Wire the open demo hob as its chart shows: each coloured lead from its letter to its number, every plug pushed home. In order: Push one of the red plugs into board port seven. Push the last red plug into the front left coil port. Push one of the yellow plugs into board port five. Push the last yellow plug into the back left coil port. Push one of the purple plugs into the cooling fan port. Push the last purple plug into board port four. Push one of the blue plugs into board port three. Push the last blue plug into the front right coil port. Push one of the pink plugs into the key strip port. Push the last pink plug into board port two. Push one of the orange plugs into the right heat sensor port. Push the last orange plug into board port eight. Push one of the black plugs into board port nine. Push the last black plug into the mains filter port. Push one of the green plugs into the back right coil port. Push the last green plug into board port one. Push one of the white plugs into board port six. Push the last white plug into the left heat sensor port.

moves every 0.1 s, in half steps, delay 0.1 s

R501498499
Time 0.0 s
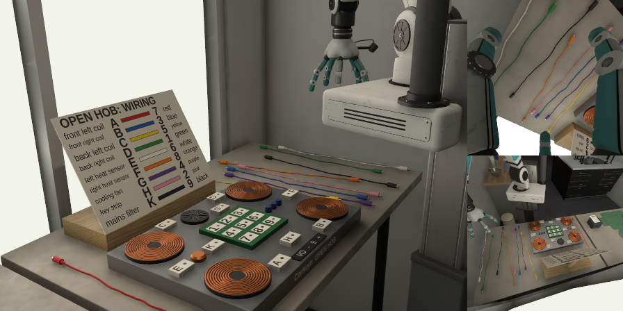C518 R578566631500600500420500440158t500410647i585472647m553573647r447573647l415472647e593437555

B498502503
B493508509
B486516518
B478524526
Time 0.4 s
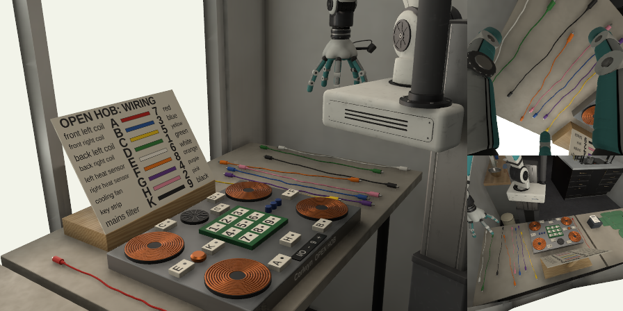C518 R574566627500600499422500438158t500410647i585472647m553573647r447573647l415472647e591437550

B472530533
B468535539
B465537543
B464538544
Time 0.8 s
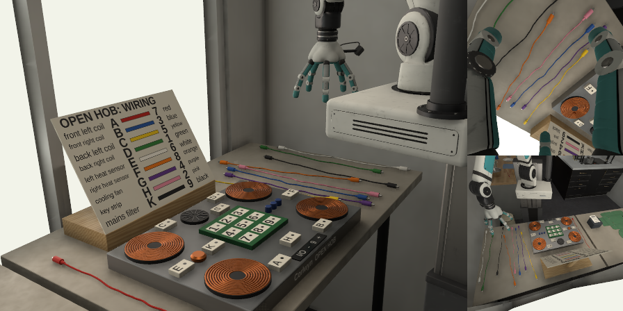C518 R557566602500600500429500429158t500410647i585472647m553573647r447573647l415472647e583437528

B465538543
B467536541
B470532536
B476526530
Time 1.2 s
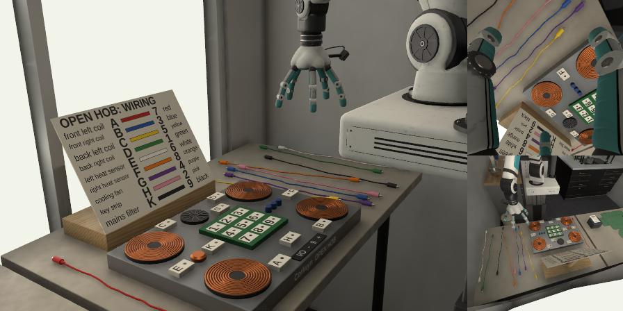C518 R543566574500600500438500421158t500410647i585472647m553573647r447573647l415472647e578437505

B482519523
B489512514
hold
hold
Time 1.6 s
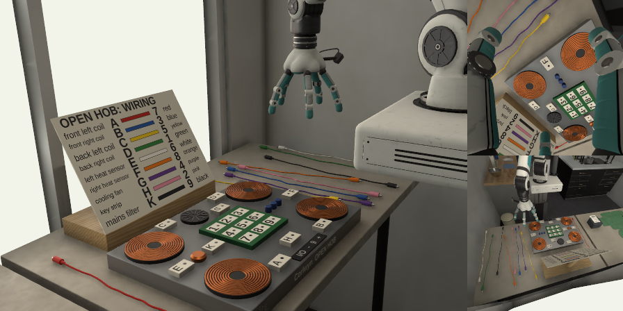C518 R539566563500600500442500419158t500410647i585472647m553573647r447573647l415472647e576437496

hold
hold
hold
hold
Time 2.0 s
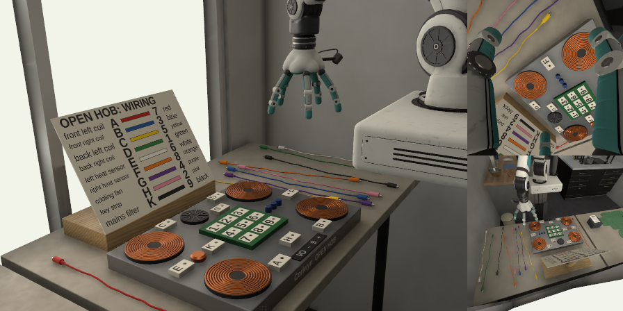C518 R539566564500600500442500419158t500410647i585472647m553573647r447573647l415472647e576437496

R502504499e500506500
R502520499e500520500
R502532499e500534500
R502534499e502536499
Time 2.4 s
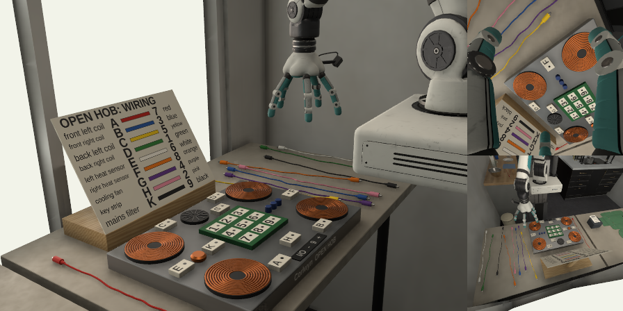C518 R539570563500600500442500419158t500410647i585472647m553573647r447573647l415472647e576441496

R502522499e502526499
hold
hold
hold
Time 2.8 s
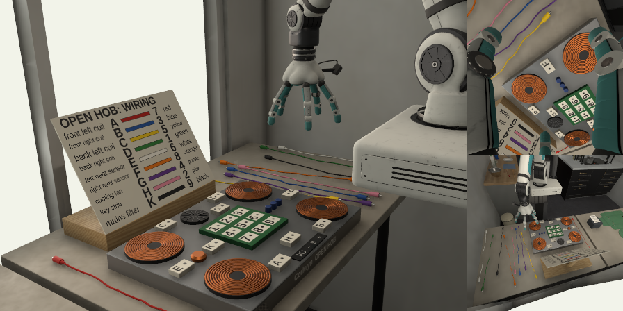C518 R539573563500600500442500419158t500410647i585472647m553573647r447573647l415472647e576444496

hold
R462510476504482495500t500501500i499500500m499499500r501499500l501500500
R421518454509464488500t500504500i496501500m497496500r503496500l504501500
R396520439512454486500t500508500i493503500m495494500r505494500l507503500
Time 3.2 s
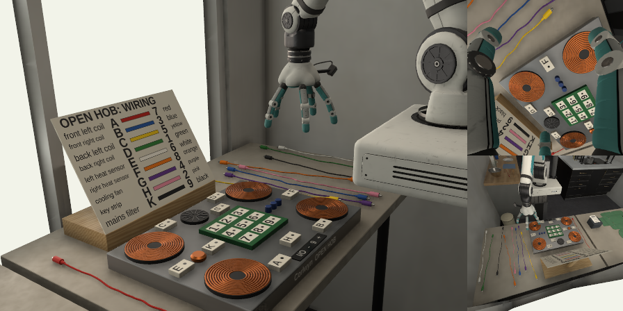C518 R528576558506600505457507410158t500413647i583473647m551570647r449570647l417473647e572445495

R388520434514452489500t500510500i491503500m494492500r506492500l509503500
R386522431515452491500t500510500i490503500m494492500r506492500l510503500
R389522431516452492500t500508500i490503500m494491500r506491500l510503500
R386522431516454495500t500506500i490503500m494491500r506491500l510503500
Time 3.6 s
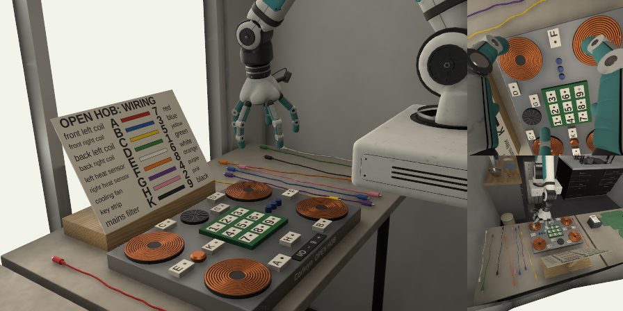C518 R503581543509598519492520402133t500425647i571477647m544560647r457560647l429477647e559448490

R385524429516454500500t500505500i490504500m494491500r506491500l510503500
R385524429517456501500t500506500i490504500m494491500r506491500l510503500
R388522429515458502500t500507500i490503500m493491500r507491500l510504500
R388520434516462504500t500508500i489503500m493491500r507491500l510504500
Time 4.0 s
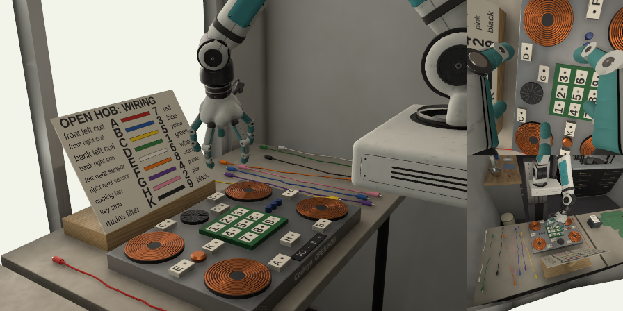C518 R478586528501594533523532408111t500432647i559481647m536549647r464549647l441481647e546453484

R390518440516462507500t500508500i489503500m493491500r507491500l511504500
R390522440515464510500t500508500i489504500m493491500r507491500l511503500
R389524438513466511500t500509500i489504500m493491500r507491500l511503500
R388524434513468513500t500509500i489504500m493490500r507490500l511503500
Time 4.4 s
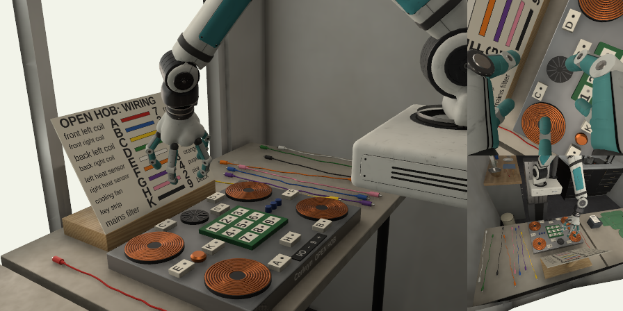C518 R456590517488590541542542420090t500441647i548484647m529540647r471540647l451484647e534461477

R390522433511468514500t500509500i489504500m493490500r507490500l511504500
R391524435512470516500t500509500i488504500m493490500r507490500l512504500
R389528436510472517500t500510500i488504500m493490500r507490500l512504500
R392530436510472517500t500511500i488504500m493491500r507491500l512504500
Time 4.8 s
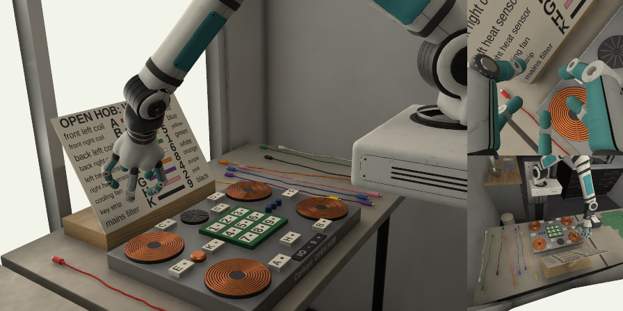C518 R431596502470585544553553434064t500452647i535489647m521529647r479529647l464488647e523472470

R394532440510474517500t500512499i494502499m496495499r504495499l506502499
R403546446508476516500t500512499i495501499m497496499r503496499l506502499
R411564453505476513500t500511500
R428576461506480510500t500502499i495501498m497496498r503496498l505502498
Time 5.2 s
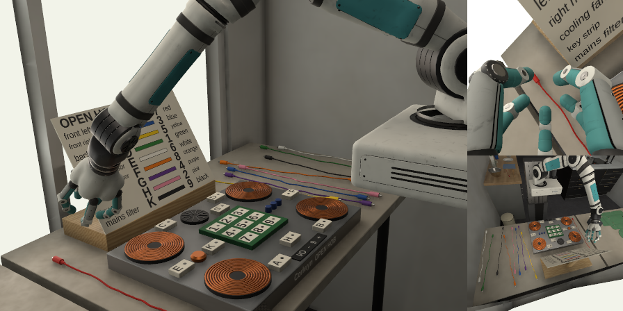C518 R408607489454578542559562449045t500466646i528491646m517523646r483523646l472491646e513488464

R445578470505484509500t500510496i482506492m489485492r511485492l518506492
R464562482504488507500t500502500i500500501m500500501r500500501l500500501
R479540492501492506500t500502501
R492516498500496504500t500500502i509497504m506508504r494508504l491497504
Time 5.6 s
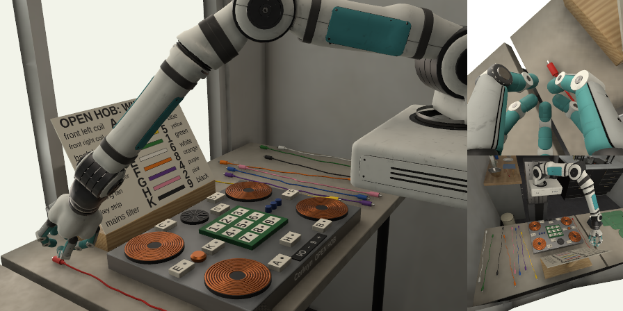C518 R399620483447575540561566456034t500471646i522493645m513519645r487519645l478493645e507504462

Rt500501501
R504498502
hold
hold
hold
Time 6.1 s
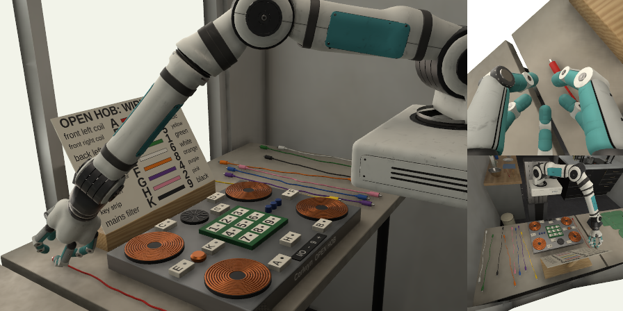C518 R398621483446574540560567456040t500472647i527491647m516523647r483523647l473492647e507505462

R504496502
R507494503
hold
hold
hold
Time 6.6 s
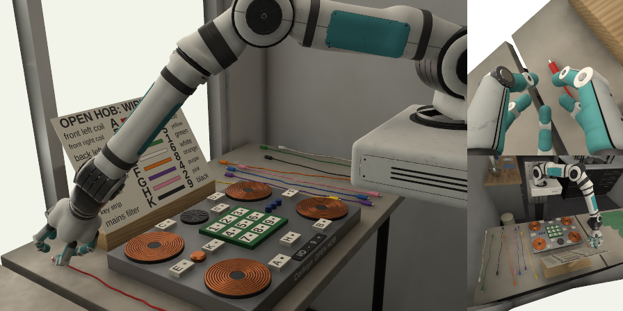C518 R399621484446574540560567456040t500472647i527491647m517523647r483523647l473492647e507504462

R524498502500498500500
R545498501500496500500
R548496502500496500500
R536496502
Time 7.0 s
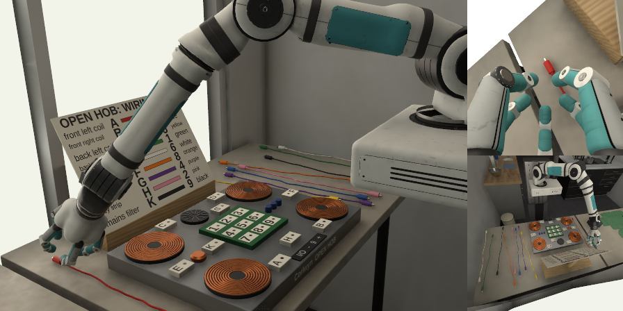C518 R404621484445574539561567458040t500472647i527491647m517523647r483523647l473492647e509499462

R520496502500498500500
hold
hold
R504498500
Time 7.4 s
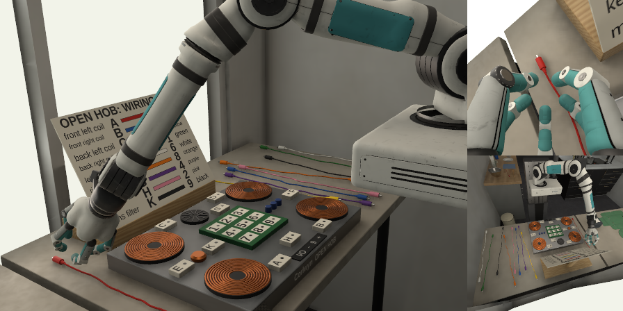C518 R407621484445574538562567458040t500472647i527491647m517523647r483523647l473492647e509497462

hold
hold
R479512515t500502500i499501500m499499500r501499500l502500500
R457528530500502500500t500505500i495502500m497496500r503496500l505501500
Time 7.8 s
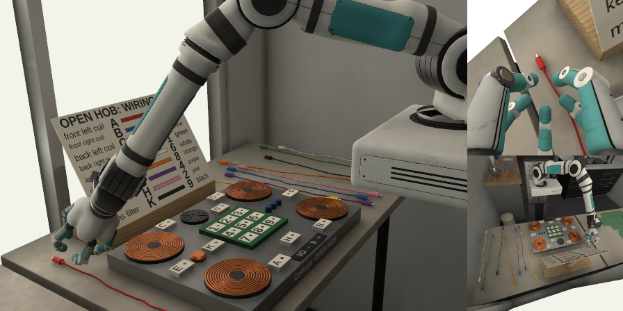C518 R407621484445574538562567458040t500472647i527491647m517523647r483523647l473492647e509499463

R453538535t500505500
R460534531t500505500i495501500m497496500r503496500l505502500
R476530522t500504500i495501500m497496500r503496500l504502500
R488528512t500505498i492502497m495493497r505493497l507503497
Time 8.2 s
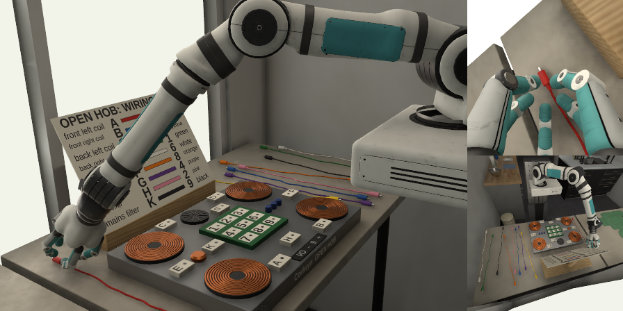C518 R397630491446575539562566458029t500478647i521493647m513519647r487519647l479493647e505512466

R496520505t500501500i499501500m499499500r501499500l501500500
R501512502t500502499i497501499m498497499r502497499l503501499
R504504502t500507497i492503496m495493496r505493496l509503496
Rt500512494i484505491m491488492r509488492l516505491
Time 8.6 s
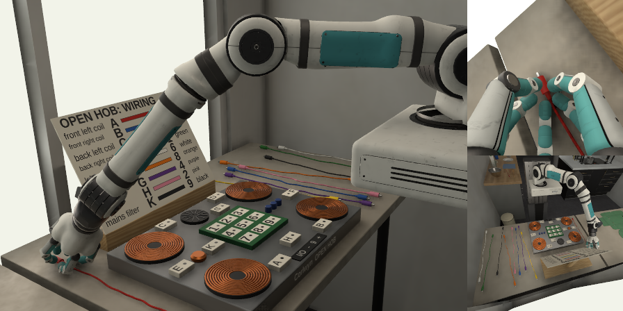C518 R396633492446575539561567458020t500481646i518494646m511514645r489514645l482494646e505516467

Rt500498501i503499501m502504502r498504502l497499501
Rm504507504r496507504
Rm505509506r494509506
Rm504508504r495508504l496499502
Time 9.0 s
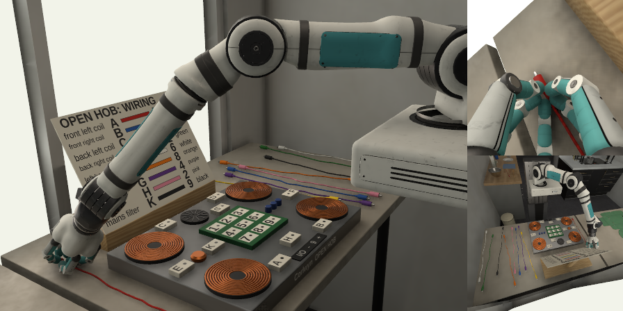C518 R396633492445574539561567458018t500482646i517494645m510513645r490513645l483494645e505516467

Rm504508504r496508504
Rr496508503
Rt500501500m502503502r498504502
Rt500504500i497501500m498498501r502498501l504501500
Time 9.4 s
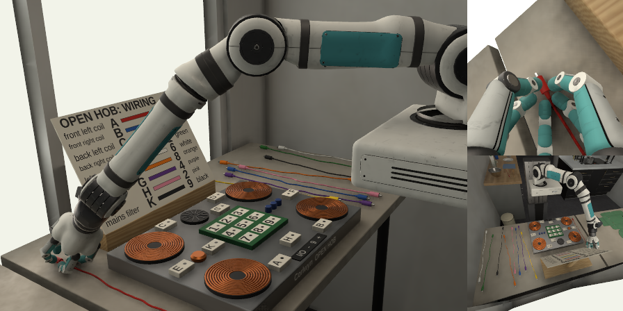C518 R396633492445574539561567458021t500480646i519494646m511514646r489514646l481494646e505516467

Rm498497501
Rt500504500i496501500m497497500r502498500l504501500
Rt500504500i496501500m496497500r503497500l504502500
Rt500504500i496501500m497497500r503497500l504502500
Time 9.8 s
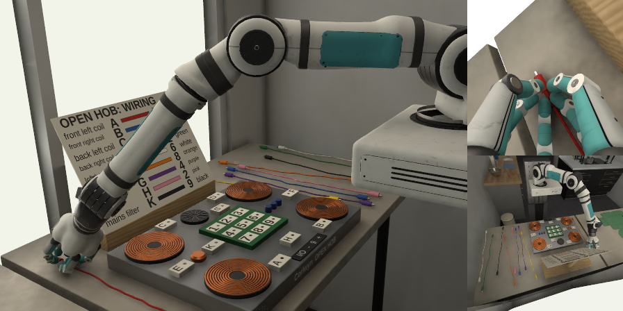C518 R396633492445574538561567458013t500484646i516495646m509510646r491511646l485495646e505517467

Rt500504500i496502500l504502500
Rt500504500i496502500l504501500
Rt500501500i499501500r502500499l502501499
Rt500504497i493502496m494494495r506494496l508503495
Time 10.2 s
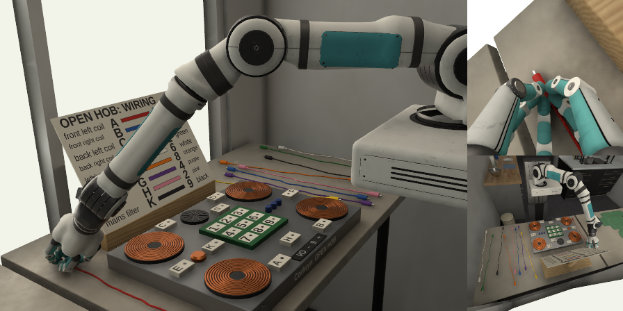C518 R396633492445574538561567458008t500489647i513496647m508509647r491509647l487496647e505517467

Rt500506497i492503495m492492495r507493495l510503495
R503488501t500501500i499501500m498500500r502500500l501501500
R502474499t500499500i499501499m498499499r502500499l501501499
R503456498t500504497i492503496m494493495r506494495l508503495
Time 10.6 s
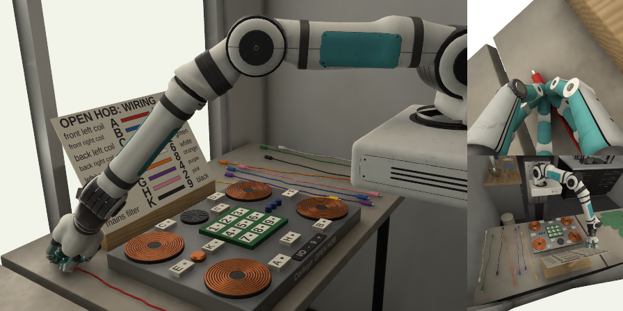C518 R396632492445574538561567458006t500489646i512496647m507508647r492509647l488496647e505515467

R506448499t500501500i499501500m498499499r502499499l502501499
R504460500t500501500i498501499m497497498r503498499l503501499
Rt500504498i493502496m494493495r506494496l508503496
Rt500505497i492503495r507493495
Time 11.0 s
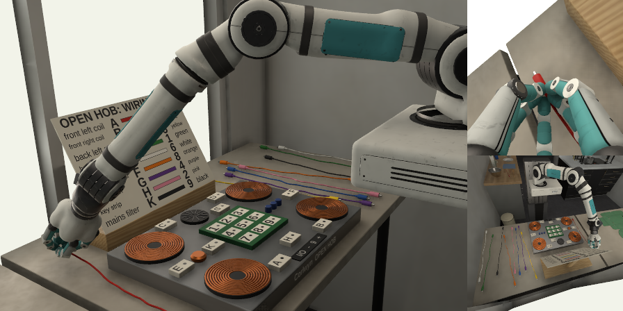C518 R396624492445574538561567458007t500489646i512496647m507509647r492509647l488496647e506509466

Rm493492495
hold
R507492500498502501500
R524464502492510498500
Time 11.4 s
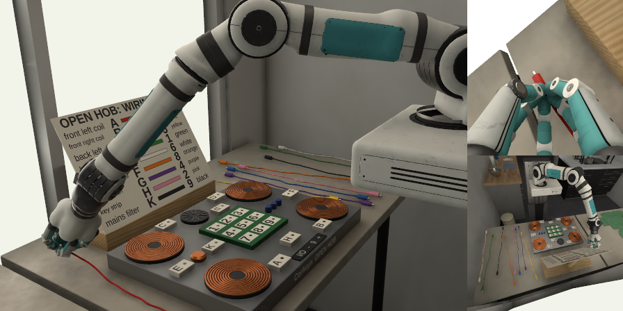C518 R396624492446575538561567458005t500490646i511496646m507507647r492508647l489496646e506508466

R545430506485518495500
R564404506478524494500
R576398506474526492500
R585408503472528491500
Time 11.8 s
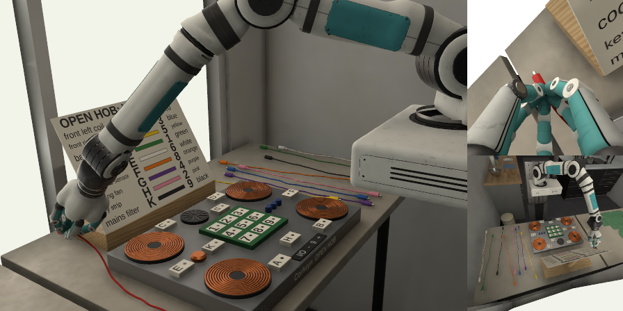C518 R406610492453581536556559442004t500490646i511496646m507507647r492508647l489496647e513487468

R593426500471530490500
R606448502469530488500
R616468503468530486500
R625486502467532485500
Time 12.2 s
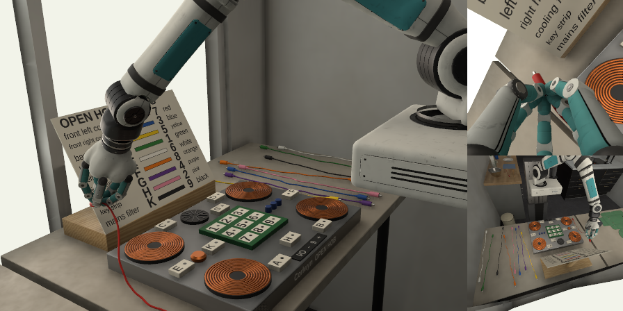C518 R427596492465590526545540420004t500490646i511496646m506507647r493508647l489496646e525469471

R627496501466534483500
R629496502465536484500
R631492505466538486500
R632494507464540487500
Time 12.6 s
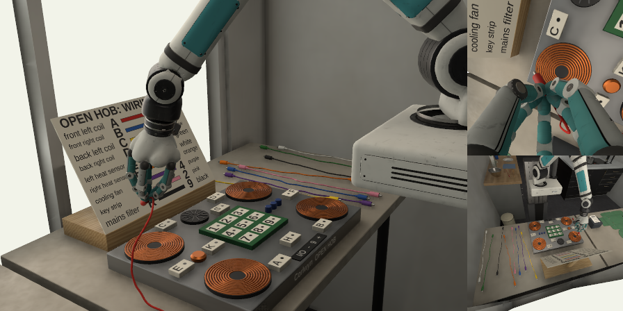C518 R454595492480597510525515404004t500490646i511496646m506507647r493508647l489496646e537458475

R633498504465542488500
R630502504464546491500
R628508503464550491500
R616520503466550490500
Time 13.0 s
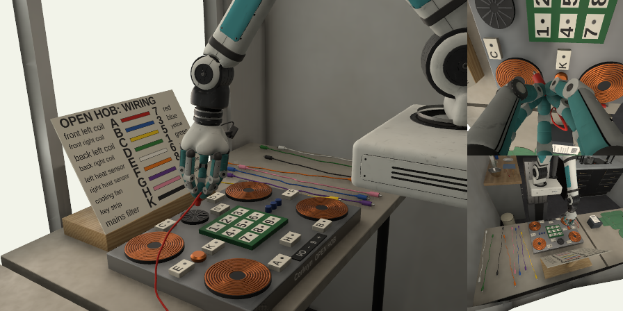C518 R481595493486599490493489401004t500490646i511496646m506507647r493508647l489496646e549451481

R600532503471546490500
R572542504477534493500
R544544504484524493500
R523534503492512495500
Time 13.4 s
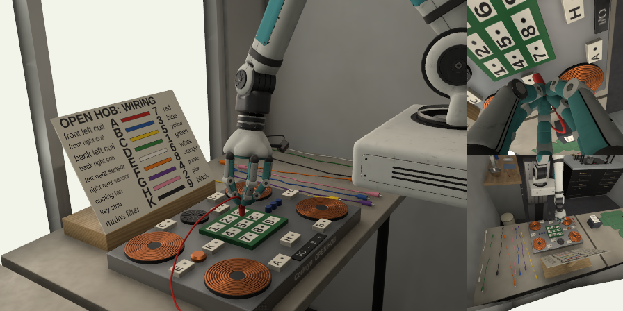C518 R500603493487596475463472411004t500490646i511496646m506507647r493508647l489496646e549453489

R510520501497504499500
R505508501
hold
hold
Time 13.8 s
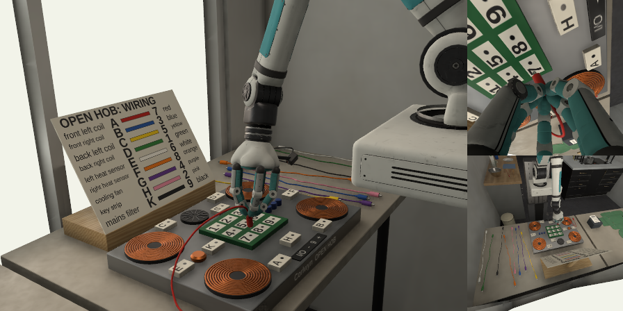C518 R501607493487595473460470414004t500490646i511496646m506507647r493508647l489496646e547454490

hold
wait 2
R502498499
hold
hold
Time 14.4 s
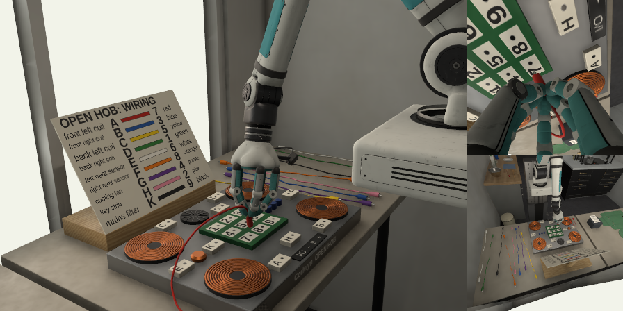C518 R501607493487595473460470414004t500490646i511496646m506507647r493508647l489496646e547454490

hold
R507516508
R510530513
R502530508
R496520498
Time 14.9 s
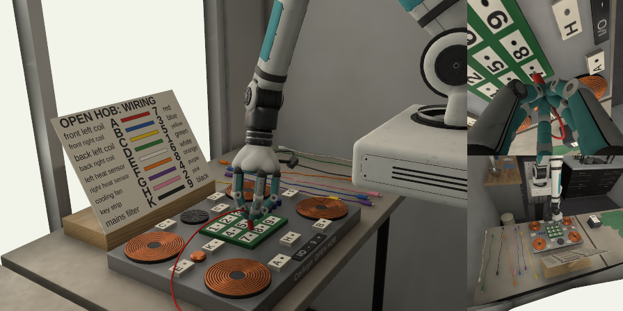C518 R502611495487595473460470414004t500490646i511496646m506507647r493508647l489496646e544458493

R500510496502500499500
R503502501505500497500
R505498509516500492500
R505496516526500489500
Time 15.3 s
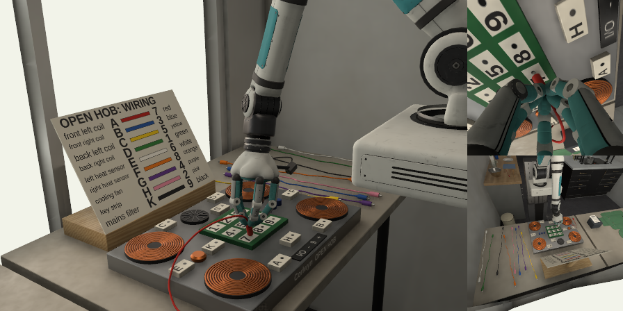C518 R501613495490597478459476412004t500490646i511496646m506507647r493509647l490497646e542458491

R503496517530500487500
R504500514528500485500
R504504514525500487500
R503514510518500494500
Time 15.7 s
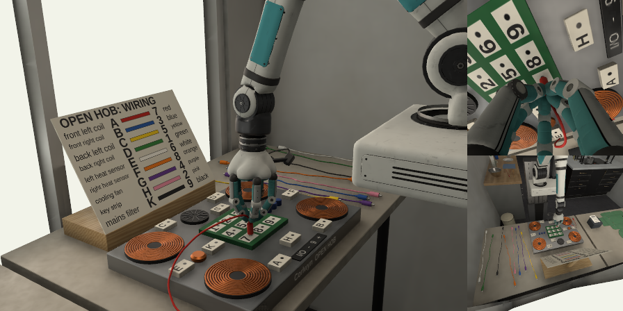C518 R502612498498600495458495409004t500490646i511496646m506507647r493508646l490496646e541457485

R504524502
R505524501
R507520503
R507520503m494495496
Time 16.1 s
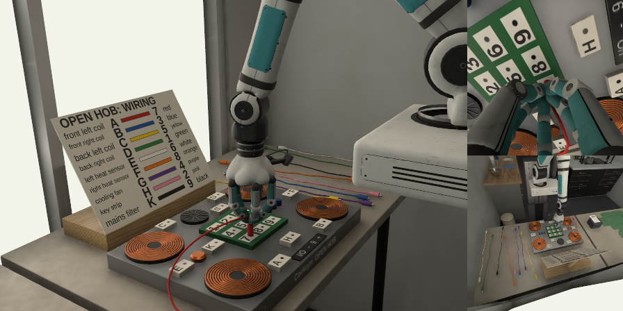C518 R502614499499600500458500409003t500490646i511495646m507506646r493507645l490496646e540458485

hold
hold
R507514503t500504498m494496497r505496498
R507510503t500498499i499502498m498501498r501502499l501501497
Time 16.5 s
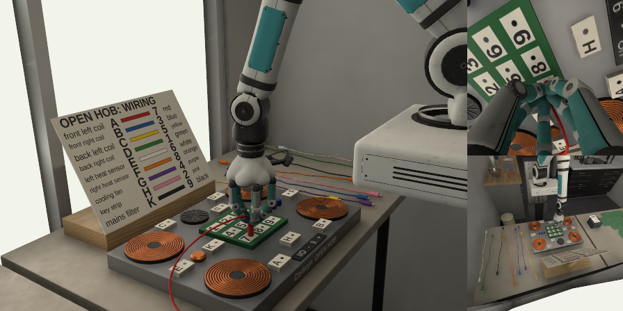C518 R502614499499600500458500409004t500490646i511495646m507506646r493506645l490495647e540458485

R504506502t500489500i509499500m505511500r495510501l491498499
R504500502499502498500t500483501i515497501m509516501r491515502l485496500
R499472498499510498500m509517501r491516502l486496501
R491440489498520497500
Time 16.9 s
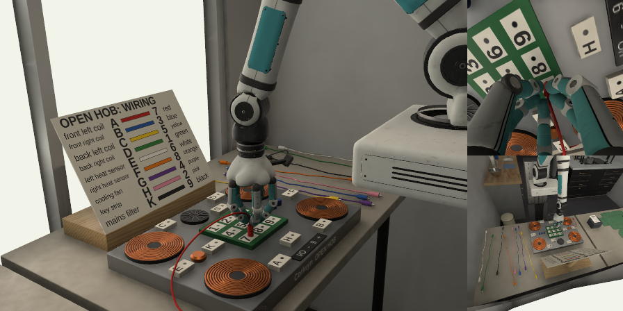C518 R501613499500600499455500411032t500475647i522493646m514518646r486518646l478492646e541457485

R477430462496538493500t500497500m503505501r497505501
R461440435491554489500
R445462412489570481500m500499500r500499500l499500500
R437482398487580475500
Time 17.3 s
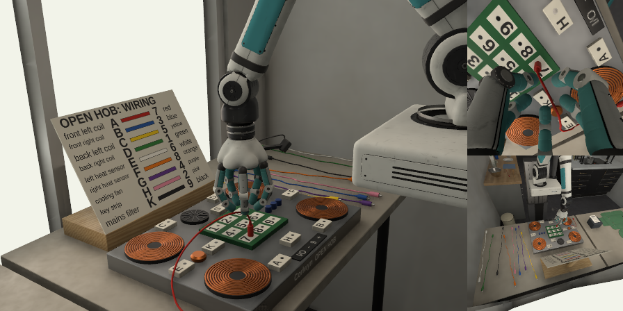C518 R494600486507600493425501434041t500472647i526492647m517523647r483523647l474491647e544453477

R432494387489582469500
R430498383491582466500
R433506384495582464500
R440516392497582460500
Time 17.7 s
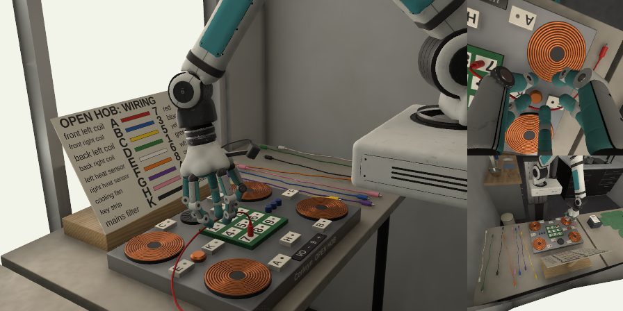C518 R481600464521596481403518481040t500472647i526492647m517523646r483523647l474491647e531463469

R448534410499578456500
R456550431500574453500
R469564451502568452500
R482568469504558456500
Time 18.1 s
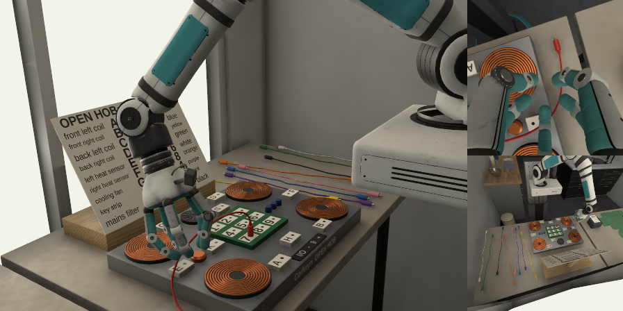C518 R470607446537586466419548533040t500472647i526492647m517523646r483523647l474491647e516482466

R491558482503542466500
R498538489501528478500
R502518496501514490500
hold
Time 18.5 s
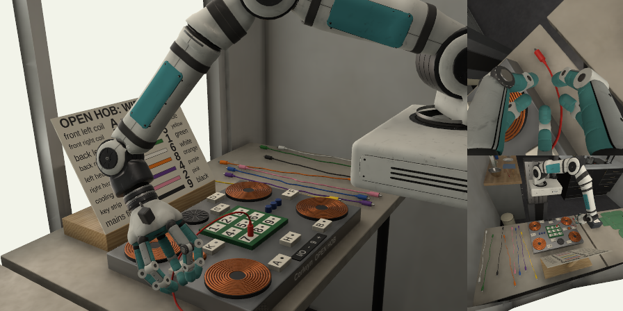C518 R468618441545578456444563554040t500472647i526492647m517523646r483523647l474491647e510495467

hold
hold
R518512483497494499500t500504500i496501499m498498500r502498500l503501500
R532526464496488498500t500505500i494502499m497497500r503496500l505502500
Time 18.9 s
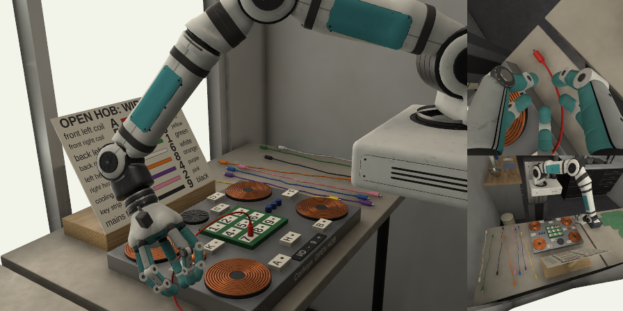C518 R468618441545578456444563554040t500472647i526492647m517523646r483522647l474491647e510495467

R542534454498484497500t500505500m497497500
R545536454498484497500t500505500i495501500m497496500r503496500l505502500
R540536462496486498500m497496500r503496500l504501500
R529534471496490498500t500502499i498501499m498498499r502497499l503501499
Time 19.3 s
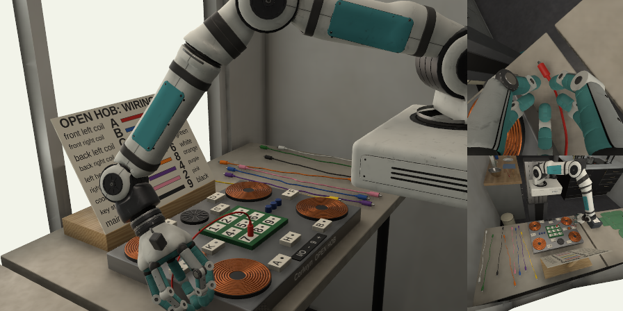C518 R477626432552575460440566546029t500478647i520493646m514519646r486518647l479493647e508500460

R518530483499494498500t500508497i489504495m494491495r507491495l511504495
R512526493t500501500i500501500m500499500r501500500l501500500
R506516499t500504499i495501498m497495498r504495498l506502498
R503508501498500501500t500496502i505498503m502503503r498503503l496498503
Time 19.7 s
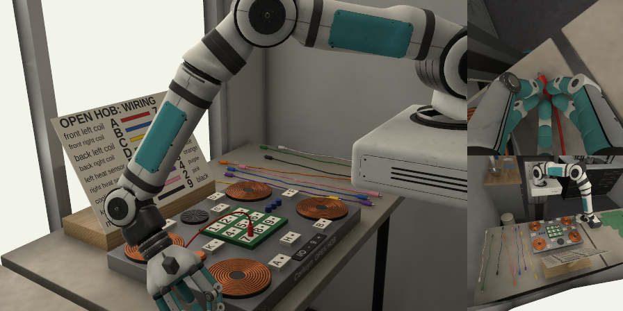C518 R480633429555574462440567543018t500483645i515496644m510514644r490513645l485495645e507505458

R502504499r498503502
Rt500497501l496499502
Rm503506503r497506502
Rr497507503
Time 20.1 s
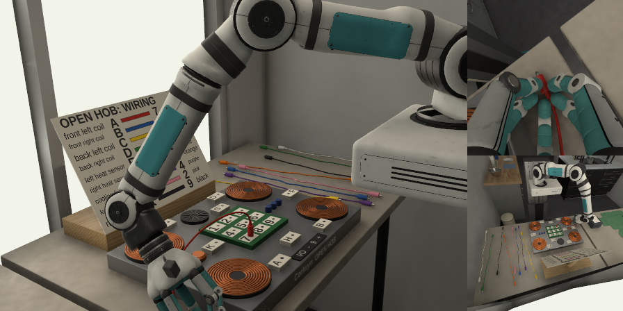C518 R480633428555574461439567543018t500480647i519494647m509512644r490512645l482494647e507505458

Rt500502500i498501500m502504503r499504503l502501500
Rt500505500i495502500m500500502r501500502l505502500
Rl506502500
Rt500505500i494502500m499499502r502499502l506502500
Rt500505500i494502499m498499501r503499501l506502499
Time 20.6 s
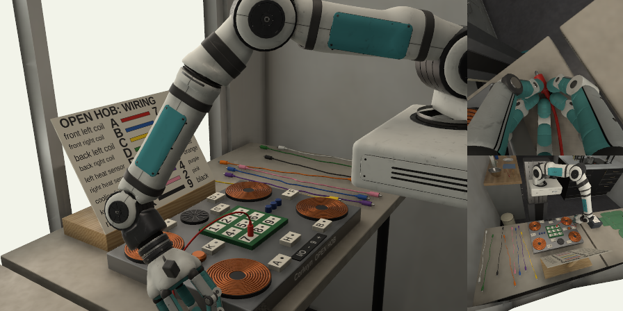C518 R480633428555574461439567543012t500485647i514496647m509510645r491510646l486496647e507505458

Rt500505500i495501500m498498501r503498501
Rt500502499i496501498m498499499r503499499l505502497
Rt500508495i487504492m492491494r508491493l514505492
R505498501t500514491i479507486m488485488r513485487l522507486
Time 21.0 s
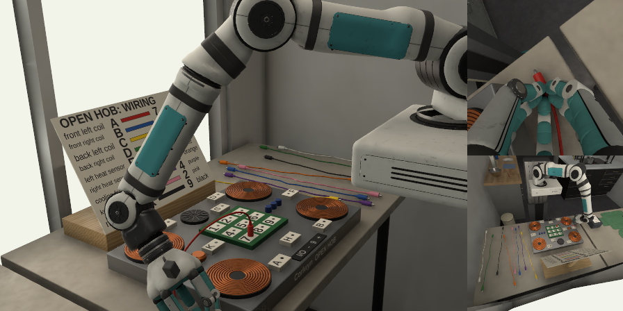C518 R480633428555574461439567543008t500488647i511496647m508509646r492509646l489496647e507505458

R504486500t500511494i484506490m490488491r510488491l517506490
R503472501t500499501i501500501m501503501r499502501l499500500
R503458501t500499500i498501499m498499499r502499499l503501498
R503452501t500504498i493502496m495495497r504495497l508503496
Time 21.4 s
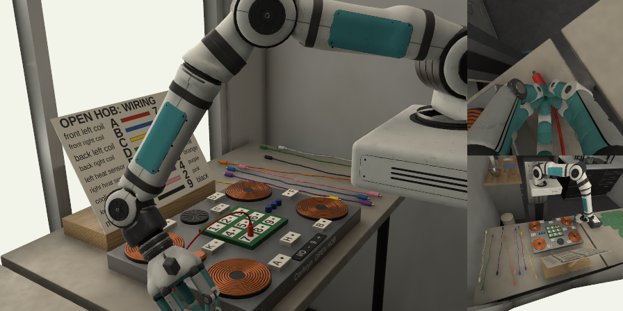C518 R480630428555574461439567543007t500489646i510497647m508509646r493509646l490497647e508501458

R500466500t500501500i499500499m499500500r501500500l501500499
R503486501t500505498i492503496m495495496r505494496l508503496
hold
Rm495494495l509503495
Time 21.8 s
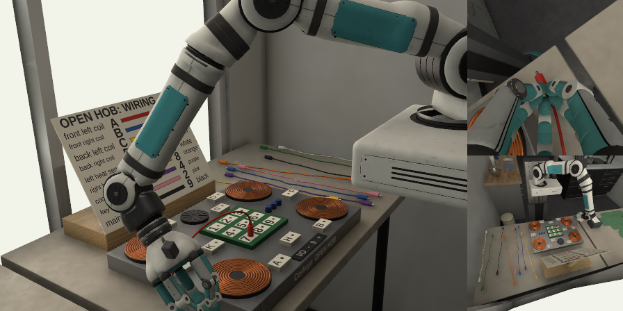C518 R480624428555574461439567543007t500489646i510497646m507509646r493509646l490497647e509498458

Rt500505497m495494496
R503494501498496504500
R509472507487482517500
R514444512474466534500
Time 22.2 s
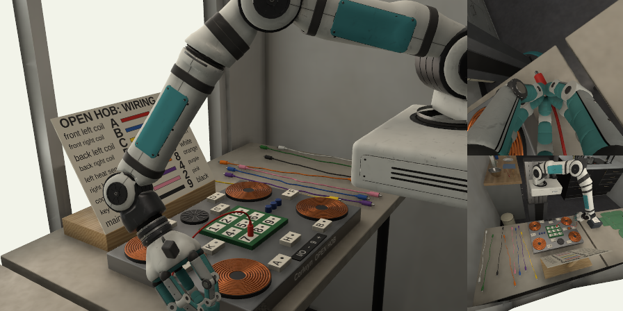C518 R480624428554575462437566540006t500490646i510497646m507509646r493509646l491497646e510495458

R520428518468454545500
R524424521469448549500
R524424521471444552500
R525424522473442553500
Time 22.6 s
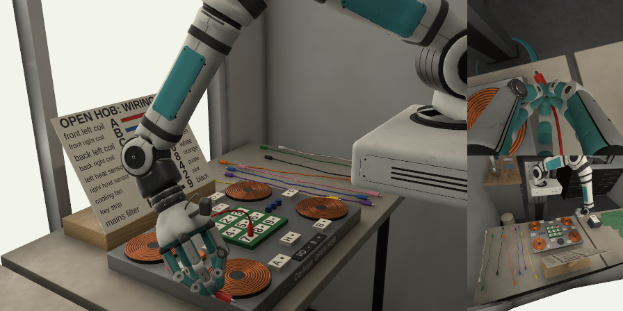C518 R484609432541582460410544500006t500490646i510497646m507509646r493509646l491497646e522474461

R533432527478440553500
R542446535481438553500m495494496
R552464548484436551500
R562478561488436549500
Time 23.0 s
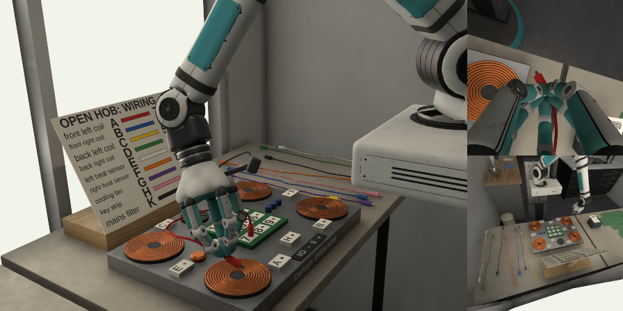C518 R490597439524589461411503454006t500490646i510497646m507509646r493509646l491497646e537457465

R566488568493434546500
R569494568497434546500
R568502567502434543500
R564510564505436539500
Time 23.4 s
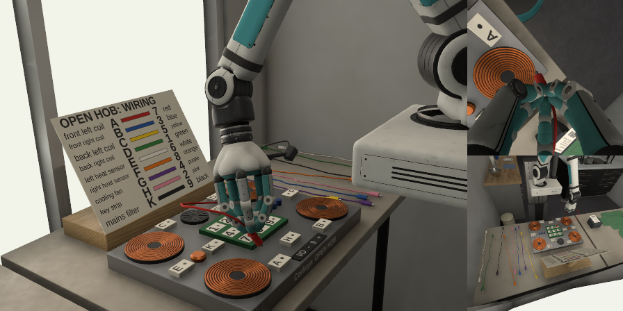C518 R504595453510593464447474419006t500490646i510497646m507509646r493509646l491497646e551448471

R557522557508436533500
R550536549509438527500
R540542536507448519500
R527542526507462512500
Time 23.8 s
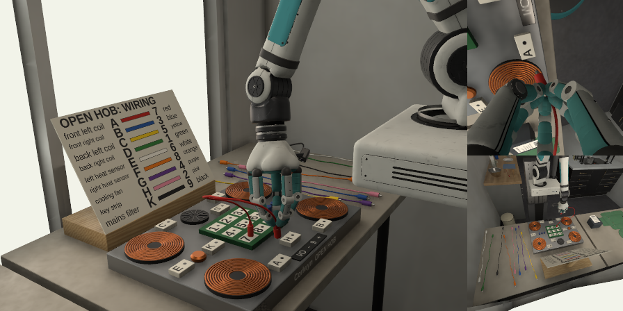C518 R515601465502596471494471404006t500490646i510497646m507510646r493509646l491497646e552448475

R514532515506478506500
R506520506
R503510501
hold
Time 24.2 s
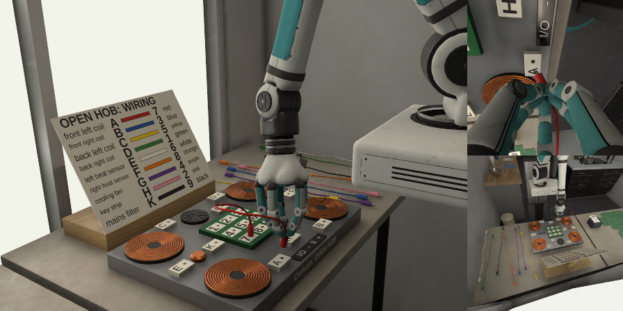C518 R517607468503597474508474404006t500490646i510497646m507510646r493509646l491497646e548450476

R503498501
hold
hold
hold
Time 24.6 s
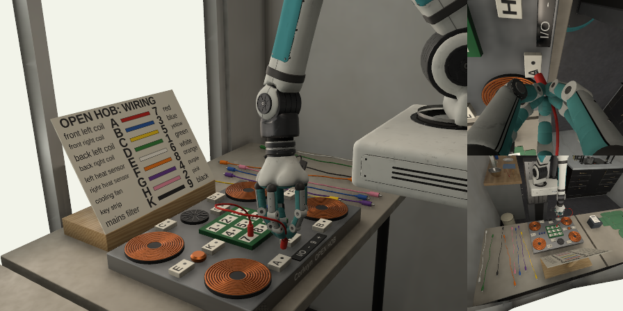C518 R517607468503597474508474404006t500490646i510497646m507510646r493509646l491497646e548450476

hold
R504516507
R504530511
R500530504
R498520497
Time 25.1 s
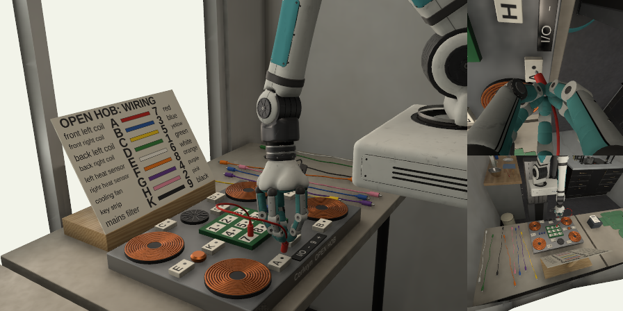C518 R517612469503597474508474404006t500490646i510497646m507510646r493509646l491497646e543454478

R501510497501500502500
R502502503505500501500
R503496512517500501500
R501494518527500502500
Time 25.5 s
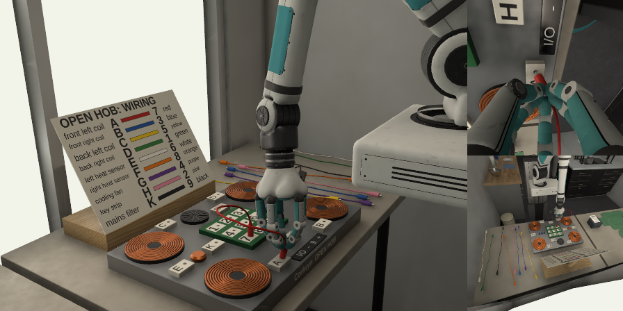C518 R517613469503597477508477403007t500490646i509498646m507510646r493509646l491497646e543454477

R500496516528500504500
R498500513525500503500
R497504511522500501500
R498510508514500501500
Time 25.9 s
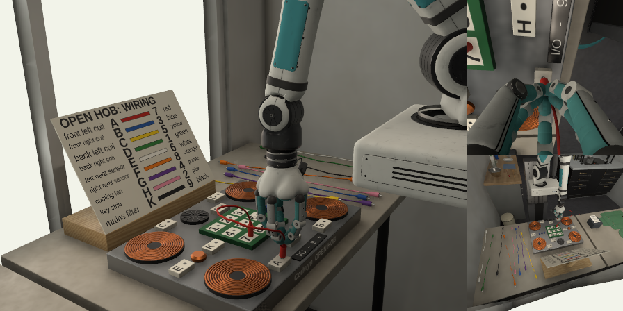C518 R516612472501600495509495400006t500490646i509497646m507509646r493509646l491497646e544452471

R499520503
R503522501503500501500
R504520500
hold
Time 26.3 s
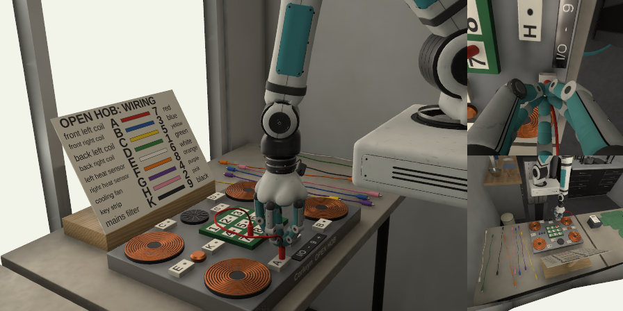C518 R516614473500600500509500400005t500489646i509496646m507508645r493507645l491496646e542453470

hold
R502514503
hold
Ri492504495
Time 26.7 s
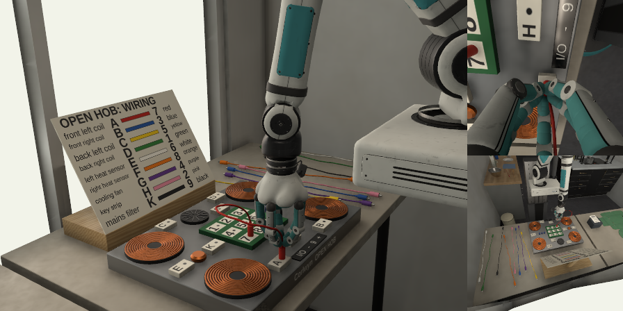C518 R516615473500600500509500400006t500489646i510496647m508507645r493507645l491496647e541454470

hold
R504506502t500500499i498502497m497500499r502500499l502502497
R504502502t500491500i509498499m503509501r496509501l491498499
R502498503t500484501i516496500m507514502r492514502l484496500
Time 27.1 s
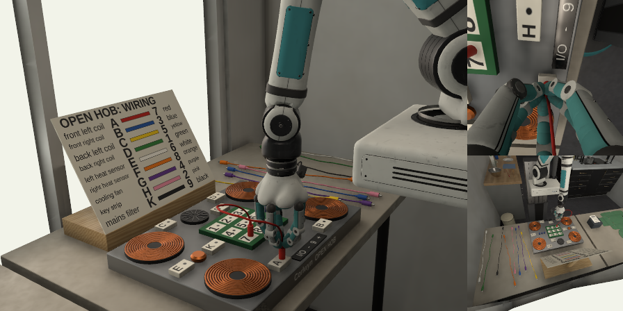C518 R516615473500600500509500400010t500487646i511495646m509509645r491509645l489495646e541454470

R502490503t500485501i515496501m508515502r492515502l485496501
R500456504i511497501
R499420505m503505500r497505500
R501394506m501501500r499501500l498499500
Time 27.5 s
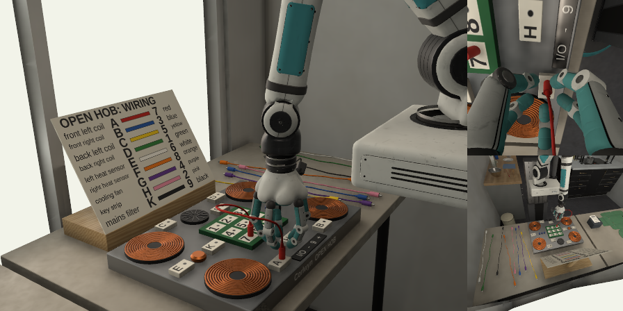C518 R515607474500600500509500400040t500472647i526492647m516523647r484523647l474492647e551448470

R504384507
R505386504
R504396500
R504420495
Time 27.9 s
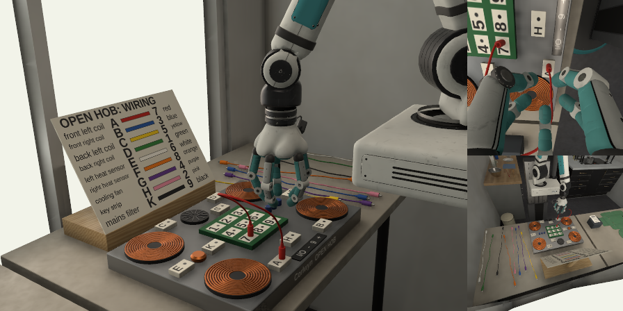C518 R516585474500600500508500400040t500472647i526492647m517523647r484523647l474491647e577439467

R503446493
R502472496
hold
hold
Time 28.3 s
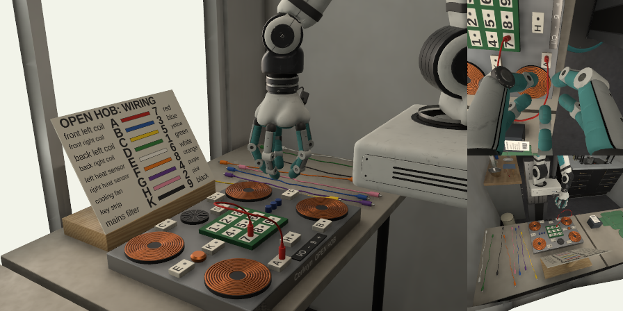C518 R516575473500600500509500400040t500472647i526492647m517523647r484523647l474491647e584438466

hold
hold
hold
hold
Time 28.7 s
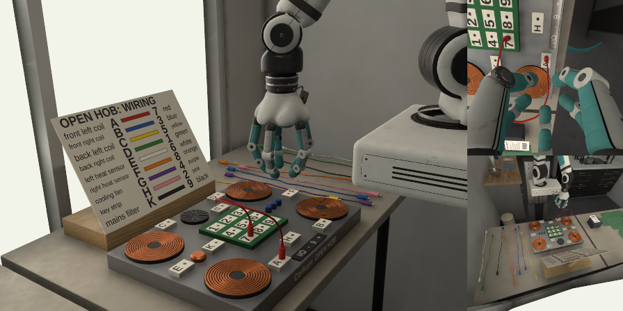C518 R516576473500600500509500400040t500472647i526492647m517523647r484523647l474491647e584438466

B500497500
B500489500
B499476500
B498463500
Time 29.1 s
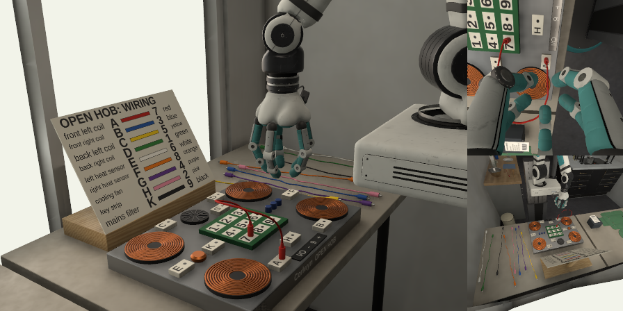C518 R520576478501600500509500400040t500472647i526492647m517523647r484523647l474491647e587438470

B497453500
B497445500
B497440500
B497438500
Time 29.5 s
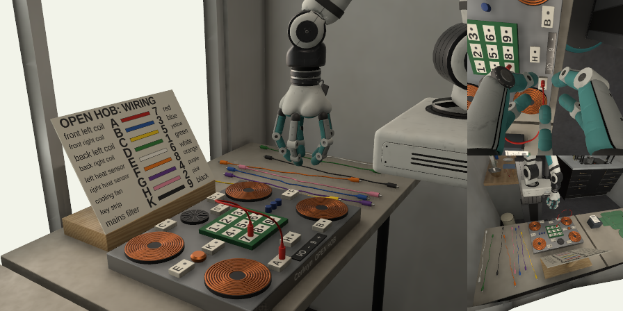C518 R534576495500600500509500400040t500472647i526492647m517523647r484523647l474491647e602438488

B497439500
B497444500
B498451500
B498461500
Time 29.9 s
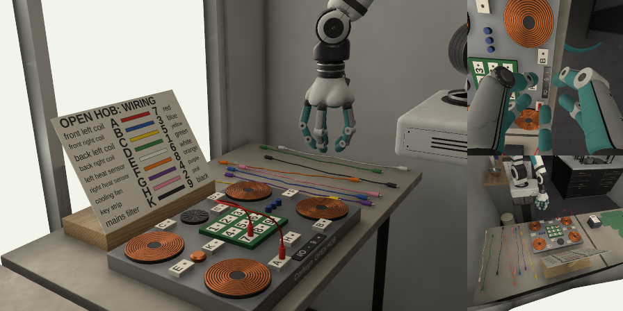C518 R549576514500600500509500400040t500472647i526492647m517523647r484523647l474491647e616438507

B499473500
B499486500
hold
hold
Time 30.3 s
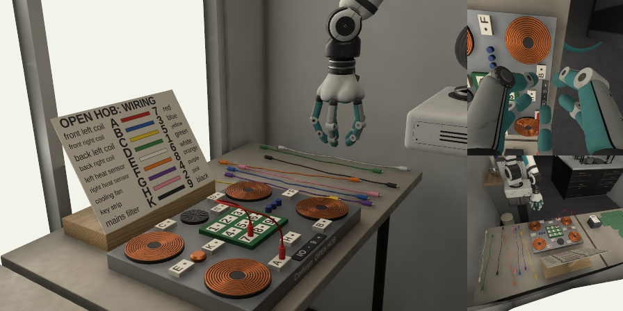C518 R553576520500600500509500400040t500472647i526492647m517523647r484523647l474491647e621438513

hold
hold
hold
R491504520492530502500
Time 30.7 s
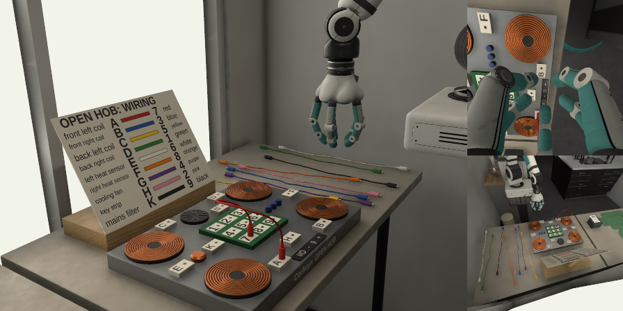C518 R553576520500600500509500400040t500472647i526492647m517523647r484523647l474491647e621438512

R477508532486560504500
R469512542481576504500
R468514545479582503500
R466516548479584503500
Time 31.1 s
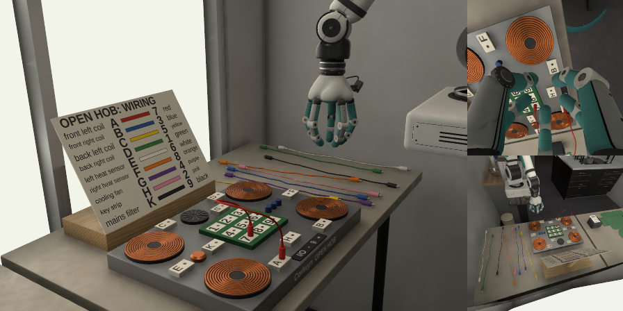C518 R547578527495599488458487410040t500472647i526492647m517523647r484523647l474491647e614439516

R467516550479584503500
R466514548479584503500
R464512549479584503500
R463512550479584503500
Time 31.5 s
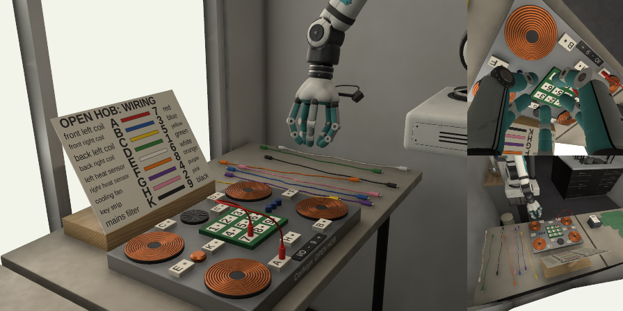C518 R537582539480596479411474463040t500472647i526492647m517523647r484523647l474491647e606441523

R464514552476584503500
R464516552476584503500
R462516553476584503500
R460516554474582504500
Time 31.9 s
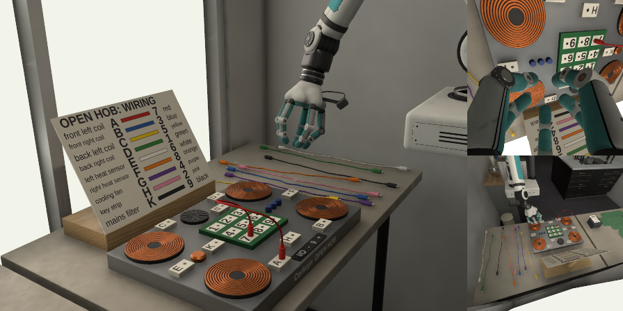C518 R529585548467592478406471520040t500472647i526492647m517523647r484523647l474491647e600445531

R459514557474582504500
R460514559472582503500
R460514559472582503500
R459518557471582506500
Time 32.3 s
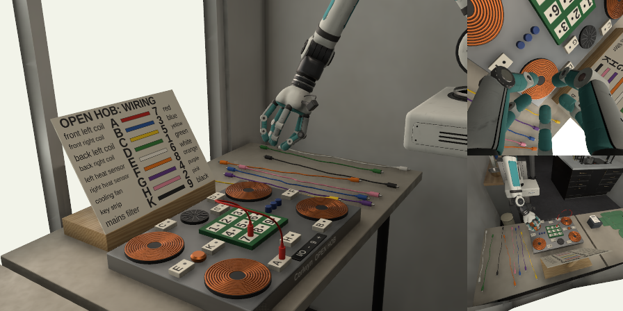C518 R519589561454587484437481575040t500472647i526492647m517523647r484523647l474491647e594449538

R457518556471582506500
R455516557469582507500
R455516557467580508500
R456514559467580508500
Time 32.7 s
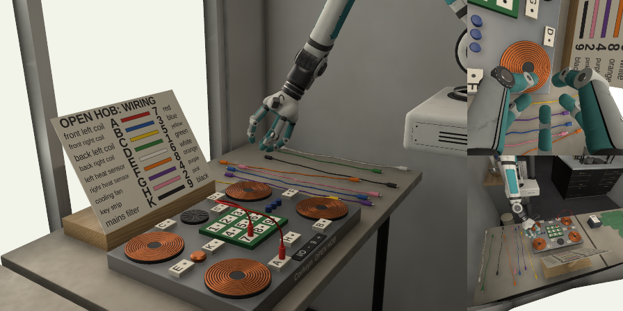C518 R508593574444583495493501600040t500472647i526492647m517523647r484523647l474491647e587455544

R454514560466580509500
R453514561465580512500
R453518561466578513500
R452520559464578514500
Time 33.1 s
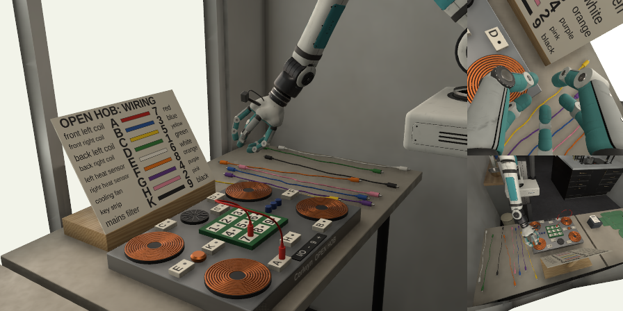C518 R498597588439579509549528583040t500472647i526492647m517523647r484523647l474491647e581462549

R450524558463578515500
R451528555464576517500
R454534555462576518500
R456538554461576521500
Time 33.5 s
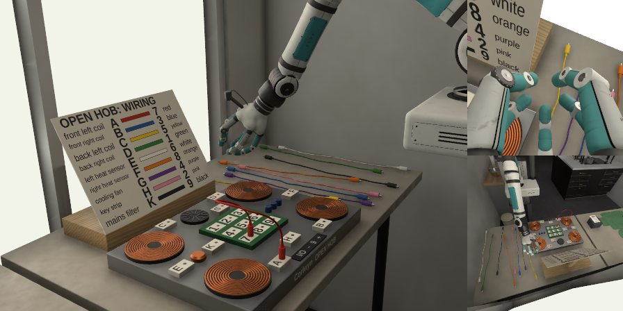C518 R487604600439576522579553532040t500472647i526492647m517523647r484523647l474491647e573472553

R457540553461574521500
R462538546464566522500
R468534540468558521500
R476524530477544516500
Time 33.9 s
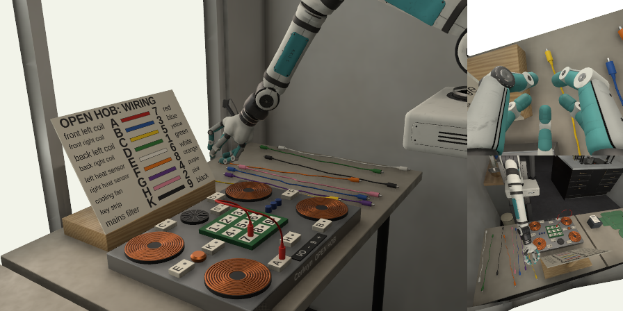C518 R479613611441575531571566476040t500472647i526492647m517523647r484523647l474491647e566484556

R485514521486528511500
R493504509494512506500
R499498503498504501500
R503496501500500500500
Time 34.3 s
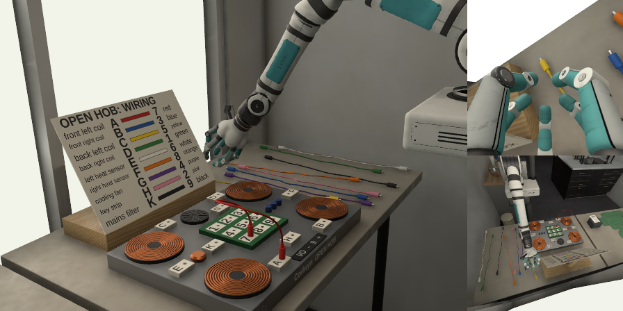C518 R477615614442575534564567462040t500472647i526492647m517523647r484523647l474491647e564487557

hold
R503498501
R498500501t500503500i498500500m499498500r501498500l502501500
R487514510499494503500t500506500i495501500m497496500r503496500l505502500
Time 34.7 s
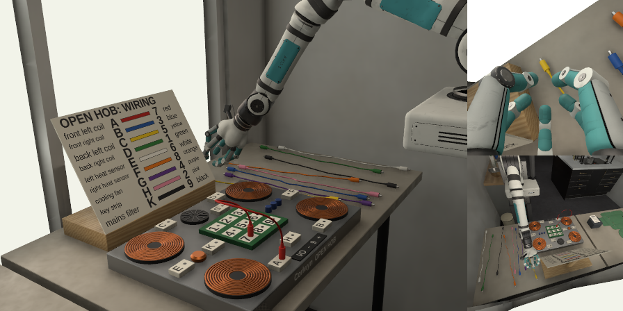C518 R476615614442574534564567462040t500472647i526492647m517522647r484522647l474491647e564488557

R472528519499490503500r503496500
R466538525498488501500t500506500i495502500m497496500r503496500l505502500
R465536523500486500500t500503499i497501499m498497499r502497499l503501499
R470538520500488500500t500509496i489504495m493490495r507490495l512504495
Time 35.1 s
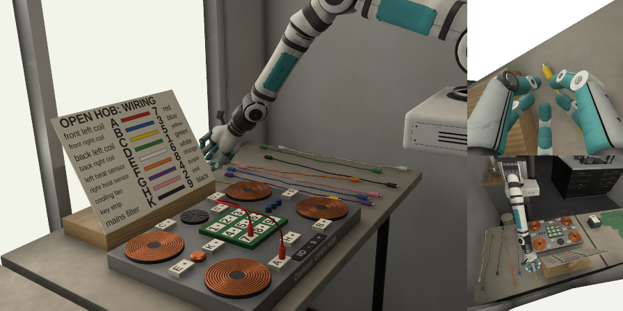C518 R469623618439574528567567468028t500479647i521493647m513518647r487518647l479493647e562499561

R474538518500490500500t500501500i498501500m498498500r501498500l502501500
R482538513502492499500t500505498i494502497m496495497r504495497l506502497
R491532508t500497502i503499502m502503502r498503502l496499502
R497524502
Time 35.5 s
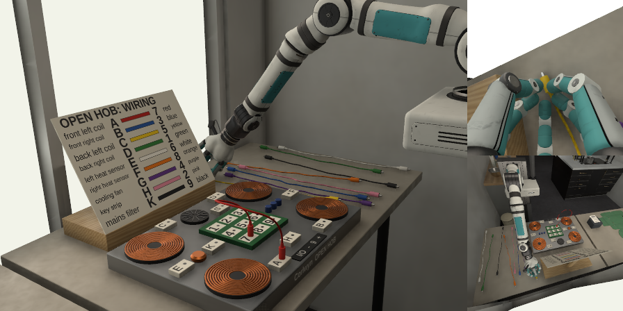C518 R464632621438575525569566472018t500483646i516495645m510514645r490514645l484495645e560510564

R500514500
R502506499
Rt500499500r499502501
Rm501502502
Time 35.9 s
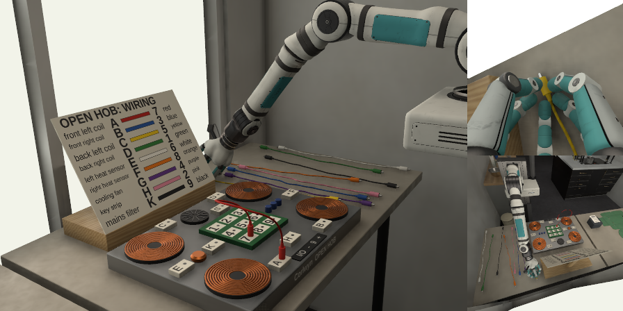C518 R464633621438574525569567472021t500480647i518494646m511514646r489514645l481494646e560512564

Rm501503502r499503502
Rm501504502r498504502
Rt500504500i498501500m499500501r501500501l503501500
Rt500505500i496501500m498498501r502498501l504501500
Rt500505500l504501500
Rt500505500i496501500m497498501r502498501l505501500
Rt500505500i496501501m500502501r503498501l505501500
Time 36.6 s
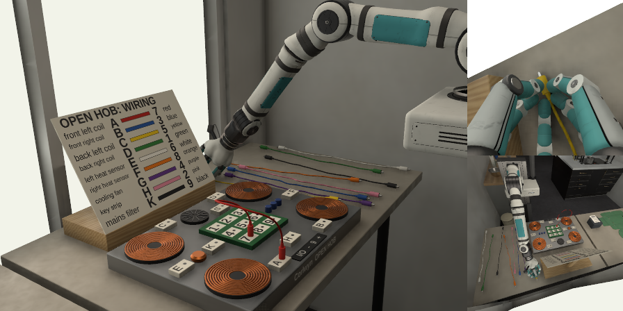C518 R464633621438575525569567472014t500485647i515495646m510511646r490511646l485495647e559512564

Rt500505500i496501500r500502500l505502500
Rt500503500i495502500m500503500r500502500
Rt500505497i493502496m494494497r506494496l507503496
Rt500506497i492503495m492492496r507492496l509503495
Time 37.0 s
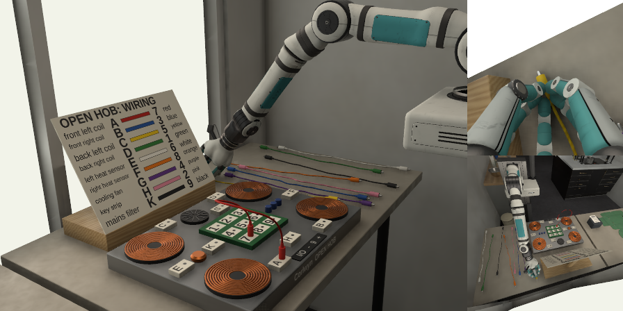C518 R464633621438574525569567472010t500489647i512496647m510511646r491511646l488497647e559513564

Rt500507496i491503494m492491495r508491495l510503494
R503490498t500504498i494502496m494494496r506494496l507502496
R504480500m494494496
R503464501
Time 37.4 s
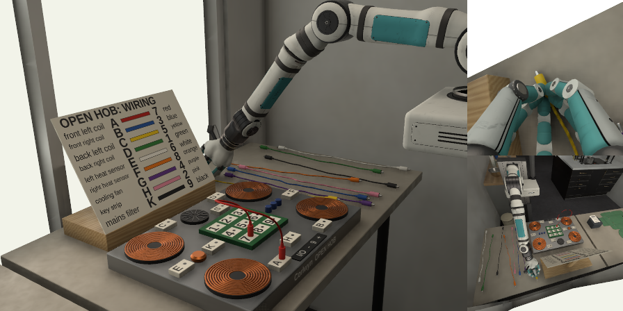C518 R464632621438575525569567472006t500491646i511497646m508509646r492509646l490497646e560511563

R504450502t500499500i500500501m499501500r501501500l500499500
R503500498t500504498i495502497m495496497r505496497l506502497
Rt500505497i493502496m494495496r506495496l508503496
R505520497
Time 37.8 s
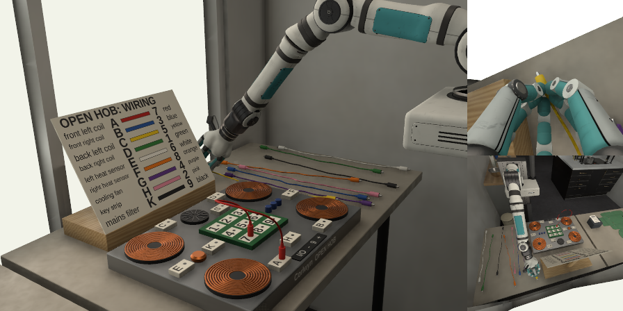C518 R464630621438575525569566472008t500490646i511496646m508509647r491509646l489496646e560510563

Rr506494496
Rl507502496
hold
hold
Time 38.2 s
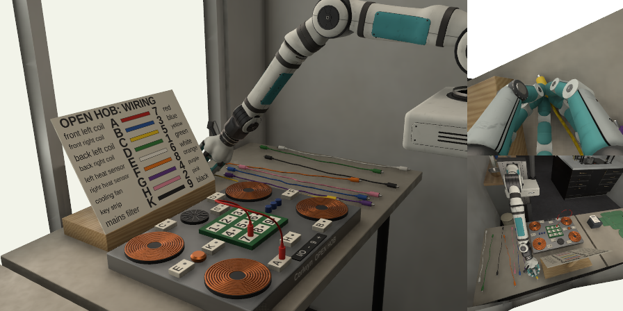C518 R464630621438574525569567472006t500491646i511497646m508509646r492509646l490497646e560510563

R505490497
R506478494
R506470494
R505468497
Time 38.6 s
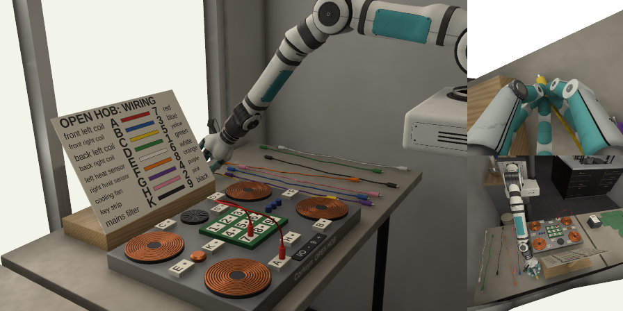C518 R464626621438574525569567472006t500491646i511497646m508509646r492509646l490497646e560506563

R505476497
hold
hold
hold
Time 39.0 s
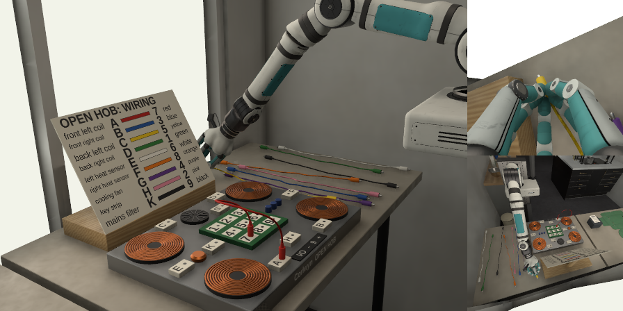C518 R464624620438575525569567472006t500491646i511497646m508509646r492509646l490497646e561504562

hold
R504498500
hold
R506498499
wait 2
R536474478503486493500
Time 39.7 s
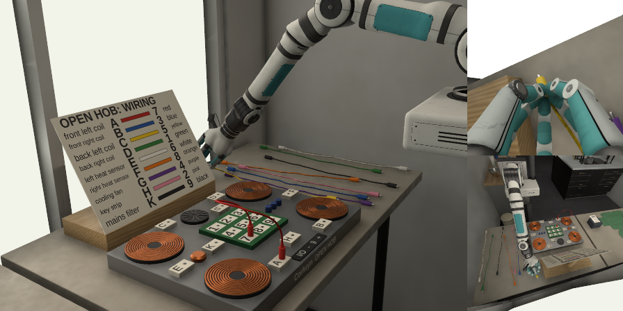C518 R465624620438575525569567472006t500491646i511497646m508509646r492509646l490497646e561504562

R567450456503472486500
R588434440504464484500
R601436431503462482500
R603434427502460480500
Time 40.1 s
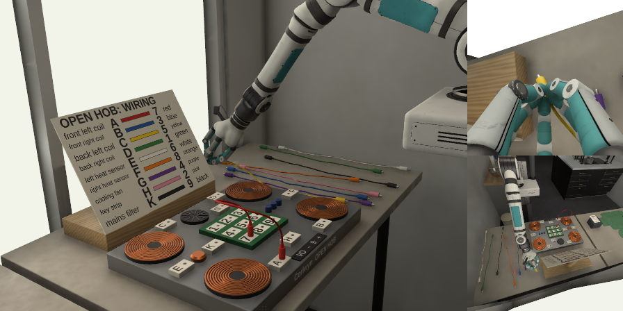C518 R478614611441580515579560489006t500491646i511497646m508509646r492509646l490497646e569483560

R603434427502458480500
R603436427502458480500
R599438424504458479500
R593442421506456478500
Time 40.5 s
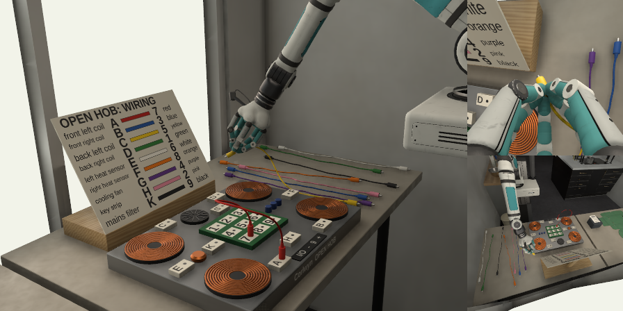C518 R500600595450587502586549515006t500491646i511497646m508509646r492509646l490497646e581464552

R580448415508452479500
R553460405510444478500
R524472395512436477500
R492484386514430477500
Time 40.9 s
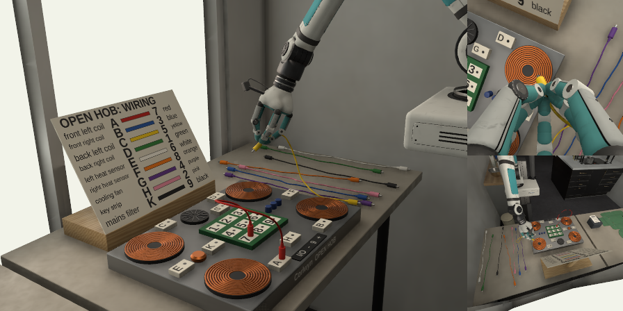C518 R514591576465594493580533550006t500491646i511497646m508509646r492509646l490497646e588453540

R471490377518424480500
R460492370523422479500
R457492370525422480500
R460496370529422483500
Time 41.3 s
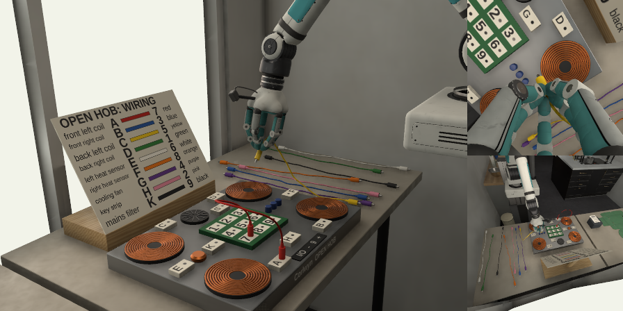C518 R508589549485599494543512589006t500491646i511497646m508509646r492509646l490497646e582453527

R464502377531424486500
R465514391531432489500
R468528407529442490500
R477548434521458492500
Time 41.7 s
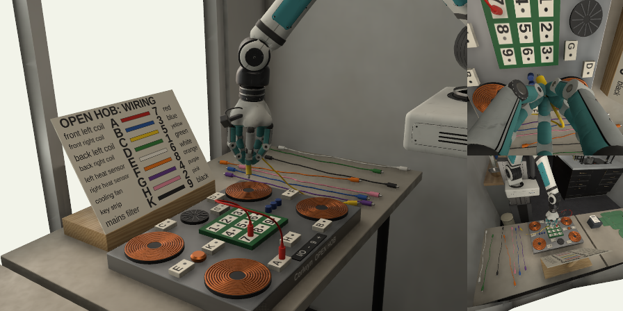C518 R499592522495599515486485598006t500491646i511497646m508509646r492509646l490497646e574457512

R490564460512476497500
R499564482504490500500
R502552496
R503534501
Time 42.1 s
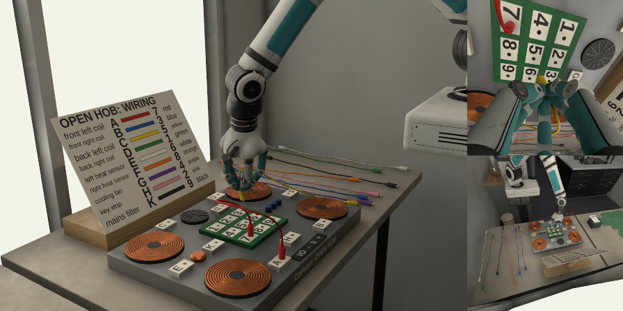C518 R497604517495598520475480595006t500491646i511497646m508509646r492509646l490497646e565465508

R503518501
R502506499
hold
hold
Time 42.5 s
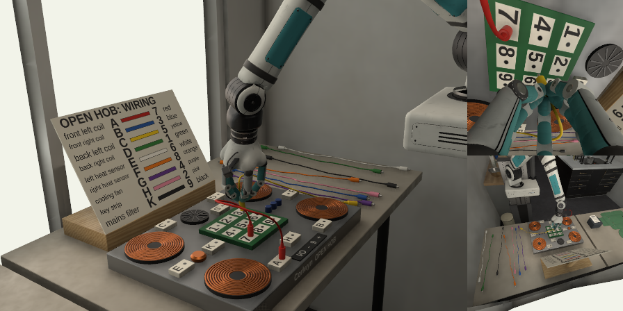C518 R497608517495598519475480595006t500491646i511497646m508509646r492509646l490497646e564467508

hold
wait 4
R509512495
R513526490
R512528497
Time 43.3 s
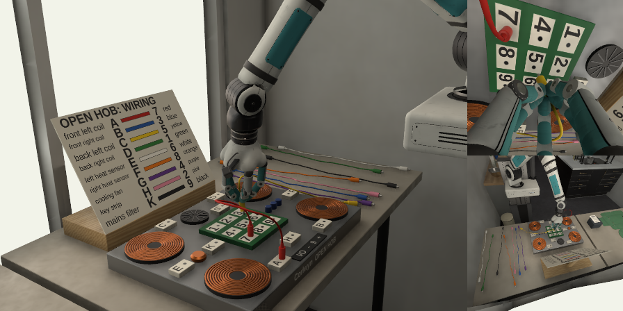C518 R498610516495598519475480595006t500491646i511497646m508509646r492509646l490497646e563468507

R506518506
R504508507
R503504498496498500500
R506500490486500497500
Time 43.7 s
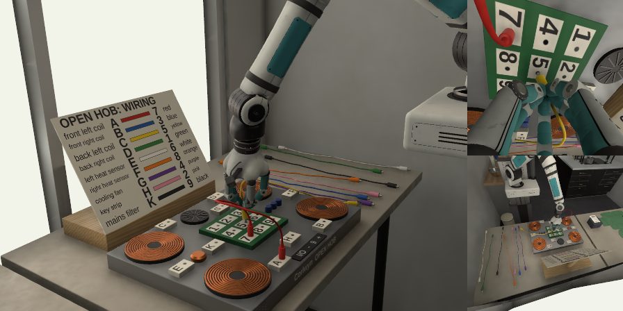C518 R498614517495598519475480595006t500491646i511497646m508509646r492509646l490497646e562469508

R508498486480500493500
R509500483475500494500
R510504485475500494500m494494496
R508510490484500496500t500505497i492502496m493493495r506493495l508502495
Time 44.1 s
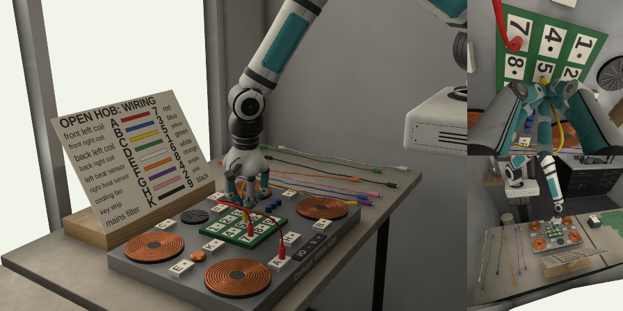C518 R499613513498600505475495597006t500491646i510497646m508509646r492509646l490497646e562469511

R509518495t500506497i491503495m493492494r507493494l510503494
R508518498t500507496i490503494m492492494r508492494l511504493
R507516500t500508495i489504493m491491493r509491493l512504492
R505512501t500509495i488504493m490491493r509491493l513505492
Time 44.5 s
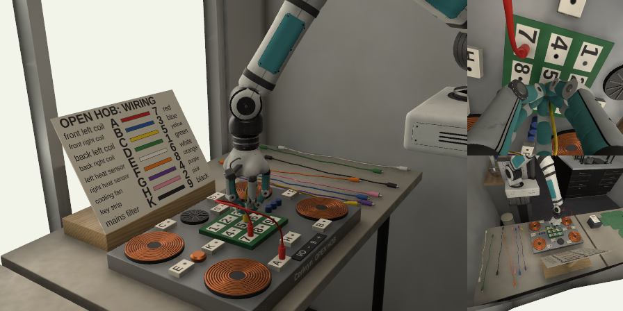C518 R500615512499600501475499597006t500491646i510496646m509508646r492508646l490496646e561470512

Rt500510495i487505492m489490492r510490492l514505491
Rt500510494i486505491m489489491r511489491l515505490
Rt500511493i485506490m488488490r512488490l516506489
hold
R504504500t500504496i492503494m493494494r507495494l508503493
R506502499t500491500i506499499m501506499r498506499l494499499
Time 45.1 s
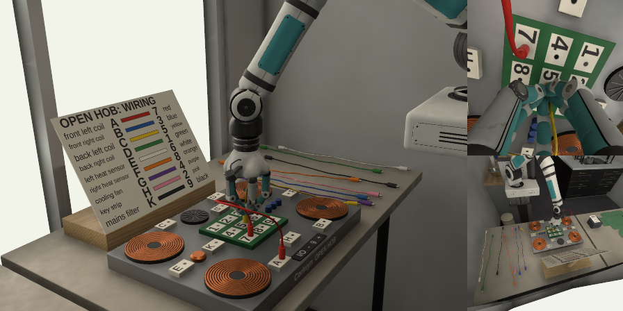C518 R500615512499600501475499597004t500491645i510496645m509507645r492507645l491496646e561470512

R505498501t500484501i516495501m507514501r492514501l484495501
R505488501t500483502i516496502m508516502r491516502l484496502
R506458499m508516503r492515503
R508428493i506498501m504507501r497507501l494498501
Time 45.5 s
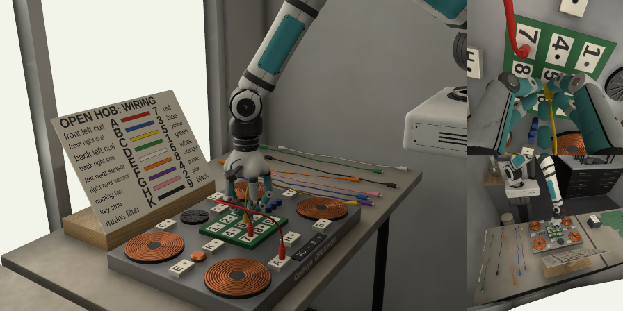C518 R500614512500600500475500597033t500476647i523493646m514520646r485519646l477493646e563468512

R511408498499496498500t500498500m501501500r499501500
R516404511500490496500
R528418539501482490500
R542440566500476484500
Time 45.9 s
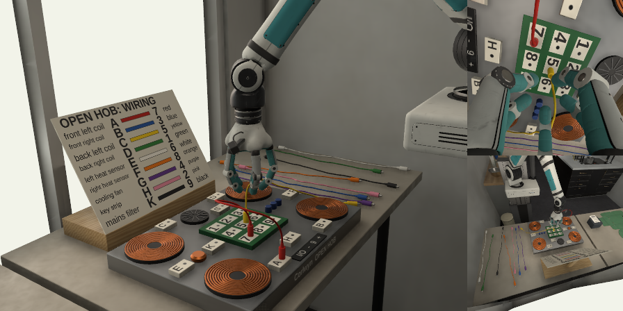C518 R504593515503600500468500595041t500472647i527491647m517523646r483523646l474491647e574457513

R553470589497472479500
R561496601494470474500
R563516605491470470500
R560524604487472470500
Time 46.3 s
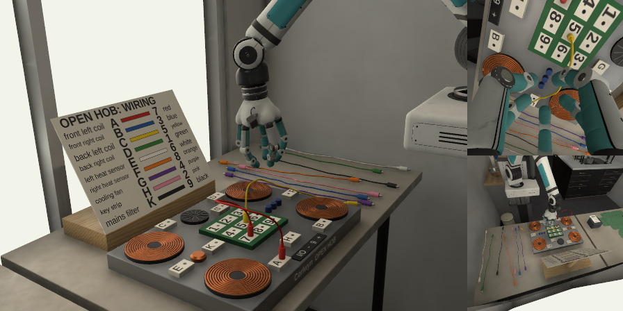C518 R514590532518598499451510587040t500472647i527491647m517523646r483523646l474491647e574458523

R561528606484474473500
R564530606480474475500
R562534603477474477500
R558542601472476477500
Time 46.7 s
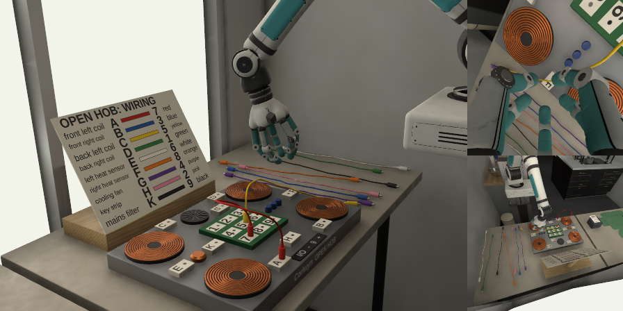C518 R529597558540591489438535570040t500472647i527491647m517523646r483523646l474491647e570466537

R553556592469476479500
R549570582465474481500
R545578571466476486500
R541576557469478488500
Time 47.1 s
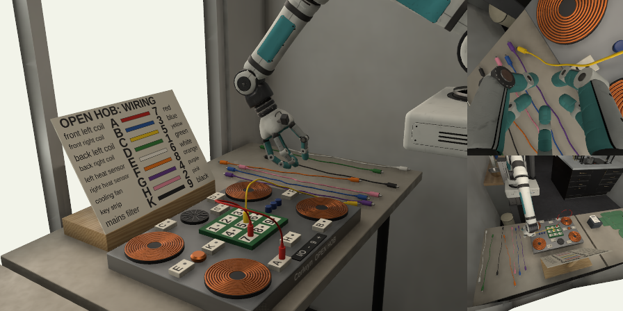C518 R538609574553581477434557549040t500472647i527491647m517523646r483523646l474491647e563485554

R530560538477484493500
R521538523485490498500
R511518510
hold
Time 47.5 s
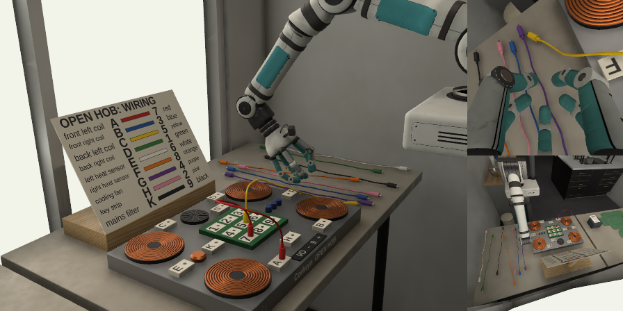C518 R544620581560574470433567533040t500472647i527491647m517523646r483523646l474491647e562497560

hold
hold
hold
R503498501
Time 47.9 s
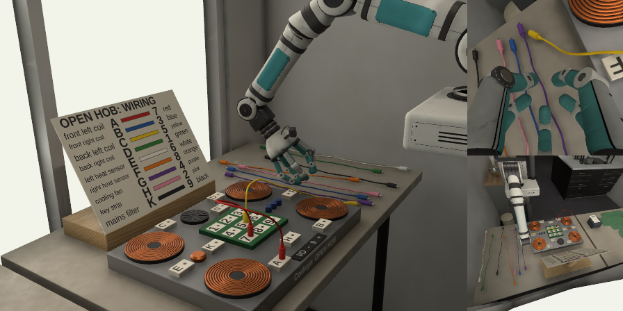C518 R544620581560575471433566533040t500472647i527491647m517523646r483523646l474491647e562497560

R511496487500494500500
R527492463500484500500
R535490442500478500500
R539492433500474500500
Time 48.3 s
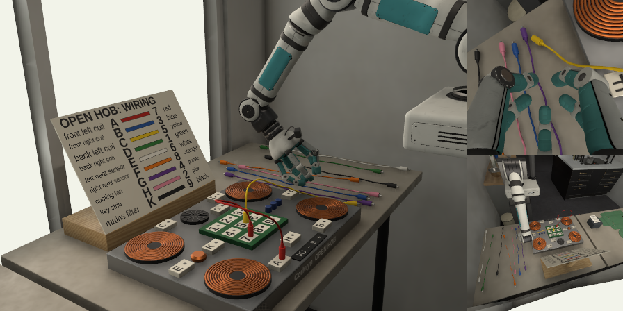C518 R548619574562575477430567526040t500472647i527491647m517523646r483523646l474491647e561491556

R536494439500476500500
R527494456500482500500
R518496475500488500500
hold
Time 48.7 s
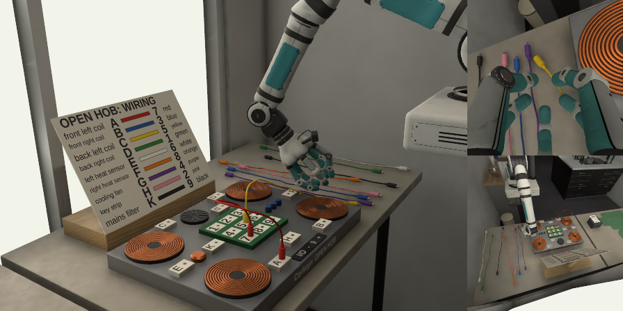C518 R554619564565575486427566516040t500472647i527491647m517523646r483523646l474491647e560485548

hold
hold
hold
R526512496500502500500t500504500i496501500m498498500r502498500l504501500
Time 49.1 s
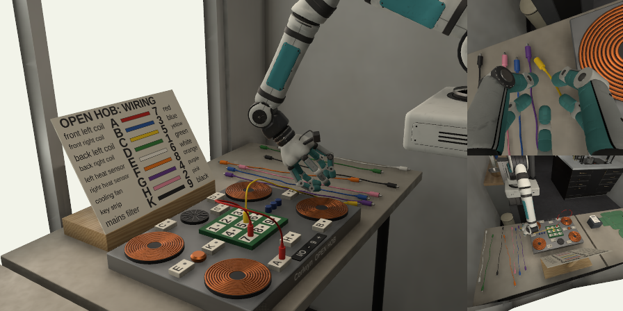C518 R554619564565575486427567516040t500472647i527491647m517523646r483523646l474491647e560485548

R549528492500504500500t500505500i495502500m497496500r503497500l505502500
R559534490500506500500t500505500i495502500r503497500l505502500
R556534492500506500500t500505500i495502500m497496500r503496500l505502500
R547532493m497496500r503496500
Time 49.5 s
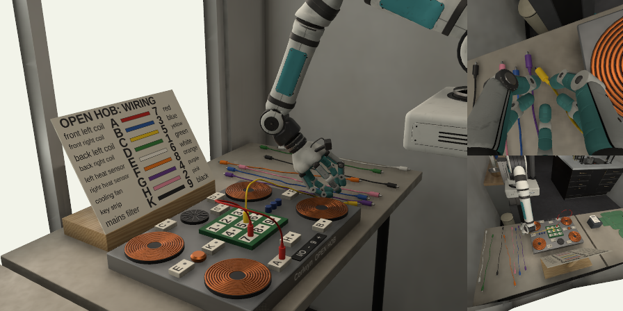C518 R565626563565574484428567518031t500478647i522493647m514519647r486520646l479493647e561486551

R536530495500504500500t500501500i498500500m500499500r500499500l502501500
R521528497t500505498i493502497m496495498r503495498l507502497
R512524497t500501500i499500500m499499500r501498500l501500500
R506516499
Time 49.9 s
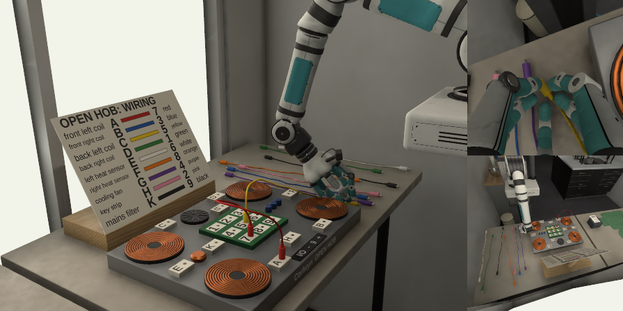C518 R570632562565574483428567520022t500482646i517494646m511515646r488516646l483495646e560490553

R504510500t500498501
hold
Rr500503502l499500500
Rm501504502r500504502
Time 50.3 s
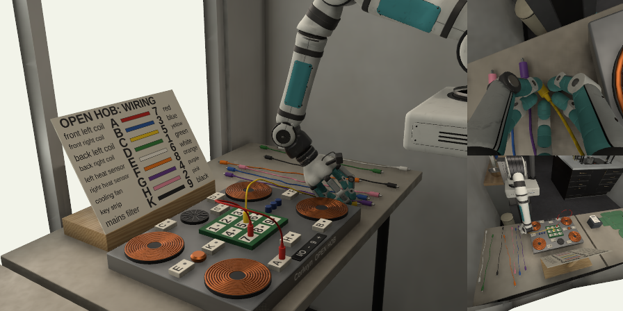C518 R569633562564575483428567520020t500480647i519494647m511513645r489513645l481494647e560491554

Rm501505502r499505502
Rt500502500i498501500m500503502r501503502l502501500
Rt500505500i495502500m498499502r503499502l505502500
Rt500505500r503499501
Rt500506500i495502500m497498501r503498501l506502500
Rt500506499i494502499m496497500r501501500l506502499
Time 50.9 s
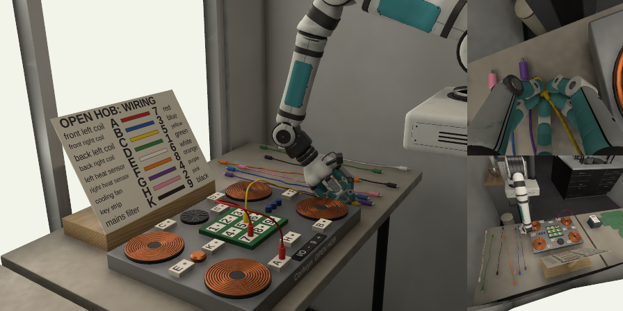C518 R569633562564575483428567520013t500485647i514495647m510511646r491511646l486496647e560491554

R504502500t500502499i496501498m497499499r503499499l504501498
Rt500508495i487504492m491491493r509490493l513504492
Rt500514491i479507486m486483486r515483487l521507486
R503498501t500519488i474509481m483479481r518478481l526509481
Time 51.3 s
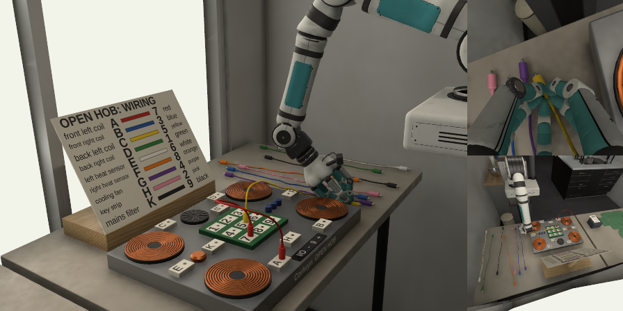C518 R570633561565574483428567520006t500489645i509497645m508508646r492509646l491497645e560491554

R503486501m483479481r517479481
R503474501t500515491i478507484m484481483r515481483l522507484
R503460501t500497502i503499502m500503501r499503501l497499502
R503452501t500499501i499500500m498499500r502499500l501500500
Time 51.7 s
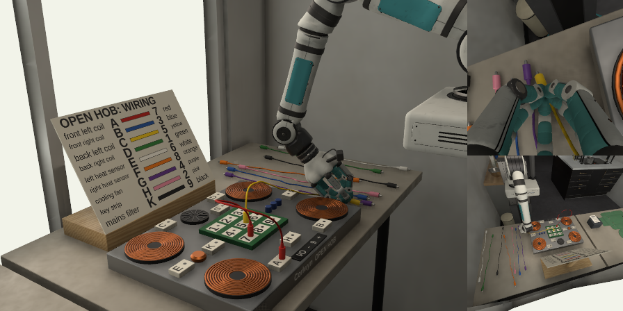C518 R570629562565574483428567520005t500490645i508497645m507508645r493508645l492497645e562487553

R503466501t500502498i495502497m495496497r504495497l505502497
Rt500501500i500501500m498500500r501500500l501500500
Rt500507496i490503494m492492493r507492493l510503494
Rt500506498i492503496m493493495r506493495l508503496
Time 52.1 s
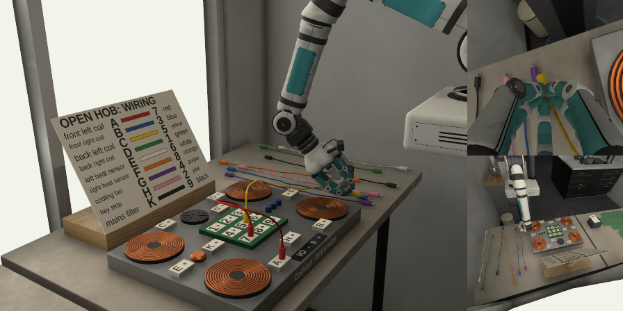C518 R570624562565574483428567520007t500489646i509497646m508509646r492509646l491497646e563484552

R503498501t500507496i490503494m493492494r507492494l510503494
Rt500504498i494502496m495495496r505495496l506502496
Rr505494496
Rt500504498i494502497
R495488496504500502500t500505497i493502496m494493495r506493495l508502496
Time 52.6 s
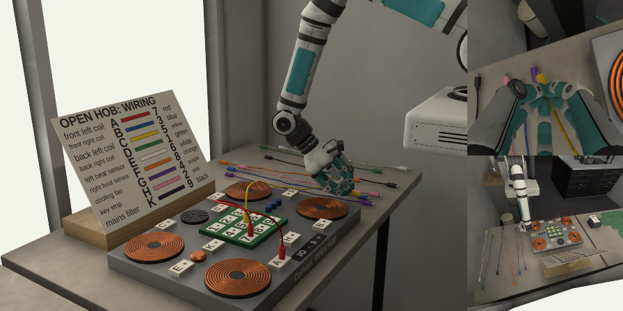C518 R570624562565574483428567520007t500489646i509497645m508509646r492509646l491497646e563484552

R472454489512502509500t500506496i491503495m493492494l509503495
R449418481523504514500t500507496i490503494m492491494r507491494l510503494
R435398473527506519500t500508496i489504493m491490493r508490493l511503493
R429400470528506523500t500508496i488504493m491490492r509489492l512504493
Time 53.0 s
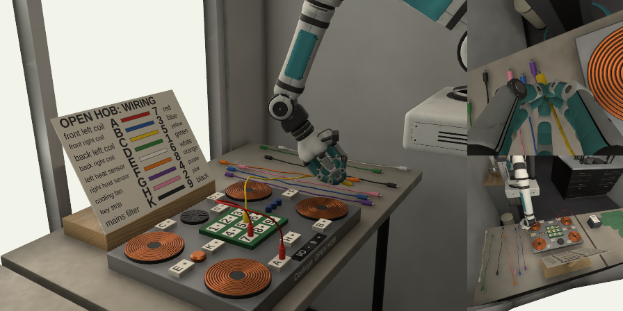C518 R560610558557582493423556531006t500490646i509497645m508509646r492509646l491497645e569469541

R419414469526508524500t500504498i493502497m494494496r506494496l507502497
R411434467523508523500i494502497m495495496r505495496l506502497
R399458463519508524500t500500501i501500501m500501501r500501501l499500501
R389480459516508523500t500505498i494502496m495494496r505494496l507502496
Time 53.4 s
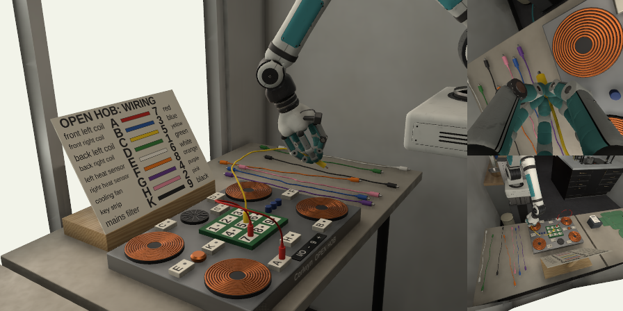C518 R539596551541591506417535543008t500489646i509497646m508509647r492510647l491497646e574459529

R382494459515510521500t500506497i492503495m493493495r506493495l508502495
R379498458513512522500t500501500i500499500m498499500r503498500l500499500
R379498458512512523500i500500501m497498500r503498500l500500501
R379498458510514524500
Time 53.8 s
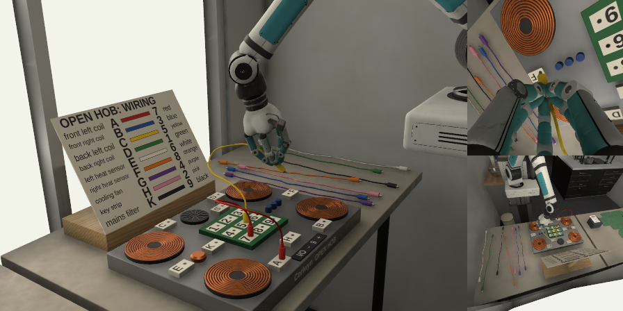C518 R512595542527595513417516553010t500488647i511497647m509510648r491511648l489497647e568464522

R378498456508516525500t500502499m495497498r504496498
R377498454505518527500m495497497r505496497l501500499
R378496456505520527500m495496497
R381496457503520528500m494496497r506495497
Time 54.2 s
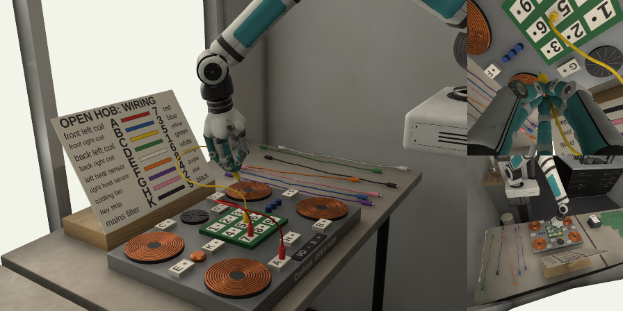C518 R482595531509598516425497566009t500488648i511496648m508510648r492510648l489496647e560472517

R382502459501520530500m494496496r506495496
R385510459500522528500m493496496r507495496
R398524466498522524500
R415538471498518520500m493496496r507495496
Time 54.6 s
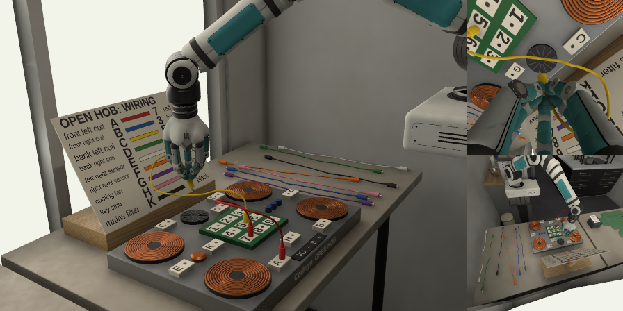C518 R460597523496599515436485576008t500488648i511496648m508509648r492509648l489496647e552484512

R443546483498514515500i499501499m492496495r507495495
R469542488499510510500r508495495
R490530494m491496495
R499516498r508495495
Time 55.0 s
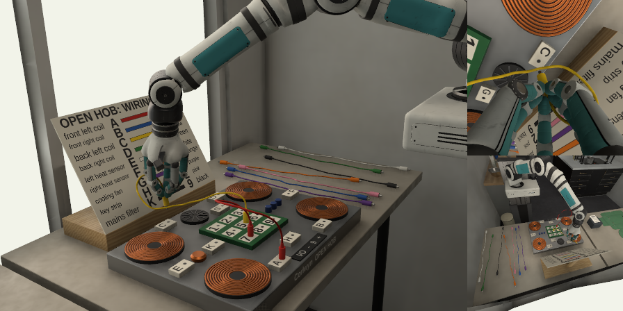C518 R451606520490598515443482580008t500488648i511496647m508509647r492509647l489496647e547495511

R503506501499500503500
Rm490496495r509494495
hold
Rm490495495r509494494
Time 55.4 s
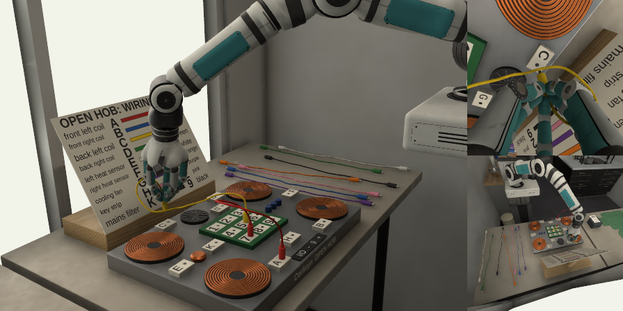C518 R450607519489598515444481581008t500488648i511496647m508509647r492509647l489496647e547495511

R504502500m489495495r510494494
R507518496
R510530494
R508528502m489495494r511494494
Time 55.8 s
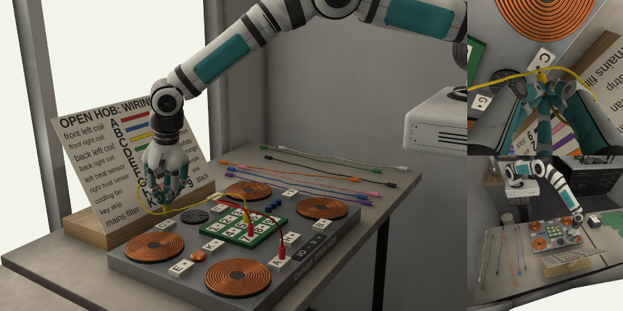C518 R451611519489598515444482581007t500488648i511496647m507508647r492508647l489496647e546497511

R504516507
R503506505m488496494
R505502497495500496500r512494493
R509498488488500491500
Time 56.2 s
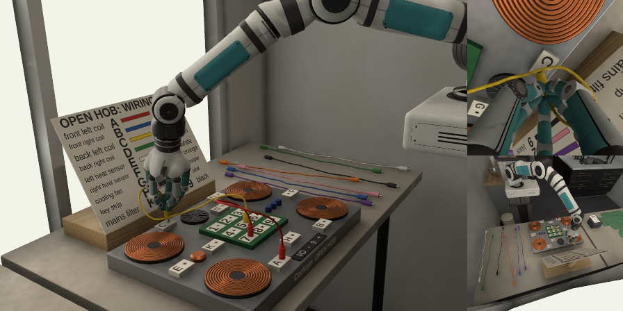C518 R451613519490599514444483581007t500488648i511496647m507508647r492508647l489496647e546499511

R511496484483500487500
R513498483480500486500
R512506486481500488500m488495493r513493492
R511516491m487495493
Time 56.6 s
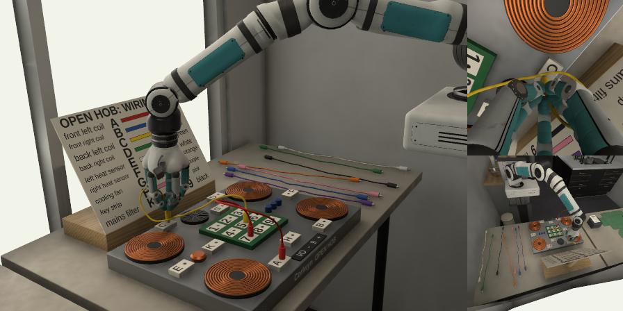C518 R453612516498600502443498582006t500488648i511496647m507508647r492508647l489496647e545502513

R511524496r514494493
R511524498
R511524498m488499496l502502499
R508524498m488500497
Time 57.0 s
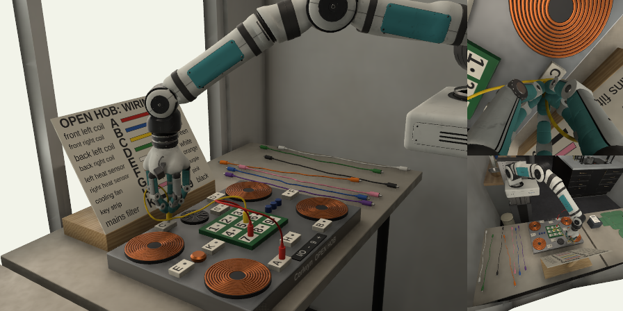C518 R453613516498600501443498582004t500487648i512495648m506505644r493506645l489495648e544503513

Rm488501498r514497495
Rm489502498r515497495
Rr515498495
Rm489503499
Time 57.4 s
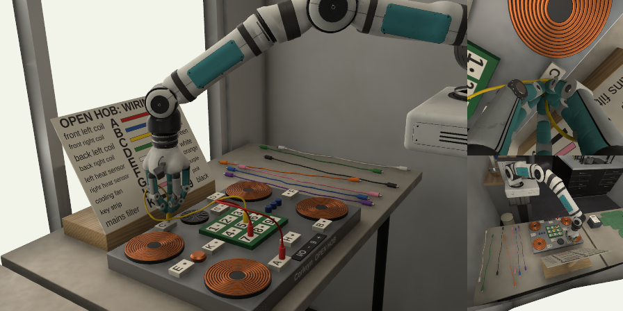C518 R453613516498600501443498582004t500487648i512495648m506505645r493506646l488495648e544503513

Rm489504499r516498496
R507524500m489505499r516499495
Rr516499495
R507526503m489506500
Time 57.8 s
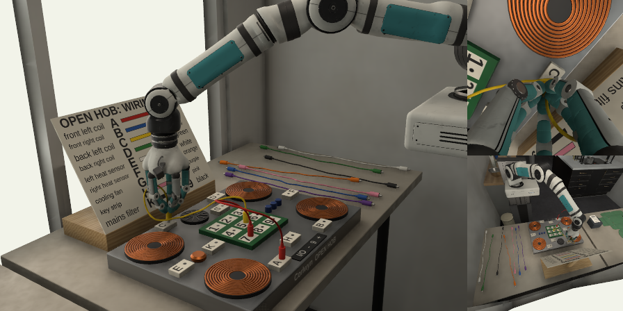C518 R453613516498600501443498582004t500487648i512495648m506505645r493506646l488495648e544503513

Rm489507500r516500495
Rr517500495
Rm488505499r515501496
Rm488505499
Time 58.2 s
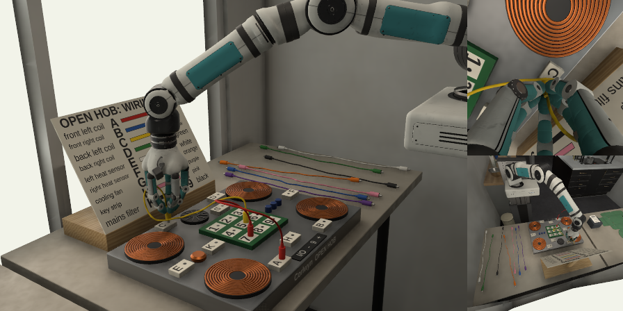C518 R453613516498600500443499582004t500488648i513496648m507508647r495506646l488495648e544504514

R511522498m487505498r514501496
R513522495m487505498r514502496
R515522491
R515524491
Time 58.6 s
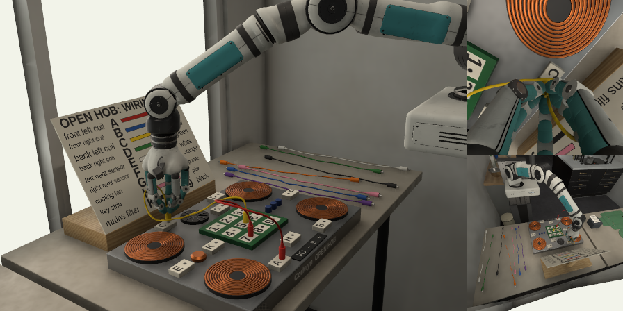C518 R453613515498600501443499582005t500488648i512496648m507508647r495507646l488496648e544503513

R515524494m486505498r513502497
R510522497
Ri497501499
R509524504m486505497r512502497
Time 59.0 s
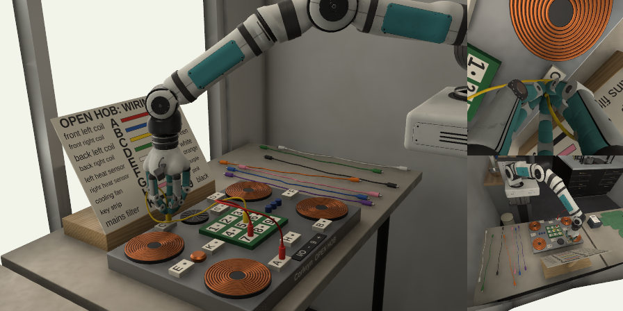C518 R453613514498600501443498582005t500488647i512497648m507508647r495507646l488496648e544503513

R511524507i496501498m485505497
hold
R507522500i496501498m485505497
Ri496500498
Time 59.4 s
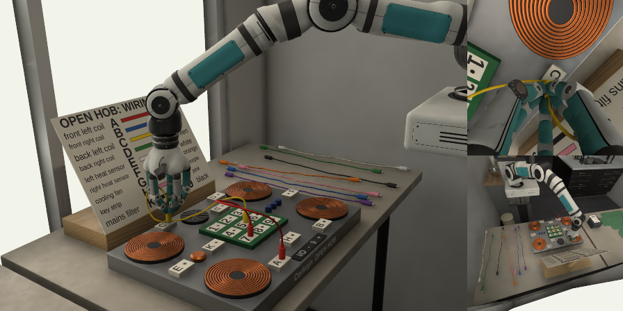C518 R453613515498600501443498582005t500488647i511497647m507508647r495507646l488496648e544503513

Rr511503497
Ri495500497m484505497
Rr511503498
Ri497500499
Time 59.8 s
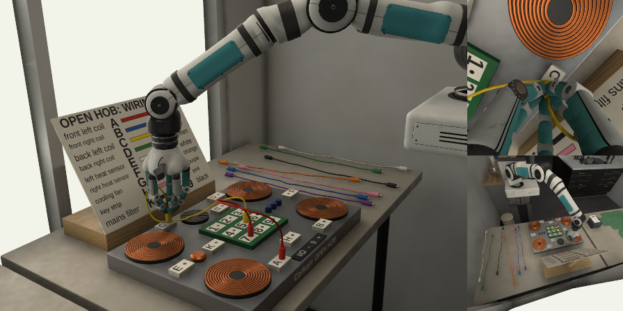C518 R453613515498600501443498582005t500488647i510497647m506509647r494508646l488496648e544503513

Ri499500500m485504497
R507516500
R505508501
R503504501
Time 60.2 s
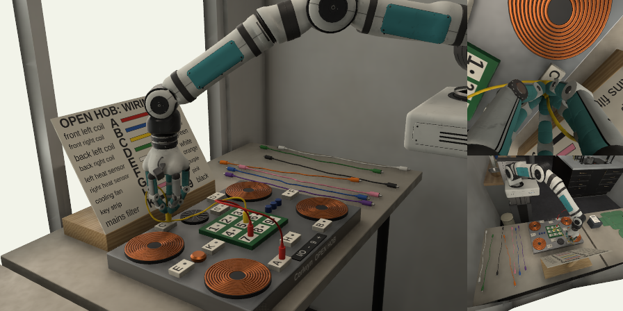C518 R453613515499600500443499582006t500488647i511497647m506510647r494509647l488496648e544503513

R504500502499494498500
R507502503499470498500m485501495
R508502502499444498500
R511502503500428500500m485499494
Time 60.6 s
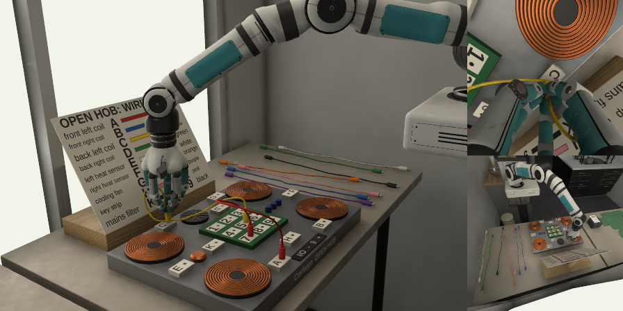C518 R453613515500600500427500568008t500488647i511497647m506511648r494510648l489497647e544503514

R512502504500422500500r512499496
R509502507500420500500m485498493
R507502508500422500500m485497493
R507502508500428500500m485496493r511498496
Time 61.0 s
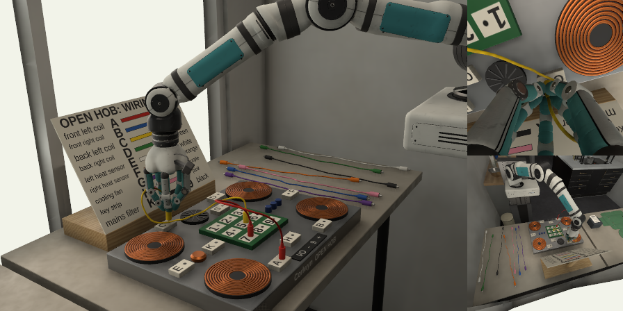C518 R454613517499600500401499511008t500488647i511497647m506512648r494510647l489497647e545501514

R506502506501438497500m485496492
R505502504501462497500m485495492r511498496
R505502501500486500500
Rm485494491
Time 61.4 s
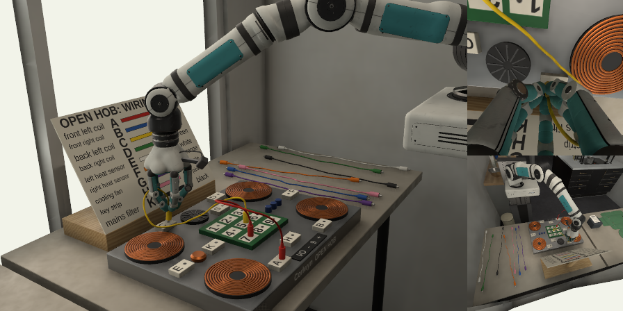C518 R454613517500600500401500488008t500488647i511497647m506511648r494509647l489497647e545502515

Rm484493491r511498495
Rr511497495
Rm484492490
hold
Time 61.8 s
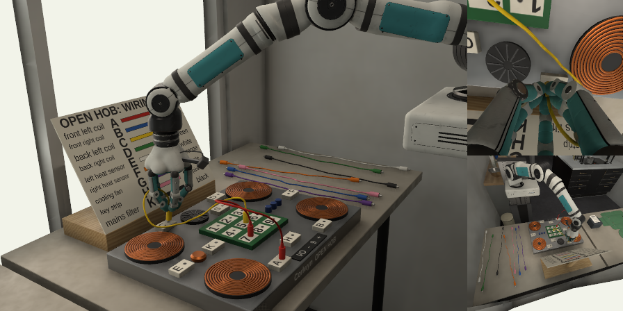C518 R454613517500600500401500488007t500488647i511497647m506511648r494509647l489497647e545501515

R504500500m484491489r510497495
hold
Rm484491489
Rm485491489
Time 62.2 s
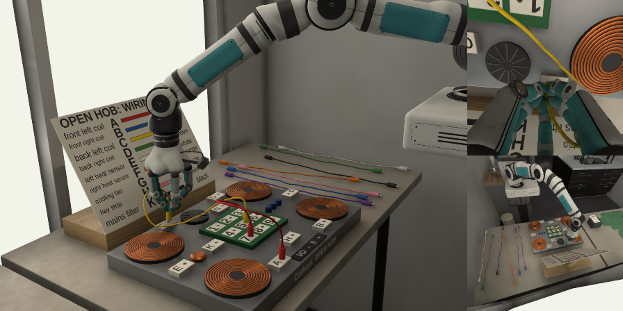C518 R454613517500600500401499488006t500488647i511497647m506510647r494508646l489496647e545501514

Rm485490489
R504502500r511497496
R504506500m485490489
R507510500
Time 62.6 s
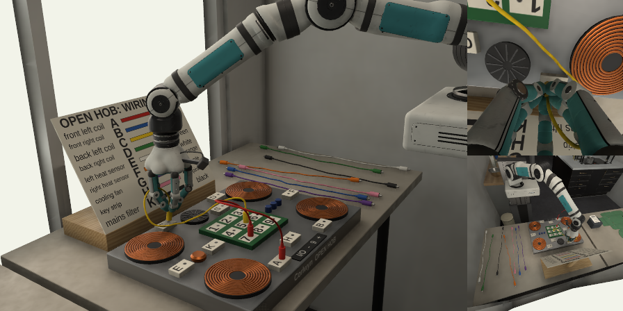C518 R454614517499600500401499488005t500488647i511497647m506509647r494508646l489496647e545502514

R509514499m484490489
R509516499
R510518501
R510520501r510499496
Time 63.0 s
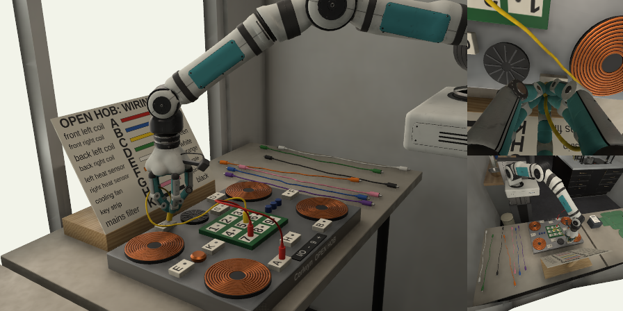C518 R454614517498600500401498488004t500488647i511497647m506507646r494507646l489496648e545502514

hold
Ri498501499r510500497
hold
Ri498501498m484493491r511501497
R508516502i497501498m484494491r511501498
R504512500m484494492r511502498
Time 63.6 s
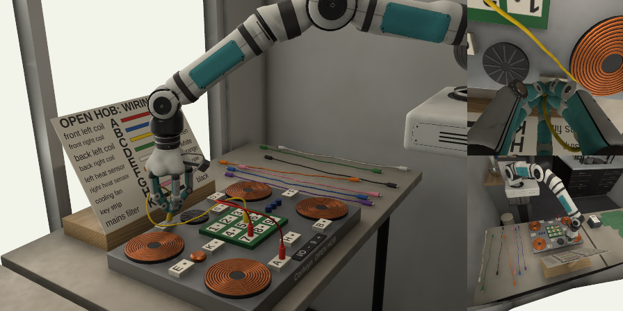C518 R454614517498600500401498488004t500488647i511497647m506507646r494506646l488495648e545502514

R502510499
R497510499
R497510499m484495492r511503498
R500510500i498501499
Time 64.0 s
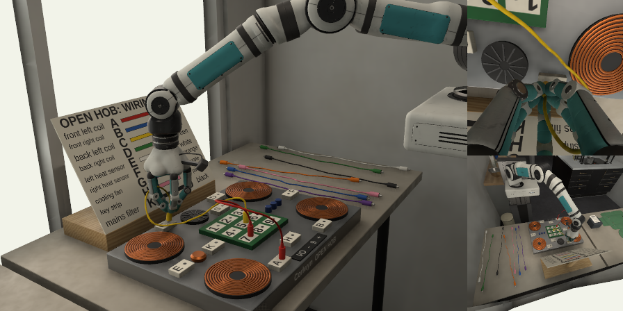C518 R453614517499600500401499488003t500488647i510496647m505506646r494507646l488495648e544504514

R503510501i499501500m485496492
R504512500r511503498
R507516500m485496493r511504498
R507514500m486496493
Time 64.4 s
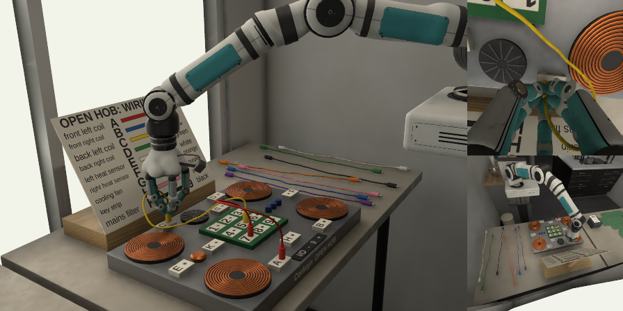C518 R453616517499600500401499488004t500488647i511496648m505507646r494507646l488496648e544505514

R507512500
Ri498501499r512504498
hold
Rm487496493
hold
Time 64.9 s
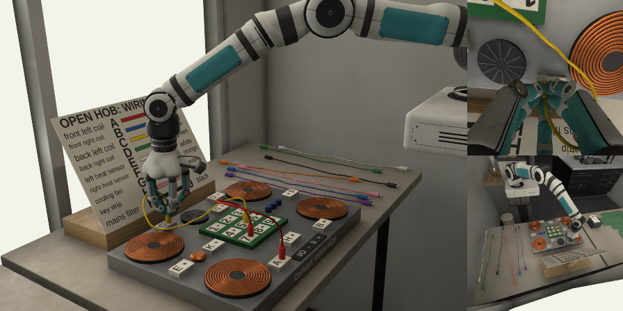C518 R453616517499600500401499488004t500488647i511496648m505507646r493508646l488496648e544505514

R507510500t500498499i502500499m489500494r510507499l499500499
R507508500t500495499i505499499m492504495r507511499l496499499
R507504500t500492499i508498499m495508495r504515499l492498499
R504500500t500490500i510497500m498511496r501518499l490497500
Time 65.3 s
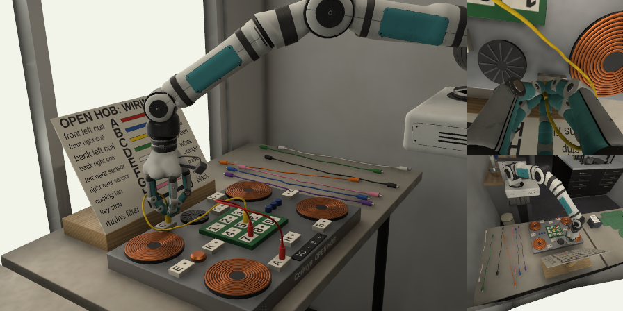C518 R453616517500600500401500488014t500484646i515495647m504512644r495515646l485495647e544505514

R503476501t500489500i512496500m507512500r494513500l488496500
R504442502t500491500m510510503r492505500
R507412503t500495500m509507505r492500501
R509394504m508502503r493496501
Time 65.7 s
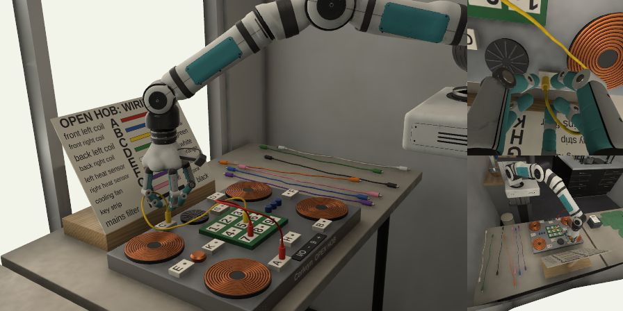C518 R453606517499600500401499488038t500473647i526492646m512523645r488526646l475492647e546498514

R517386509
R527390514501502497500
R547410523500504493500r499499500
R570432535500508488500
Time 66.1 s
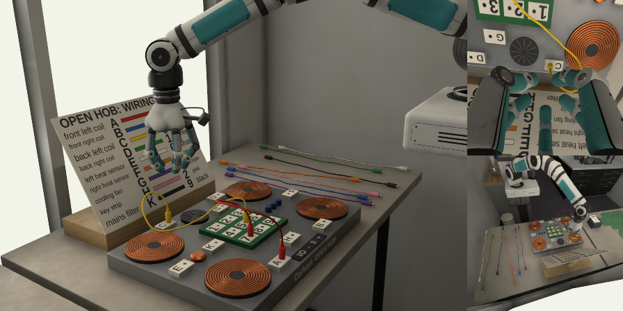C518 R459584520501600500401501489040t500472647i527491647m516523646r484523647l474491647e553482515

R589458544501510486500
R601478549501512483500
R607494555500512481500
R609498558500514481500
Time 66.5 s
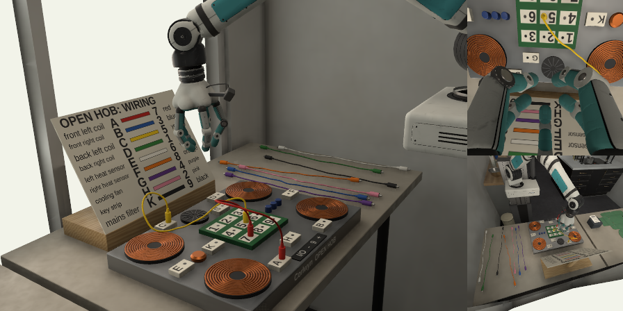C518 R479578530512599500401512497040t500472647i527491647m516523646r484523647l474491647e562469520

R610504560500516481500
R610514560499516479500
R608526559498516478500
R605538559498516478500
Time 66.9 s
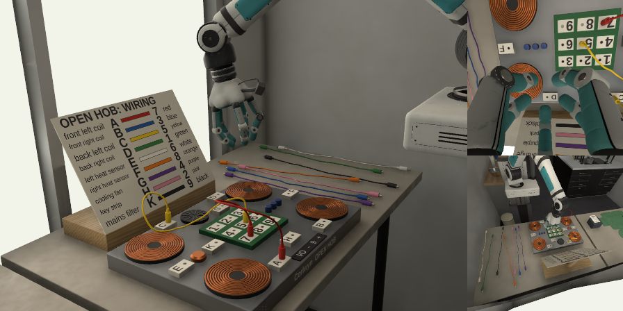C518 R503581543526597497404526509040t500472647i527491647m516523646r484523647l474491647e569463526

R606548556497518479500
R607550555497520479500
R607550555496520477500
R606550553496520477500
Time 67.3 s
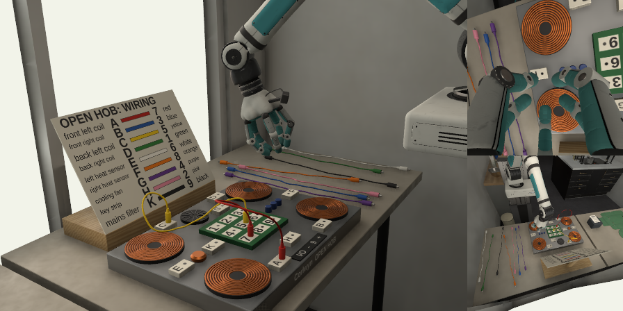C518 R526592555540591489411542521040t500472647i527491647m516523646r484523647l474491647e570465535

R603554552495522480500
R601560549493522481500
R598566546493524481500
R593570547493524481500
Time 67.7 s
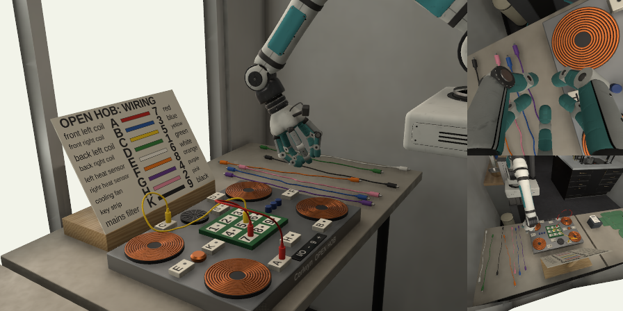C518 R547605565550583477423555533040t500472647i527491647m516523646r484523647l474491647e570472548

R589568547492524484500
R582564544494522485500
R567552534496518489500
R546536522498512492500
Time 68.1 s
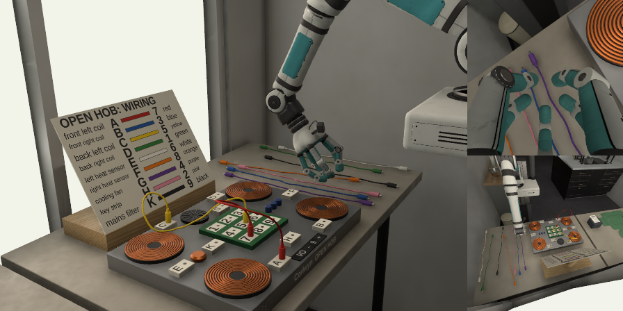C518 R564618574554576464436565541040t500472647i527491647m516523646r484523647l474491647e571484562

R528520511498506497500
hold
R503500501
hold
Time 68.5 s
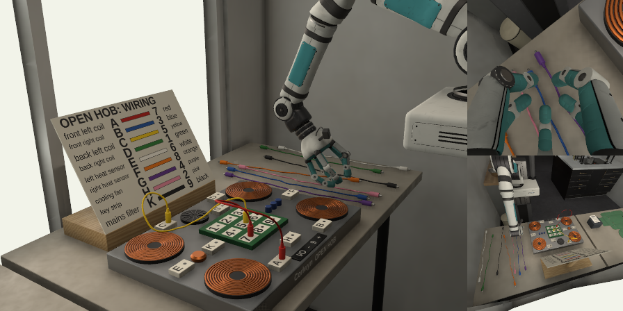C518 R567621575555574461439567542040t500472647i527491647m516523646r484523647l474491647e571486565

hold
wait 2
R500498500
hold
hold
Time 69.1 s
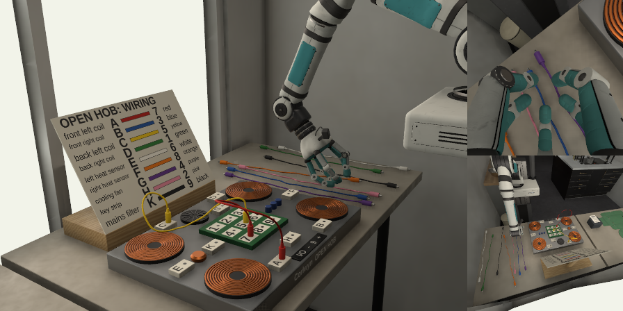C518 R567621575555575462439567542040t500472647i527491647m516523646r484523647l474491647e571486565

hold
R521508485t500504500i497501500m498497500r502497500l503501500
R540518469500498500500t500505500i495502500m497496500r503496500l505502500
R550524463500496500500t500505500r503496500
R550526463500496500500t500505500i495502500m497496500r503495500l505502500
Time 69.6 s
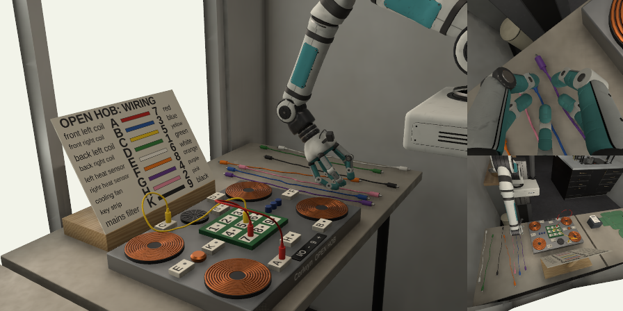C518 R572624571555574462438567542034t500476647i524492647m515520647r485520647l476492647e571486565

R543528470t500501500i499500500m500499500r501499500l501500500
R532528479500498500500t500506497i492503496m495493496r505492496l509503496
R518526487t500501500i498500500m499499500r501499500l502500500
R509522492t500502499i497501499m498498499r502497499l503501499
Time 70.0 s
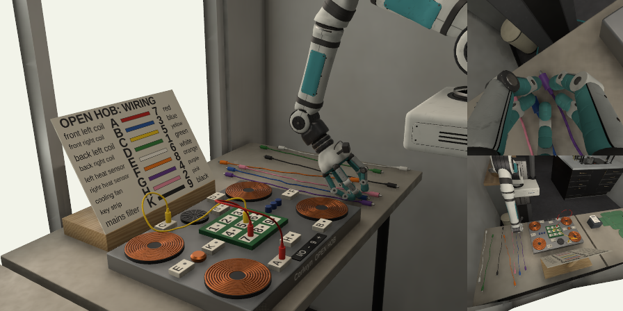C518 R580630565556574463438567540023t500480645i519494645m512516645r489515645l482494645e571488565

R505516497t500506498i492502496m495494497r505493496l508503496
R502510499t500512494i484505491m490486491r510486490l516505491
Rt500498501i502499501m502502501r499501501l498500501
Rt500494503i507498504m504506504r496507504l492498504
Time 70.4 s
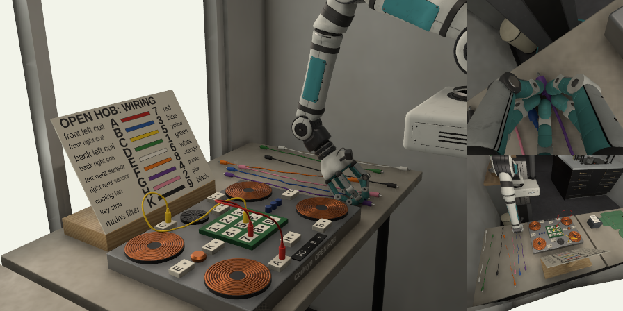C518 R580633565556574463438567540008t500488643i510497641m508510642r492508642l490496642e570490566

Rm505508505r495510505
Rm504507505r496509504
Rm504507504r495509504
Rm504508504
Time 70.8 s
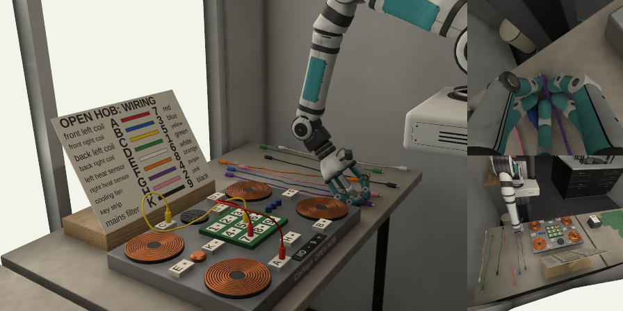C518 R580633565556574463438567540019t500480646i518494646m510513645r490513645l481494646e570490566

Rt500501500m503505503r497506503
Rt500505500i497501500m499500502r501500502l504501500
Rm499499501r501499501
Rt500505500i496501500m498498501r502499501l504501500
Rt500505500i496501501m497498501r503498501l505501500
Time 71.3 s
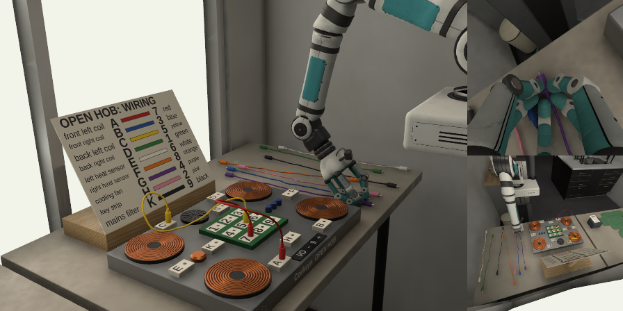C518 R580633565556574463438567540013t500485647i516495646m509511646r490511646l484495646e570490566

Rt500505500i496501500m497498501l504501500
Ri496502500m497498500r503498501l505501500
Rt500502499i497501499m497498499r502499499l502501499
Rt500506497i491503495m493493495r507494495l509503495
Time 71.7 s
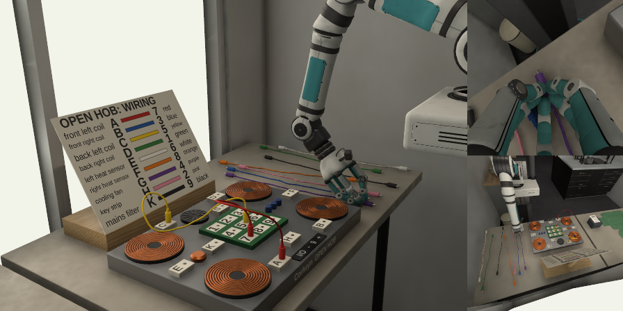C518 R580633565556574463438567540008t500489647i513496647m508509647r492509647l487496647e570490566

R504492500i491503495m493493495r507494495
R502478499
R500462500
R503452501t500499501i499500501m499501500r500502501l501500501
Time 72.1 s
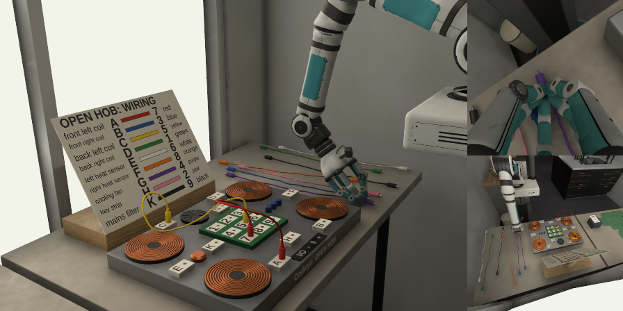C518 R580628565556574463438567540005t500491646i511496646m507508646r493508646l489496646e571486565

R503462501t500501499i497501498m497497497r503498498l503501498
Rt500505497i493503496m494494495r506494496l507502496
Rt500501500i497501500m498499500r503498500l502501500
Ri498501500m498499500
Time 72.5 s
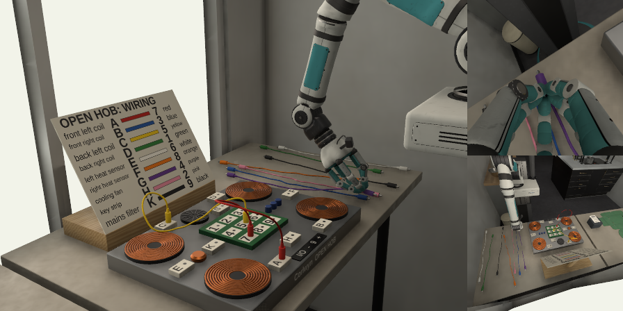C518 R580624565556574463438567540006t500491646i511496647m508509647r493509647l489496646e573483563

Rt500499501m497499500
Rr503498499
Rm496498498r504497498
Rm495497498
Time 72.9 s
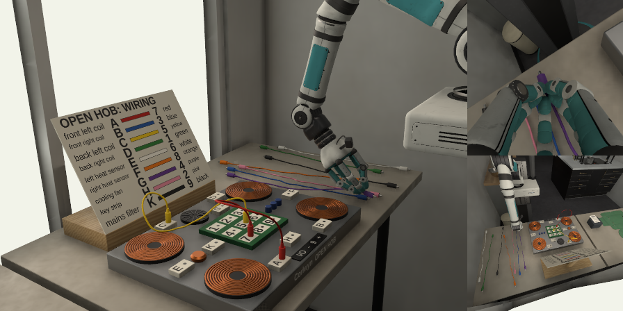C518 R580625565556574463438567540008t500489647i512496648m508509648r492510648l488496648e572483563

Rm495497497r504497497
hold
Rm495497497r505497497
Rm494497497r505497497
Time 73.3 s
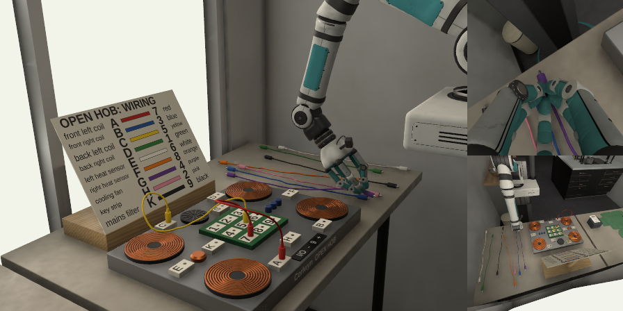C518 R580625565556574463438567540007t500489647i512496648m508509648r492509648l488496648e572483563

hold
Rm494497496r506496497
hold
Rm493497496r506496496
Rr506496496
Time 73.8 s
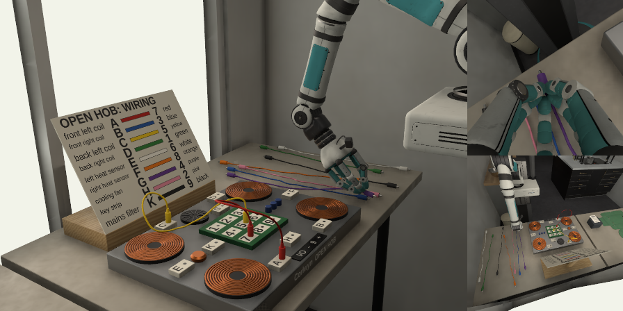C518 R580625565556574463438567540006t500489647i512496648m507509647r493509647l488496648e572483563

Rr506496496
Rm493497496r507496496
hold
Rm492496496
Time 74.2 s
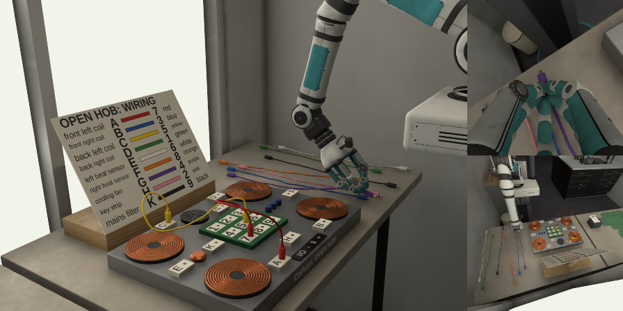C518 R580625565556574463438567540006t500489647i512496648m507508647r493508647l488496648e572483563

hold
Rr507496496
Rt500501499
Rr508496496
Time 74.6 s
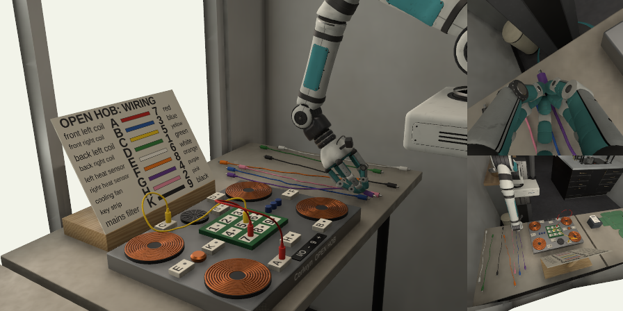C518 R580625565556574463438567540006t500489647i512496648m507508647r493508647l488496648e572483563

R495492499504498502500m491497496
R464464491512494509500
R434436483523490514500
R416420473528490520500m491496496
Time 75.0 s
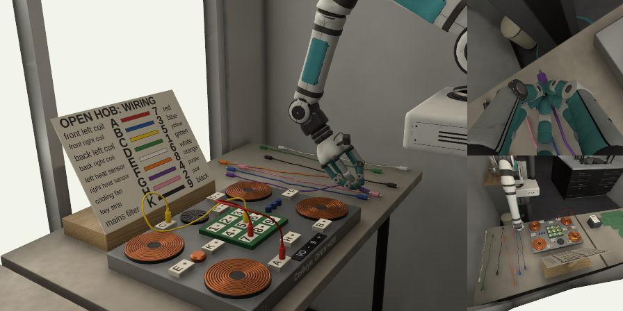C518 R573618564553580472432560543006t500489647i512496648m507508647r493508647l488496648e573474555

R410416470529490525500r509496496
R406418472526492529500
R404424476523494531500
R400438476521496532500r509496495
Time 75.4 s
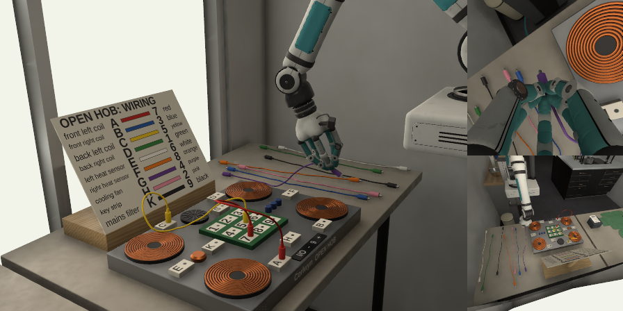C518 R552601558536593493420535548005t500489647i512496648m506508647r493508647l488496648e579458537

R394452475518498531500
R385468471515500528500
R379480470512500528500m491497495
R379486470509500527500
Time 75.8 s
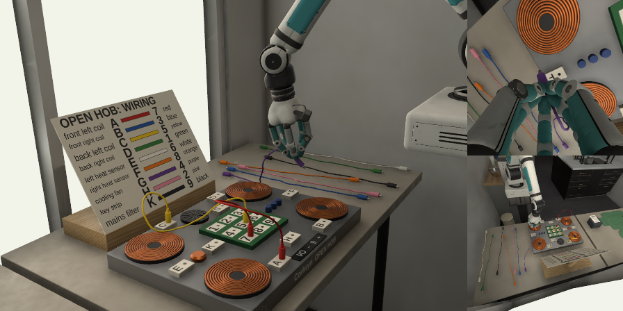C518 R526594552516599505414511551005t500489647i512496648m506508647r493508647l488496648e579455528

R378486471507502528500
R377488469506506529500m490497495r510496495
R378492468504506530500
R390502468502506527500
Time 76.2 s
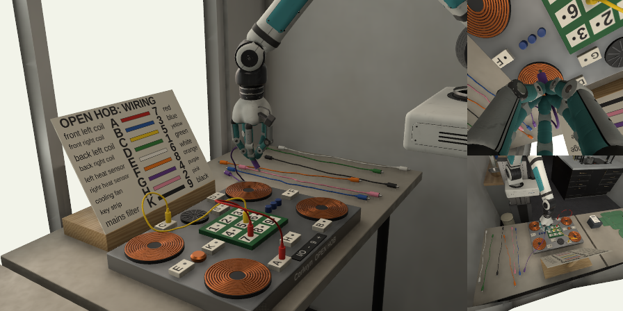C518 R495592544494599510416489554005t500489647i512496648m507508647r494508647l488496648e573459524

R406516472502506522500
R434538483501504518500
R460552491500502512500
R486558499
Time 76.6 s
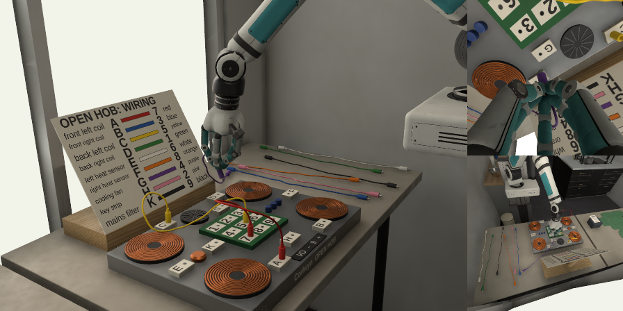C518 R481600540484598511419481556005t500489647i512496648m507508647r494508647l488496648e565467522

R499552503m489497495
R504536502499500503500
R503520501
Rr510496494
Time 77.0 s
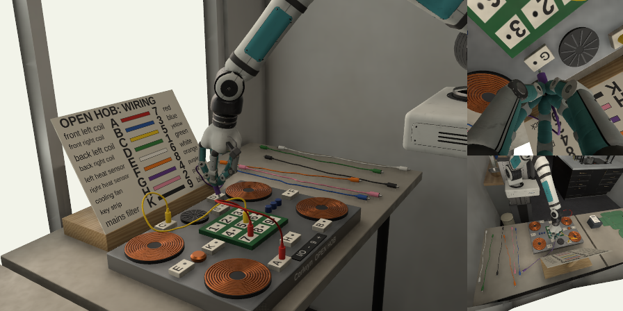C518 R481607541483598511420480556005t500489647i512496648m506508647r494508647l488496648e561471523

Rr511496494
hold
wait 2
R504500500
R511514498
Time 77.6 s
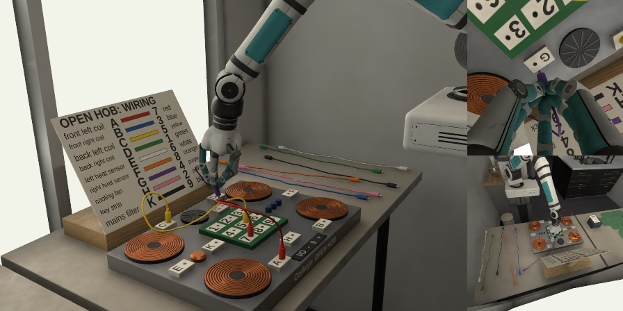C518 R481608541483598511420480556005t500489647i512496648m506508647r493508647l488496648e561471523

R515526498m488497494
R511526503
R502518508r512496494
R501510506499500498500
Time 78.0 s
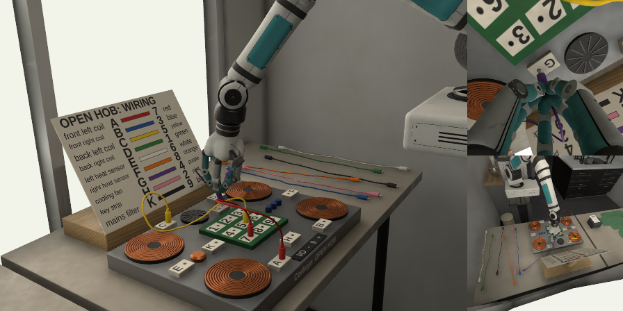C518 R483613541483598511420480556005t500489647i512496648m506508647r493508647l488496648e559474523

R506502499498500497500
R511498491494500490500
R515498486489500481500
R518500487485500479500r512495494
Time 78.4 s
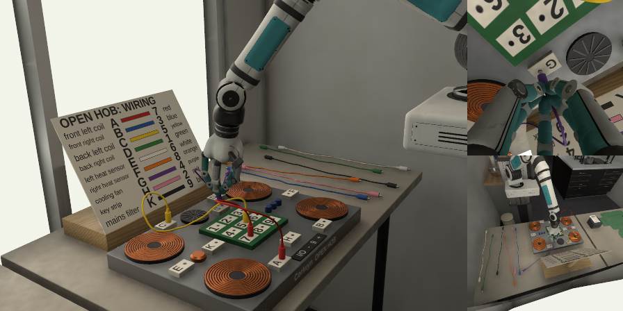C518 R483613540488599508419485556006t500489647i512496648m506508647r494509647l488496648e558475524

R520504486485500479500
R517514490
R513522495
R511522498498500497500m487497495
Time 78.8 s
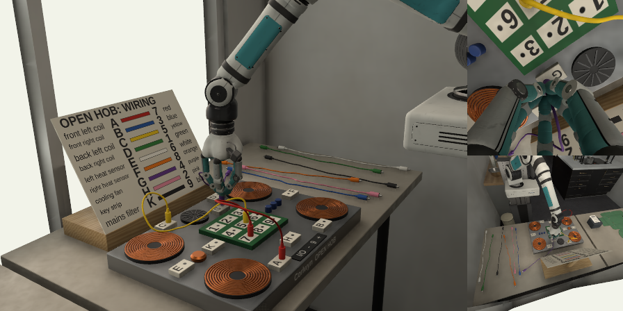C518 R486613538499600501418498557005t500489647i512496648m507508646r494508647l488496648e557477525

R511518498
R511518498
Rm487498495
Rm486499495r513496495
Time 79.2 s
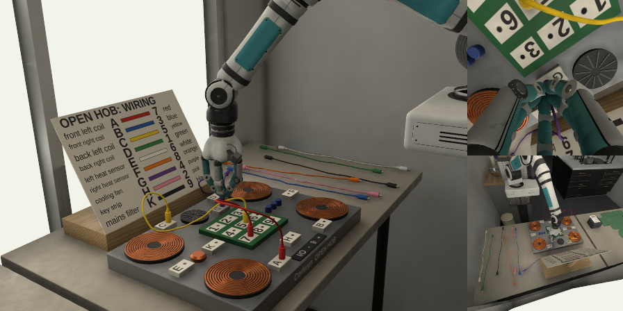C518 R486614538498600501418498557004t500489647i512495648m507507646r493507646l488496648e557478525

hold
Rt500499500i500501499m488501496r512499495l500501499
R511516498t500496500i503500499m490505496r509502496l497500499
R511512498t500492500i506499499m493509496r506507496l494499499
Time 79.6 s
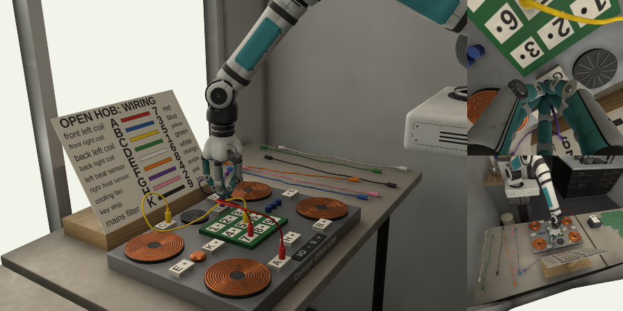C518 R486614538498600501418498557005t500488647i512495648m507507646r494507646l488495648e557478525

R511508498t500490499i509498499m496514496r503511496l491498499
R509498499t500489500i511497500m499517497r499514497l489497500
R508464498t500490500i510497500m501518498r497516498l490497500
R508428498498502501500m502515500r496513499
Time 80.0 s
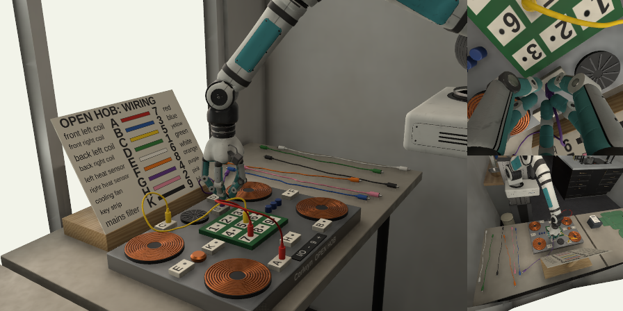C518 R487614537500600500418500557027t500477647i521493646m508519643r492519643l479493647e558476525

R511408507493512504500m503511501r495509501
R518418519486524504500m507499504r493500504l498499500
R518444538477540504500m506494504r494496504
R518472554467554508500m505492503r496494503
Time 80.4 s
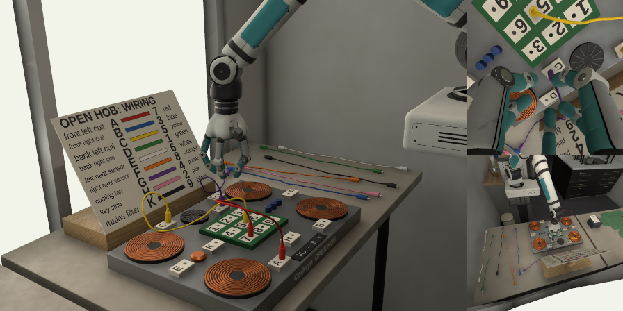C518 R489597540497600493426502567045t500472647i526491647m513529645r486528645l474492647e566466528

R523492566462566511500
R524502572462574514500
R523506573462580514500
R522506576463580513500
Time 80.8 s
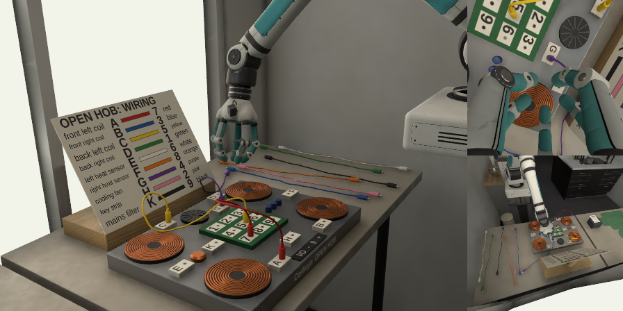C518 R493595553480594472467520592040t500472647i526491647m516523647r483523647l473491647e572465541

R523508577466580513500
R525508576467580515500
R524506579469582514500
R525506581470584513500
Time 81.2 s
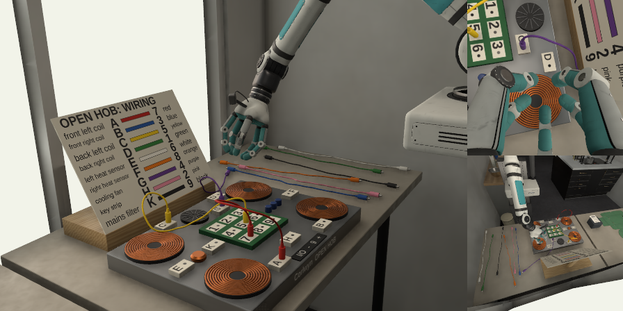C518 R496597570453583470520543588040t500472647i526491647m516523647r483523647l473491647e578466551

R524510583474584511500
R522514584474584511500
R520524581475584508500
R521538578474584506500
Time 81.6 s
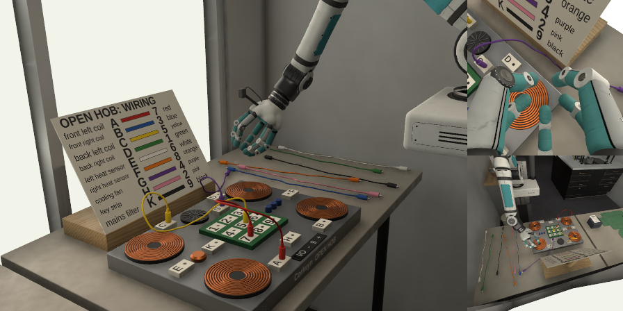C518 R500600588433574490561562550040t500472647i526491647m516523647r483523647l473491647e582468558

R518550578475584505500
R517560576476584503500
R518562569478578502500
R519556559480570502500
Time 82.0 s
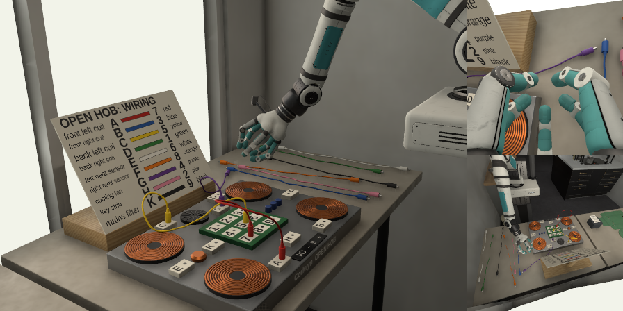C518 R505613608435573521572568488040t500472647i526491647m516523647r483523647l473491647e578476563

R516540542488552503500
R508526525492534502500
R504512511
R502502503500506500500
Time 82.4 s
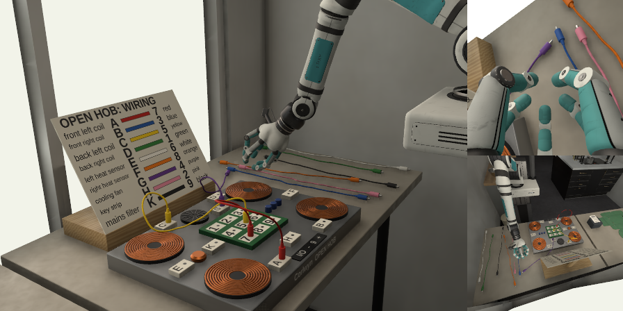C518 R507620614441574532565567464040t500472647i526491647m516523647r483523647l473491647e575481565

hold
hold
R486504504487514494500t500502500i499500500m499498500r501499500l502501500
R473508509474528488500t500505500i495501500m497496500r503496500l505502500
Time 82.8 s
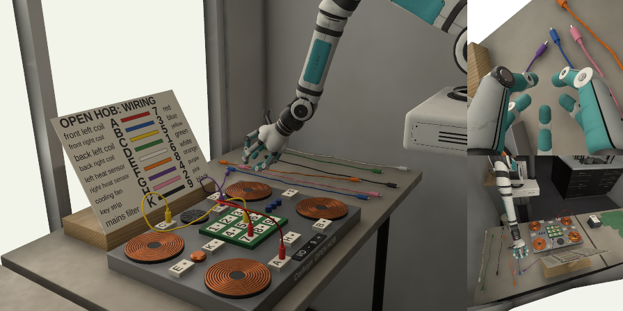C518 R506620615444576532564564458040t500472647i526491647m516523647r483522647l473491647e574481564

R468508510476532487500t500505500m497496500
R476506510481530488500t500505500i495502500m497496500r503496500l505502500
R479506508486530488500l503501500
R480506510488530488500t500507497i491503496m494492496r506493496l509503496
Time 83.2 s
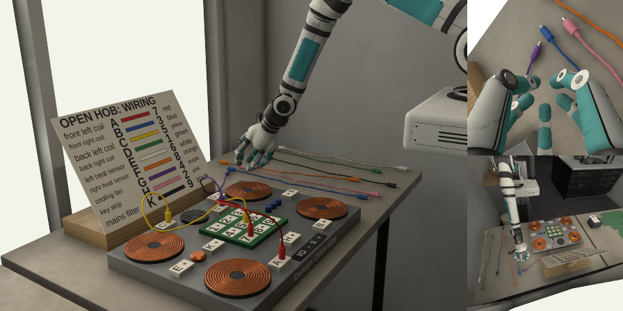C518 R500623617459586531557550435029t500478647i521493647m513518647r486518647l479493647e570484562

R480504510494530490500t500502500i498501500m499498500r501499500l502500500
R482502509498528489500t500503499i496501498m497496498r503496498l505501498
R483504510501530490500t500497502i503499502m502502502r498503502l497499502
R478506511501536490500t500501500i499500500m499499500r500499500l501500500
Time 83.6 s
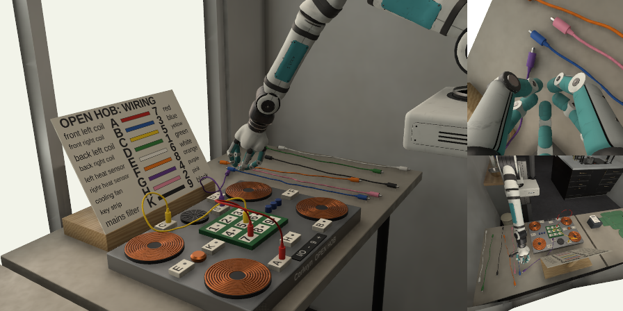C518 R496624619473590535545544422021t500481646i517494645m510514645r489515645l483494645e565489559

R475510513506544490500t500499500i502500501m501502501r499501501l498499501
R470508513513548490500i501500501
R469508511522554494500
R469508511527554498500
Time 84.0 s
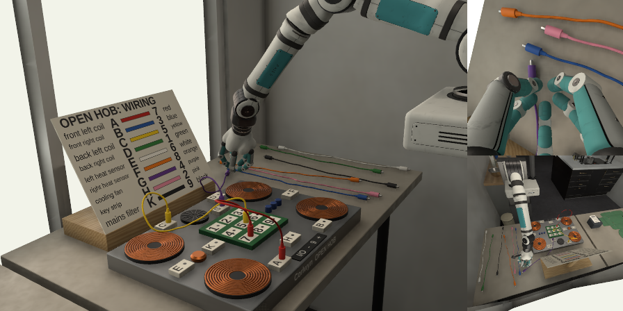C518 R492626622491588546523547415023t500480646i519494646m511516646r488516646l482494646e557500555

R472510512530550503500
R478512511529542506500
R487516505522530506500
R493518504515518505500
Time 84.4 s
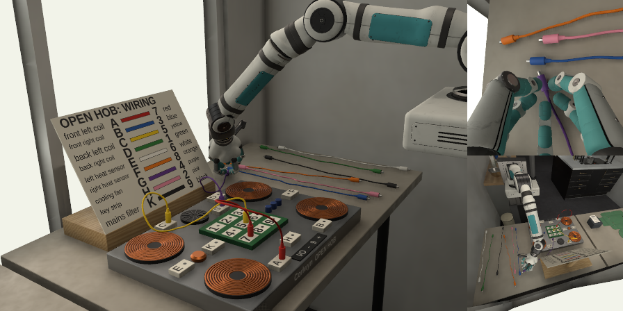C518 R486629625509577564491564424024t500480646i519494647m511516646r488516646l481494646e551516550

R499518505
R503518505503502501500
R504512502
R504508500t500500501
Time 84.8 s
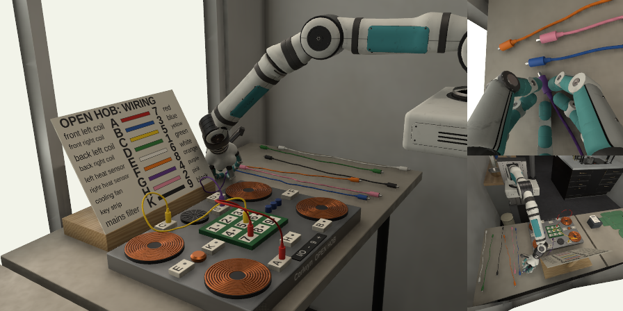C518 R485633626511574566488567427022t500480646i519494647m511515646r488515646l481494646e550522550

R503506501r500502501
Rr500503502
Rm501504502r500504502
Rm501505503r499505503
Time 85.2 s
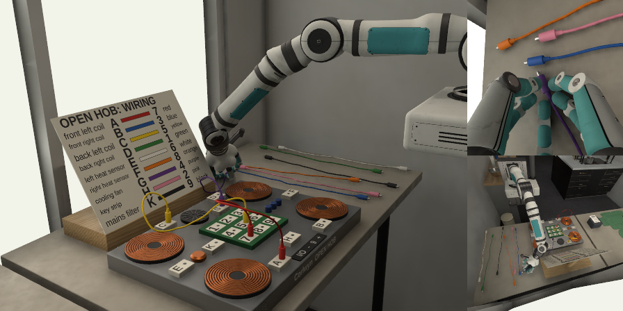C518 R485633626511574566488567427020t500480647i519494647m512513645r489513645l481494646e550522550

Rt500503500i497501500m499503502r500502502l502501500
Rt500506500i495502500m497500502r502499502l504502501
Ri495502500m497499501r502498501l504502500
Rt500506500i494502500m497498501r503498501l505502500
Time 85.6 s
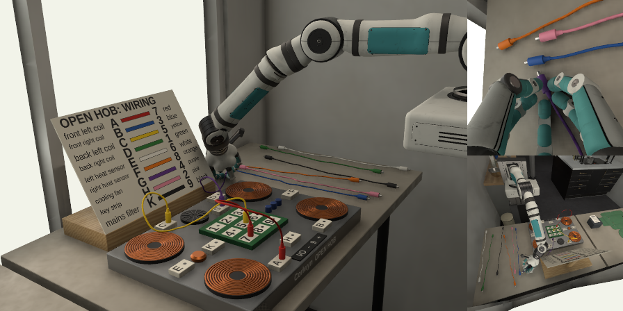C518 R485633625511574566488567427015t500484647i517495647m511512646r490512646l483494647e550522550

Rt500505500i494502500m496498501r503497501l506502500
R505502501m498500501
Rt500504498i494502497m496497498r504497498l505502497
Rt500501499i497501498m497499499r503499499l504501498
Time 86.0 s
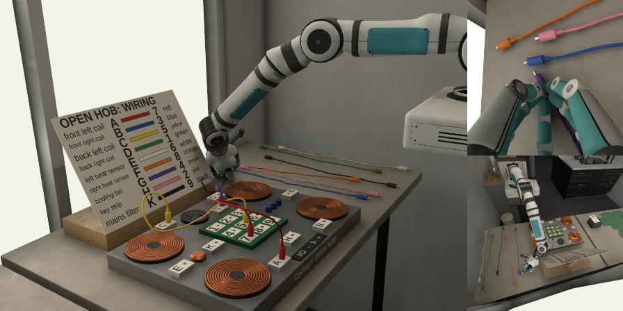C518 R485633626511574566488567427007t500489647i512496648m509509647r492509647l487496648e550522550

R505498501t500501499i497501499m497499500l503501499
R505488501i498501499m498501500r502501500l501501500
R503474501i498501499m498500500r502500499l502501499
R503454501m497498499r503499499l503501499
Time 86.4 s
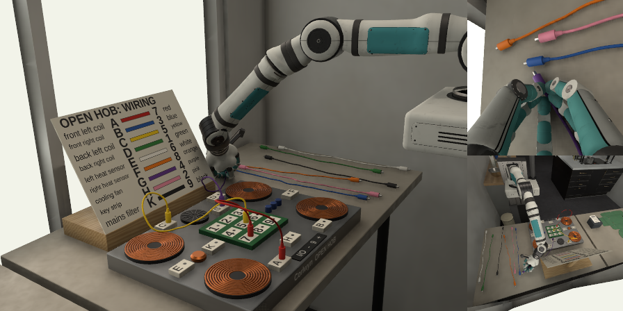C518 R485632626511574566488567427008t500489647i512496648m508510648r491510648l488496648e550520550

R504452500i498501499m496497499r504498499
R503468501m496497498r505497498
Rm496497498
Rm495497497r505497497
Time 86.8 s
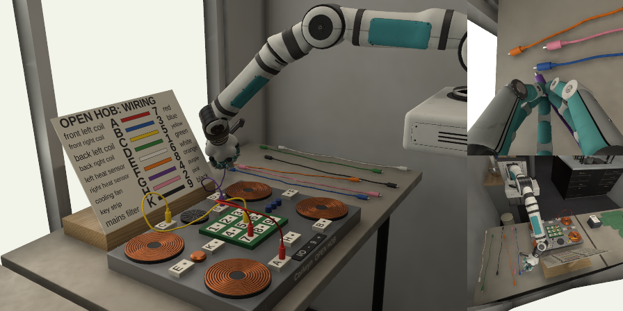C518 R485625626511574566488567427008t500489647i512496648m508509648r492509648l488496648e551514550

Rm495497497r506497497
Rm495496497
R505496497500498500500m494496497r506497497
R507480484502488499500m494496496r507497496
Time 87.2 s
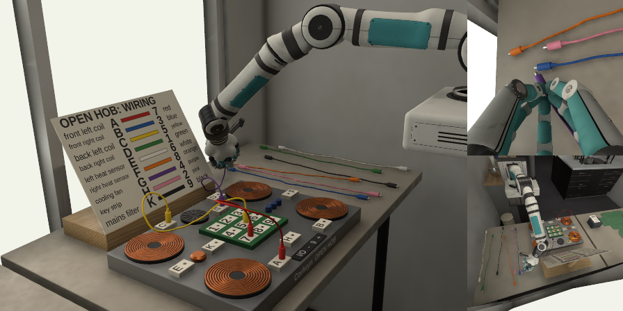C518 R485625626511574566488567426007t500489647i512496648m508509648r492509648l488496648e551514550

R510462471501474497500
R515448459499464498500m493496496r507497496
R520444451497458499500r508497496
R522436443496454500500m493496496
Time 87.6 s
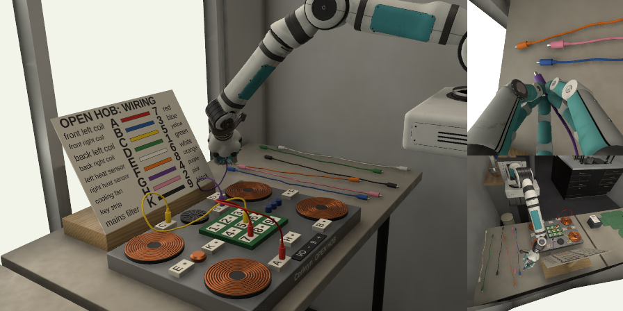C518 R487617619498574567504567426007t500489647i512496648m507509647r492509647l488496648e555494546

R521430434492450502500
R522424424488446503500m492496496r509496496
R527422416484444505500
R532422409480440505500m492495496
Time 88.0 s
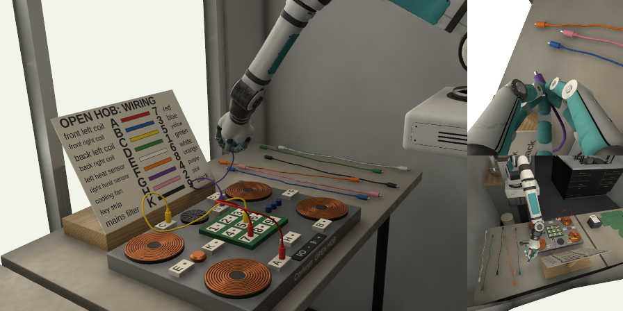C518 R490602603472578556532563429007t500489647i512496648m507509647r493508647l488496648e568470541

R537426401477438504500m491495495
R536434397477438500500r509496495
R537444394479440496500
R531452400481444492500r510496495
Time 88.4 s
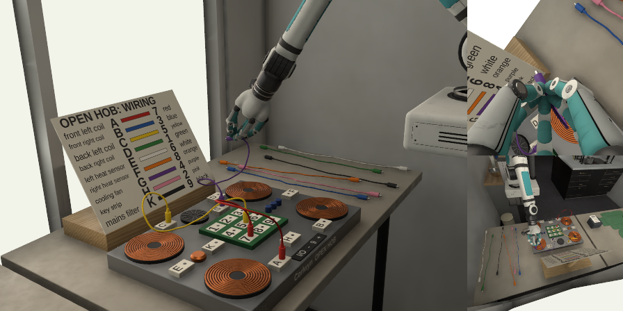C518 R497587581452584526561553441006t500489647i512496648m507508647r493508647l488495648e585453535

R528456411484448489500m491495495
R529456413485448486500
R531454400489440481500m490495495r510497495
R529458389492432475500
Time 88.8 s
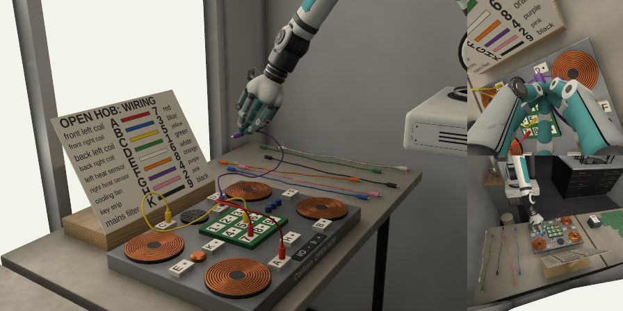C518 R503578559455589498584542465006t500489647i512496648m507508647r493508647l488495648e595446529

R525470385498428466500m490495494
R512482388505426462500
R489494392513426460500m490495494r510497495
R468504396521426457500
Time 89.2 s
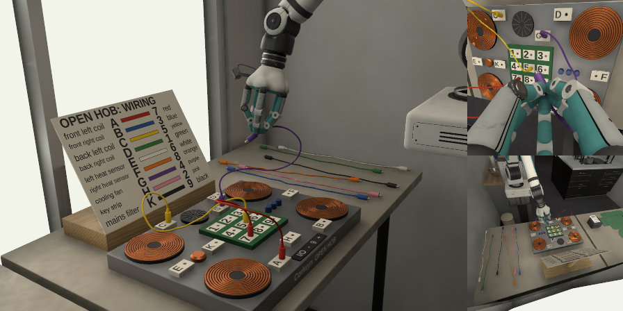C518 R509573534485597483597518515005t500489647i512496648m507508647r494507646l488495648e591447522

R448510398529428459500m489495494r510498495
R441516405533436466500
R450530420532450476500
R467548441527464484500r511498496
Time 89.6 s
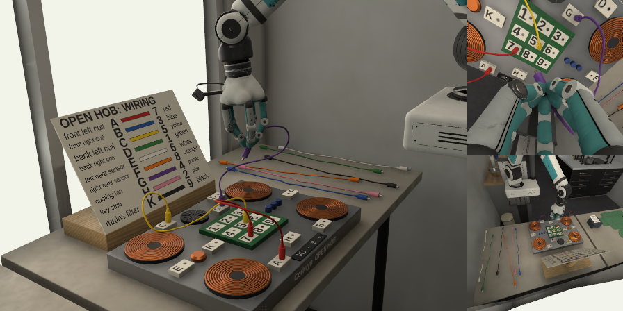C518 R498576514517598507578483560005t500489647i512496648m507508647r494507646l488495648e571459509

R482570466518478491500m489495494
R491586485508490498500
R495590496
R500584500r511499496
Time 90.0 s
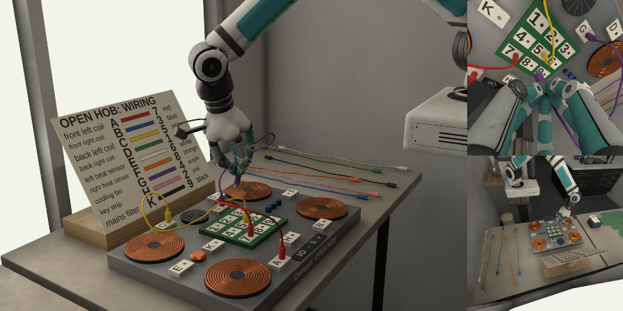C518 R494592508521596521567470568005t500489647i512496648m507508647r494507646l488495648e561471504

R504570500
R503552498
R503530498m488495493
R503514498
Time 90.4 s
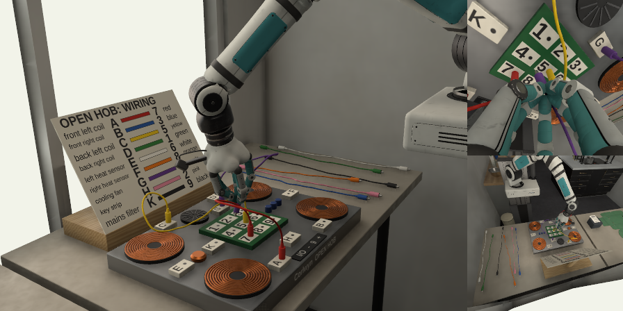C518 R494607507521596520568471568005t500489647i512496648m507508647r494508646l488495648e556478503

Rm488494493
hold
R503498501m487494493
Rr510499496
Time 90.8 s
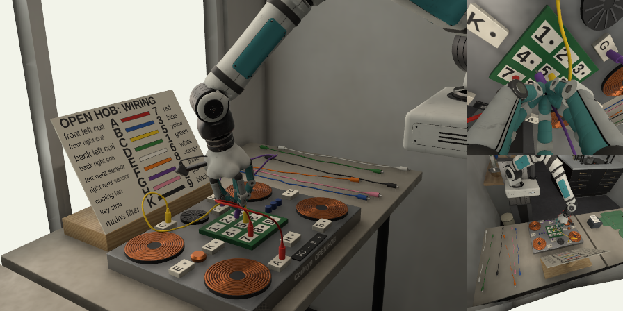C518 R494608507521596520568471568005t500489647i512496648m507508647r494508646l488495648e556478503

hold
R503500501
R499512494r510500496
R496526489m487494492
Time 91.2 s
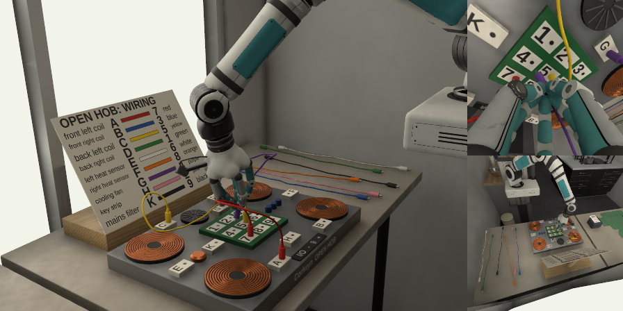C518 R494609507520596520568471568005t500489647i512496648m507509647r494508646l488495648e555479503

R502526492
R509518499
R510508501499500503500
R502500499496500505500m487493492
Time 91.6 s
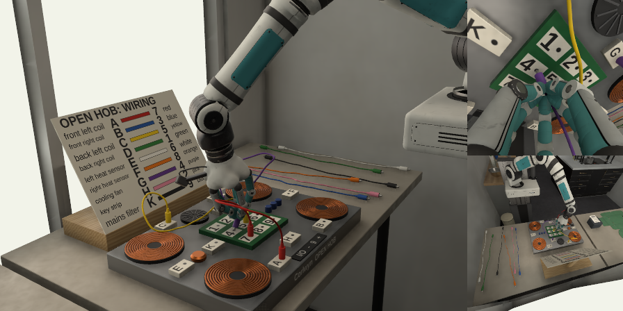C518 R494613506520596520568471568005t500489647i512496648m506509647r494508646l488496648e554481502

R494496494487500513500r511500497
R491492489477500523500
R490494487473500528500
R492500491475500524500m487492492r511499496
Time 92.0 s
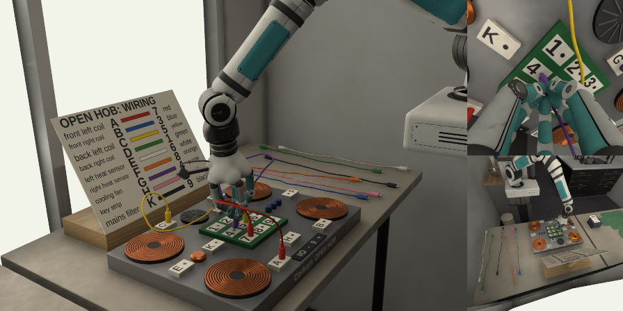C518 R492612503507600507570490570006t500489647i512496648m506509647r494508647l488496648e557475505

R497512495484500516500
R502522499
R506524499
R506520499
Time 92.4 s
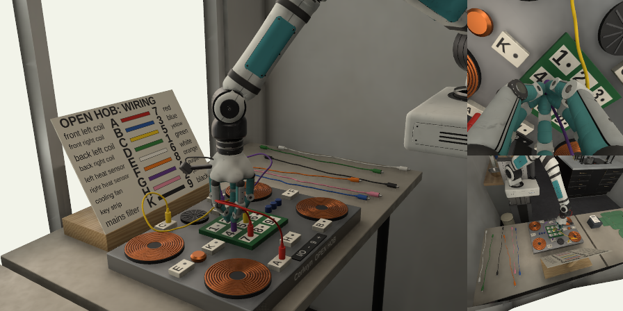C518 R491614502500600500571500571004t500489647i512496648m506507646r494507646l488495648e558474507

R506520499r511501498
Rr511502498
hold
Rm486495494r511503499
Rr511504499
Rt500499500i500501499m487498494r509506499l500501499
R504516500t500496499i503500498m490501494r507510499l497500498
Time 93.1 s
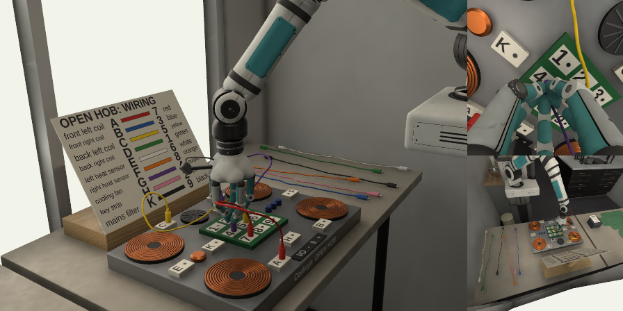C518 R491614502499600500571500571004t500488647i512495648m506507646r494506646l488495648e558474507

R504514500t500493500i506499499m493506495r504514500l494499499
R504508500t500490500i509498499m496510496r501519500l491498499
R504498500t500489500i511497500m499513497r497522501l489497500
R504466500t500490500i510497500m501514498r494523501l490497500
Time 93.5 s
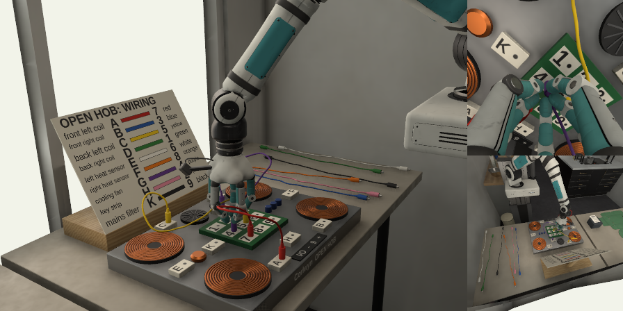C518 R490614502500600500571500571018t500480647i518494646m508514644r494514643l482494646e558474507

R502430499m502511498r493521501
R501396497m503508499r493513501
R503384501498502501500m507501503r494499502
R503388517492506502500m507497504r497490502
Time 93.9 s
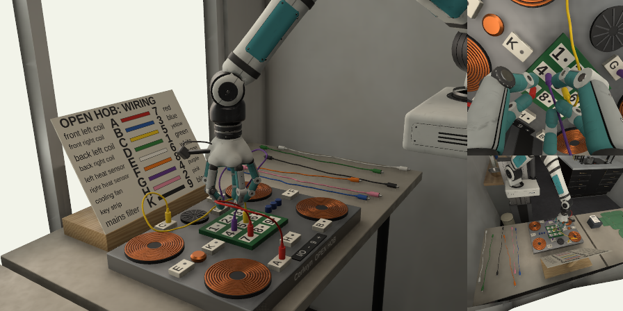C518 R490598502499600500571501571047t500472647i526492646m510527642r486535645l474491647e567464507

R504400537481512504500m505496504r498488501
R509426569472522507500
R514450594466530513500m501498501
R516474612465536519500
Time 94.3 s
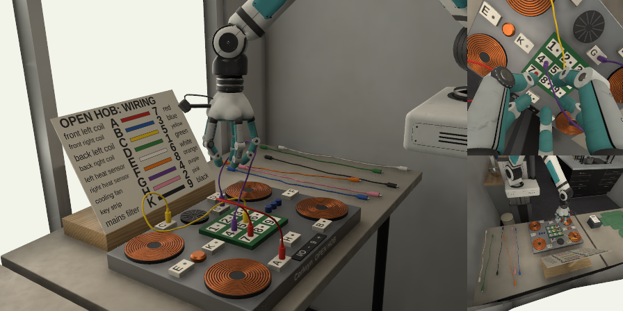C518 R491579515491598482580518557041t500472647i527492646m516523647r483523646l474491647e577455517

R515490622467540522500
R518498627472542524500
R520498630479544527500
R521502629484544528500
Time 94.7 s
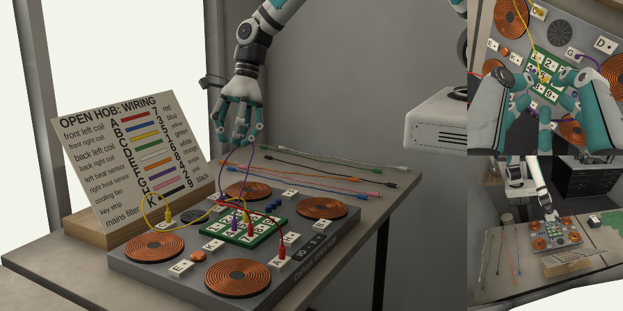C518 R493577541466589468587542524040t500472647i527492646m517523647r483523646l474491647e584453531

R520510628489542528500
R513524623495542524500
R511540619498542520500
R512554614502540515500
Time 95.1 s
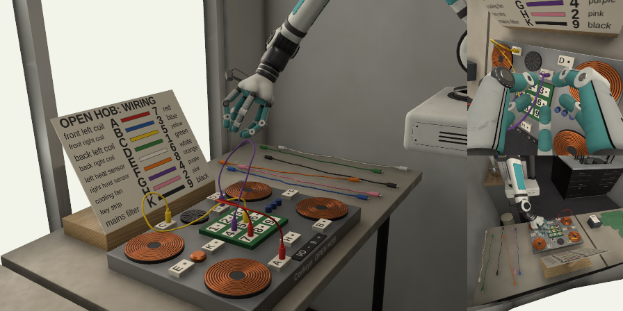C518 R495581565445580476582557498040t500472647i527492646m517523647r483523646l474491647e586456543

R515564610505538513500
R514568606508538509500
R514568606510536506500
R512566607514534503500
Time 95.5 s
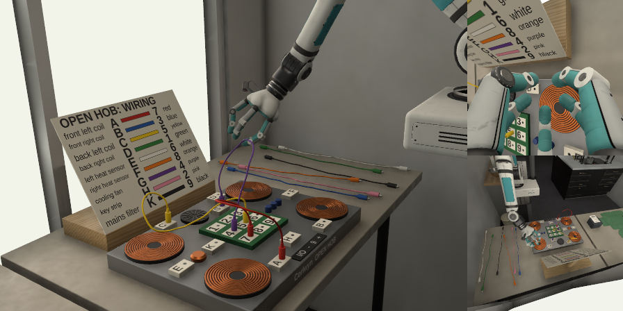C518 R498595590434575496574563478040t500472647i527492646m517523647r483523646l474491647e582465555

R511564608515534502500
R511566608515534498500
R511566608514532496500
R511562596514528496500
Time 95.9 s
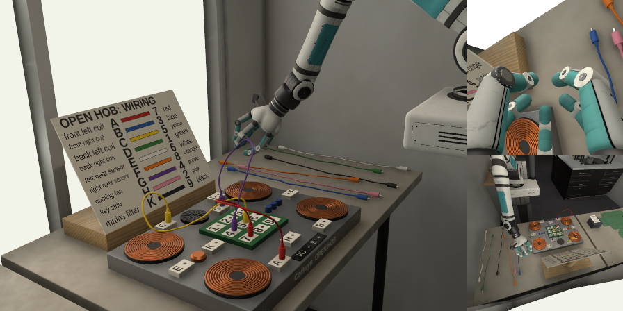C518 R501611617437575521567566466040t500472647i527492646m517523647r483523646l474491647e578478565

R512554582511524496500
R510538559510518497500
R504522537506512499500
R500508516
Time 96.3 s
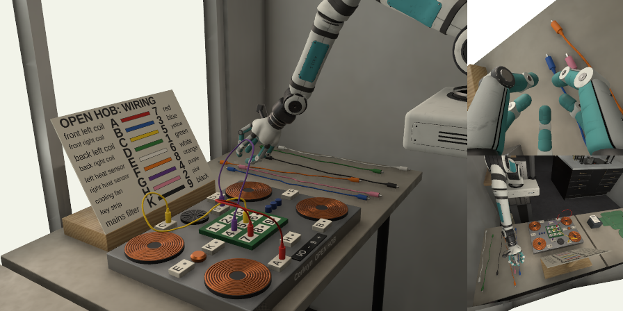C518 R503620631443574534563567461040t500472647i527492646m517523647r483523646l474491647e576487570

R499500505
hold
hold
hold
hold
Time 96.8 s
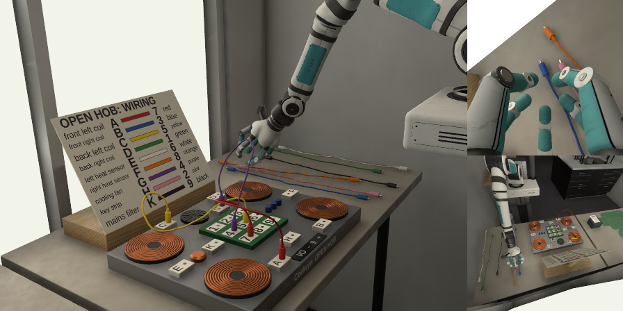C518 R503621632443574535563567461040t500472647i527492646m517523647r483523646l474491647e576488570

R480514510500504500500t500504500i497501500m498497500r502498500l503501500
R463530520500506500500t500506500i496501500m497496500r503496500l505502500
R461538521500506500500i496501500m497496500
R469534518t500505500i495501500m497496500r503496500l505502500
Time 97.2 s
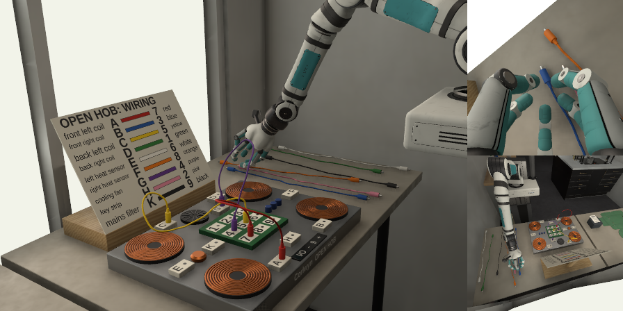C518 R496626635444574537562567459032t500477647i524492646m515520647r485520647l477493647e572495571

R483530510i495501500m497497500r503496500l504501500
R493524504500502500500t500503498i496501498m497497498r502497498l504501498
R498516501t500508496i490503495m493491495r506491495l511503495
R500510500t500501500i499501500m500499500r501499500l501500500
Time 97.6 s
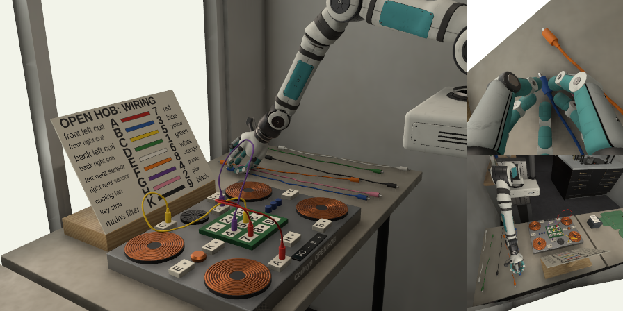C518 R494632637445575537561567458017t500483644i516495644m510513644r490514644l485495644e570502572

Rt500498502i501500502
R502500499
Rt500498501m502503502
Rr498502502
Rt500503500i498500500m500501501r499501502l501501500
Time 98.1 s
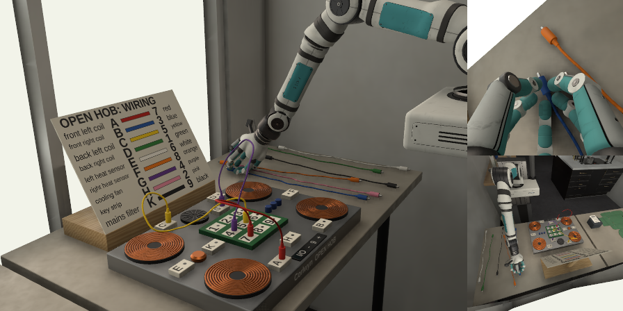C518 R493633637445574537561567458020t500481647i518494647m511514646r490514646l482494646e570502572

Rt500506500i495502500m498498501r501498501l504502500
Rr502498501
Rt500506500i495502500m497498501r503497501l505501500
Rt500505500i495502500m497497501r503497501l505501500
Ri495501500m500501500r503497500l505501500
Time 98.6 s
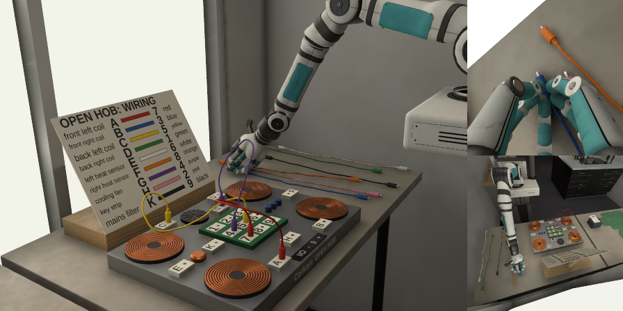C518 R494633637445575537561567458011t500488647i513496647m509511647r491511647l487496647e570502572

Rt500503498i496501498m497497498r503497498l504501498
Rt500507496i490503495m493492495r507492495l509503495
R502496499t500501499i498501499m496497499r503498499l502501499
R502486499m496497500r503498499
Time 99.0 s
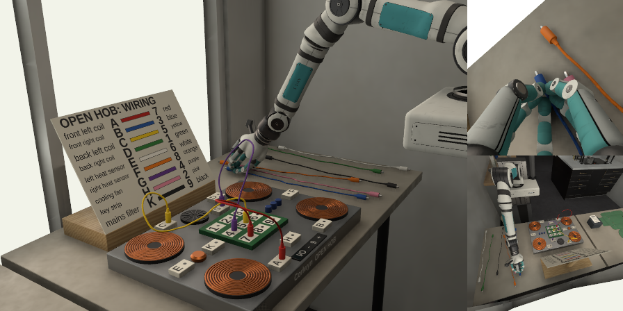C518 R493633637445575537561567458007t500490646i510497646m508509646r492509647l489497646e570502572

R502474499i499500500m496498500
R502460499t500501500m495497499r504497499l502501500
R503454498r505497498
R502466499m495496498
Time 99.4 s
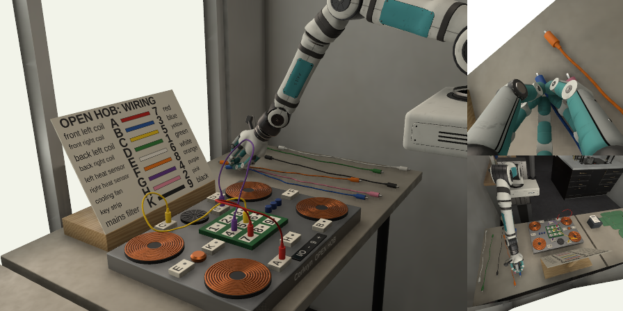C518 R493627637445574537561567458008t500489647i511496648m508510648r492510648l488496647e571496571

Rm495496497r506497497
Rr506496497
Rm495496496r507496497
Rm494496496r507496496
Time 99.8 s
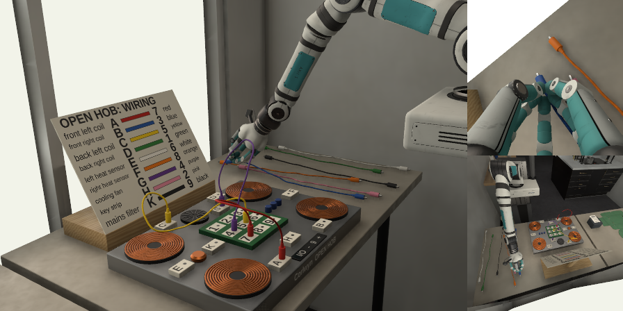C518 R493624637445575537561567458007t500489647i512496648m507509648r492509648l488496648e571495571

Rl502501499
R503496498m494496495r507496496
R503476475502486499500m493496495
R501450443505466497500
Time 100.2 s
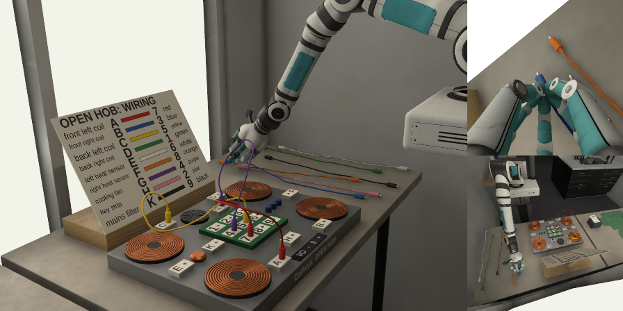C518 R494624636444575537562567458007t500489647i512496648m508509647r493508647l488496648e572493570

R502432417505454497500r507496496
R503430403502448496500
R502430398501444495500m492495495
R504430397502442492500r508497495
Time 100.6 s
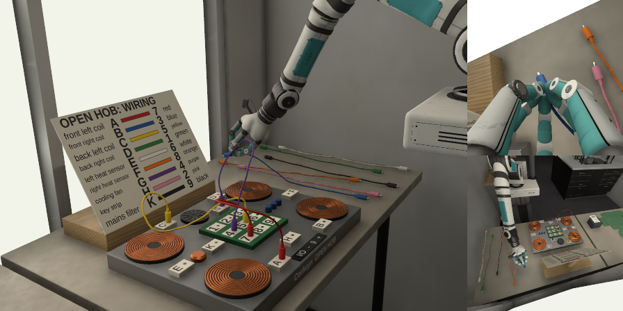C518 R493610618437575519574566484006t500489647i512496648m508508647r493508647l488496648e576478564

R505434395502442487500
R506438389502440485500m491495495
R503446389505438481500r508497496
R501458392508440474500
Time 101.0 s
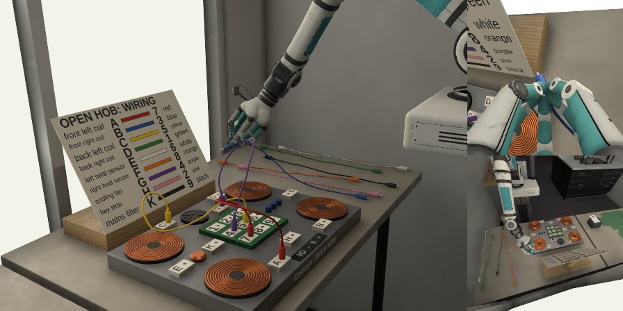C518 R494597595441581495579558520006t500489647i512496648m507508647r493508646l488496648e580466554

R500466395513440471500m491495495r509497496
R503470391518436468500
R504474386523434465500
R506482385530434464500m490495495
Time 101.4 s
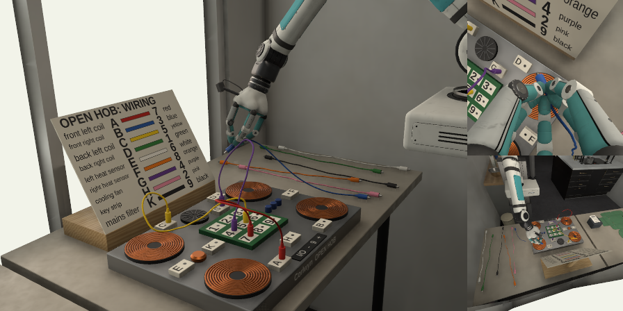C518 R494590571466592484571537560006t500489647i512496648m507508647r493508647l488496648e578461541

R508492385537434464500r509497496
R506500389542436465500
R504508397544440469500m490495495r510497496
R501520411542446477500
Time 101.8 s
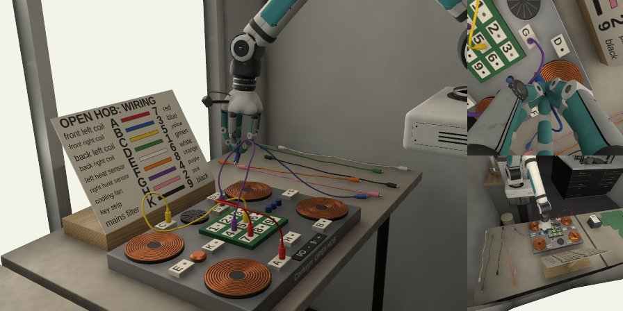C518 R496590548495600502539500592006t500489647i512496648m506508647r493508647l488496648e572460525

R499532428536456483500
R502546452524470490500r510497495
R504556472514484496500
R506558490506492499500
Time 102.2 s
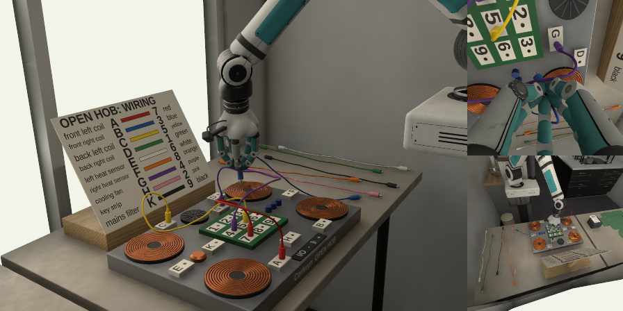C518 R496598535502597525510475596005t500489647i512496648m506508647r493508647l488496648e565465515

R505550497m490495494
R504532500r511497495
R504516500m489496494
hold
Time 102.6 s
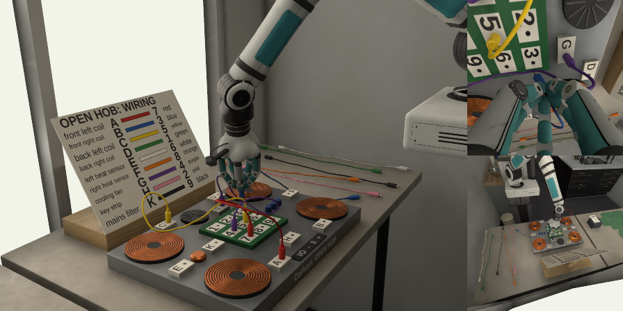C518 R496608534502596527508473596005t500489647i512496648m506508647r493508647l488496648e561470515

R503500501
hold
Rr511498495
hold
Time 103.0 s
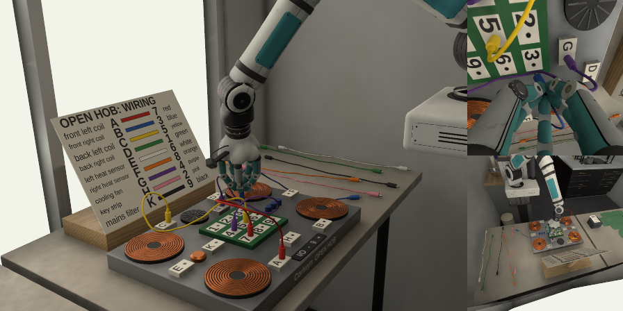C518 R496608534502596527508473596005t500489647i512496648m506508647r493508647l488496648e561470515

hold
Rr512498495
hold
hold
hold
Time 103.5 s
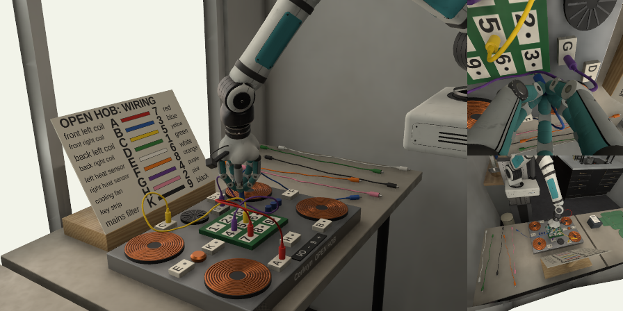C518 R496608534502596527508473596005t500489647i512496648m506508647r494508647l488496648e561470515

hold
Rm488496494
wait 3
Rr512498494
hold
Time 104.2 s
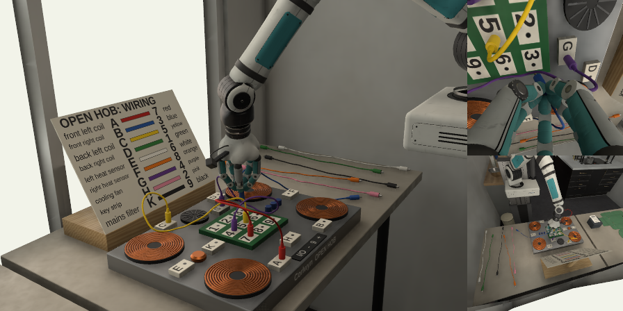C518 R496608534502596527508473596005t500489647i512496648m506508647r494508647l488496648e561470515

hold
hold
Rr513497495
hold
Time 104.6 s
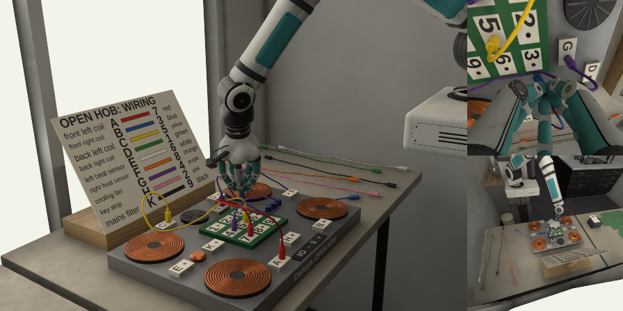C518 R496608534502596527508473596005t500489647i512496648m506508647r493508646l488496648e561470515

hold
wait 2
Rr513497494
hold
hold
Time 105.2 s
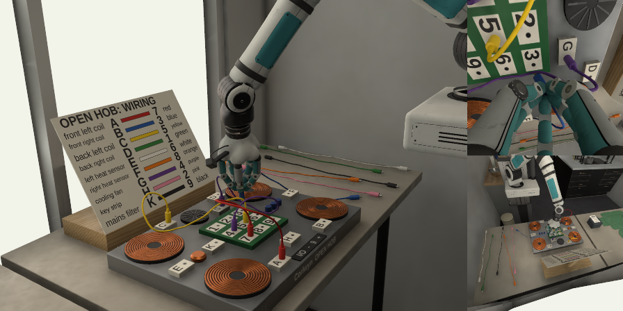C518 R496608534502596527508473596005t500489647i512496648m506508647r494508647l488496648e561470515

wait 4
Rm488495494
hold
hold
Rm487495493r513497493
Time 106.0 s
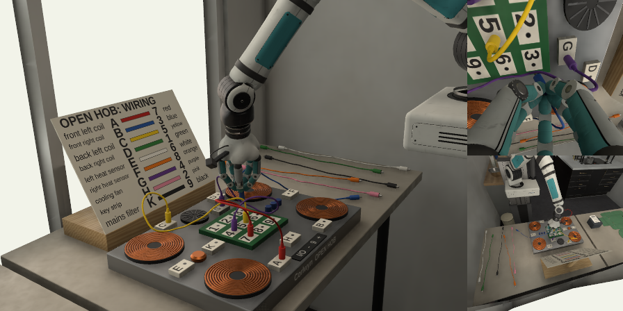C518 R496608534502596527508473596005t500489647i512496648m506508647r494508647l488496648e561470515

hold
hold
hold
Rr514497494
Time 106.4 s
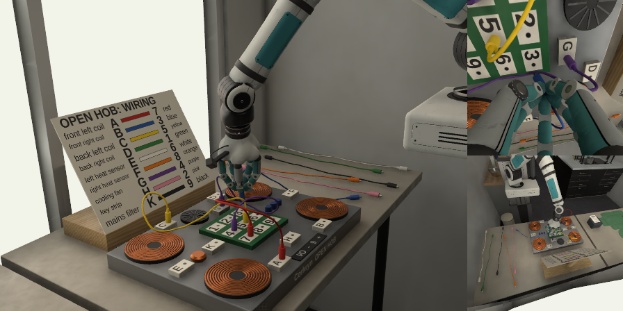C518 R496608534502596527508473596005t500489647i512496648m506508647r494508646l488496648e561470515

hold
hold
Rm488496493
hold
hold
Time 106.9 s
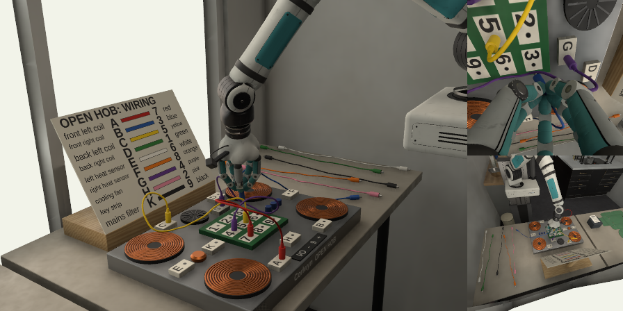C518 R496608534502596527508473596005t500489647i512496648m506508647r494508647l488496648e561470515

hold
hold
hold
Rm487495494
hold
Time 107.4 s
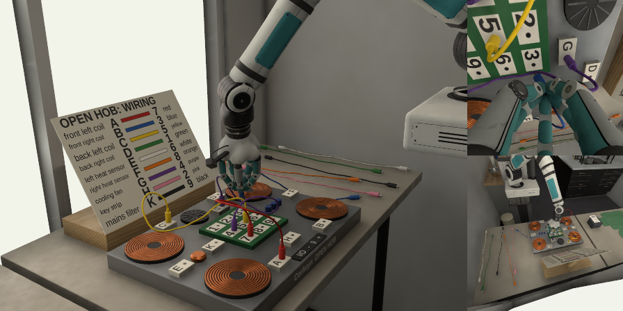C518 R496608534502596527508473596005t500489647i512496648m506508646r494508647l488496648e561470515

hold
hold
hold
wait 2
Rm487496493
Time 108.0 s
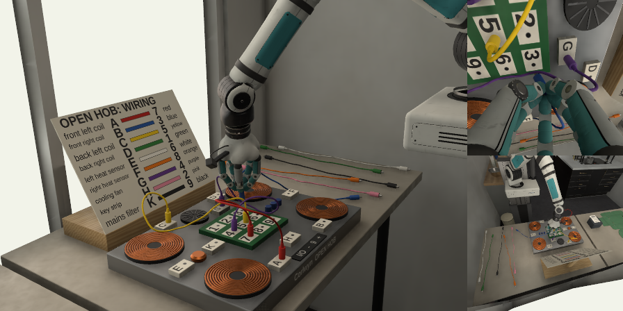C518 R496608534502596527508473596005t500489647i512496648m506508647r494508647l488496648e561470515

hold
hold
hold
Rr513496493
hold
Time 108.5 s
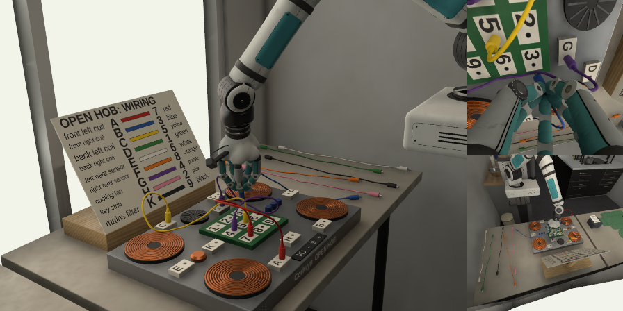C518 R496608534502596527508473596005t500489647i512496648m506508647r494508647l488496648e561470515

hold
hold
hold
hold
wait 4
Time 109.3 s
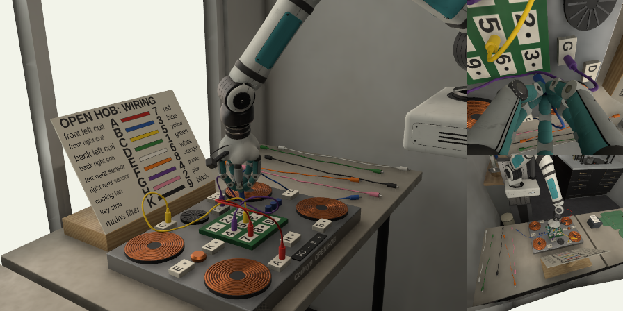C518 R496608534502596527508473596005t500489647i512496648m506508647r494508646l488496648e561470515

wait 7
Rm486496493
Rr513497494
hold
hold
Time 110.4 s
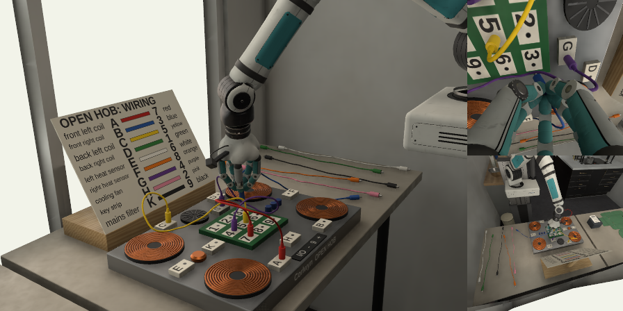C518 R496608534502596527508473596005t500489647i512496648m506508647r494508646l488496648e561470515

R505494509
R505492516
R504488519
R504484514
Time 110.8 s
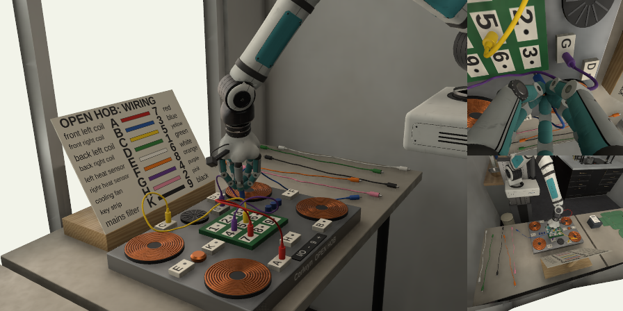C518 R497607536502596527508473596005t500489647i512496648m506508647r494508647l488496648e562469516

R504478507
R504476502
R503482501
hold
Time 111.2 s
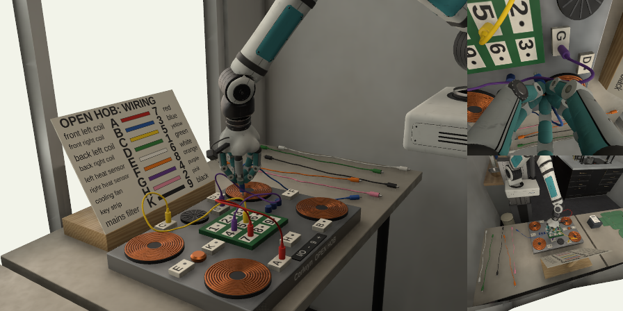C518 R497603537502596527508473596005t500489647i512496648m506508646r494508647l488496648e564467516

hold
Rr512496494
hold
R504498500
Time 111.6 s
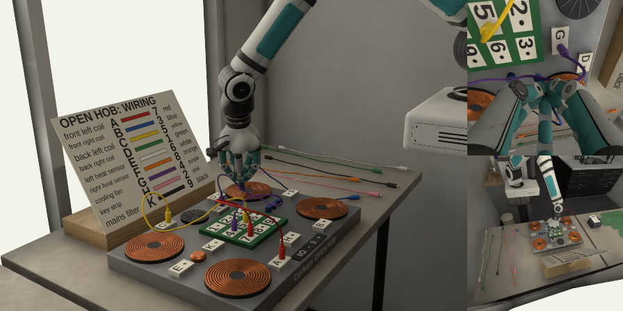C518 R497603537502596527508473596005t500489647i512496648m506508646r494508647l488496648e564467516

hold
hold
Rm486497494
hold
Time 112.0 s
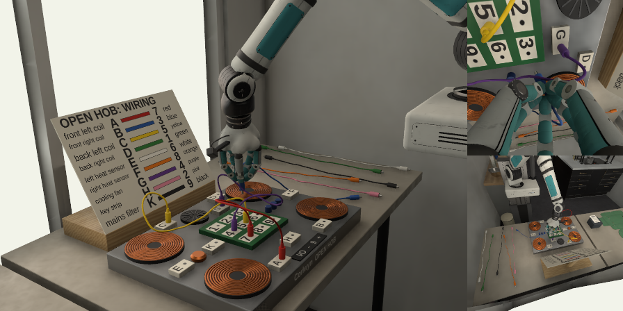C518 R497603537502596527508473596005t500489647i512496648m506508647r494508647l488496648e564467516

R516496507
R535494516
R554490521
R567490523
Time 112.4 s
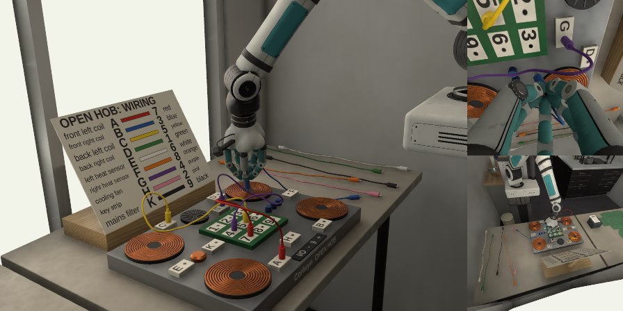C518 R503602540502596527508473596005t500489647i512496648m506508647r494508647l488496648e567463517

R565490519
R558492515
R544494507m487497493
R533494501
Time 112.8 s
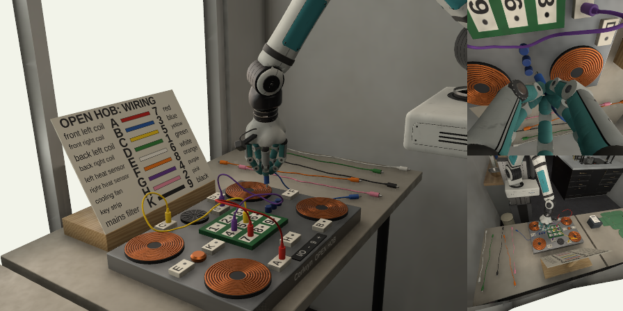C518 R515601543502596526508473596005t500489647i512496648m506508647r494509647l488496648e573458519

R519496500r513495493
hold
R504498502
hold
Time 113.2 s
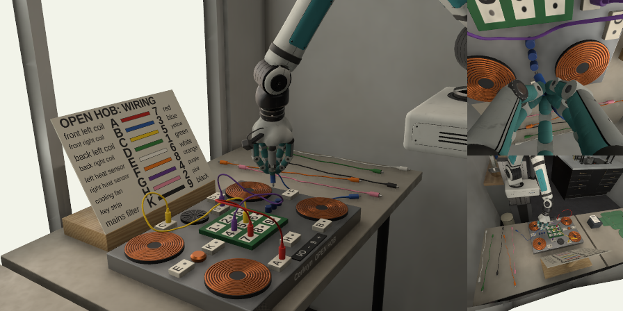C518 R517601543502596527508473596005t500489647i512496648m506508646r494508647l488496648e574457519

hold
hold
R481490488501500502500
R457482479503500501500
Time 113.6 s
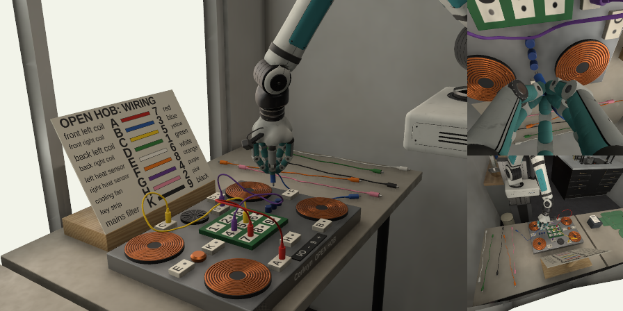C518 R515600543502596527508473596005t500489647i512496648m506508646r494508647l488496648e574457518

R445482470504500500500
R443488467504500500500
R444498468
R451510476503500501500m486498494
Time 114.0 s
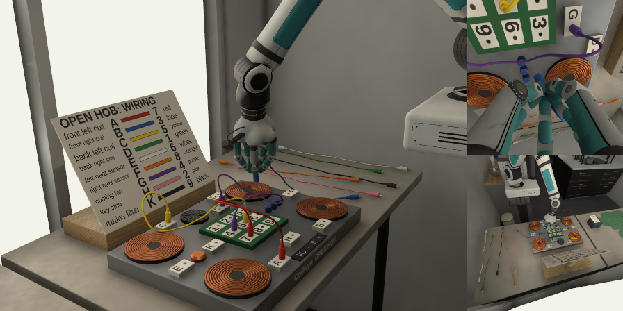C518 R501598535502595530508470595005t500489647i512496648m506508646r494508647l488496648e569461514

R465522484
R479528492503500501500
R492530498
R498530501500500500500
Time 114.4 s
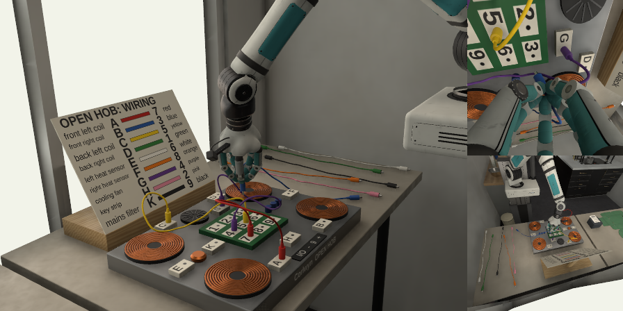C518 R497605534503595531508469595005t500489647i512496648m506508647r494508647l488496648e563468513

R503522501
R503514501
R503506501r513494493
hold
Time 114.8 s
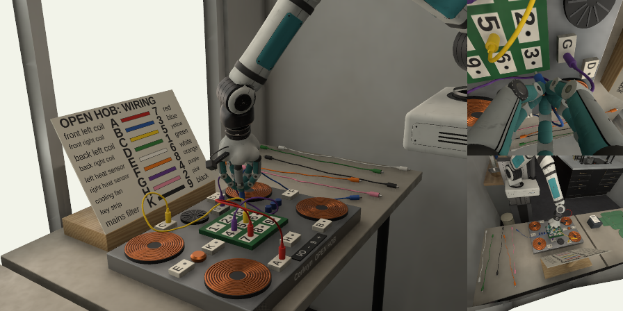C518 R497608534503595531508469595005t500489647i512496648m506508647r494508647l488496648e561470513

hold
hold
hold
R501514495
R500528493m485498494
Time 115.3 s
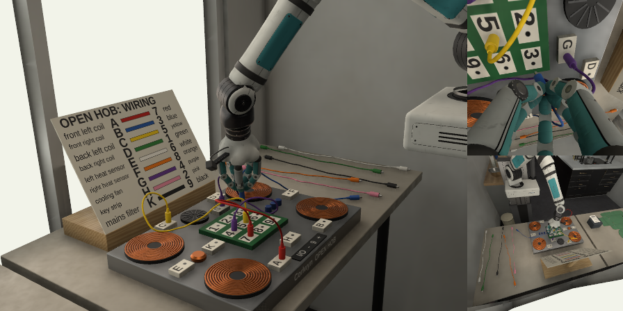C518 R497609533503595531508469595005t500489647i512496648m506508647r494509647l488496648e560471513

R503528498
R508518505
R508508505497500502500
R503502498492500502500
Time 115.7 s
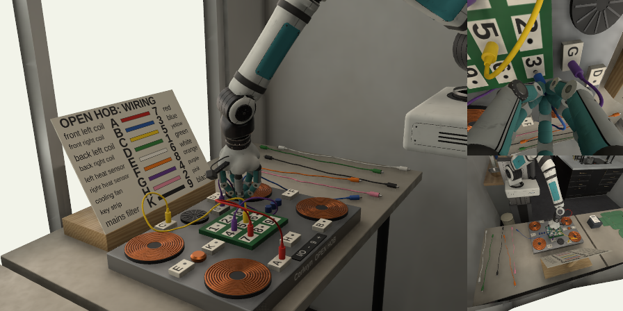C518 R497613533502595530508470595005t500489647i512496648m506508647r494509647l488496648e559473513

R503498489479500501500
R504496484466500502500m486498493r513493492
R503498482460500503500
R502502485463500504500
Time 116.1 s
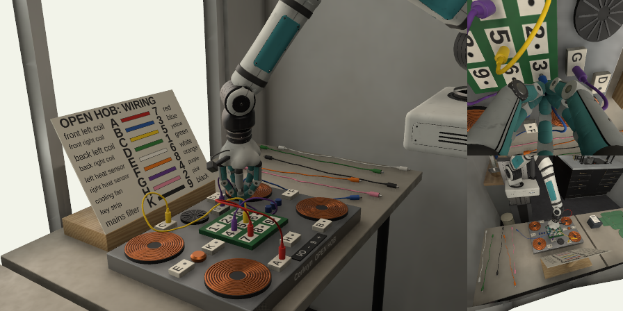C518 R497612530501599511509489599005t500489647i512496648m506508646r494509647l488496648e561471518

R504512491476500503500
R507520496
R507522496
R506520499m486499495
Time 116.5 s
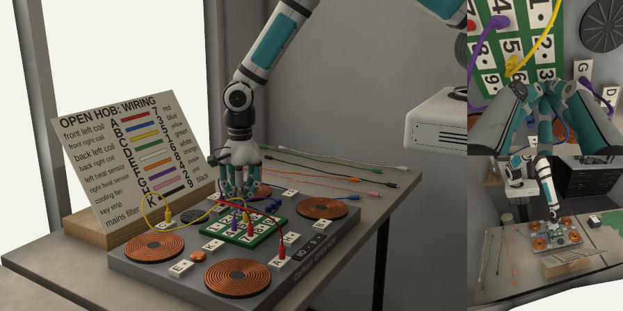C518 R496614529499600501509499600004t500489647i512496648m506507646r494508646l488496648e560472520

hold
Rm486500496r513494494
R507518496m486501496r513495494
hold
Rt500500499i500501499m487503497r512497495l501501499
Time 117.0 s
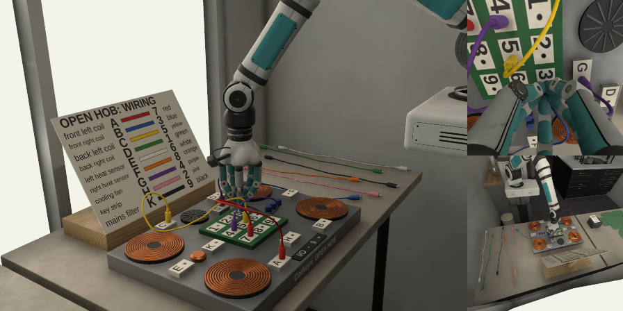C518 R496614529499600501509499600004t500488647i512495648m506507646r494507646l488495648e560472520

R507516496t500496499i503500499m490507497r510500495l497500499
R507512496t500493499i506499499m492511497r507505496l494499499
R508508498t500490500i509498499m496515498r504509496l491498499
R506498499t500489500i511497500m499519498r500512497l489497500
R505468497t500490500i510497500m502519499r498513498l490497500
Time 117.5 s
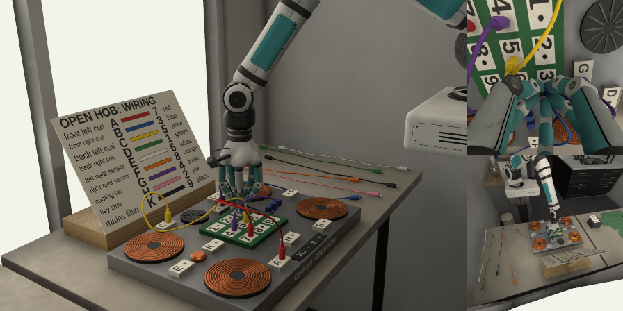C518 R497614528500600501509499600018t500480647i518494646m507514644r493514644l482494647e560472520

R503432498497498499500m503518500r497511499
R510404506499494498500m504511500r497508499
R524402516500488496500m506500502r494502502l498499500
R545420536499478491500m505493503r494498503
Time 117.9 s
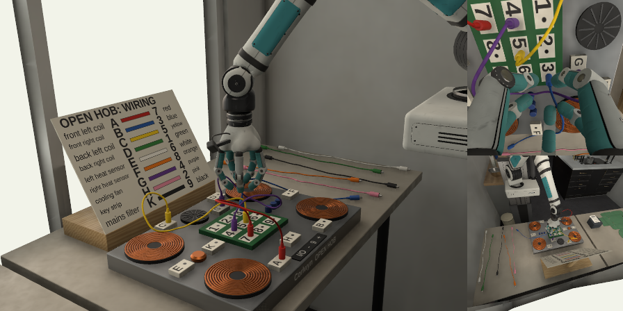C518 R498600529501600500505500600044t500472646i526492647m510532644r490526643l474492647e569462520

R563444555496468486500m505491503r495496504
R580474571495462480500
R589500582492460475500r499498501
R593522586485460472500
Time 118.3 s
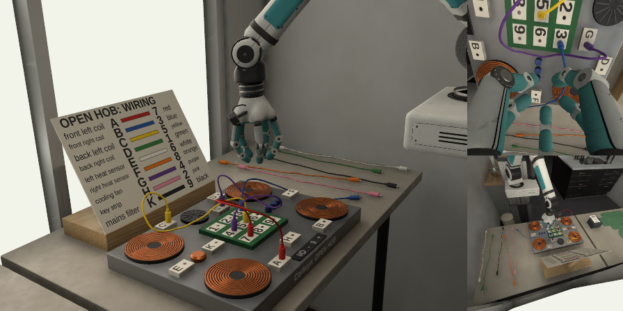C518 R512590541512599499481503598041t500472646i526492647m516524647r484523647l473491647e576457526

R591536586481462472500
R590544584477464474500
R589546579473464474500
R590548577470466476500
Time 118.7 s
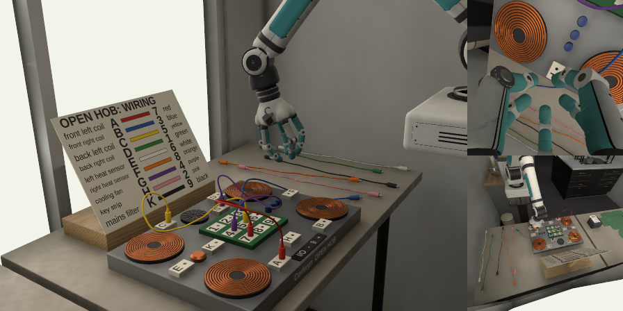C518 R532598559533594490458524587040t500472646i526492647m516523647r483523647l473491647e573464539

R587554576465470481500
R584558578463472485500
R578562577461472489500
R574560570461476493500
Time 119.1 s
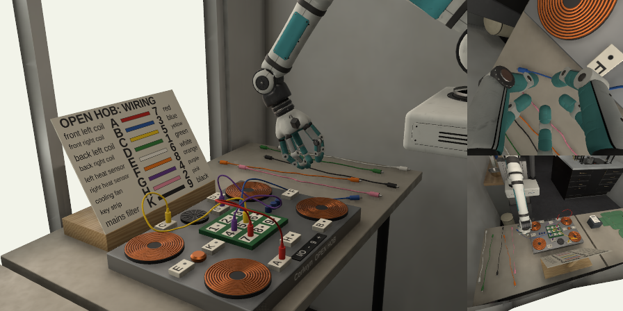C518 R550609575548584475445552566040t500472646i526492647m516523647r483523647l473491647e570478557

R570556558465482495500
R553540543476486498500
R534524526484490500500
R516508511
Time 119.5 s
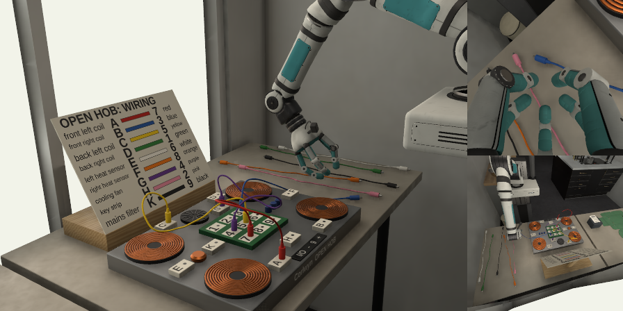C518 R563620586554575462439566544040t500472646i526492647m516523647r483523647l473491647e572491569

R507502503
hold
hold
R513508476502476499500t500503500i497501500m498496500r502497500l503501500
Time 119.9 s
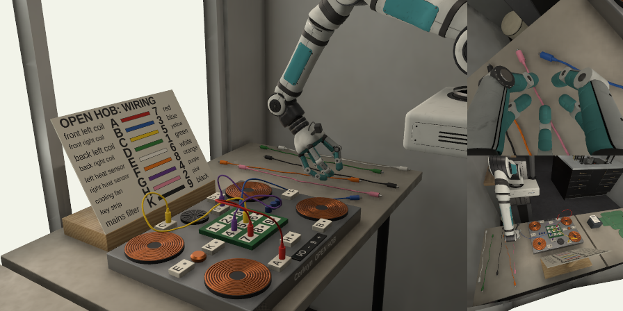C518 R564621587555574462439567542040t500472646i526492647m516523647r483523647l473491647e572491569

R528520453503452498500t500505500i495501500m497495500r503496500l505502500
R534526440504440500500r503496500
R535528442500438500500t500505500i495502500m497495500r503495500l505502500
R530528452498446501500t500502499i496501498m497496498r503496498l504501498
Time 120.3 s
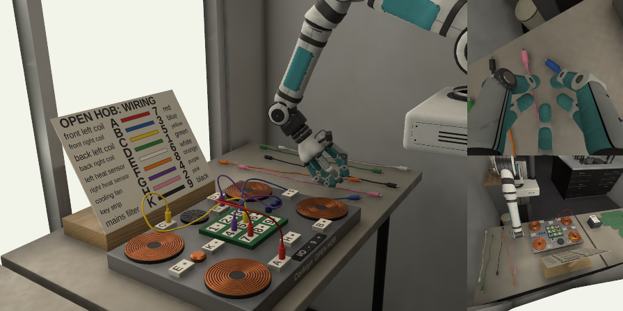C518 R571626577566574487427567516030t500477647i522493647m513519647r486519647l478493647e566487559

R523526465498460501500t500509496i487504494m492489494r508489494l513504494
R514524480498478501500t500502500i499500500m499499500r501499500l502500500
R507522491498490501500t500505498i493502497m496494497r504494497l507502497
R505516497t500496502i505499503m503504503r497504503l495498503
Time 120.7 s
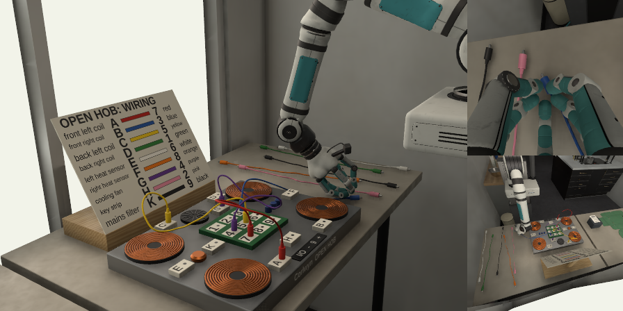C518 R574632572567575500425567500017t500482645i516495645m509513645r490513645l485495645e562489554

R504510500t500498502
Rt500497502
hold
Rm502504502r498504502
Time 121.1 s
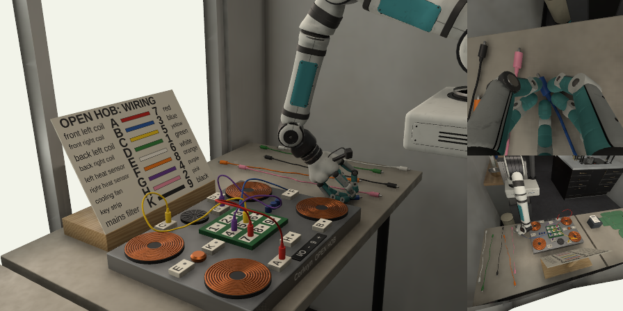C518 R574633572566575500425566500020t500480647i519494646m510513645r490513645l481494646e561490554

hold
Rt500502500i499500500m501502502r499502502l501501500
Rt500505500i496501500m499499501r501499501l504502500
Rm498498501r502498501
Rt500505500i495501500m498498501r502498501l504501500
Rt500505500i495501500m497497501r501499501l505501500
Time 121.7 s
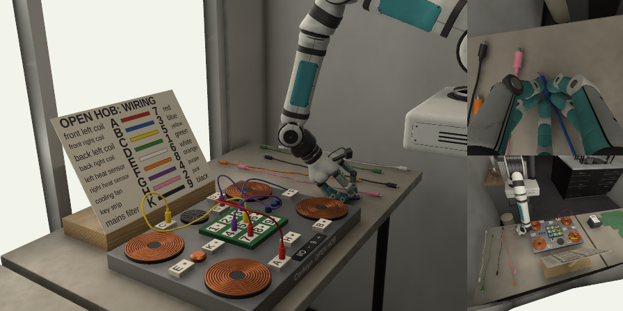C518 R574633572566575500425566500014t500485647i515495647m509511646r491512646l484495646e561490554

Rt500505500i495502500m500501500r500502500l505501500
Ri495502500l505501500
R503500501t500503499i496502498m496496498r504496498l504501498
Rt500505496i492502495m493491495r507492496l508502495
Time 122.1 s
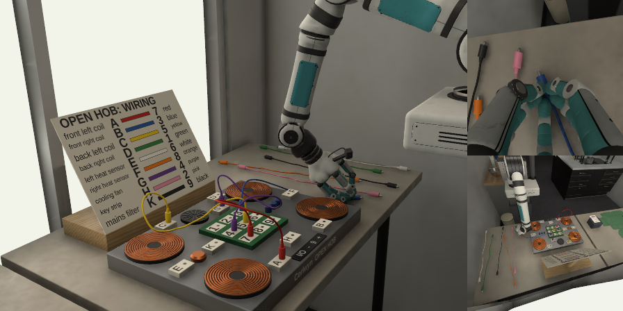C518 R574633572566575500425566500010t500489647i511497647m509510647r491511646l489496647e561490555

Rt500505497m493491496l507502495
R503496501t500505497i493502496
R503486501
R504474500
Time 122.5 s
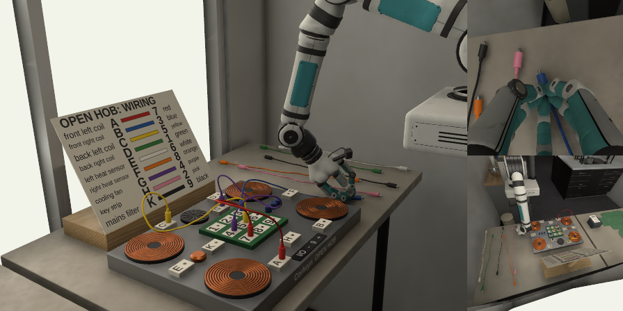C518 R574632572567575500425567500006t500490646i510496646m508508647r491509646l490496645e562489554

R503460498t500500501i499501501m499501500r501502501l501501501
R502454499t500503498i494502497m494495496r505496497l505502497
R502468499t500505498i493503496m494493496r506495496l506502497
R503488501t500501500i499501500m498500500r501501500l502501500
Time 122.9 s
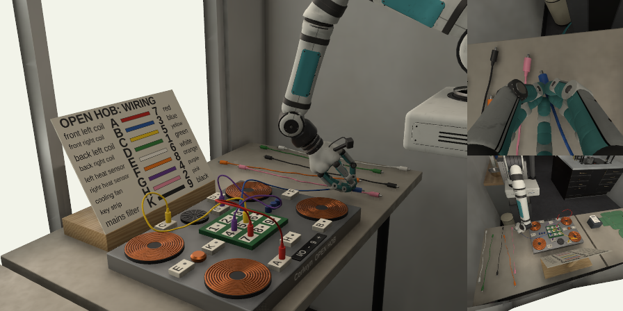C518 R574624572566575500425566500007t500490646i510497646m508509647r491509646l490497646e564482552

R503498501t500504498i493502496m495494496r506495496l506502497
Rt500505497i492503496m494493495r506494496l508503496
Rt500501500i499500500m498498499r504498500l502500500
Ri499500500m498499499r504498500l501500500
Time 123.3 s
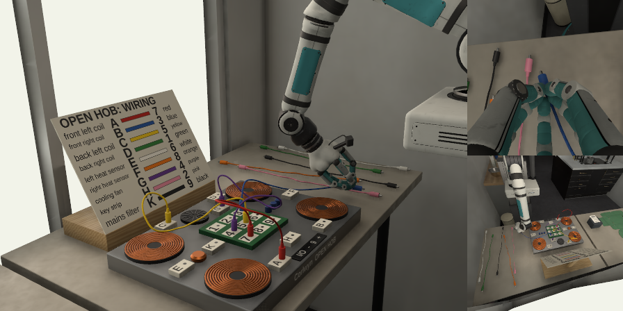C518 R574624572566575500425566500007t500490646i510497647m508509647r491509647l490497647e564482552

hold
Rm496498498r505497498
Rm496497498
R502498499m495497498r505496497
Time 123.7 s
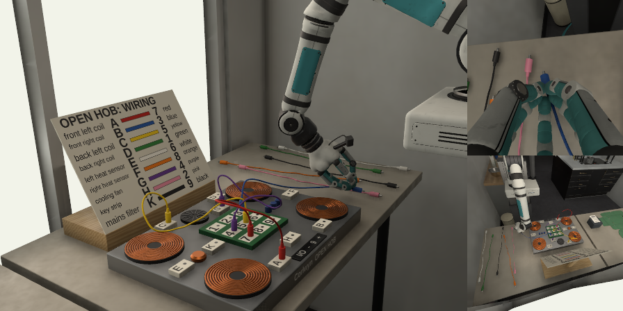C518 R574624572567575500425567500008t500489648i511496648m508510648r492510648l489496647e564483552

R493474481517508509500
R480440454540518520500m494496497r506496497
R471420436553528531500r506496496
R470416430554534540500
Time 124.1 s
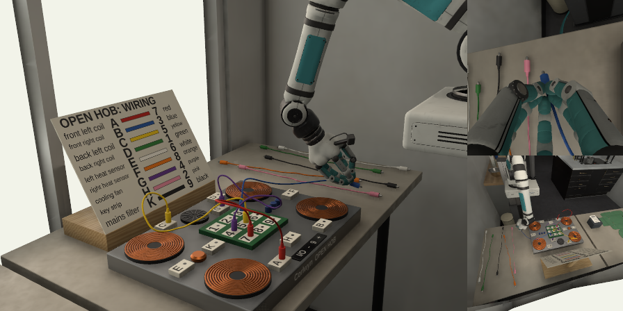C518 R569614564557581512419553524008t500489648i511496648m508509648r492509648l489496647e569468540

R471420429549538547500m494496496r507496496
R471426429541540553500m493496496r507496496
R468442423530540554500
R465460418520540553500m493496496r507495495
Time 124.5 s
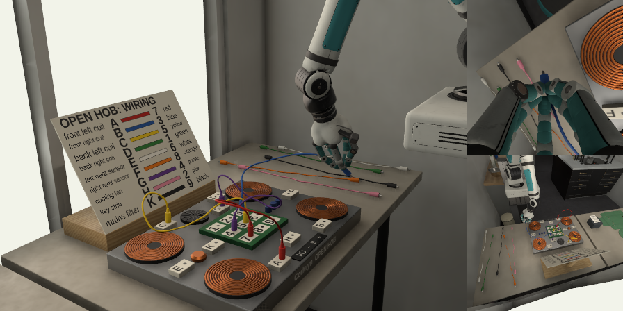C518 R562599548529592527419508558007t500489648i511496648m508509647r493509648l489496647e586450522

R462476413512542551500r508495495
R460490410505544548500m492496496
R457504409499546545500m492496496
R458522413491548540500r508495495
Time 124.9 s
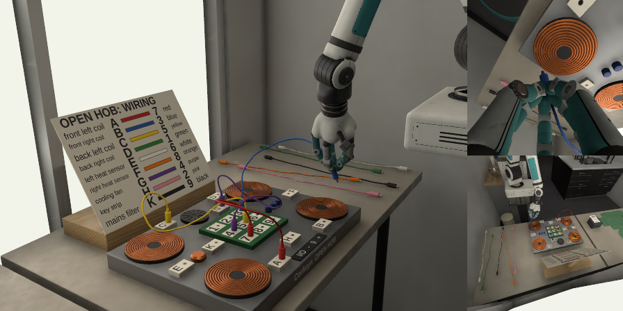C518 R552597529504596528444479580007t500489648i511496648m507508647r493509647l489496647e594445512

R462538425487546533500m492496495r509495495
R474548445487538522500
R488546468490528511500m491496495
R495534487
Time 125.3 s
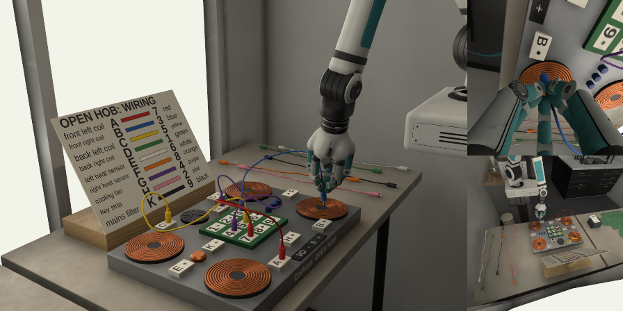C518 R546606516495598521473478594006t500489648i511496648m507508647r493508647l489496647e586449507

R501520497r510495494
R504508502498500501500
R504500502m490496495
R503498501
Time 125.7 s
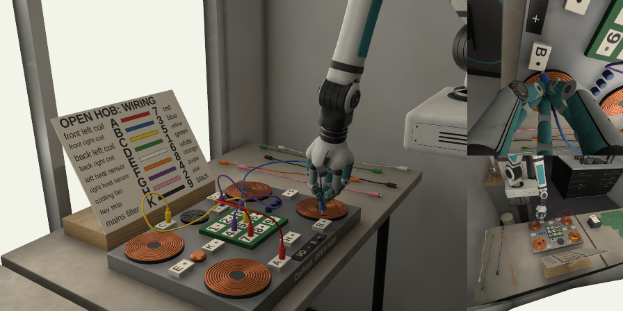C518 R546608516494598520474479594006t500489648i511496648m507508647r493508647l489496647e583451507

hold
Rr511495494
R503500501m489496495
R505512497
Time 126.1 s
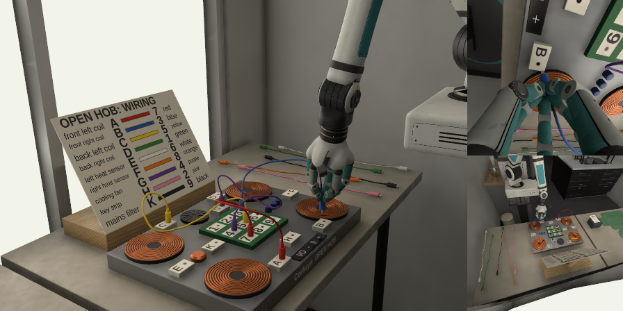C518 R545608516494598520474479594006t500489648i511496648m507508647r493508647l489496647e583451507

R507524491
R506526499
R504520507r512495494
R504512507m489496495
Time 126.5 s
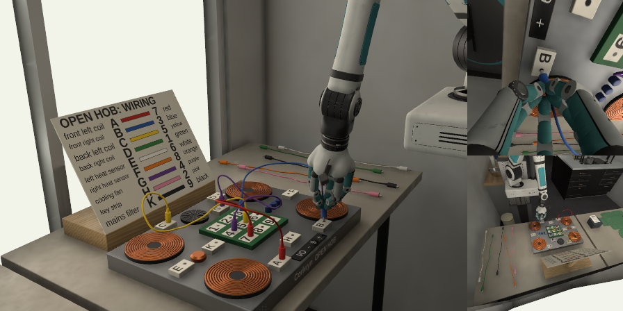C518 R546613515494598520474479594006t500489648i511496648m507508647r493508647l489496647e578454506

R504504500497500499500m489496495
R502500492489500497500
R500498488484500496500
R499500487482500497500i498501499m489495494r513493493
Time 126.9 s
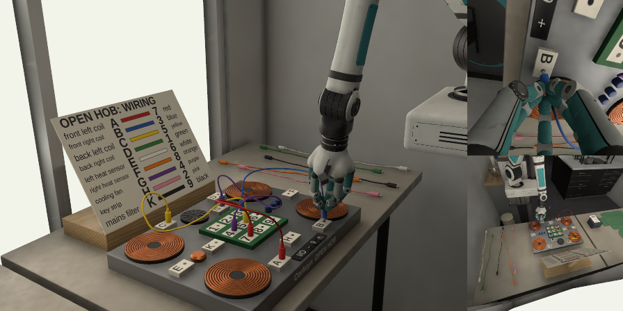C518 R546613514497599513474487596007t500489648i511496648m506509647r493509647l489496647e578454508

R499502487482500497500
R499504487481500495500
R500508488483500494500m488495494r514493492
R502516492488500496500
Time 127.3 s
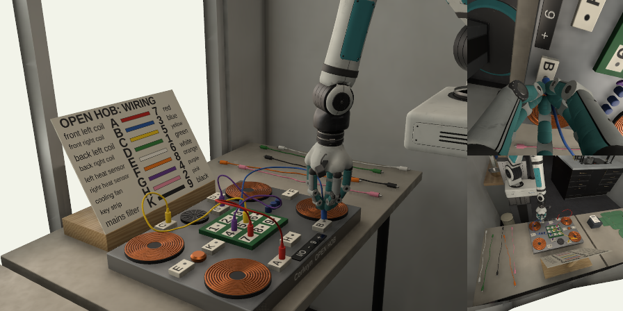C518 R546613511500600502474498597006t500489648i511496648m507508647r493508647l489496648e579453511

R504522495m488495494r514493492
R505524497m487496494
R506520499
Rr515495493
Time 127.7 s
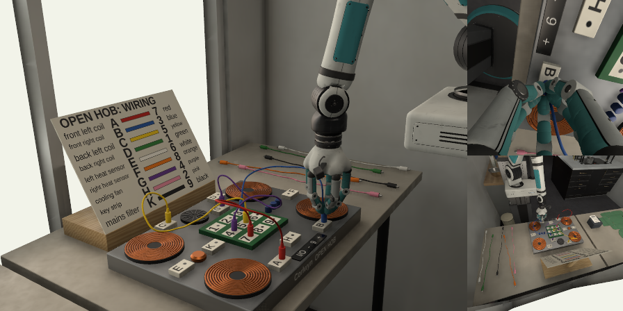C518 R546614511500600501474499597005t500488648i512494648m508506646r492506646l488495648e577455511

R506518499497500499500m486499495
Rr516496494
Rm485500495r517497494
Rm484500495
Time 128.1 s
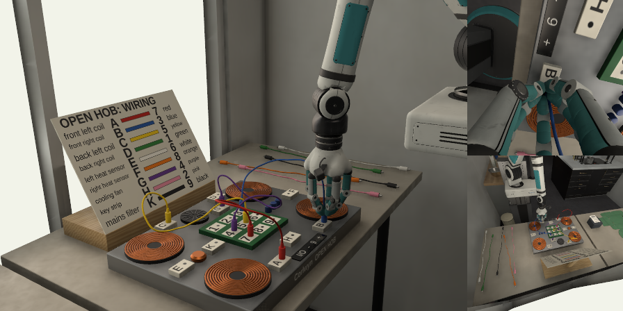C518 R546615511499600501474499597006t500488648i512494648m509506646r492506646l488495648e576455511

Rt500500499i499502498m485502495r516498493l501502499
R505508501t500497499i502501499m487506496r514502494l498501499
R505506501t500494499i505500498m489510496r512506494l494500499
R504500502t500491499i508499499m491514496r509511495l491499499
R504490502t500489499i510498499m494519496r505515495l489497499
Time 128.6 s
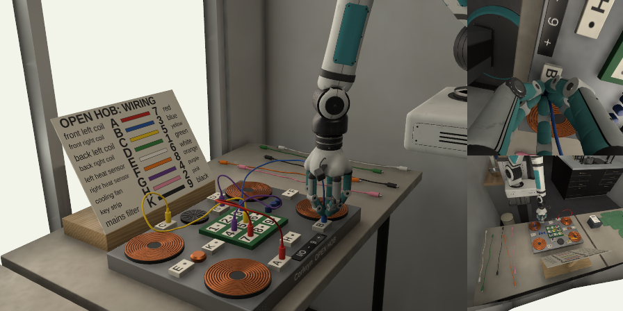C518 R546615510500600500474500597011t500484647i515494647m510508645r493509645l485495647e577455511

R503462501t500490500i510497500m496520497r502516497l489497500
R502426499t500493500m498517498r501513497
R502396496m500511499r498509499
R502384499498504501500m501505500r497505500
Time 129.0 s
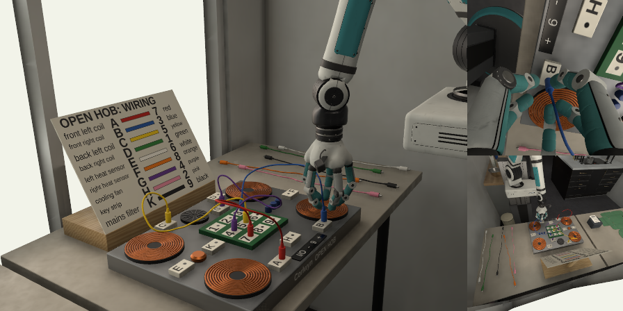C518 R546605510500600500474500597041t500473647i525492646m508530643r492526642l474492646e590447511

R501390513494514506500i501500500m501501501r496502502
R500404531491528508500m501499501r496500502
R492428556483546510500m505492503r495496503
R482452579478562513500r496494503
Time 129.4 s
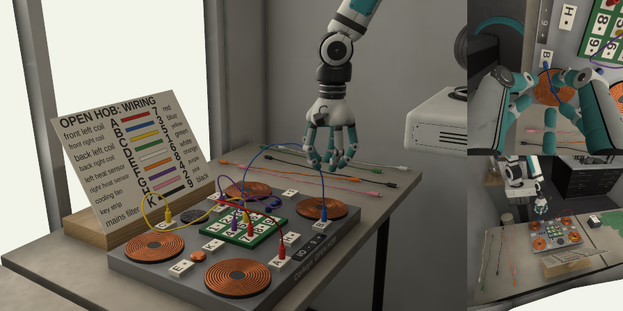C518 R546583514494600495489504599046t500472647i526491647m510532644r487529644l473492647e612439514

R474474597474570515500m505492502r497494502
R470490609474574515500m503495501
R472506617476576514500
R473520619478574513500
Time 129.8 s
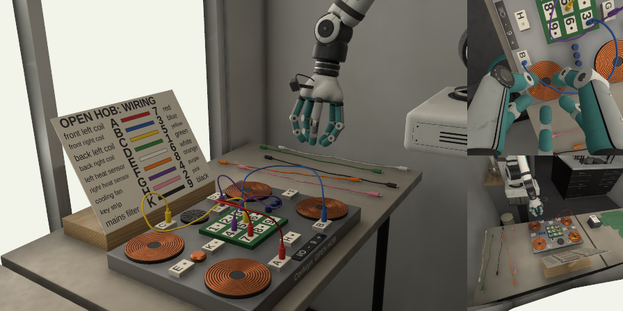C518 R539578535477596483539525589041t500472647i526491647m516524647r484523647l473492647e611440521

R473534619478572513500
R472544617479568512500
R471552615484564512500
R469558616487562513500
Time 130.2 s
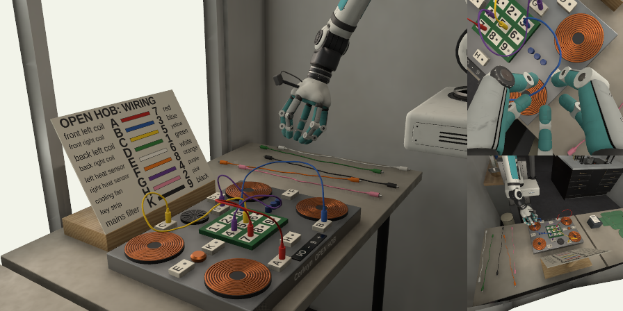C518 R532586560460590483573543553040t500472647i526491647m517523647r484523646l473492647e600446537

R468558614489558513500
R470554613492556514500
R472552612496554512500
R471554611498552513500
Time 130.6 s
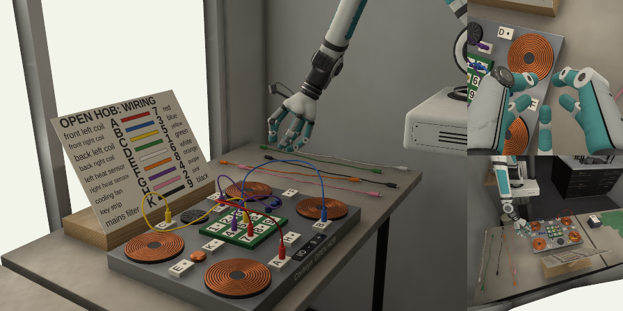C518 R525598586447585496584553514040t500472647i526491647m517523647r484523646l473492647e592458553

R471554611498550513500
R471552611500548512500
R470550613503546512500
R473550614503546512500
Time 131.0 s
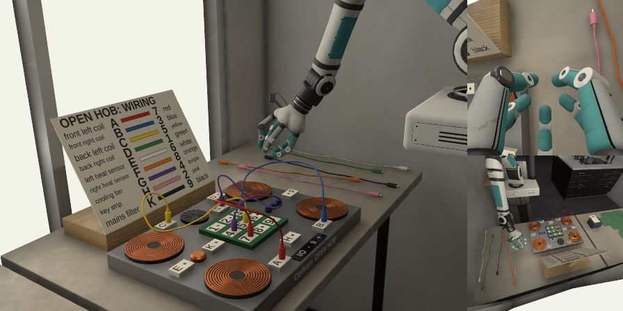C518 R518609611442580515578560483040t500472647i526491647m517523647r484523646l473492647e585472566

R476546600502542511500
R478540583503536510500
R482530560504526507500
R488520538502516503500
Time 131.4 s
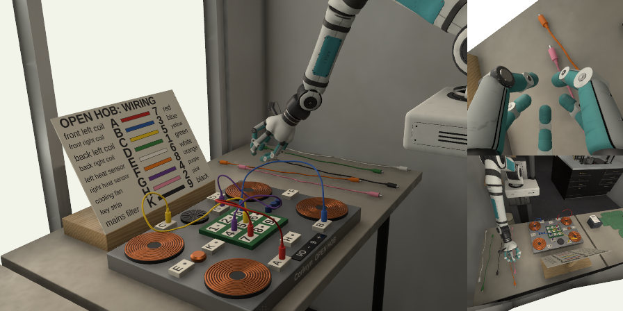C518 R513619633443575533565566463040t500472647i526491647m517523647r484523646l473492647e581484573

R491508517501508502500
hold
R499498498
hold
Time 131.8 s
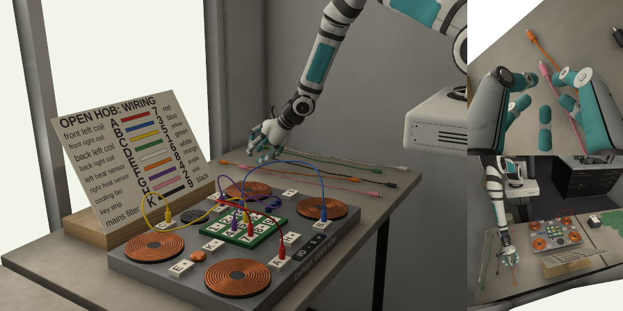C518 R512621636444575536562567459040t500472647i526491647m517523647r484523646l473492647e580487573

R498502501t500502500i498501500m499498500r501499500l502500500
R485516509500502500500t500505500i495502500m497495500r503496500l505501500
R470530520500504500500
R467536522t500505500i495501500m497495500r503496500l505501500
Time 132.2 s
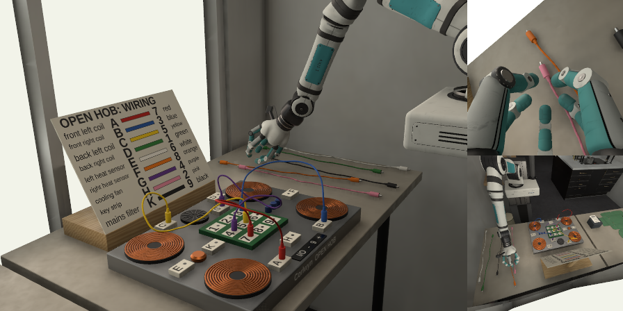C518 R509623638444575536562567459035t500475647i524492647m515521647r485521647l475492647e578491574

R471536517501502502500t500502500i498500500m498498500
R481530511t500506497i492502496m495493496r505493496l508503496
R491524505t500501500i499501500m499499500r501499500l501501500
R499514503t500503499i496502498m497496498r502497498l504502498
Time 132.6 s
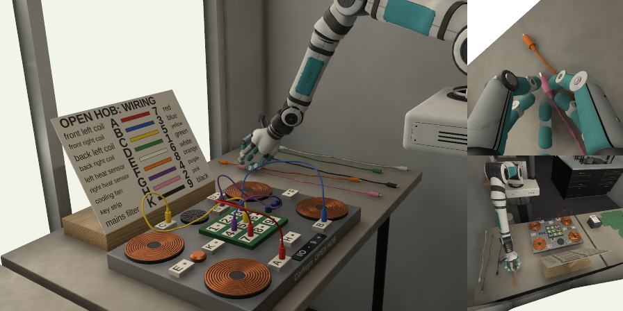C518 R503632642444574537561567458021t500481645i517494645m511515645r489515645l482494645e575500576

R500510500t500507497i490503495m493491495r506492495l510503495
Rt500514493i481506489m488484489r511485490l519506489
Rt500511494i484505491m490487490l516505491
Rt500493504i509498505m504508504r497507505l492497505
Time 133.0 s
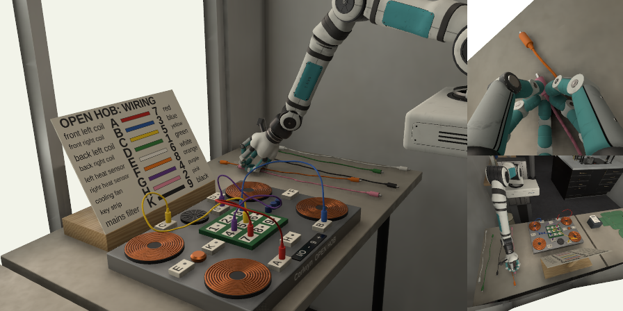C518 R503633642444574537561567458007t500488642i509496641m507508642r492509642l491497640e574501576

Rm506511506r496509506
Rt500493504m507512506r495510506
Rr496509504
Rr496508503
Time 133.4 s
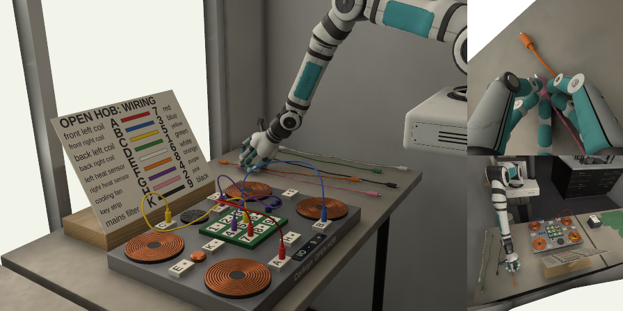C518 R503633642444574538561567458021t500480647i518494646m510514646r490514646l483494646e574501576

Rt500504500i497501500m499500501r501499501l502501500
Rt500506500i496501501m498497501r502497501l504502501
hold
Rt500505500i495501500m497497501r503496500l504502500
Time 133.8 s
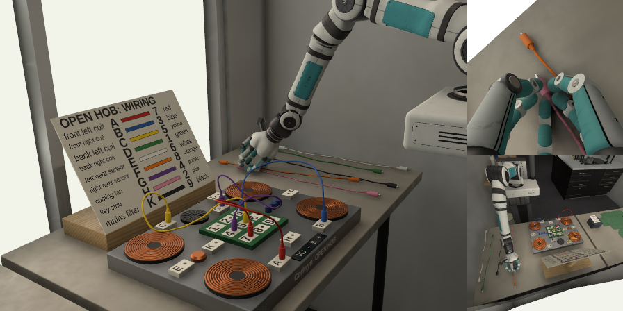C518 R503633642444574537561567458016t500484647i517495647m510513646r490512647l484495647e574501576

Rt500505500i494502499m497497500r504496500l506502499
Rt500503499i495501498m497498498r503497498l504501498
Rt500506497i491503495m494494495r507493495l509503495
Rt500506496i491503495m493493495r507493494l509503495
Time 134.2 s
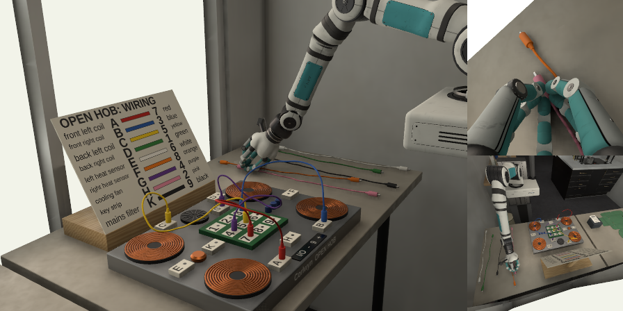C518 R503633642444574537561567458009t500489647i512496647m509510647r492509647l488496647e574501576

R503492501t500505497r506493495
R503482501r506494496
R502466499t500504498
R501450497t500500501i499500501m500502501r501502501l501500501
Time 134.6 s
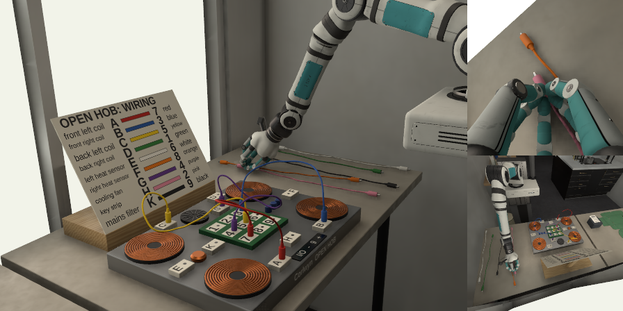C518 R503631642444574537561567458006t500490645i511496646m508509646r492508646l489496646e575498575

R501454497t500503498i494502497m494495496r506495496l506502497
R502476499t500504498i493502496m494494496l507502496
Rt500501500i498501499m497499499r503498499l502501499
Rt500505498i492503496m494494496r506493496l508503496
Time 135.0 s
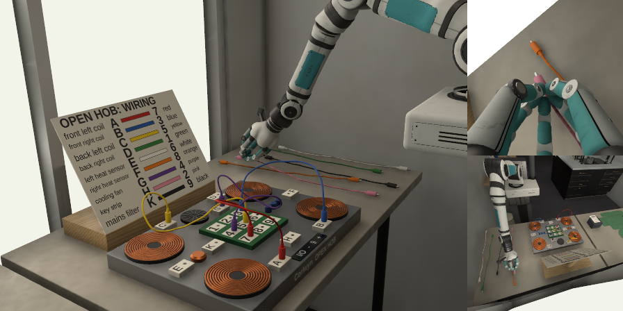C518 R503624642444574537561567458007t500490646i510497646m508509646r492509647l490497646e576494574

hold
Rr507493495
Rt500500501i499500500m497499500r502499499l501500500
R504490484499496498500
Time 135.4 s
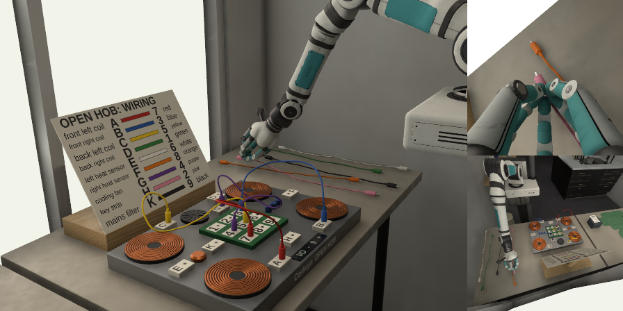C518 R503624642444574537561567458006t500490646i510497646m508509647r492509647l490497646e576494574

R510470450498482497500r503499499
R514450415497470495500t500501499m496498498
R516440395493462492500m495497498r504497498
R516440383492458491500r505497498
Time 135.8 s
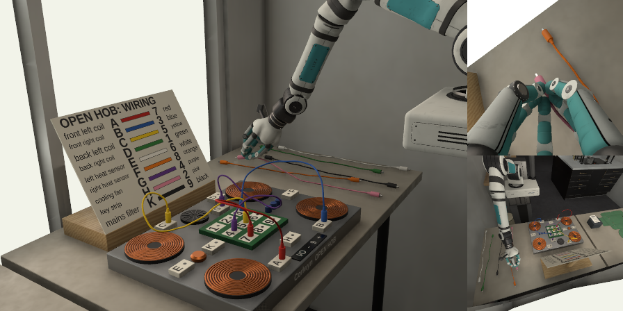C518 R505617629442576528569565467009t500489647i511496647m508510648r492510648l489496647e579481569

R519440379492456491500m494496497
R519440377494454490500r506497497
R522442377495452487500
R522444377495452484500m493496496r506496496
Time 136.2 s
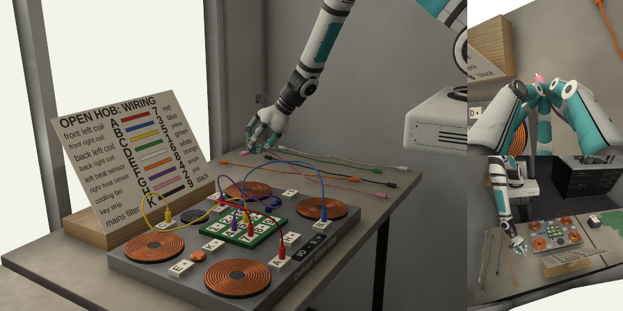C518 R508604603442581506581558489008t500489647i511496647m508509648r492509648l489496647e584466558

R518448375499450482500
R515454372501446478500m493496496r507496496
R515460370505444476500
R519466368509442476500m492496495r508496496
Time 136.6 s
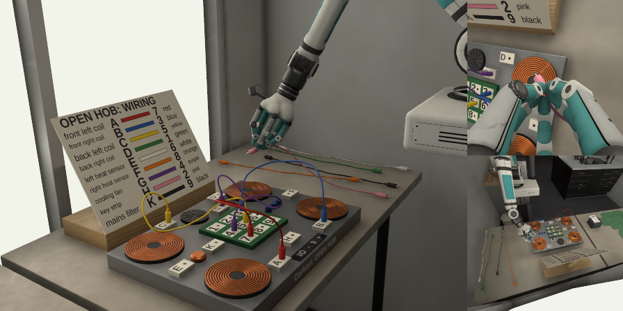C518 R512594576456589487586546521007t500489647i511496647m508509648r492509647l489496647e587455544

R520470367512438474500
R522476366519436473500m492495495
R524486365523434472500r508496496
R522494366527432472500m491495495
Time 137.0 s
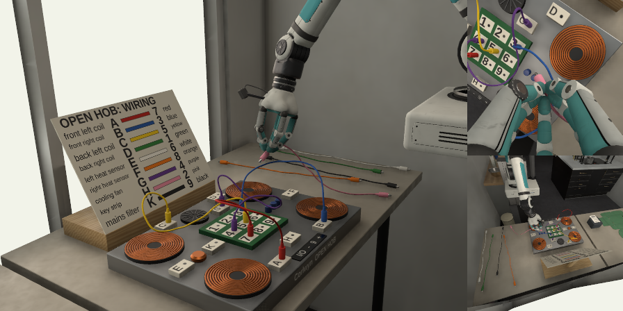C518 R517589547481597484574525562007t500489647i511496647m508509647r493508647l489496647e588450528

R521498371531432474500r509496495
R522500377534432479500
R523502382536432486500m490495495
R519506391536436490500
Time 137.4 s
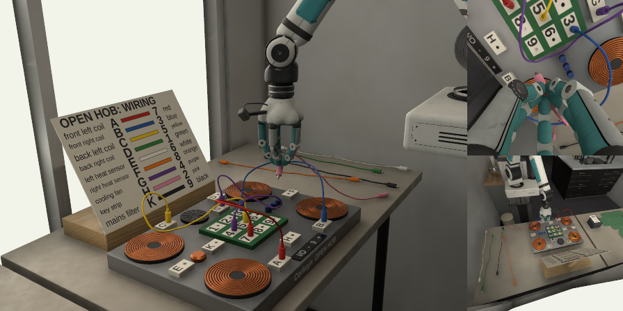C518 R522590520502600505535495593006t500489647i511496647m507509647r493508647l489496647e586449512

R515516407534442494500r509496495
R508532428527452498500
R507550449519468500500m490495494r510497495
R506560471510482501500m489495494
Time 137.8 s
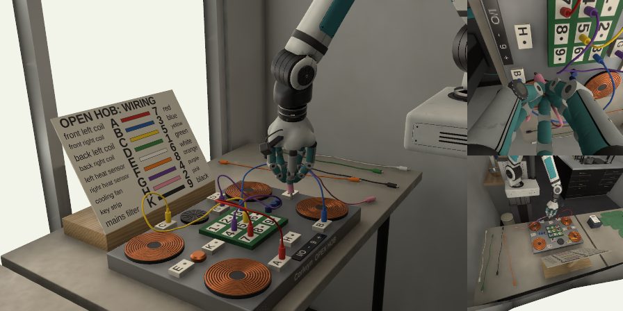C518 R524595502499596528497472596006t500488647i511496647m507508647r493508647l489495648e582453498

R503560489503492501500
R503550501
R503532501r511497495
R502516499m489495494
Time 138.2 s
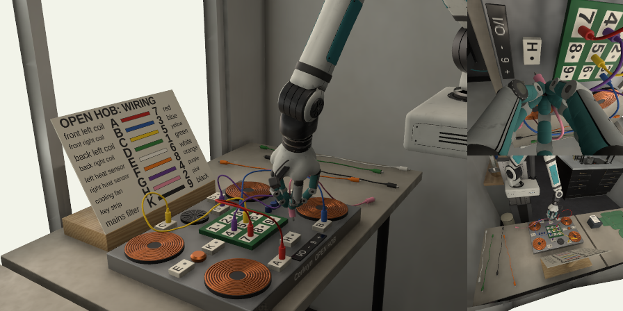C518 R524607500497595531492469595006t500488647i511496647m507508647r493508647l489495648e574459495

hold
Rm488494493
hold
hold
Rr512497495
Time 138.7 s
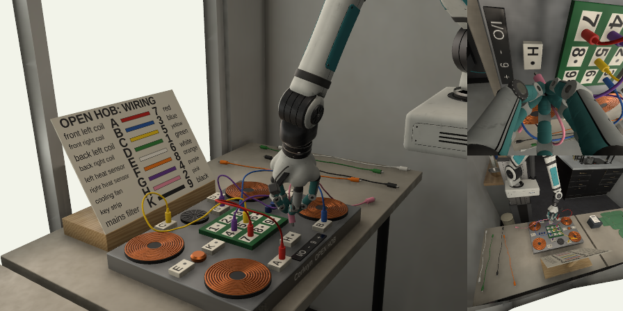C518 R524608500497595531492469595006t500488647i511496647m507508647r493508647l489495648e574459495

R503504498m487494493
R502520492
R502530492
R503526501
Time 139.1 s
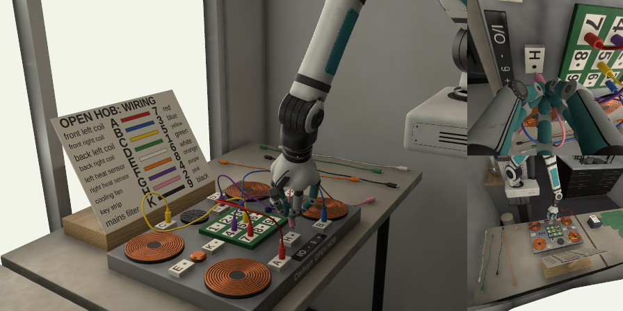C518 R524612498497595531492469595006t500488647i511496647m507508647r493508647l489495648e571462493

R505514509
R505506504496500500500r512497495
R506504494487500498500m487494492
R506498487475500497500r513497495
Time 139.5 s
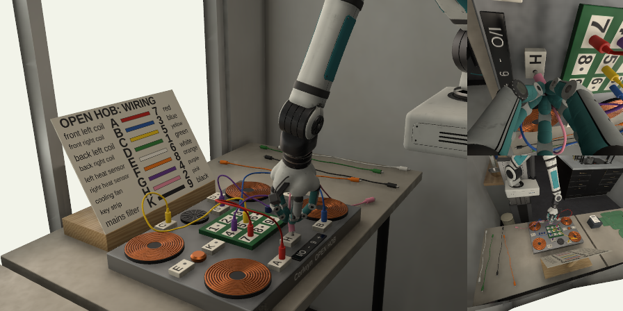C518 R524614499497596527492473596007t500489647i511496647m507510647r493509647l489496648e570462494

R508496481466500497500
R506500483463500497500m486492491
R505504485466500497500r512496494
R505514492478500499500m485492492
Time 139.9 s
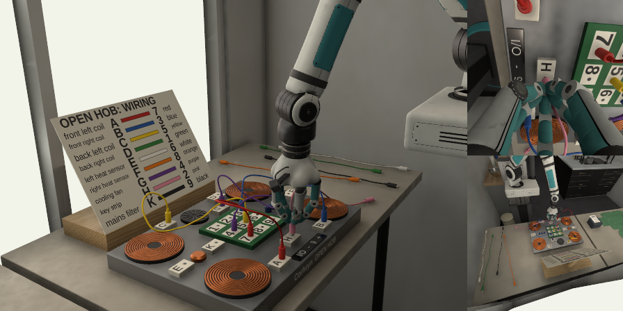C518 R525613494500600504491496600006t500489647i511496647m507509646r494508647l489496648e572460501

R503522498
R504522500
R506522499
Rr513498495
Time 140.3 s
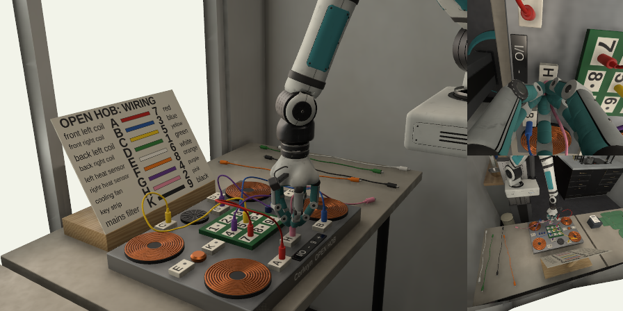C518 R525614494499600501491499600005t500488647i511495648m506507646r493507646l488495648e571460501

hold
Rm485494493r514499495
Rm485495493
Rt500499499i500501499m487497494r513501495l500501499
R506516499t500496499i504500499m489501494r511505496l497500499
R506512499t500493499i507499499m492505495r508509496l494499499
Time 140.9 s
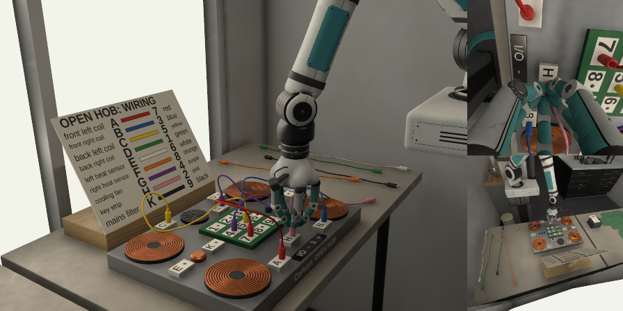C518 R525614494499600501491499600008t500486647i513495647m506508645r493508645l487495647e571461501

R506508499t500490500i509498500m495509496r505513497l491498500
R506496499t500489500i511497500m499513497r502517497l489497500
R505464497t500490500i510497500m501514498r500518499l490497500
R506428499497498499500m503512499r498516500
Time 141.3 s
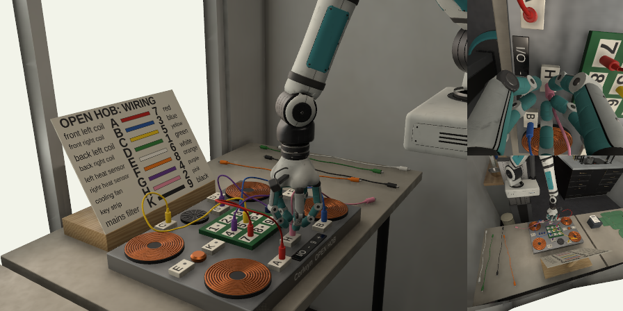C518 R525610493500600500491500600034t500474646i524492646m507522642r492524643l476492647e573459501

R512404509500490500500m504508500r497511500
R522402524503480498500m508501503r494500502
R534420549506464494500m507497504r494495503
R541442573508450490500r495492503
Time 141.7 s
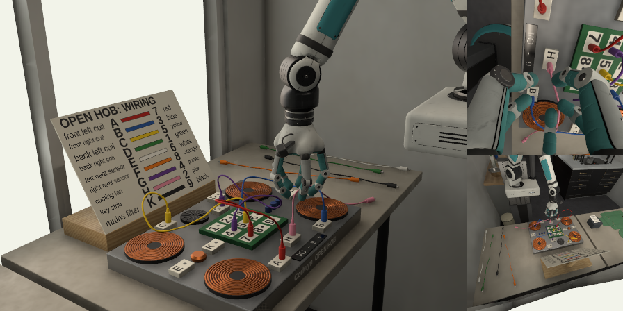C518 R530591501502600503471498596043t500472646i527492647m515525645r485527645l474491647e588448506

R548466595510442485500m502497502
R553484608510440478500
R559494614508440474500
R560502616506440471500
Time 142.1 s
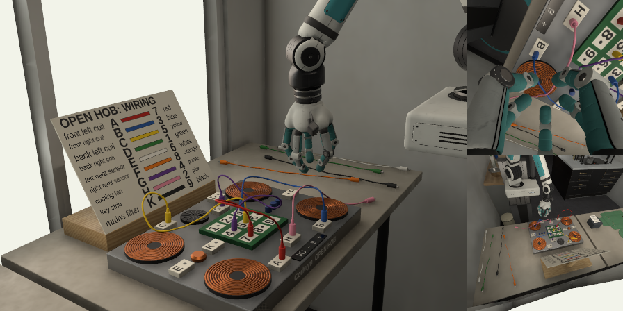C518 R540588521512599511437499578040t500472646i527492647m516523647r484523647l474491647e594445513

R559514614500440465500
R557530611497438460500
R549550601492438456500
R542568594486438453500
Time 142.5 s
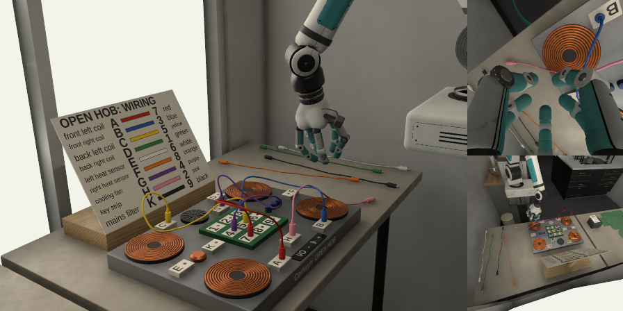C518 R552594544532593517412523542040t500472646i527492647m516523647r484523647l474491647e586450521

R541582588479438450500
R540588583475440450500
R538588575473446455500
R534578561473454463500
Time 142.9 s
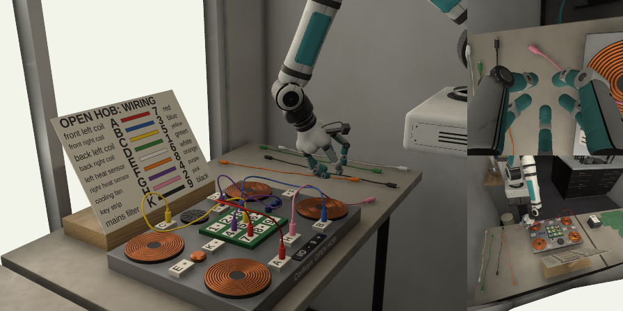C518 R561613563558579520420560492040t500472646i527492647m516523647r484523647l474491647e567468535

R528558544479466473500
R521536527487478482500
R512516512
R505506504499496498500
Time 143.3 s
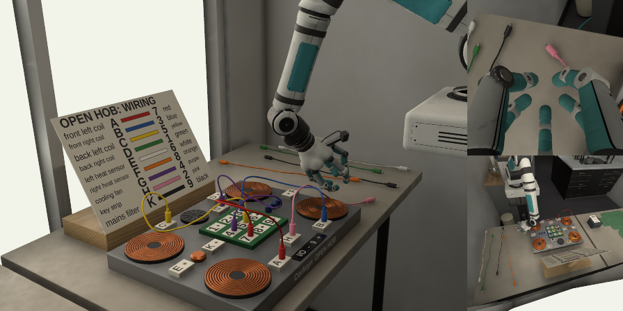C518 R565620568564574521430567476040t500472646i527492647m516523647r484523647l474491647e561479540

hold
hold
R528510497501492502500t500502500i498500500m499498500r501498500l502501500
R553522492503486501500t500505500i495501500m497496500r503496500l505502500
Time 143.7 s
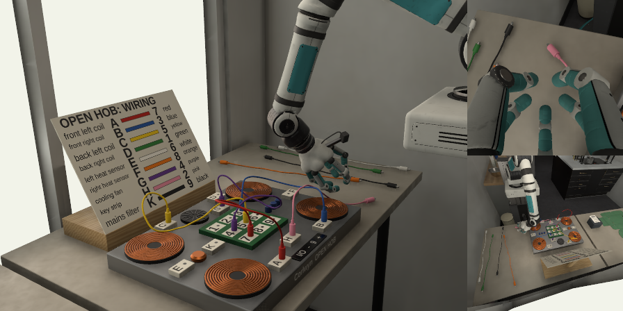C518 R567621568563574523430567474039t500472646i527492647m516522647r484523647l474491647e560479540

R569528487502484499500m497496500
R569530487500484500500t500505500i495502500m497496500r503496500l505502500
R558530488498488501500i498501500m499498500r501498500l502500500
R543528490498492501500t500505497i492503496m495493496r505493496l508502496
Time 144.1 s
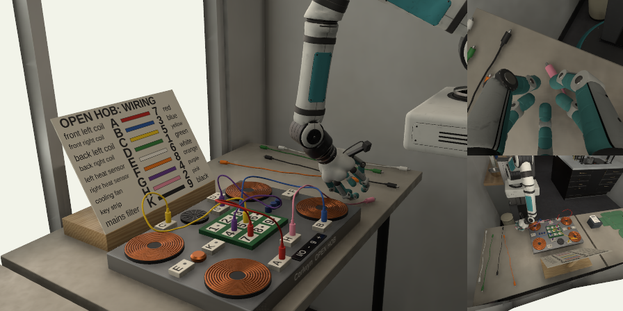C518 R580627566560574530434567467029t500478646i521493647m513518647r487518647l479493647e559481540

R528526493498496501500t500501500i499500500m499499500r501499500l502500500
R514524496t500502499i496501498m497496498r502496498l504502498
R507518500t500508497i489503495m493491495r506491495l511504495
R504510502t500515492i480507487m488483487r512483487l520507487
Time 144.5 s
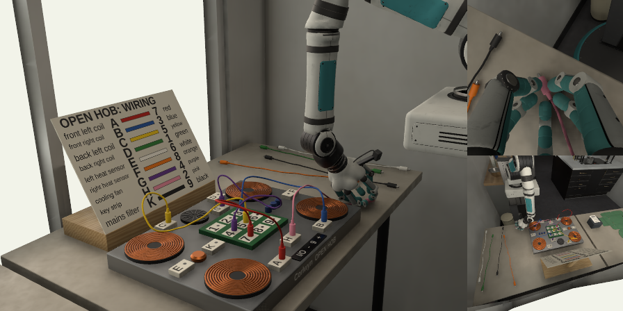C518 R584633565559574531434567466013t500484644i513495643m508511643r491511643l487496643e557485541

R503504501t500497502i504499502m502503502r498503502l497499502
Rt500493504i509498505r496508505
Rm505510506r495510506
Rm505508505r496508505
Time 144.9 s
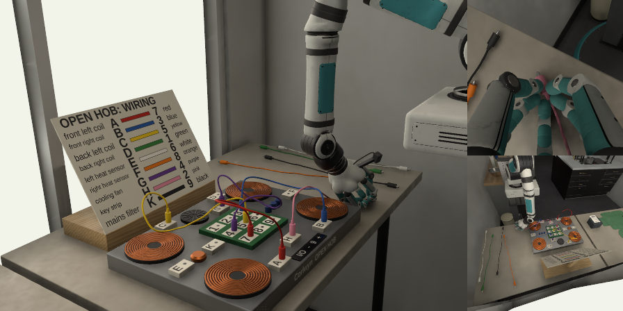C518 R584633565559574531434567466018t500480646i518494646m509512644r490512645l483494646e557485541

Rm505508504r496508504
Rt500502500i500500501m503505503r498505503l501500500
Rt500505500i496501500m499500502r501500502l504501500
Ri496501500m499499501r501499501
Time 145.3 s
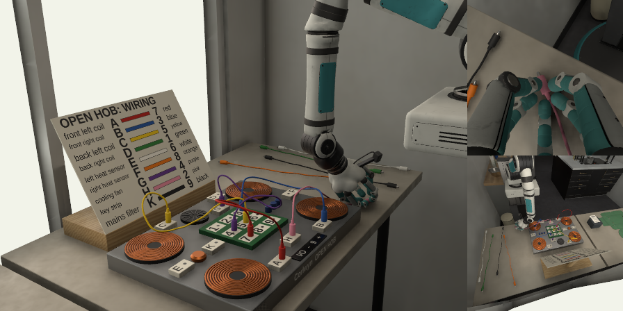C518 R584633565559574531434567466017t500482646i518494647m510512645r490512645l483494646e557485541

R503502501500498500500t500505500i495501500m498499501r502499501l504501500
Rt500505500i495501500m497498501r503498501l504502500
Rt500505500l504502500
Ri495502500m497498501r502500501l504502500
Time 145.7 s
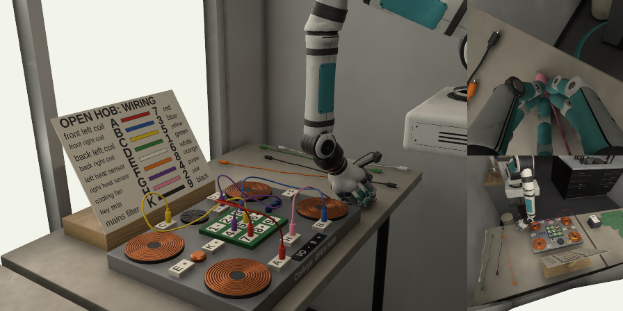C518 R583633565559574531434567465009t500488647i513495647m509509647r492509647l487496647e557485541

Rt500505497i492503496m495495496r505495496l508503496
Rt500506497i491503495m494494495r506493495l509503495
R503490501t500506497i491503495m494494495r507493495l509503495
R503474501m494494496r506494496
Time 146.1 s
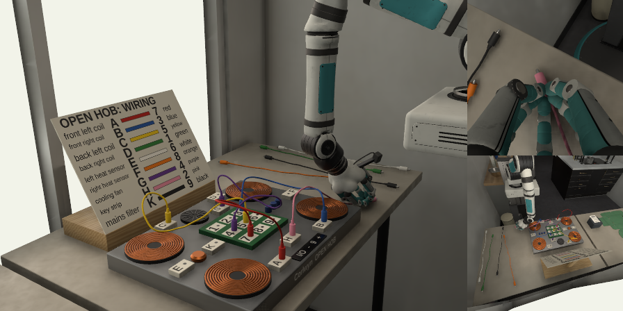C518 R583633565559574531434567465005t500490646i511496646m508508646r492508646l489496646e557485541

R503458501t500499501i499500500m499500500r501500500l501500500
R503452501t500504498i492503496m494494496r505494496l508502496
R503466501t500500501i499501500m499501500r501501500l501500500
Rm498499500r502499500l502501500
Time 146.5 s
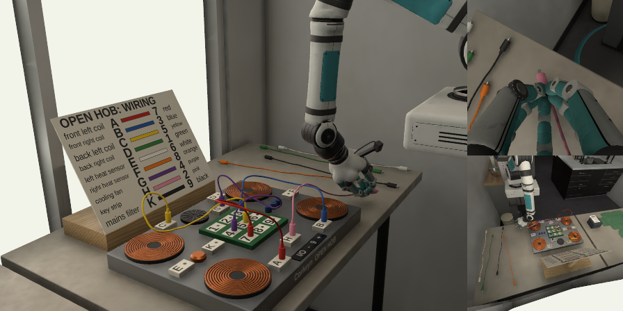C518 R584624565559575531434567465006t500490647i511496647m508509647r492509647l489496647e561477539

Rm498499500r503499500
Rt500501499m497498499
Rm496497499
Rm496497498r504497498
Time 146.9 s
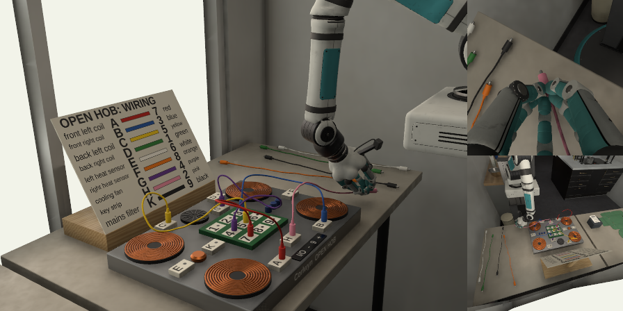C518 R583624565559574531434567465008t500489647i512496648m508510648r492510648l488496648e561477540

R502496499501502502500m495497498
R483468491510510513500m495497497r505497497
R459434482522522524500m495496497r505496497
R442412474529532534500
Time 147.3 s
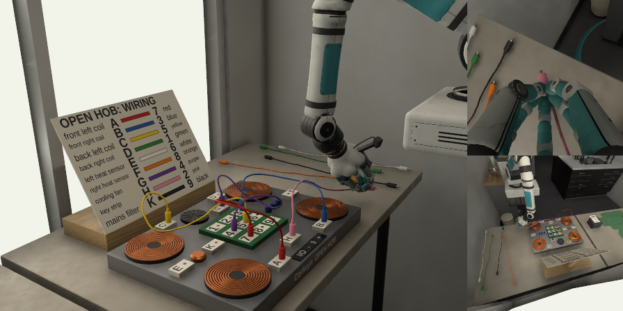C518 R579618563555577533426563476007t500489647i512496648m508509648r492509648l488496648e565470535

R439404471531538540500m494496497r506496497
R436400471529542545500m494496496r506496496
R436400471526544547500
R435402469521546550500m494496496r507496496
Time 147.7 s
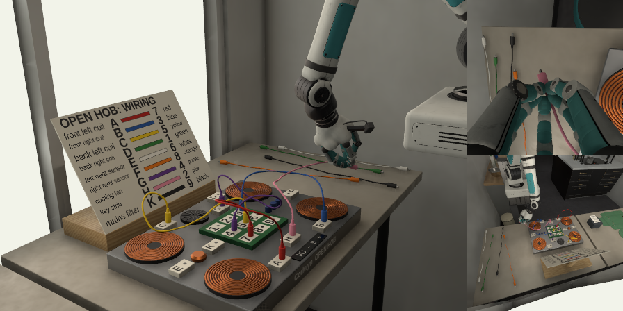C518 R564597557539585536408536513007t500489647i512496648m507508647r492509647l488496648e583452523

R432404468516548551500m493496496r507496496
R431410467513550548500
R427418467509550546500
R416440464506548541500r508496495
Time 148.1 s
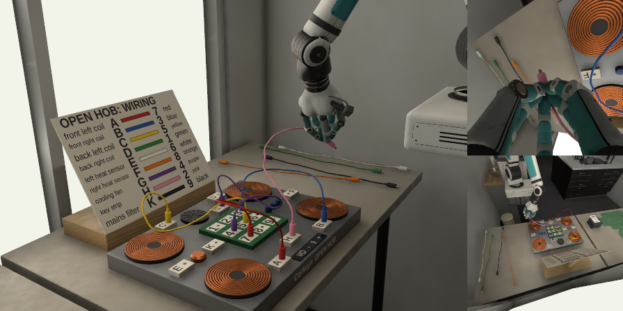C518 R546576548517592535415496553006t500489647i512496648m507508647r493509647l488496648e601442516

R404462460503548536500m492496496
R393484454498548532500m492496495
R391498451496548528500r508496495
R390506449494548525500r509495495
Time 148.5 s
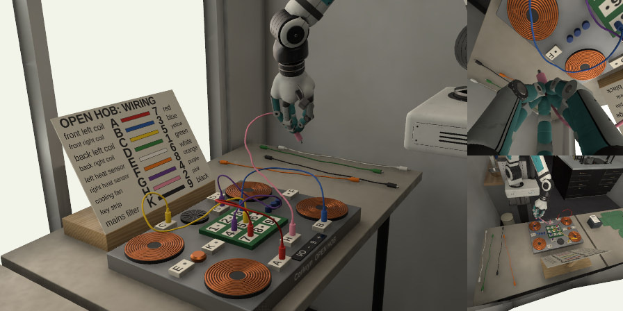C518 R525573539509595531438481576006t500489647i512496648m507508647r493508647l488496648e595445514

R390510449492550526500
R391510453492550526500m492497496
R395512458491548524500
R413524463491540520500m491497496r510495496
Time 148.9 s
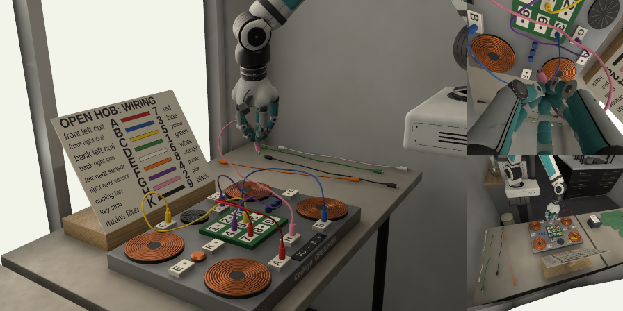C518 R498576527501597522478478595006t500489647i512496648m507508646r493508647l488496648e581452512

R434540472493530516500
R462560483496518509500r510495495
R485578495497508507500
R499586503
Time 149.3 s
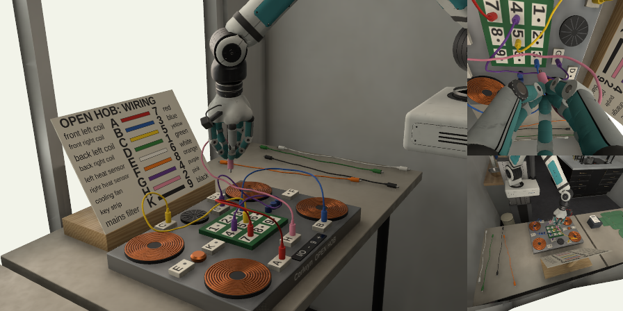C518 R490588524499598520491480598005t500489647i512496648m507508647r494508647l488496648e570461511

R506584506m490497496
R507572503500500500500r509495494
R506558499
R505538497m490497495
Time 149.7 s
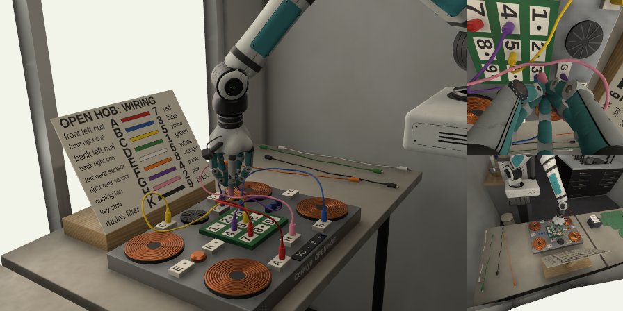C518 R491604524499598520491480598005t500489647i512496648m507508647r493508647l488496648e562469512

R504520500m490497495r510495494
R503508501
hold
hold
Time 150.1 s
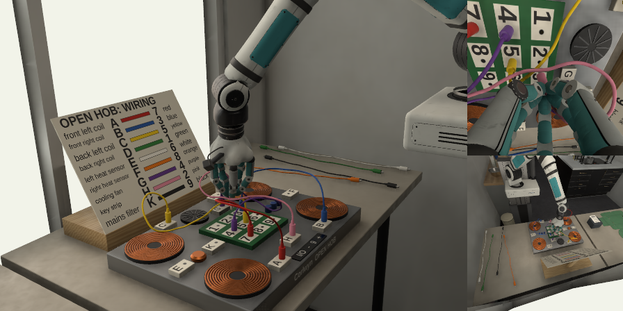C518 R491607524498598520491480598005t500489647i512496648m506508647r493508647l488496648e561470512

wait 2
Rm489498496r511495494
R505496501
hold
Rm489498495r511495493
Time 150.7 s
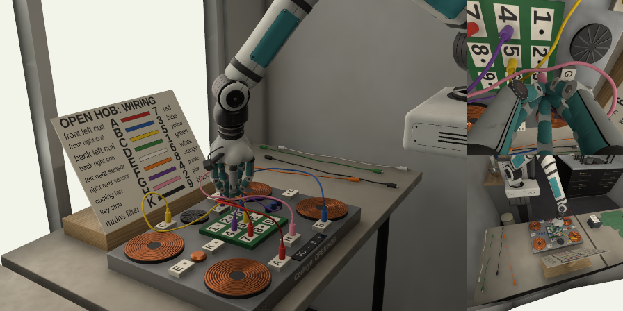C518 R491607524498598520491480598005t500489647i512496648m506508647r493508647l488496648e561470512

hold
hold
Rm490498495
R499504498
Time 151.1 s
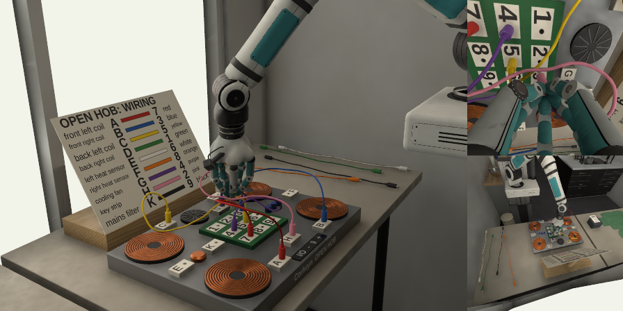C518 R491607524498598520491480598005t500489647i512496648m506508646r493508647l488496648e561470512

R494520494r512495494
R494532494
R500528500
R505516504
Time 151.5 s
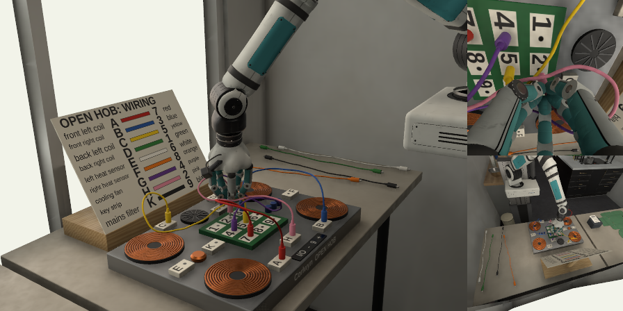C518 R490613523499598520491480598005t500489647i512496648m506508646r494509647l488496648e558474511

R505506501498500501500
R504502495493500500500
R502498485483500499500r512494493
R502498480477500497500
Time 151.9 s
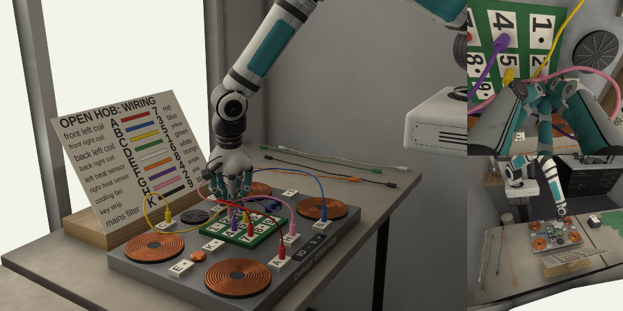C518 R490612522499599512491488599005t500489647i512496648m506508646r494509647l488496648e558474513

R504502479476500498500
R504508484478500499500
R506518490486500499500m489498496r512494494
R507522496
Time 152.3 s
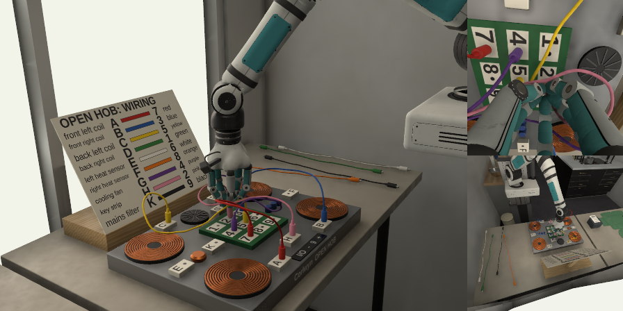C518 R489613519499600501491499600005t500489647i512496648m506508646r494508646l488496648e558474515

R509522499
R511522498
R510522497
Ri497501499m488499497
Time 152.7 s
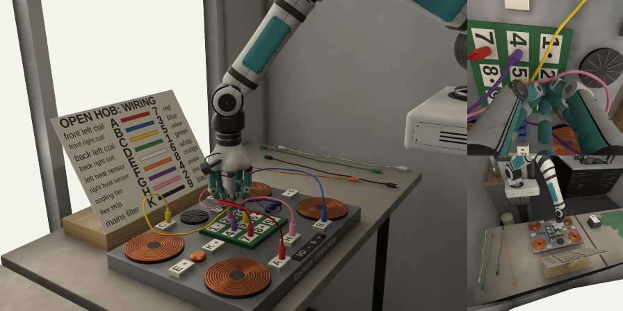C518 R489614519498600501491499600004t500489647i512495648m506507646r494507646l488496648e558475515

R508522498
hold
Rt500498500i500501499m490503497r510498495l499500499
R510518497t500495499i504500498m493507497r508502495l496499498
R510514497t500492499i507499498m496511497r505506495l493498498
R508510498t500490500i509498499m499515498r502510496l491498499
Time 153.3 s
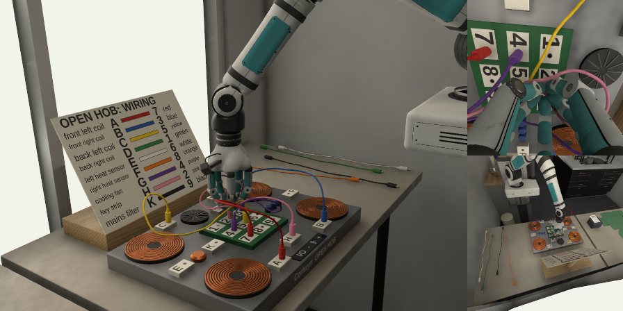C518 R490614518499600501491499600010t500485646i514495646m507510644r493510645l486495646e558475515

R508492498t500488500i511496500m502518499r499513497l489497500
R507456496t500489500i510497500m504519500r497514499l490497500
R505418497t500491500m505516501r496511500
R506390499t500495500m506510501r493506502
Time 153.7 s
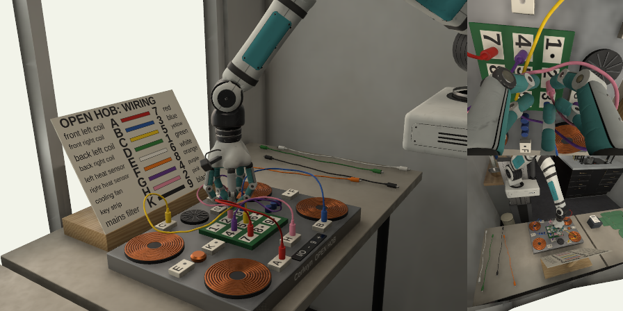C518 R490603517499600500491500600043t500471646i526492646m511530644r490526642l474492646e562469514

R512386504501496497500t500499501i501499501m506498503r493499504l499499501
R521394520502490496500t500502501m504493503
R535412540503482493500t500502500m502492502
R551438563503474489500r499498501
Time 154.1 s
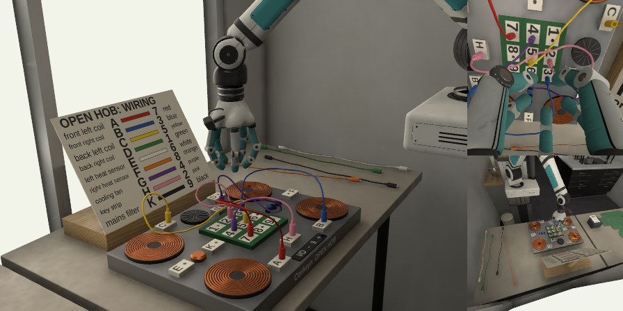C518 R494584522501600501484499599043t500471647i527491647m517526647r484524646l474491647e574458515

R564464580501468483500m500497500
R573496594500466477500
R576520599498466473500
R577538598494466471500
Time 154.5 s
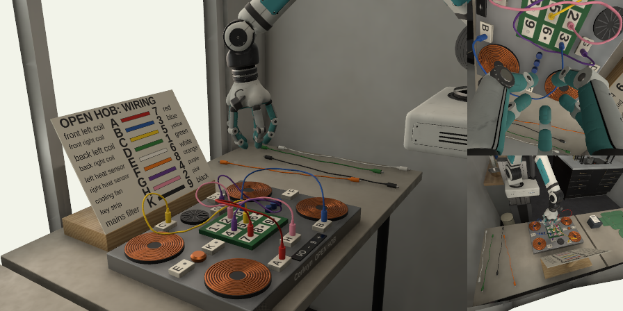C518 R509582541516599503460504592041t500472647i526491647m517523647r483523647l474491647e577456523

R577546598491468470500
R577552601488470472500
R577554601484470473500
R575554598482472474500
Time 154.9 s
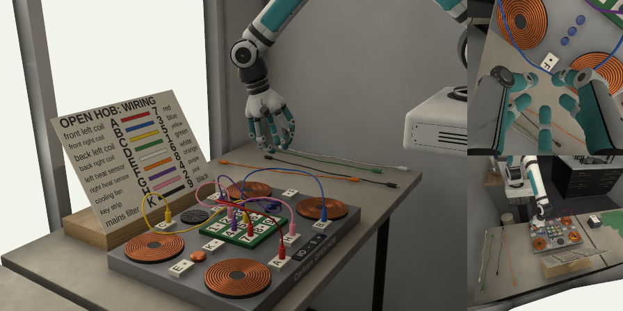C518 R525592562535594499443522579041t500472647i526491647m517523647r483523647l474491647e572463535

R574554596480474475500
R575552595478474478500
R575550595475476482500
R577552598472478484500
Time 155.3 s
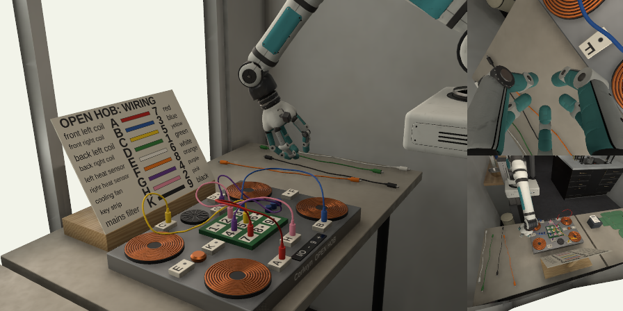C518 R541603582551586492435545561041t500472647i526491647m517523647r483523647l474491647e569475550

R577552601471478487500
R576550599472478489500
R573548594472480491500
R570546586474484495500
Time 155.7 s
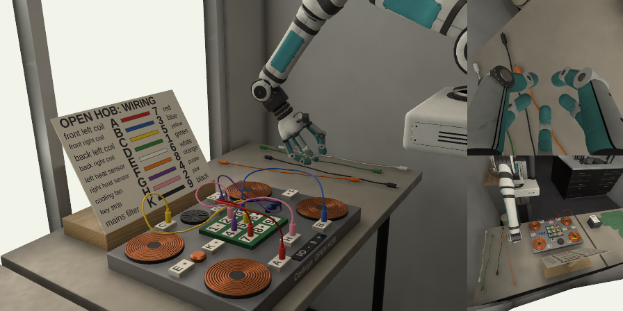C518 R557614603560578482432562539041t500472647i526491647m517523647r483523647l474491647e571491567

R564538571480486498500
R545528548487490498500
R525518527493494500500
R511508510497496499500
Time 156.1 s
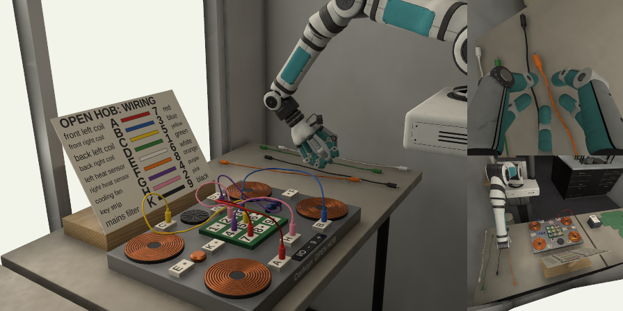C518 R567621615563574477430567526041t500472647i526491647m517523647r483523647l474491647e574500576

hold
hold
R502498499
hold
hold
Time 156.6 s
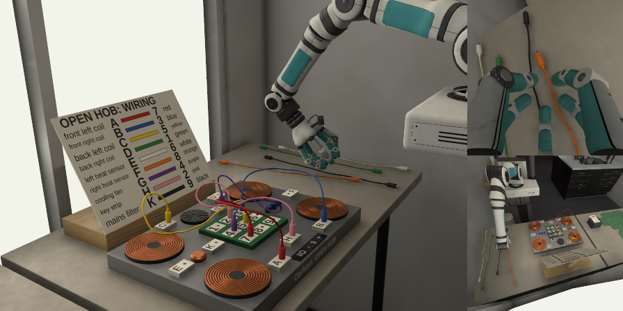C518 R568621615563574477430567525041t500472647i526491647m517523647r483523647l474491647e574501576

R501500497
hold
hold
hold
R529510490500504500500t500503500i497501500m498498500r502498500l503502500
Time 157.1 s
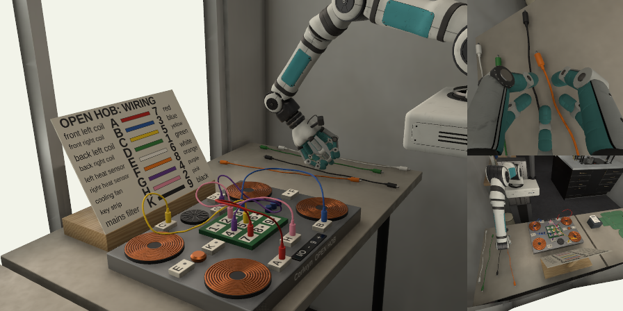C518 R568622615563574477430567525041t500472647i526491647m517523647r483523647l474491647e574501576

R555524479500510500500t500505500i495502500m497496500r503496500l505502500
R563532476500512500500i495502500m497496500l505502500
R556532481501510502500t500505500i494502500m497496500r503496500l505502500
R541530487501506502500t500502500i498501500m499498500l502501500
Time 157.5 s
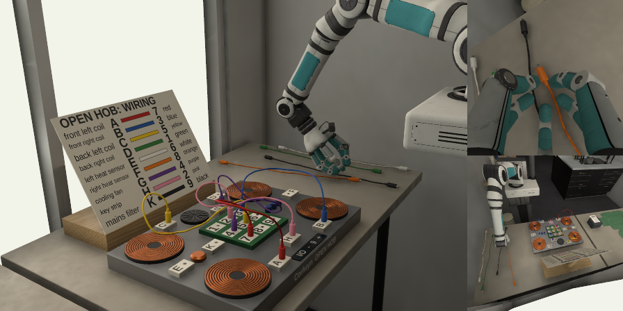C518 R579628611561574473432567530031t500477647i522493647m514519647r486519647l478493647e578500579

R524528493500504500500t500506498i491503496m495493497r505493497l509503496
R511522496t500501500i499501500m499499500r501499500l502500500
R505514497t500502499i495502498m498497498r502497498l504501498
Rt500506497i491503495m494492495r506492495l509503495
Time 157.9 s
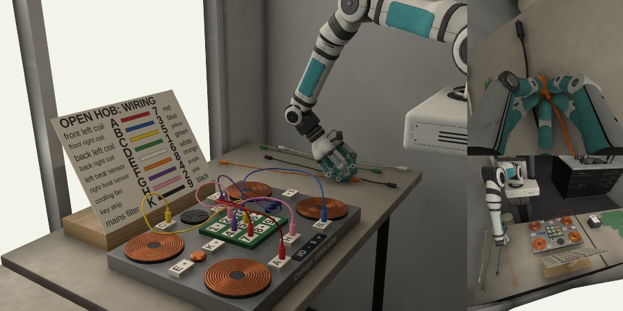C518 R582633610561574472433567532022t500480646i517495646m511515645r489515645l483494646e579502580

R501502497t500500501i502499501m501502502r499501502l498500501
Rl496499502
Rm503505503
Rm503504502r498504502
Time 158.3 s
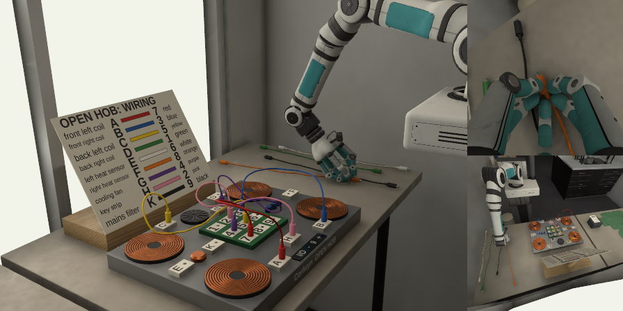C518 R582633609561574472433567532019t500481647i518494647m510513645r490513645l482494646e579503580

Rm503504502r498504501
Rt500502500i499500500m502503502r499502502l501500500
Rt500505500i495502500m499499502r502499501l504501500
Rt500506500
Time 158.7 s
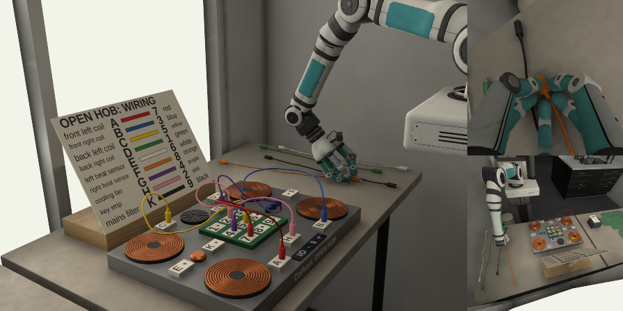C518 R582633609561574472433567532018t500482647i518494647m510513646r490513646l482494647e579503580

Rt500506500i495502500m498498501r502498501l505502500
Rt500506499i494502499m497497500r503497500l505502500
Rt500504500m497497500r503497500l505502500
Rt500502499i498501499m498499499r502499499l502501499
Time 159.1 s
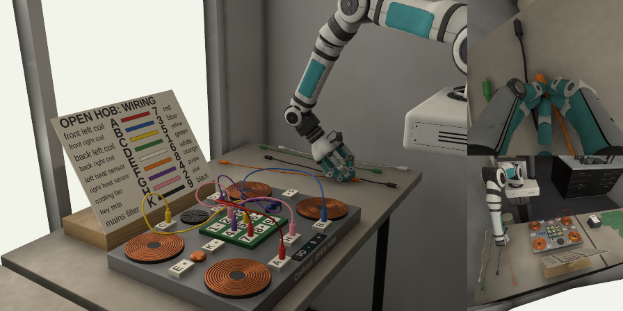C518 R582633609561574472433567532009t500489647i512496647m509510647r492510647l487496647e579503580

Rt500507497i490503495m493492495r506492495l509503495
Rt500512493i483505490m489486490r511486490l516505490
R502490499t500500501i499500500m499500500r501500500l501500500
R502478499t500499500i499500500m499500500r501500500l501500500
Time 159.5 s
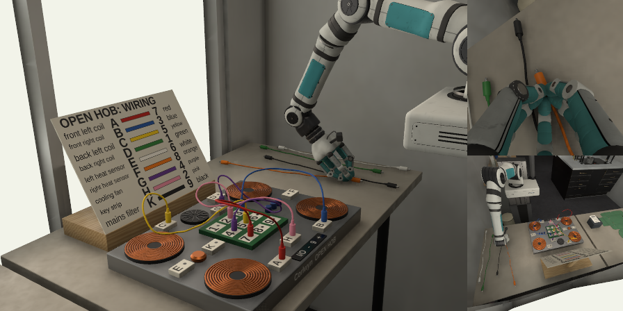C518 R582632609561574472433567531004t500491646i510497646m507508646r493508646l490497646e579502580

R502460499t500504497i493502496m495494496r505495496l507502496
R502450496t500500499i498500500m498498500r502498500l502501500
R501462497m497498500
R501484497t500500501r503498500
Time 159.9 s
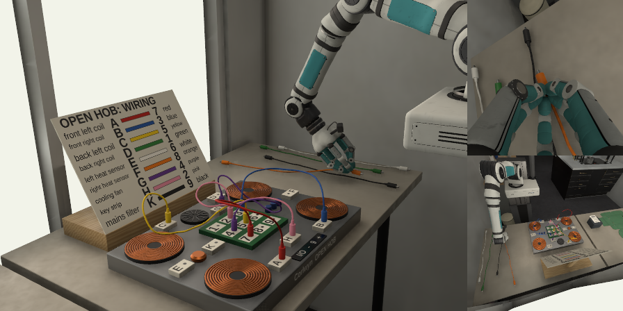C518 R582624609560575472432567532008t500489646i512496648m508510648r492510648l488496648e580495578

R502496499i498501499m496498498
Rm496497498r504497498
hold
R501498497m496497497r504497497
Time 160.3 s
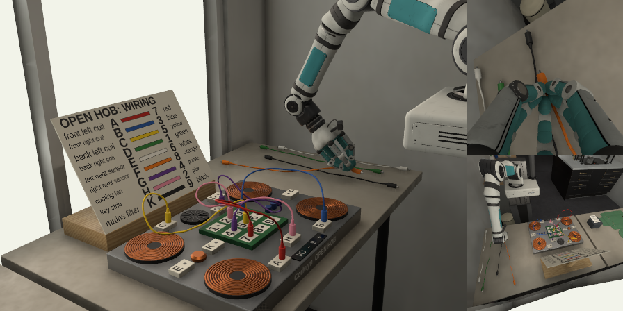C518 R582624609561574472433567531007t500489647i512496648m508509648r492509648l488496648e580495578

R485484483521506499500m495497497
R465466465548512499500r505497497
R450454448564516506500m495497497r505496497
R446454437567520514500m495496496
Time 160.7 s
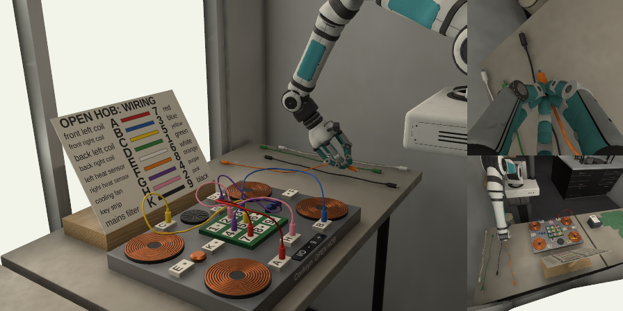C518 R575619603558581490435553554007t500489647i512496648m507509648r493509648l488496648e577483568

R445456435563526523500m494496496
R443460439559530532500r506496496
R440466443550532540500
R437474445541534545500m493496496
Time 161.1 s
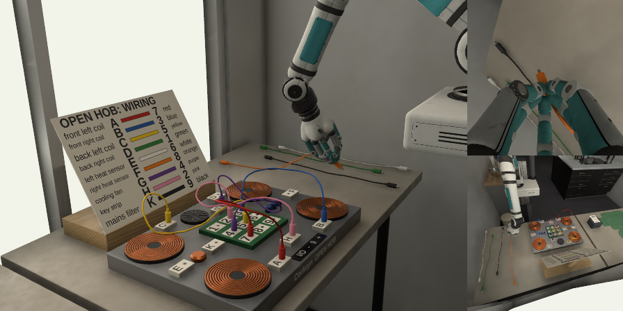C518 R562611591540590518443509582006t500489647i512496648m507508647r493509647l488496648e578465550

R435478446531536549500
R435480446524540551500r506496496
R438482446515540552500m493496496
R440488443507536547500m492496496r507496496
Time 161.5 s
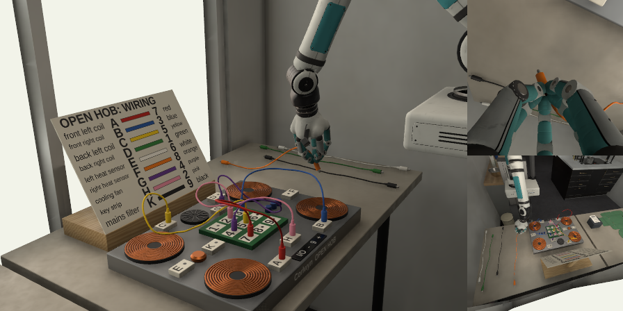C518 R547607579512595528471476593006t500489647i512496648m507508647r493509647l488496648e581457538

R442492439502530538500
R447498439499520526500
R454504443498510513500r508495496
R467508452499504505500m492497496
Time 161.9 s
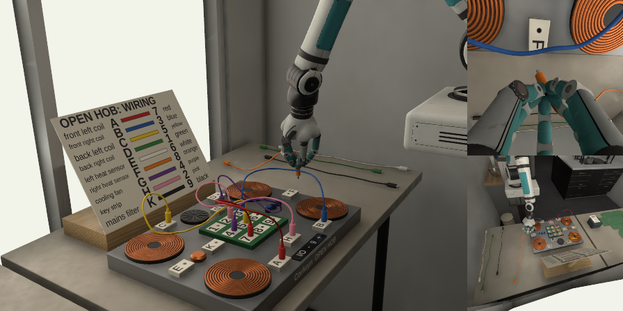C518 R534606566498596529491471595006t500489647i512496648m507508647r493508647l488496648e579456531

R477510462
R487506475r508496496
R492502486m491497496
hold
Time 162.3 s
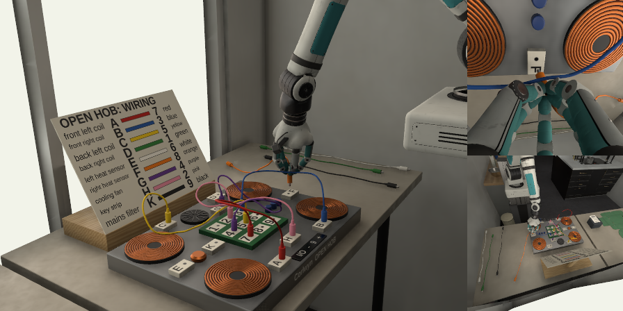C518 R530608560497596528491472595005t500489647i512496648m507508647r493508647l488496648e576457528

Rr508495495
Rr509495495
hold
R502500499
R500510493m490497495
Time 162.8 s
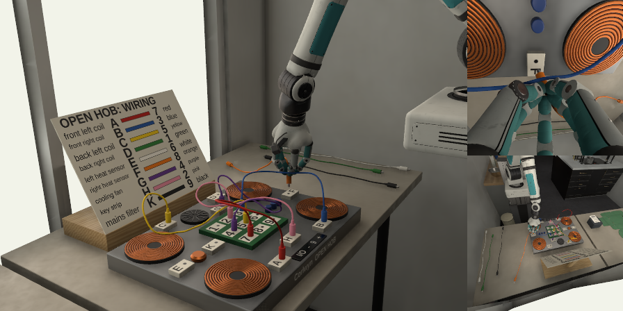C518 R530608560497596528491472596005t500489647i512496648m507508647r493508647l488496648e576457528

R498522489
R500522496
R505516504
R508508505498500501500r510495495
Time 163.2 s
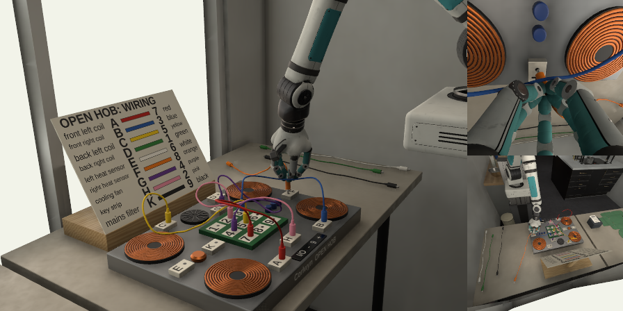C518 R529613559497596528491472596005t500489647i512496648m507508647r493508647l488496648e573460529

R504502500496500500500
R503498493487500498500m490497495
R501496490477500497500
R500496488473500498500
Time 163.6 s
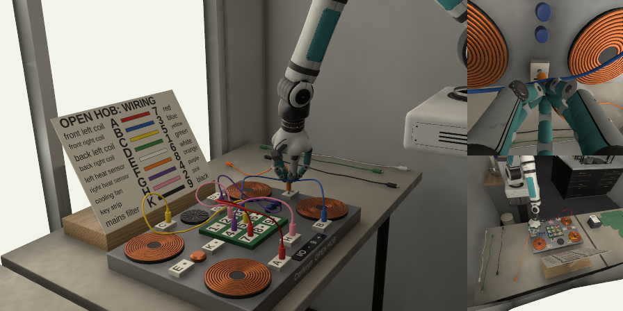C518 R530612558498598520491480598006t500489647i512496648m507508647r494509647l488496648e574460531

R500498488470500497500m489496495r510495494
R501502486468500498500
R502512487478500499500r510495494
R505520492
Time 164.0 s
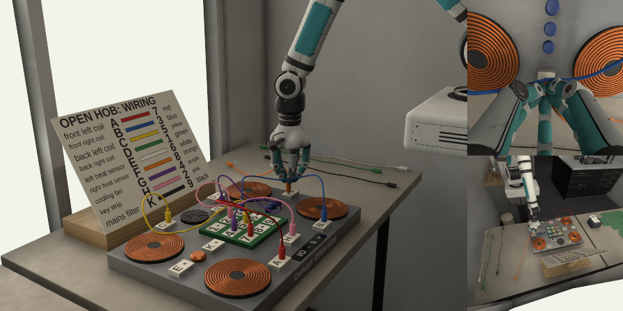C518 R529613555500600501491499600004t500489647i512496648m506507646r494507646l488496648e575461535

R507522496
R506520499
Rm489498496
Rm489499497r511497496
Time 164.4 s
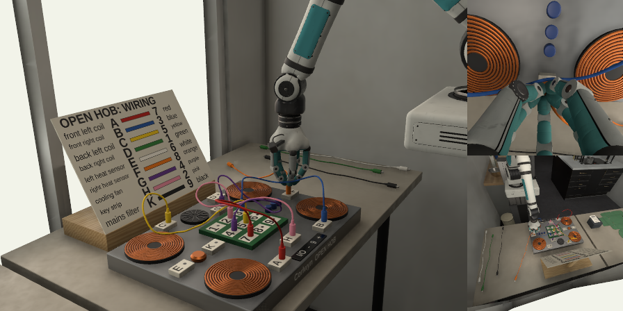C518 R529614555499600501491499600003t500489648i512495648m506506645r493506645l488495648e574461535

Rm489500497r511498496
hold
Rt500500499i499501499m490502497r511500497l502501499
R507516496t500496499i502500499m493505498r508503497l498500499
R507512496t500493499i505499499m495510498r506507498l495499499
R505508497t500491500i508498499m498514499r502512498l492498499
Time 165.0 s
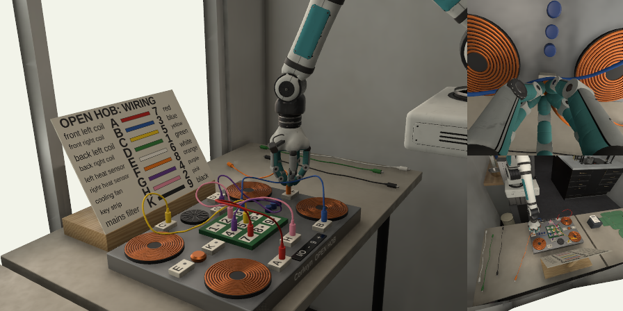C518 R529614555500600501491499600008t500486647i514495647m507508645r494508645l486495647e574462535

R505500497t500489500i510497499m501518499r499516498l490497499
R504474502498506504500t500489500i511497500m504520500r495518500l489497500
R499446510500516507500m506518501r494516500
R493432527501534513500m506513501r494511501
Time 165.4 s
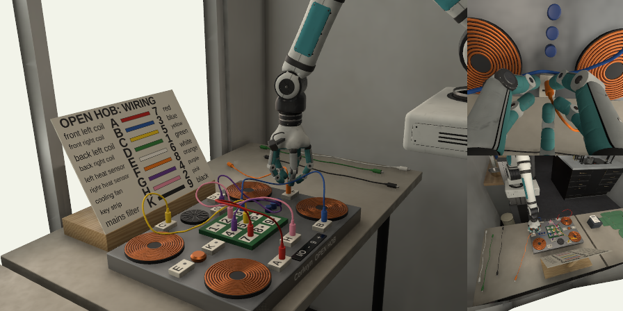C518 R528607556496600501500499600042t500473647i525492647m511529644r489527644l475492647e578458534

R489436544501550518500m506500502r494501502
R482456567502566522500m504493502r496495503
R473478584501576525500r498493502
R470496595498580527500m501494501
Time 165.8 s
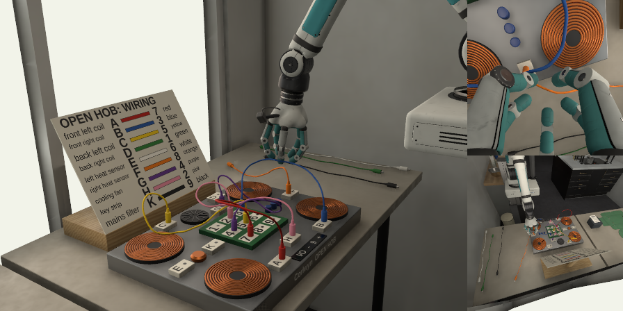C518 R524599568483598506542502591043t500472647i527491647m516526646r484525646l473491647e585454537

R472508598498582527500
R474520597495582526500r500499500
R472526594494582529500
R470530597494580529500
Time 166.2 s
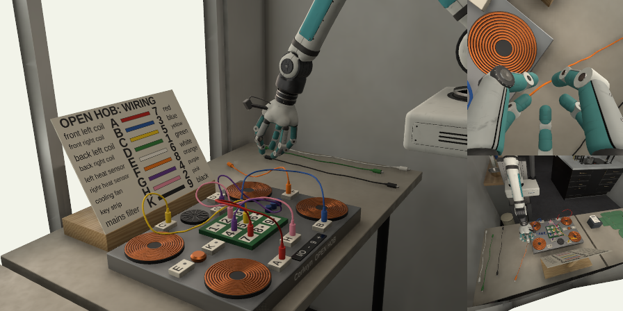C518 R517603589471594516585518550040t500472647i527491647m517523647r484523646l473491647e582460546

R470532597494578529500
R478526576495558524500
R490516546498536515500
R496508528500524512500
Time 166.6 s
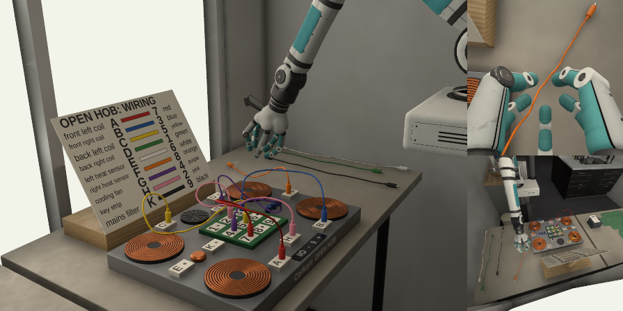C518 R512608606465590526594534509040t500472647i527491647m517523647r484523646l473491647e578467553

R496504521501516509500
R498502513499508505500
hold
R502500499501500502500
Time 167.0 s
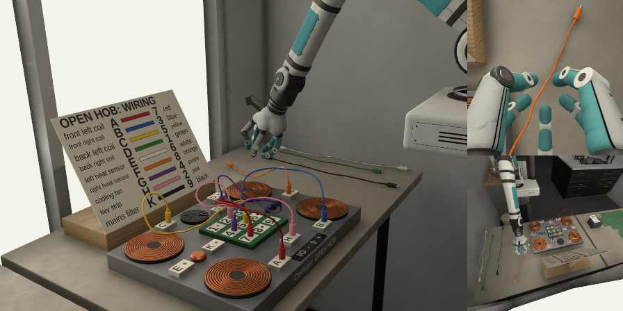C518 R511609609464589529593537501040t500472647i527491647m517523647r484523646l473491647e578469555

hold
hold
hold
hold
R493512532497524511500
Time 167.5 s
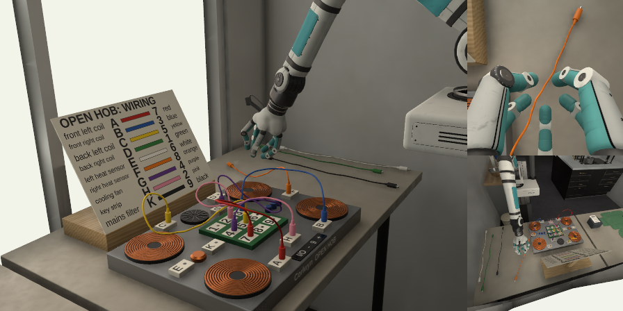C518 R510609609464588529593538501040t500472647i527491647m517523647r484523646l473491647e577469555

R481524562496548521500
R479528571497552525500
R481522562497546525500
R484518559498544527500
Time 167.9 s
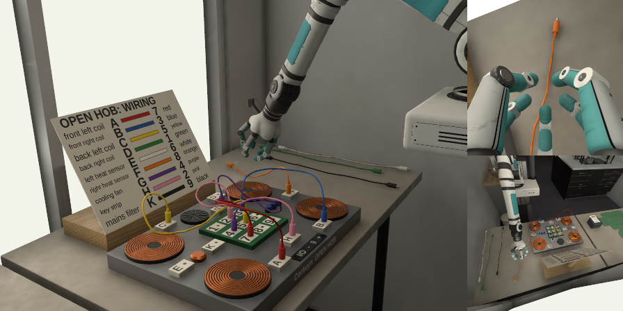C518 R506615623462583540580551470040t500472647i527491647m517523647r484523646l473491647e574478560

R483520561497546530500
R482522564494546534500
R487518552497536530500
R493510535498524520500
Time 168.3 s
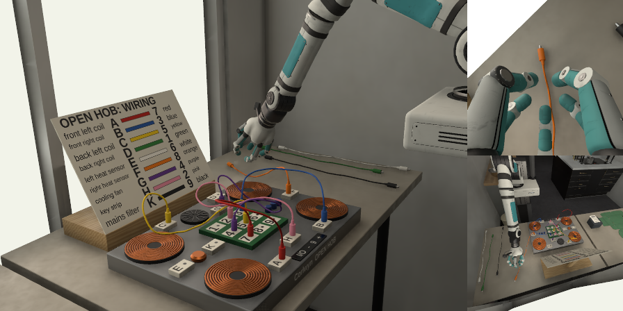C518 R502619636458576550554565446040t500472647i527491647m517523647r484523646l473491647e571487565

R498504515500512512500
R502500503500504504500
hold
hold
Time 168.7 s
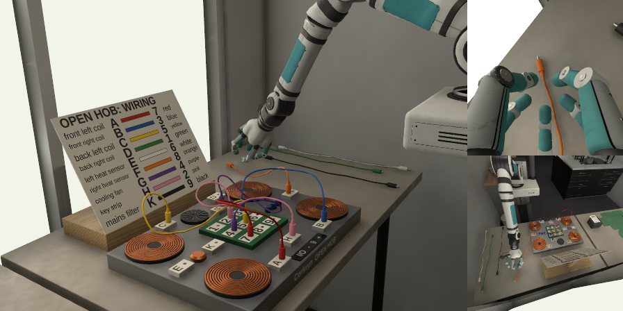C518 R501620638457574552548567443040t500472647i527491647m517523647r484523646l473491647e571489566

R488508514503508501500t500501500i498500500m499499500r500499500l502501500
R473518528503516501500t500505500i495502500m497496500r502496500l505502500
R466526529502518499500l505502500
R467526527502518499500t500505500i495502500m497496500r503496500l506502500
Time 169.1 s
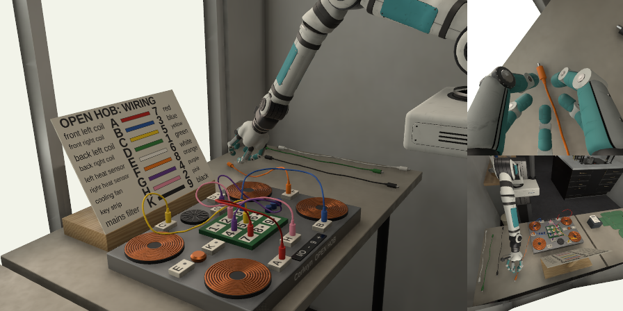C518 R496623642462574556542568440034t500475647i523493647m515520647r485520646l477493647e567496566

R473528521500518500500t500505500i496501500m497496500r503496500
R479530515498514501500t500502499i496501499m498497499r502498499l504501498
R487528510498508501500t500508496i488504494m493490494r507491495l512504494
R494524506498504501500t500501500i499500500m499499500r501499500l501500500
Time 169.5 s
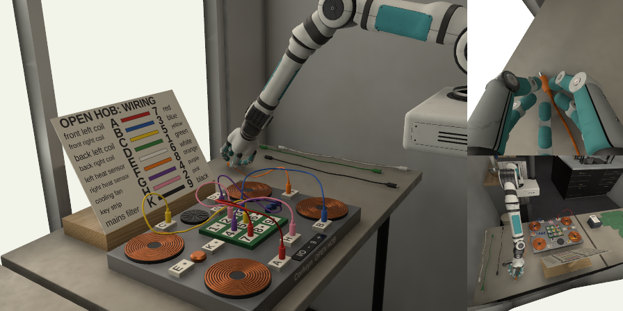C518 R491630646468574559536567435023t500480645i518494646m512516645r488516645l483495645e563506567

R499518503t500504499i494502498m496495498r504495498l506502498
R500512500t500506497i491503495m494493495r506492495l509503495
Rt500498502i503499502m502503502r499502502l496499502
Rt500496502i506498503r497505503
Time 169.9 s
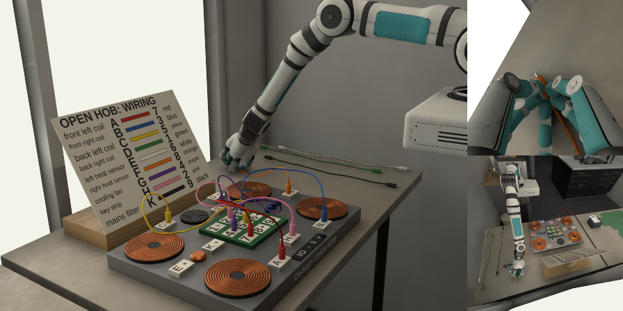C518 R491633647468574559536567435012t500485644i511496643m508510643r492511643l490497642e563510567

Rm504507504r496507504
Rm503506503r496506503
Rm503506503r496506503
hold
Rm504506503r496506503
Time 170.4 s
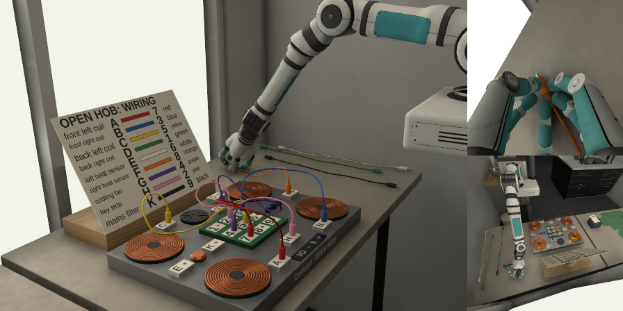C518 R490633647468574559535567435021t500480646i518494647m511514646r489515646l481494647e563509567

Rt500503500i497501500m500500502r500500502l504501500
Rt500505500i495502500m498498501r502498501l505501500
Rm498497501r502497501l506501500
Rt500505500i495502499m497496500r503497500l506502499
Rt500505500i495502500m497496500r503497500l505502500
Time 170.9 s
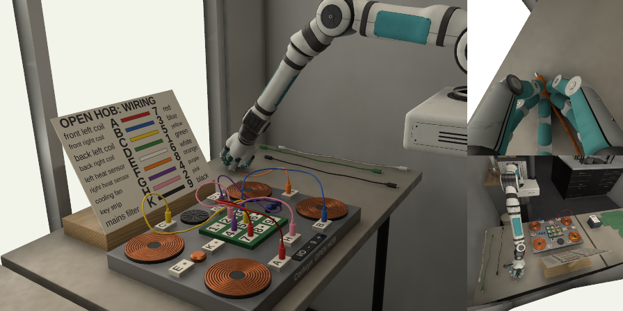C518 R491633646468574559536567435012t500486647i513496647m509510647r491511647l487496647e563509567

Rt500505500m499501500r503497500
Rt500504498i494502497m495495497r505495497l507502497
Rt500506497i491503495m493492495r507493495l510503495
R503494501i491503495m492492495r507492495
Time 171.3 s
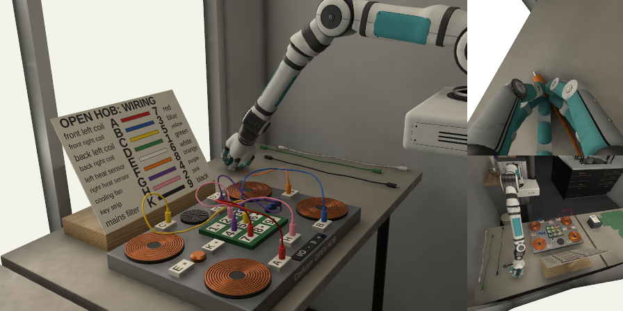C518 R491633646468574559536567435008t500489646i510497646m508509647r492509647l490497647e563510567

R503482501l509503495
R503466501t500499500i500501500m499500499r501500499l501501499
R503452501t500504498i493502496m495494496r505494496l508503496
R503454501t500501500i499500500m499500500r501500500l500501500
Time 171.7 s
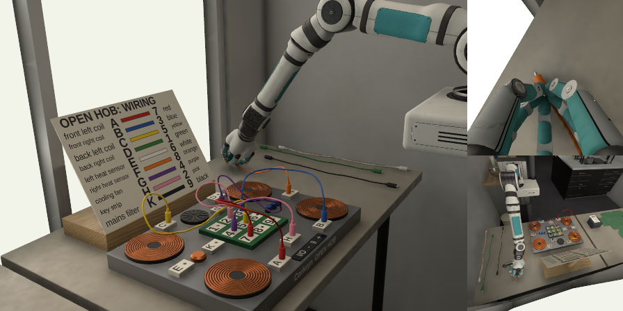C518 R490626647468574559536567435007t500489646i510496646m508509647r492509647l490497647e564505566

Rt500503499i496502498m496496498r504496498l505502498
R503494498t500505497i492503496m494493495r506493495l509503495
Rt500502500i499501500m498498499r502498499l501500499
Rt500501500m498499499r502499499
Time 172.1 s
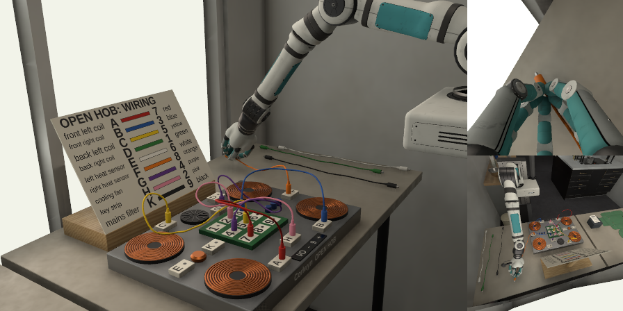C518 R490624647468574559536567435007t500489646i510497647m508509647r492509647l490497647e564502566

Rm497499499r503499499
hold
Rm496497498r504497498
hold
Rm495496498r505496498
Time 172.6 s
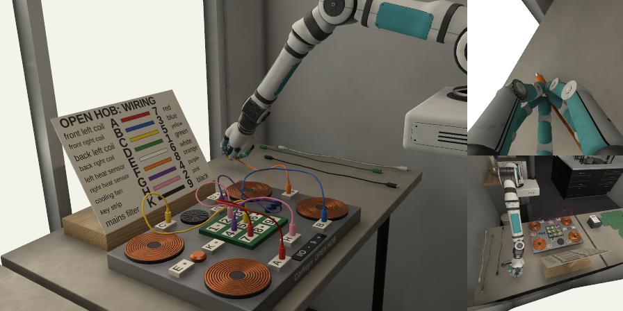C518 R490624647468574559536567435009t500488647i511496648m508510648r492510648l489496647e564502566

hold
Rm494496497r506496497
hold
Rm494496496r506496496
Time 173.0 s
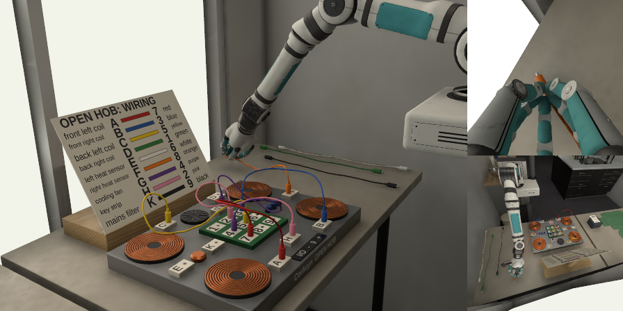C518 R490624647468574559536567435008t500488647i511496648m508509648r492509648l489496647e564502566

hold
Rm494496496r506496496
Rm493496496r507496496
Rm493495496
hold
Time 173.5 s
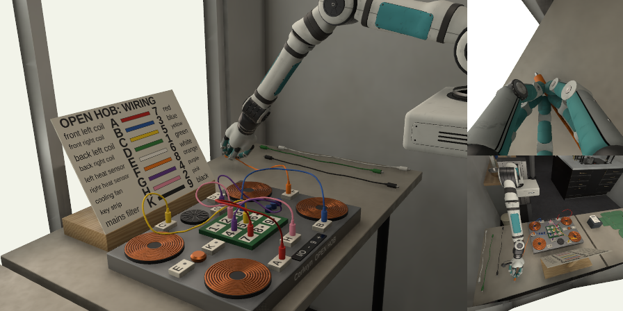C518 R490624647468574559536567435007t500488647i511496648m507509647r493509647l489496647e564502566

Rr507495495
Rm492495495r508495495
hold
hold
R522478471495492496500
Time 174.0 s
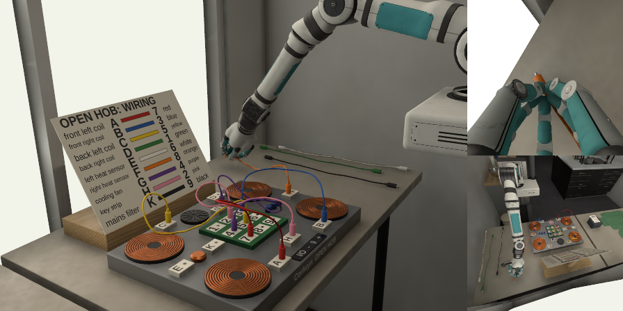C518 R490624647468574559536567435006t500488647i511496648m507508647r493508647l489496647e564502566

R544456441489482493500r508495495
R562440424486476492500m492495495r509495495
R572440417483474491500
R576438413483474491500i498501499m491495495
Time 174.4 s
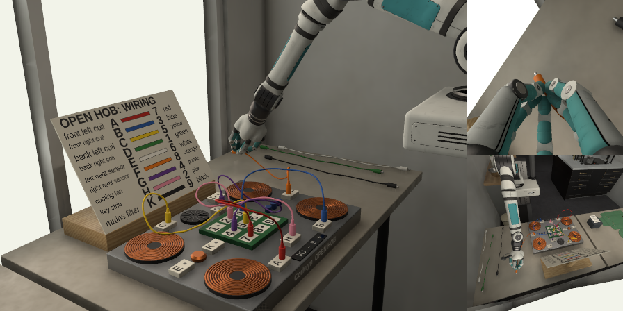C518 R503612630464582544551557436006t500488647i511496648m507508647r493508647l489496647e571482562

R577440407483474491500
R577446403483474491500r509496495
R576452401482472490500r510496495
R573458396483472487500
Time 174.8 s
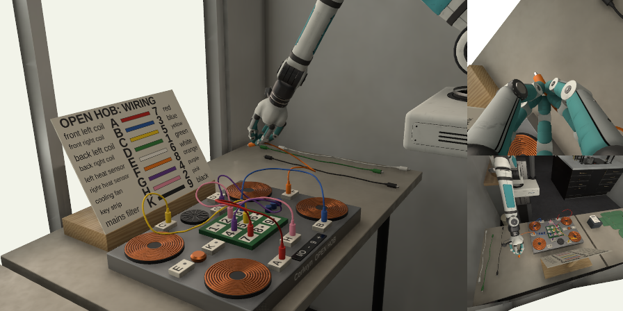C518 R517600609462588527567547442006t500488647i511496648m507508647r493508647l489496647e584463553

R572462390482470485500m490495494
R568466385484468484500
R565468387485468483500
R559472388487466482500
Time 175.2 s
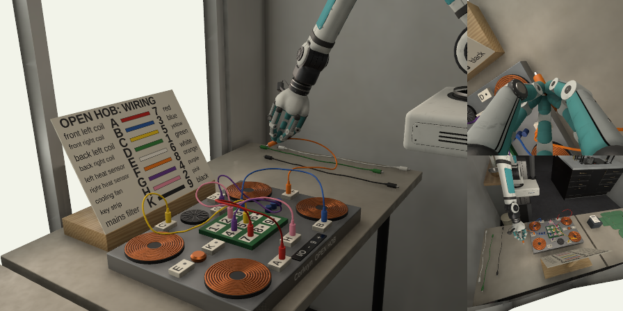C518 R529594588467594512581535453006t500488647i511496648m507508647r493508647l489496647e594451542

R556472387487464482500r511496495
R556472387489462478500
R553474387492458479500
R539478386496452477500m489495494
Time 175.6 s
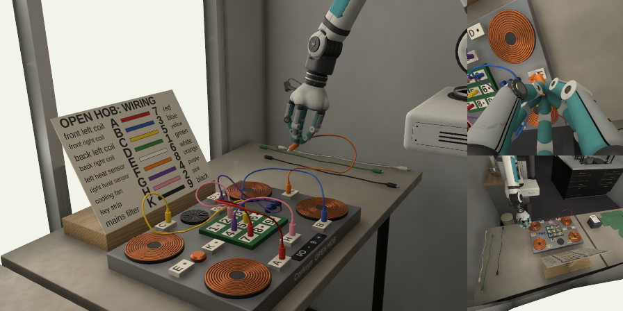C518 R540588563479598498595520476006t500488647i511496648m507508647r494508647l489496647e602444531

R522482384497448476500r511496494
R497492385502442476500
R478500385503436475500
R463506387508434474500
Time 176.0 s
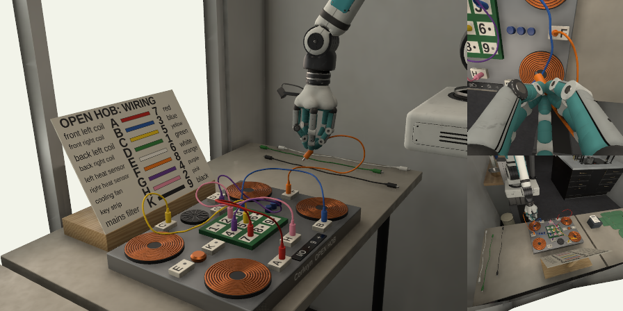C518 R541586539499600496598502518006t500488647i511496648m507508647r494508646l489496647e601443522

R456510391512436477500m488495494
R452524405514442477500r511497495
R450540420515450479500
R443554443516460481500
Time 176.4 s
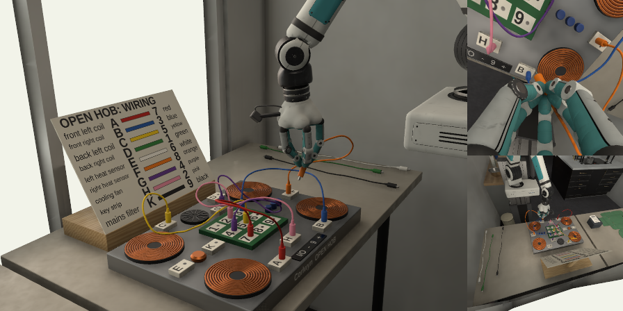C518 R529593517517598512578479559006t500488647i511496648m507508647r494508647l489496647e584450512

R440562461514468485500m488495493
R439560476510480489500
R442552481506488494500
R449536489
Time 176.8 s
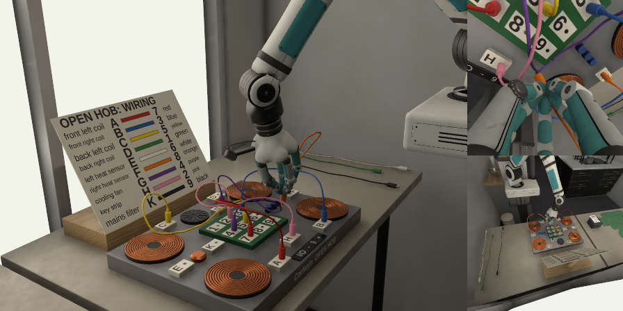C518 R517604512522595522567469567006t500488647i511496648m507508647r494508647l489496647e566464505

R456524493r511498495
R472512496501500502500m487495493
R486506497
hold
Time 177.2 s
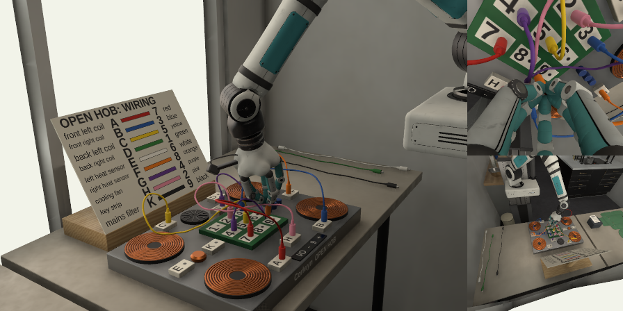C518 R510608511522595522567468567006t500488647i511496648m506509647r494508646l489496647e561470504

R500498500t500502499
hold
hold
hold
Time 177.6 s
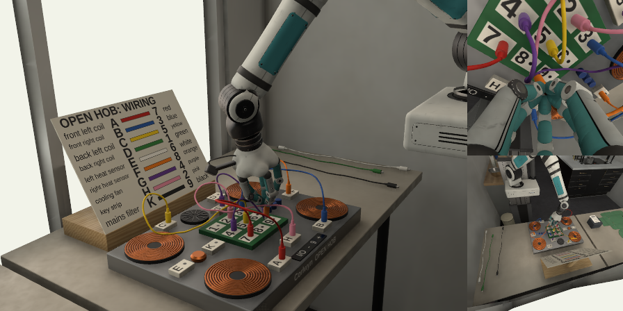C518 R510608511522595522567469567006t500488647i511496648m506509647r494508646l489496647e561470504

Rm487494492
hold
Rr512498495
hold
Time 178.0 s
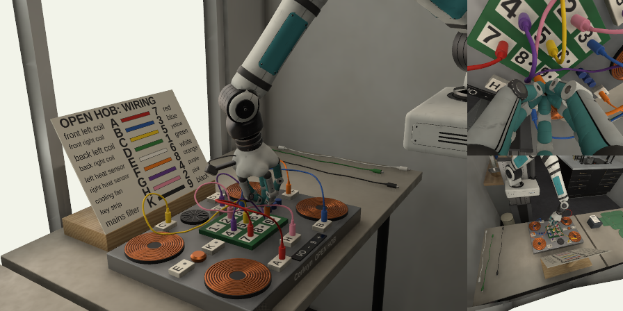C518 R510608511522595522567469567006t500488647i511496648m506508647r493508647l488496648e561470504

hold
hold
hold
R517500501
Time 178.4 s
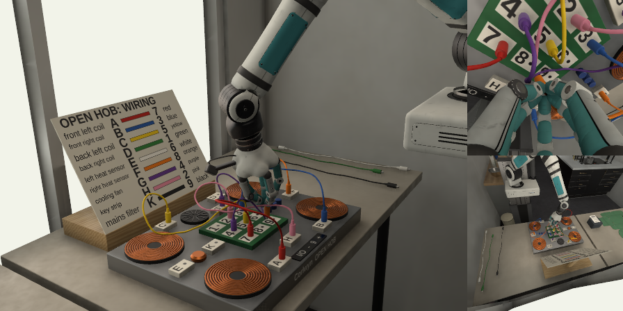C518 R510608511522595522567469567006t500488647i511496648m506508647r493508647l488496648e561470504

R533500501m486494493
R545502506r513498495
R549504508
R546508510
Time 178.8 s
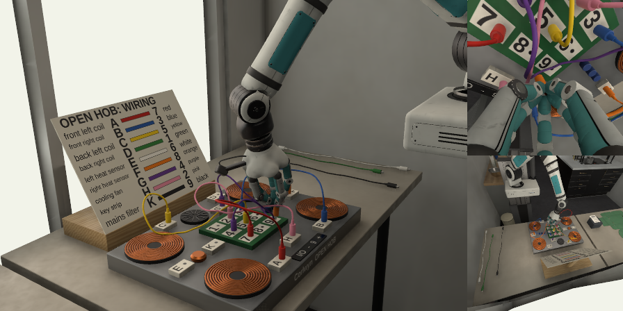C518 R518609512522595522567469567006t500488647i511496648m506508647r493508647l488496648e564467504

R539512507m486493492r514498494
R526512505
R514508501
R507502500
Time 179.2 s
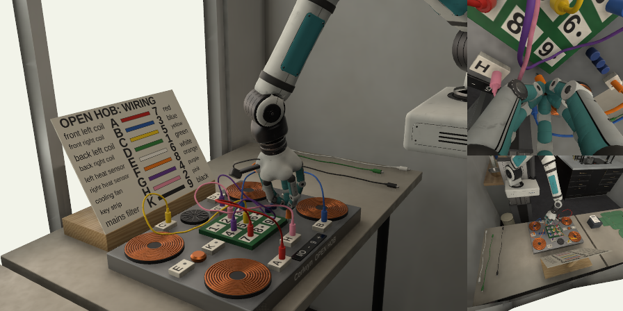C518 R524612513522595522567469567006t500488647i511496648m506508647r493508647l488496648e565466505

Rm486493491
R503498501
Rr515498494
hold
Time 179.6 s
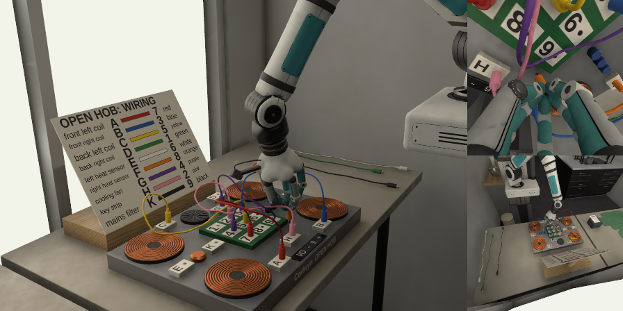C518 R524612513522595522567469567006t500488647i511496648m506508647r493508647l488496648e565466505

R502498499r515499493
R491494493
R479488485
R469490483
R466498486
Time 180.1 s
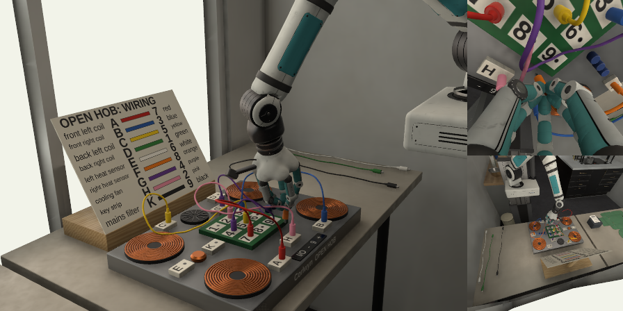C518 R519611510522595522567469567006t500488647i511496648m506508647r493508646l488496648e564467503

R465500493r516499494
R468498498
R475498505
R481498507
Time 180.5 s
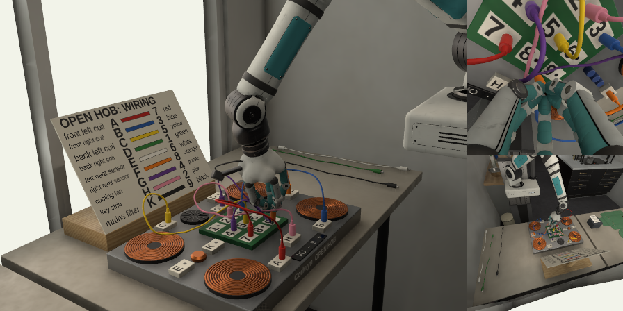C518 R512611509522595522567469567006t500488647i511496648m506508647r493508647l488496648e561471503

R491496505
R499496503
R503498501t500503499
Rr516499493
R505498501
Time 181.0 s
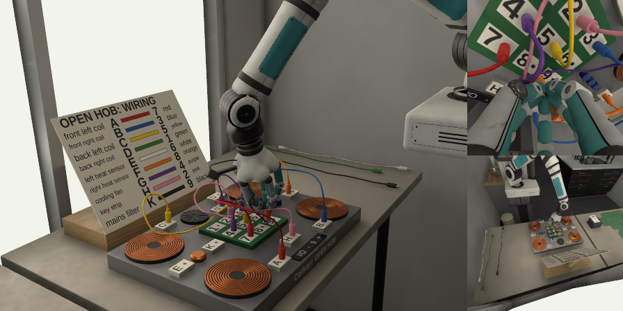C518 R510611510522595522567469567005t500488647i511496648m506508647r494508647l488496648e560471504

R519492508t500503498r517499493
R533486513500498500500t500502499m485493491
R538476517498488501500
R536466521498478501500
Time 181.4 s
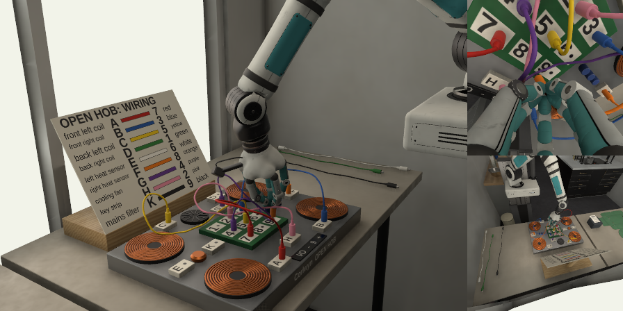C518 R516607513520595523563469571006t500488647i511496648m506508647r494508647l488496648e564467505

R523462523500466500500t500502499
R508466525502456499500
R488480523502450499500
R474492518500446500500
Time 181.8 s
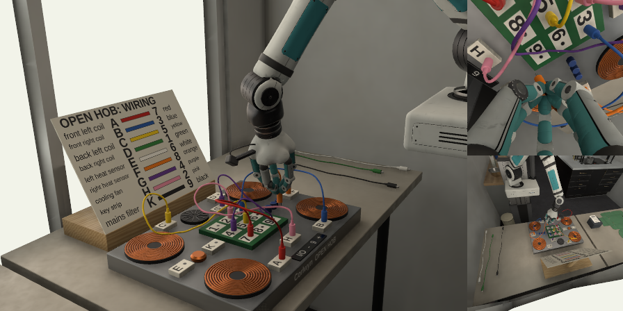C518 R516602518512595529536469588006t500488647i511496648m506509647r494508647l488496648e570461506

R470506509500444500500
R471516499500444500500m485492490
R478522494501448502500m484492490
R483520494501456502500r517499493
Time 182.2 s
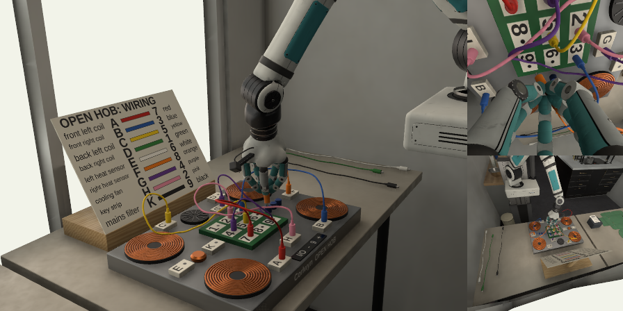C518 R510605518501595531503469595006t500488647i511496648m507509647r494508646l488496648e568462505

R492510495500474500500
R499502498498490501500
Rm484491490
hold
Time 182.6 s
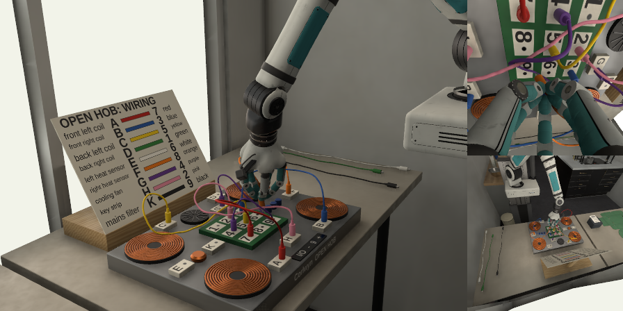C518 R508607517497595531491469595006t500488647i511496648m507509647r494508646l488496648e568463505

hold
Rm483491489
hold
R503502498
R501508495r517500494
R500512484
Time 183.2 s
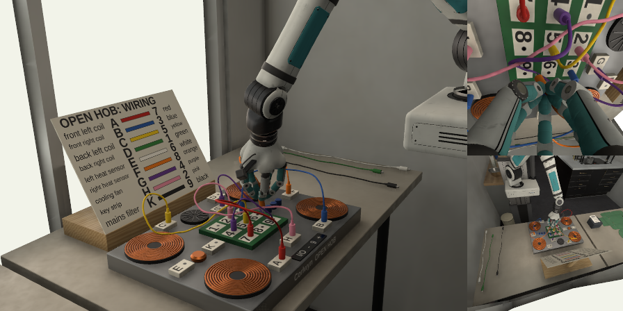C518 R508608517497595530491469595006t500488647i511496648m507509647r494508646l488496648e567464504

R499510475m483490489
R501504471
R501500474m482490488
R501498483
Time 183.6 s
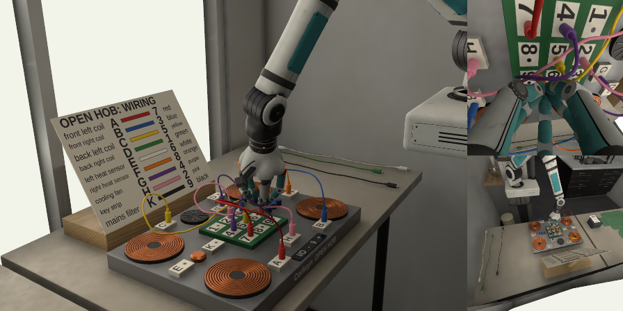C518 R508610512497595531491469595005t500488647i511496648m507509647r494508647l488496648e566465501

R500498493
R502498499
hold
hold
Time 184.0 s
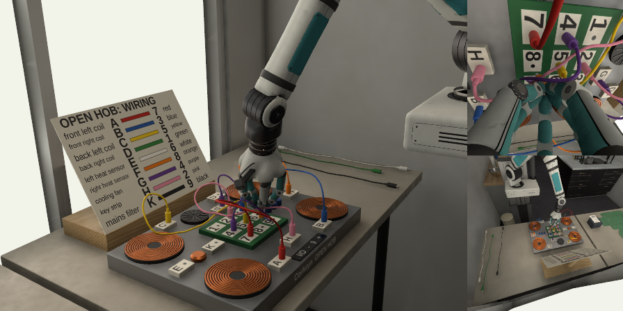C518 R507610510497595530491469595005t500488647i511496648m507509647r494508647l488496648e566465501

Rm481489487
R503500498r517501493
R501506490
R501514483
R504516491
R508514505
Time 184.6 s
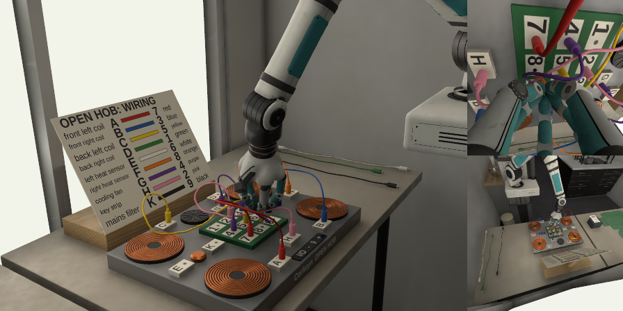C518 R507612508497595531491469595005t500489647i511496648m506509647r494508646l488496648e564467499

R506508506497500499500i497501498
R504506500493500500500
R505502492480500498500m481488486
R508500490467500496500i497501497
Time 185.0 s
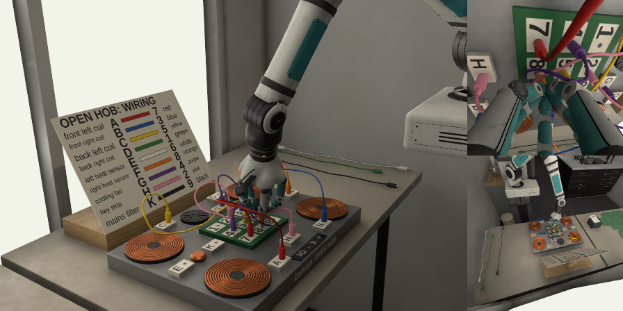C518 R507613508497597524491476597006t500489647i511496647m506509647r494508647l488496648e565467501

R509502492460500496500i496501497
R508506493463500497500i498501499
R506516494476500498500m481488486
R508524498
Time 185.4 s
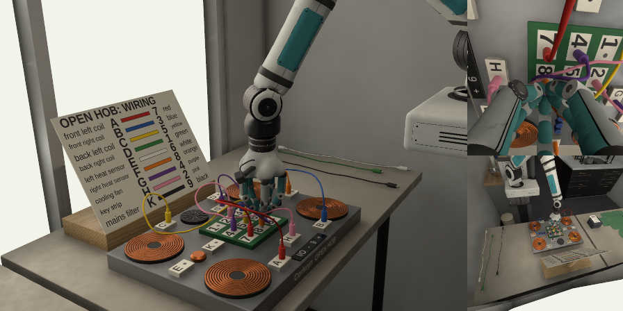C518 R508613506499600503491497600005t500489647i511496647m506508647r494508646l488496648e565465508

R509524499r518501494
R509524499i498501499
hold
Rm481490488
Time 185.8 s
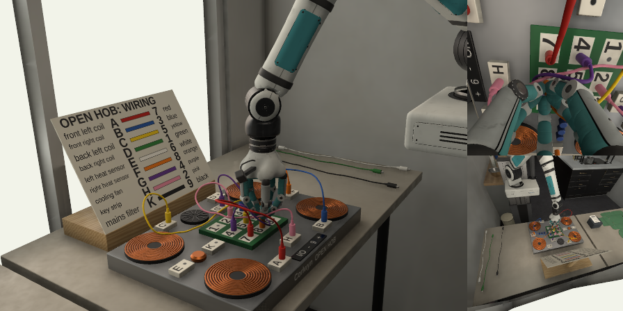C518 R508614506499600501491499600004t500488647i512496647m506507645r494507645l488495648e565466508

hold
Rm481491489r518503496
Rt500499499i500501499m482493489r517505496l500501499
R506520499t500496499i503500499m485497490r514509497l497500499
R506516499t500493499i506499499m488501491r511514497l494499499
R506512499t500490500i510498500m491505493r508518498l491498500
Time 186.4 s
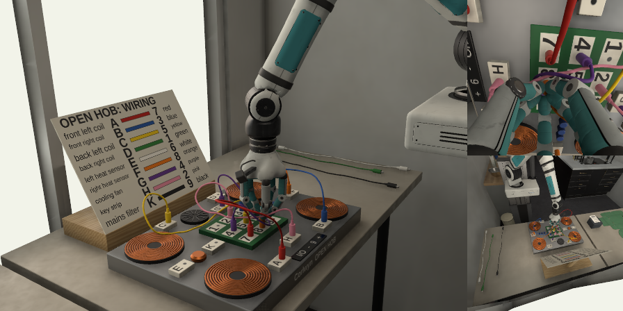C518 R508614505499600501491499600010t500484646i515495646m507509644r494509644l485495647e565466508

R506500499t500487500i514496500m494509494r505522499l489497500
R503468498t500486500i515496499m496511496r502524500l490497500
R503432498t500489500i513496499m498509497r500522501
R503396498t500492500i508498500m500506498r499516500
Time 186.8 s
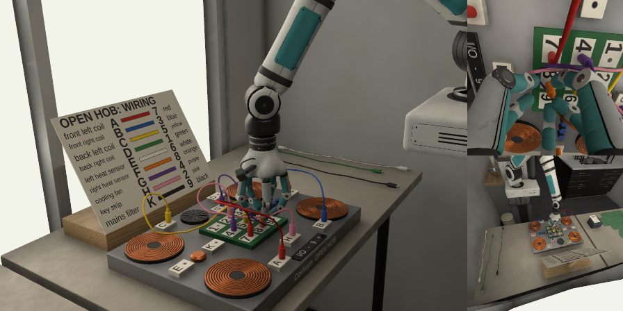C518 R508608505500600500491500600038t500470646i528491646m504520640r495531644l475492646e569462508

R510382501t500497500i500500501m506506505r498505501
R519388512501494497500t500503500i496501501m511501506r495494502
R531402528501488495500t500505500m510499505r495490502
R546426554502482492500
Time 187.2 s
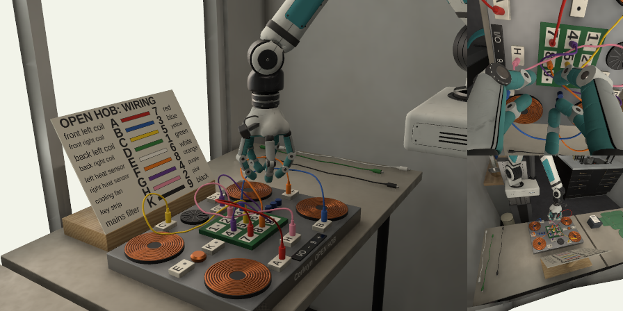C518 R513583509501600501485499599043t500471646i528491647m515523646r489529646l474492647e584450510

R564450576503476489500m503499501r494492501
R576472592502476485500
R585488599500476481500
R588498604498478478500
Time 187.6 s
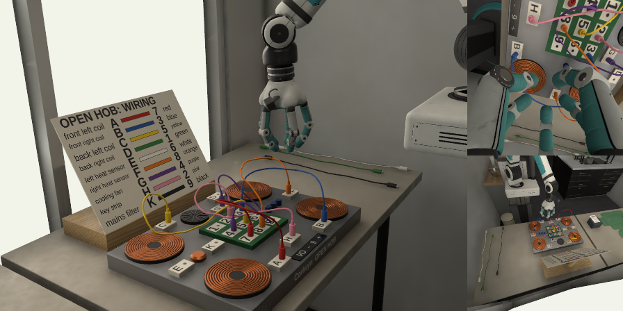C518 R527577526510599502470501595041t500472646i527491647m517523646r484523647l474492647e594445516

R586502605497480479500
R586504605495482480500
R586506605490484480500
R583520600487486478500
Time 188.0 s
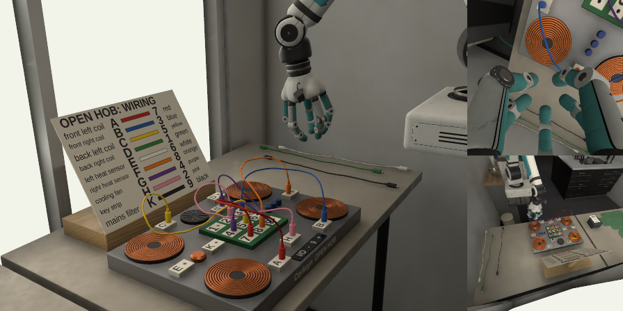C518 R546578548524597499458511590041t500472646i527491647m517523646r484523647l474492647e597444524

R580536594484486477500
R574552593481486476500
R572562592477486477500
R575570590472486480500
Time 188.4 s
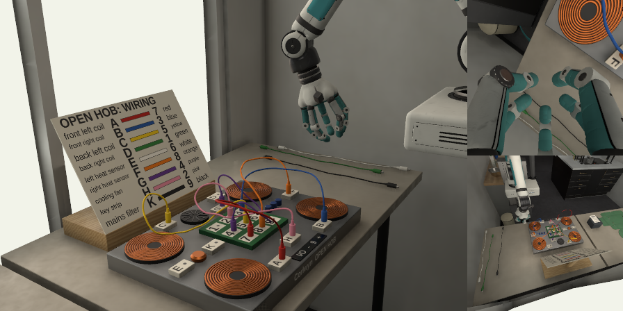C518 R562588567541591488453532582041t500472646i527491647m517523646r484523647l474492647e590452539

R579576590471486482500
R579578590469486488500
R577578589470488492500
R574574589470488497500
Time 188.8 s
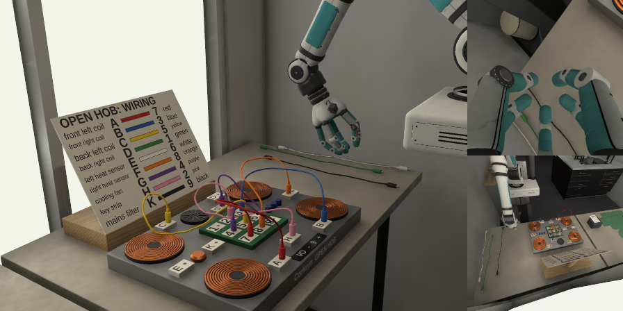C518 R580605588551581470449556565041t500472646i527491647m517523646r484523647l474492647e585468561

R573570587471488499500
R569566580473490502500
R565560570479490503500
R550544552486492504500
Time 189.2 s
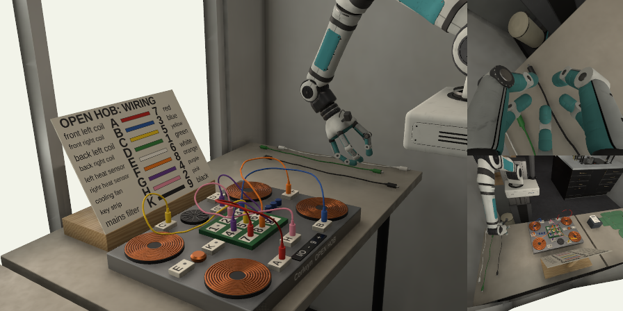C518 R592617603552575460445566551041t500472646i527491647m517523646r484523647l474492647e589485579

R532528530491494505500
R515514514
R507506503500498500500
hold
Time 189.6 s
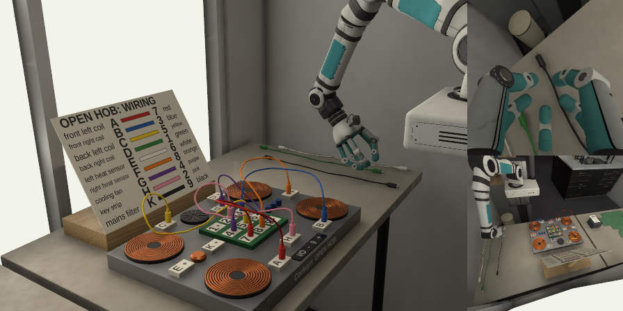C518 R597621607552574458442567546041t500472646i527491647m517523646r484523647l474492647e591490583

hold
hold
hold
R523512479500502500500t500503500i497501500m498497500r502496500l503501500
R544526460t500504500i495501500m497496500r503495500l505501500
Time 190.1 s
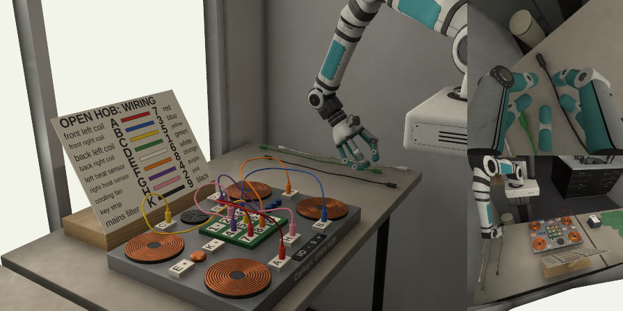C518 R597621607552574458442567547041t500472646i527491647m517523646r484523647l474492647e592490583

R551534453500504500500t500504500
R544534460t500504500i495502500m497496500r503495499l505502500
R530532473t500504500i495502500m497496500
R516528484t500501500i497501499m498497499r502497499l503501499
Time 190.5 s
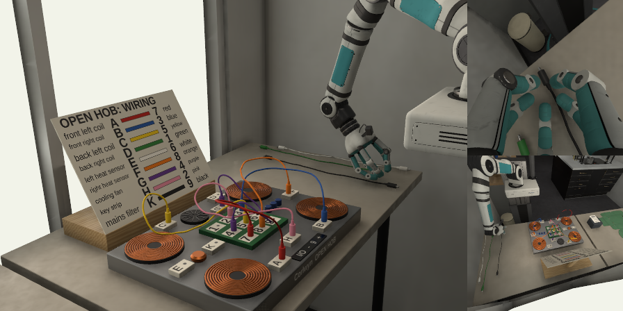C518 R607630598551574457443567548028t500478646i521493647m513518647r487517646l479493647e594491585

R507522491t500508496i488504494m493490494r508490494l512504494
R502514496t500502500i499500500m499499500r501500500l501500500
R502506499t500505498i493502497m496494497r504495497l507502497
Rt500507496i489504494m493491494r506492494l510503494
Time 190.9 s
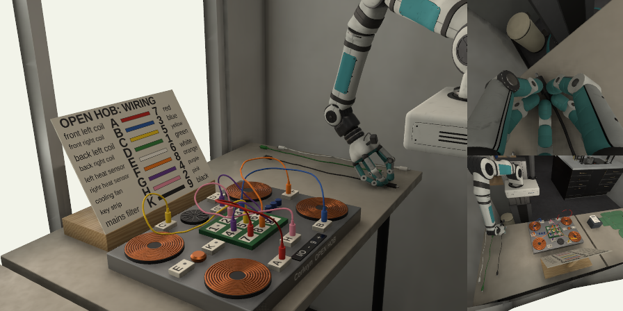C518 R608633597551574457443567548017t500482645i515495644m509513644r491512644l485495644e594494586

Rt500498501i502499501m502503502r498503502l498499501
Rt500496503i507498504m504506504r496506504l493498504
Rm505509505r495509505l491498505
Ri505499502
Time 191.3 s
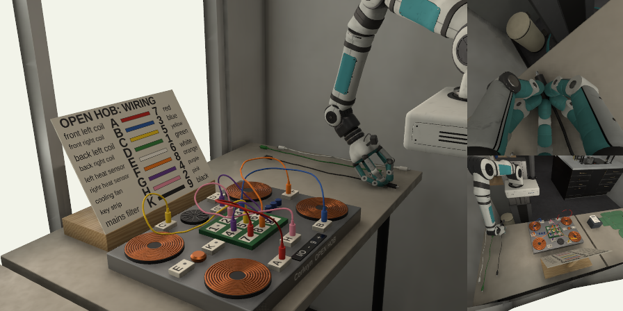C518 R608633597551574457443567548018t500481646i517494646m510513645r490513645l483494646e594494586

Ri501500500m503505503r497505503l499500500
Rt500504500i496501500m500500502r500500502l504501500
Rt500506500m499499502r501499502
Ri496501500m498498501r502498501l504501500
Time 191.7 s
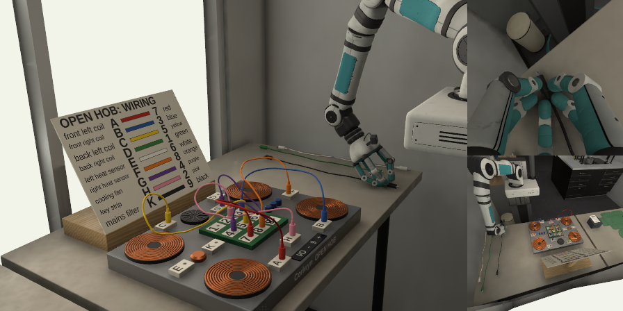C518 R608633597551574457443567548017t500482647i517494647m510513646r490513646l483494647e594494586

Rt500505500i495502500m497497501r503497501l505502500
Rt500505500i495502500m497497500r503497500l505502500
Rt500503500i497501500m498499500r502499500l503501500
Rt500507497i491503495m494493495r506493495l509503495
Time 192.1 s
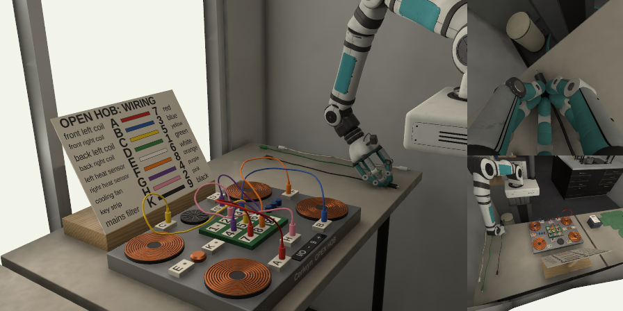C518 R608633597551574457443567548009t500488647i512496647m508510647r492510647l488496647e594494586

Rt500512492i483505489m488486489r512486489l517505489
R501492497t500513492i482506488m487484488r513485488l518506488
R499480498t500507496i489504494m492491494r508491494l511504494
R499464498t500498501i500500501m499500500r501500500l499500500
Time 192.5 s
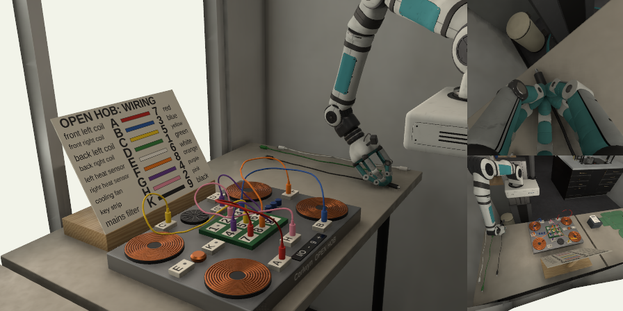C518 R608632597551574457443567548003t500491645i509497645m506507646r494507646l491497645e594492585

R502452499t500503499i494502497m496495497r504495497l506502497
R502458499t500504498m495494496r505494496
R502480499500502500500i492503495
Rt500500501i499501500m500501500r500501500l501500500
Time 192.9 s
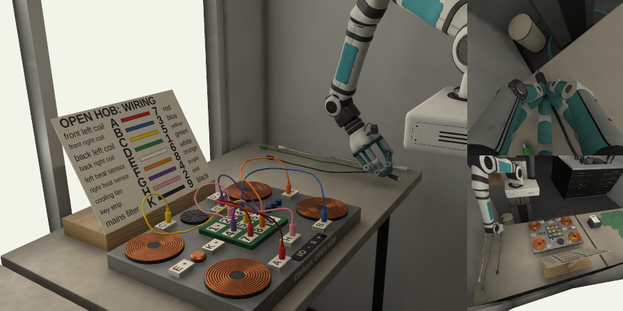C518 R608624597551574457443567548005t500490646i510496646m507508647r493508646l490496646e595486583

Rt500502499i496501498m497497498r503497498l503501498
Rt500499500i499500500m499500500r501500500l501500500
Rt500501500r502498500l502501500
Rt500501500
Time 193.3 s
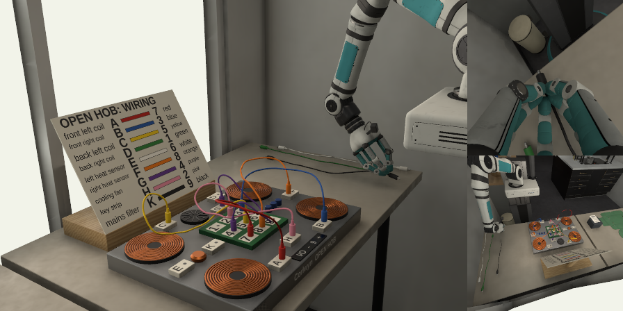C518 R607624597551574456444567548008t500489647i511496647m508509647r492510647l489496647e595486583

Rm497498499r503498499
Ri498501499r503497498
Rm496497498r504497498
hold
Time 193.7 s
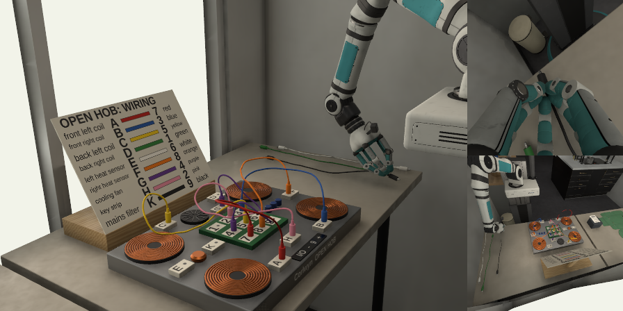C518 R607624597551574456444567548008t500489648i512496647m508510648r492510648l489496648e595487583

Rm495497497r504497497
Rr504496497
Rm495496497r505496497
Rr505496497
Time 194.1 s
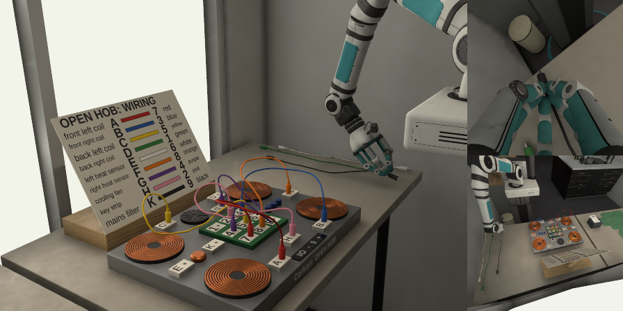C518 R607624597551574456444567548007t500489648i512496647m507509647r492509648l489496648e595487583

Rm495496497
Rm494496497r506496496
Rm494496496
hold
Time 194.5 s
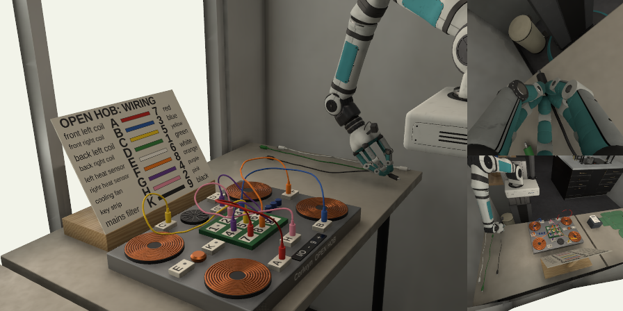C518 R607624597551574456444567548007t500489648i512496647m507509647r493509647l489496648e595487583

Rm494496496r506496496
hold
Rm493496496r507496496
hold
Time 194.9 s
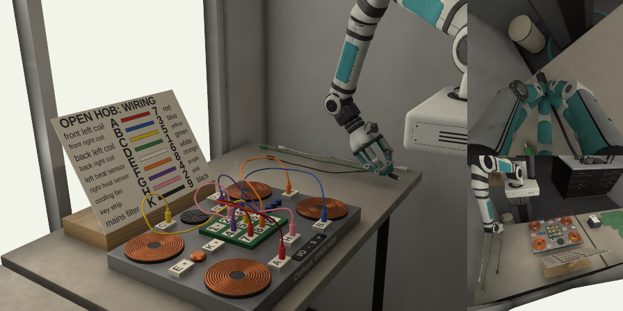C518 R607624597551574456444567548006t500489648i512496647m507508647r493508647l489496648e595487583

hold
R467472473510496501500
R435448446521492499500
R417436424526490501500m492496496r508496496
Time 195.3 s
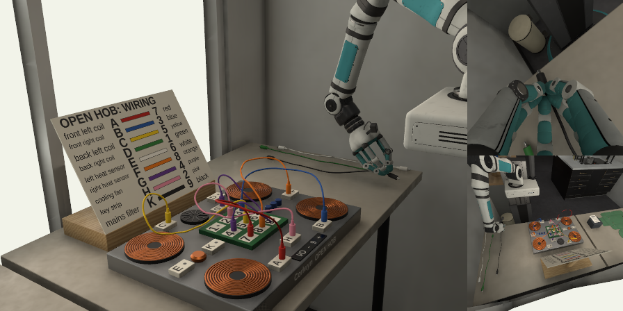C518 R603621594551576461442564550006t500489648i512496647m507508647r493508647l489496648e591479576

R415436416528490504500
R411434418529490510500
R411434421530490515500r508496495
R411436425530490519500
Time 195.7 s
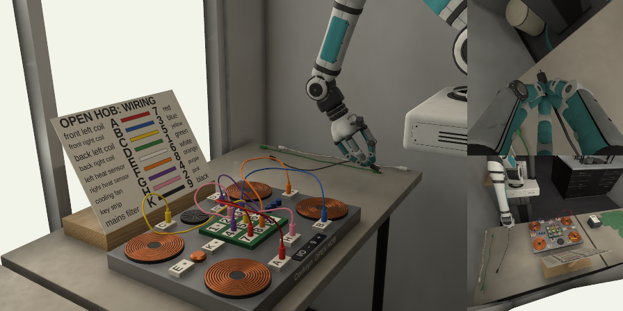C518 R584607577550585483435549558006t500489648i512496647m507508647r493508647l489496648e585461552

R414436426528492523500m491496496
R412438422524494528500r509496495
R411442418521496532500m491496495
R409454417518498534500
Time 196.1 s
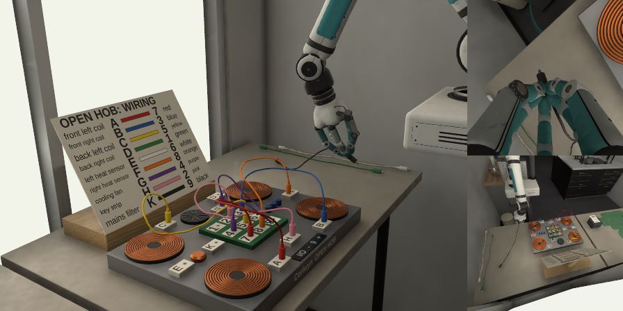C518 R561593559532595507424521562006t500489648i512496647m506508647r493508647l489496648e591448530

R407468418513500534500
R404484418509502530500
R401496417505504527500r510495495
R396502415501504530500
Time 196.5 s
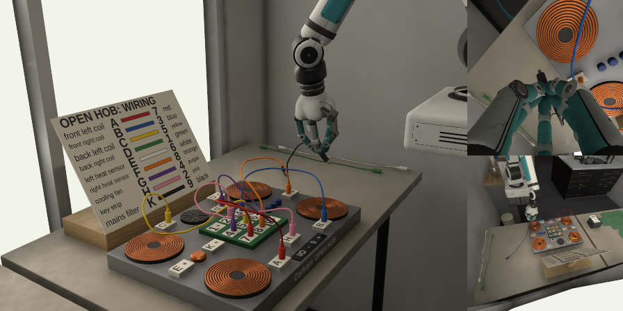C518 R543589543513598515422501563006t500489648i512496647m506508647r493508647l489496648e593446519

R396506415499506529500
R407512423495508526500
R421524433494510522500r510496495
R439540453495508519500
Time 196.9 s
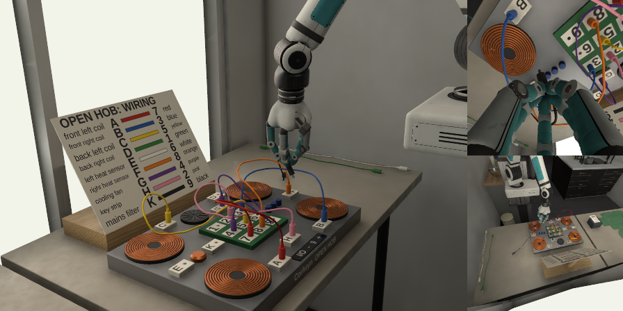C518 R521591525495599514427487567005t500489648i512496648m507508647r493508647l489496648e585449513

R459556471497504514500m490496495
R481560488497502507500
R497556499r511496495
R502538503
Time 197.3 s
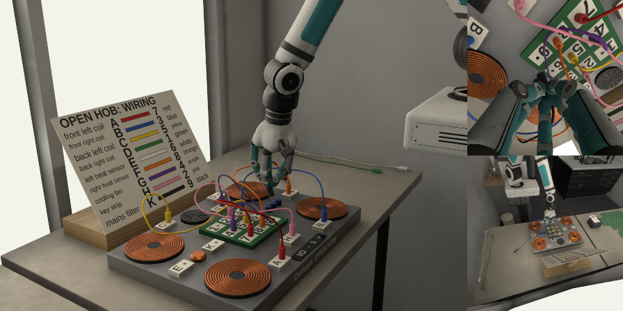C518 R513603519489599512430483570005t500489648i512496648m507508647r494508647l489496648e575456512

R504520502
R503508501
hold
Rm489496494
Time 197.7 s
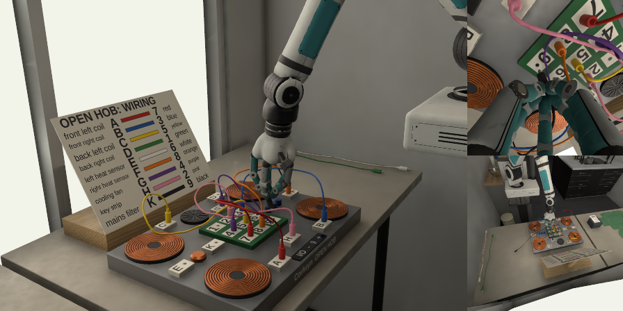C518 R514608520488599512430483570006t500489648i512496648m507508647r494508647l489496648e573458512

hold
hold
Rr511495494
R504504500m488496494
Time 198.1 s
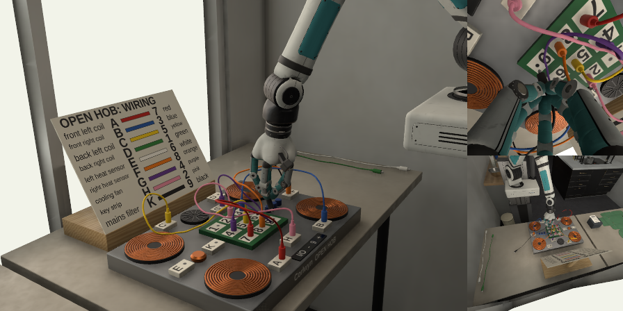C518 R513608520488599512430483570005t500489648i512496648m507508647r494508647l489496648e573458512

R507520500
R507526503
R501522509
R501514509
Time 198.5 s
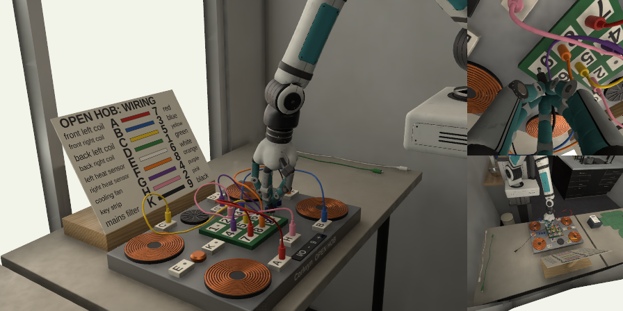C518 R514612520488599512430483570005t500489648i512496648m507508647r494508647l489496648e570461512

R504506502
R508498493495500496500m487496494
R513494487489500490500
R516494484485500486500
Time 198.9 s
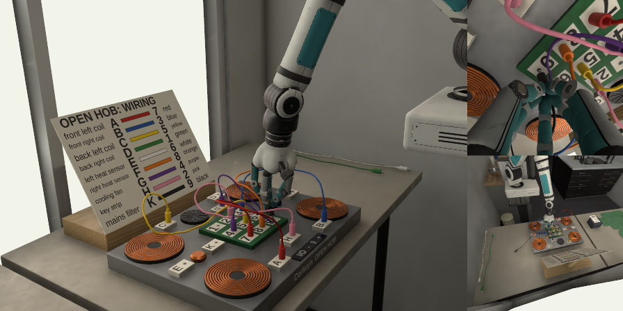C518 R514613520490599510430486570006t500489648i512496648m507508647r494508647l489496648e570461513

R516498481484500484500m487496493
R514506485487500487500
R511516491m487496493
R508520498r512496494
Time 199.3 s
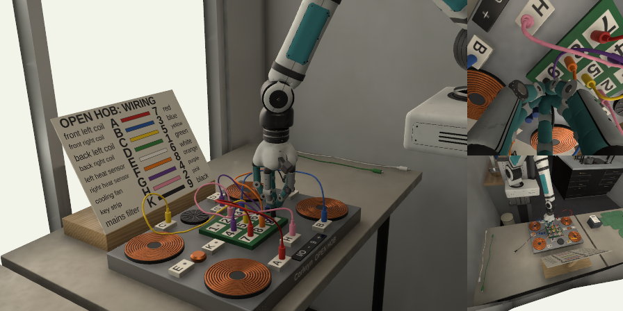C518 R517612517499600501430499571004t500489648i512496648m506507646r494507646l489496648e568462514

R506520499
R506516499
R508516498r512497495
Rm487498495r512498495
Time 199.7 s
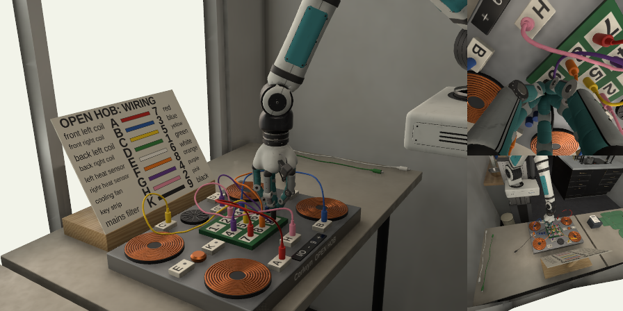C518 R516614516499600501430499571004t500488648i512495648m506507645r494507646l488495648e568463514

hold
Rm487499496
Rr513499496
hold
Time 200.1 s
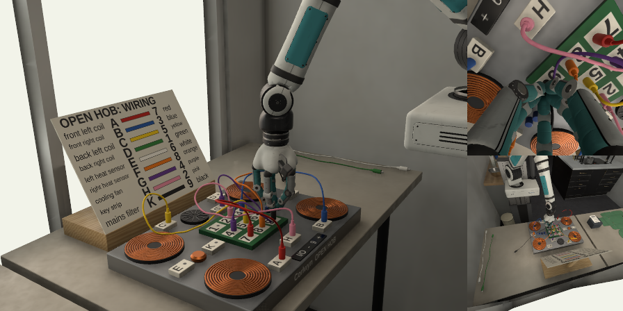C518 R516614516499600501430498571004t500488648i512495648m506507646r493507646l488495648e568463514

hold
Rm487499496
R509516499m487500496r514499496
Rt500501499i499501499m488501496r513500496l501501498
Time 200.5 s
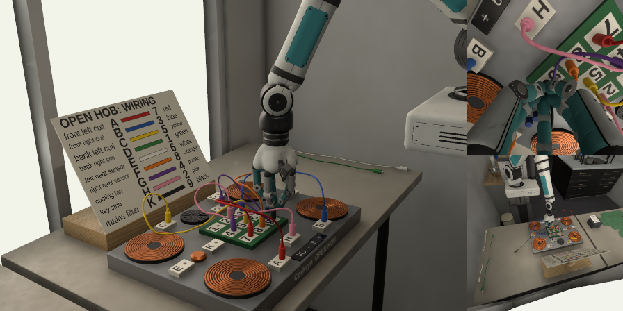C518 R516614516499600501430498571004t500488648i512495648m506507646r493507646l488495648e568463514

R509514499t500497499i502500499m491504497r511504497l498500499
R509510499t500494499i505499499m493508497r508508497l495499498
R509508499t500491499i508498499m496513497r505512497l492498499
R507500500t500489500i510497500m499516498r502516498l490497500
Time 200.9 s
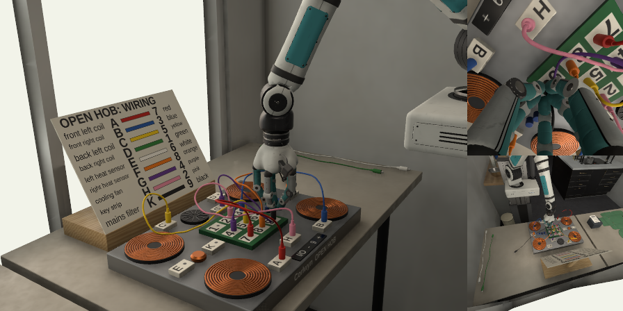C518 R517614516499600501430499571012t500483647i516495646m507511644r494511644l485495646e568463514

R507474500t500489500i511497500m502519499r498518499l489497500
R506440499m504516500r497516500
R508410505501492502500m504511500r495511500
R512400516505484501500m507500502r493503502
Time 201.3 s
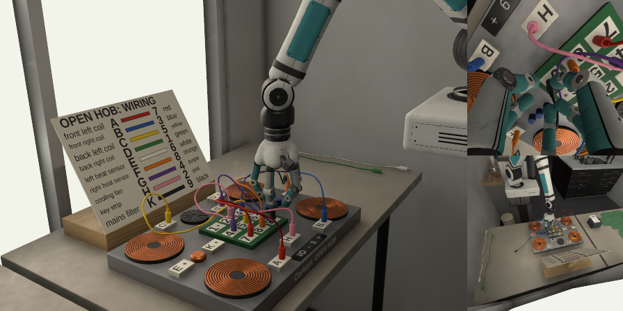C518 R518606516500600501429499570041t500473647i525492646m509528644r492528644l475492646e576456514

R514414538512470500500m506494503r494496502
R515436561519454496500m504493502r495493502
R515460587525442492500
R516480609530436487500m500497500r499496501
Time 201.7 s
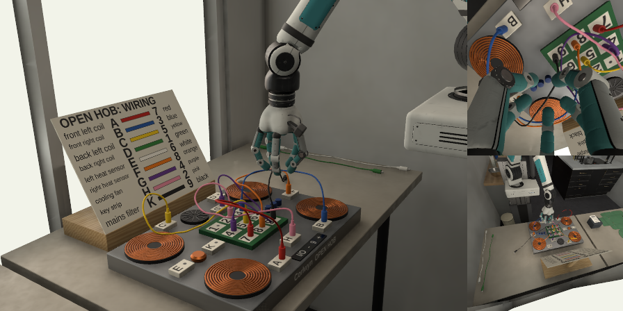C518 R521589526499599511413494549042t500472647i526492647m516525646r484525646l474492646e587448515

R520492619531432482500
R524496618531432477500
R524496618530434473500
R523496621528436469500
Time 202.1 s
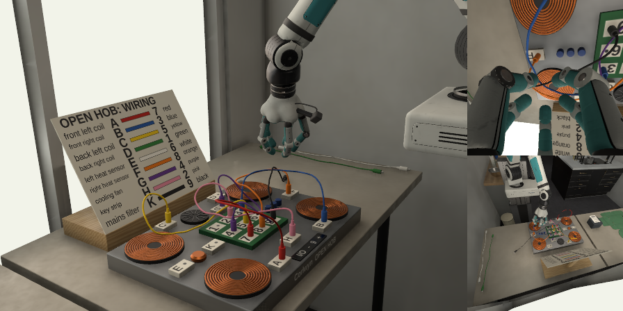C518 R525587551502595532400502500040t500472647i526492647m516523646r484523647l474492646e586449521

R521504618527436467500
R521516609527436463500
R517532590522436459500
R511550573520436455500
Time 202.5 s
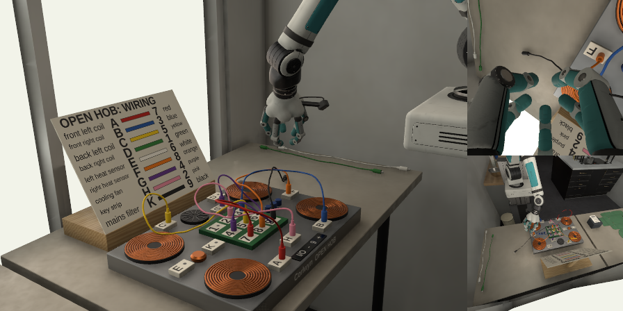C518 R529589576506586550415531458040t500472647i526492647m516523646r484523647l474492646e581454527

R509570555516436453500
R510586540512436451500
R510590532509440453500
R506586526508446458500
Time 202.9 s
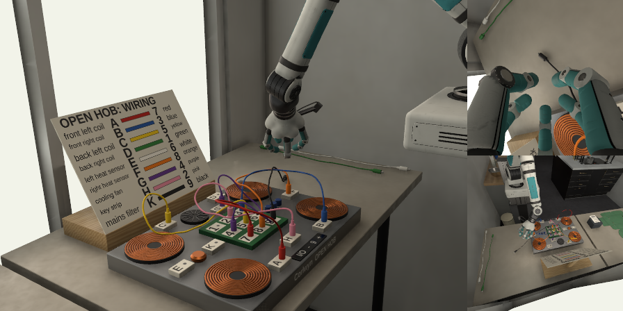C518 R530604588509578562458559431040t500472647i526492647m516523646r484523647l474492646e568467534

R504566519505460469500
R504546511501472478500
R506524506500484488500
hold
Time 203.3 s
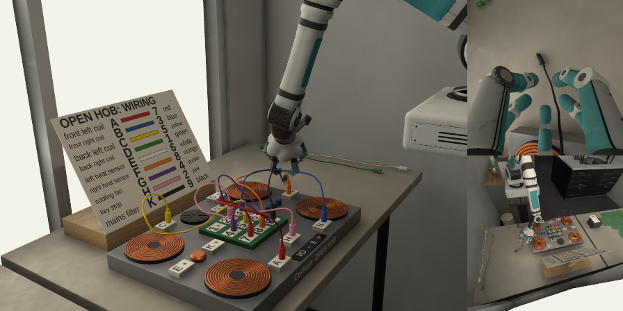C518 R531617591508575566491567426040t500472647i526492647m516523646r484523647l474492646e562476537

hold
hold
R503514524500508500500t500503500i497501500m499498500r502497500l502501500
R502528550500516500500t500505500i495501500m498497500r503495500l504501500
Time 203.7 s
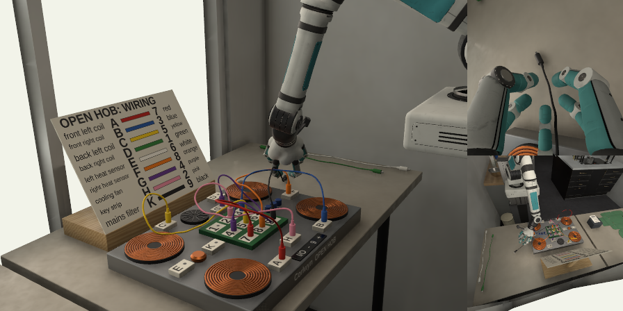C518 R531618593509574566490567426039t500473647i526492647m516522646r484522647l474492646e561477538

R502536566500522500500t500505500m498497500
R502536566500522500500t500505500i495501500m498496500r503495500l504501500
R504538554501518502500i496501500m498496500l504501500
R506536538501512502500t500501500i499501500m499498500r501499500l502501500
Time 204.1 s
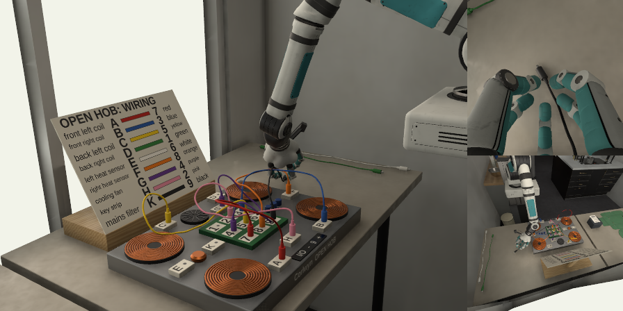C518 R531626605518574564480567428029t500478647i521493647m514519646r487517647l478493646e558488547

R507530524500508500500t500505498i493503497m496495497r505494496l506502497
R504524511t500501500i499501500m499500500r501500500l501500500
R503516505t500502499i497501499m498498499r502497499l503501499
R504510502t500504498i494502497m496495497r504494497l506502497
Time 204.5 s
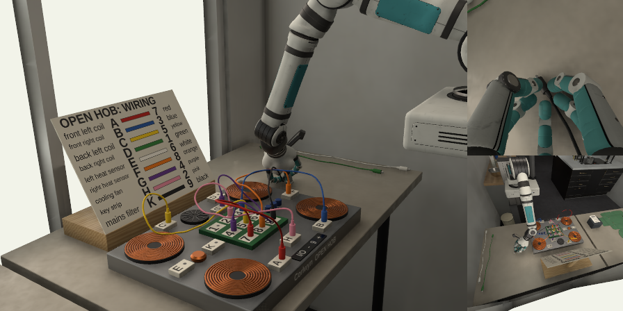C518 R532632610522574563477567429022t500481646i518494646m512516645r490515646l481494646e557493550

Rt500499501i501499501m500500501r499501501l500500501
R503502501t500498501r498503501
hold
Rm502504503r497504502
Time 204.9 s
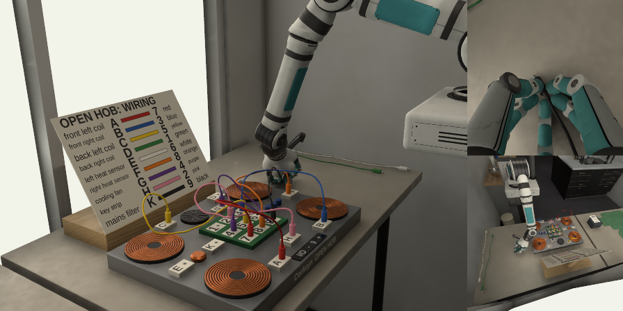C518 R532633610521574563477567429018t500481646i517494646m510513645r491513645l482494646e557494550

Rt500501500i499501500m501503502r499502502l501500500
Rt500505500i495502500m499499502r501499502l504501500
hold
Rt500505500i495502500m498498501r502498501l504502500
Rt500505500i495502500m497497501r503497501l505502500
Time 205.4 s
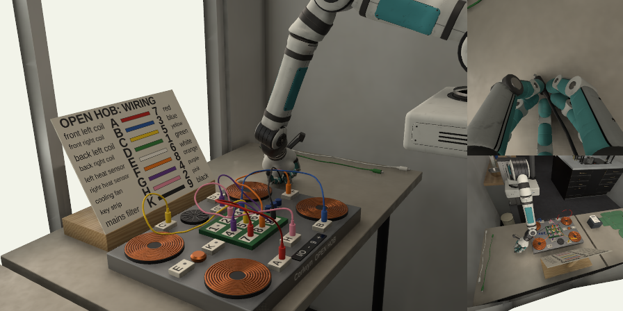C518 R532633610521574563477567429012t500485646i513496647m509511646r492511646l485495647e557494550

Rt500505500i496501500m497497500r503497500
R504498500t500501500i498501499m499500500r501500500l501500500
R504488500t500509495i487504493m492490493r508490493l512504493
R504476500t500517490i478507485m486482485r514481485l521507486
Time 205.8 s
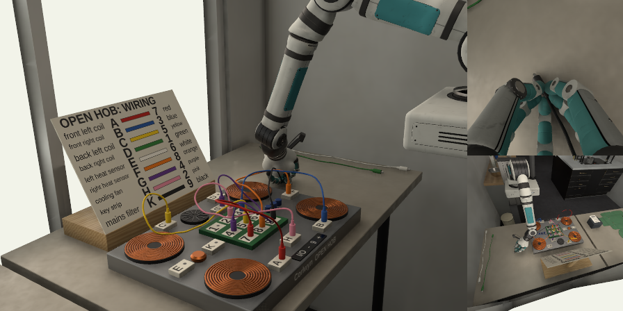C518 R532632610521574563477567429009t500487647i511496647m508510647r493510647l488496646e557493550

R503460501t500518489i477508483m485480483r515480483l523507484
R503452501t500512493i482505488m488486488r512485488l517506489
R503466501t500508495i487504491m491489491r509489491l512504492
R503486501i487503493m491490493r509489492l512504493
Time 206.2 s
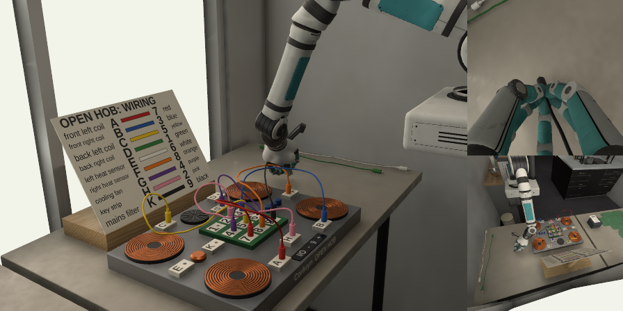C518 R532624610521574563477567429003t500491645i508498645m507507645r494507646l491497645e560487549

Rr508489492l511504493
Rt500508496i488503493m491491493
Rr508490492l511504493
Rt500507496i489503493m492491493r508490493l510504494
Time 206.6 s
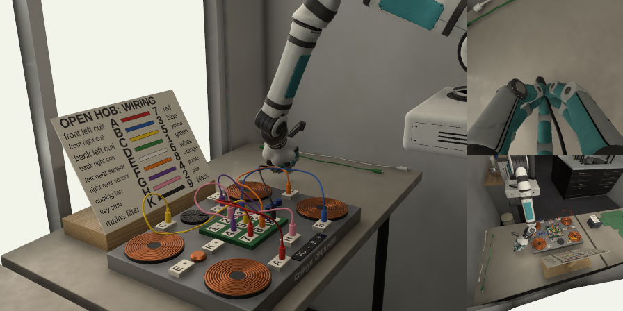C518 R532624610521574563477567429004t500490646i508498646m507508646r493508646l491497645e560487549

Rt500507496m493492493r508491493l510503494
Rt500506496i490503494m493492494r507492494l509503495
R503496498t500506497i491502495m494493495l508503496
R507470477496496498500
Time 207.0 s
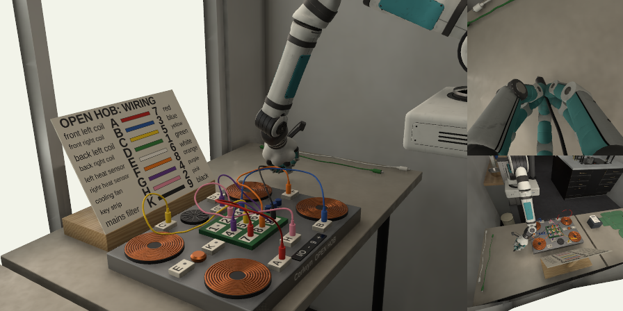C518 R532624609522575563477567429005t500490646i508498646m507508646r493508646l490497646e560486549

R513436448493492492500t500506497
R518410429489490490500
R522402419487488489500m493492494l509503494
R522400417487486489500t500507496i490503494r507491494l510503494
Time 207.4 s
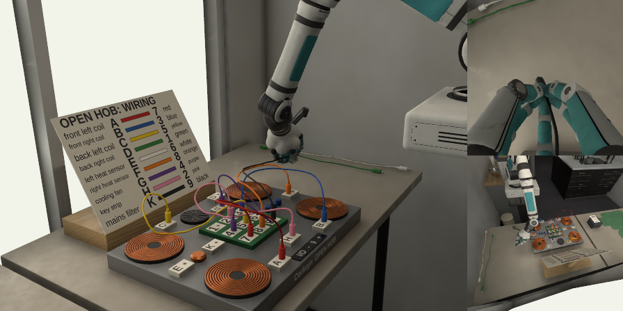C518 R535608596521577560486563423005t500490646i509498646m507508646r493508646l490497646e567470539

R525402413485486490500
R524414404483484491500
R524428395482478490500
R522444384484474489500l509503495
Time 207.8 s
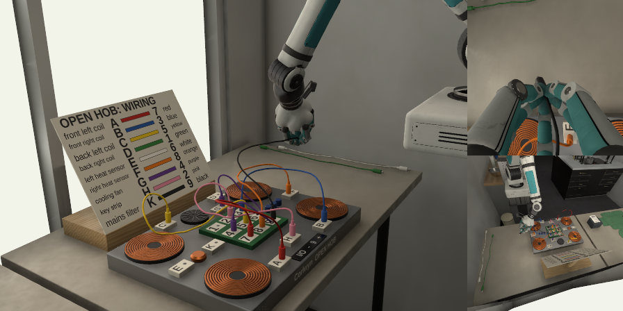C518 R539590575519582554501555416005t500490646i509498646m507508646r493508647l490497646e582453526

R518456375481472488500i490502494
R515462372481468488500
R510464373480466491500
R506472373480464491500t500506497r507492494
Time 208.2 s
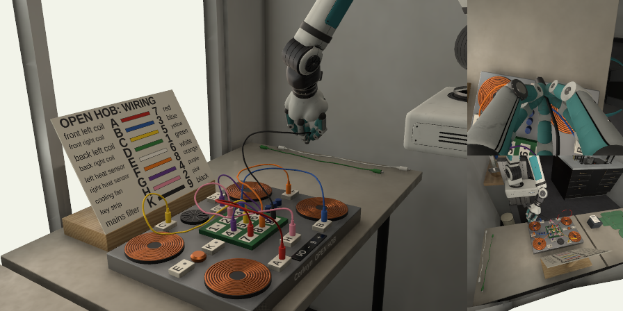C518 R542581548513587547525543413005t500490646i509498646m507508646r493508647l490497646e594445514

R497478374479464492500
R480486377479464492500
R464492382479466492500i491502495m493493495
R453496382479468492500l508503496
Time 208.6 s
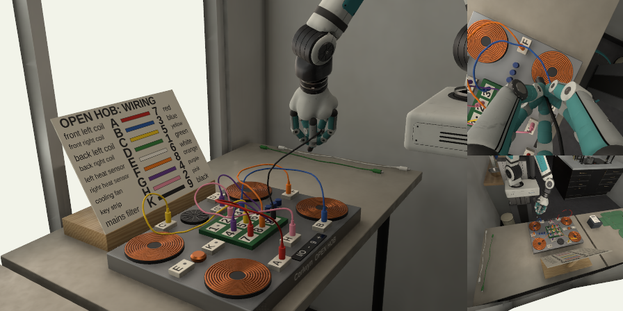C518 R538578521508592538550529418005t500490646i509498646m507508646r494508647l490497646e599443507

R445496381477468493500
R437500386475472494500m494493495r506492495
R428504399475478497500t500505497i492502495m494494495r506493495
R410510416476484498500i492502496m494494496l507502496
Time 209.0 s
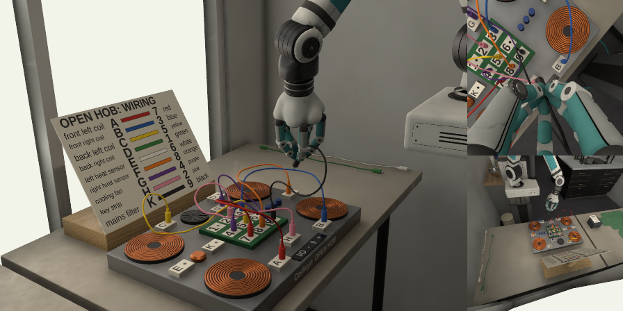C518 R525578497506597524567514427005t500490646i509498646m507508646r494508647l490497646e592446501

R394516433474488499500i493502496
R385526452473492502500m495495496
R384534469473496502500r505493495
R395546493476498503500l506502496
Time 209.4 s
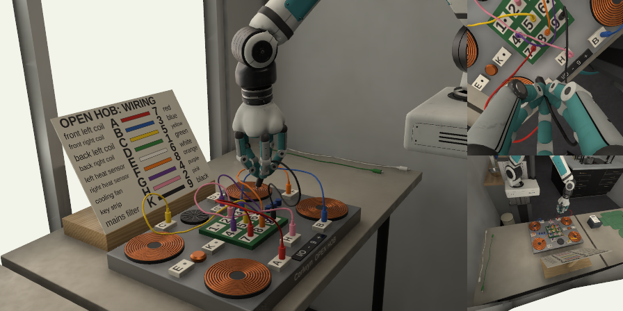C518 R501584485506600507571501430005t500490646i509498646m507508646r494508647l490497646e575457499

R414558512480500502500
R441568519486502504500i492502496m494494496r506493495l507502496
R465574516492502502500t500506497i491502495m494493495r506492495l508503496
R486568511497502502500r507492494l508503495
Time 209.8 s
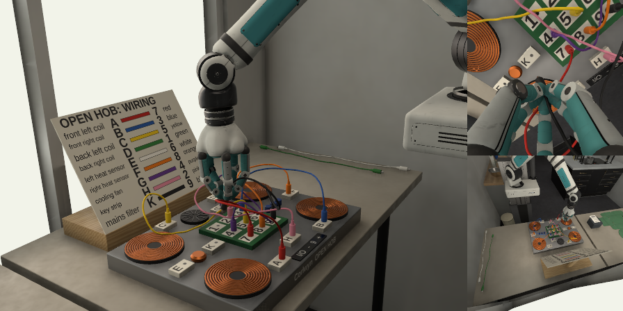C518 R487600487506600496571494430005t500490646i509498646m507508646r493508647l490497646e562470501

R494556506t500505497i492502495m495494495r506493495l507502496
R501538502t500504498i494501497m495495497r505494496l506502497
R501522502m496496497l505502497
hold
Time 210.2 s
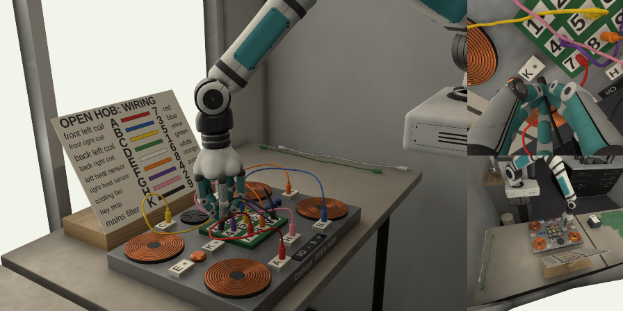C518 R486607488505600496571494429003t500491646i508497646m506507646r493507647l491497646e558475501

R503500501i495502497r505496497
Rt500502499l504501498
R503498501
hold
R501500502r504496497l503501498
R494514506
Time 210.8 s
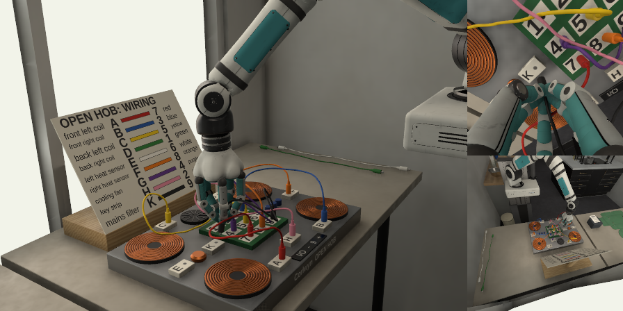C518 R486608488505600496571494429003t500491646i508497646m507507646r493507647l491497646e558476501

R486530511i496502498m497497498
R490532506
R498522497
R503510493
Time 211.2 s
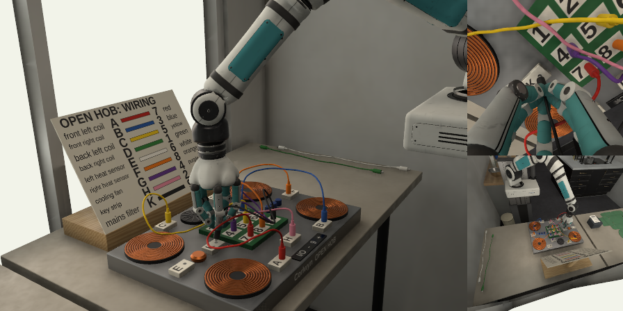C518 R483613489505600496570494429003t500491646i508497646m506508646r493507647l491497646e554481501

R503506498i495502497m496496497r505496497l504502498
R500506504502500503500
R497506507503500505500
R495508508506500506500t500502499i495502497r505495496l504501498
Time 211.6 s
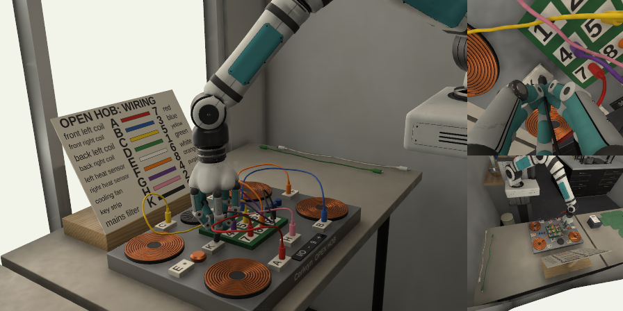C518 R483614489503600497571496429003t500491645i508497646m506508646r493508647l491497645e554481501

R497510507506500506500
hold
Rm496496497l505502497
R507512503t500503498i493502496r505495496
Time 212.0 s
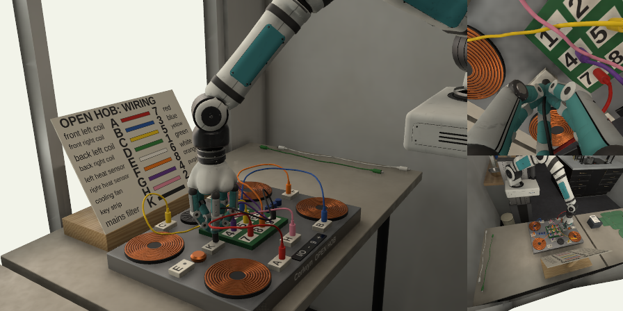C518 R481614490500600500571500429003t500491646i508498646m506507646r493507646l491497645e554481501

R508518502m496495497
R508518502t500504498r506495496l506502497
Rt500505497i491502495m495494496r507494495l507503496
Rt500506497i490503494m494493495r507492494l508503495
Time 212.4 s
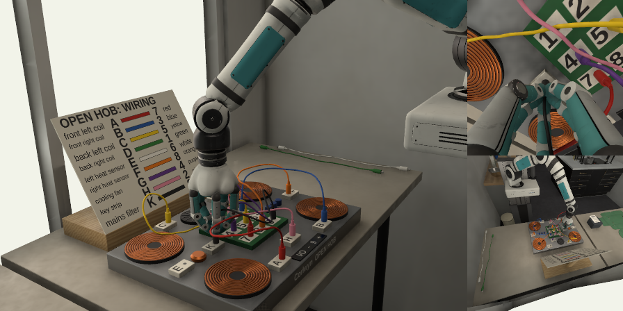C518 R482616490500600500571500429002t500491645i508497646m506507645r493507646l492496645e554481501

Rr507493495
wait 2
R505508501l508503496
R505506501t500501499i495501497m497497497r504497497l503502498
R504502502t500491500i507498499m504506499r497506499l493498500
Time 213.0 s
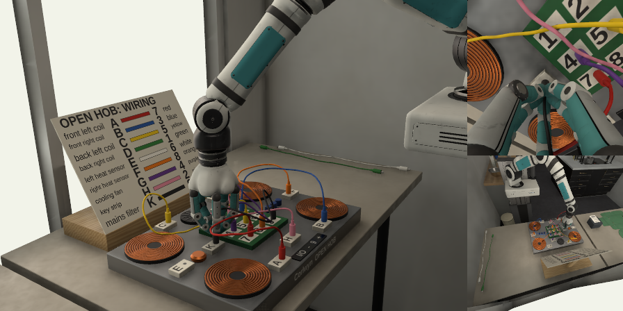C518 R482616490500600500571500429003t500491645i508497646m506507645r493507646l491497645e554481501

R504492502t500484501i516495501m509514501r491515501l484495501
R502460503t500482501i518494501m510516502r490516501l482495502
R500422504m509513502
R500394507m504506501r496506501
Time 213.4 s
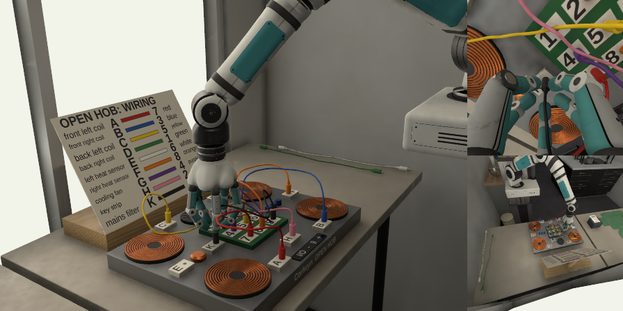C518 R481608490500600500571500429035t500474646i524492646m515521646r485520646l476492646e557476501

R500384512502502499500
R510390524502508496500
R526404540502518496500
R548426565505530492500
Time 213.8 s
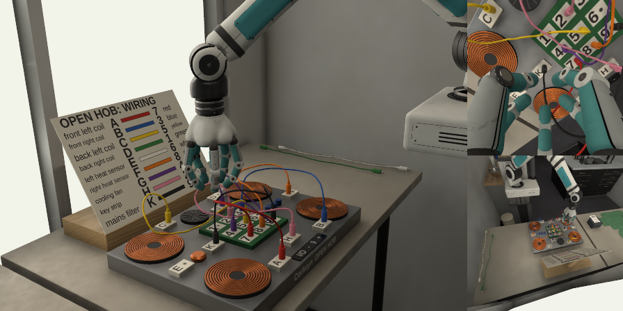C518 R483585496501600501566500425040t500472646i527491647m516523647r483523647l473491647e567464505

R566448584507540489500
R576472597508546486500
R581488601510550485500
R583498604510552482500
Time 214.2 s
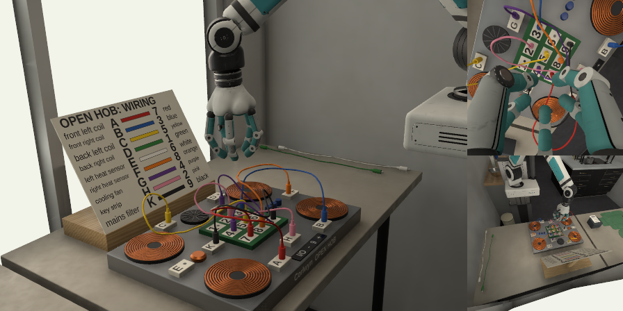C518 R499578515511599504538500407040t500472646i527491647m516523647r483523647l473491647e575456512

R583500604510554482500
R581502605511556484500
R581506605513556483500
R581514605512558481500
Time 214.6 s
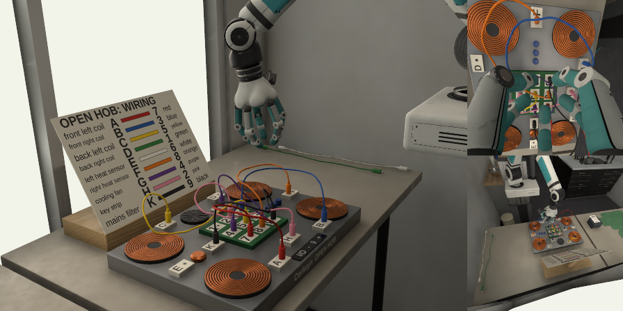C518 R516578538524597504498505400040t500472646i527491647m516523647r483523647l473491647e579454521

R582520607512558481500
R581524608514558480500
R579528604514558480500
R577532605514558480500
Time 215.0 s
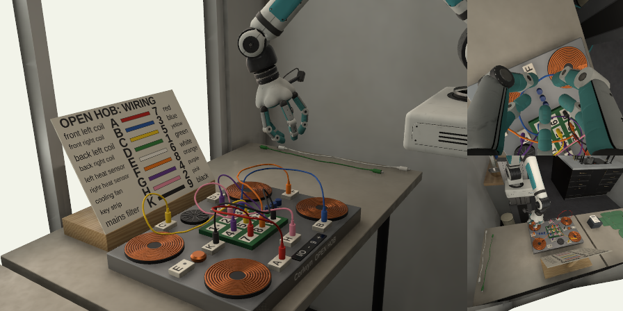C518 R533583560539592499457517411040t500472646i527491647m516523647r483523647l473491647e579457533

R577536605515558479500
R579540602515558479500
R577542598515558479500
R579546597515556479500
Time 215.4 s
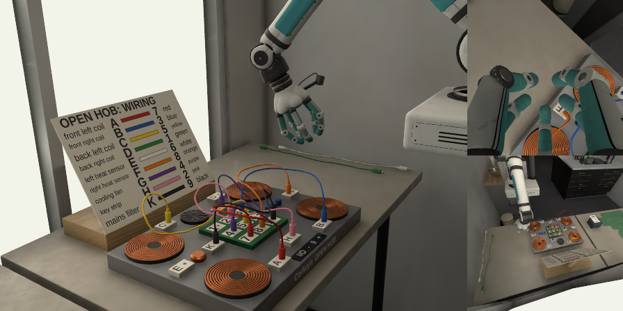C518 R550592582550586488427534440040t500472646i527491647m516523647r483523647l473491647e577465548

R581548596517554481500
R577550598517554481500
R574550600518554483500
R573552599520552483500
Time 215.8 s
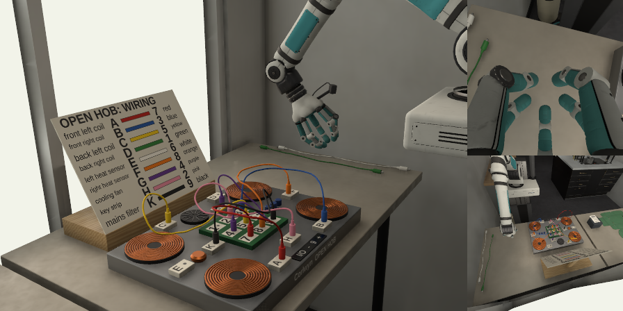C518 R566602603554580476416550478040t500472646i527491647m516523647r483523647l473491647e580478566

R575552595522550482500
R578552596522548482500
R576550597525548483500
R570546591523544484500
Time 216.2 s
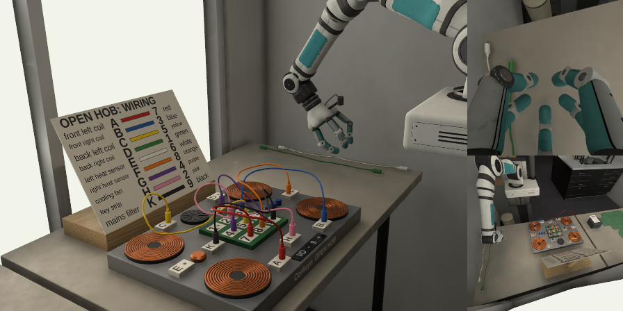C518 R582614624554578468423561518040t500472646i527491647m516523647r483523647l473491647e587493582

R562540580522536487500
R547530558517526490500
R531518537513518495500
R515508517
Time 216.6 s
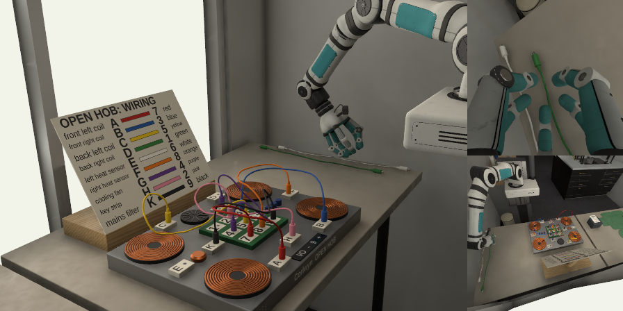C518 R592621637553577465434563541040t500472646i527491647m516523647r483523647l473491647e593505589

hold
hold
hold
hold
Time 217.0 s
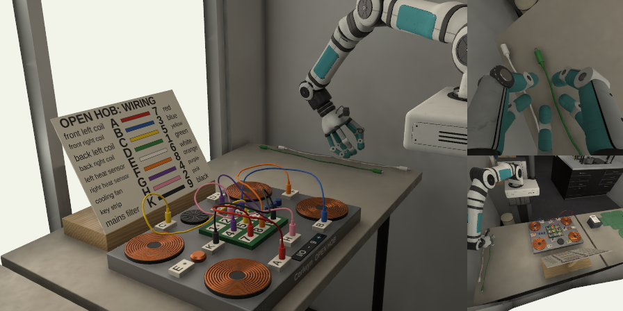C518 R593621638553578466435563542040t500472646i527491647m516523647r483523647l473491647e593505590

hold
hold
R500496496
hold
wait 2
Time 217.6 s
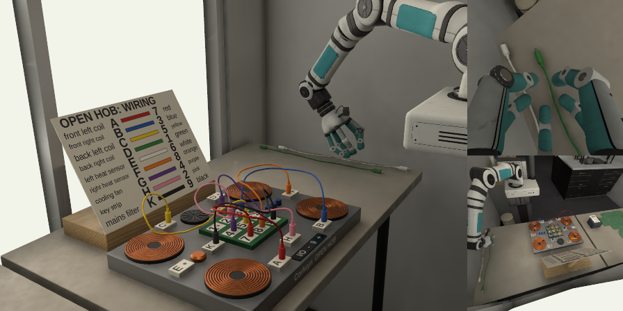C518 R593621638553578466434563542040t500472646i527491647m516523647r483523647l473491647e593505589

R520510486500502500500t500503500i497501500m498497500r502497500l504501500
R540520474500506500500t500504500i495502500m497496500r503496500l506502500
R550528468500508500500t500504500m497496500r503496500
R549528469500506500500t500504500i495502500m497496500r503496500l506502499
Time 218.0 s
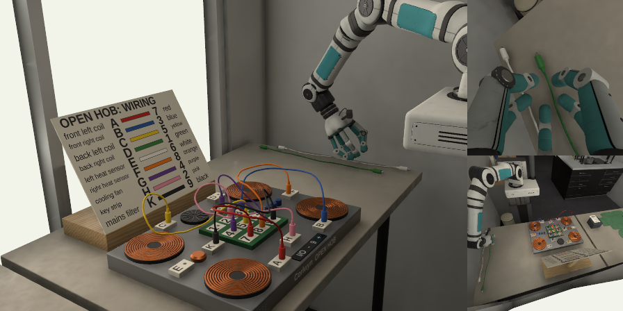C518 R599625633551578464436563544033t500475646i523493647m514520647r486520647l477493647e596503590

R537528473500506500500t500504500i496501500m498497500r503497500
R527526479t500502499i496501498m498497498r503497498l505501498
R517524485t500508497i488504494m492489494r508489494l513504494
R508522490t500501500i499500500m500499500r500499500l500500501
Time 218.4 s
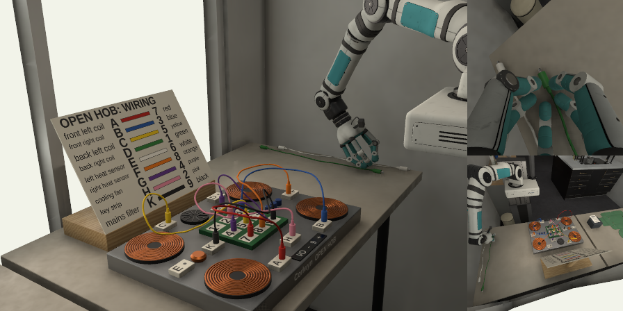C518 R605630629550578462437563546025t500479646i519494646m512516646r489516646l482494646e598504591

R504516495t500504499i494502498m497495498r503495498l505502498
R502508499t500497502i505498503m503504503r497505503l494498503
R502502499m502503502
Rr497504502
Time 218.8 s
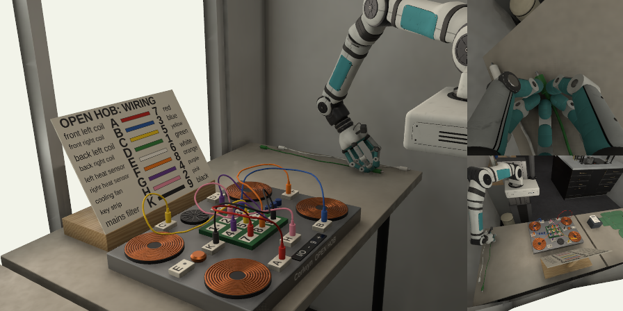C518 R606633629551578462437563546017t500481646i517494645m509512644r491512644l484495646e598506592

Rm503505503r497505503
Rm503505503r496505503
Rm504506503r496506503
Rm504507503r495507503
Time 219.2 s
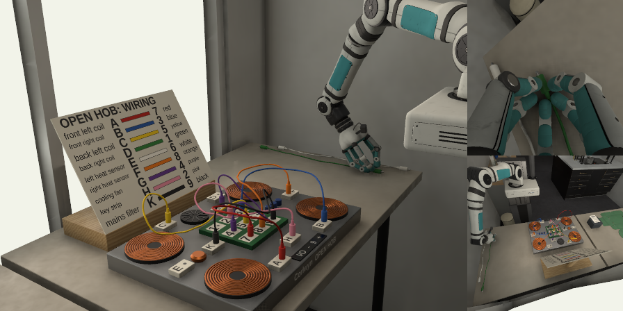C518 R606633629551578463437563546019t500480646i519494646m510513645r491513645l482494646e598506592

Rm504506503r496506503
Rt500504500i497501500m500501502r500501502l503501500
Rt500505500i496502500m499499502r501499502l504501500
Rt500505500l505502500
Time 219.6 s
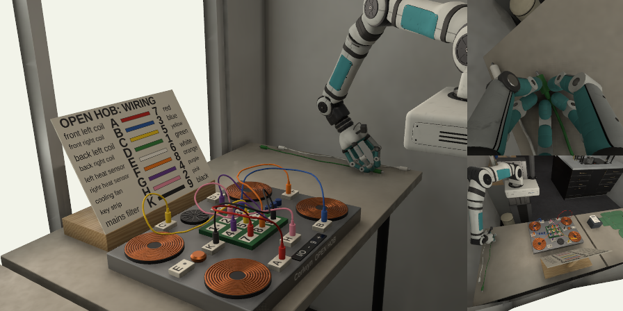C518 R606633629550578463437563546018t500481647i518494646m510513645r490513645l482494647e598506592

Rt500505500i496502500m498498501r502498501l505502500
Rt500505500i496501500m497497501r503498501l505502500
Rt500505500i496501500r503497500l505501500
Rt500502500m498500500r502499500l502501500
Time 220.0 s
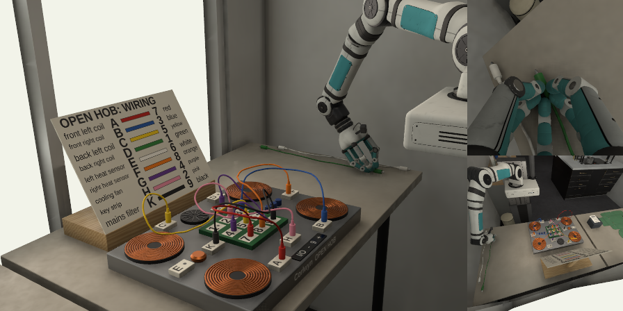C518 R606633629550578463437563546009t500487647i514496647m509509647r492510647l487496647e598506592

Rt500506497i492503496m494494495r506494496l509503495
R502492496t500507496i491503495m493493494r507493495l510503494
R503482498t500506497m493493495
R502466499
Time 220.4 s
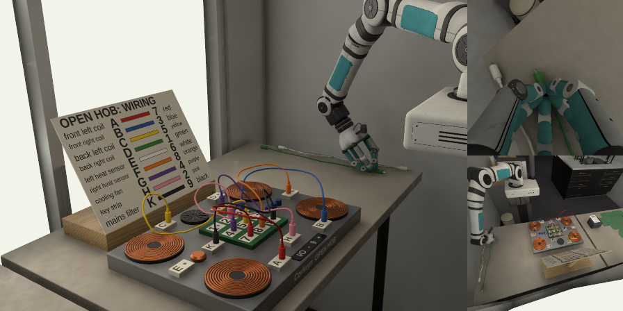C518 R606632629551578463437563546005t500490646i511496646m507508646r493508646l490497646e598504592

R503452498t500500501i499500500m499501500r500501500l501500500
R503458498t500501500i498501499m497498499r502498499l503501499
R502478499t500505497i493503496m494494495r506493495l508503495
Rt500501500i498501500m498499500r502499500l502501500
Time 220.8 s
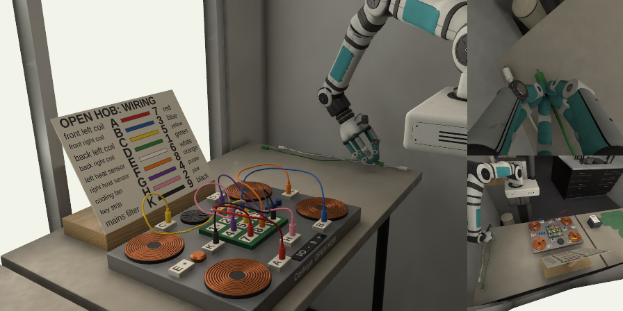C518 R606625629550578463437563546007t500489647i512496647m508509647r492509647l489496647e599498590

Rr502499500l501500500
R501500497m498499500r502499500l501500500
Rt500501499m497498498r503498498
Rr504497498
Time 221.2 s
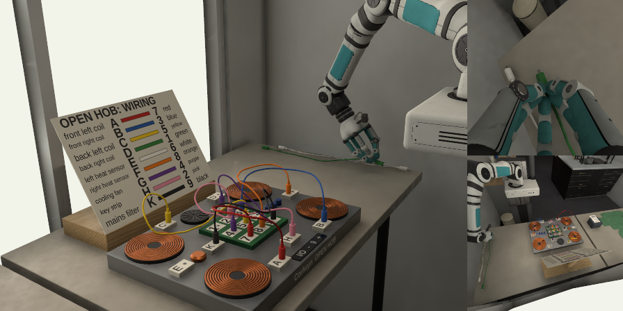C518 R606625629551578463437563546008t500489648i512496648m508510648r492510648l488496648e599499590

Rm496497498
Rm496497498r504497498
R483492494504500502500
R443478483510496506500m495497497r505497497
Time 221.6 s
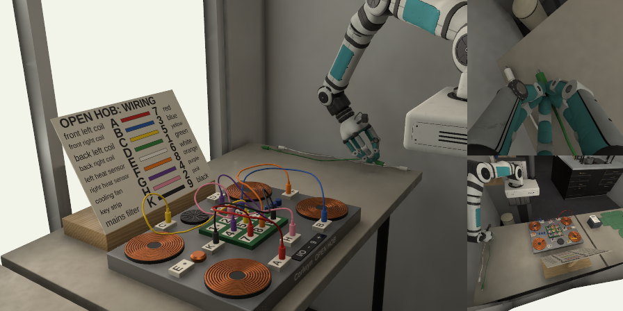C518 R606625629550578463437563546007t500489647i512496648m508509648r493509648l488496648e599498590

R408466471516492507500r505496497
R391458465520492509500
R389456462522492513500m494497497r505496497
R389456462523492514500
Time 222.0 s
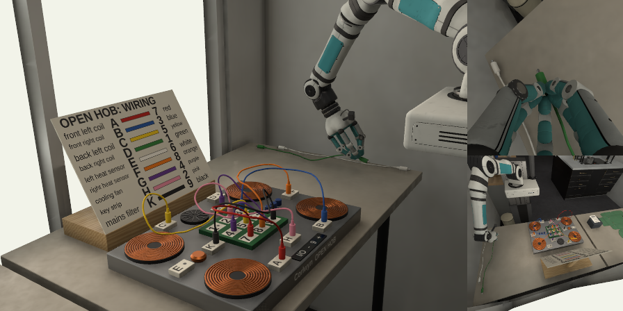C518 R586618623547585475431553550007t500489647i512496648m508509647r493509648l489496648e589486579

R389456462522494517500m494497496r506496496
R386458465521496520500
R386458465520496521500m493497496
R387460463518496522500m493497496r506496496
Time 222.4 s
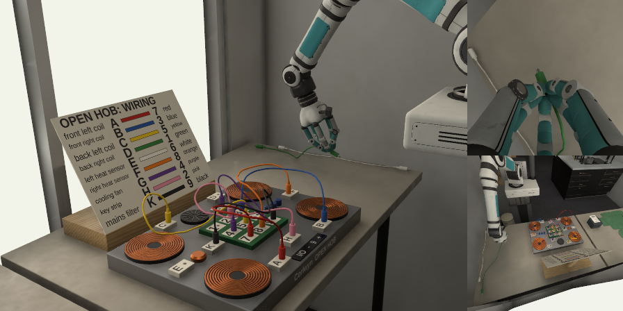C518 R558608615535593494422533554006t500489647i512496648m507508647r493508647l489496648e582475566

R389460462517498525500
R391464462517498525500
R390464463515498526500m492497497r507496497
R387466463514500527500
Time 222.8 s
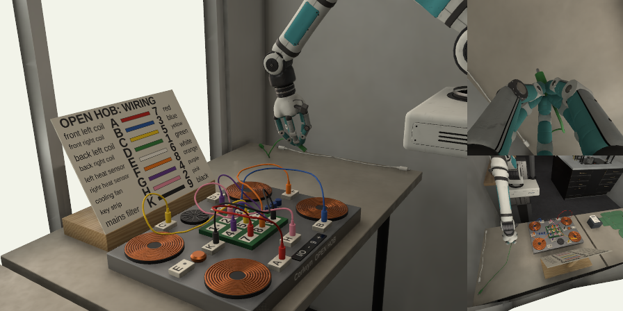C518 R536601608521598506418514555006t500489647i512496648m507508647r493508647l488496648e578469555

R386468461512500528500r507496496
R388472457510500529500m492497496
R394480447507500528500
R403490435504500526500m491497496r508496496
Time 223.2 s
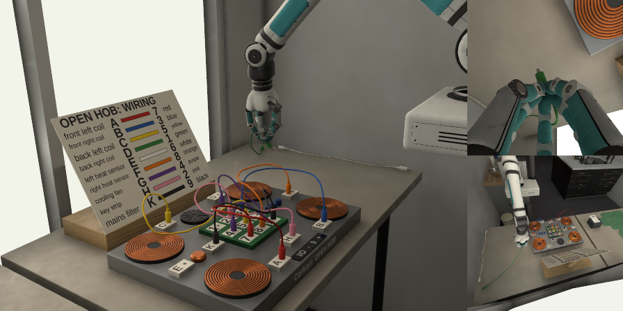C518 R510595600501599514417493556006t500489647i512496648m507508647r493508647l488496648e574467547

R410498423503500524500
R416504418501500521500m491497496r508496496
R424510412500498519500
R436518412498498515500
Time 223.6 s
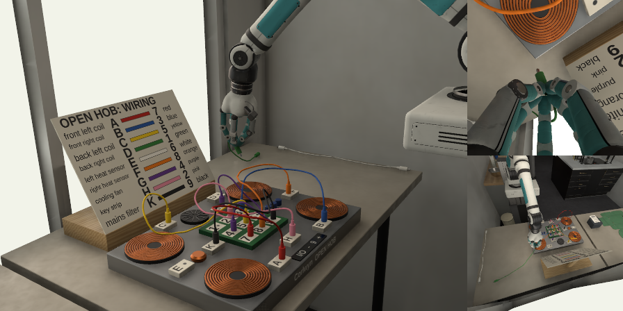C518 R490595583486598516420479556006t500489647i512496648m507508647r493508647l488496648e569468539

R451524418497500511500m491497495r509496495
R464530428500500507500
R477532442
R487530454m490497495r509496495
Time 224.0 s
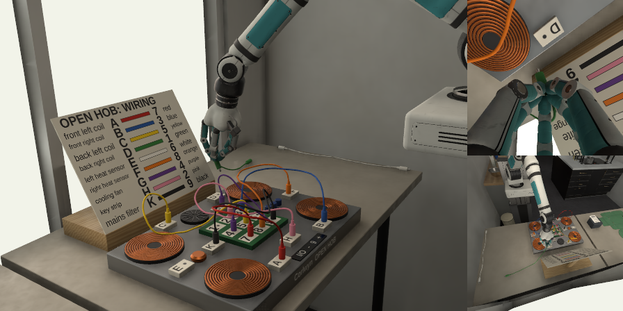C518 R479602566479596516421474555005t500489647i512496648m507508647r493508647l488496648e563472533

R492524467
R499516482
R502508492
R503504498498500501500
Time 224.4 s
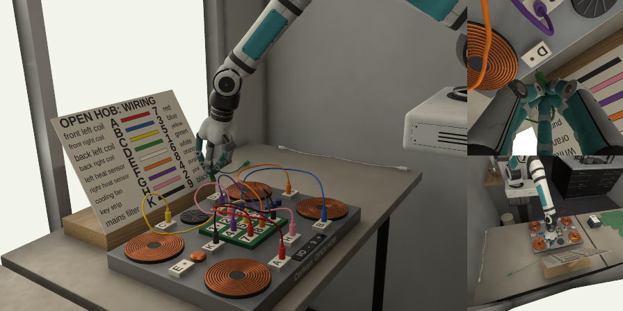C518 R477607560479596516421474555006t500489647i512496648m507508647r493508647l488496648e561474531

Rr510496495
Rm489497495
hold
hold
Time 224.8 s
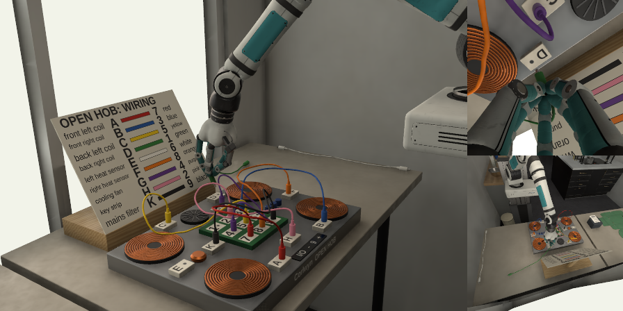C518 R477607560478596515421474556005t500489647i512496648m507508647r493508647l488496648e561474531

hold
R505496501
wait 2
Rm488497495r511496495
hold
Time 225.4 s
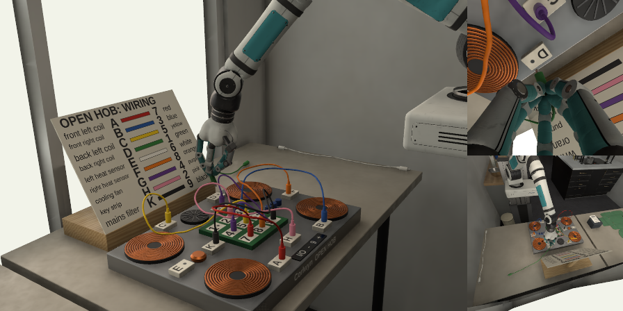C518 R477607560478596515421474555006t500489647i512496648m507508647r493508647l488496648e561474531

hold
R511514498
R518530494
R512530500
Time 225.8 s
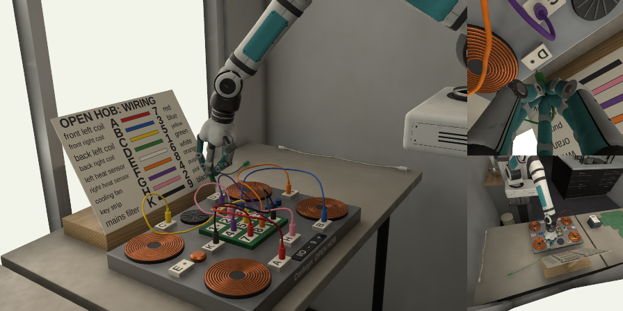C518 R479609559479597515421474555006t500489647i512496648m507508647r493508647l488496648e560475531

R501518506
R503508505499500498500
R506502499497500495500m488497494
R512498493490500487500m487497494r512495494
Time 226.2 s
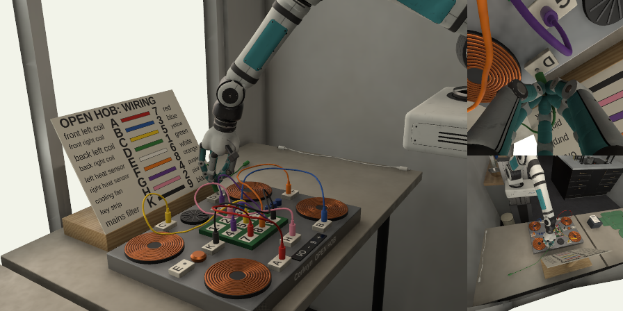C518 R479613560479597515421475556006t500489647i512496648m506508647r493508647l488496648e559477532

R517496490484500477500
R520496486481500472500
R518502487482500474500
R514514492488500484500
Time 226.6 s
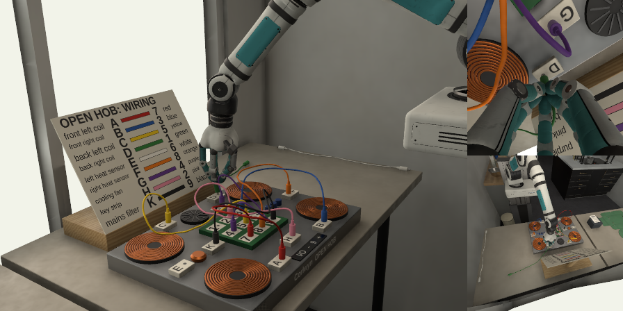C518 R482612557495600504418493557005t500489647i512496648m506508647r494508647l488496648e557481534

R510524497
R511524498
R511520498r512496494
R511522498498500497500
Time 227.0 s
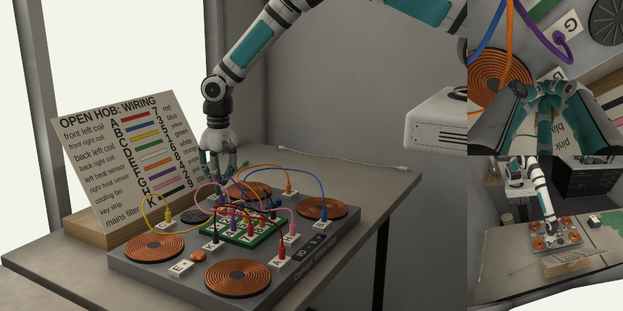C518 R483613557498600501418498557004t500489647i512496648m506507646r494507646l488495648e556482534

hold
Rm487499495r512497495
R512520497r512498495
Rt500500499i500501499m488502496r511500496l500501499
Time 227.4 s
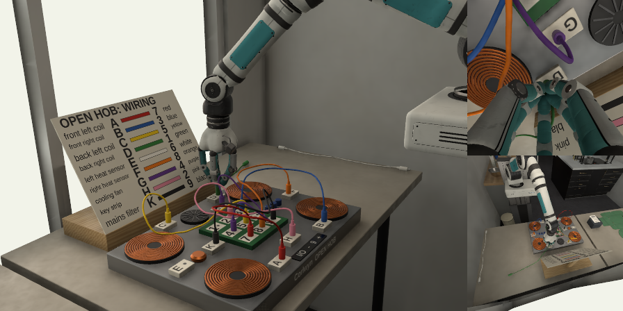C518 R482614557498600501418498557004t500488647i512495648m506507646r494507646l488495648e556483534

R512516497t500496499i503500499m491505496r509504496l497500499
R512514497t500493500i506499499m494509497r506508497l494499499
R512510497t500490500i509498499m497513497r503512497l491498499
R511498498t500489500i511497500m500517498r499515498l489497500
R510466497t500490500i510497500m502518499r496516499l490497500
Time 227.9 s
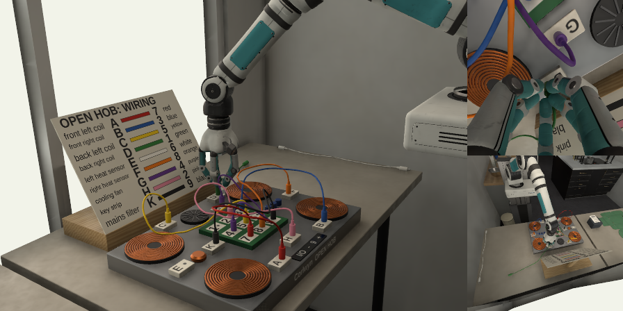C518 R483614556499600501418499557018t500480647i518494646m507514643r493514643l482494647e556482534

R508430498500498500500m503515500r495514500
R511404510504490500500m505510501r495509501
R517404525508478498500m507498503r494500503
R522426552515460494500m506494503r495495503
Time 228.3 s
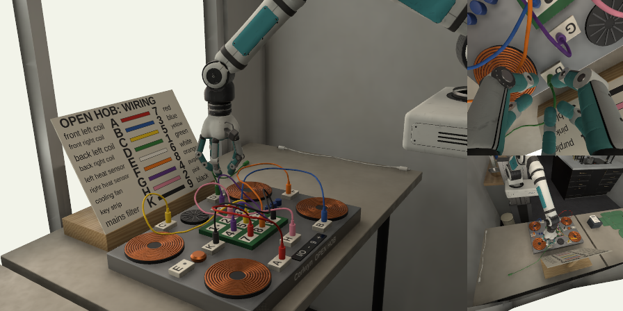C518 R485600557500600503415499553045t500472647i526492647m511531643r488529643l474492647e563472532

R527458580522444489500m504492503
R527494600524432481500r499496501
R530520613527426475500
R530536617525424468500m500499500
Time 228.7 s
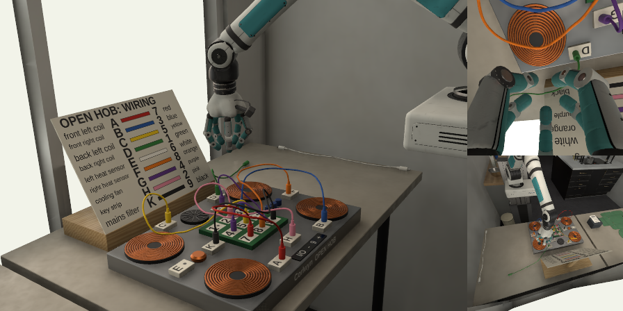C518 R490593576505598518401503512041t500472647i526492647m517523647r484524646l474491647e564472537

R531542619523424465500
R530548617520426460500
R530552617521428457500
R529556615519428454500
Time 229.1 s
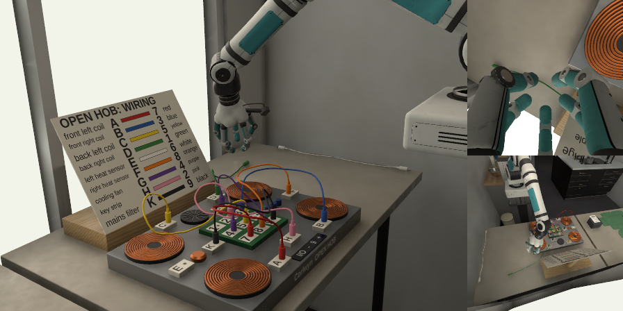C518 R497602602515591539413531461040t500472647i526492647m516523647r484523646l474491647e560483545

R528558614516430453500
R528554605514436454500
R525546592512444458500
R519534568509460469500
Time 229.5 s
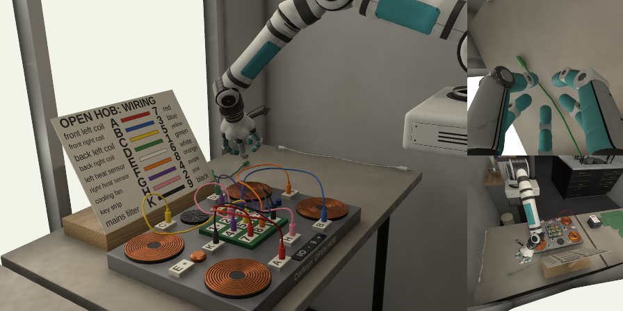C518 R502614625521580557457560433040t500472647i526492647m516523647r484523646l474491647e557498553

R514522543507474480500
R508510521506486490500
hold
hold
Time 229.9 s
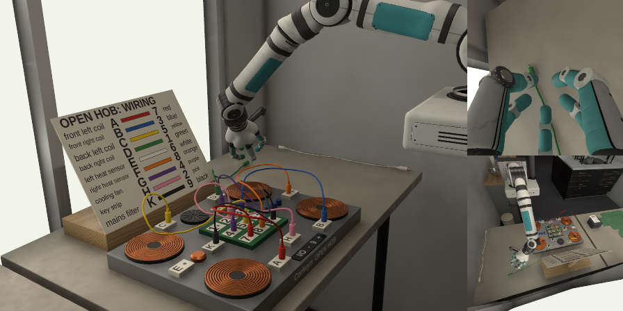C518 R504618634521574564477567429040t500472647i526492647m516523647r484523646l474491647e556502555

hold
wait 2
R502500499
hold
hold
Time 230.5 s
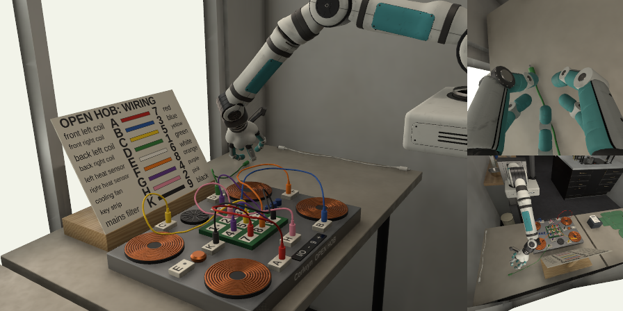C518 R504618634521574564477567430040t500472647i526492647m516523647r484523646l474491647e556503555

hold
R487502505500504500500
R470506509500508500500
R463510508500510500500
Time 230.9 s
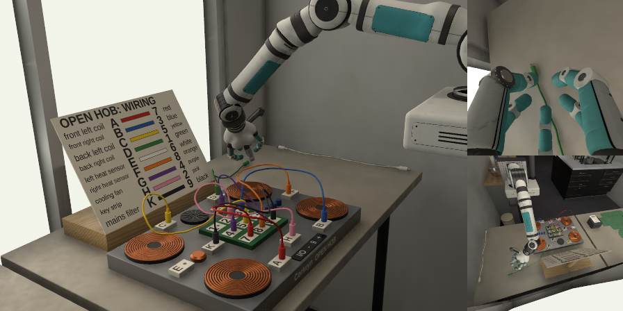C518 R501619635523574563475567430040t500472647i526492647m516523647r484523646l474491647e555508555

R466510509500508500500
R476506507500506500500
R486502504
R494498501499502503500
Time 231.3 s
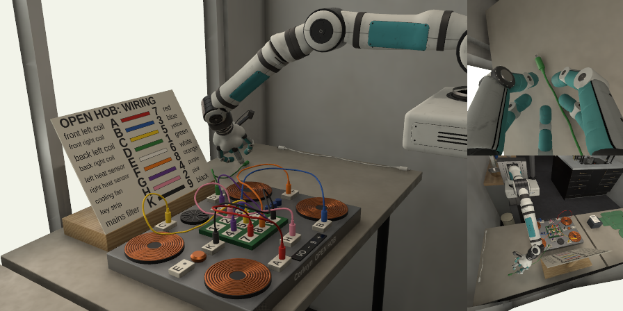C518 R495620636526574562472567432040t500472647i526492647m516523647r484523646l474491647e553518555

hold
hold
hold
R514514527t500504500i497501500m498497500r501497500l504501500
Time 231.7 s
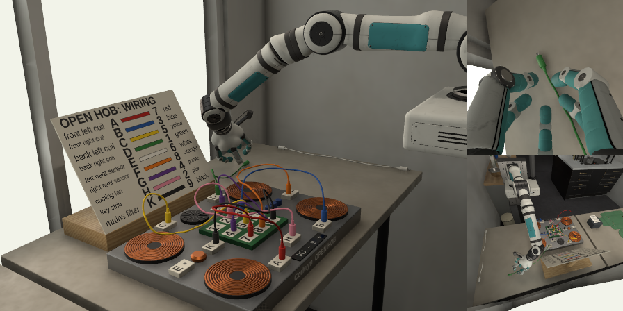C518 R494620636526574561471567432040t500472647i526492647m516523647r484523646l474491647e553518555

R524530551t500506500i495501500m497496500r502496500l505502500
R529540560500502500500m497496500
R526538552t500505500i495502500m497495500r503496500l505502500
R521534534r503496500
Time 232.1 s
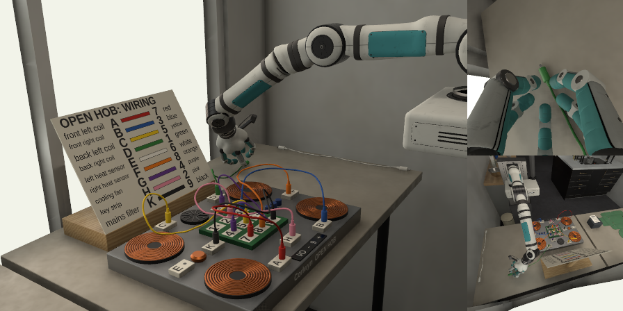C518 R499628647527575561470567432030t500478647i522493647m514519647r486519646l478493647e556530560

R511528519t500503499i497501499m498497499r501498499l503501499
R504520507t500507496i491503495m494492495r505493496l509503495
R504514502t500500499i499500500m499500500r501499500l501500500
Rt500499501
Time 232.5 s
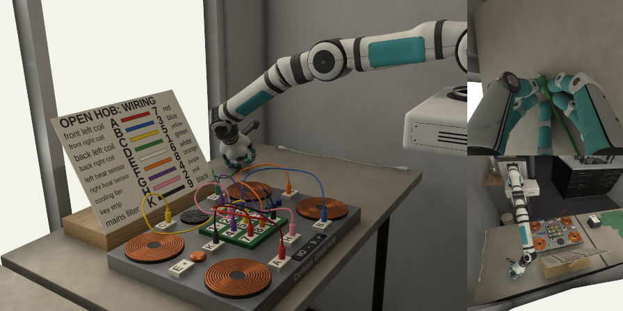C518 R500633650527574561470567432017t500484644i516495644m509513644r490513644l485495644e557537561

Rr498504503
Rm503504502r498504503l498499501
Rm503505502r498505503
Rt500502500i499500500m502502502r498503503l502501500
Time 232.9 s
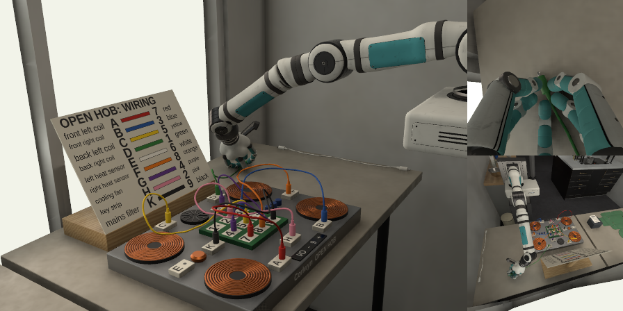C518 R500633650526574561470567432019t500480647i519494646m510513645r490513645l482494647e557537561

Rt500505500i496501500m499499502r501499502l505502500
Rt500505500
Rt500505500i495502500m498498501r502498501l505502500
Rt500505500i495502500m497498501r503497501l505502500
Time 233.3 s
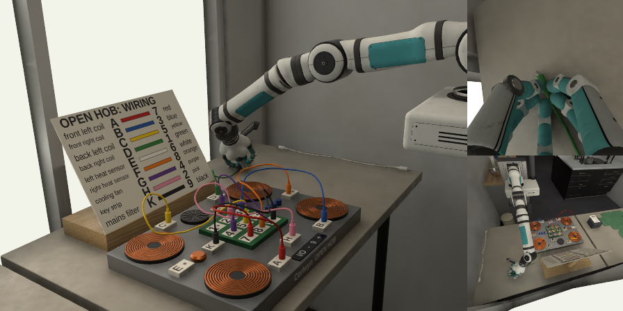C518 R500633650526574561470567432013t500485647i515495647m509511646r491511646l486496647e557537561

Rt500505500i495502500m497497501l505501500
Rt500502499i497501498m498499499r502499499l504501498
Rt500507496i491503495m493494495r506493495l510503494
R504498500t500502499i497501499m497499499r503499499l502501499
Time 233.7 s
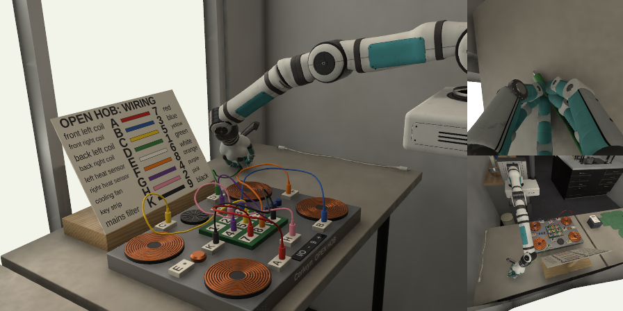C518 R500633650527574561470567432007t500489646i512496646m508509646r492509646l489496647e557537561

R504488500t500501500r503499500
R503474498i499501499m497499499r503499499l502501499
R503458498t500506497i492503495m493493495r507493495l510503495
R503448498t500501500i498501500m497498499r503498499l502501499
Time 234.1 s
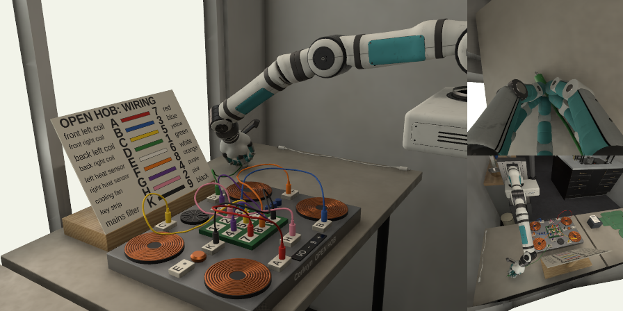C518 R500629650527574561470567432007t500489647i511496646m508509647r492509647l489496647e557531561

R503464501
R503486501m497498499r503498499
Rm496497498
Rm495497498r504497498
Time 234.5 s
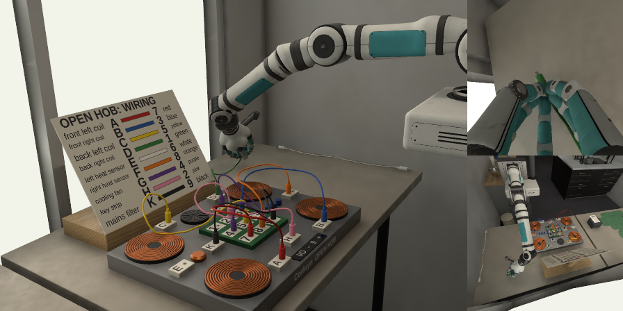C518 R500625650527574561470567432008t500489647i512496648m508510648r492510648l488496647e557526561

Rr505497497
R504494495i498501499m495497497
R504476472496504505500m495497497r505496497
R505456446491508508500m494496497r506496497
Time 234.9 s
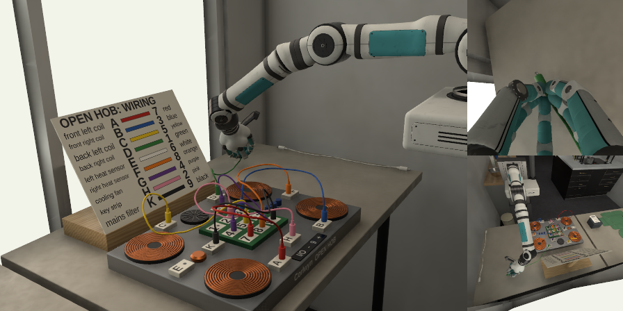C518 R500623647526575560469566431008t500489647i512496648m508509648r492509648l488496647e556522561

R508438423488512512500m494496497
R512434411487514517500m494496496r506496496
R515426405486516520500m493496496r507496496
R515422400486518520500
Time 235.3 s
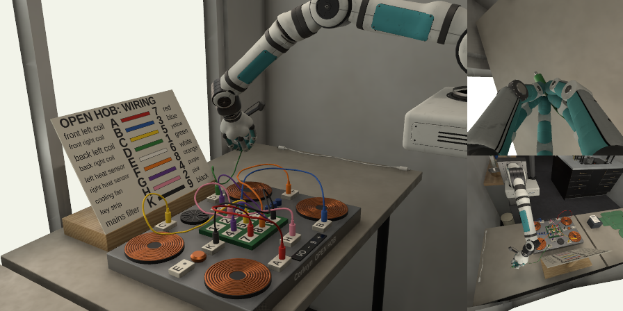C518 R502608626521584550453554430007t500489647i512496648m507509647r492509647l489496647e558496555

R507424395487520522500m493496496r507496496
R496430395488520523500
R483438394489518525500r508496496
R473446393489516528500m492496495
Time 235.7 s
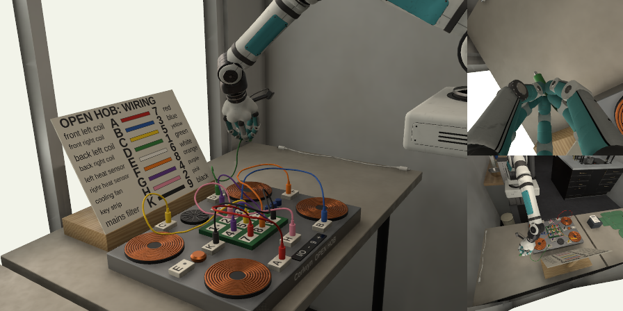C518 R500595606513589543438541434007t500488648i512496648m507508647r493509647l489496647e564476544

R463450392489516528500r508496495
R457450393489516528500
R454450392487516529500r509496495
R456450391487516529500m492496496l502501499
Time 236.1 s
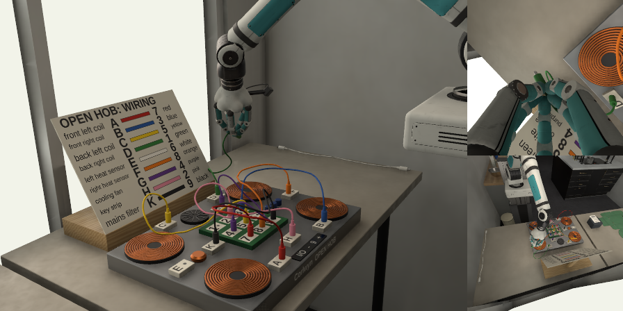C518 R490584580497594534422519440006t500488648i512496648m507508647r493508647l488496647e569465533

R460458386484516528500
R462468383483516526500m491496496
R464480382481514523500
R464488382480514521500r510496495
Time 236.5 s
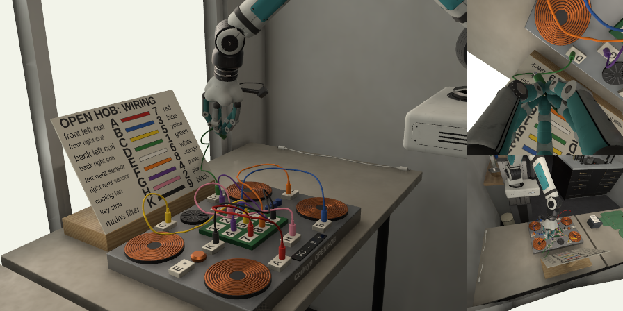C518 R482578557484595526415500447006t500488648i512496648m507508647r493508647l488496647e573459524

R464494382479514520500m491496495
R467496382480514517500
R470504380479516515500r510495495
R477512379478516513500r511495495
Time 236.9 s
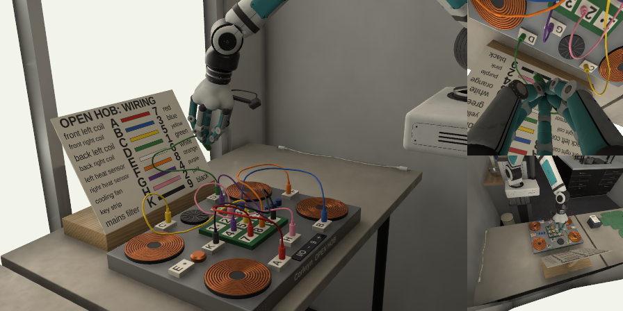C518 R474578531474596514411482459006t500488648i512496648m507508647r493508647l488496647e573458516

R487528384477518509500m490496495
R499546393477520504500
R507568414477522500500
R511582437480522498500
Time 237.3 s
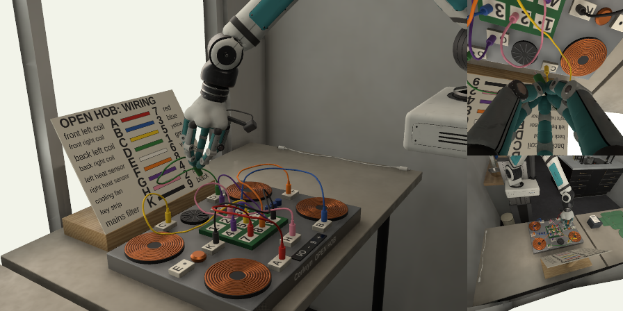C518 R472588508472596503406474476006t500488648i512496648m507508647r494508647l488496648e568462509

R519586470484520496500
R524578497488518496500m489497495
R530556519492512498500r511495494
R531536528
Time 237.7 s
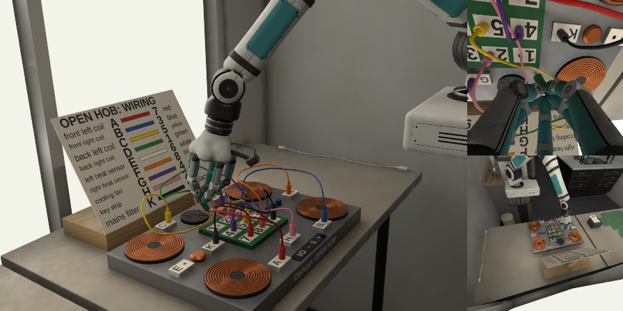C518 R477605507475597498404475491006t500488648i512496648m507508647r494508647l488496648e562469509

R523518523
R515508514
R509502507
Rm488497494
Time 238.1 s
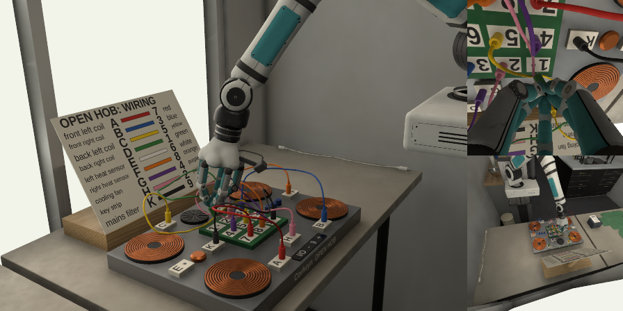C518 R480608509475597497404475491006t500488648i512496648m507508647r494508647l488496648e562469511

hold
Rr512495493
hold
hold
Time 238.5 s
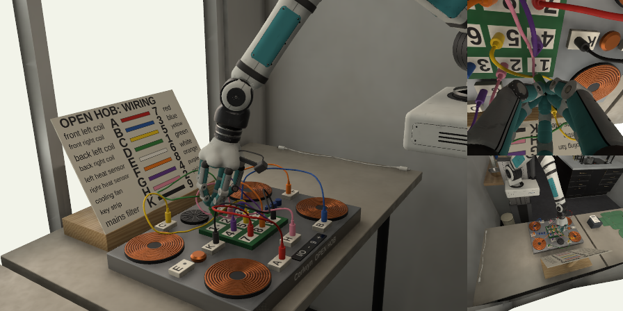C518 R480608509475597498404475491005t500488648i512496648m507508647r494508647l488496648e562469511

hold
hold
R494496485m487497494
R487496470
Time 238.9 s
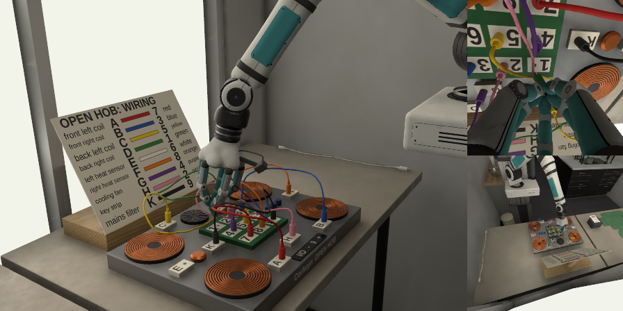C518 R479607507475597497404475491005t500488648i512496648m507508647r494508647l488496648e562469511

R481496460
R480498458
R484502461
R487508466
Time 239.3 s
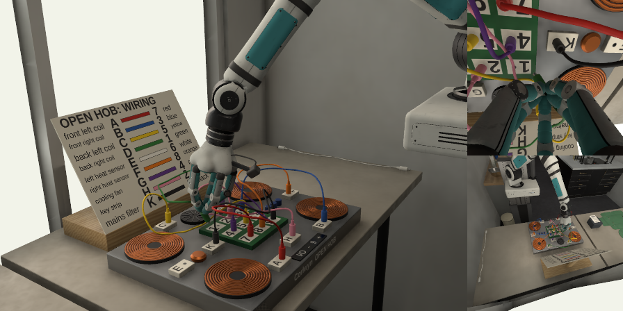C518 R475608500475597498404475491005t500488648i512496648m507508647r494508647l488496648e560472506

R491510477
R497510488
R501506495m486497494
Rr513496493
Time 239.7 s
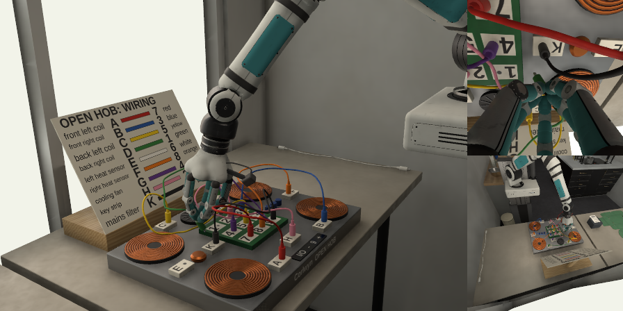C518 R473610496475597498404475491005t500488648i512496648m507508647r494508647l488496648e558475505

hold
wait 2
Rr513495493
R501496502
hold
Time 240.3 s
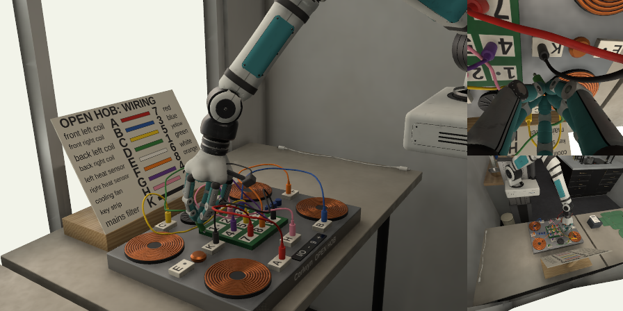C518 R473610496475597498404475491006t500488648i512496648m506508647r493508647l488496648e558474505

Rm486497494
Rr514495493
hold
Rr514495492
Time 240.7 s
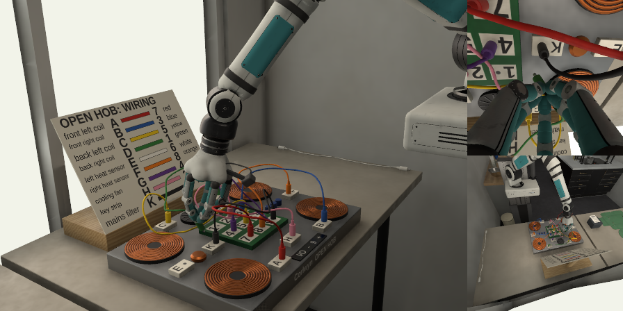C518 R473610496475597498404475491006t500488648i512496648m506508647r493508647l488496648e558475505

R505498501
R512496512
R518496522
R521498534
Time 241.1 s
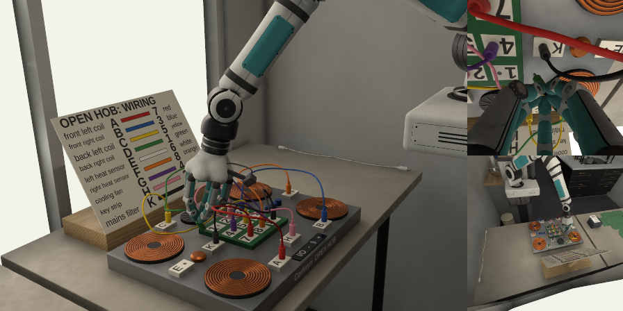C518 R474610498475597498404475491006t500488648i512496648m506508647r493508647l488496648e559473506

R524500539m486496493r515495492
R520500537
R517502529
R512500521
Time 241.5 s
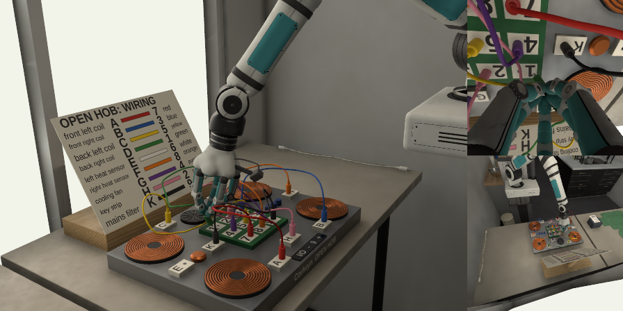C518 R478611506475597497404475491006t500488648i512496648m506508647r493508647l488496648e560472510

R510498513
hold
R504498502r516494492
hold
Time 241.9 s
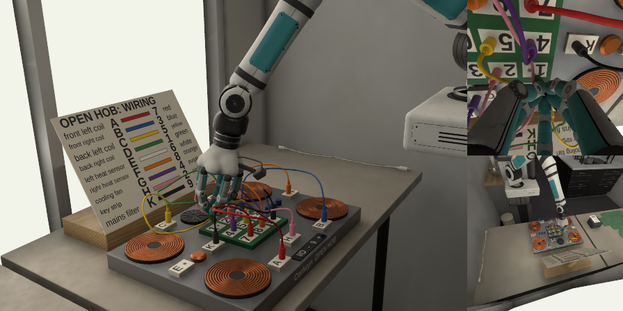C518 R479611507475597497404475491006t500488648i512496648m506508647r493508647l488496648e560471510

hold
R512500504
R517504506r516495491
R510510508
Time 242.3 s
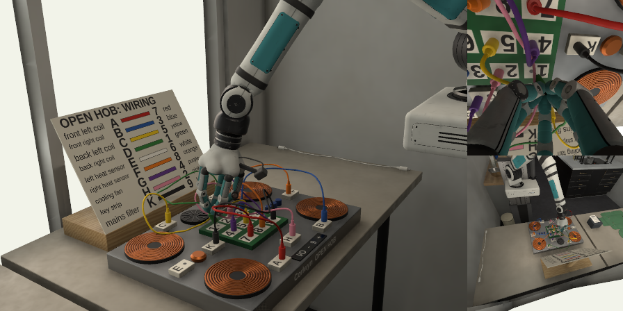C518 R481611508475597498404475491005t500488648i512496648m506508647r494508647l488496648e560471511

R497512507m485496492
R498508504501500497500
R504502500501500495500
R514498503502500485500
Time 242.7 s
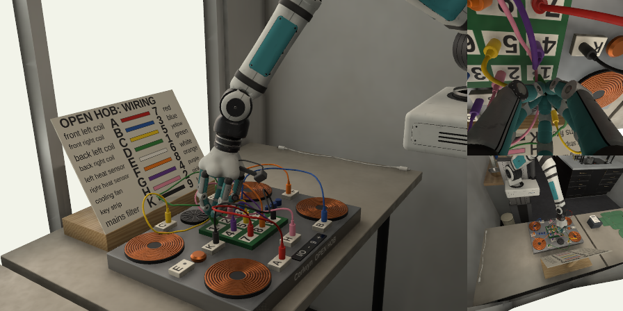C518 R480613509478597498403478491006t500488648i512496648m507509647r494508647l488496648e559473511

R520496507502500473500
R522498510502500468500
R521504511502500468500r516494491
R517512509502500480500m484496492
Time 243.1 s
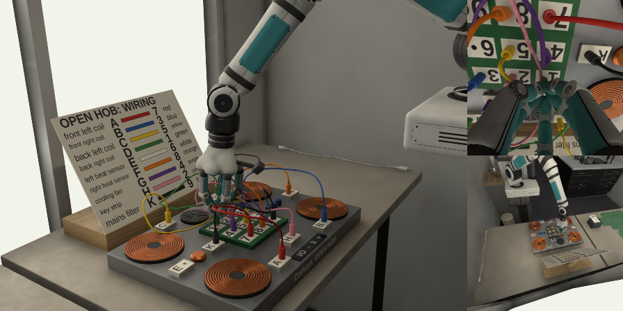C518 R483612511496600499400496491005t500488648i512496648m507508647r494508647l488496648e557476511

R512522504
R513524502
R510520501
hold
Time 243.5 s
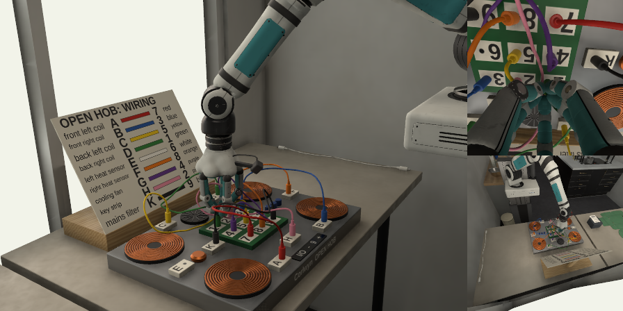C518 R484614511498600500400498491004t500488648i512496648m507507646r494507646l488496648e556477511

hold
R510516501t500500499i500501499m484499494r514498493l500501499
R512512500t500496499i503500499m487503495r512502493l497500499
R512508500t500493499i506499499m489507495r509506494l494499499
R510498501t500490500i509498499m493511496r506510495l491498500
R510466501t500489500i511497500m497514497r503513496l489496500
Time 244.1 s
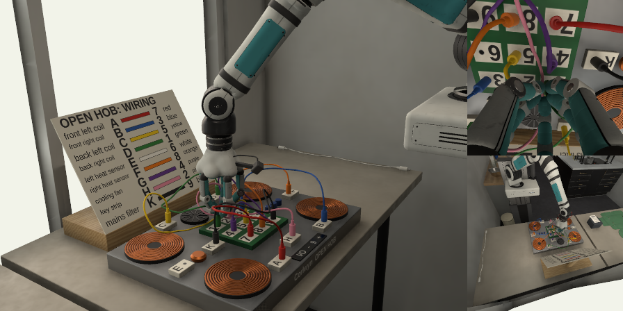C518 R485614511499600500400499491012t500484647i515495647m506511644r493511644l485495646e556477511

R508430502t500490500i510497500m500515497r501514496l489496500
R507394503m502511498r500509496
R513384506501500497500m506506502r494504502
R522390517i502499500m508500504r492499505
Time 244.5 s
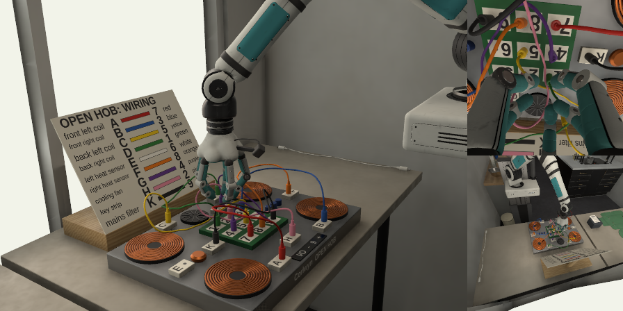C518 R486598511499600500400499491038t500473647i525492647m507526642r493525641l474492646e564466512

R534404533502502496500m508496504r492497505
R556428555504504491500
R574452573504504488500m503497501
R584478585504504484500
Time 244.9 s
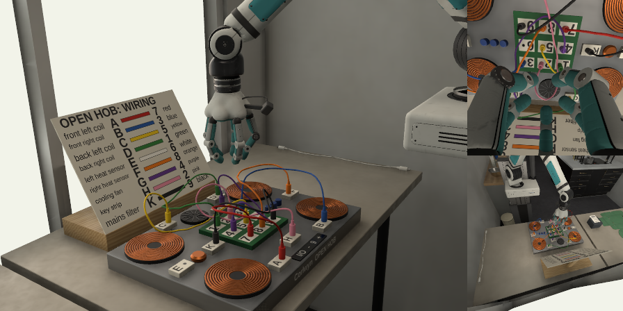C518 R495580520504600502400504493040t500472647i527491647m516524646r484523646l473491646e576456515

R587496588505506481500
R588510589504508479500
R590516593503508477500
R590520596502510476500
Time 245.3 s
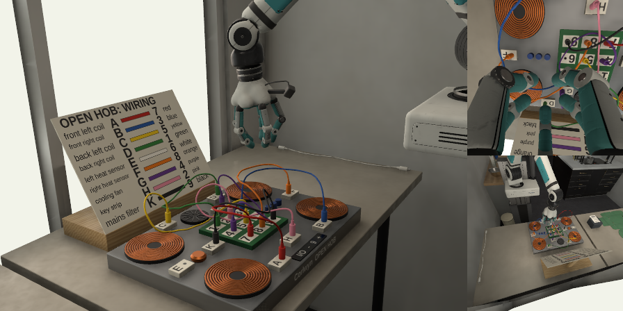C518 R514580539517598504402517497040t500472647i527491647m517523647r484523646l473491646e580453523

R591520595500512477500
R590522593500514477500
R592526592498514478500
R589528591498514480500
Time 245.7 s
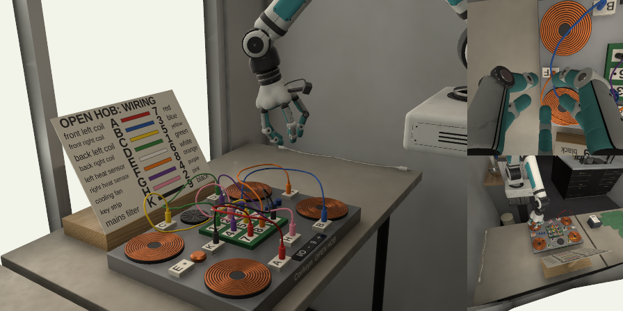C518 R533585559534594501406534506040t500472647i527491647m517523647r484523646l473491646e580456533

R589528591498516480500
R590530593495516480500
R589536594493516481500
R587538595494516482500
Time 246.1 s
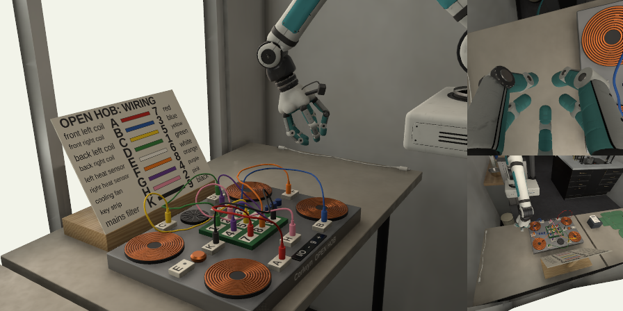C518 R552591579547588492413547515040t500472647i527491647m517523647r484523646l473491646e580462547

R588540592494516482500
R589542591494518485500
R589542591495518487500
R587542590496516489500
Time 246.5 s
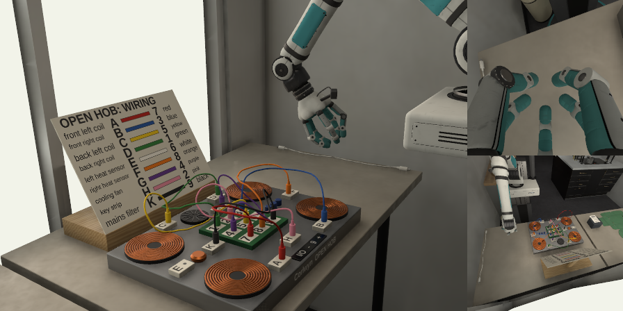C518 R573601601555581479423559524040t500472647i527491647m517523647r484523646l473491646e583473565

R586542589497514490500
R584542590498514492500
R585542591499514494500
R588544589500514493500
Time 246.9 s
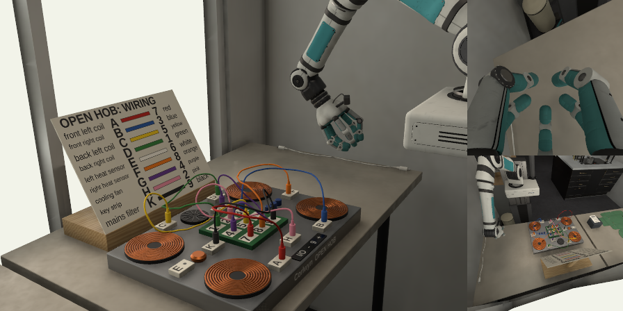C518 R589609618557577471429564530040t500472647i527491647m517523647r484523646l473491646e590486580

R588544589501514495500
R581540582502512496500
R572532569504508495500
R552524548505506497500
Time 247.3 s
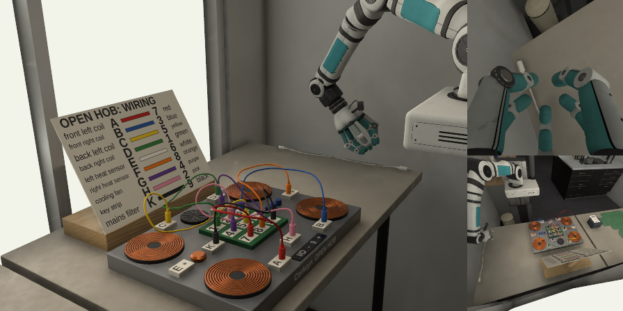C518 R607618636556575465435567537040t500472647i527491647m517523647r484523646l473491646e600501591

R534514529503504498500
R515506514
hold
hold
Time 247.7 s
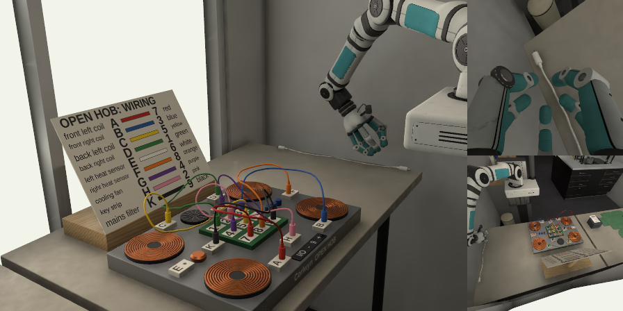C518 R614621642557574464437567539040t500472647i527491647m517523647r484523646l473491646e602505593

hold
R501498497
hold
R500498496
hold
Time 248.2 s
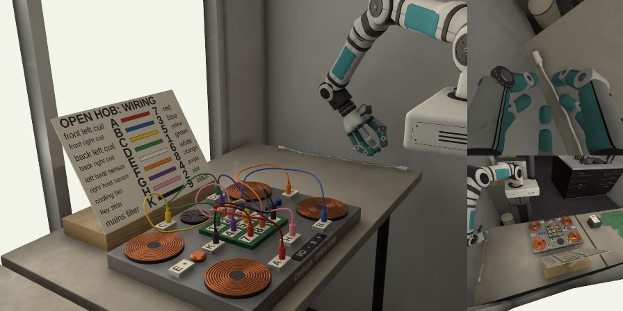C518 R613621642557574464437567539040t500472647i527491647m517523647r484523646l473491646e602505593

R500498496
hold
hold
R524508486500502500500t500502500i498501500m499499500r500499500l501500500
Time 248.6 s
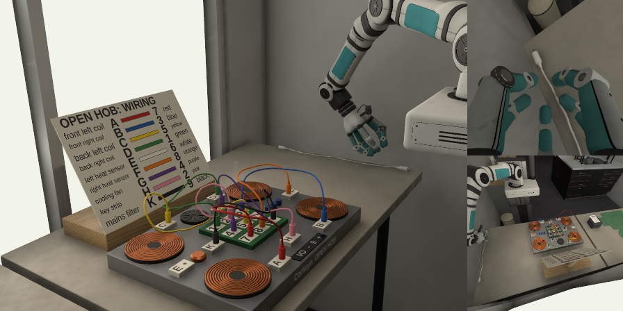C518 R613621642557574465437567539040t500472647i527491647m517523647r484523646l473491646e602505593

R546518472500504500500t500505500i495502500m497496500r502496500l504501500
R557522466500504500500t500505500
R556524464500504500500t500505500i495502500m497496500r503496500l505502500
R547528470500504500500t500504500i496501500m497496500r503496500l505502500
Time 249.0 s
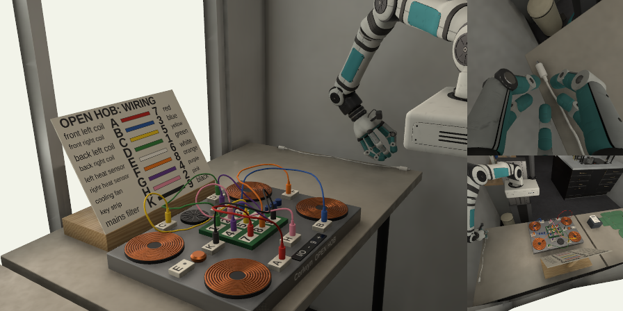C518 R624626635556574463438567541031t500477647i522493647m514519647r486520646l476492647e607502594

R535528477501504502500l505502500
R520524486t500505498i492502497m495494497r504494497l507502497
R509522492t500501500i499500500m499499500r501499500l501500500
R502518496l500500501
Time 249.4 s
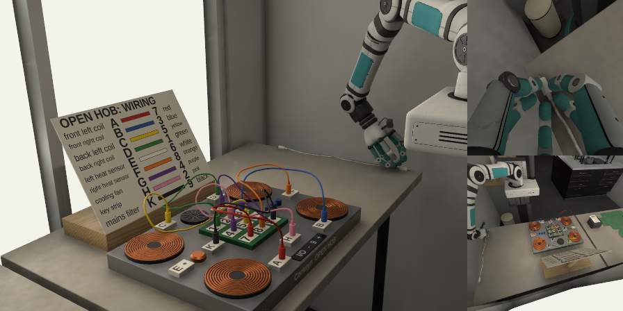C518 R629632632554575462438566542020t500482646i517495646m510514645r489515645l482494645e610504595

R500512496l499500501
hold
hold
R502502496m502505502r499504502
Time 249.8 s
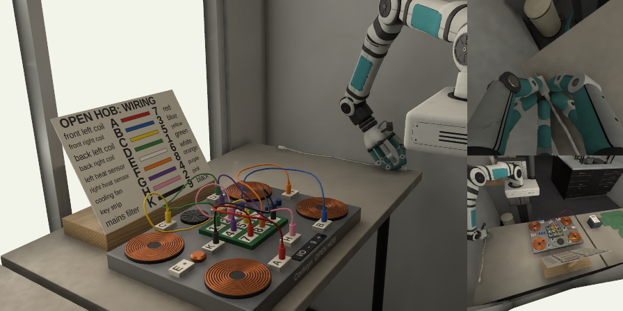C518 R629633632554575462438566542020t500480647i519494647m510513645r489513645l481494646e609505595

Rr499505503
Rm502506502r499506503
Rm502507503
Rm502507503r499507503
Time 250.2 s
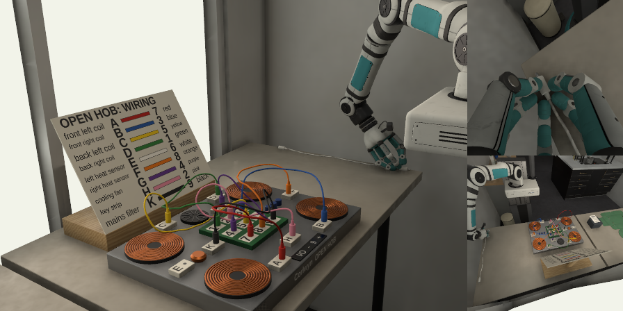C518 R629633632554575462438566542020t500480647i519494647m511513645r489513645l481494646e610505595

Rt500504500i496501500m499501502r501501502l503501500
Rt500505500i495502500m498499501r502499501l504501500
Rt500505500i495502500r502498501l504501500
Rt500505500i494502500m497498501r503498501l505501500
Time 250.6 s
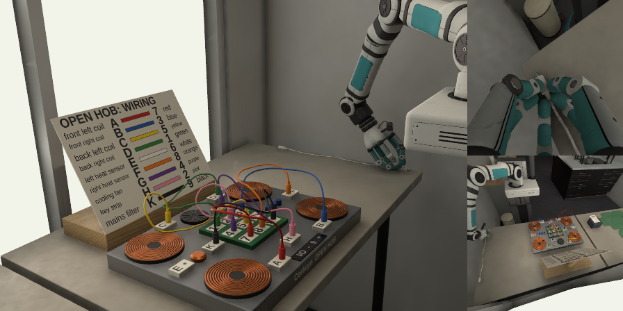C518 R629633632554575462438566542014t500485647i515495647m510511646r490511646l484495646e609505595

Rt500505500i494502500m497498501r503498501l504501500
Rm500502501r503498501l505501500
Rt500503498i495502497m497498498r503498498l503501498
Rt500507496i490503494m494493495r507493495l509503495
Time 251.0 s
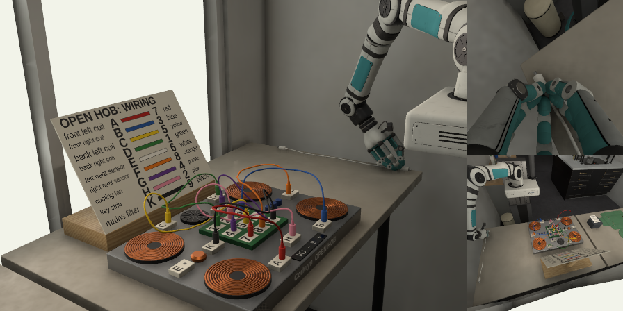C518 R629633632554575462438566542008t500489647i511496648m509510646r492509647l488496647e610506595

R501494497i490503494m493493496
R499480498l508503496
R500464500t500499501i499500500m500502501r501502500l500500501
R501452497t500501500i497501499m498499499r503499499l502501500
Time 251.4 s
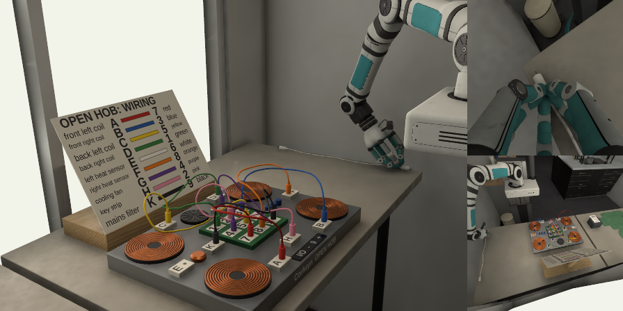C518 R629630632554575462438566542006t500490646i510497647m508509646r492508647l489496646e610503595

R501458497t500505498i492503495m495494496r506494496l507503496
R501478497t500501499i498501499m499499499r502499499l502501499
Rt500505497i492502495m495494496r505494496l508502496
R501498497t500500501i499500500m497498500r502499500l502500500
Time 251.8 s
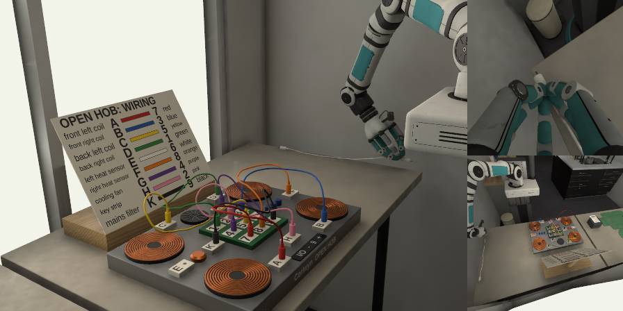C518 R629624632554575462438566542008t500490646i511497647m508510647r492509647l489496647e610498593

hold
Rm496498500r503499500
Rt500501499r504498498
Rm496496498
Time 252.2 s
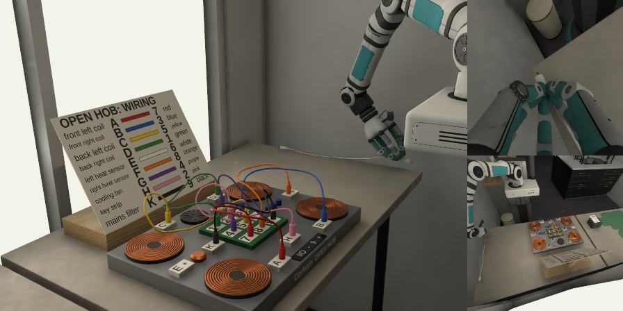C518 R629624632554575462438566542008t500489648i512497648m508510648r492510648l488496648e610498593

Rm495496497r505497497
Rm495496497
Rm495496497r506497497l502501499
Rm495496497
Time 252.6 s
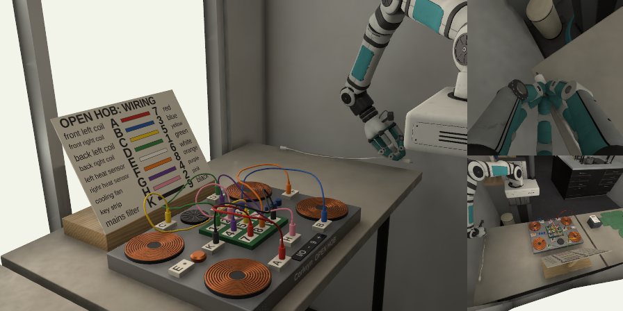C518 R629624632554575462438566542008t500489647i511496648m507509648r492509648l488496648e610498593

R488490488503500498500r507497497
R457472463510500494500m494495496r507497496
R425456440518500491500r507496496
R407450425524500490500r508496496
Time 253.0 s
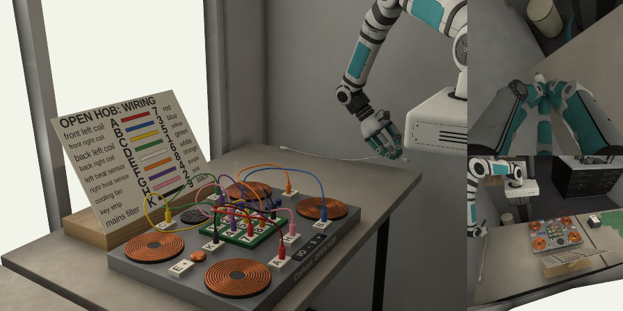C518 R620620626557575468441566547007t500489647i511496648m507509648r492509647l488496648e604490588

R403452420527498491500m494495496
R404454417527498495500m494495495
R405454415530498499500m493495495r508496496
R406454412530496503500
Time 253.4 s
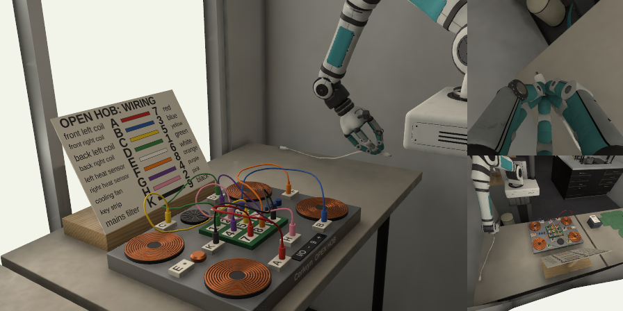C518 R599610609561578485443557559006t500489647i511496648m507508647r493508647l488496648e591475572

R405454412531494505500r508497495
R407454414531496509500m492495495r509497495
R408454413531496517500
R409454414529496522500m492495495
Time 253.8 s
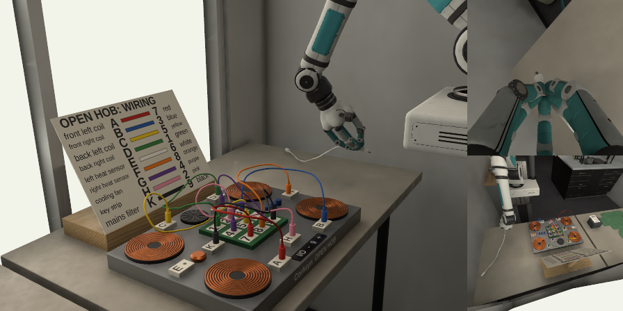C518 R579600591556582507437537568006t500489647i511496648m507508647r493508647l488496648e584461551

R411456413529498525500
R412458415526500529500m491495495
R411462418524502532500r510497496
R410468419521502534500
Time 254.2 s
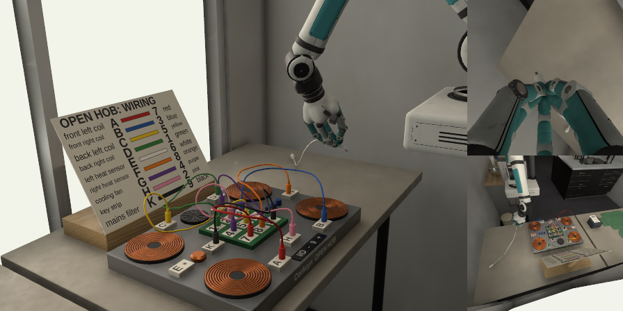C518 R559592573539589526431509572006t500489647i511496648m507508647r493508647l488496648e586452532

R407476418515504537500
R403484416510506536500m490495495r510497495
R403492416507508535500
R401498417504510535500
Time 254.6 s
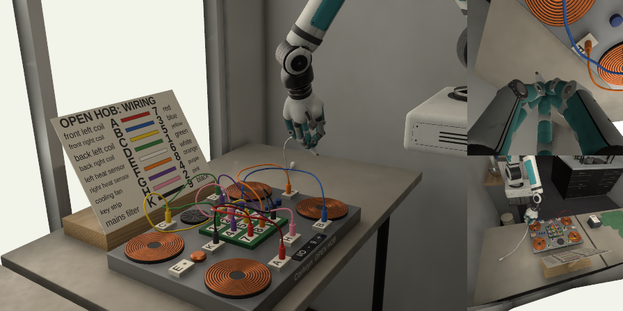C518 R535589552514593535437481575006t500489647i511496648m507508647r493508647l488496648e587449521

R400500418500512535500
R400504418498514536500m489495494
R403508420495516535500r511497495
R413516428492516530500
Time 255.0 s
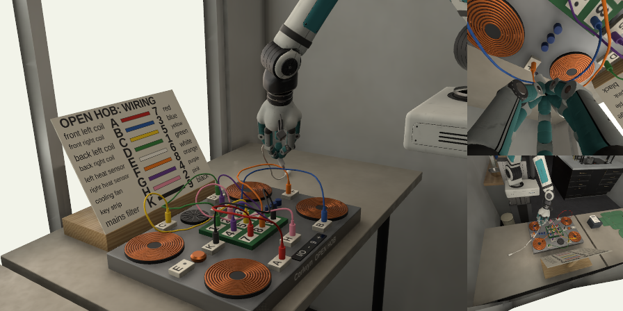C518 R513590534495594533452469582006t500489647i511496648m507508647r493508647l488496648e582451513

R431532443492512526500
R454552462494508517500
R473562479496506509500
R489562493497502507500m488495494
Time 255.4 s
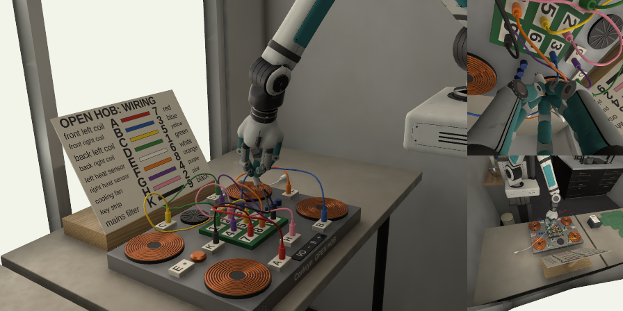C518 R504600527487594531460467585006t500489647i511496648m507508647r493508647l488496648e573458510

R500552500
R505532501r512497495
R504516500500500500500m488495493r512497494
hold
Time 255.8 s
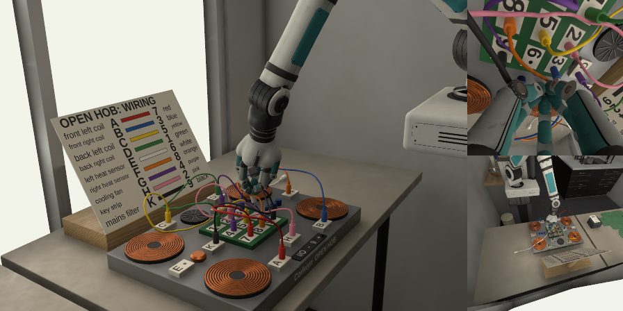C518 R504608527486594530460467586006t500489647i511496648m507508647r493508647l488496648e568463510

R503500501
Ri497501498
Rm487495493r513497494
hold
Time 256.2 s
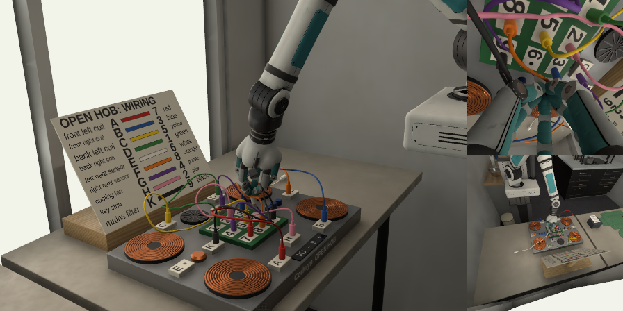C518 R504608527486594530460467586006t500489647i511496648m507508647r493508647l488496648e568463510

Ri498501499
R504498502
R505498504
hold
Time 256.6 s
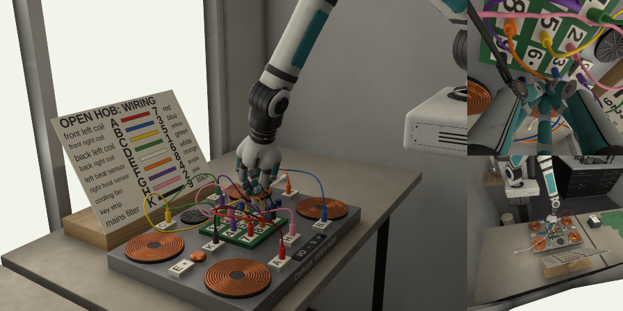C518 R504608527486594530460467586006t500489647i511496648m507508647r493508647l488496648e568463510

Rm486495493
Rr514497494
hold
R504502491
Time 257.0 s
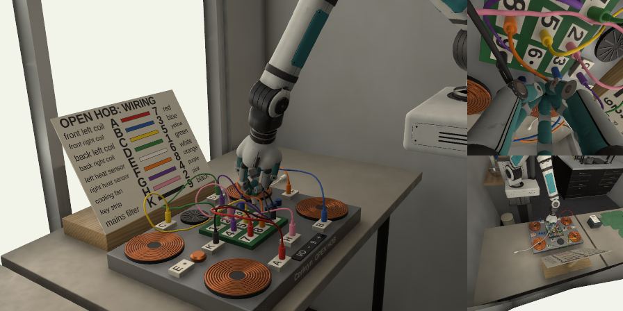C518 R504608527486594530460467586006t500489647i511496648m507508647r493508647l488496648e568463510

R506508478
R506512478
R506510487
R505506497i497501498m485494492
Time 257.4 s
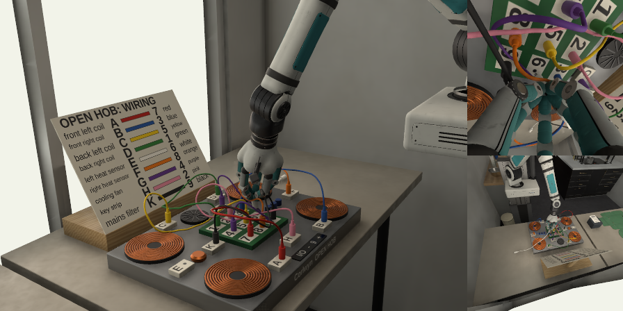C518 R505611523486594530460467586006t500489647i512496648m507508647r493508647l488496648e566464508

hold
R503498501i496502498r515496493
hold
Ri496502498
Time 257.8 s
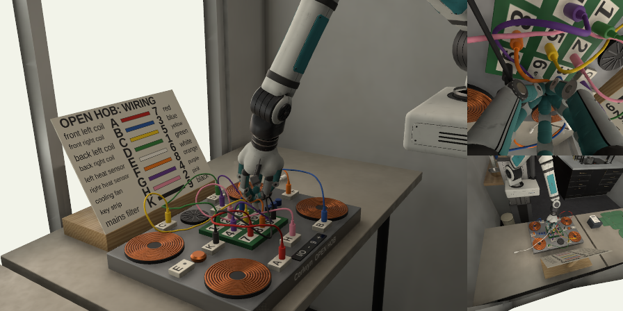C518 R505611523486594530460467586006t500489647i511496647m507508647r493508647l488496648e566464508

Ri495502498
hold
Rm484494492
R503500501i495502497
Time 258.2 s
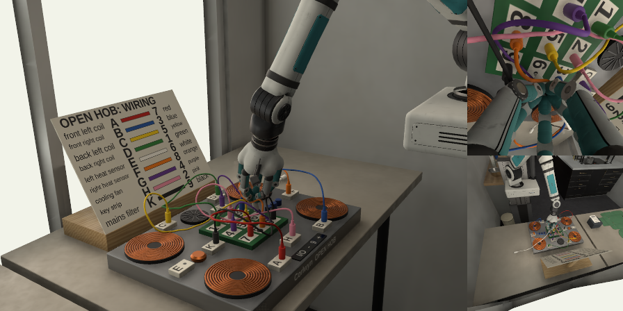C518 R505611523486594530460467586006t500489647i511496648m507508647r493508647l488496648e566464508

R502502503
R501506506i494502496m484494491
R503510512i496502497r516496492
R504510511i498501499
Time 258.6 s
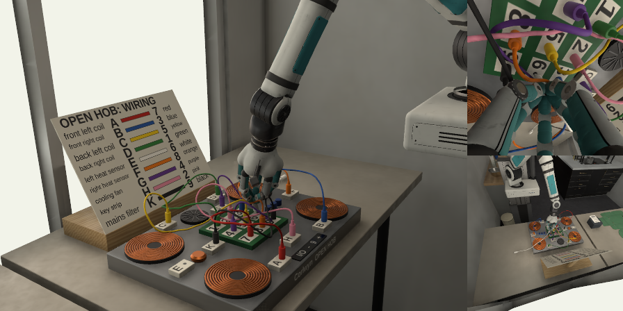C518 R504613525486594530460467586006t500489647i510496647m506508647r493508647l488496648e565465508

R505506504497500499500t500502499
R505502497491500496500m484494490
R510500494480500491500
R512500493471500487500t500503499
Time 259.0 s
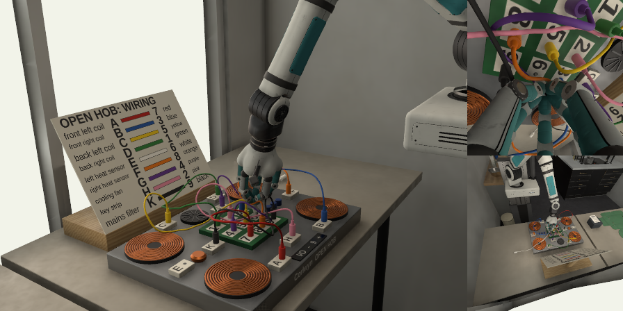C518 R505613524489597523459474588006t500489647i511496648m507509647r494509647l488496648e565465511

R513500495467500485500t500502499i496501498m484493490
R512502493466500483500r516495492
R510510494474498488500i497501499
R509520495485498495500t500501500i498501499
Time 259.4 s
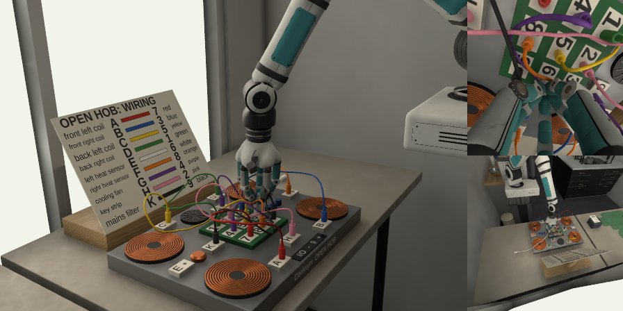C518 R506613523499600503458497591005t500489647i511496647m507508646r494508647l488496648e565466517

R510524497493500497500m483493491
R510520497t500501499i497501498
R510520497t500502499
Ri496502498m483495492
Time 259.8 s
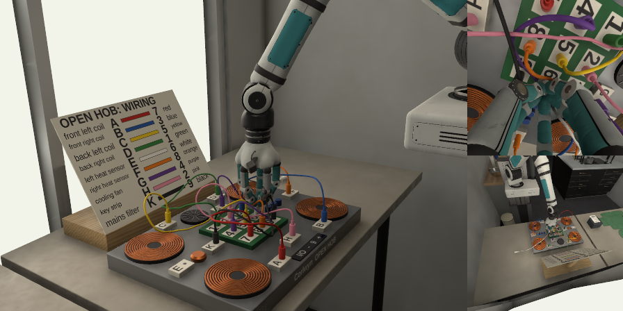C518 R507614523499600501458499591004t500488647i511495648m506507646r493507646l488495648e564467517

Rt500503499i496503498r517497493
Rt500503498
Ri495503497m483496492r517498493
Rm483496493
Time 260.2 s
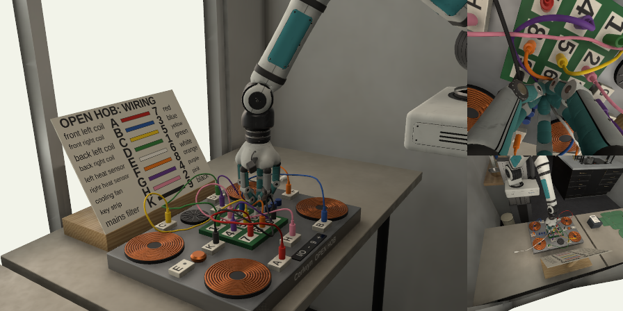C518 R507614523499600501458499591004t500489647i511496648m506507646r493507646l488495648e564467517

Rt500499498i499502496m485500493r515502493l499500498
R510514497t500494498i503501497m488504494r513506494l496499499
R509512499t500490498i508499497m491508494r510510494l493498499
R508506498t500485499i512497498m495512495r507513495l490498500
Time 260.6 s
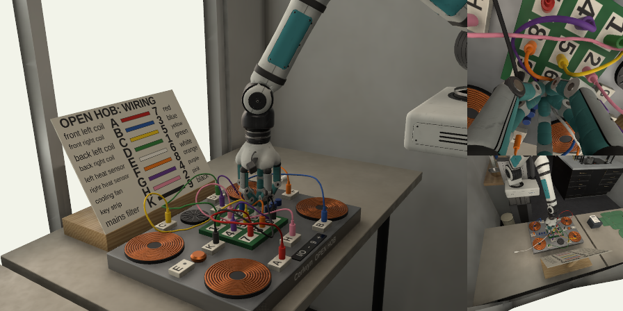C518 R507614522499600501458499591011t500484645i513497645m506510644r492510644l485494647e564467517

R508480498t500483499i516495499m498516497r504517497l488497500
R506446494t500485500i516494500m500515498r502516498
R504414500501494502500t500489500i513495501m499512499r501512498
R510398508505486501500t500499502i506497502m503506502r500509500
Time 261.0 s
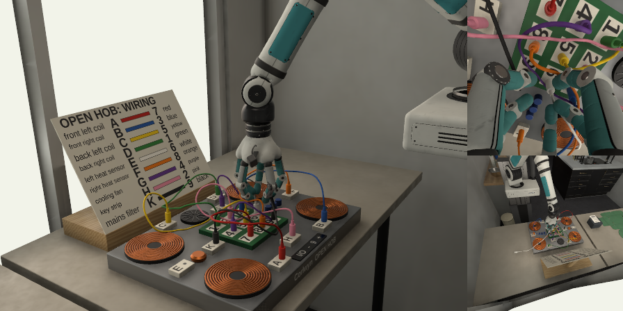C518 R507605522500600500456499590044t500466644i530491644m507526642r493528642l474492646e570461516

R516410530511470498500t500505502i498500503m506499504r494499504
R522430557516454495500t500507502i495501502m507496504r493495504
R529454583520440490500m507494503r492492504
R537474604523430484500r495494501
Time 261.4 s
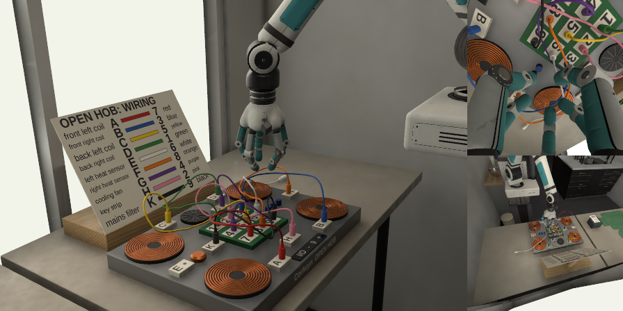C518 R512589533500599511430492571042t500471647i528491646m514525646r486526646l473491647e581452518

R543490614526426477500
R545498615526426473500
R543502614524426470500
R542504617523426465500
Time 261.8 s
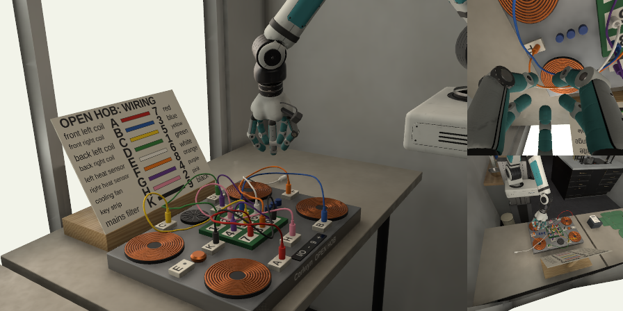C518 R520588558507595530403500523040t500472647i527491646m516523647r484523646l473491647e582452523

R539508612521428462500
R535516602518430459500
R531532586516432456500
R525552569511434452500
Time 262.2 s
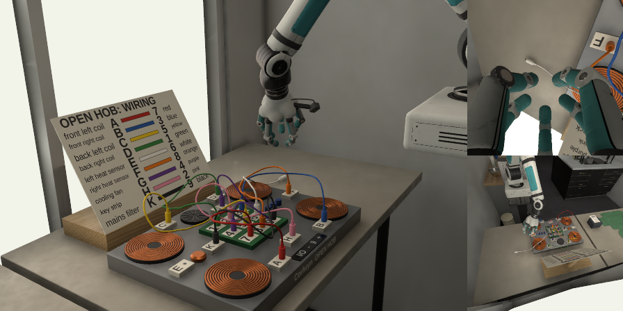C518 R528593582515586549411534468040t500472647i527491646m516523647r484523646l473491647e578456530

R519568551507434449500
R515580540504434449500
R517584532504438451500
R517580529503444454500
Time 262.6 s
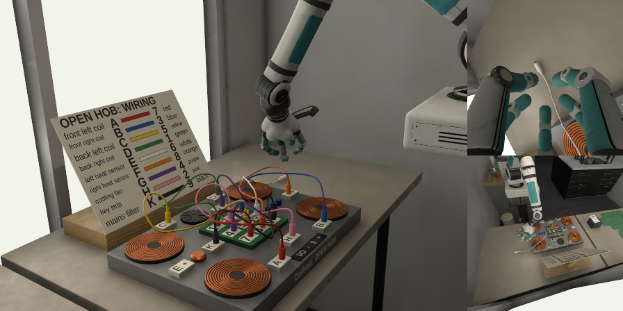C518 R531607590520579558447559439040t500472647i527491646m516523647r484523646l473491647e566469536

R514564524501456462500
R509544515499470475500
R505524509500484488500
R504508502501494497500
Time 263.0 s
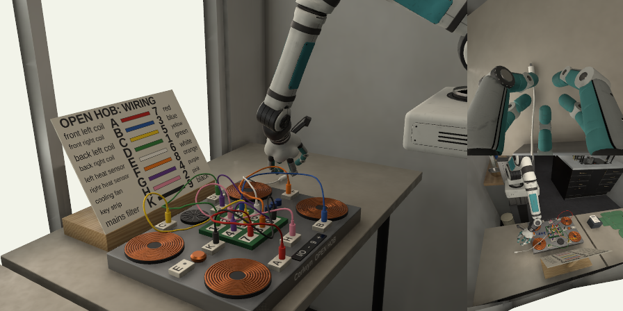C518 R533617594521574563476567430040t500472647i527491646m516523647r484523646l473491647e560478539

R503500501500498500500
hold
R503500501
R492502507502508499500
R475504517504518500500
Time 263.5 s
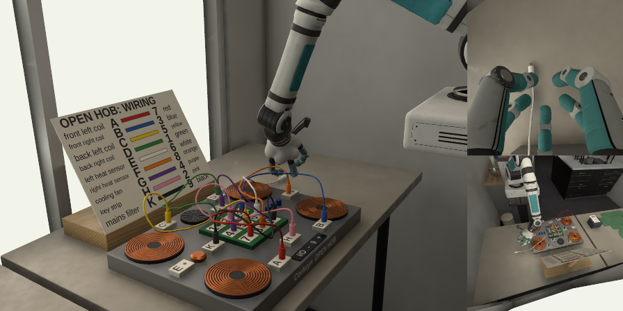C518 R533618595522574563476567430040t500472647i527491646m516523647r484523646l473491647e559480539

R461506521504526500500
R457508521502532499500
R459508517500532500500
R466506518498528501500
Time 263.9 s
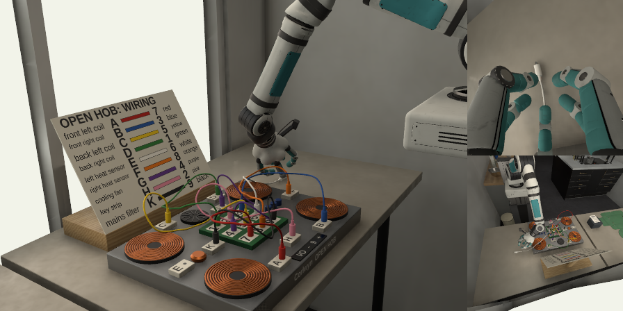C518 R524619599535573559463569438040t500472647i527491646m516523647r484523646l473491647e554490541

R475504513497522502500
R485504509497516502500
R493502504497508502500
hold
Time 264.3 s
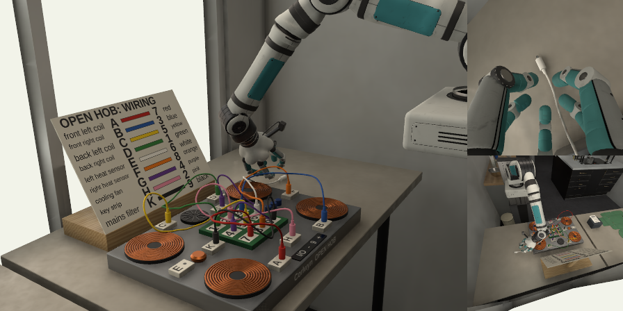C518 R519621601543574552454567442040t500472647i527491646m516523647r484523646l473491647e553496543

R501498502501500502500
hold
Ri501499500r500501500
R514508512t500504500i497501500m498497500r502498500l504501500
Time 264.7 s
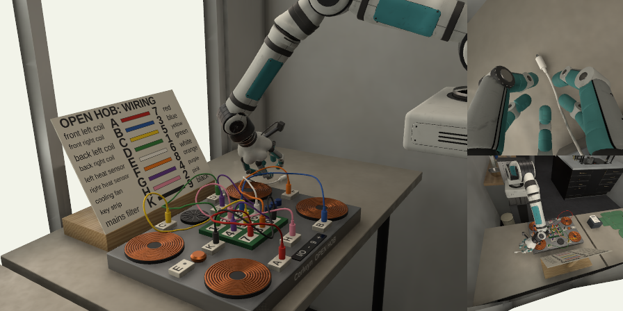C518 R519621601542574552453567443040t500472647i527491646m516523647r484523646l473491647e553496543

R531522533t500505500i496501500m497496500r502497500l505501500
R541534545t500505500m497496500
R538538547500502500500t500505500i496501500m497496500r502496500l505502500
R530536535i496501500m498496500r502497500
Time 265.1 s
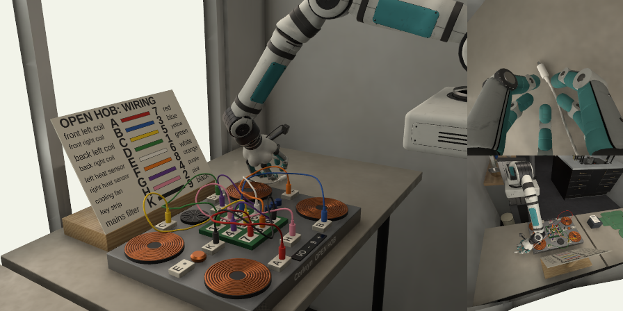C518 R525626608543574552453567443032t500477647i524492646m514519647r485520646l477492647e554500549

R520532521r502497501l503501500
R510524508t500502499i498501499m498497499r501498499l503501499
R507514503t500506497i493502497m495493496r505494496l508503496
R505508501t500501500i498501501m500501500r501500501l501500500
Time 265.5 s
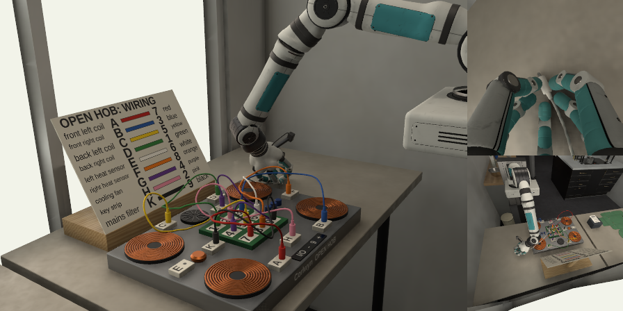C518 R527633612543574551452567443022t500480646i520493646m512514646r488515645l481494646e554504552

Rt500499501i499500501r500502502
Rm502505503r499504504
Rm502506503r498505504l498499501
Rm503506503r498506504
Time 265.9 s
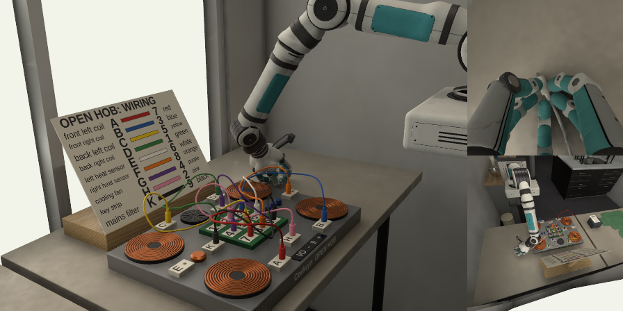C518 R528633612543574551452567443018t500480647i519494646m510513645r490512645l482494646e554504552

Rm503507503r497507503
Rm503507503
Rt500503500i498501500m500502502r500501502l503501500
Rt500505500i496502500m498499501r502498501l505502500
Rt500505500
Rt500505500i495502500m498498501r503497501l505502500
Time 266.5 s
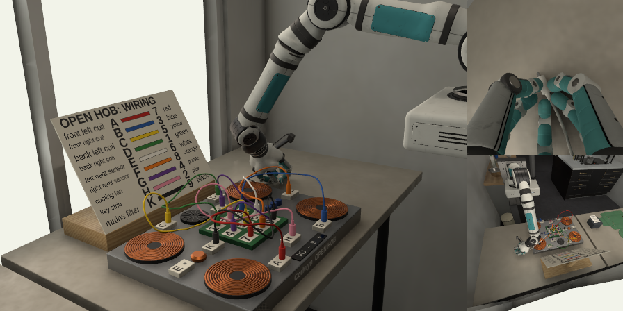C518 R528633612543574551452567443014t500484647i517495647m510512646r491511646l484495647e554504552

Rt500505500i495501500m497498501r500502501l505502500
Ri495501500m500503501
Rt500503499i496501498m497499499r504497498l505502498
Rt500506497i491503495m494494496r508492496l510503495
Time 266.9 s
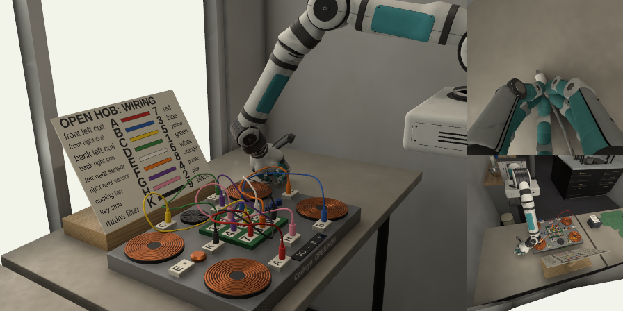C518 R528633612543574551452567443009t500488647i512496647m509510646r491510646l488496648e554504552

R503496501
R503484501t500505497l508503495
R502466499t500505497
R502452499t500500501i499501501m499502501r501500500l501501500
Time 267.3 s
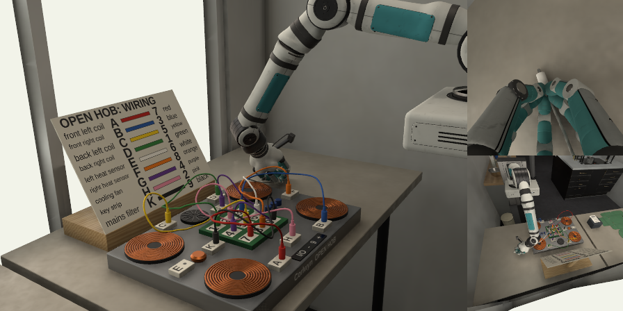C518 R528631612543574551452567443006t500490646i511496646m509508646r493508647l490496647e555501551

R503454501t500503499i496502498m496497498r504496497l506502497
R503474501t500505497i493503496m494495496r506493495l509503495
Rt500501499i498501499m496498499r502499499l502501499
hold
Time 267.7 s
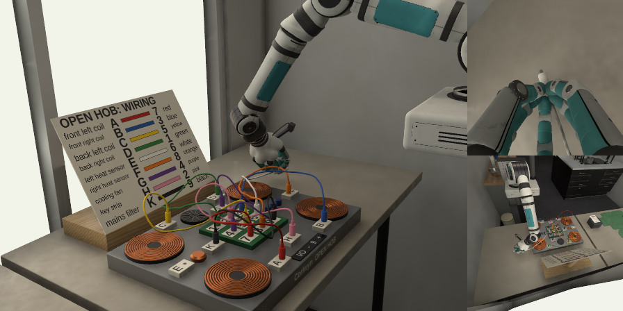C518 R528624612543574551452567443006t500490646i511497646m509509647r493509647l490497647e556497551

Rm496498500r502499499
Rt500501500m495497499
Rm495497498
Rm495497497r504497497
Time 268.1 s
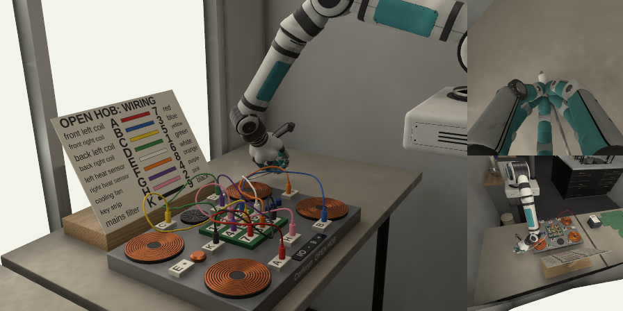C518 R528624612543574551453567443008t500489647i512496647m507510648r492509648l488496648e556497551

Rm495497497r505497497
Rm495496497
Rr506497497
R504490495501502502500m494496497
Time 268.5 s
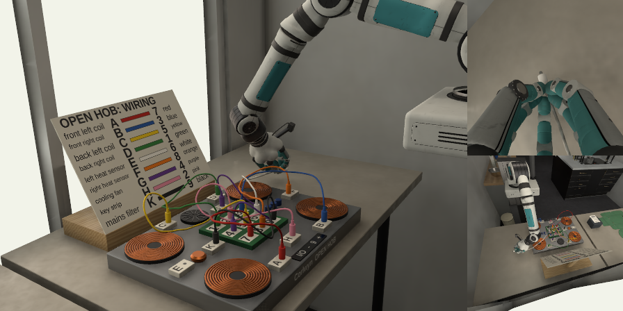C518 R528624612543574551452567443007t500489647i512496647m507509648r492509647l488496648e556497551

R508456474506512510500m494496496
R511420452510524520500r507496496
R513398436513530525500
R512396427514532527500m494496496
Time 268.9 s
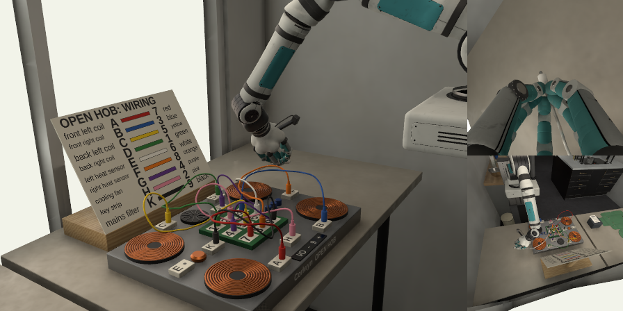C518 R529608601540576550434562458007t500489647i512496647m507509647r492509647l489496648e560482545

R507404421515532528500m493496496r508496496l502501499
R497412418514532531500
R483420410512530532500m493495496
R469426405512526532500r508496496
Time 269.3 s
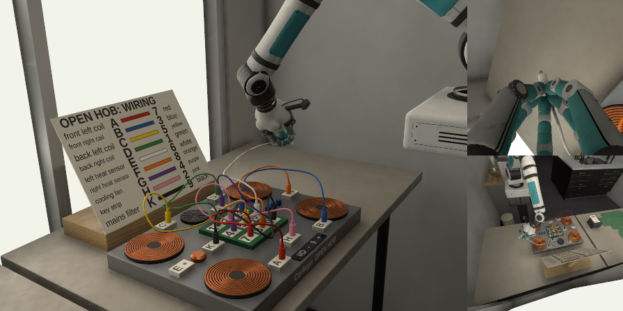C518 R527590582533580550414547481007t500489647i512496647m507509647r492509647l489496648e570464532

R458432402512524535500m492495495r509496496
R452434400508524537500
R449440400505526536500
R448448401503526536500r509495495
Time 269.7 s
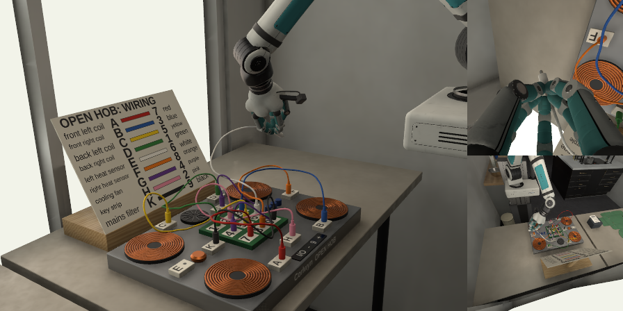C518 R517578564521583551404526498006t500489647i512496647m507508647r493508647l489496648e577455520

R443462401501526537500m491495495
R436476401500526535500r510495495
R431488399496526533500
R430496398493528532500
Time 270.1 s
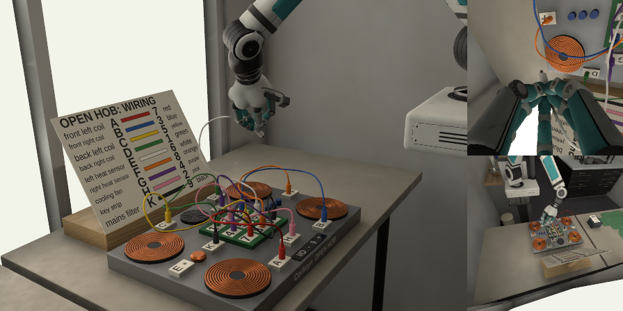C518 R503572542509587548401501517006t500489647i512496647m507508647r493508647l489496648e577455512

R428496396493530532500
R429494396493530532500
R430498395491532531500m490496494
R430506398488532531500r510495494
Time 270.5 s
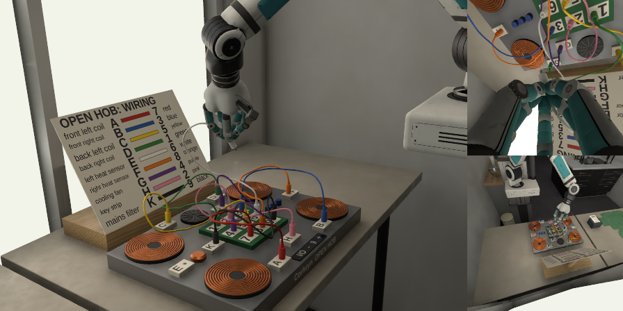C518 R487572519499590543410480540006t500489647i512496647m507508647r493508647l489496648e572459504

R428514399487534529500
R425522402484536528500m490496495
R426526404483536526500m489496495r510496494
R430532409483538526500
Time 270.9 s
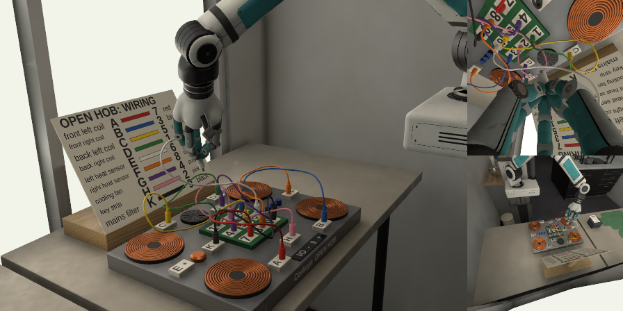C518 R468578494491594534432469567005t500489647i512496647m507508646r493508647l489496648e563470496

R440546419484540524500
R456564433485542518500r511496494
R475584450486542511500
R493596465488540507500
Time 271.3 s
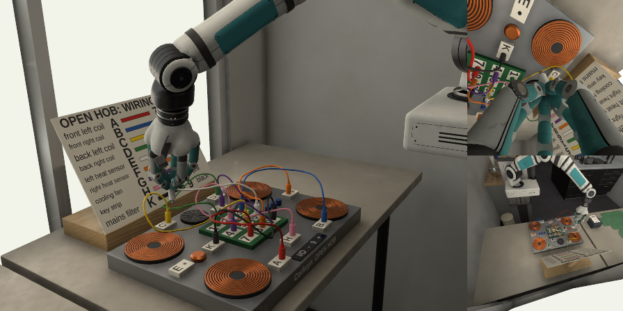C518 R459590482490595528457470585005t500489647i512496647m506508646r493508647l488496648e554485490

R512592469490532503500m489496495
R528576469492524502500
R538550470497514502500r512495494
R538526475
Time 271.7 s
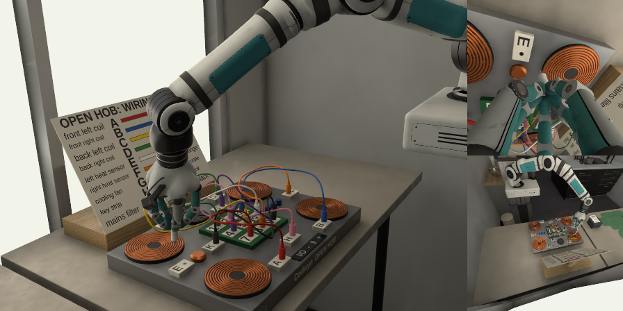C518 R464607475494597525475474593005t500489647i512496647m506508647r493508647l488496648e551493486

R528510481
R517502490m489497495
hold
hold
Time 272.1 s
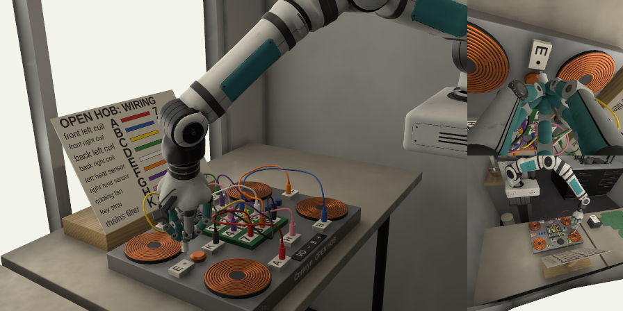C518 R467609472493597525475474593005t500489647i512496647m506508647r493508647l488496648e553492484

Rr513495493
hold
R502504496
R502516487
R504522491
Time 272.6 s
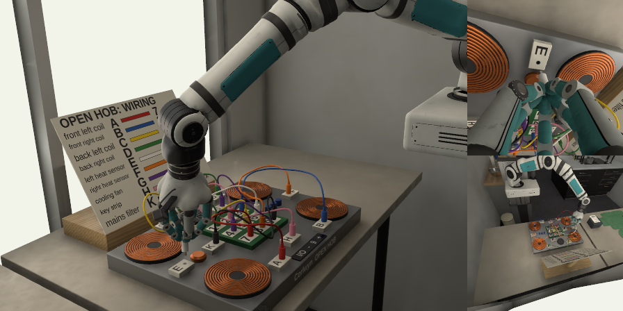C518 R467610471493597525475474593005t500489647i512496647m506508647r493508647l488496648e552494484

R507520503
R506510506498500501500
R504504500496500500500
R502500492489500497500r513494492
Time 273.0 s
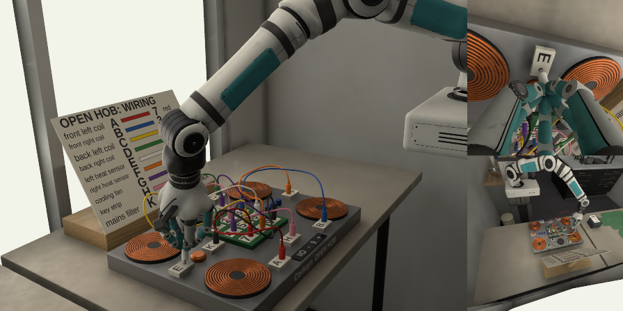C518 R468613471493597525475474593005t500489647i512496647m506508647r494509647l488496648e552495484

R502498487477500493500
R502500485469500491500r514494492
R502502485467500492500
R503508489475500494500
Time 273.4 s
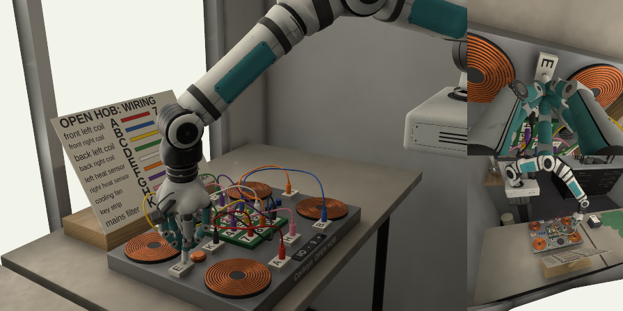C518 R467612468498600509474491596005t500489647i512496647m506508647r494508647l488496648e551494488

R504516495486500497500m489498495
R508522498
R509522499
R510520501m488498495
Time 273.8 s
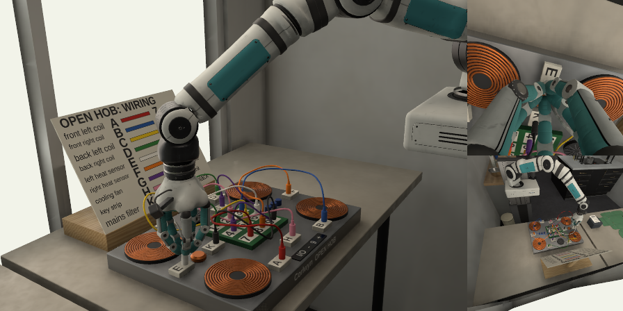C518 R467614467499600500474499597005t500489647i512496647m507507646r494508646l488496648e550495489

hold
R509518499m487499495
hold
Rt500501499i498501499m487500496r514495494l501501499
R509516499t500497499i501500499m489503496r511499494l498500499
R509514499t500494499i505499499m492507496r509502495l495499499
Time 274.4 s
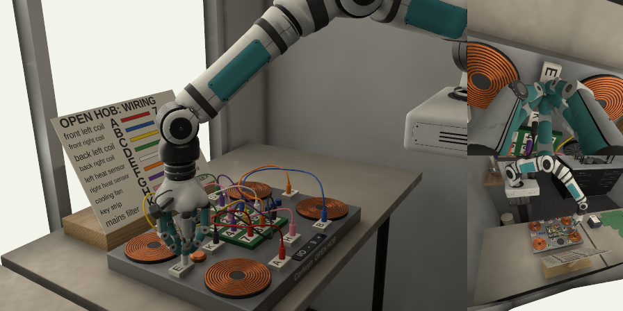C518 R467614467499600501474499597005t500488647i512495648m507507646r494508646l488496648e550495489

R509510499t500491499i508498499m495512496r505507495l492498499
R507502500t500489500i510498500m498516497r502511496l490497500
R506476499t500489500i511497500m500519498r498514497l488496500
R504440500m501517499r496512498
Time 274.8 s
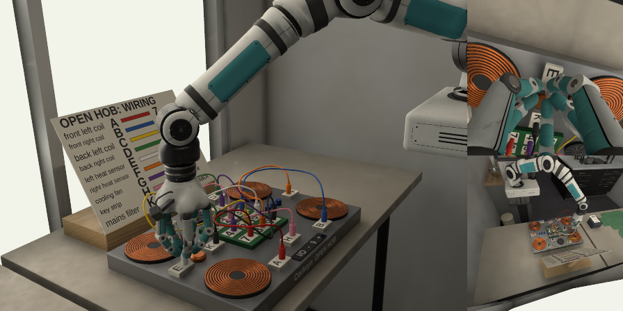C518 R468613466500600500474500597027t500476646i521493647m509519643r493519643l479493647e550494489

R503404498m502513500r495509500l495498500
R508388498m505505502r493503503
R515388502500494500500m506496503r493499504
R530396515500488500500m505493503r495497504
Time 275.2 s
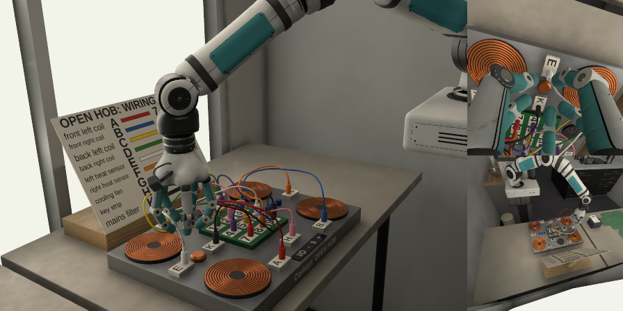C518 R468594466500600500473500596043t500473646i526492646m512531644r488526643l474491646e557481491

R548416537500480500500m503493502
R564438557500470500500r499498501
R579464574501464497500
R590482584501462497500
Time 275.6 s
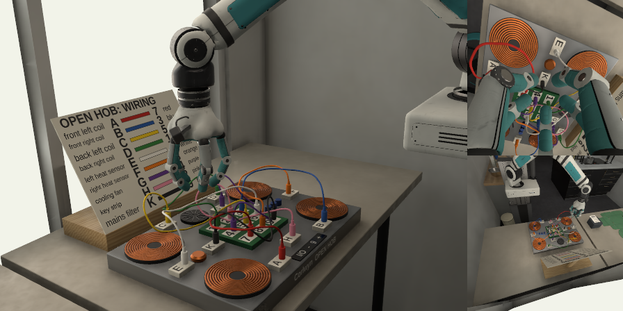C518 R482578477499600500453500588040t500472646i526492646m516523646r484523646l474491646e568464497

R596494587501460497500
R599498588501462497500
R599498588502464499500
R596496587500464500500
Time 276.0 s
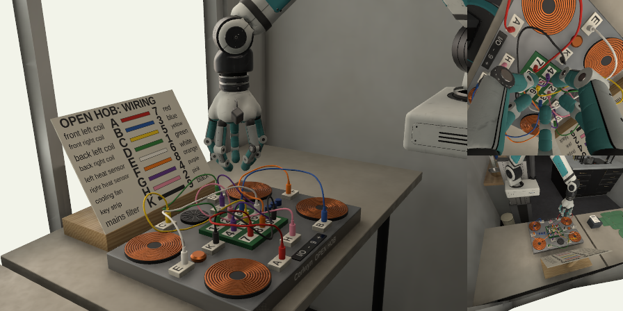C518 R502577496500600500430500572040t500472646i526492646m516523646r484523646l474491646e582451506

R594496588501466502500
R594498591501468502500
R596500590502470503500
R596504590502472503500
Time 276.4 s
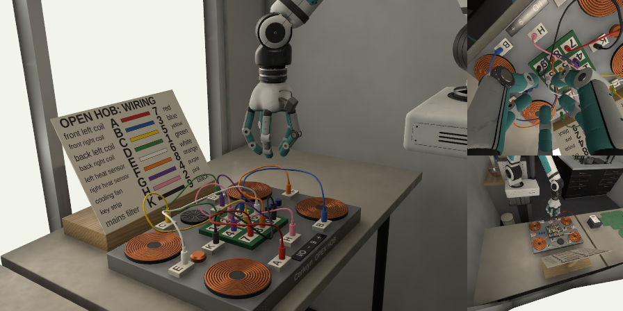C518 R519577513498600499416499555040t500472646i526492646m516523646r484523646l474491646e597444513

R593514586503474501500
R591526583504474500500
R581538577503476498500
R572544569502478496500
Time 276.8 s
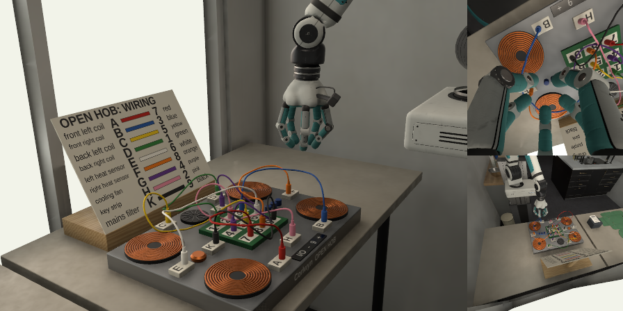C518 R539581531497600500407497537040t500472646i526492646m516523646r484523646l474491646e605441518

R552540553501484495500
R534530533500488496500
R517518518501492497500
hold
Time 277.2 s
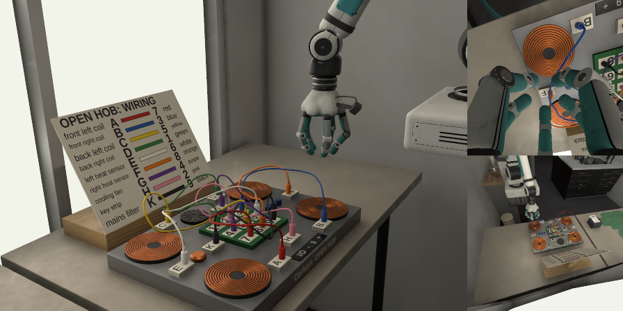C518 R548589541499600499404500526040t500472646i526492646m516523646r484523646l474491646e602442522

hold
R505496504t500499500i501500500m501500500l499500500
R515486528t500495500i504499500m503503500r497503500l496499500
R525474553t500492500i508497500m505506500r495506500l492498500
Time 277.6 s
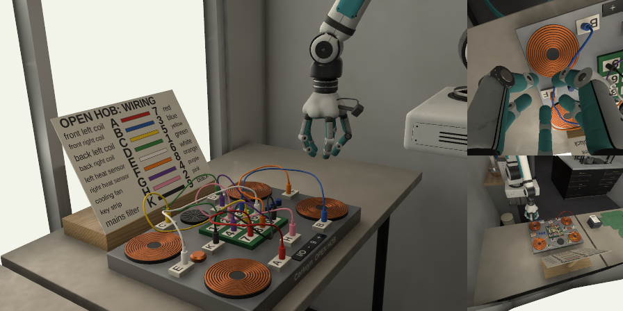C518 R550588543500600500403500526041t500471646i527491646m517523646r483523646l473491646e604442522

R531468568499502498500t500490500i510496500m506508500r494509500l490497500
R531466572t500489500i511496500m507509500r493510500l489496500
R531464575i509497500m505507500l491497500
R532462577
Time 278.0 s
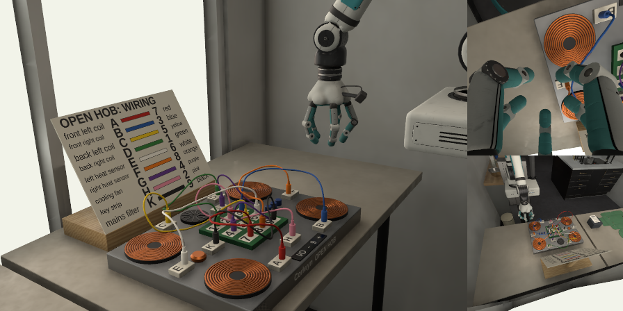C518 R555582556500600499404500526063t500460646i537488646m523531646r477532646l463488646e611440524

R531466572
R531472563i501500500
R524480548503498501500
R515486533
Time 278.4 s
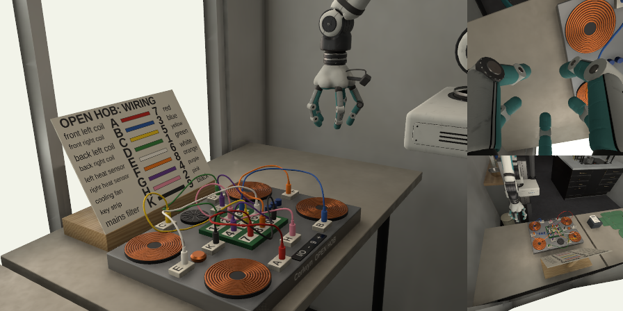C518 R561576571500600499403500526069t500457646i541487647m525534646r475535646l459487647e615440525

R506492515
hold
hold
R503500501
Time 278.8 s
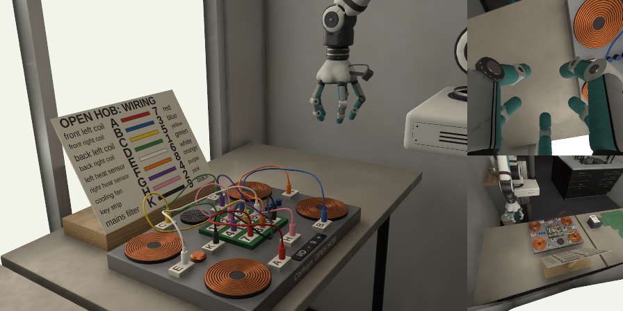C518 R562575573500600500403500526069t500457646i541487647m525534646r475535646l459487647e615439525

hold
hold
hold
hold
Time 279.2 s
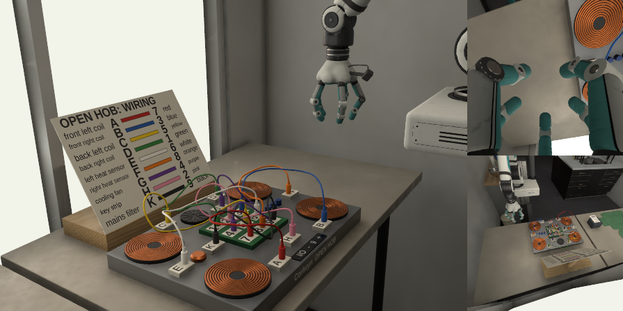C518 R562575574500600500403500526069t500457646i541487647m525534646r475535646l459487647e615439525

hold
hold
hold
hold
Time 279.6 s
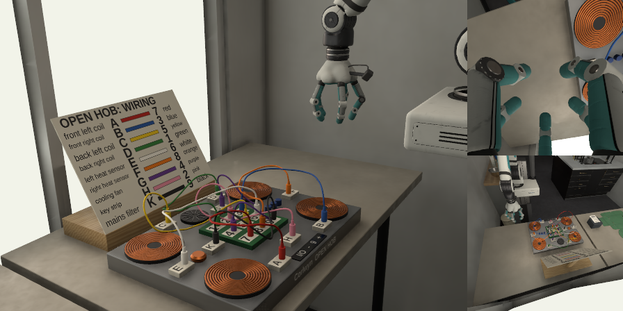C518 R562575574500600500403500526069t500457646i541487647m525534646r475535646l459487647e615439525

done
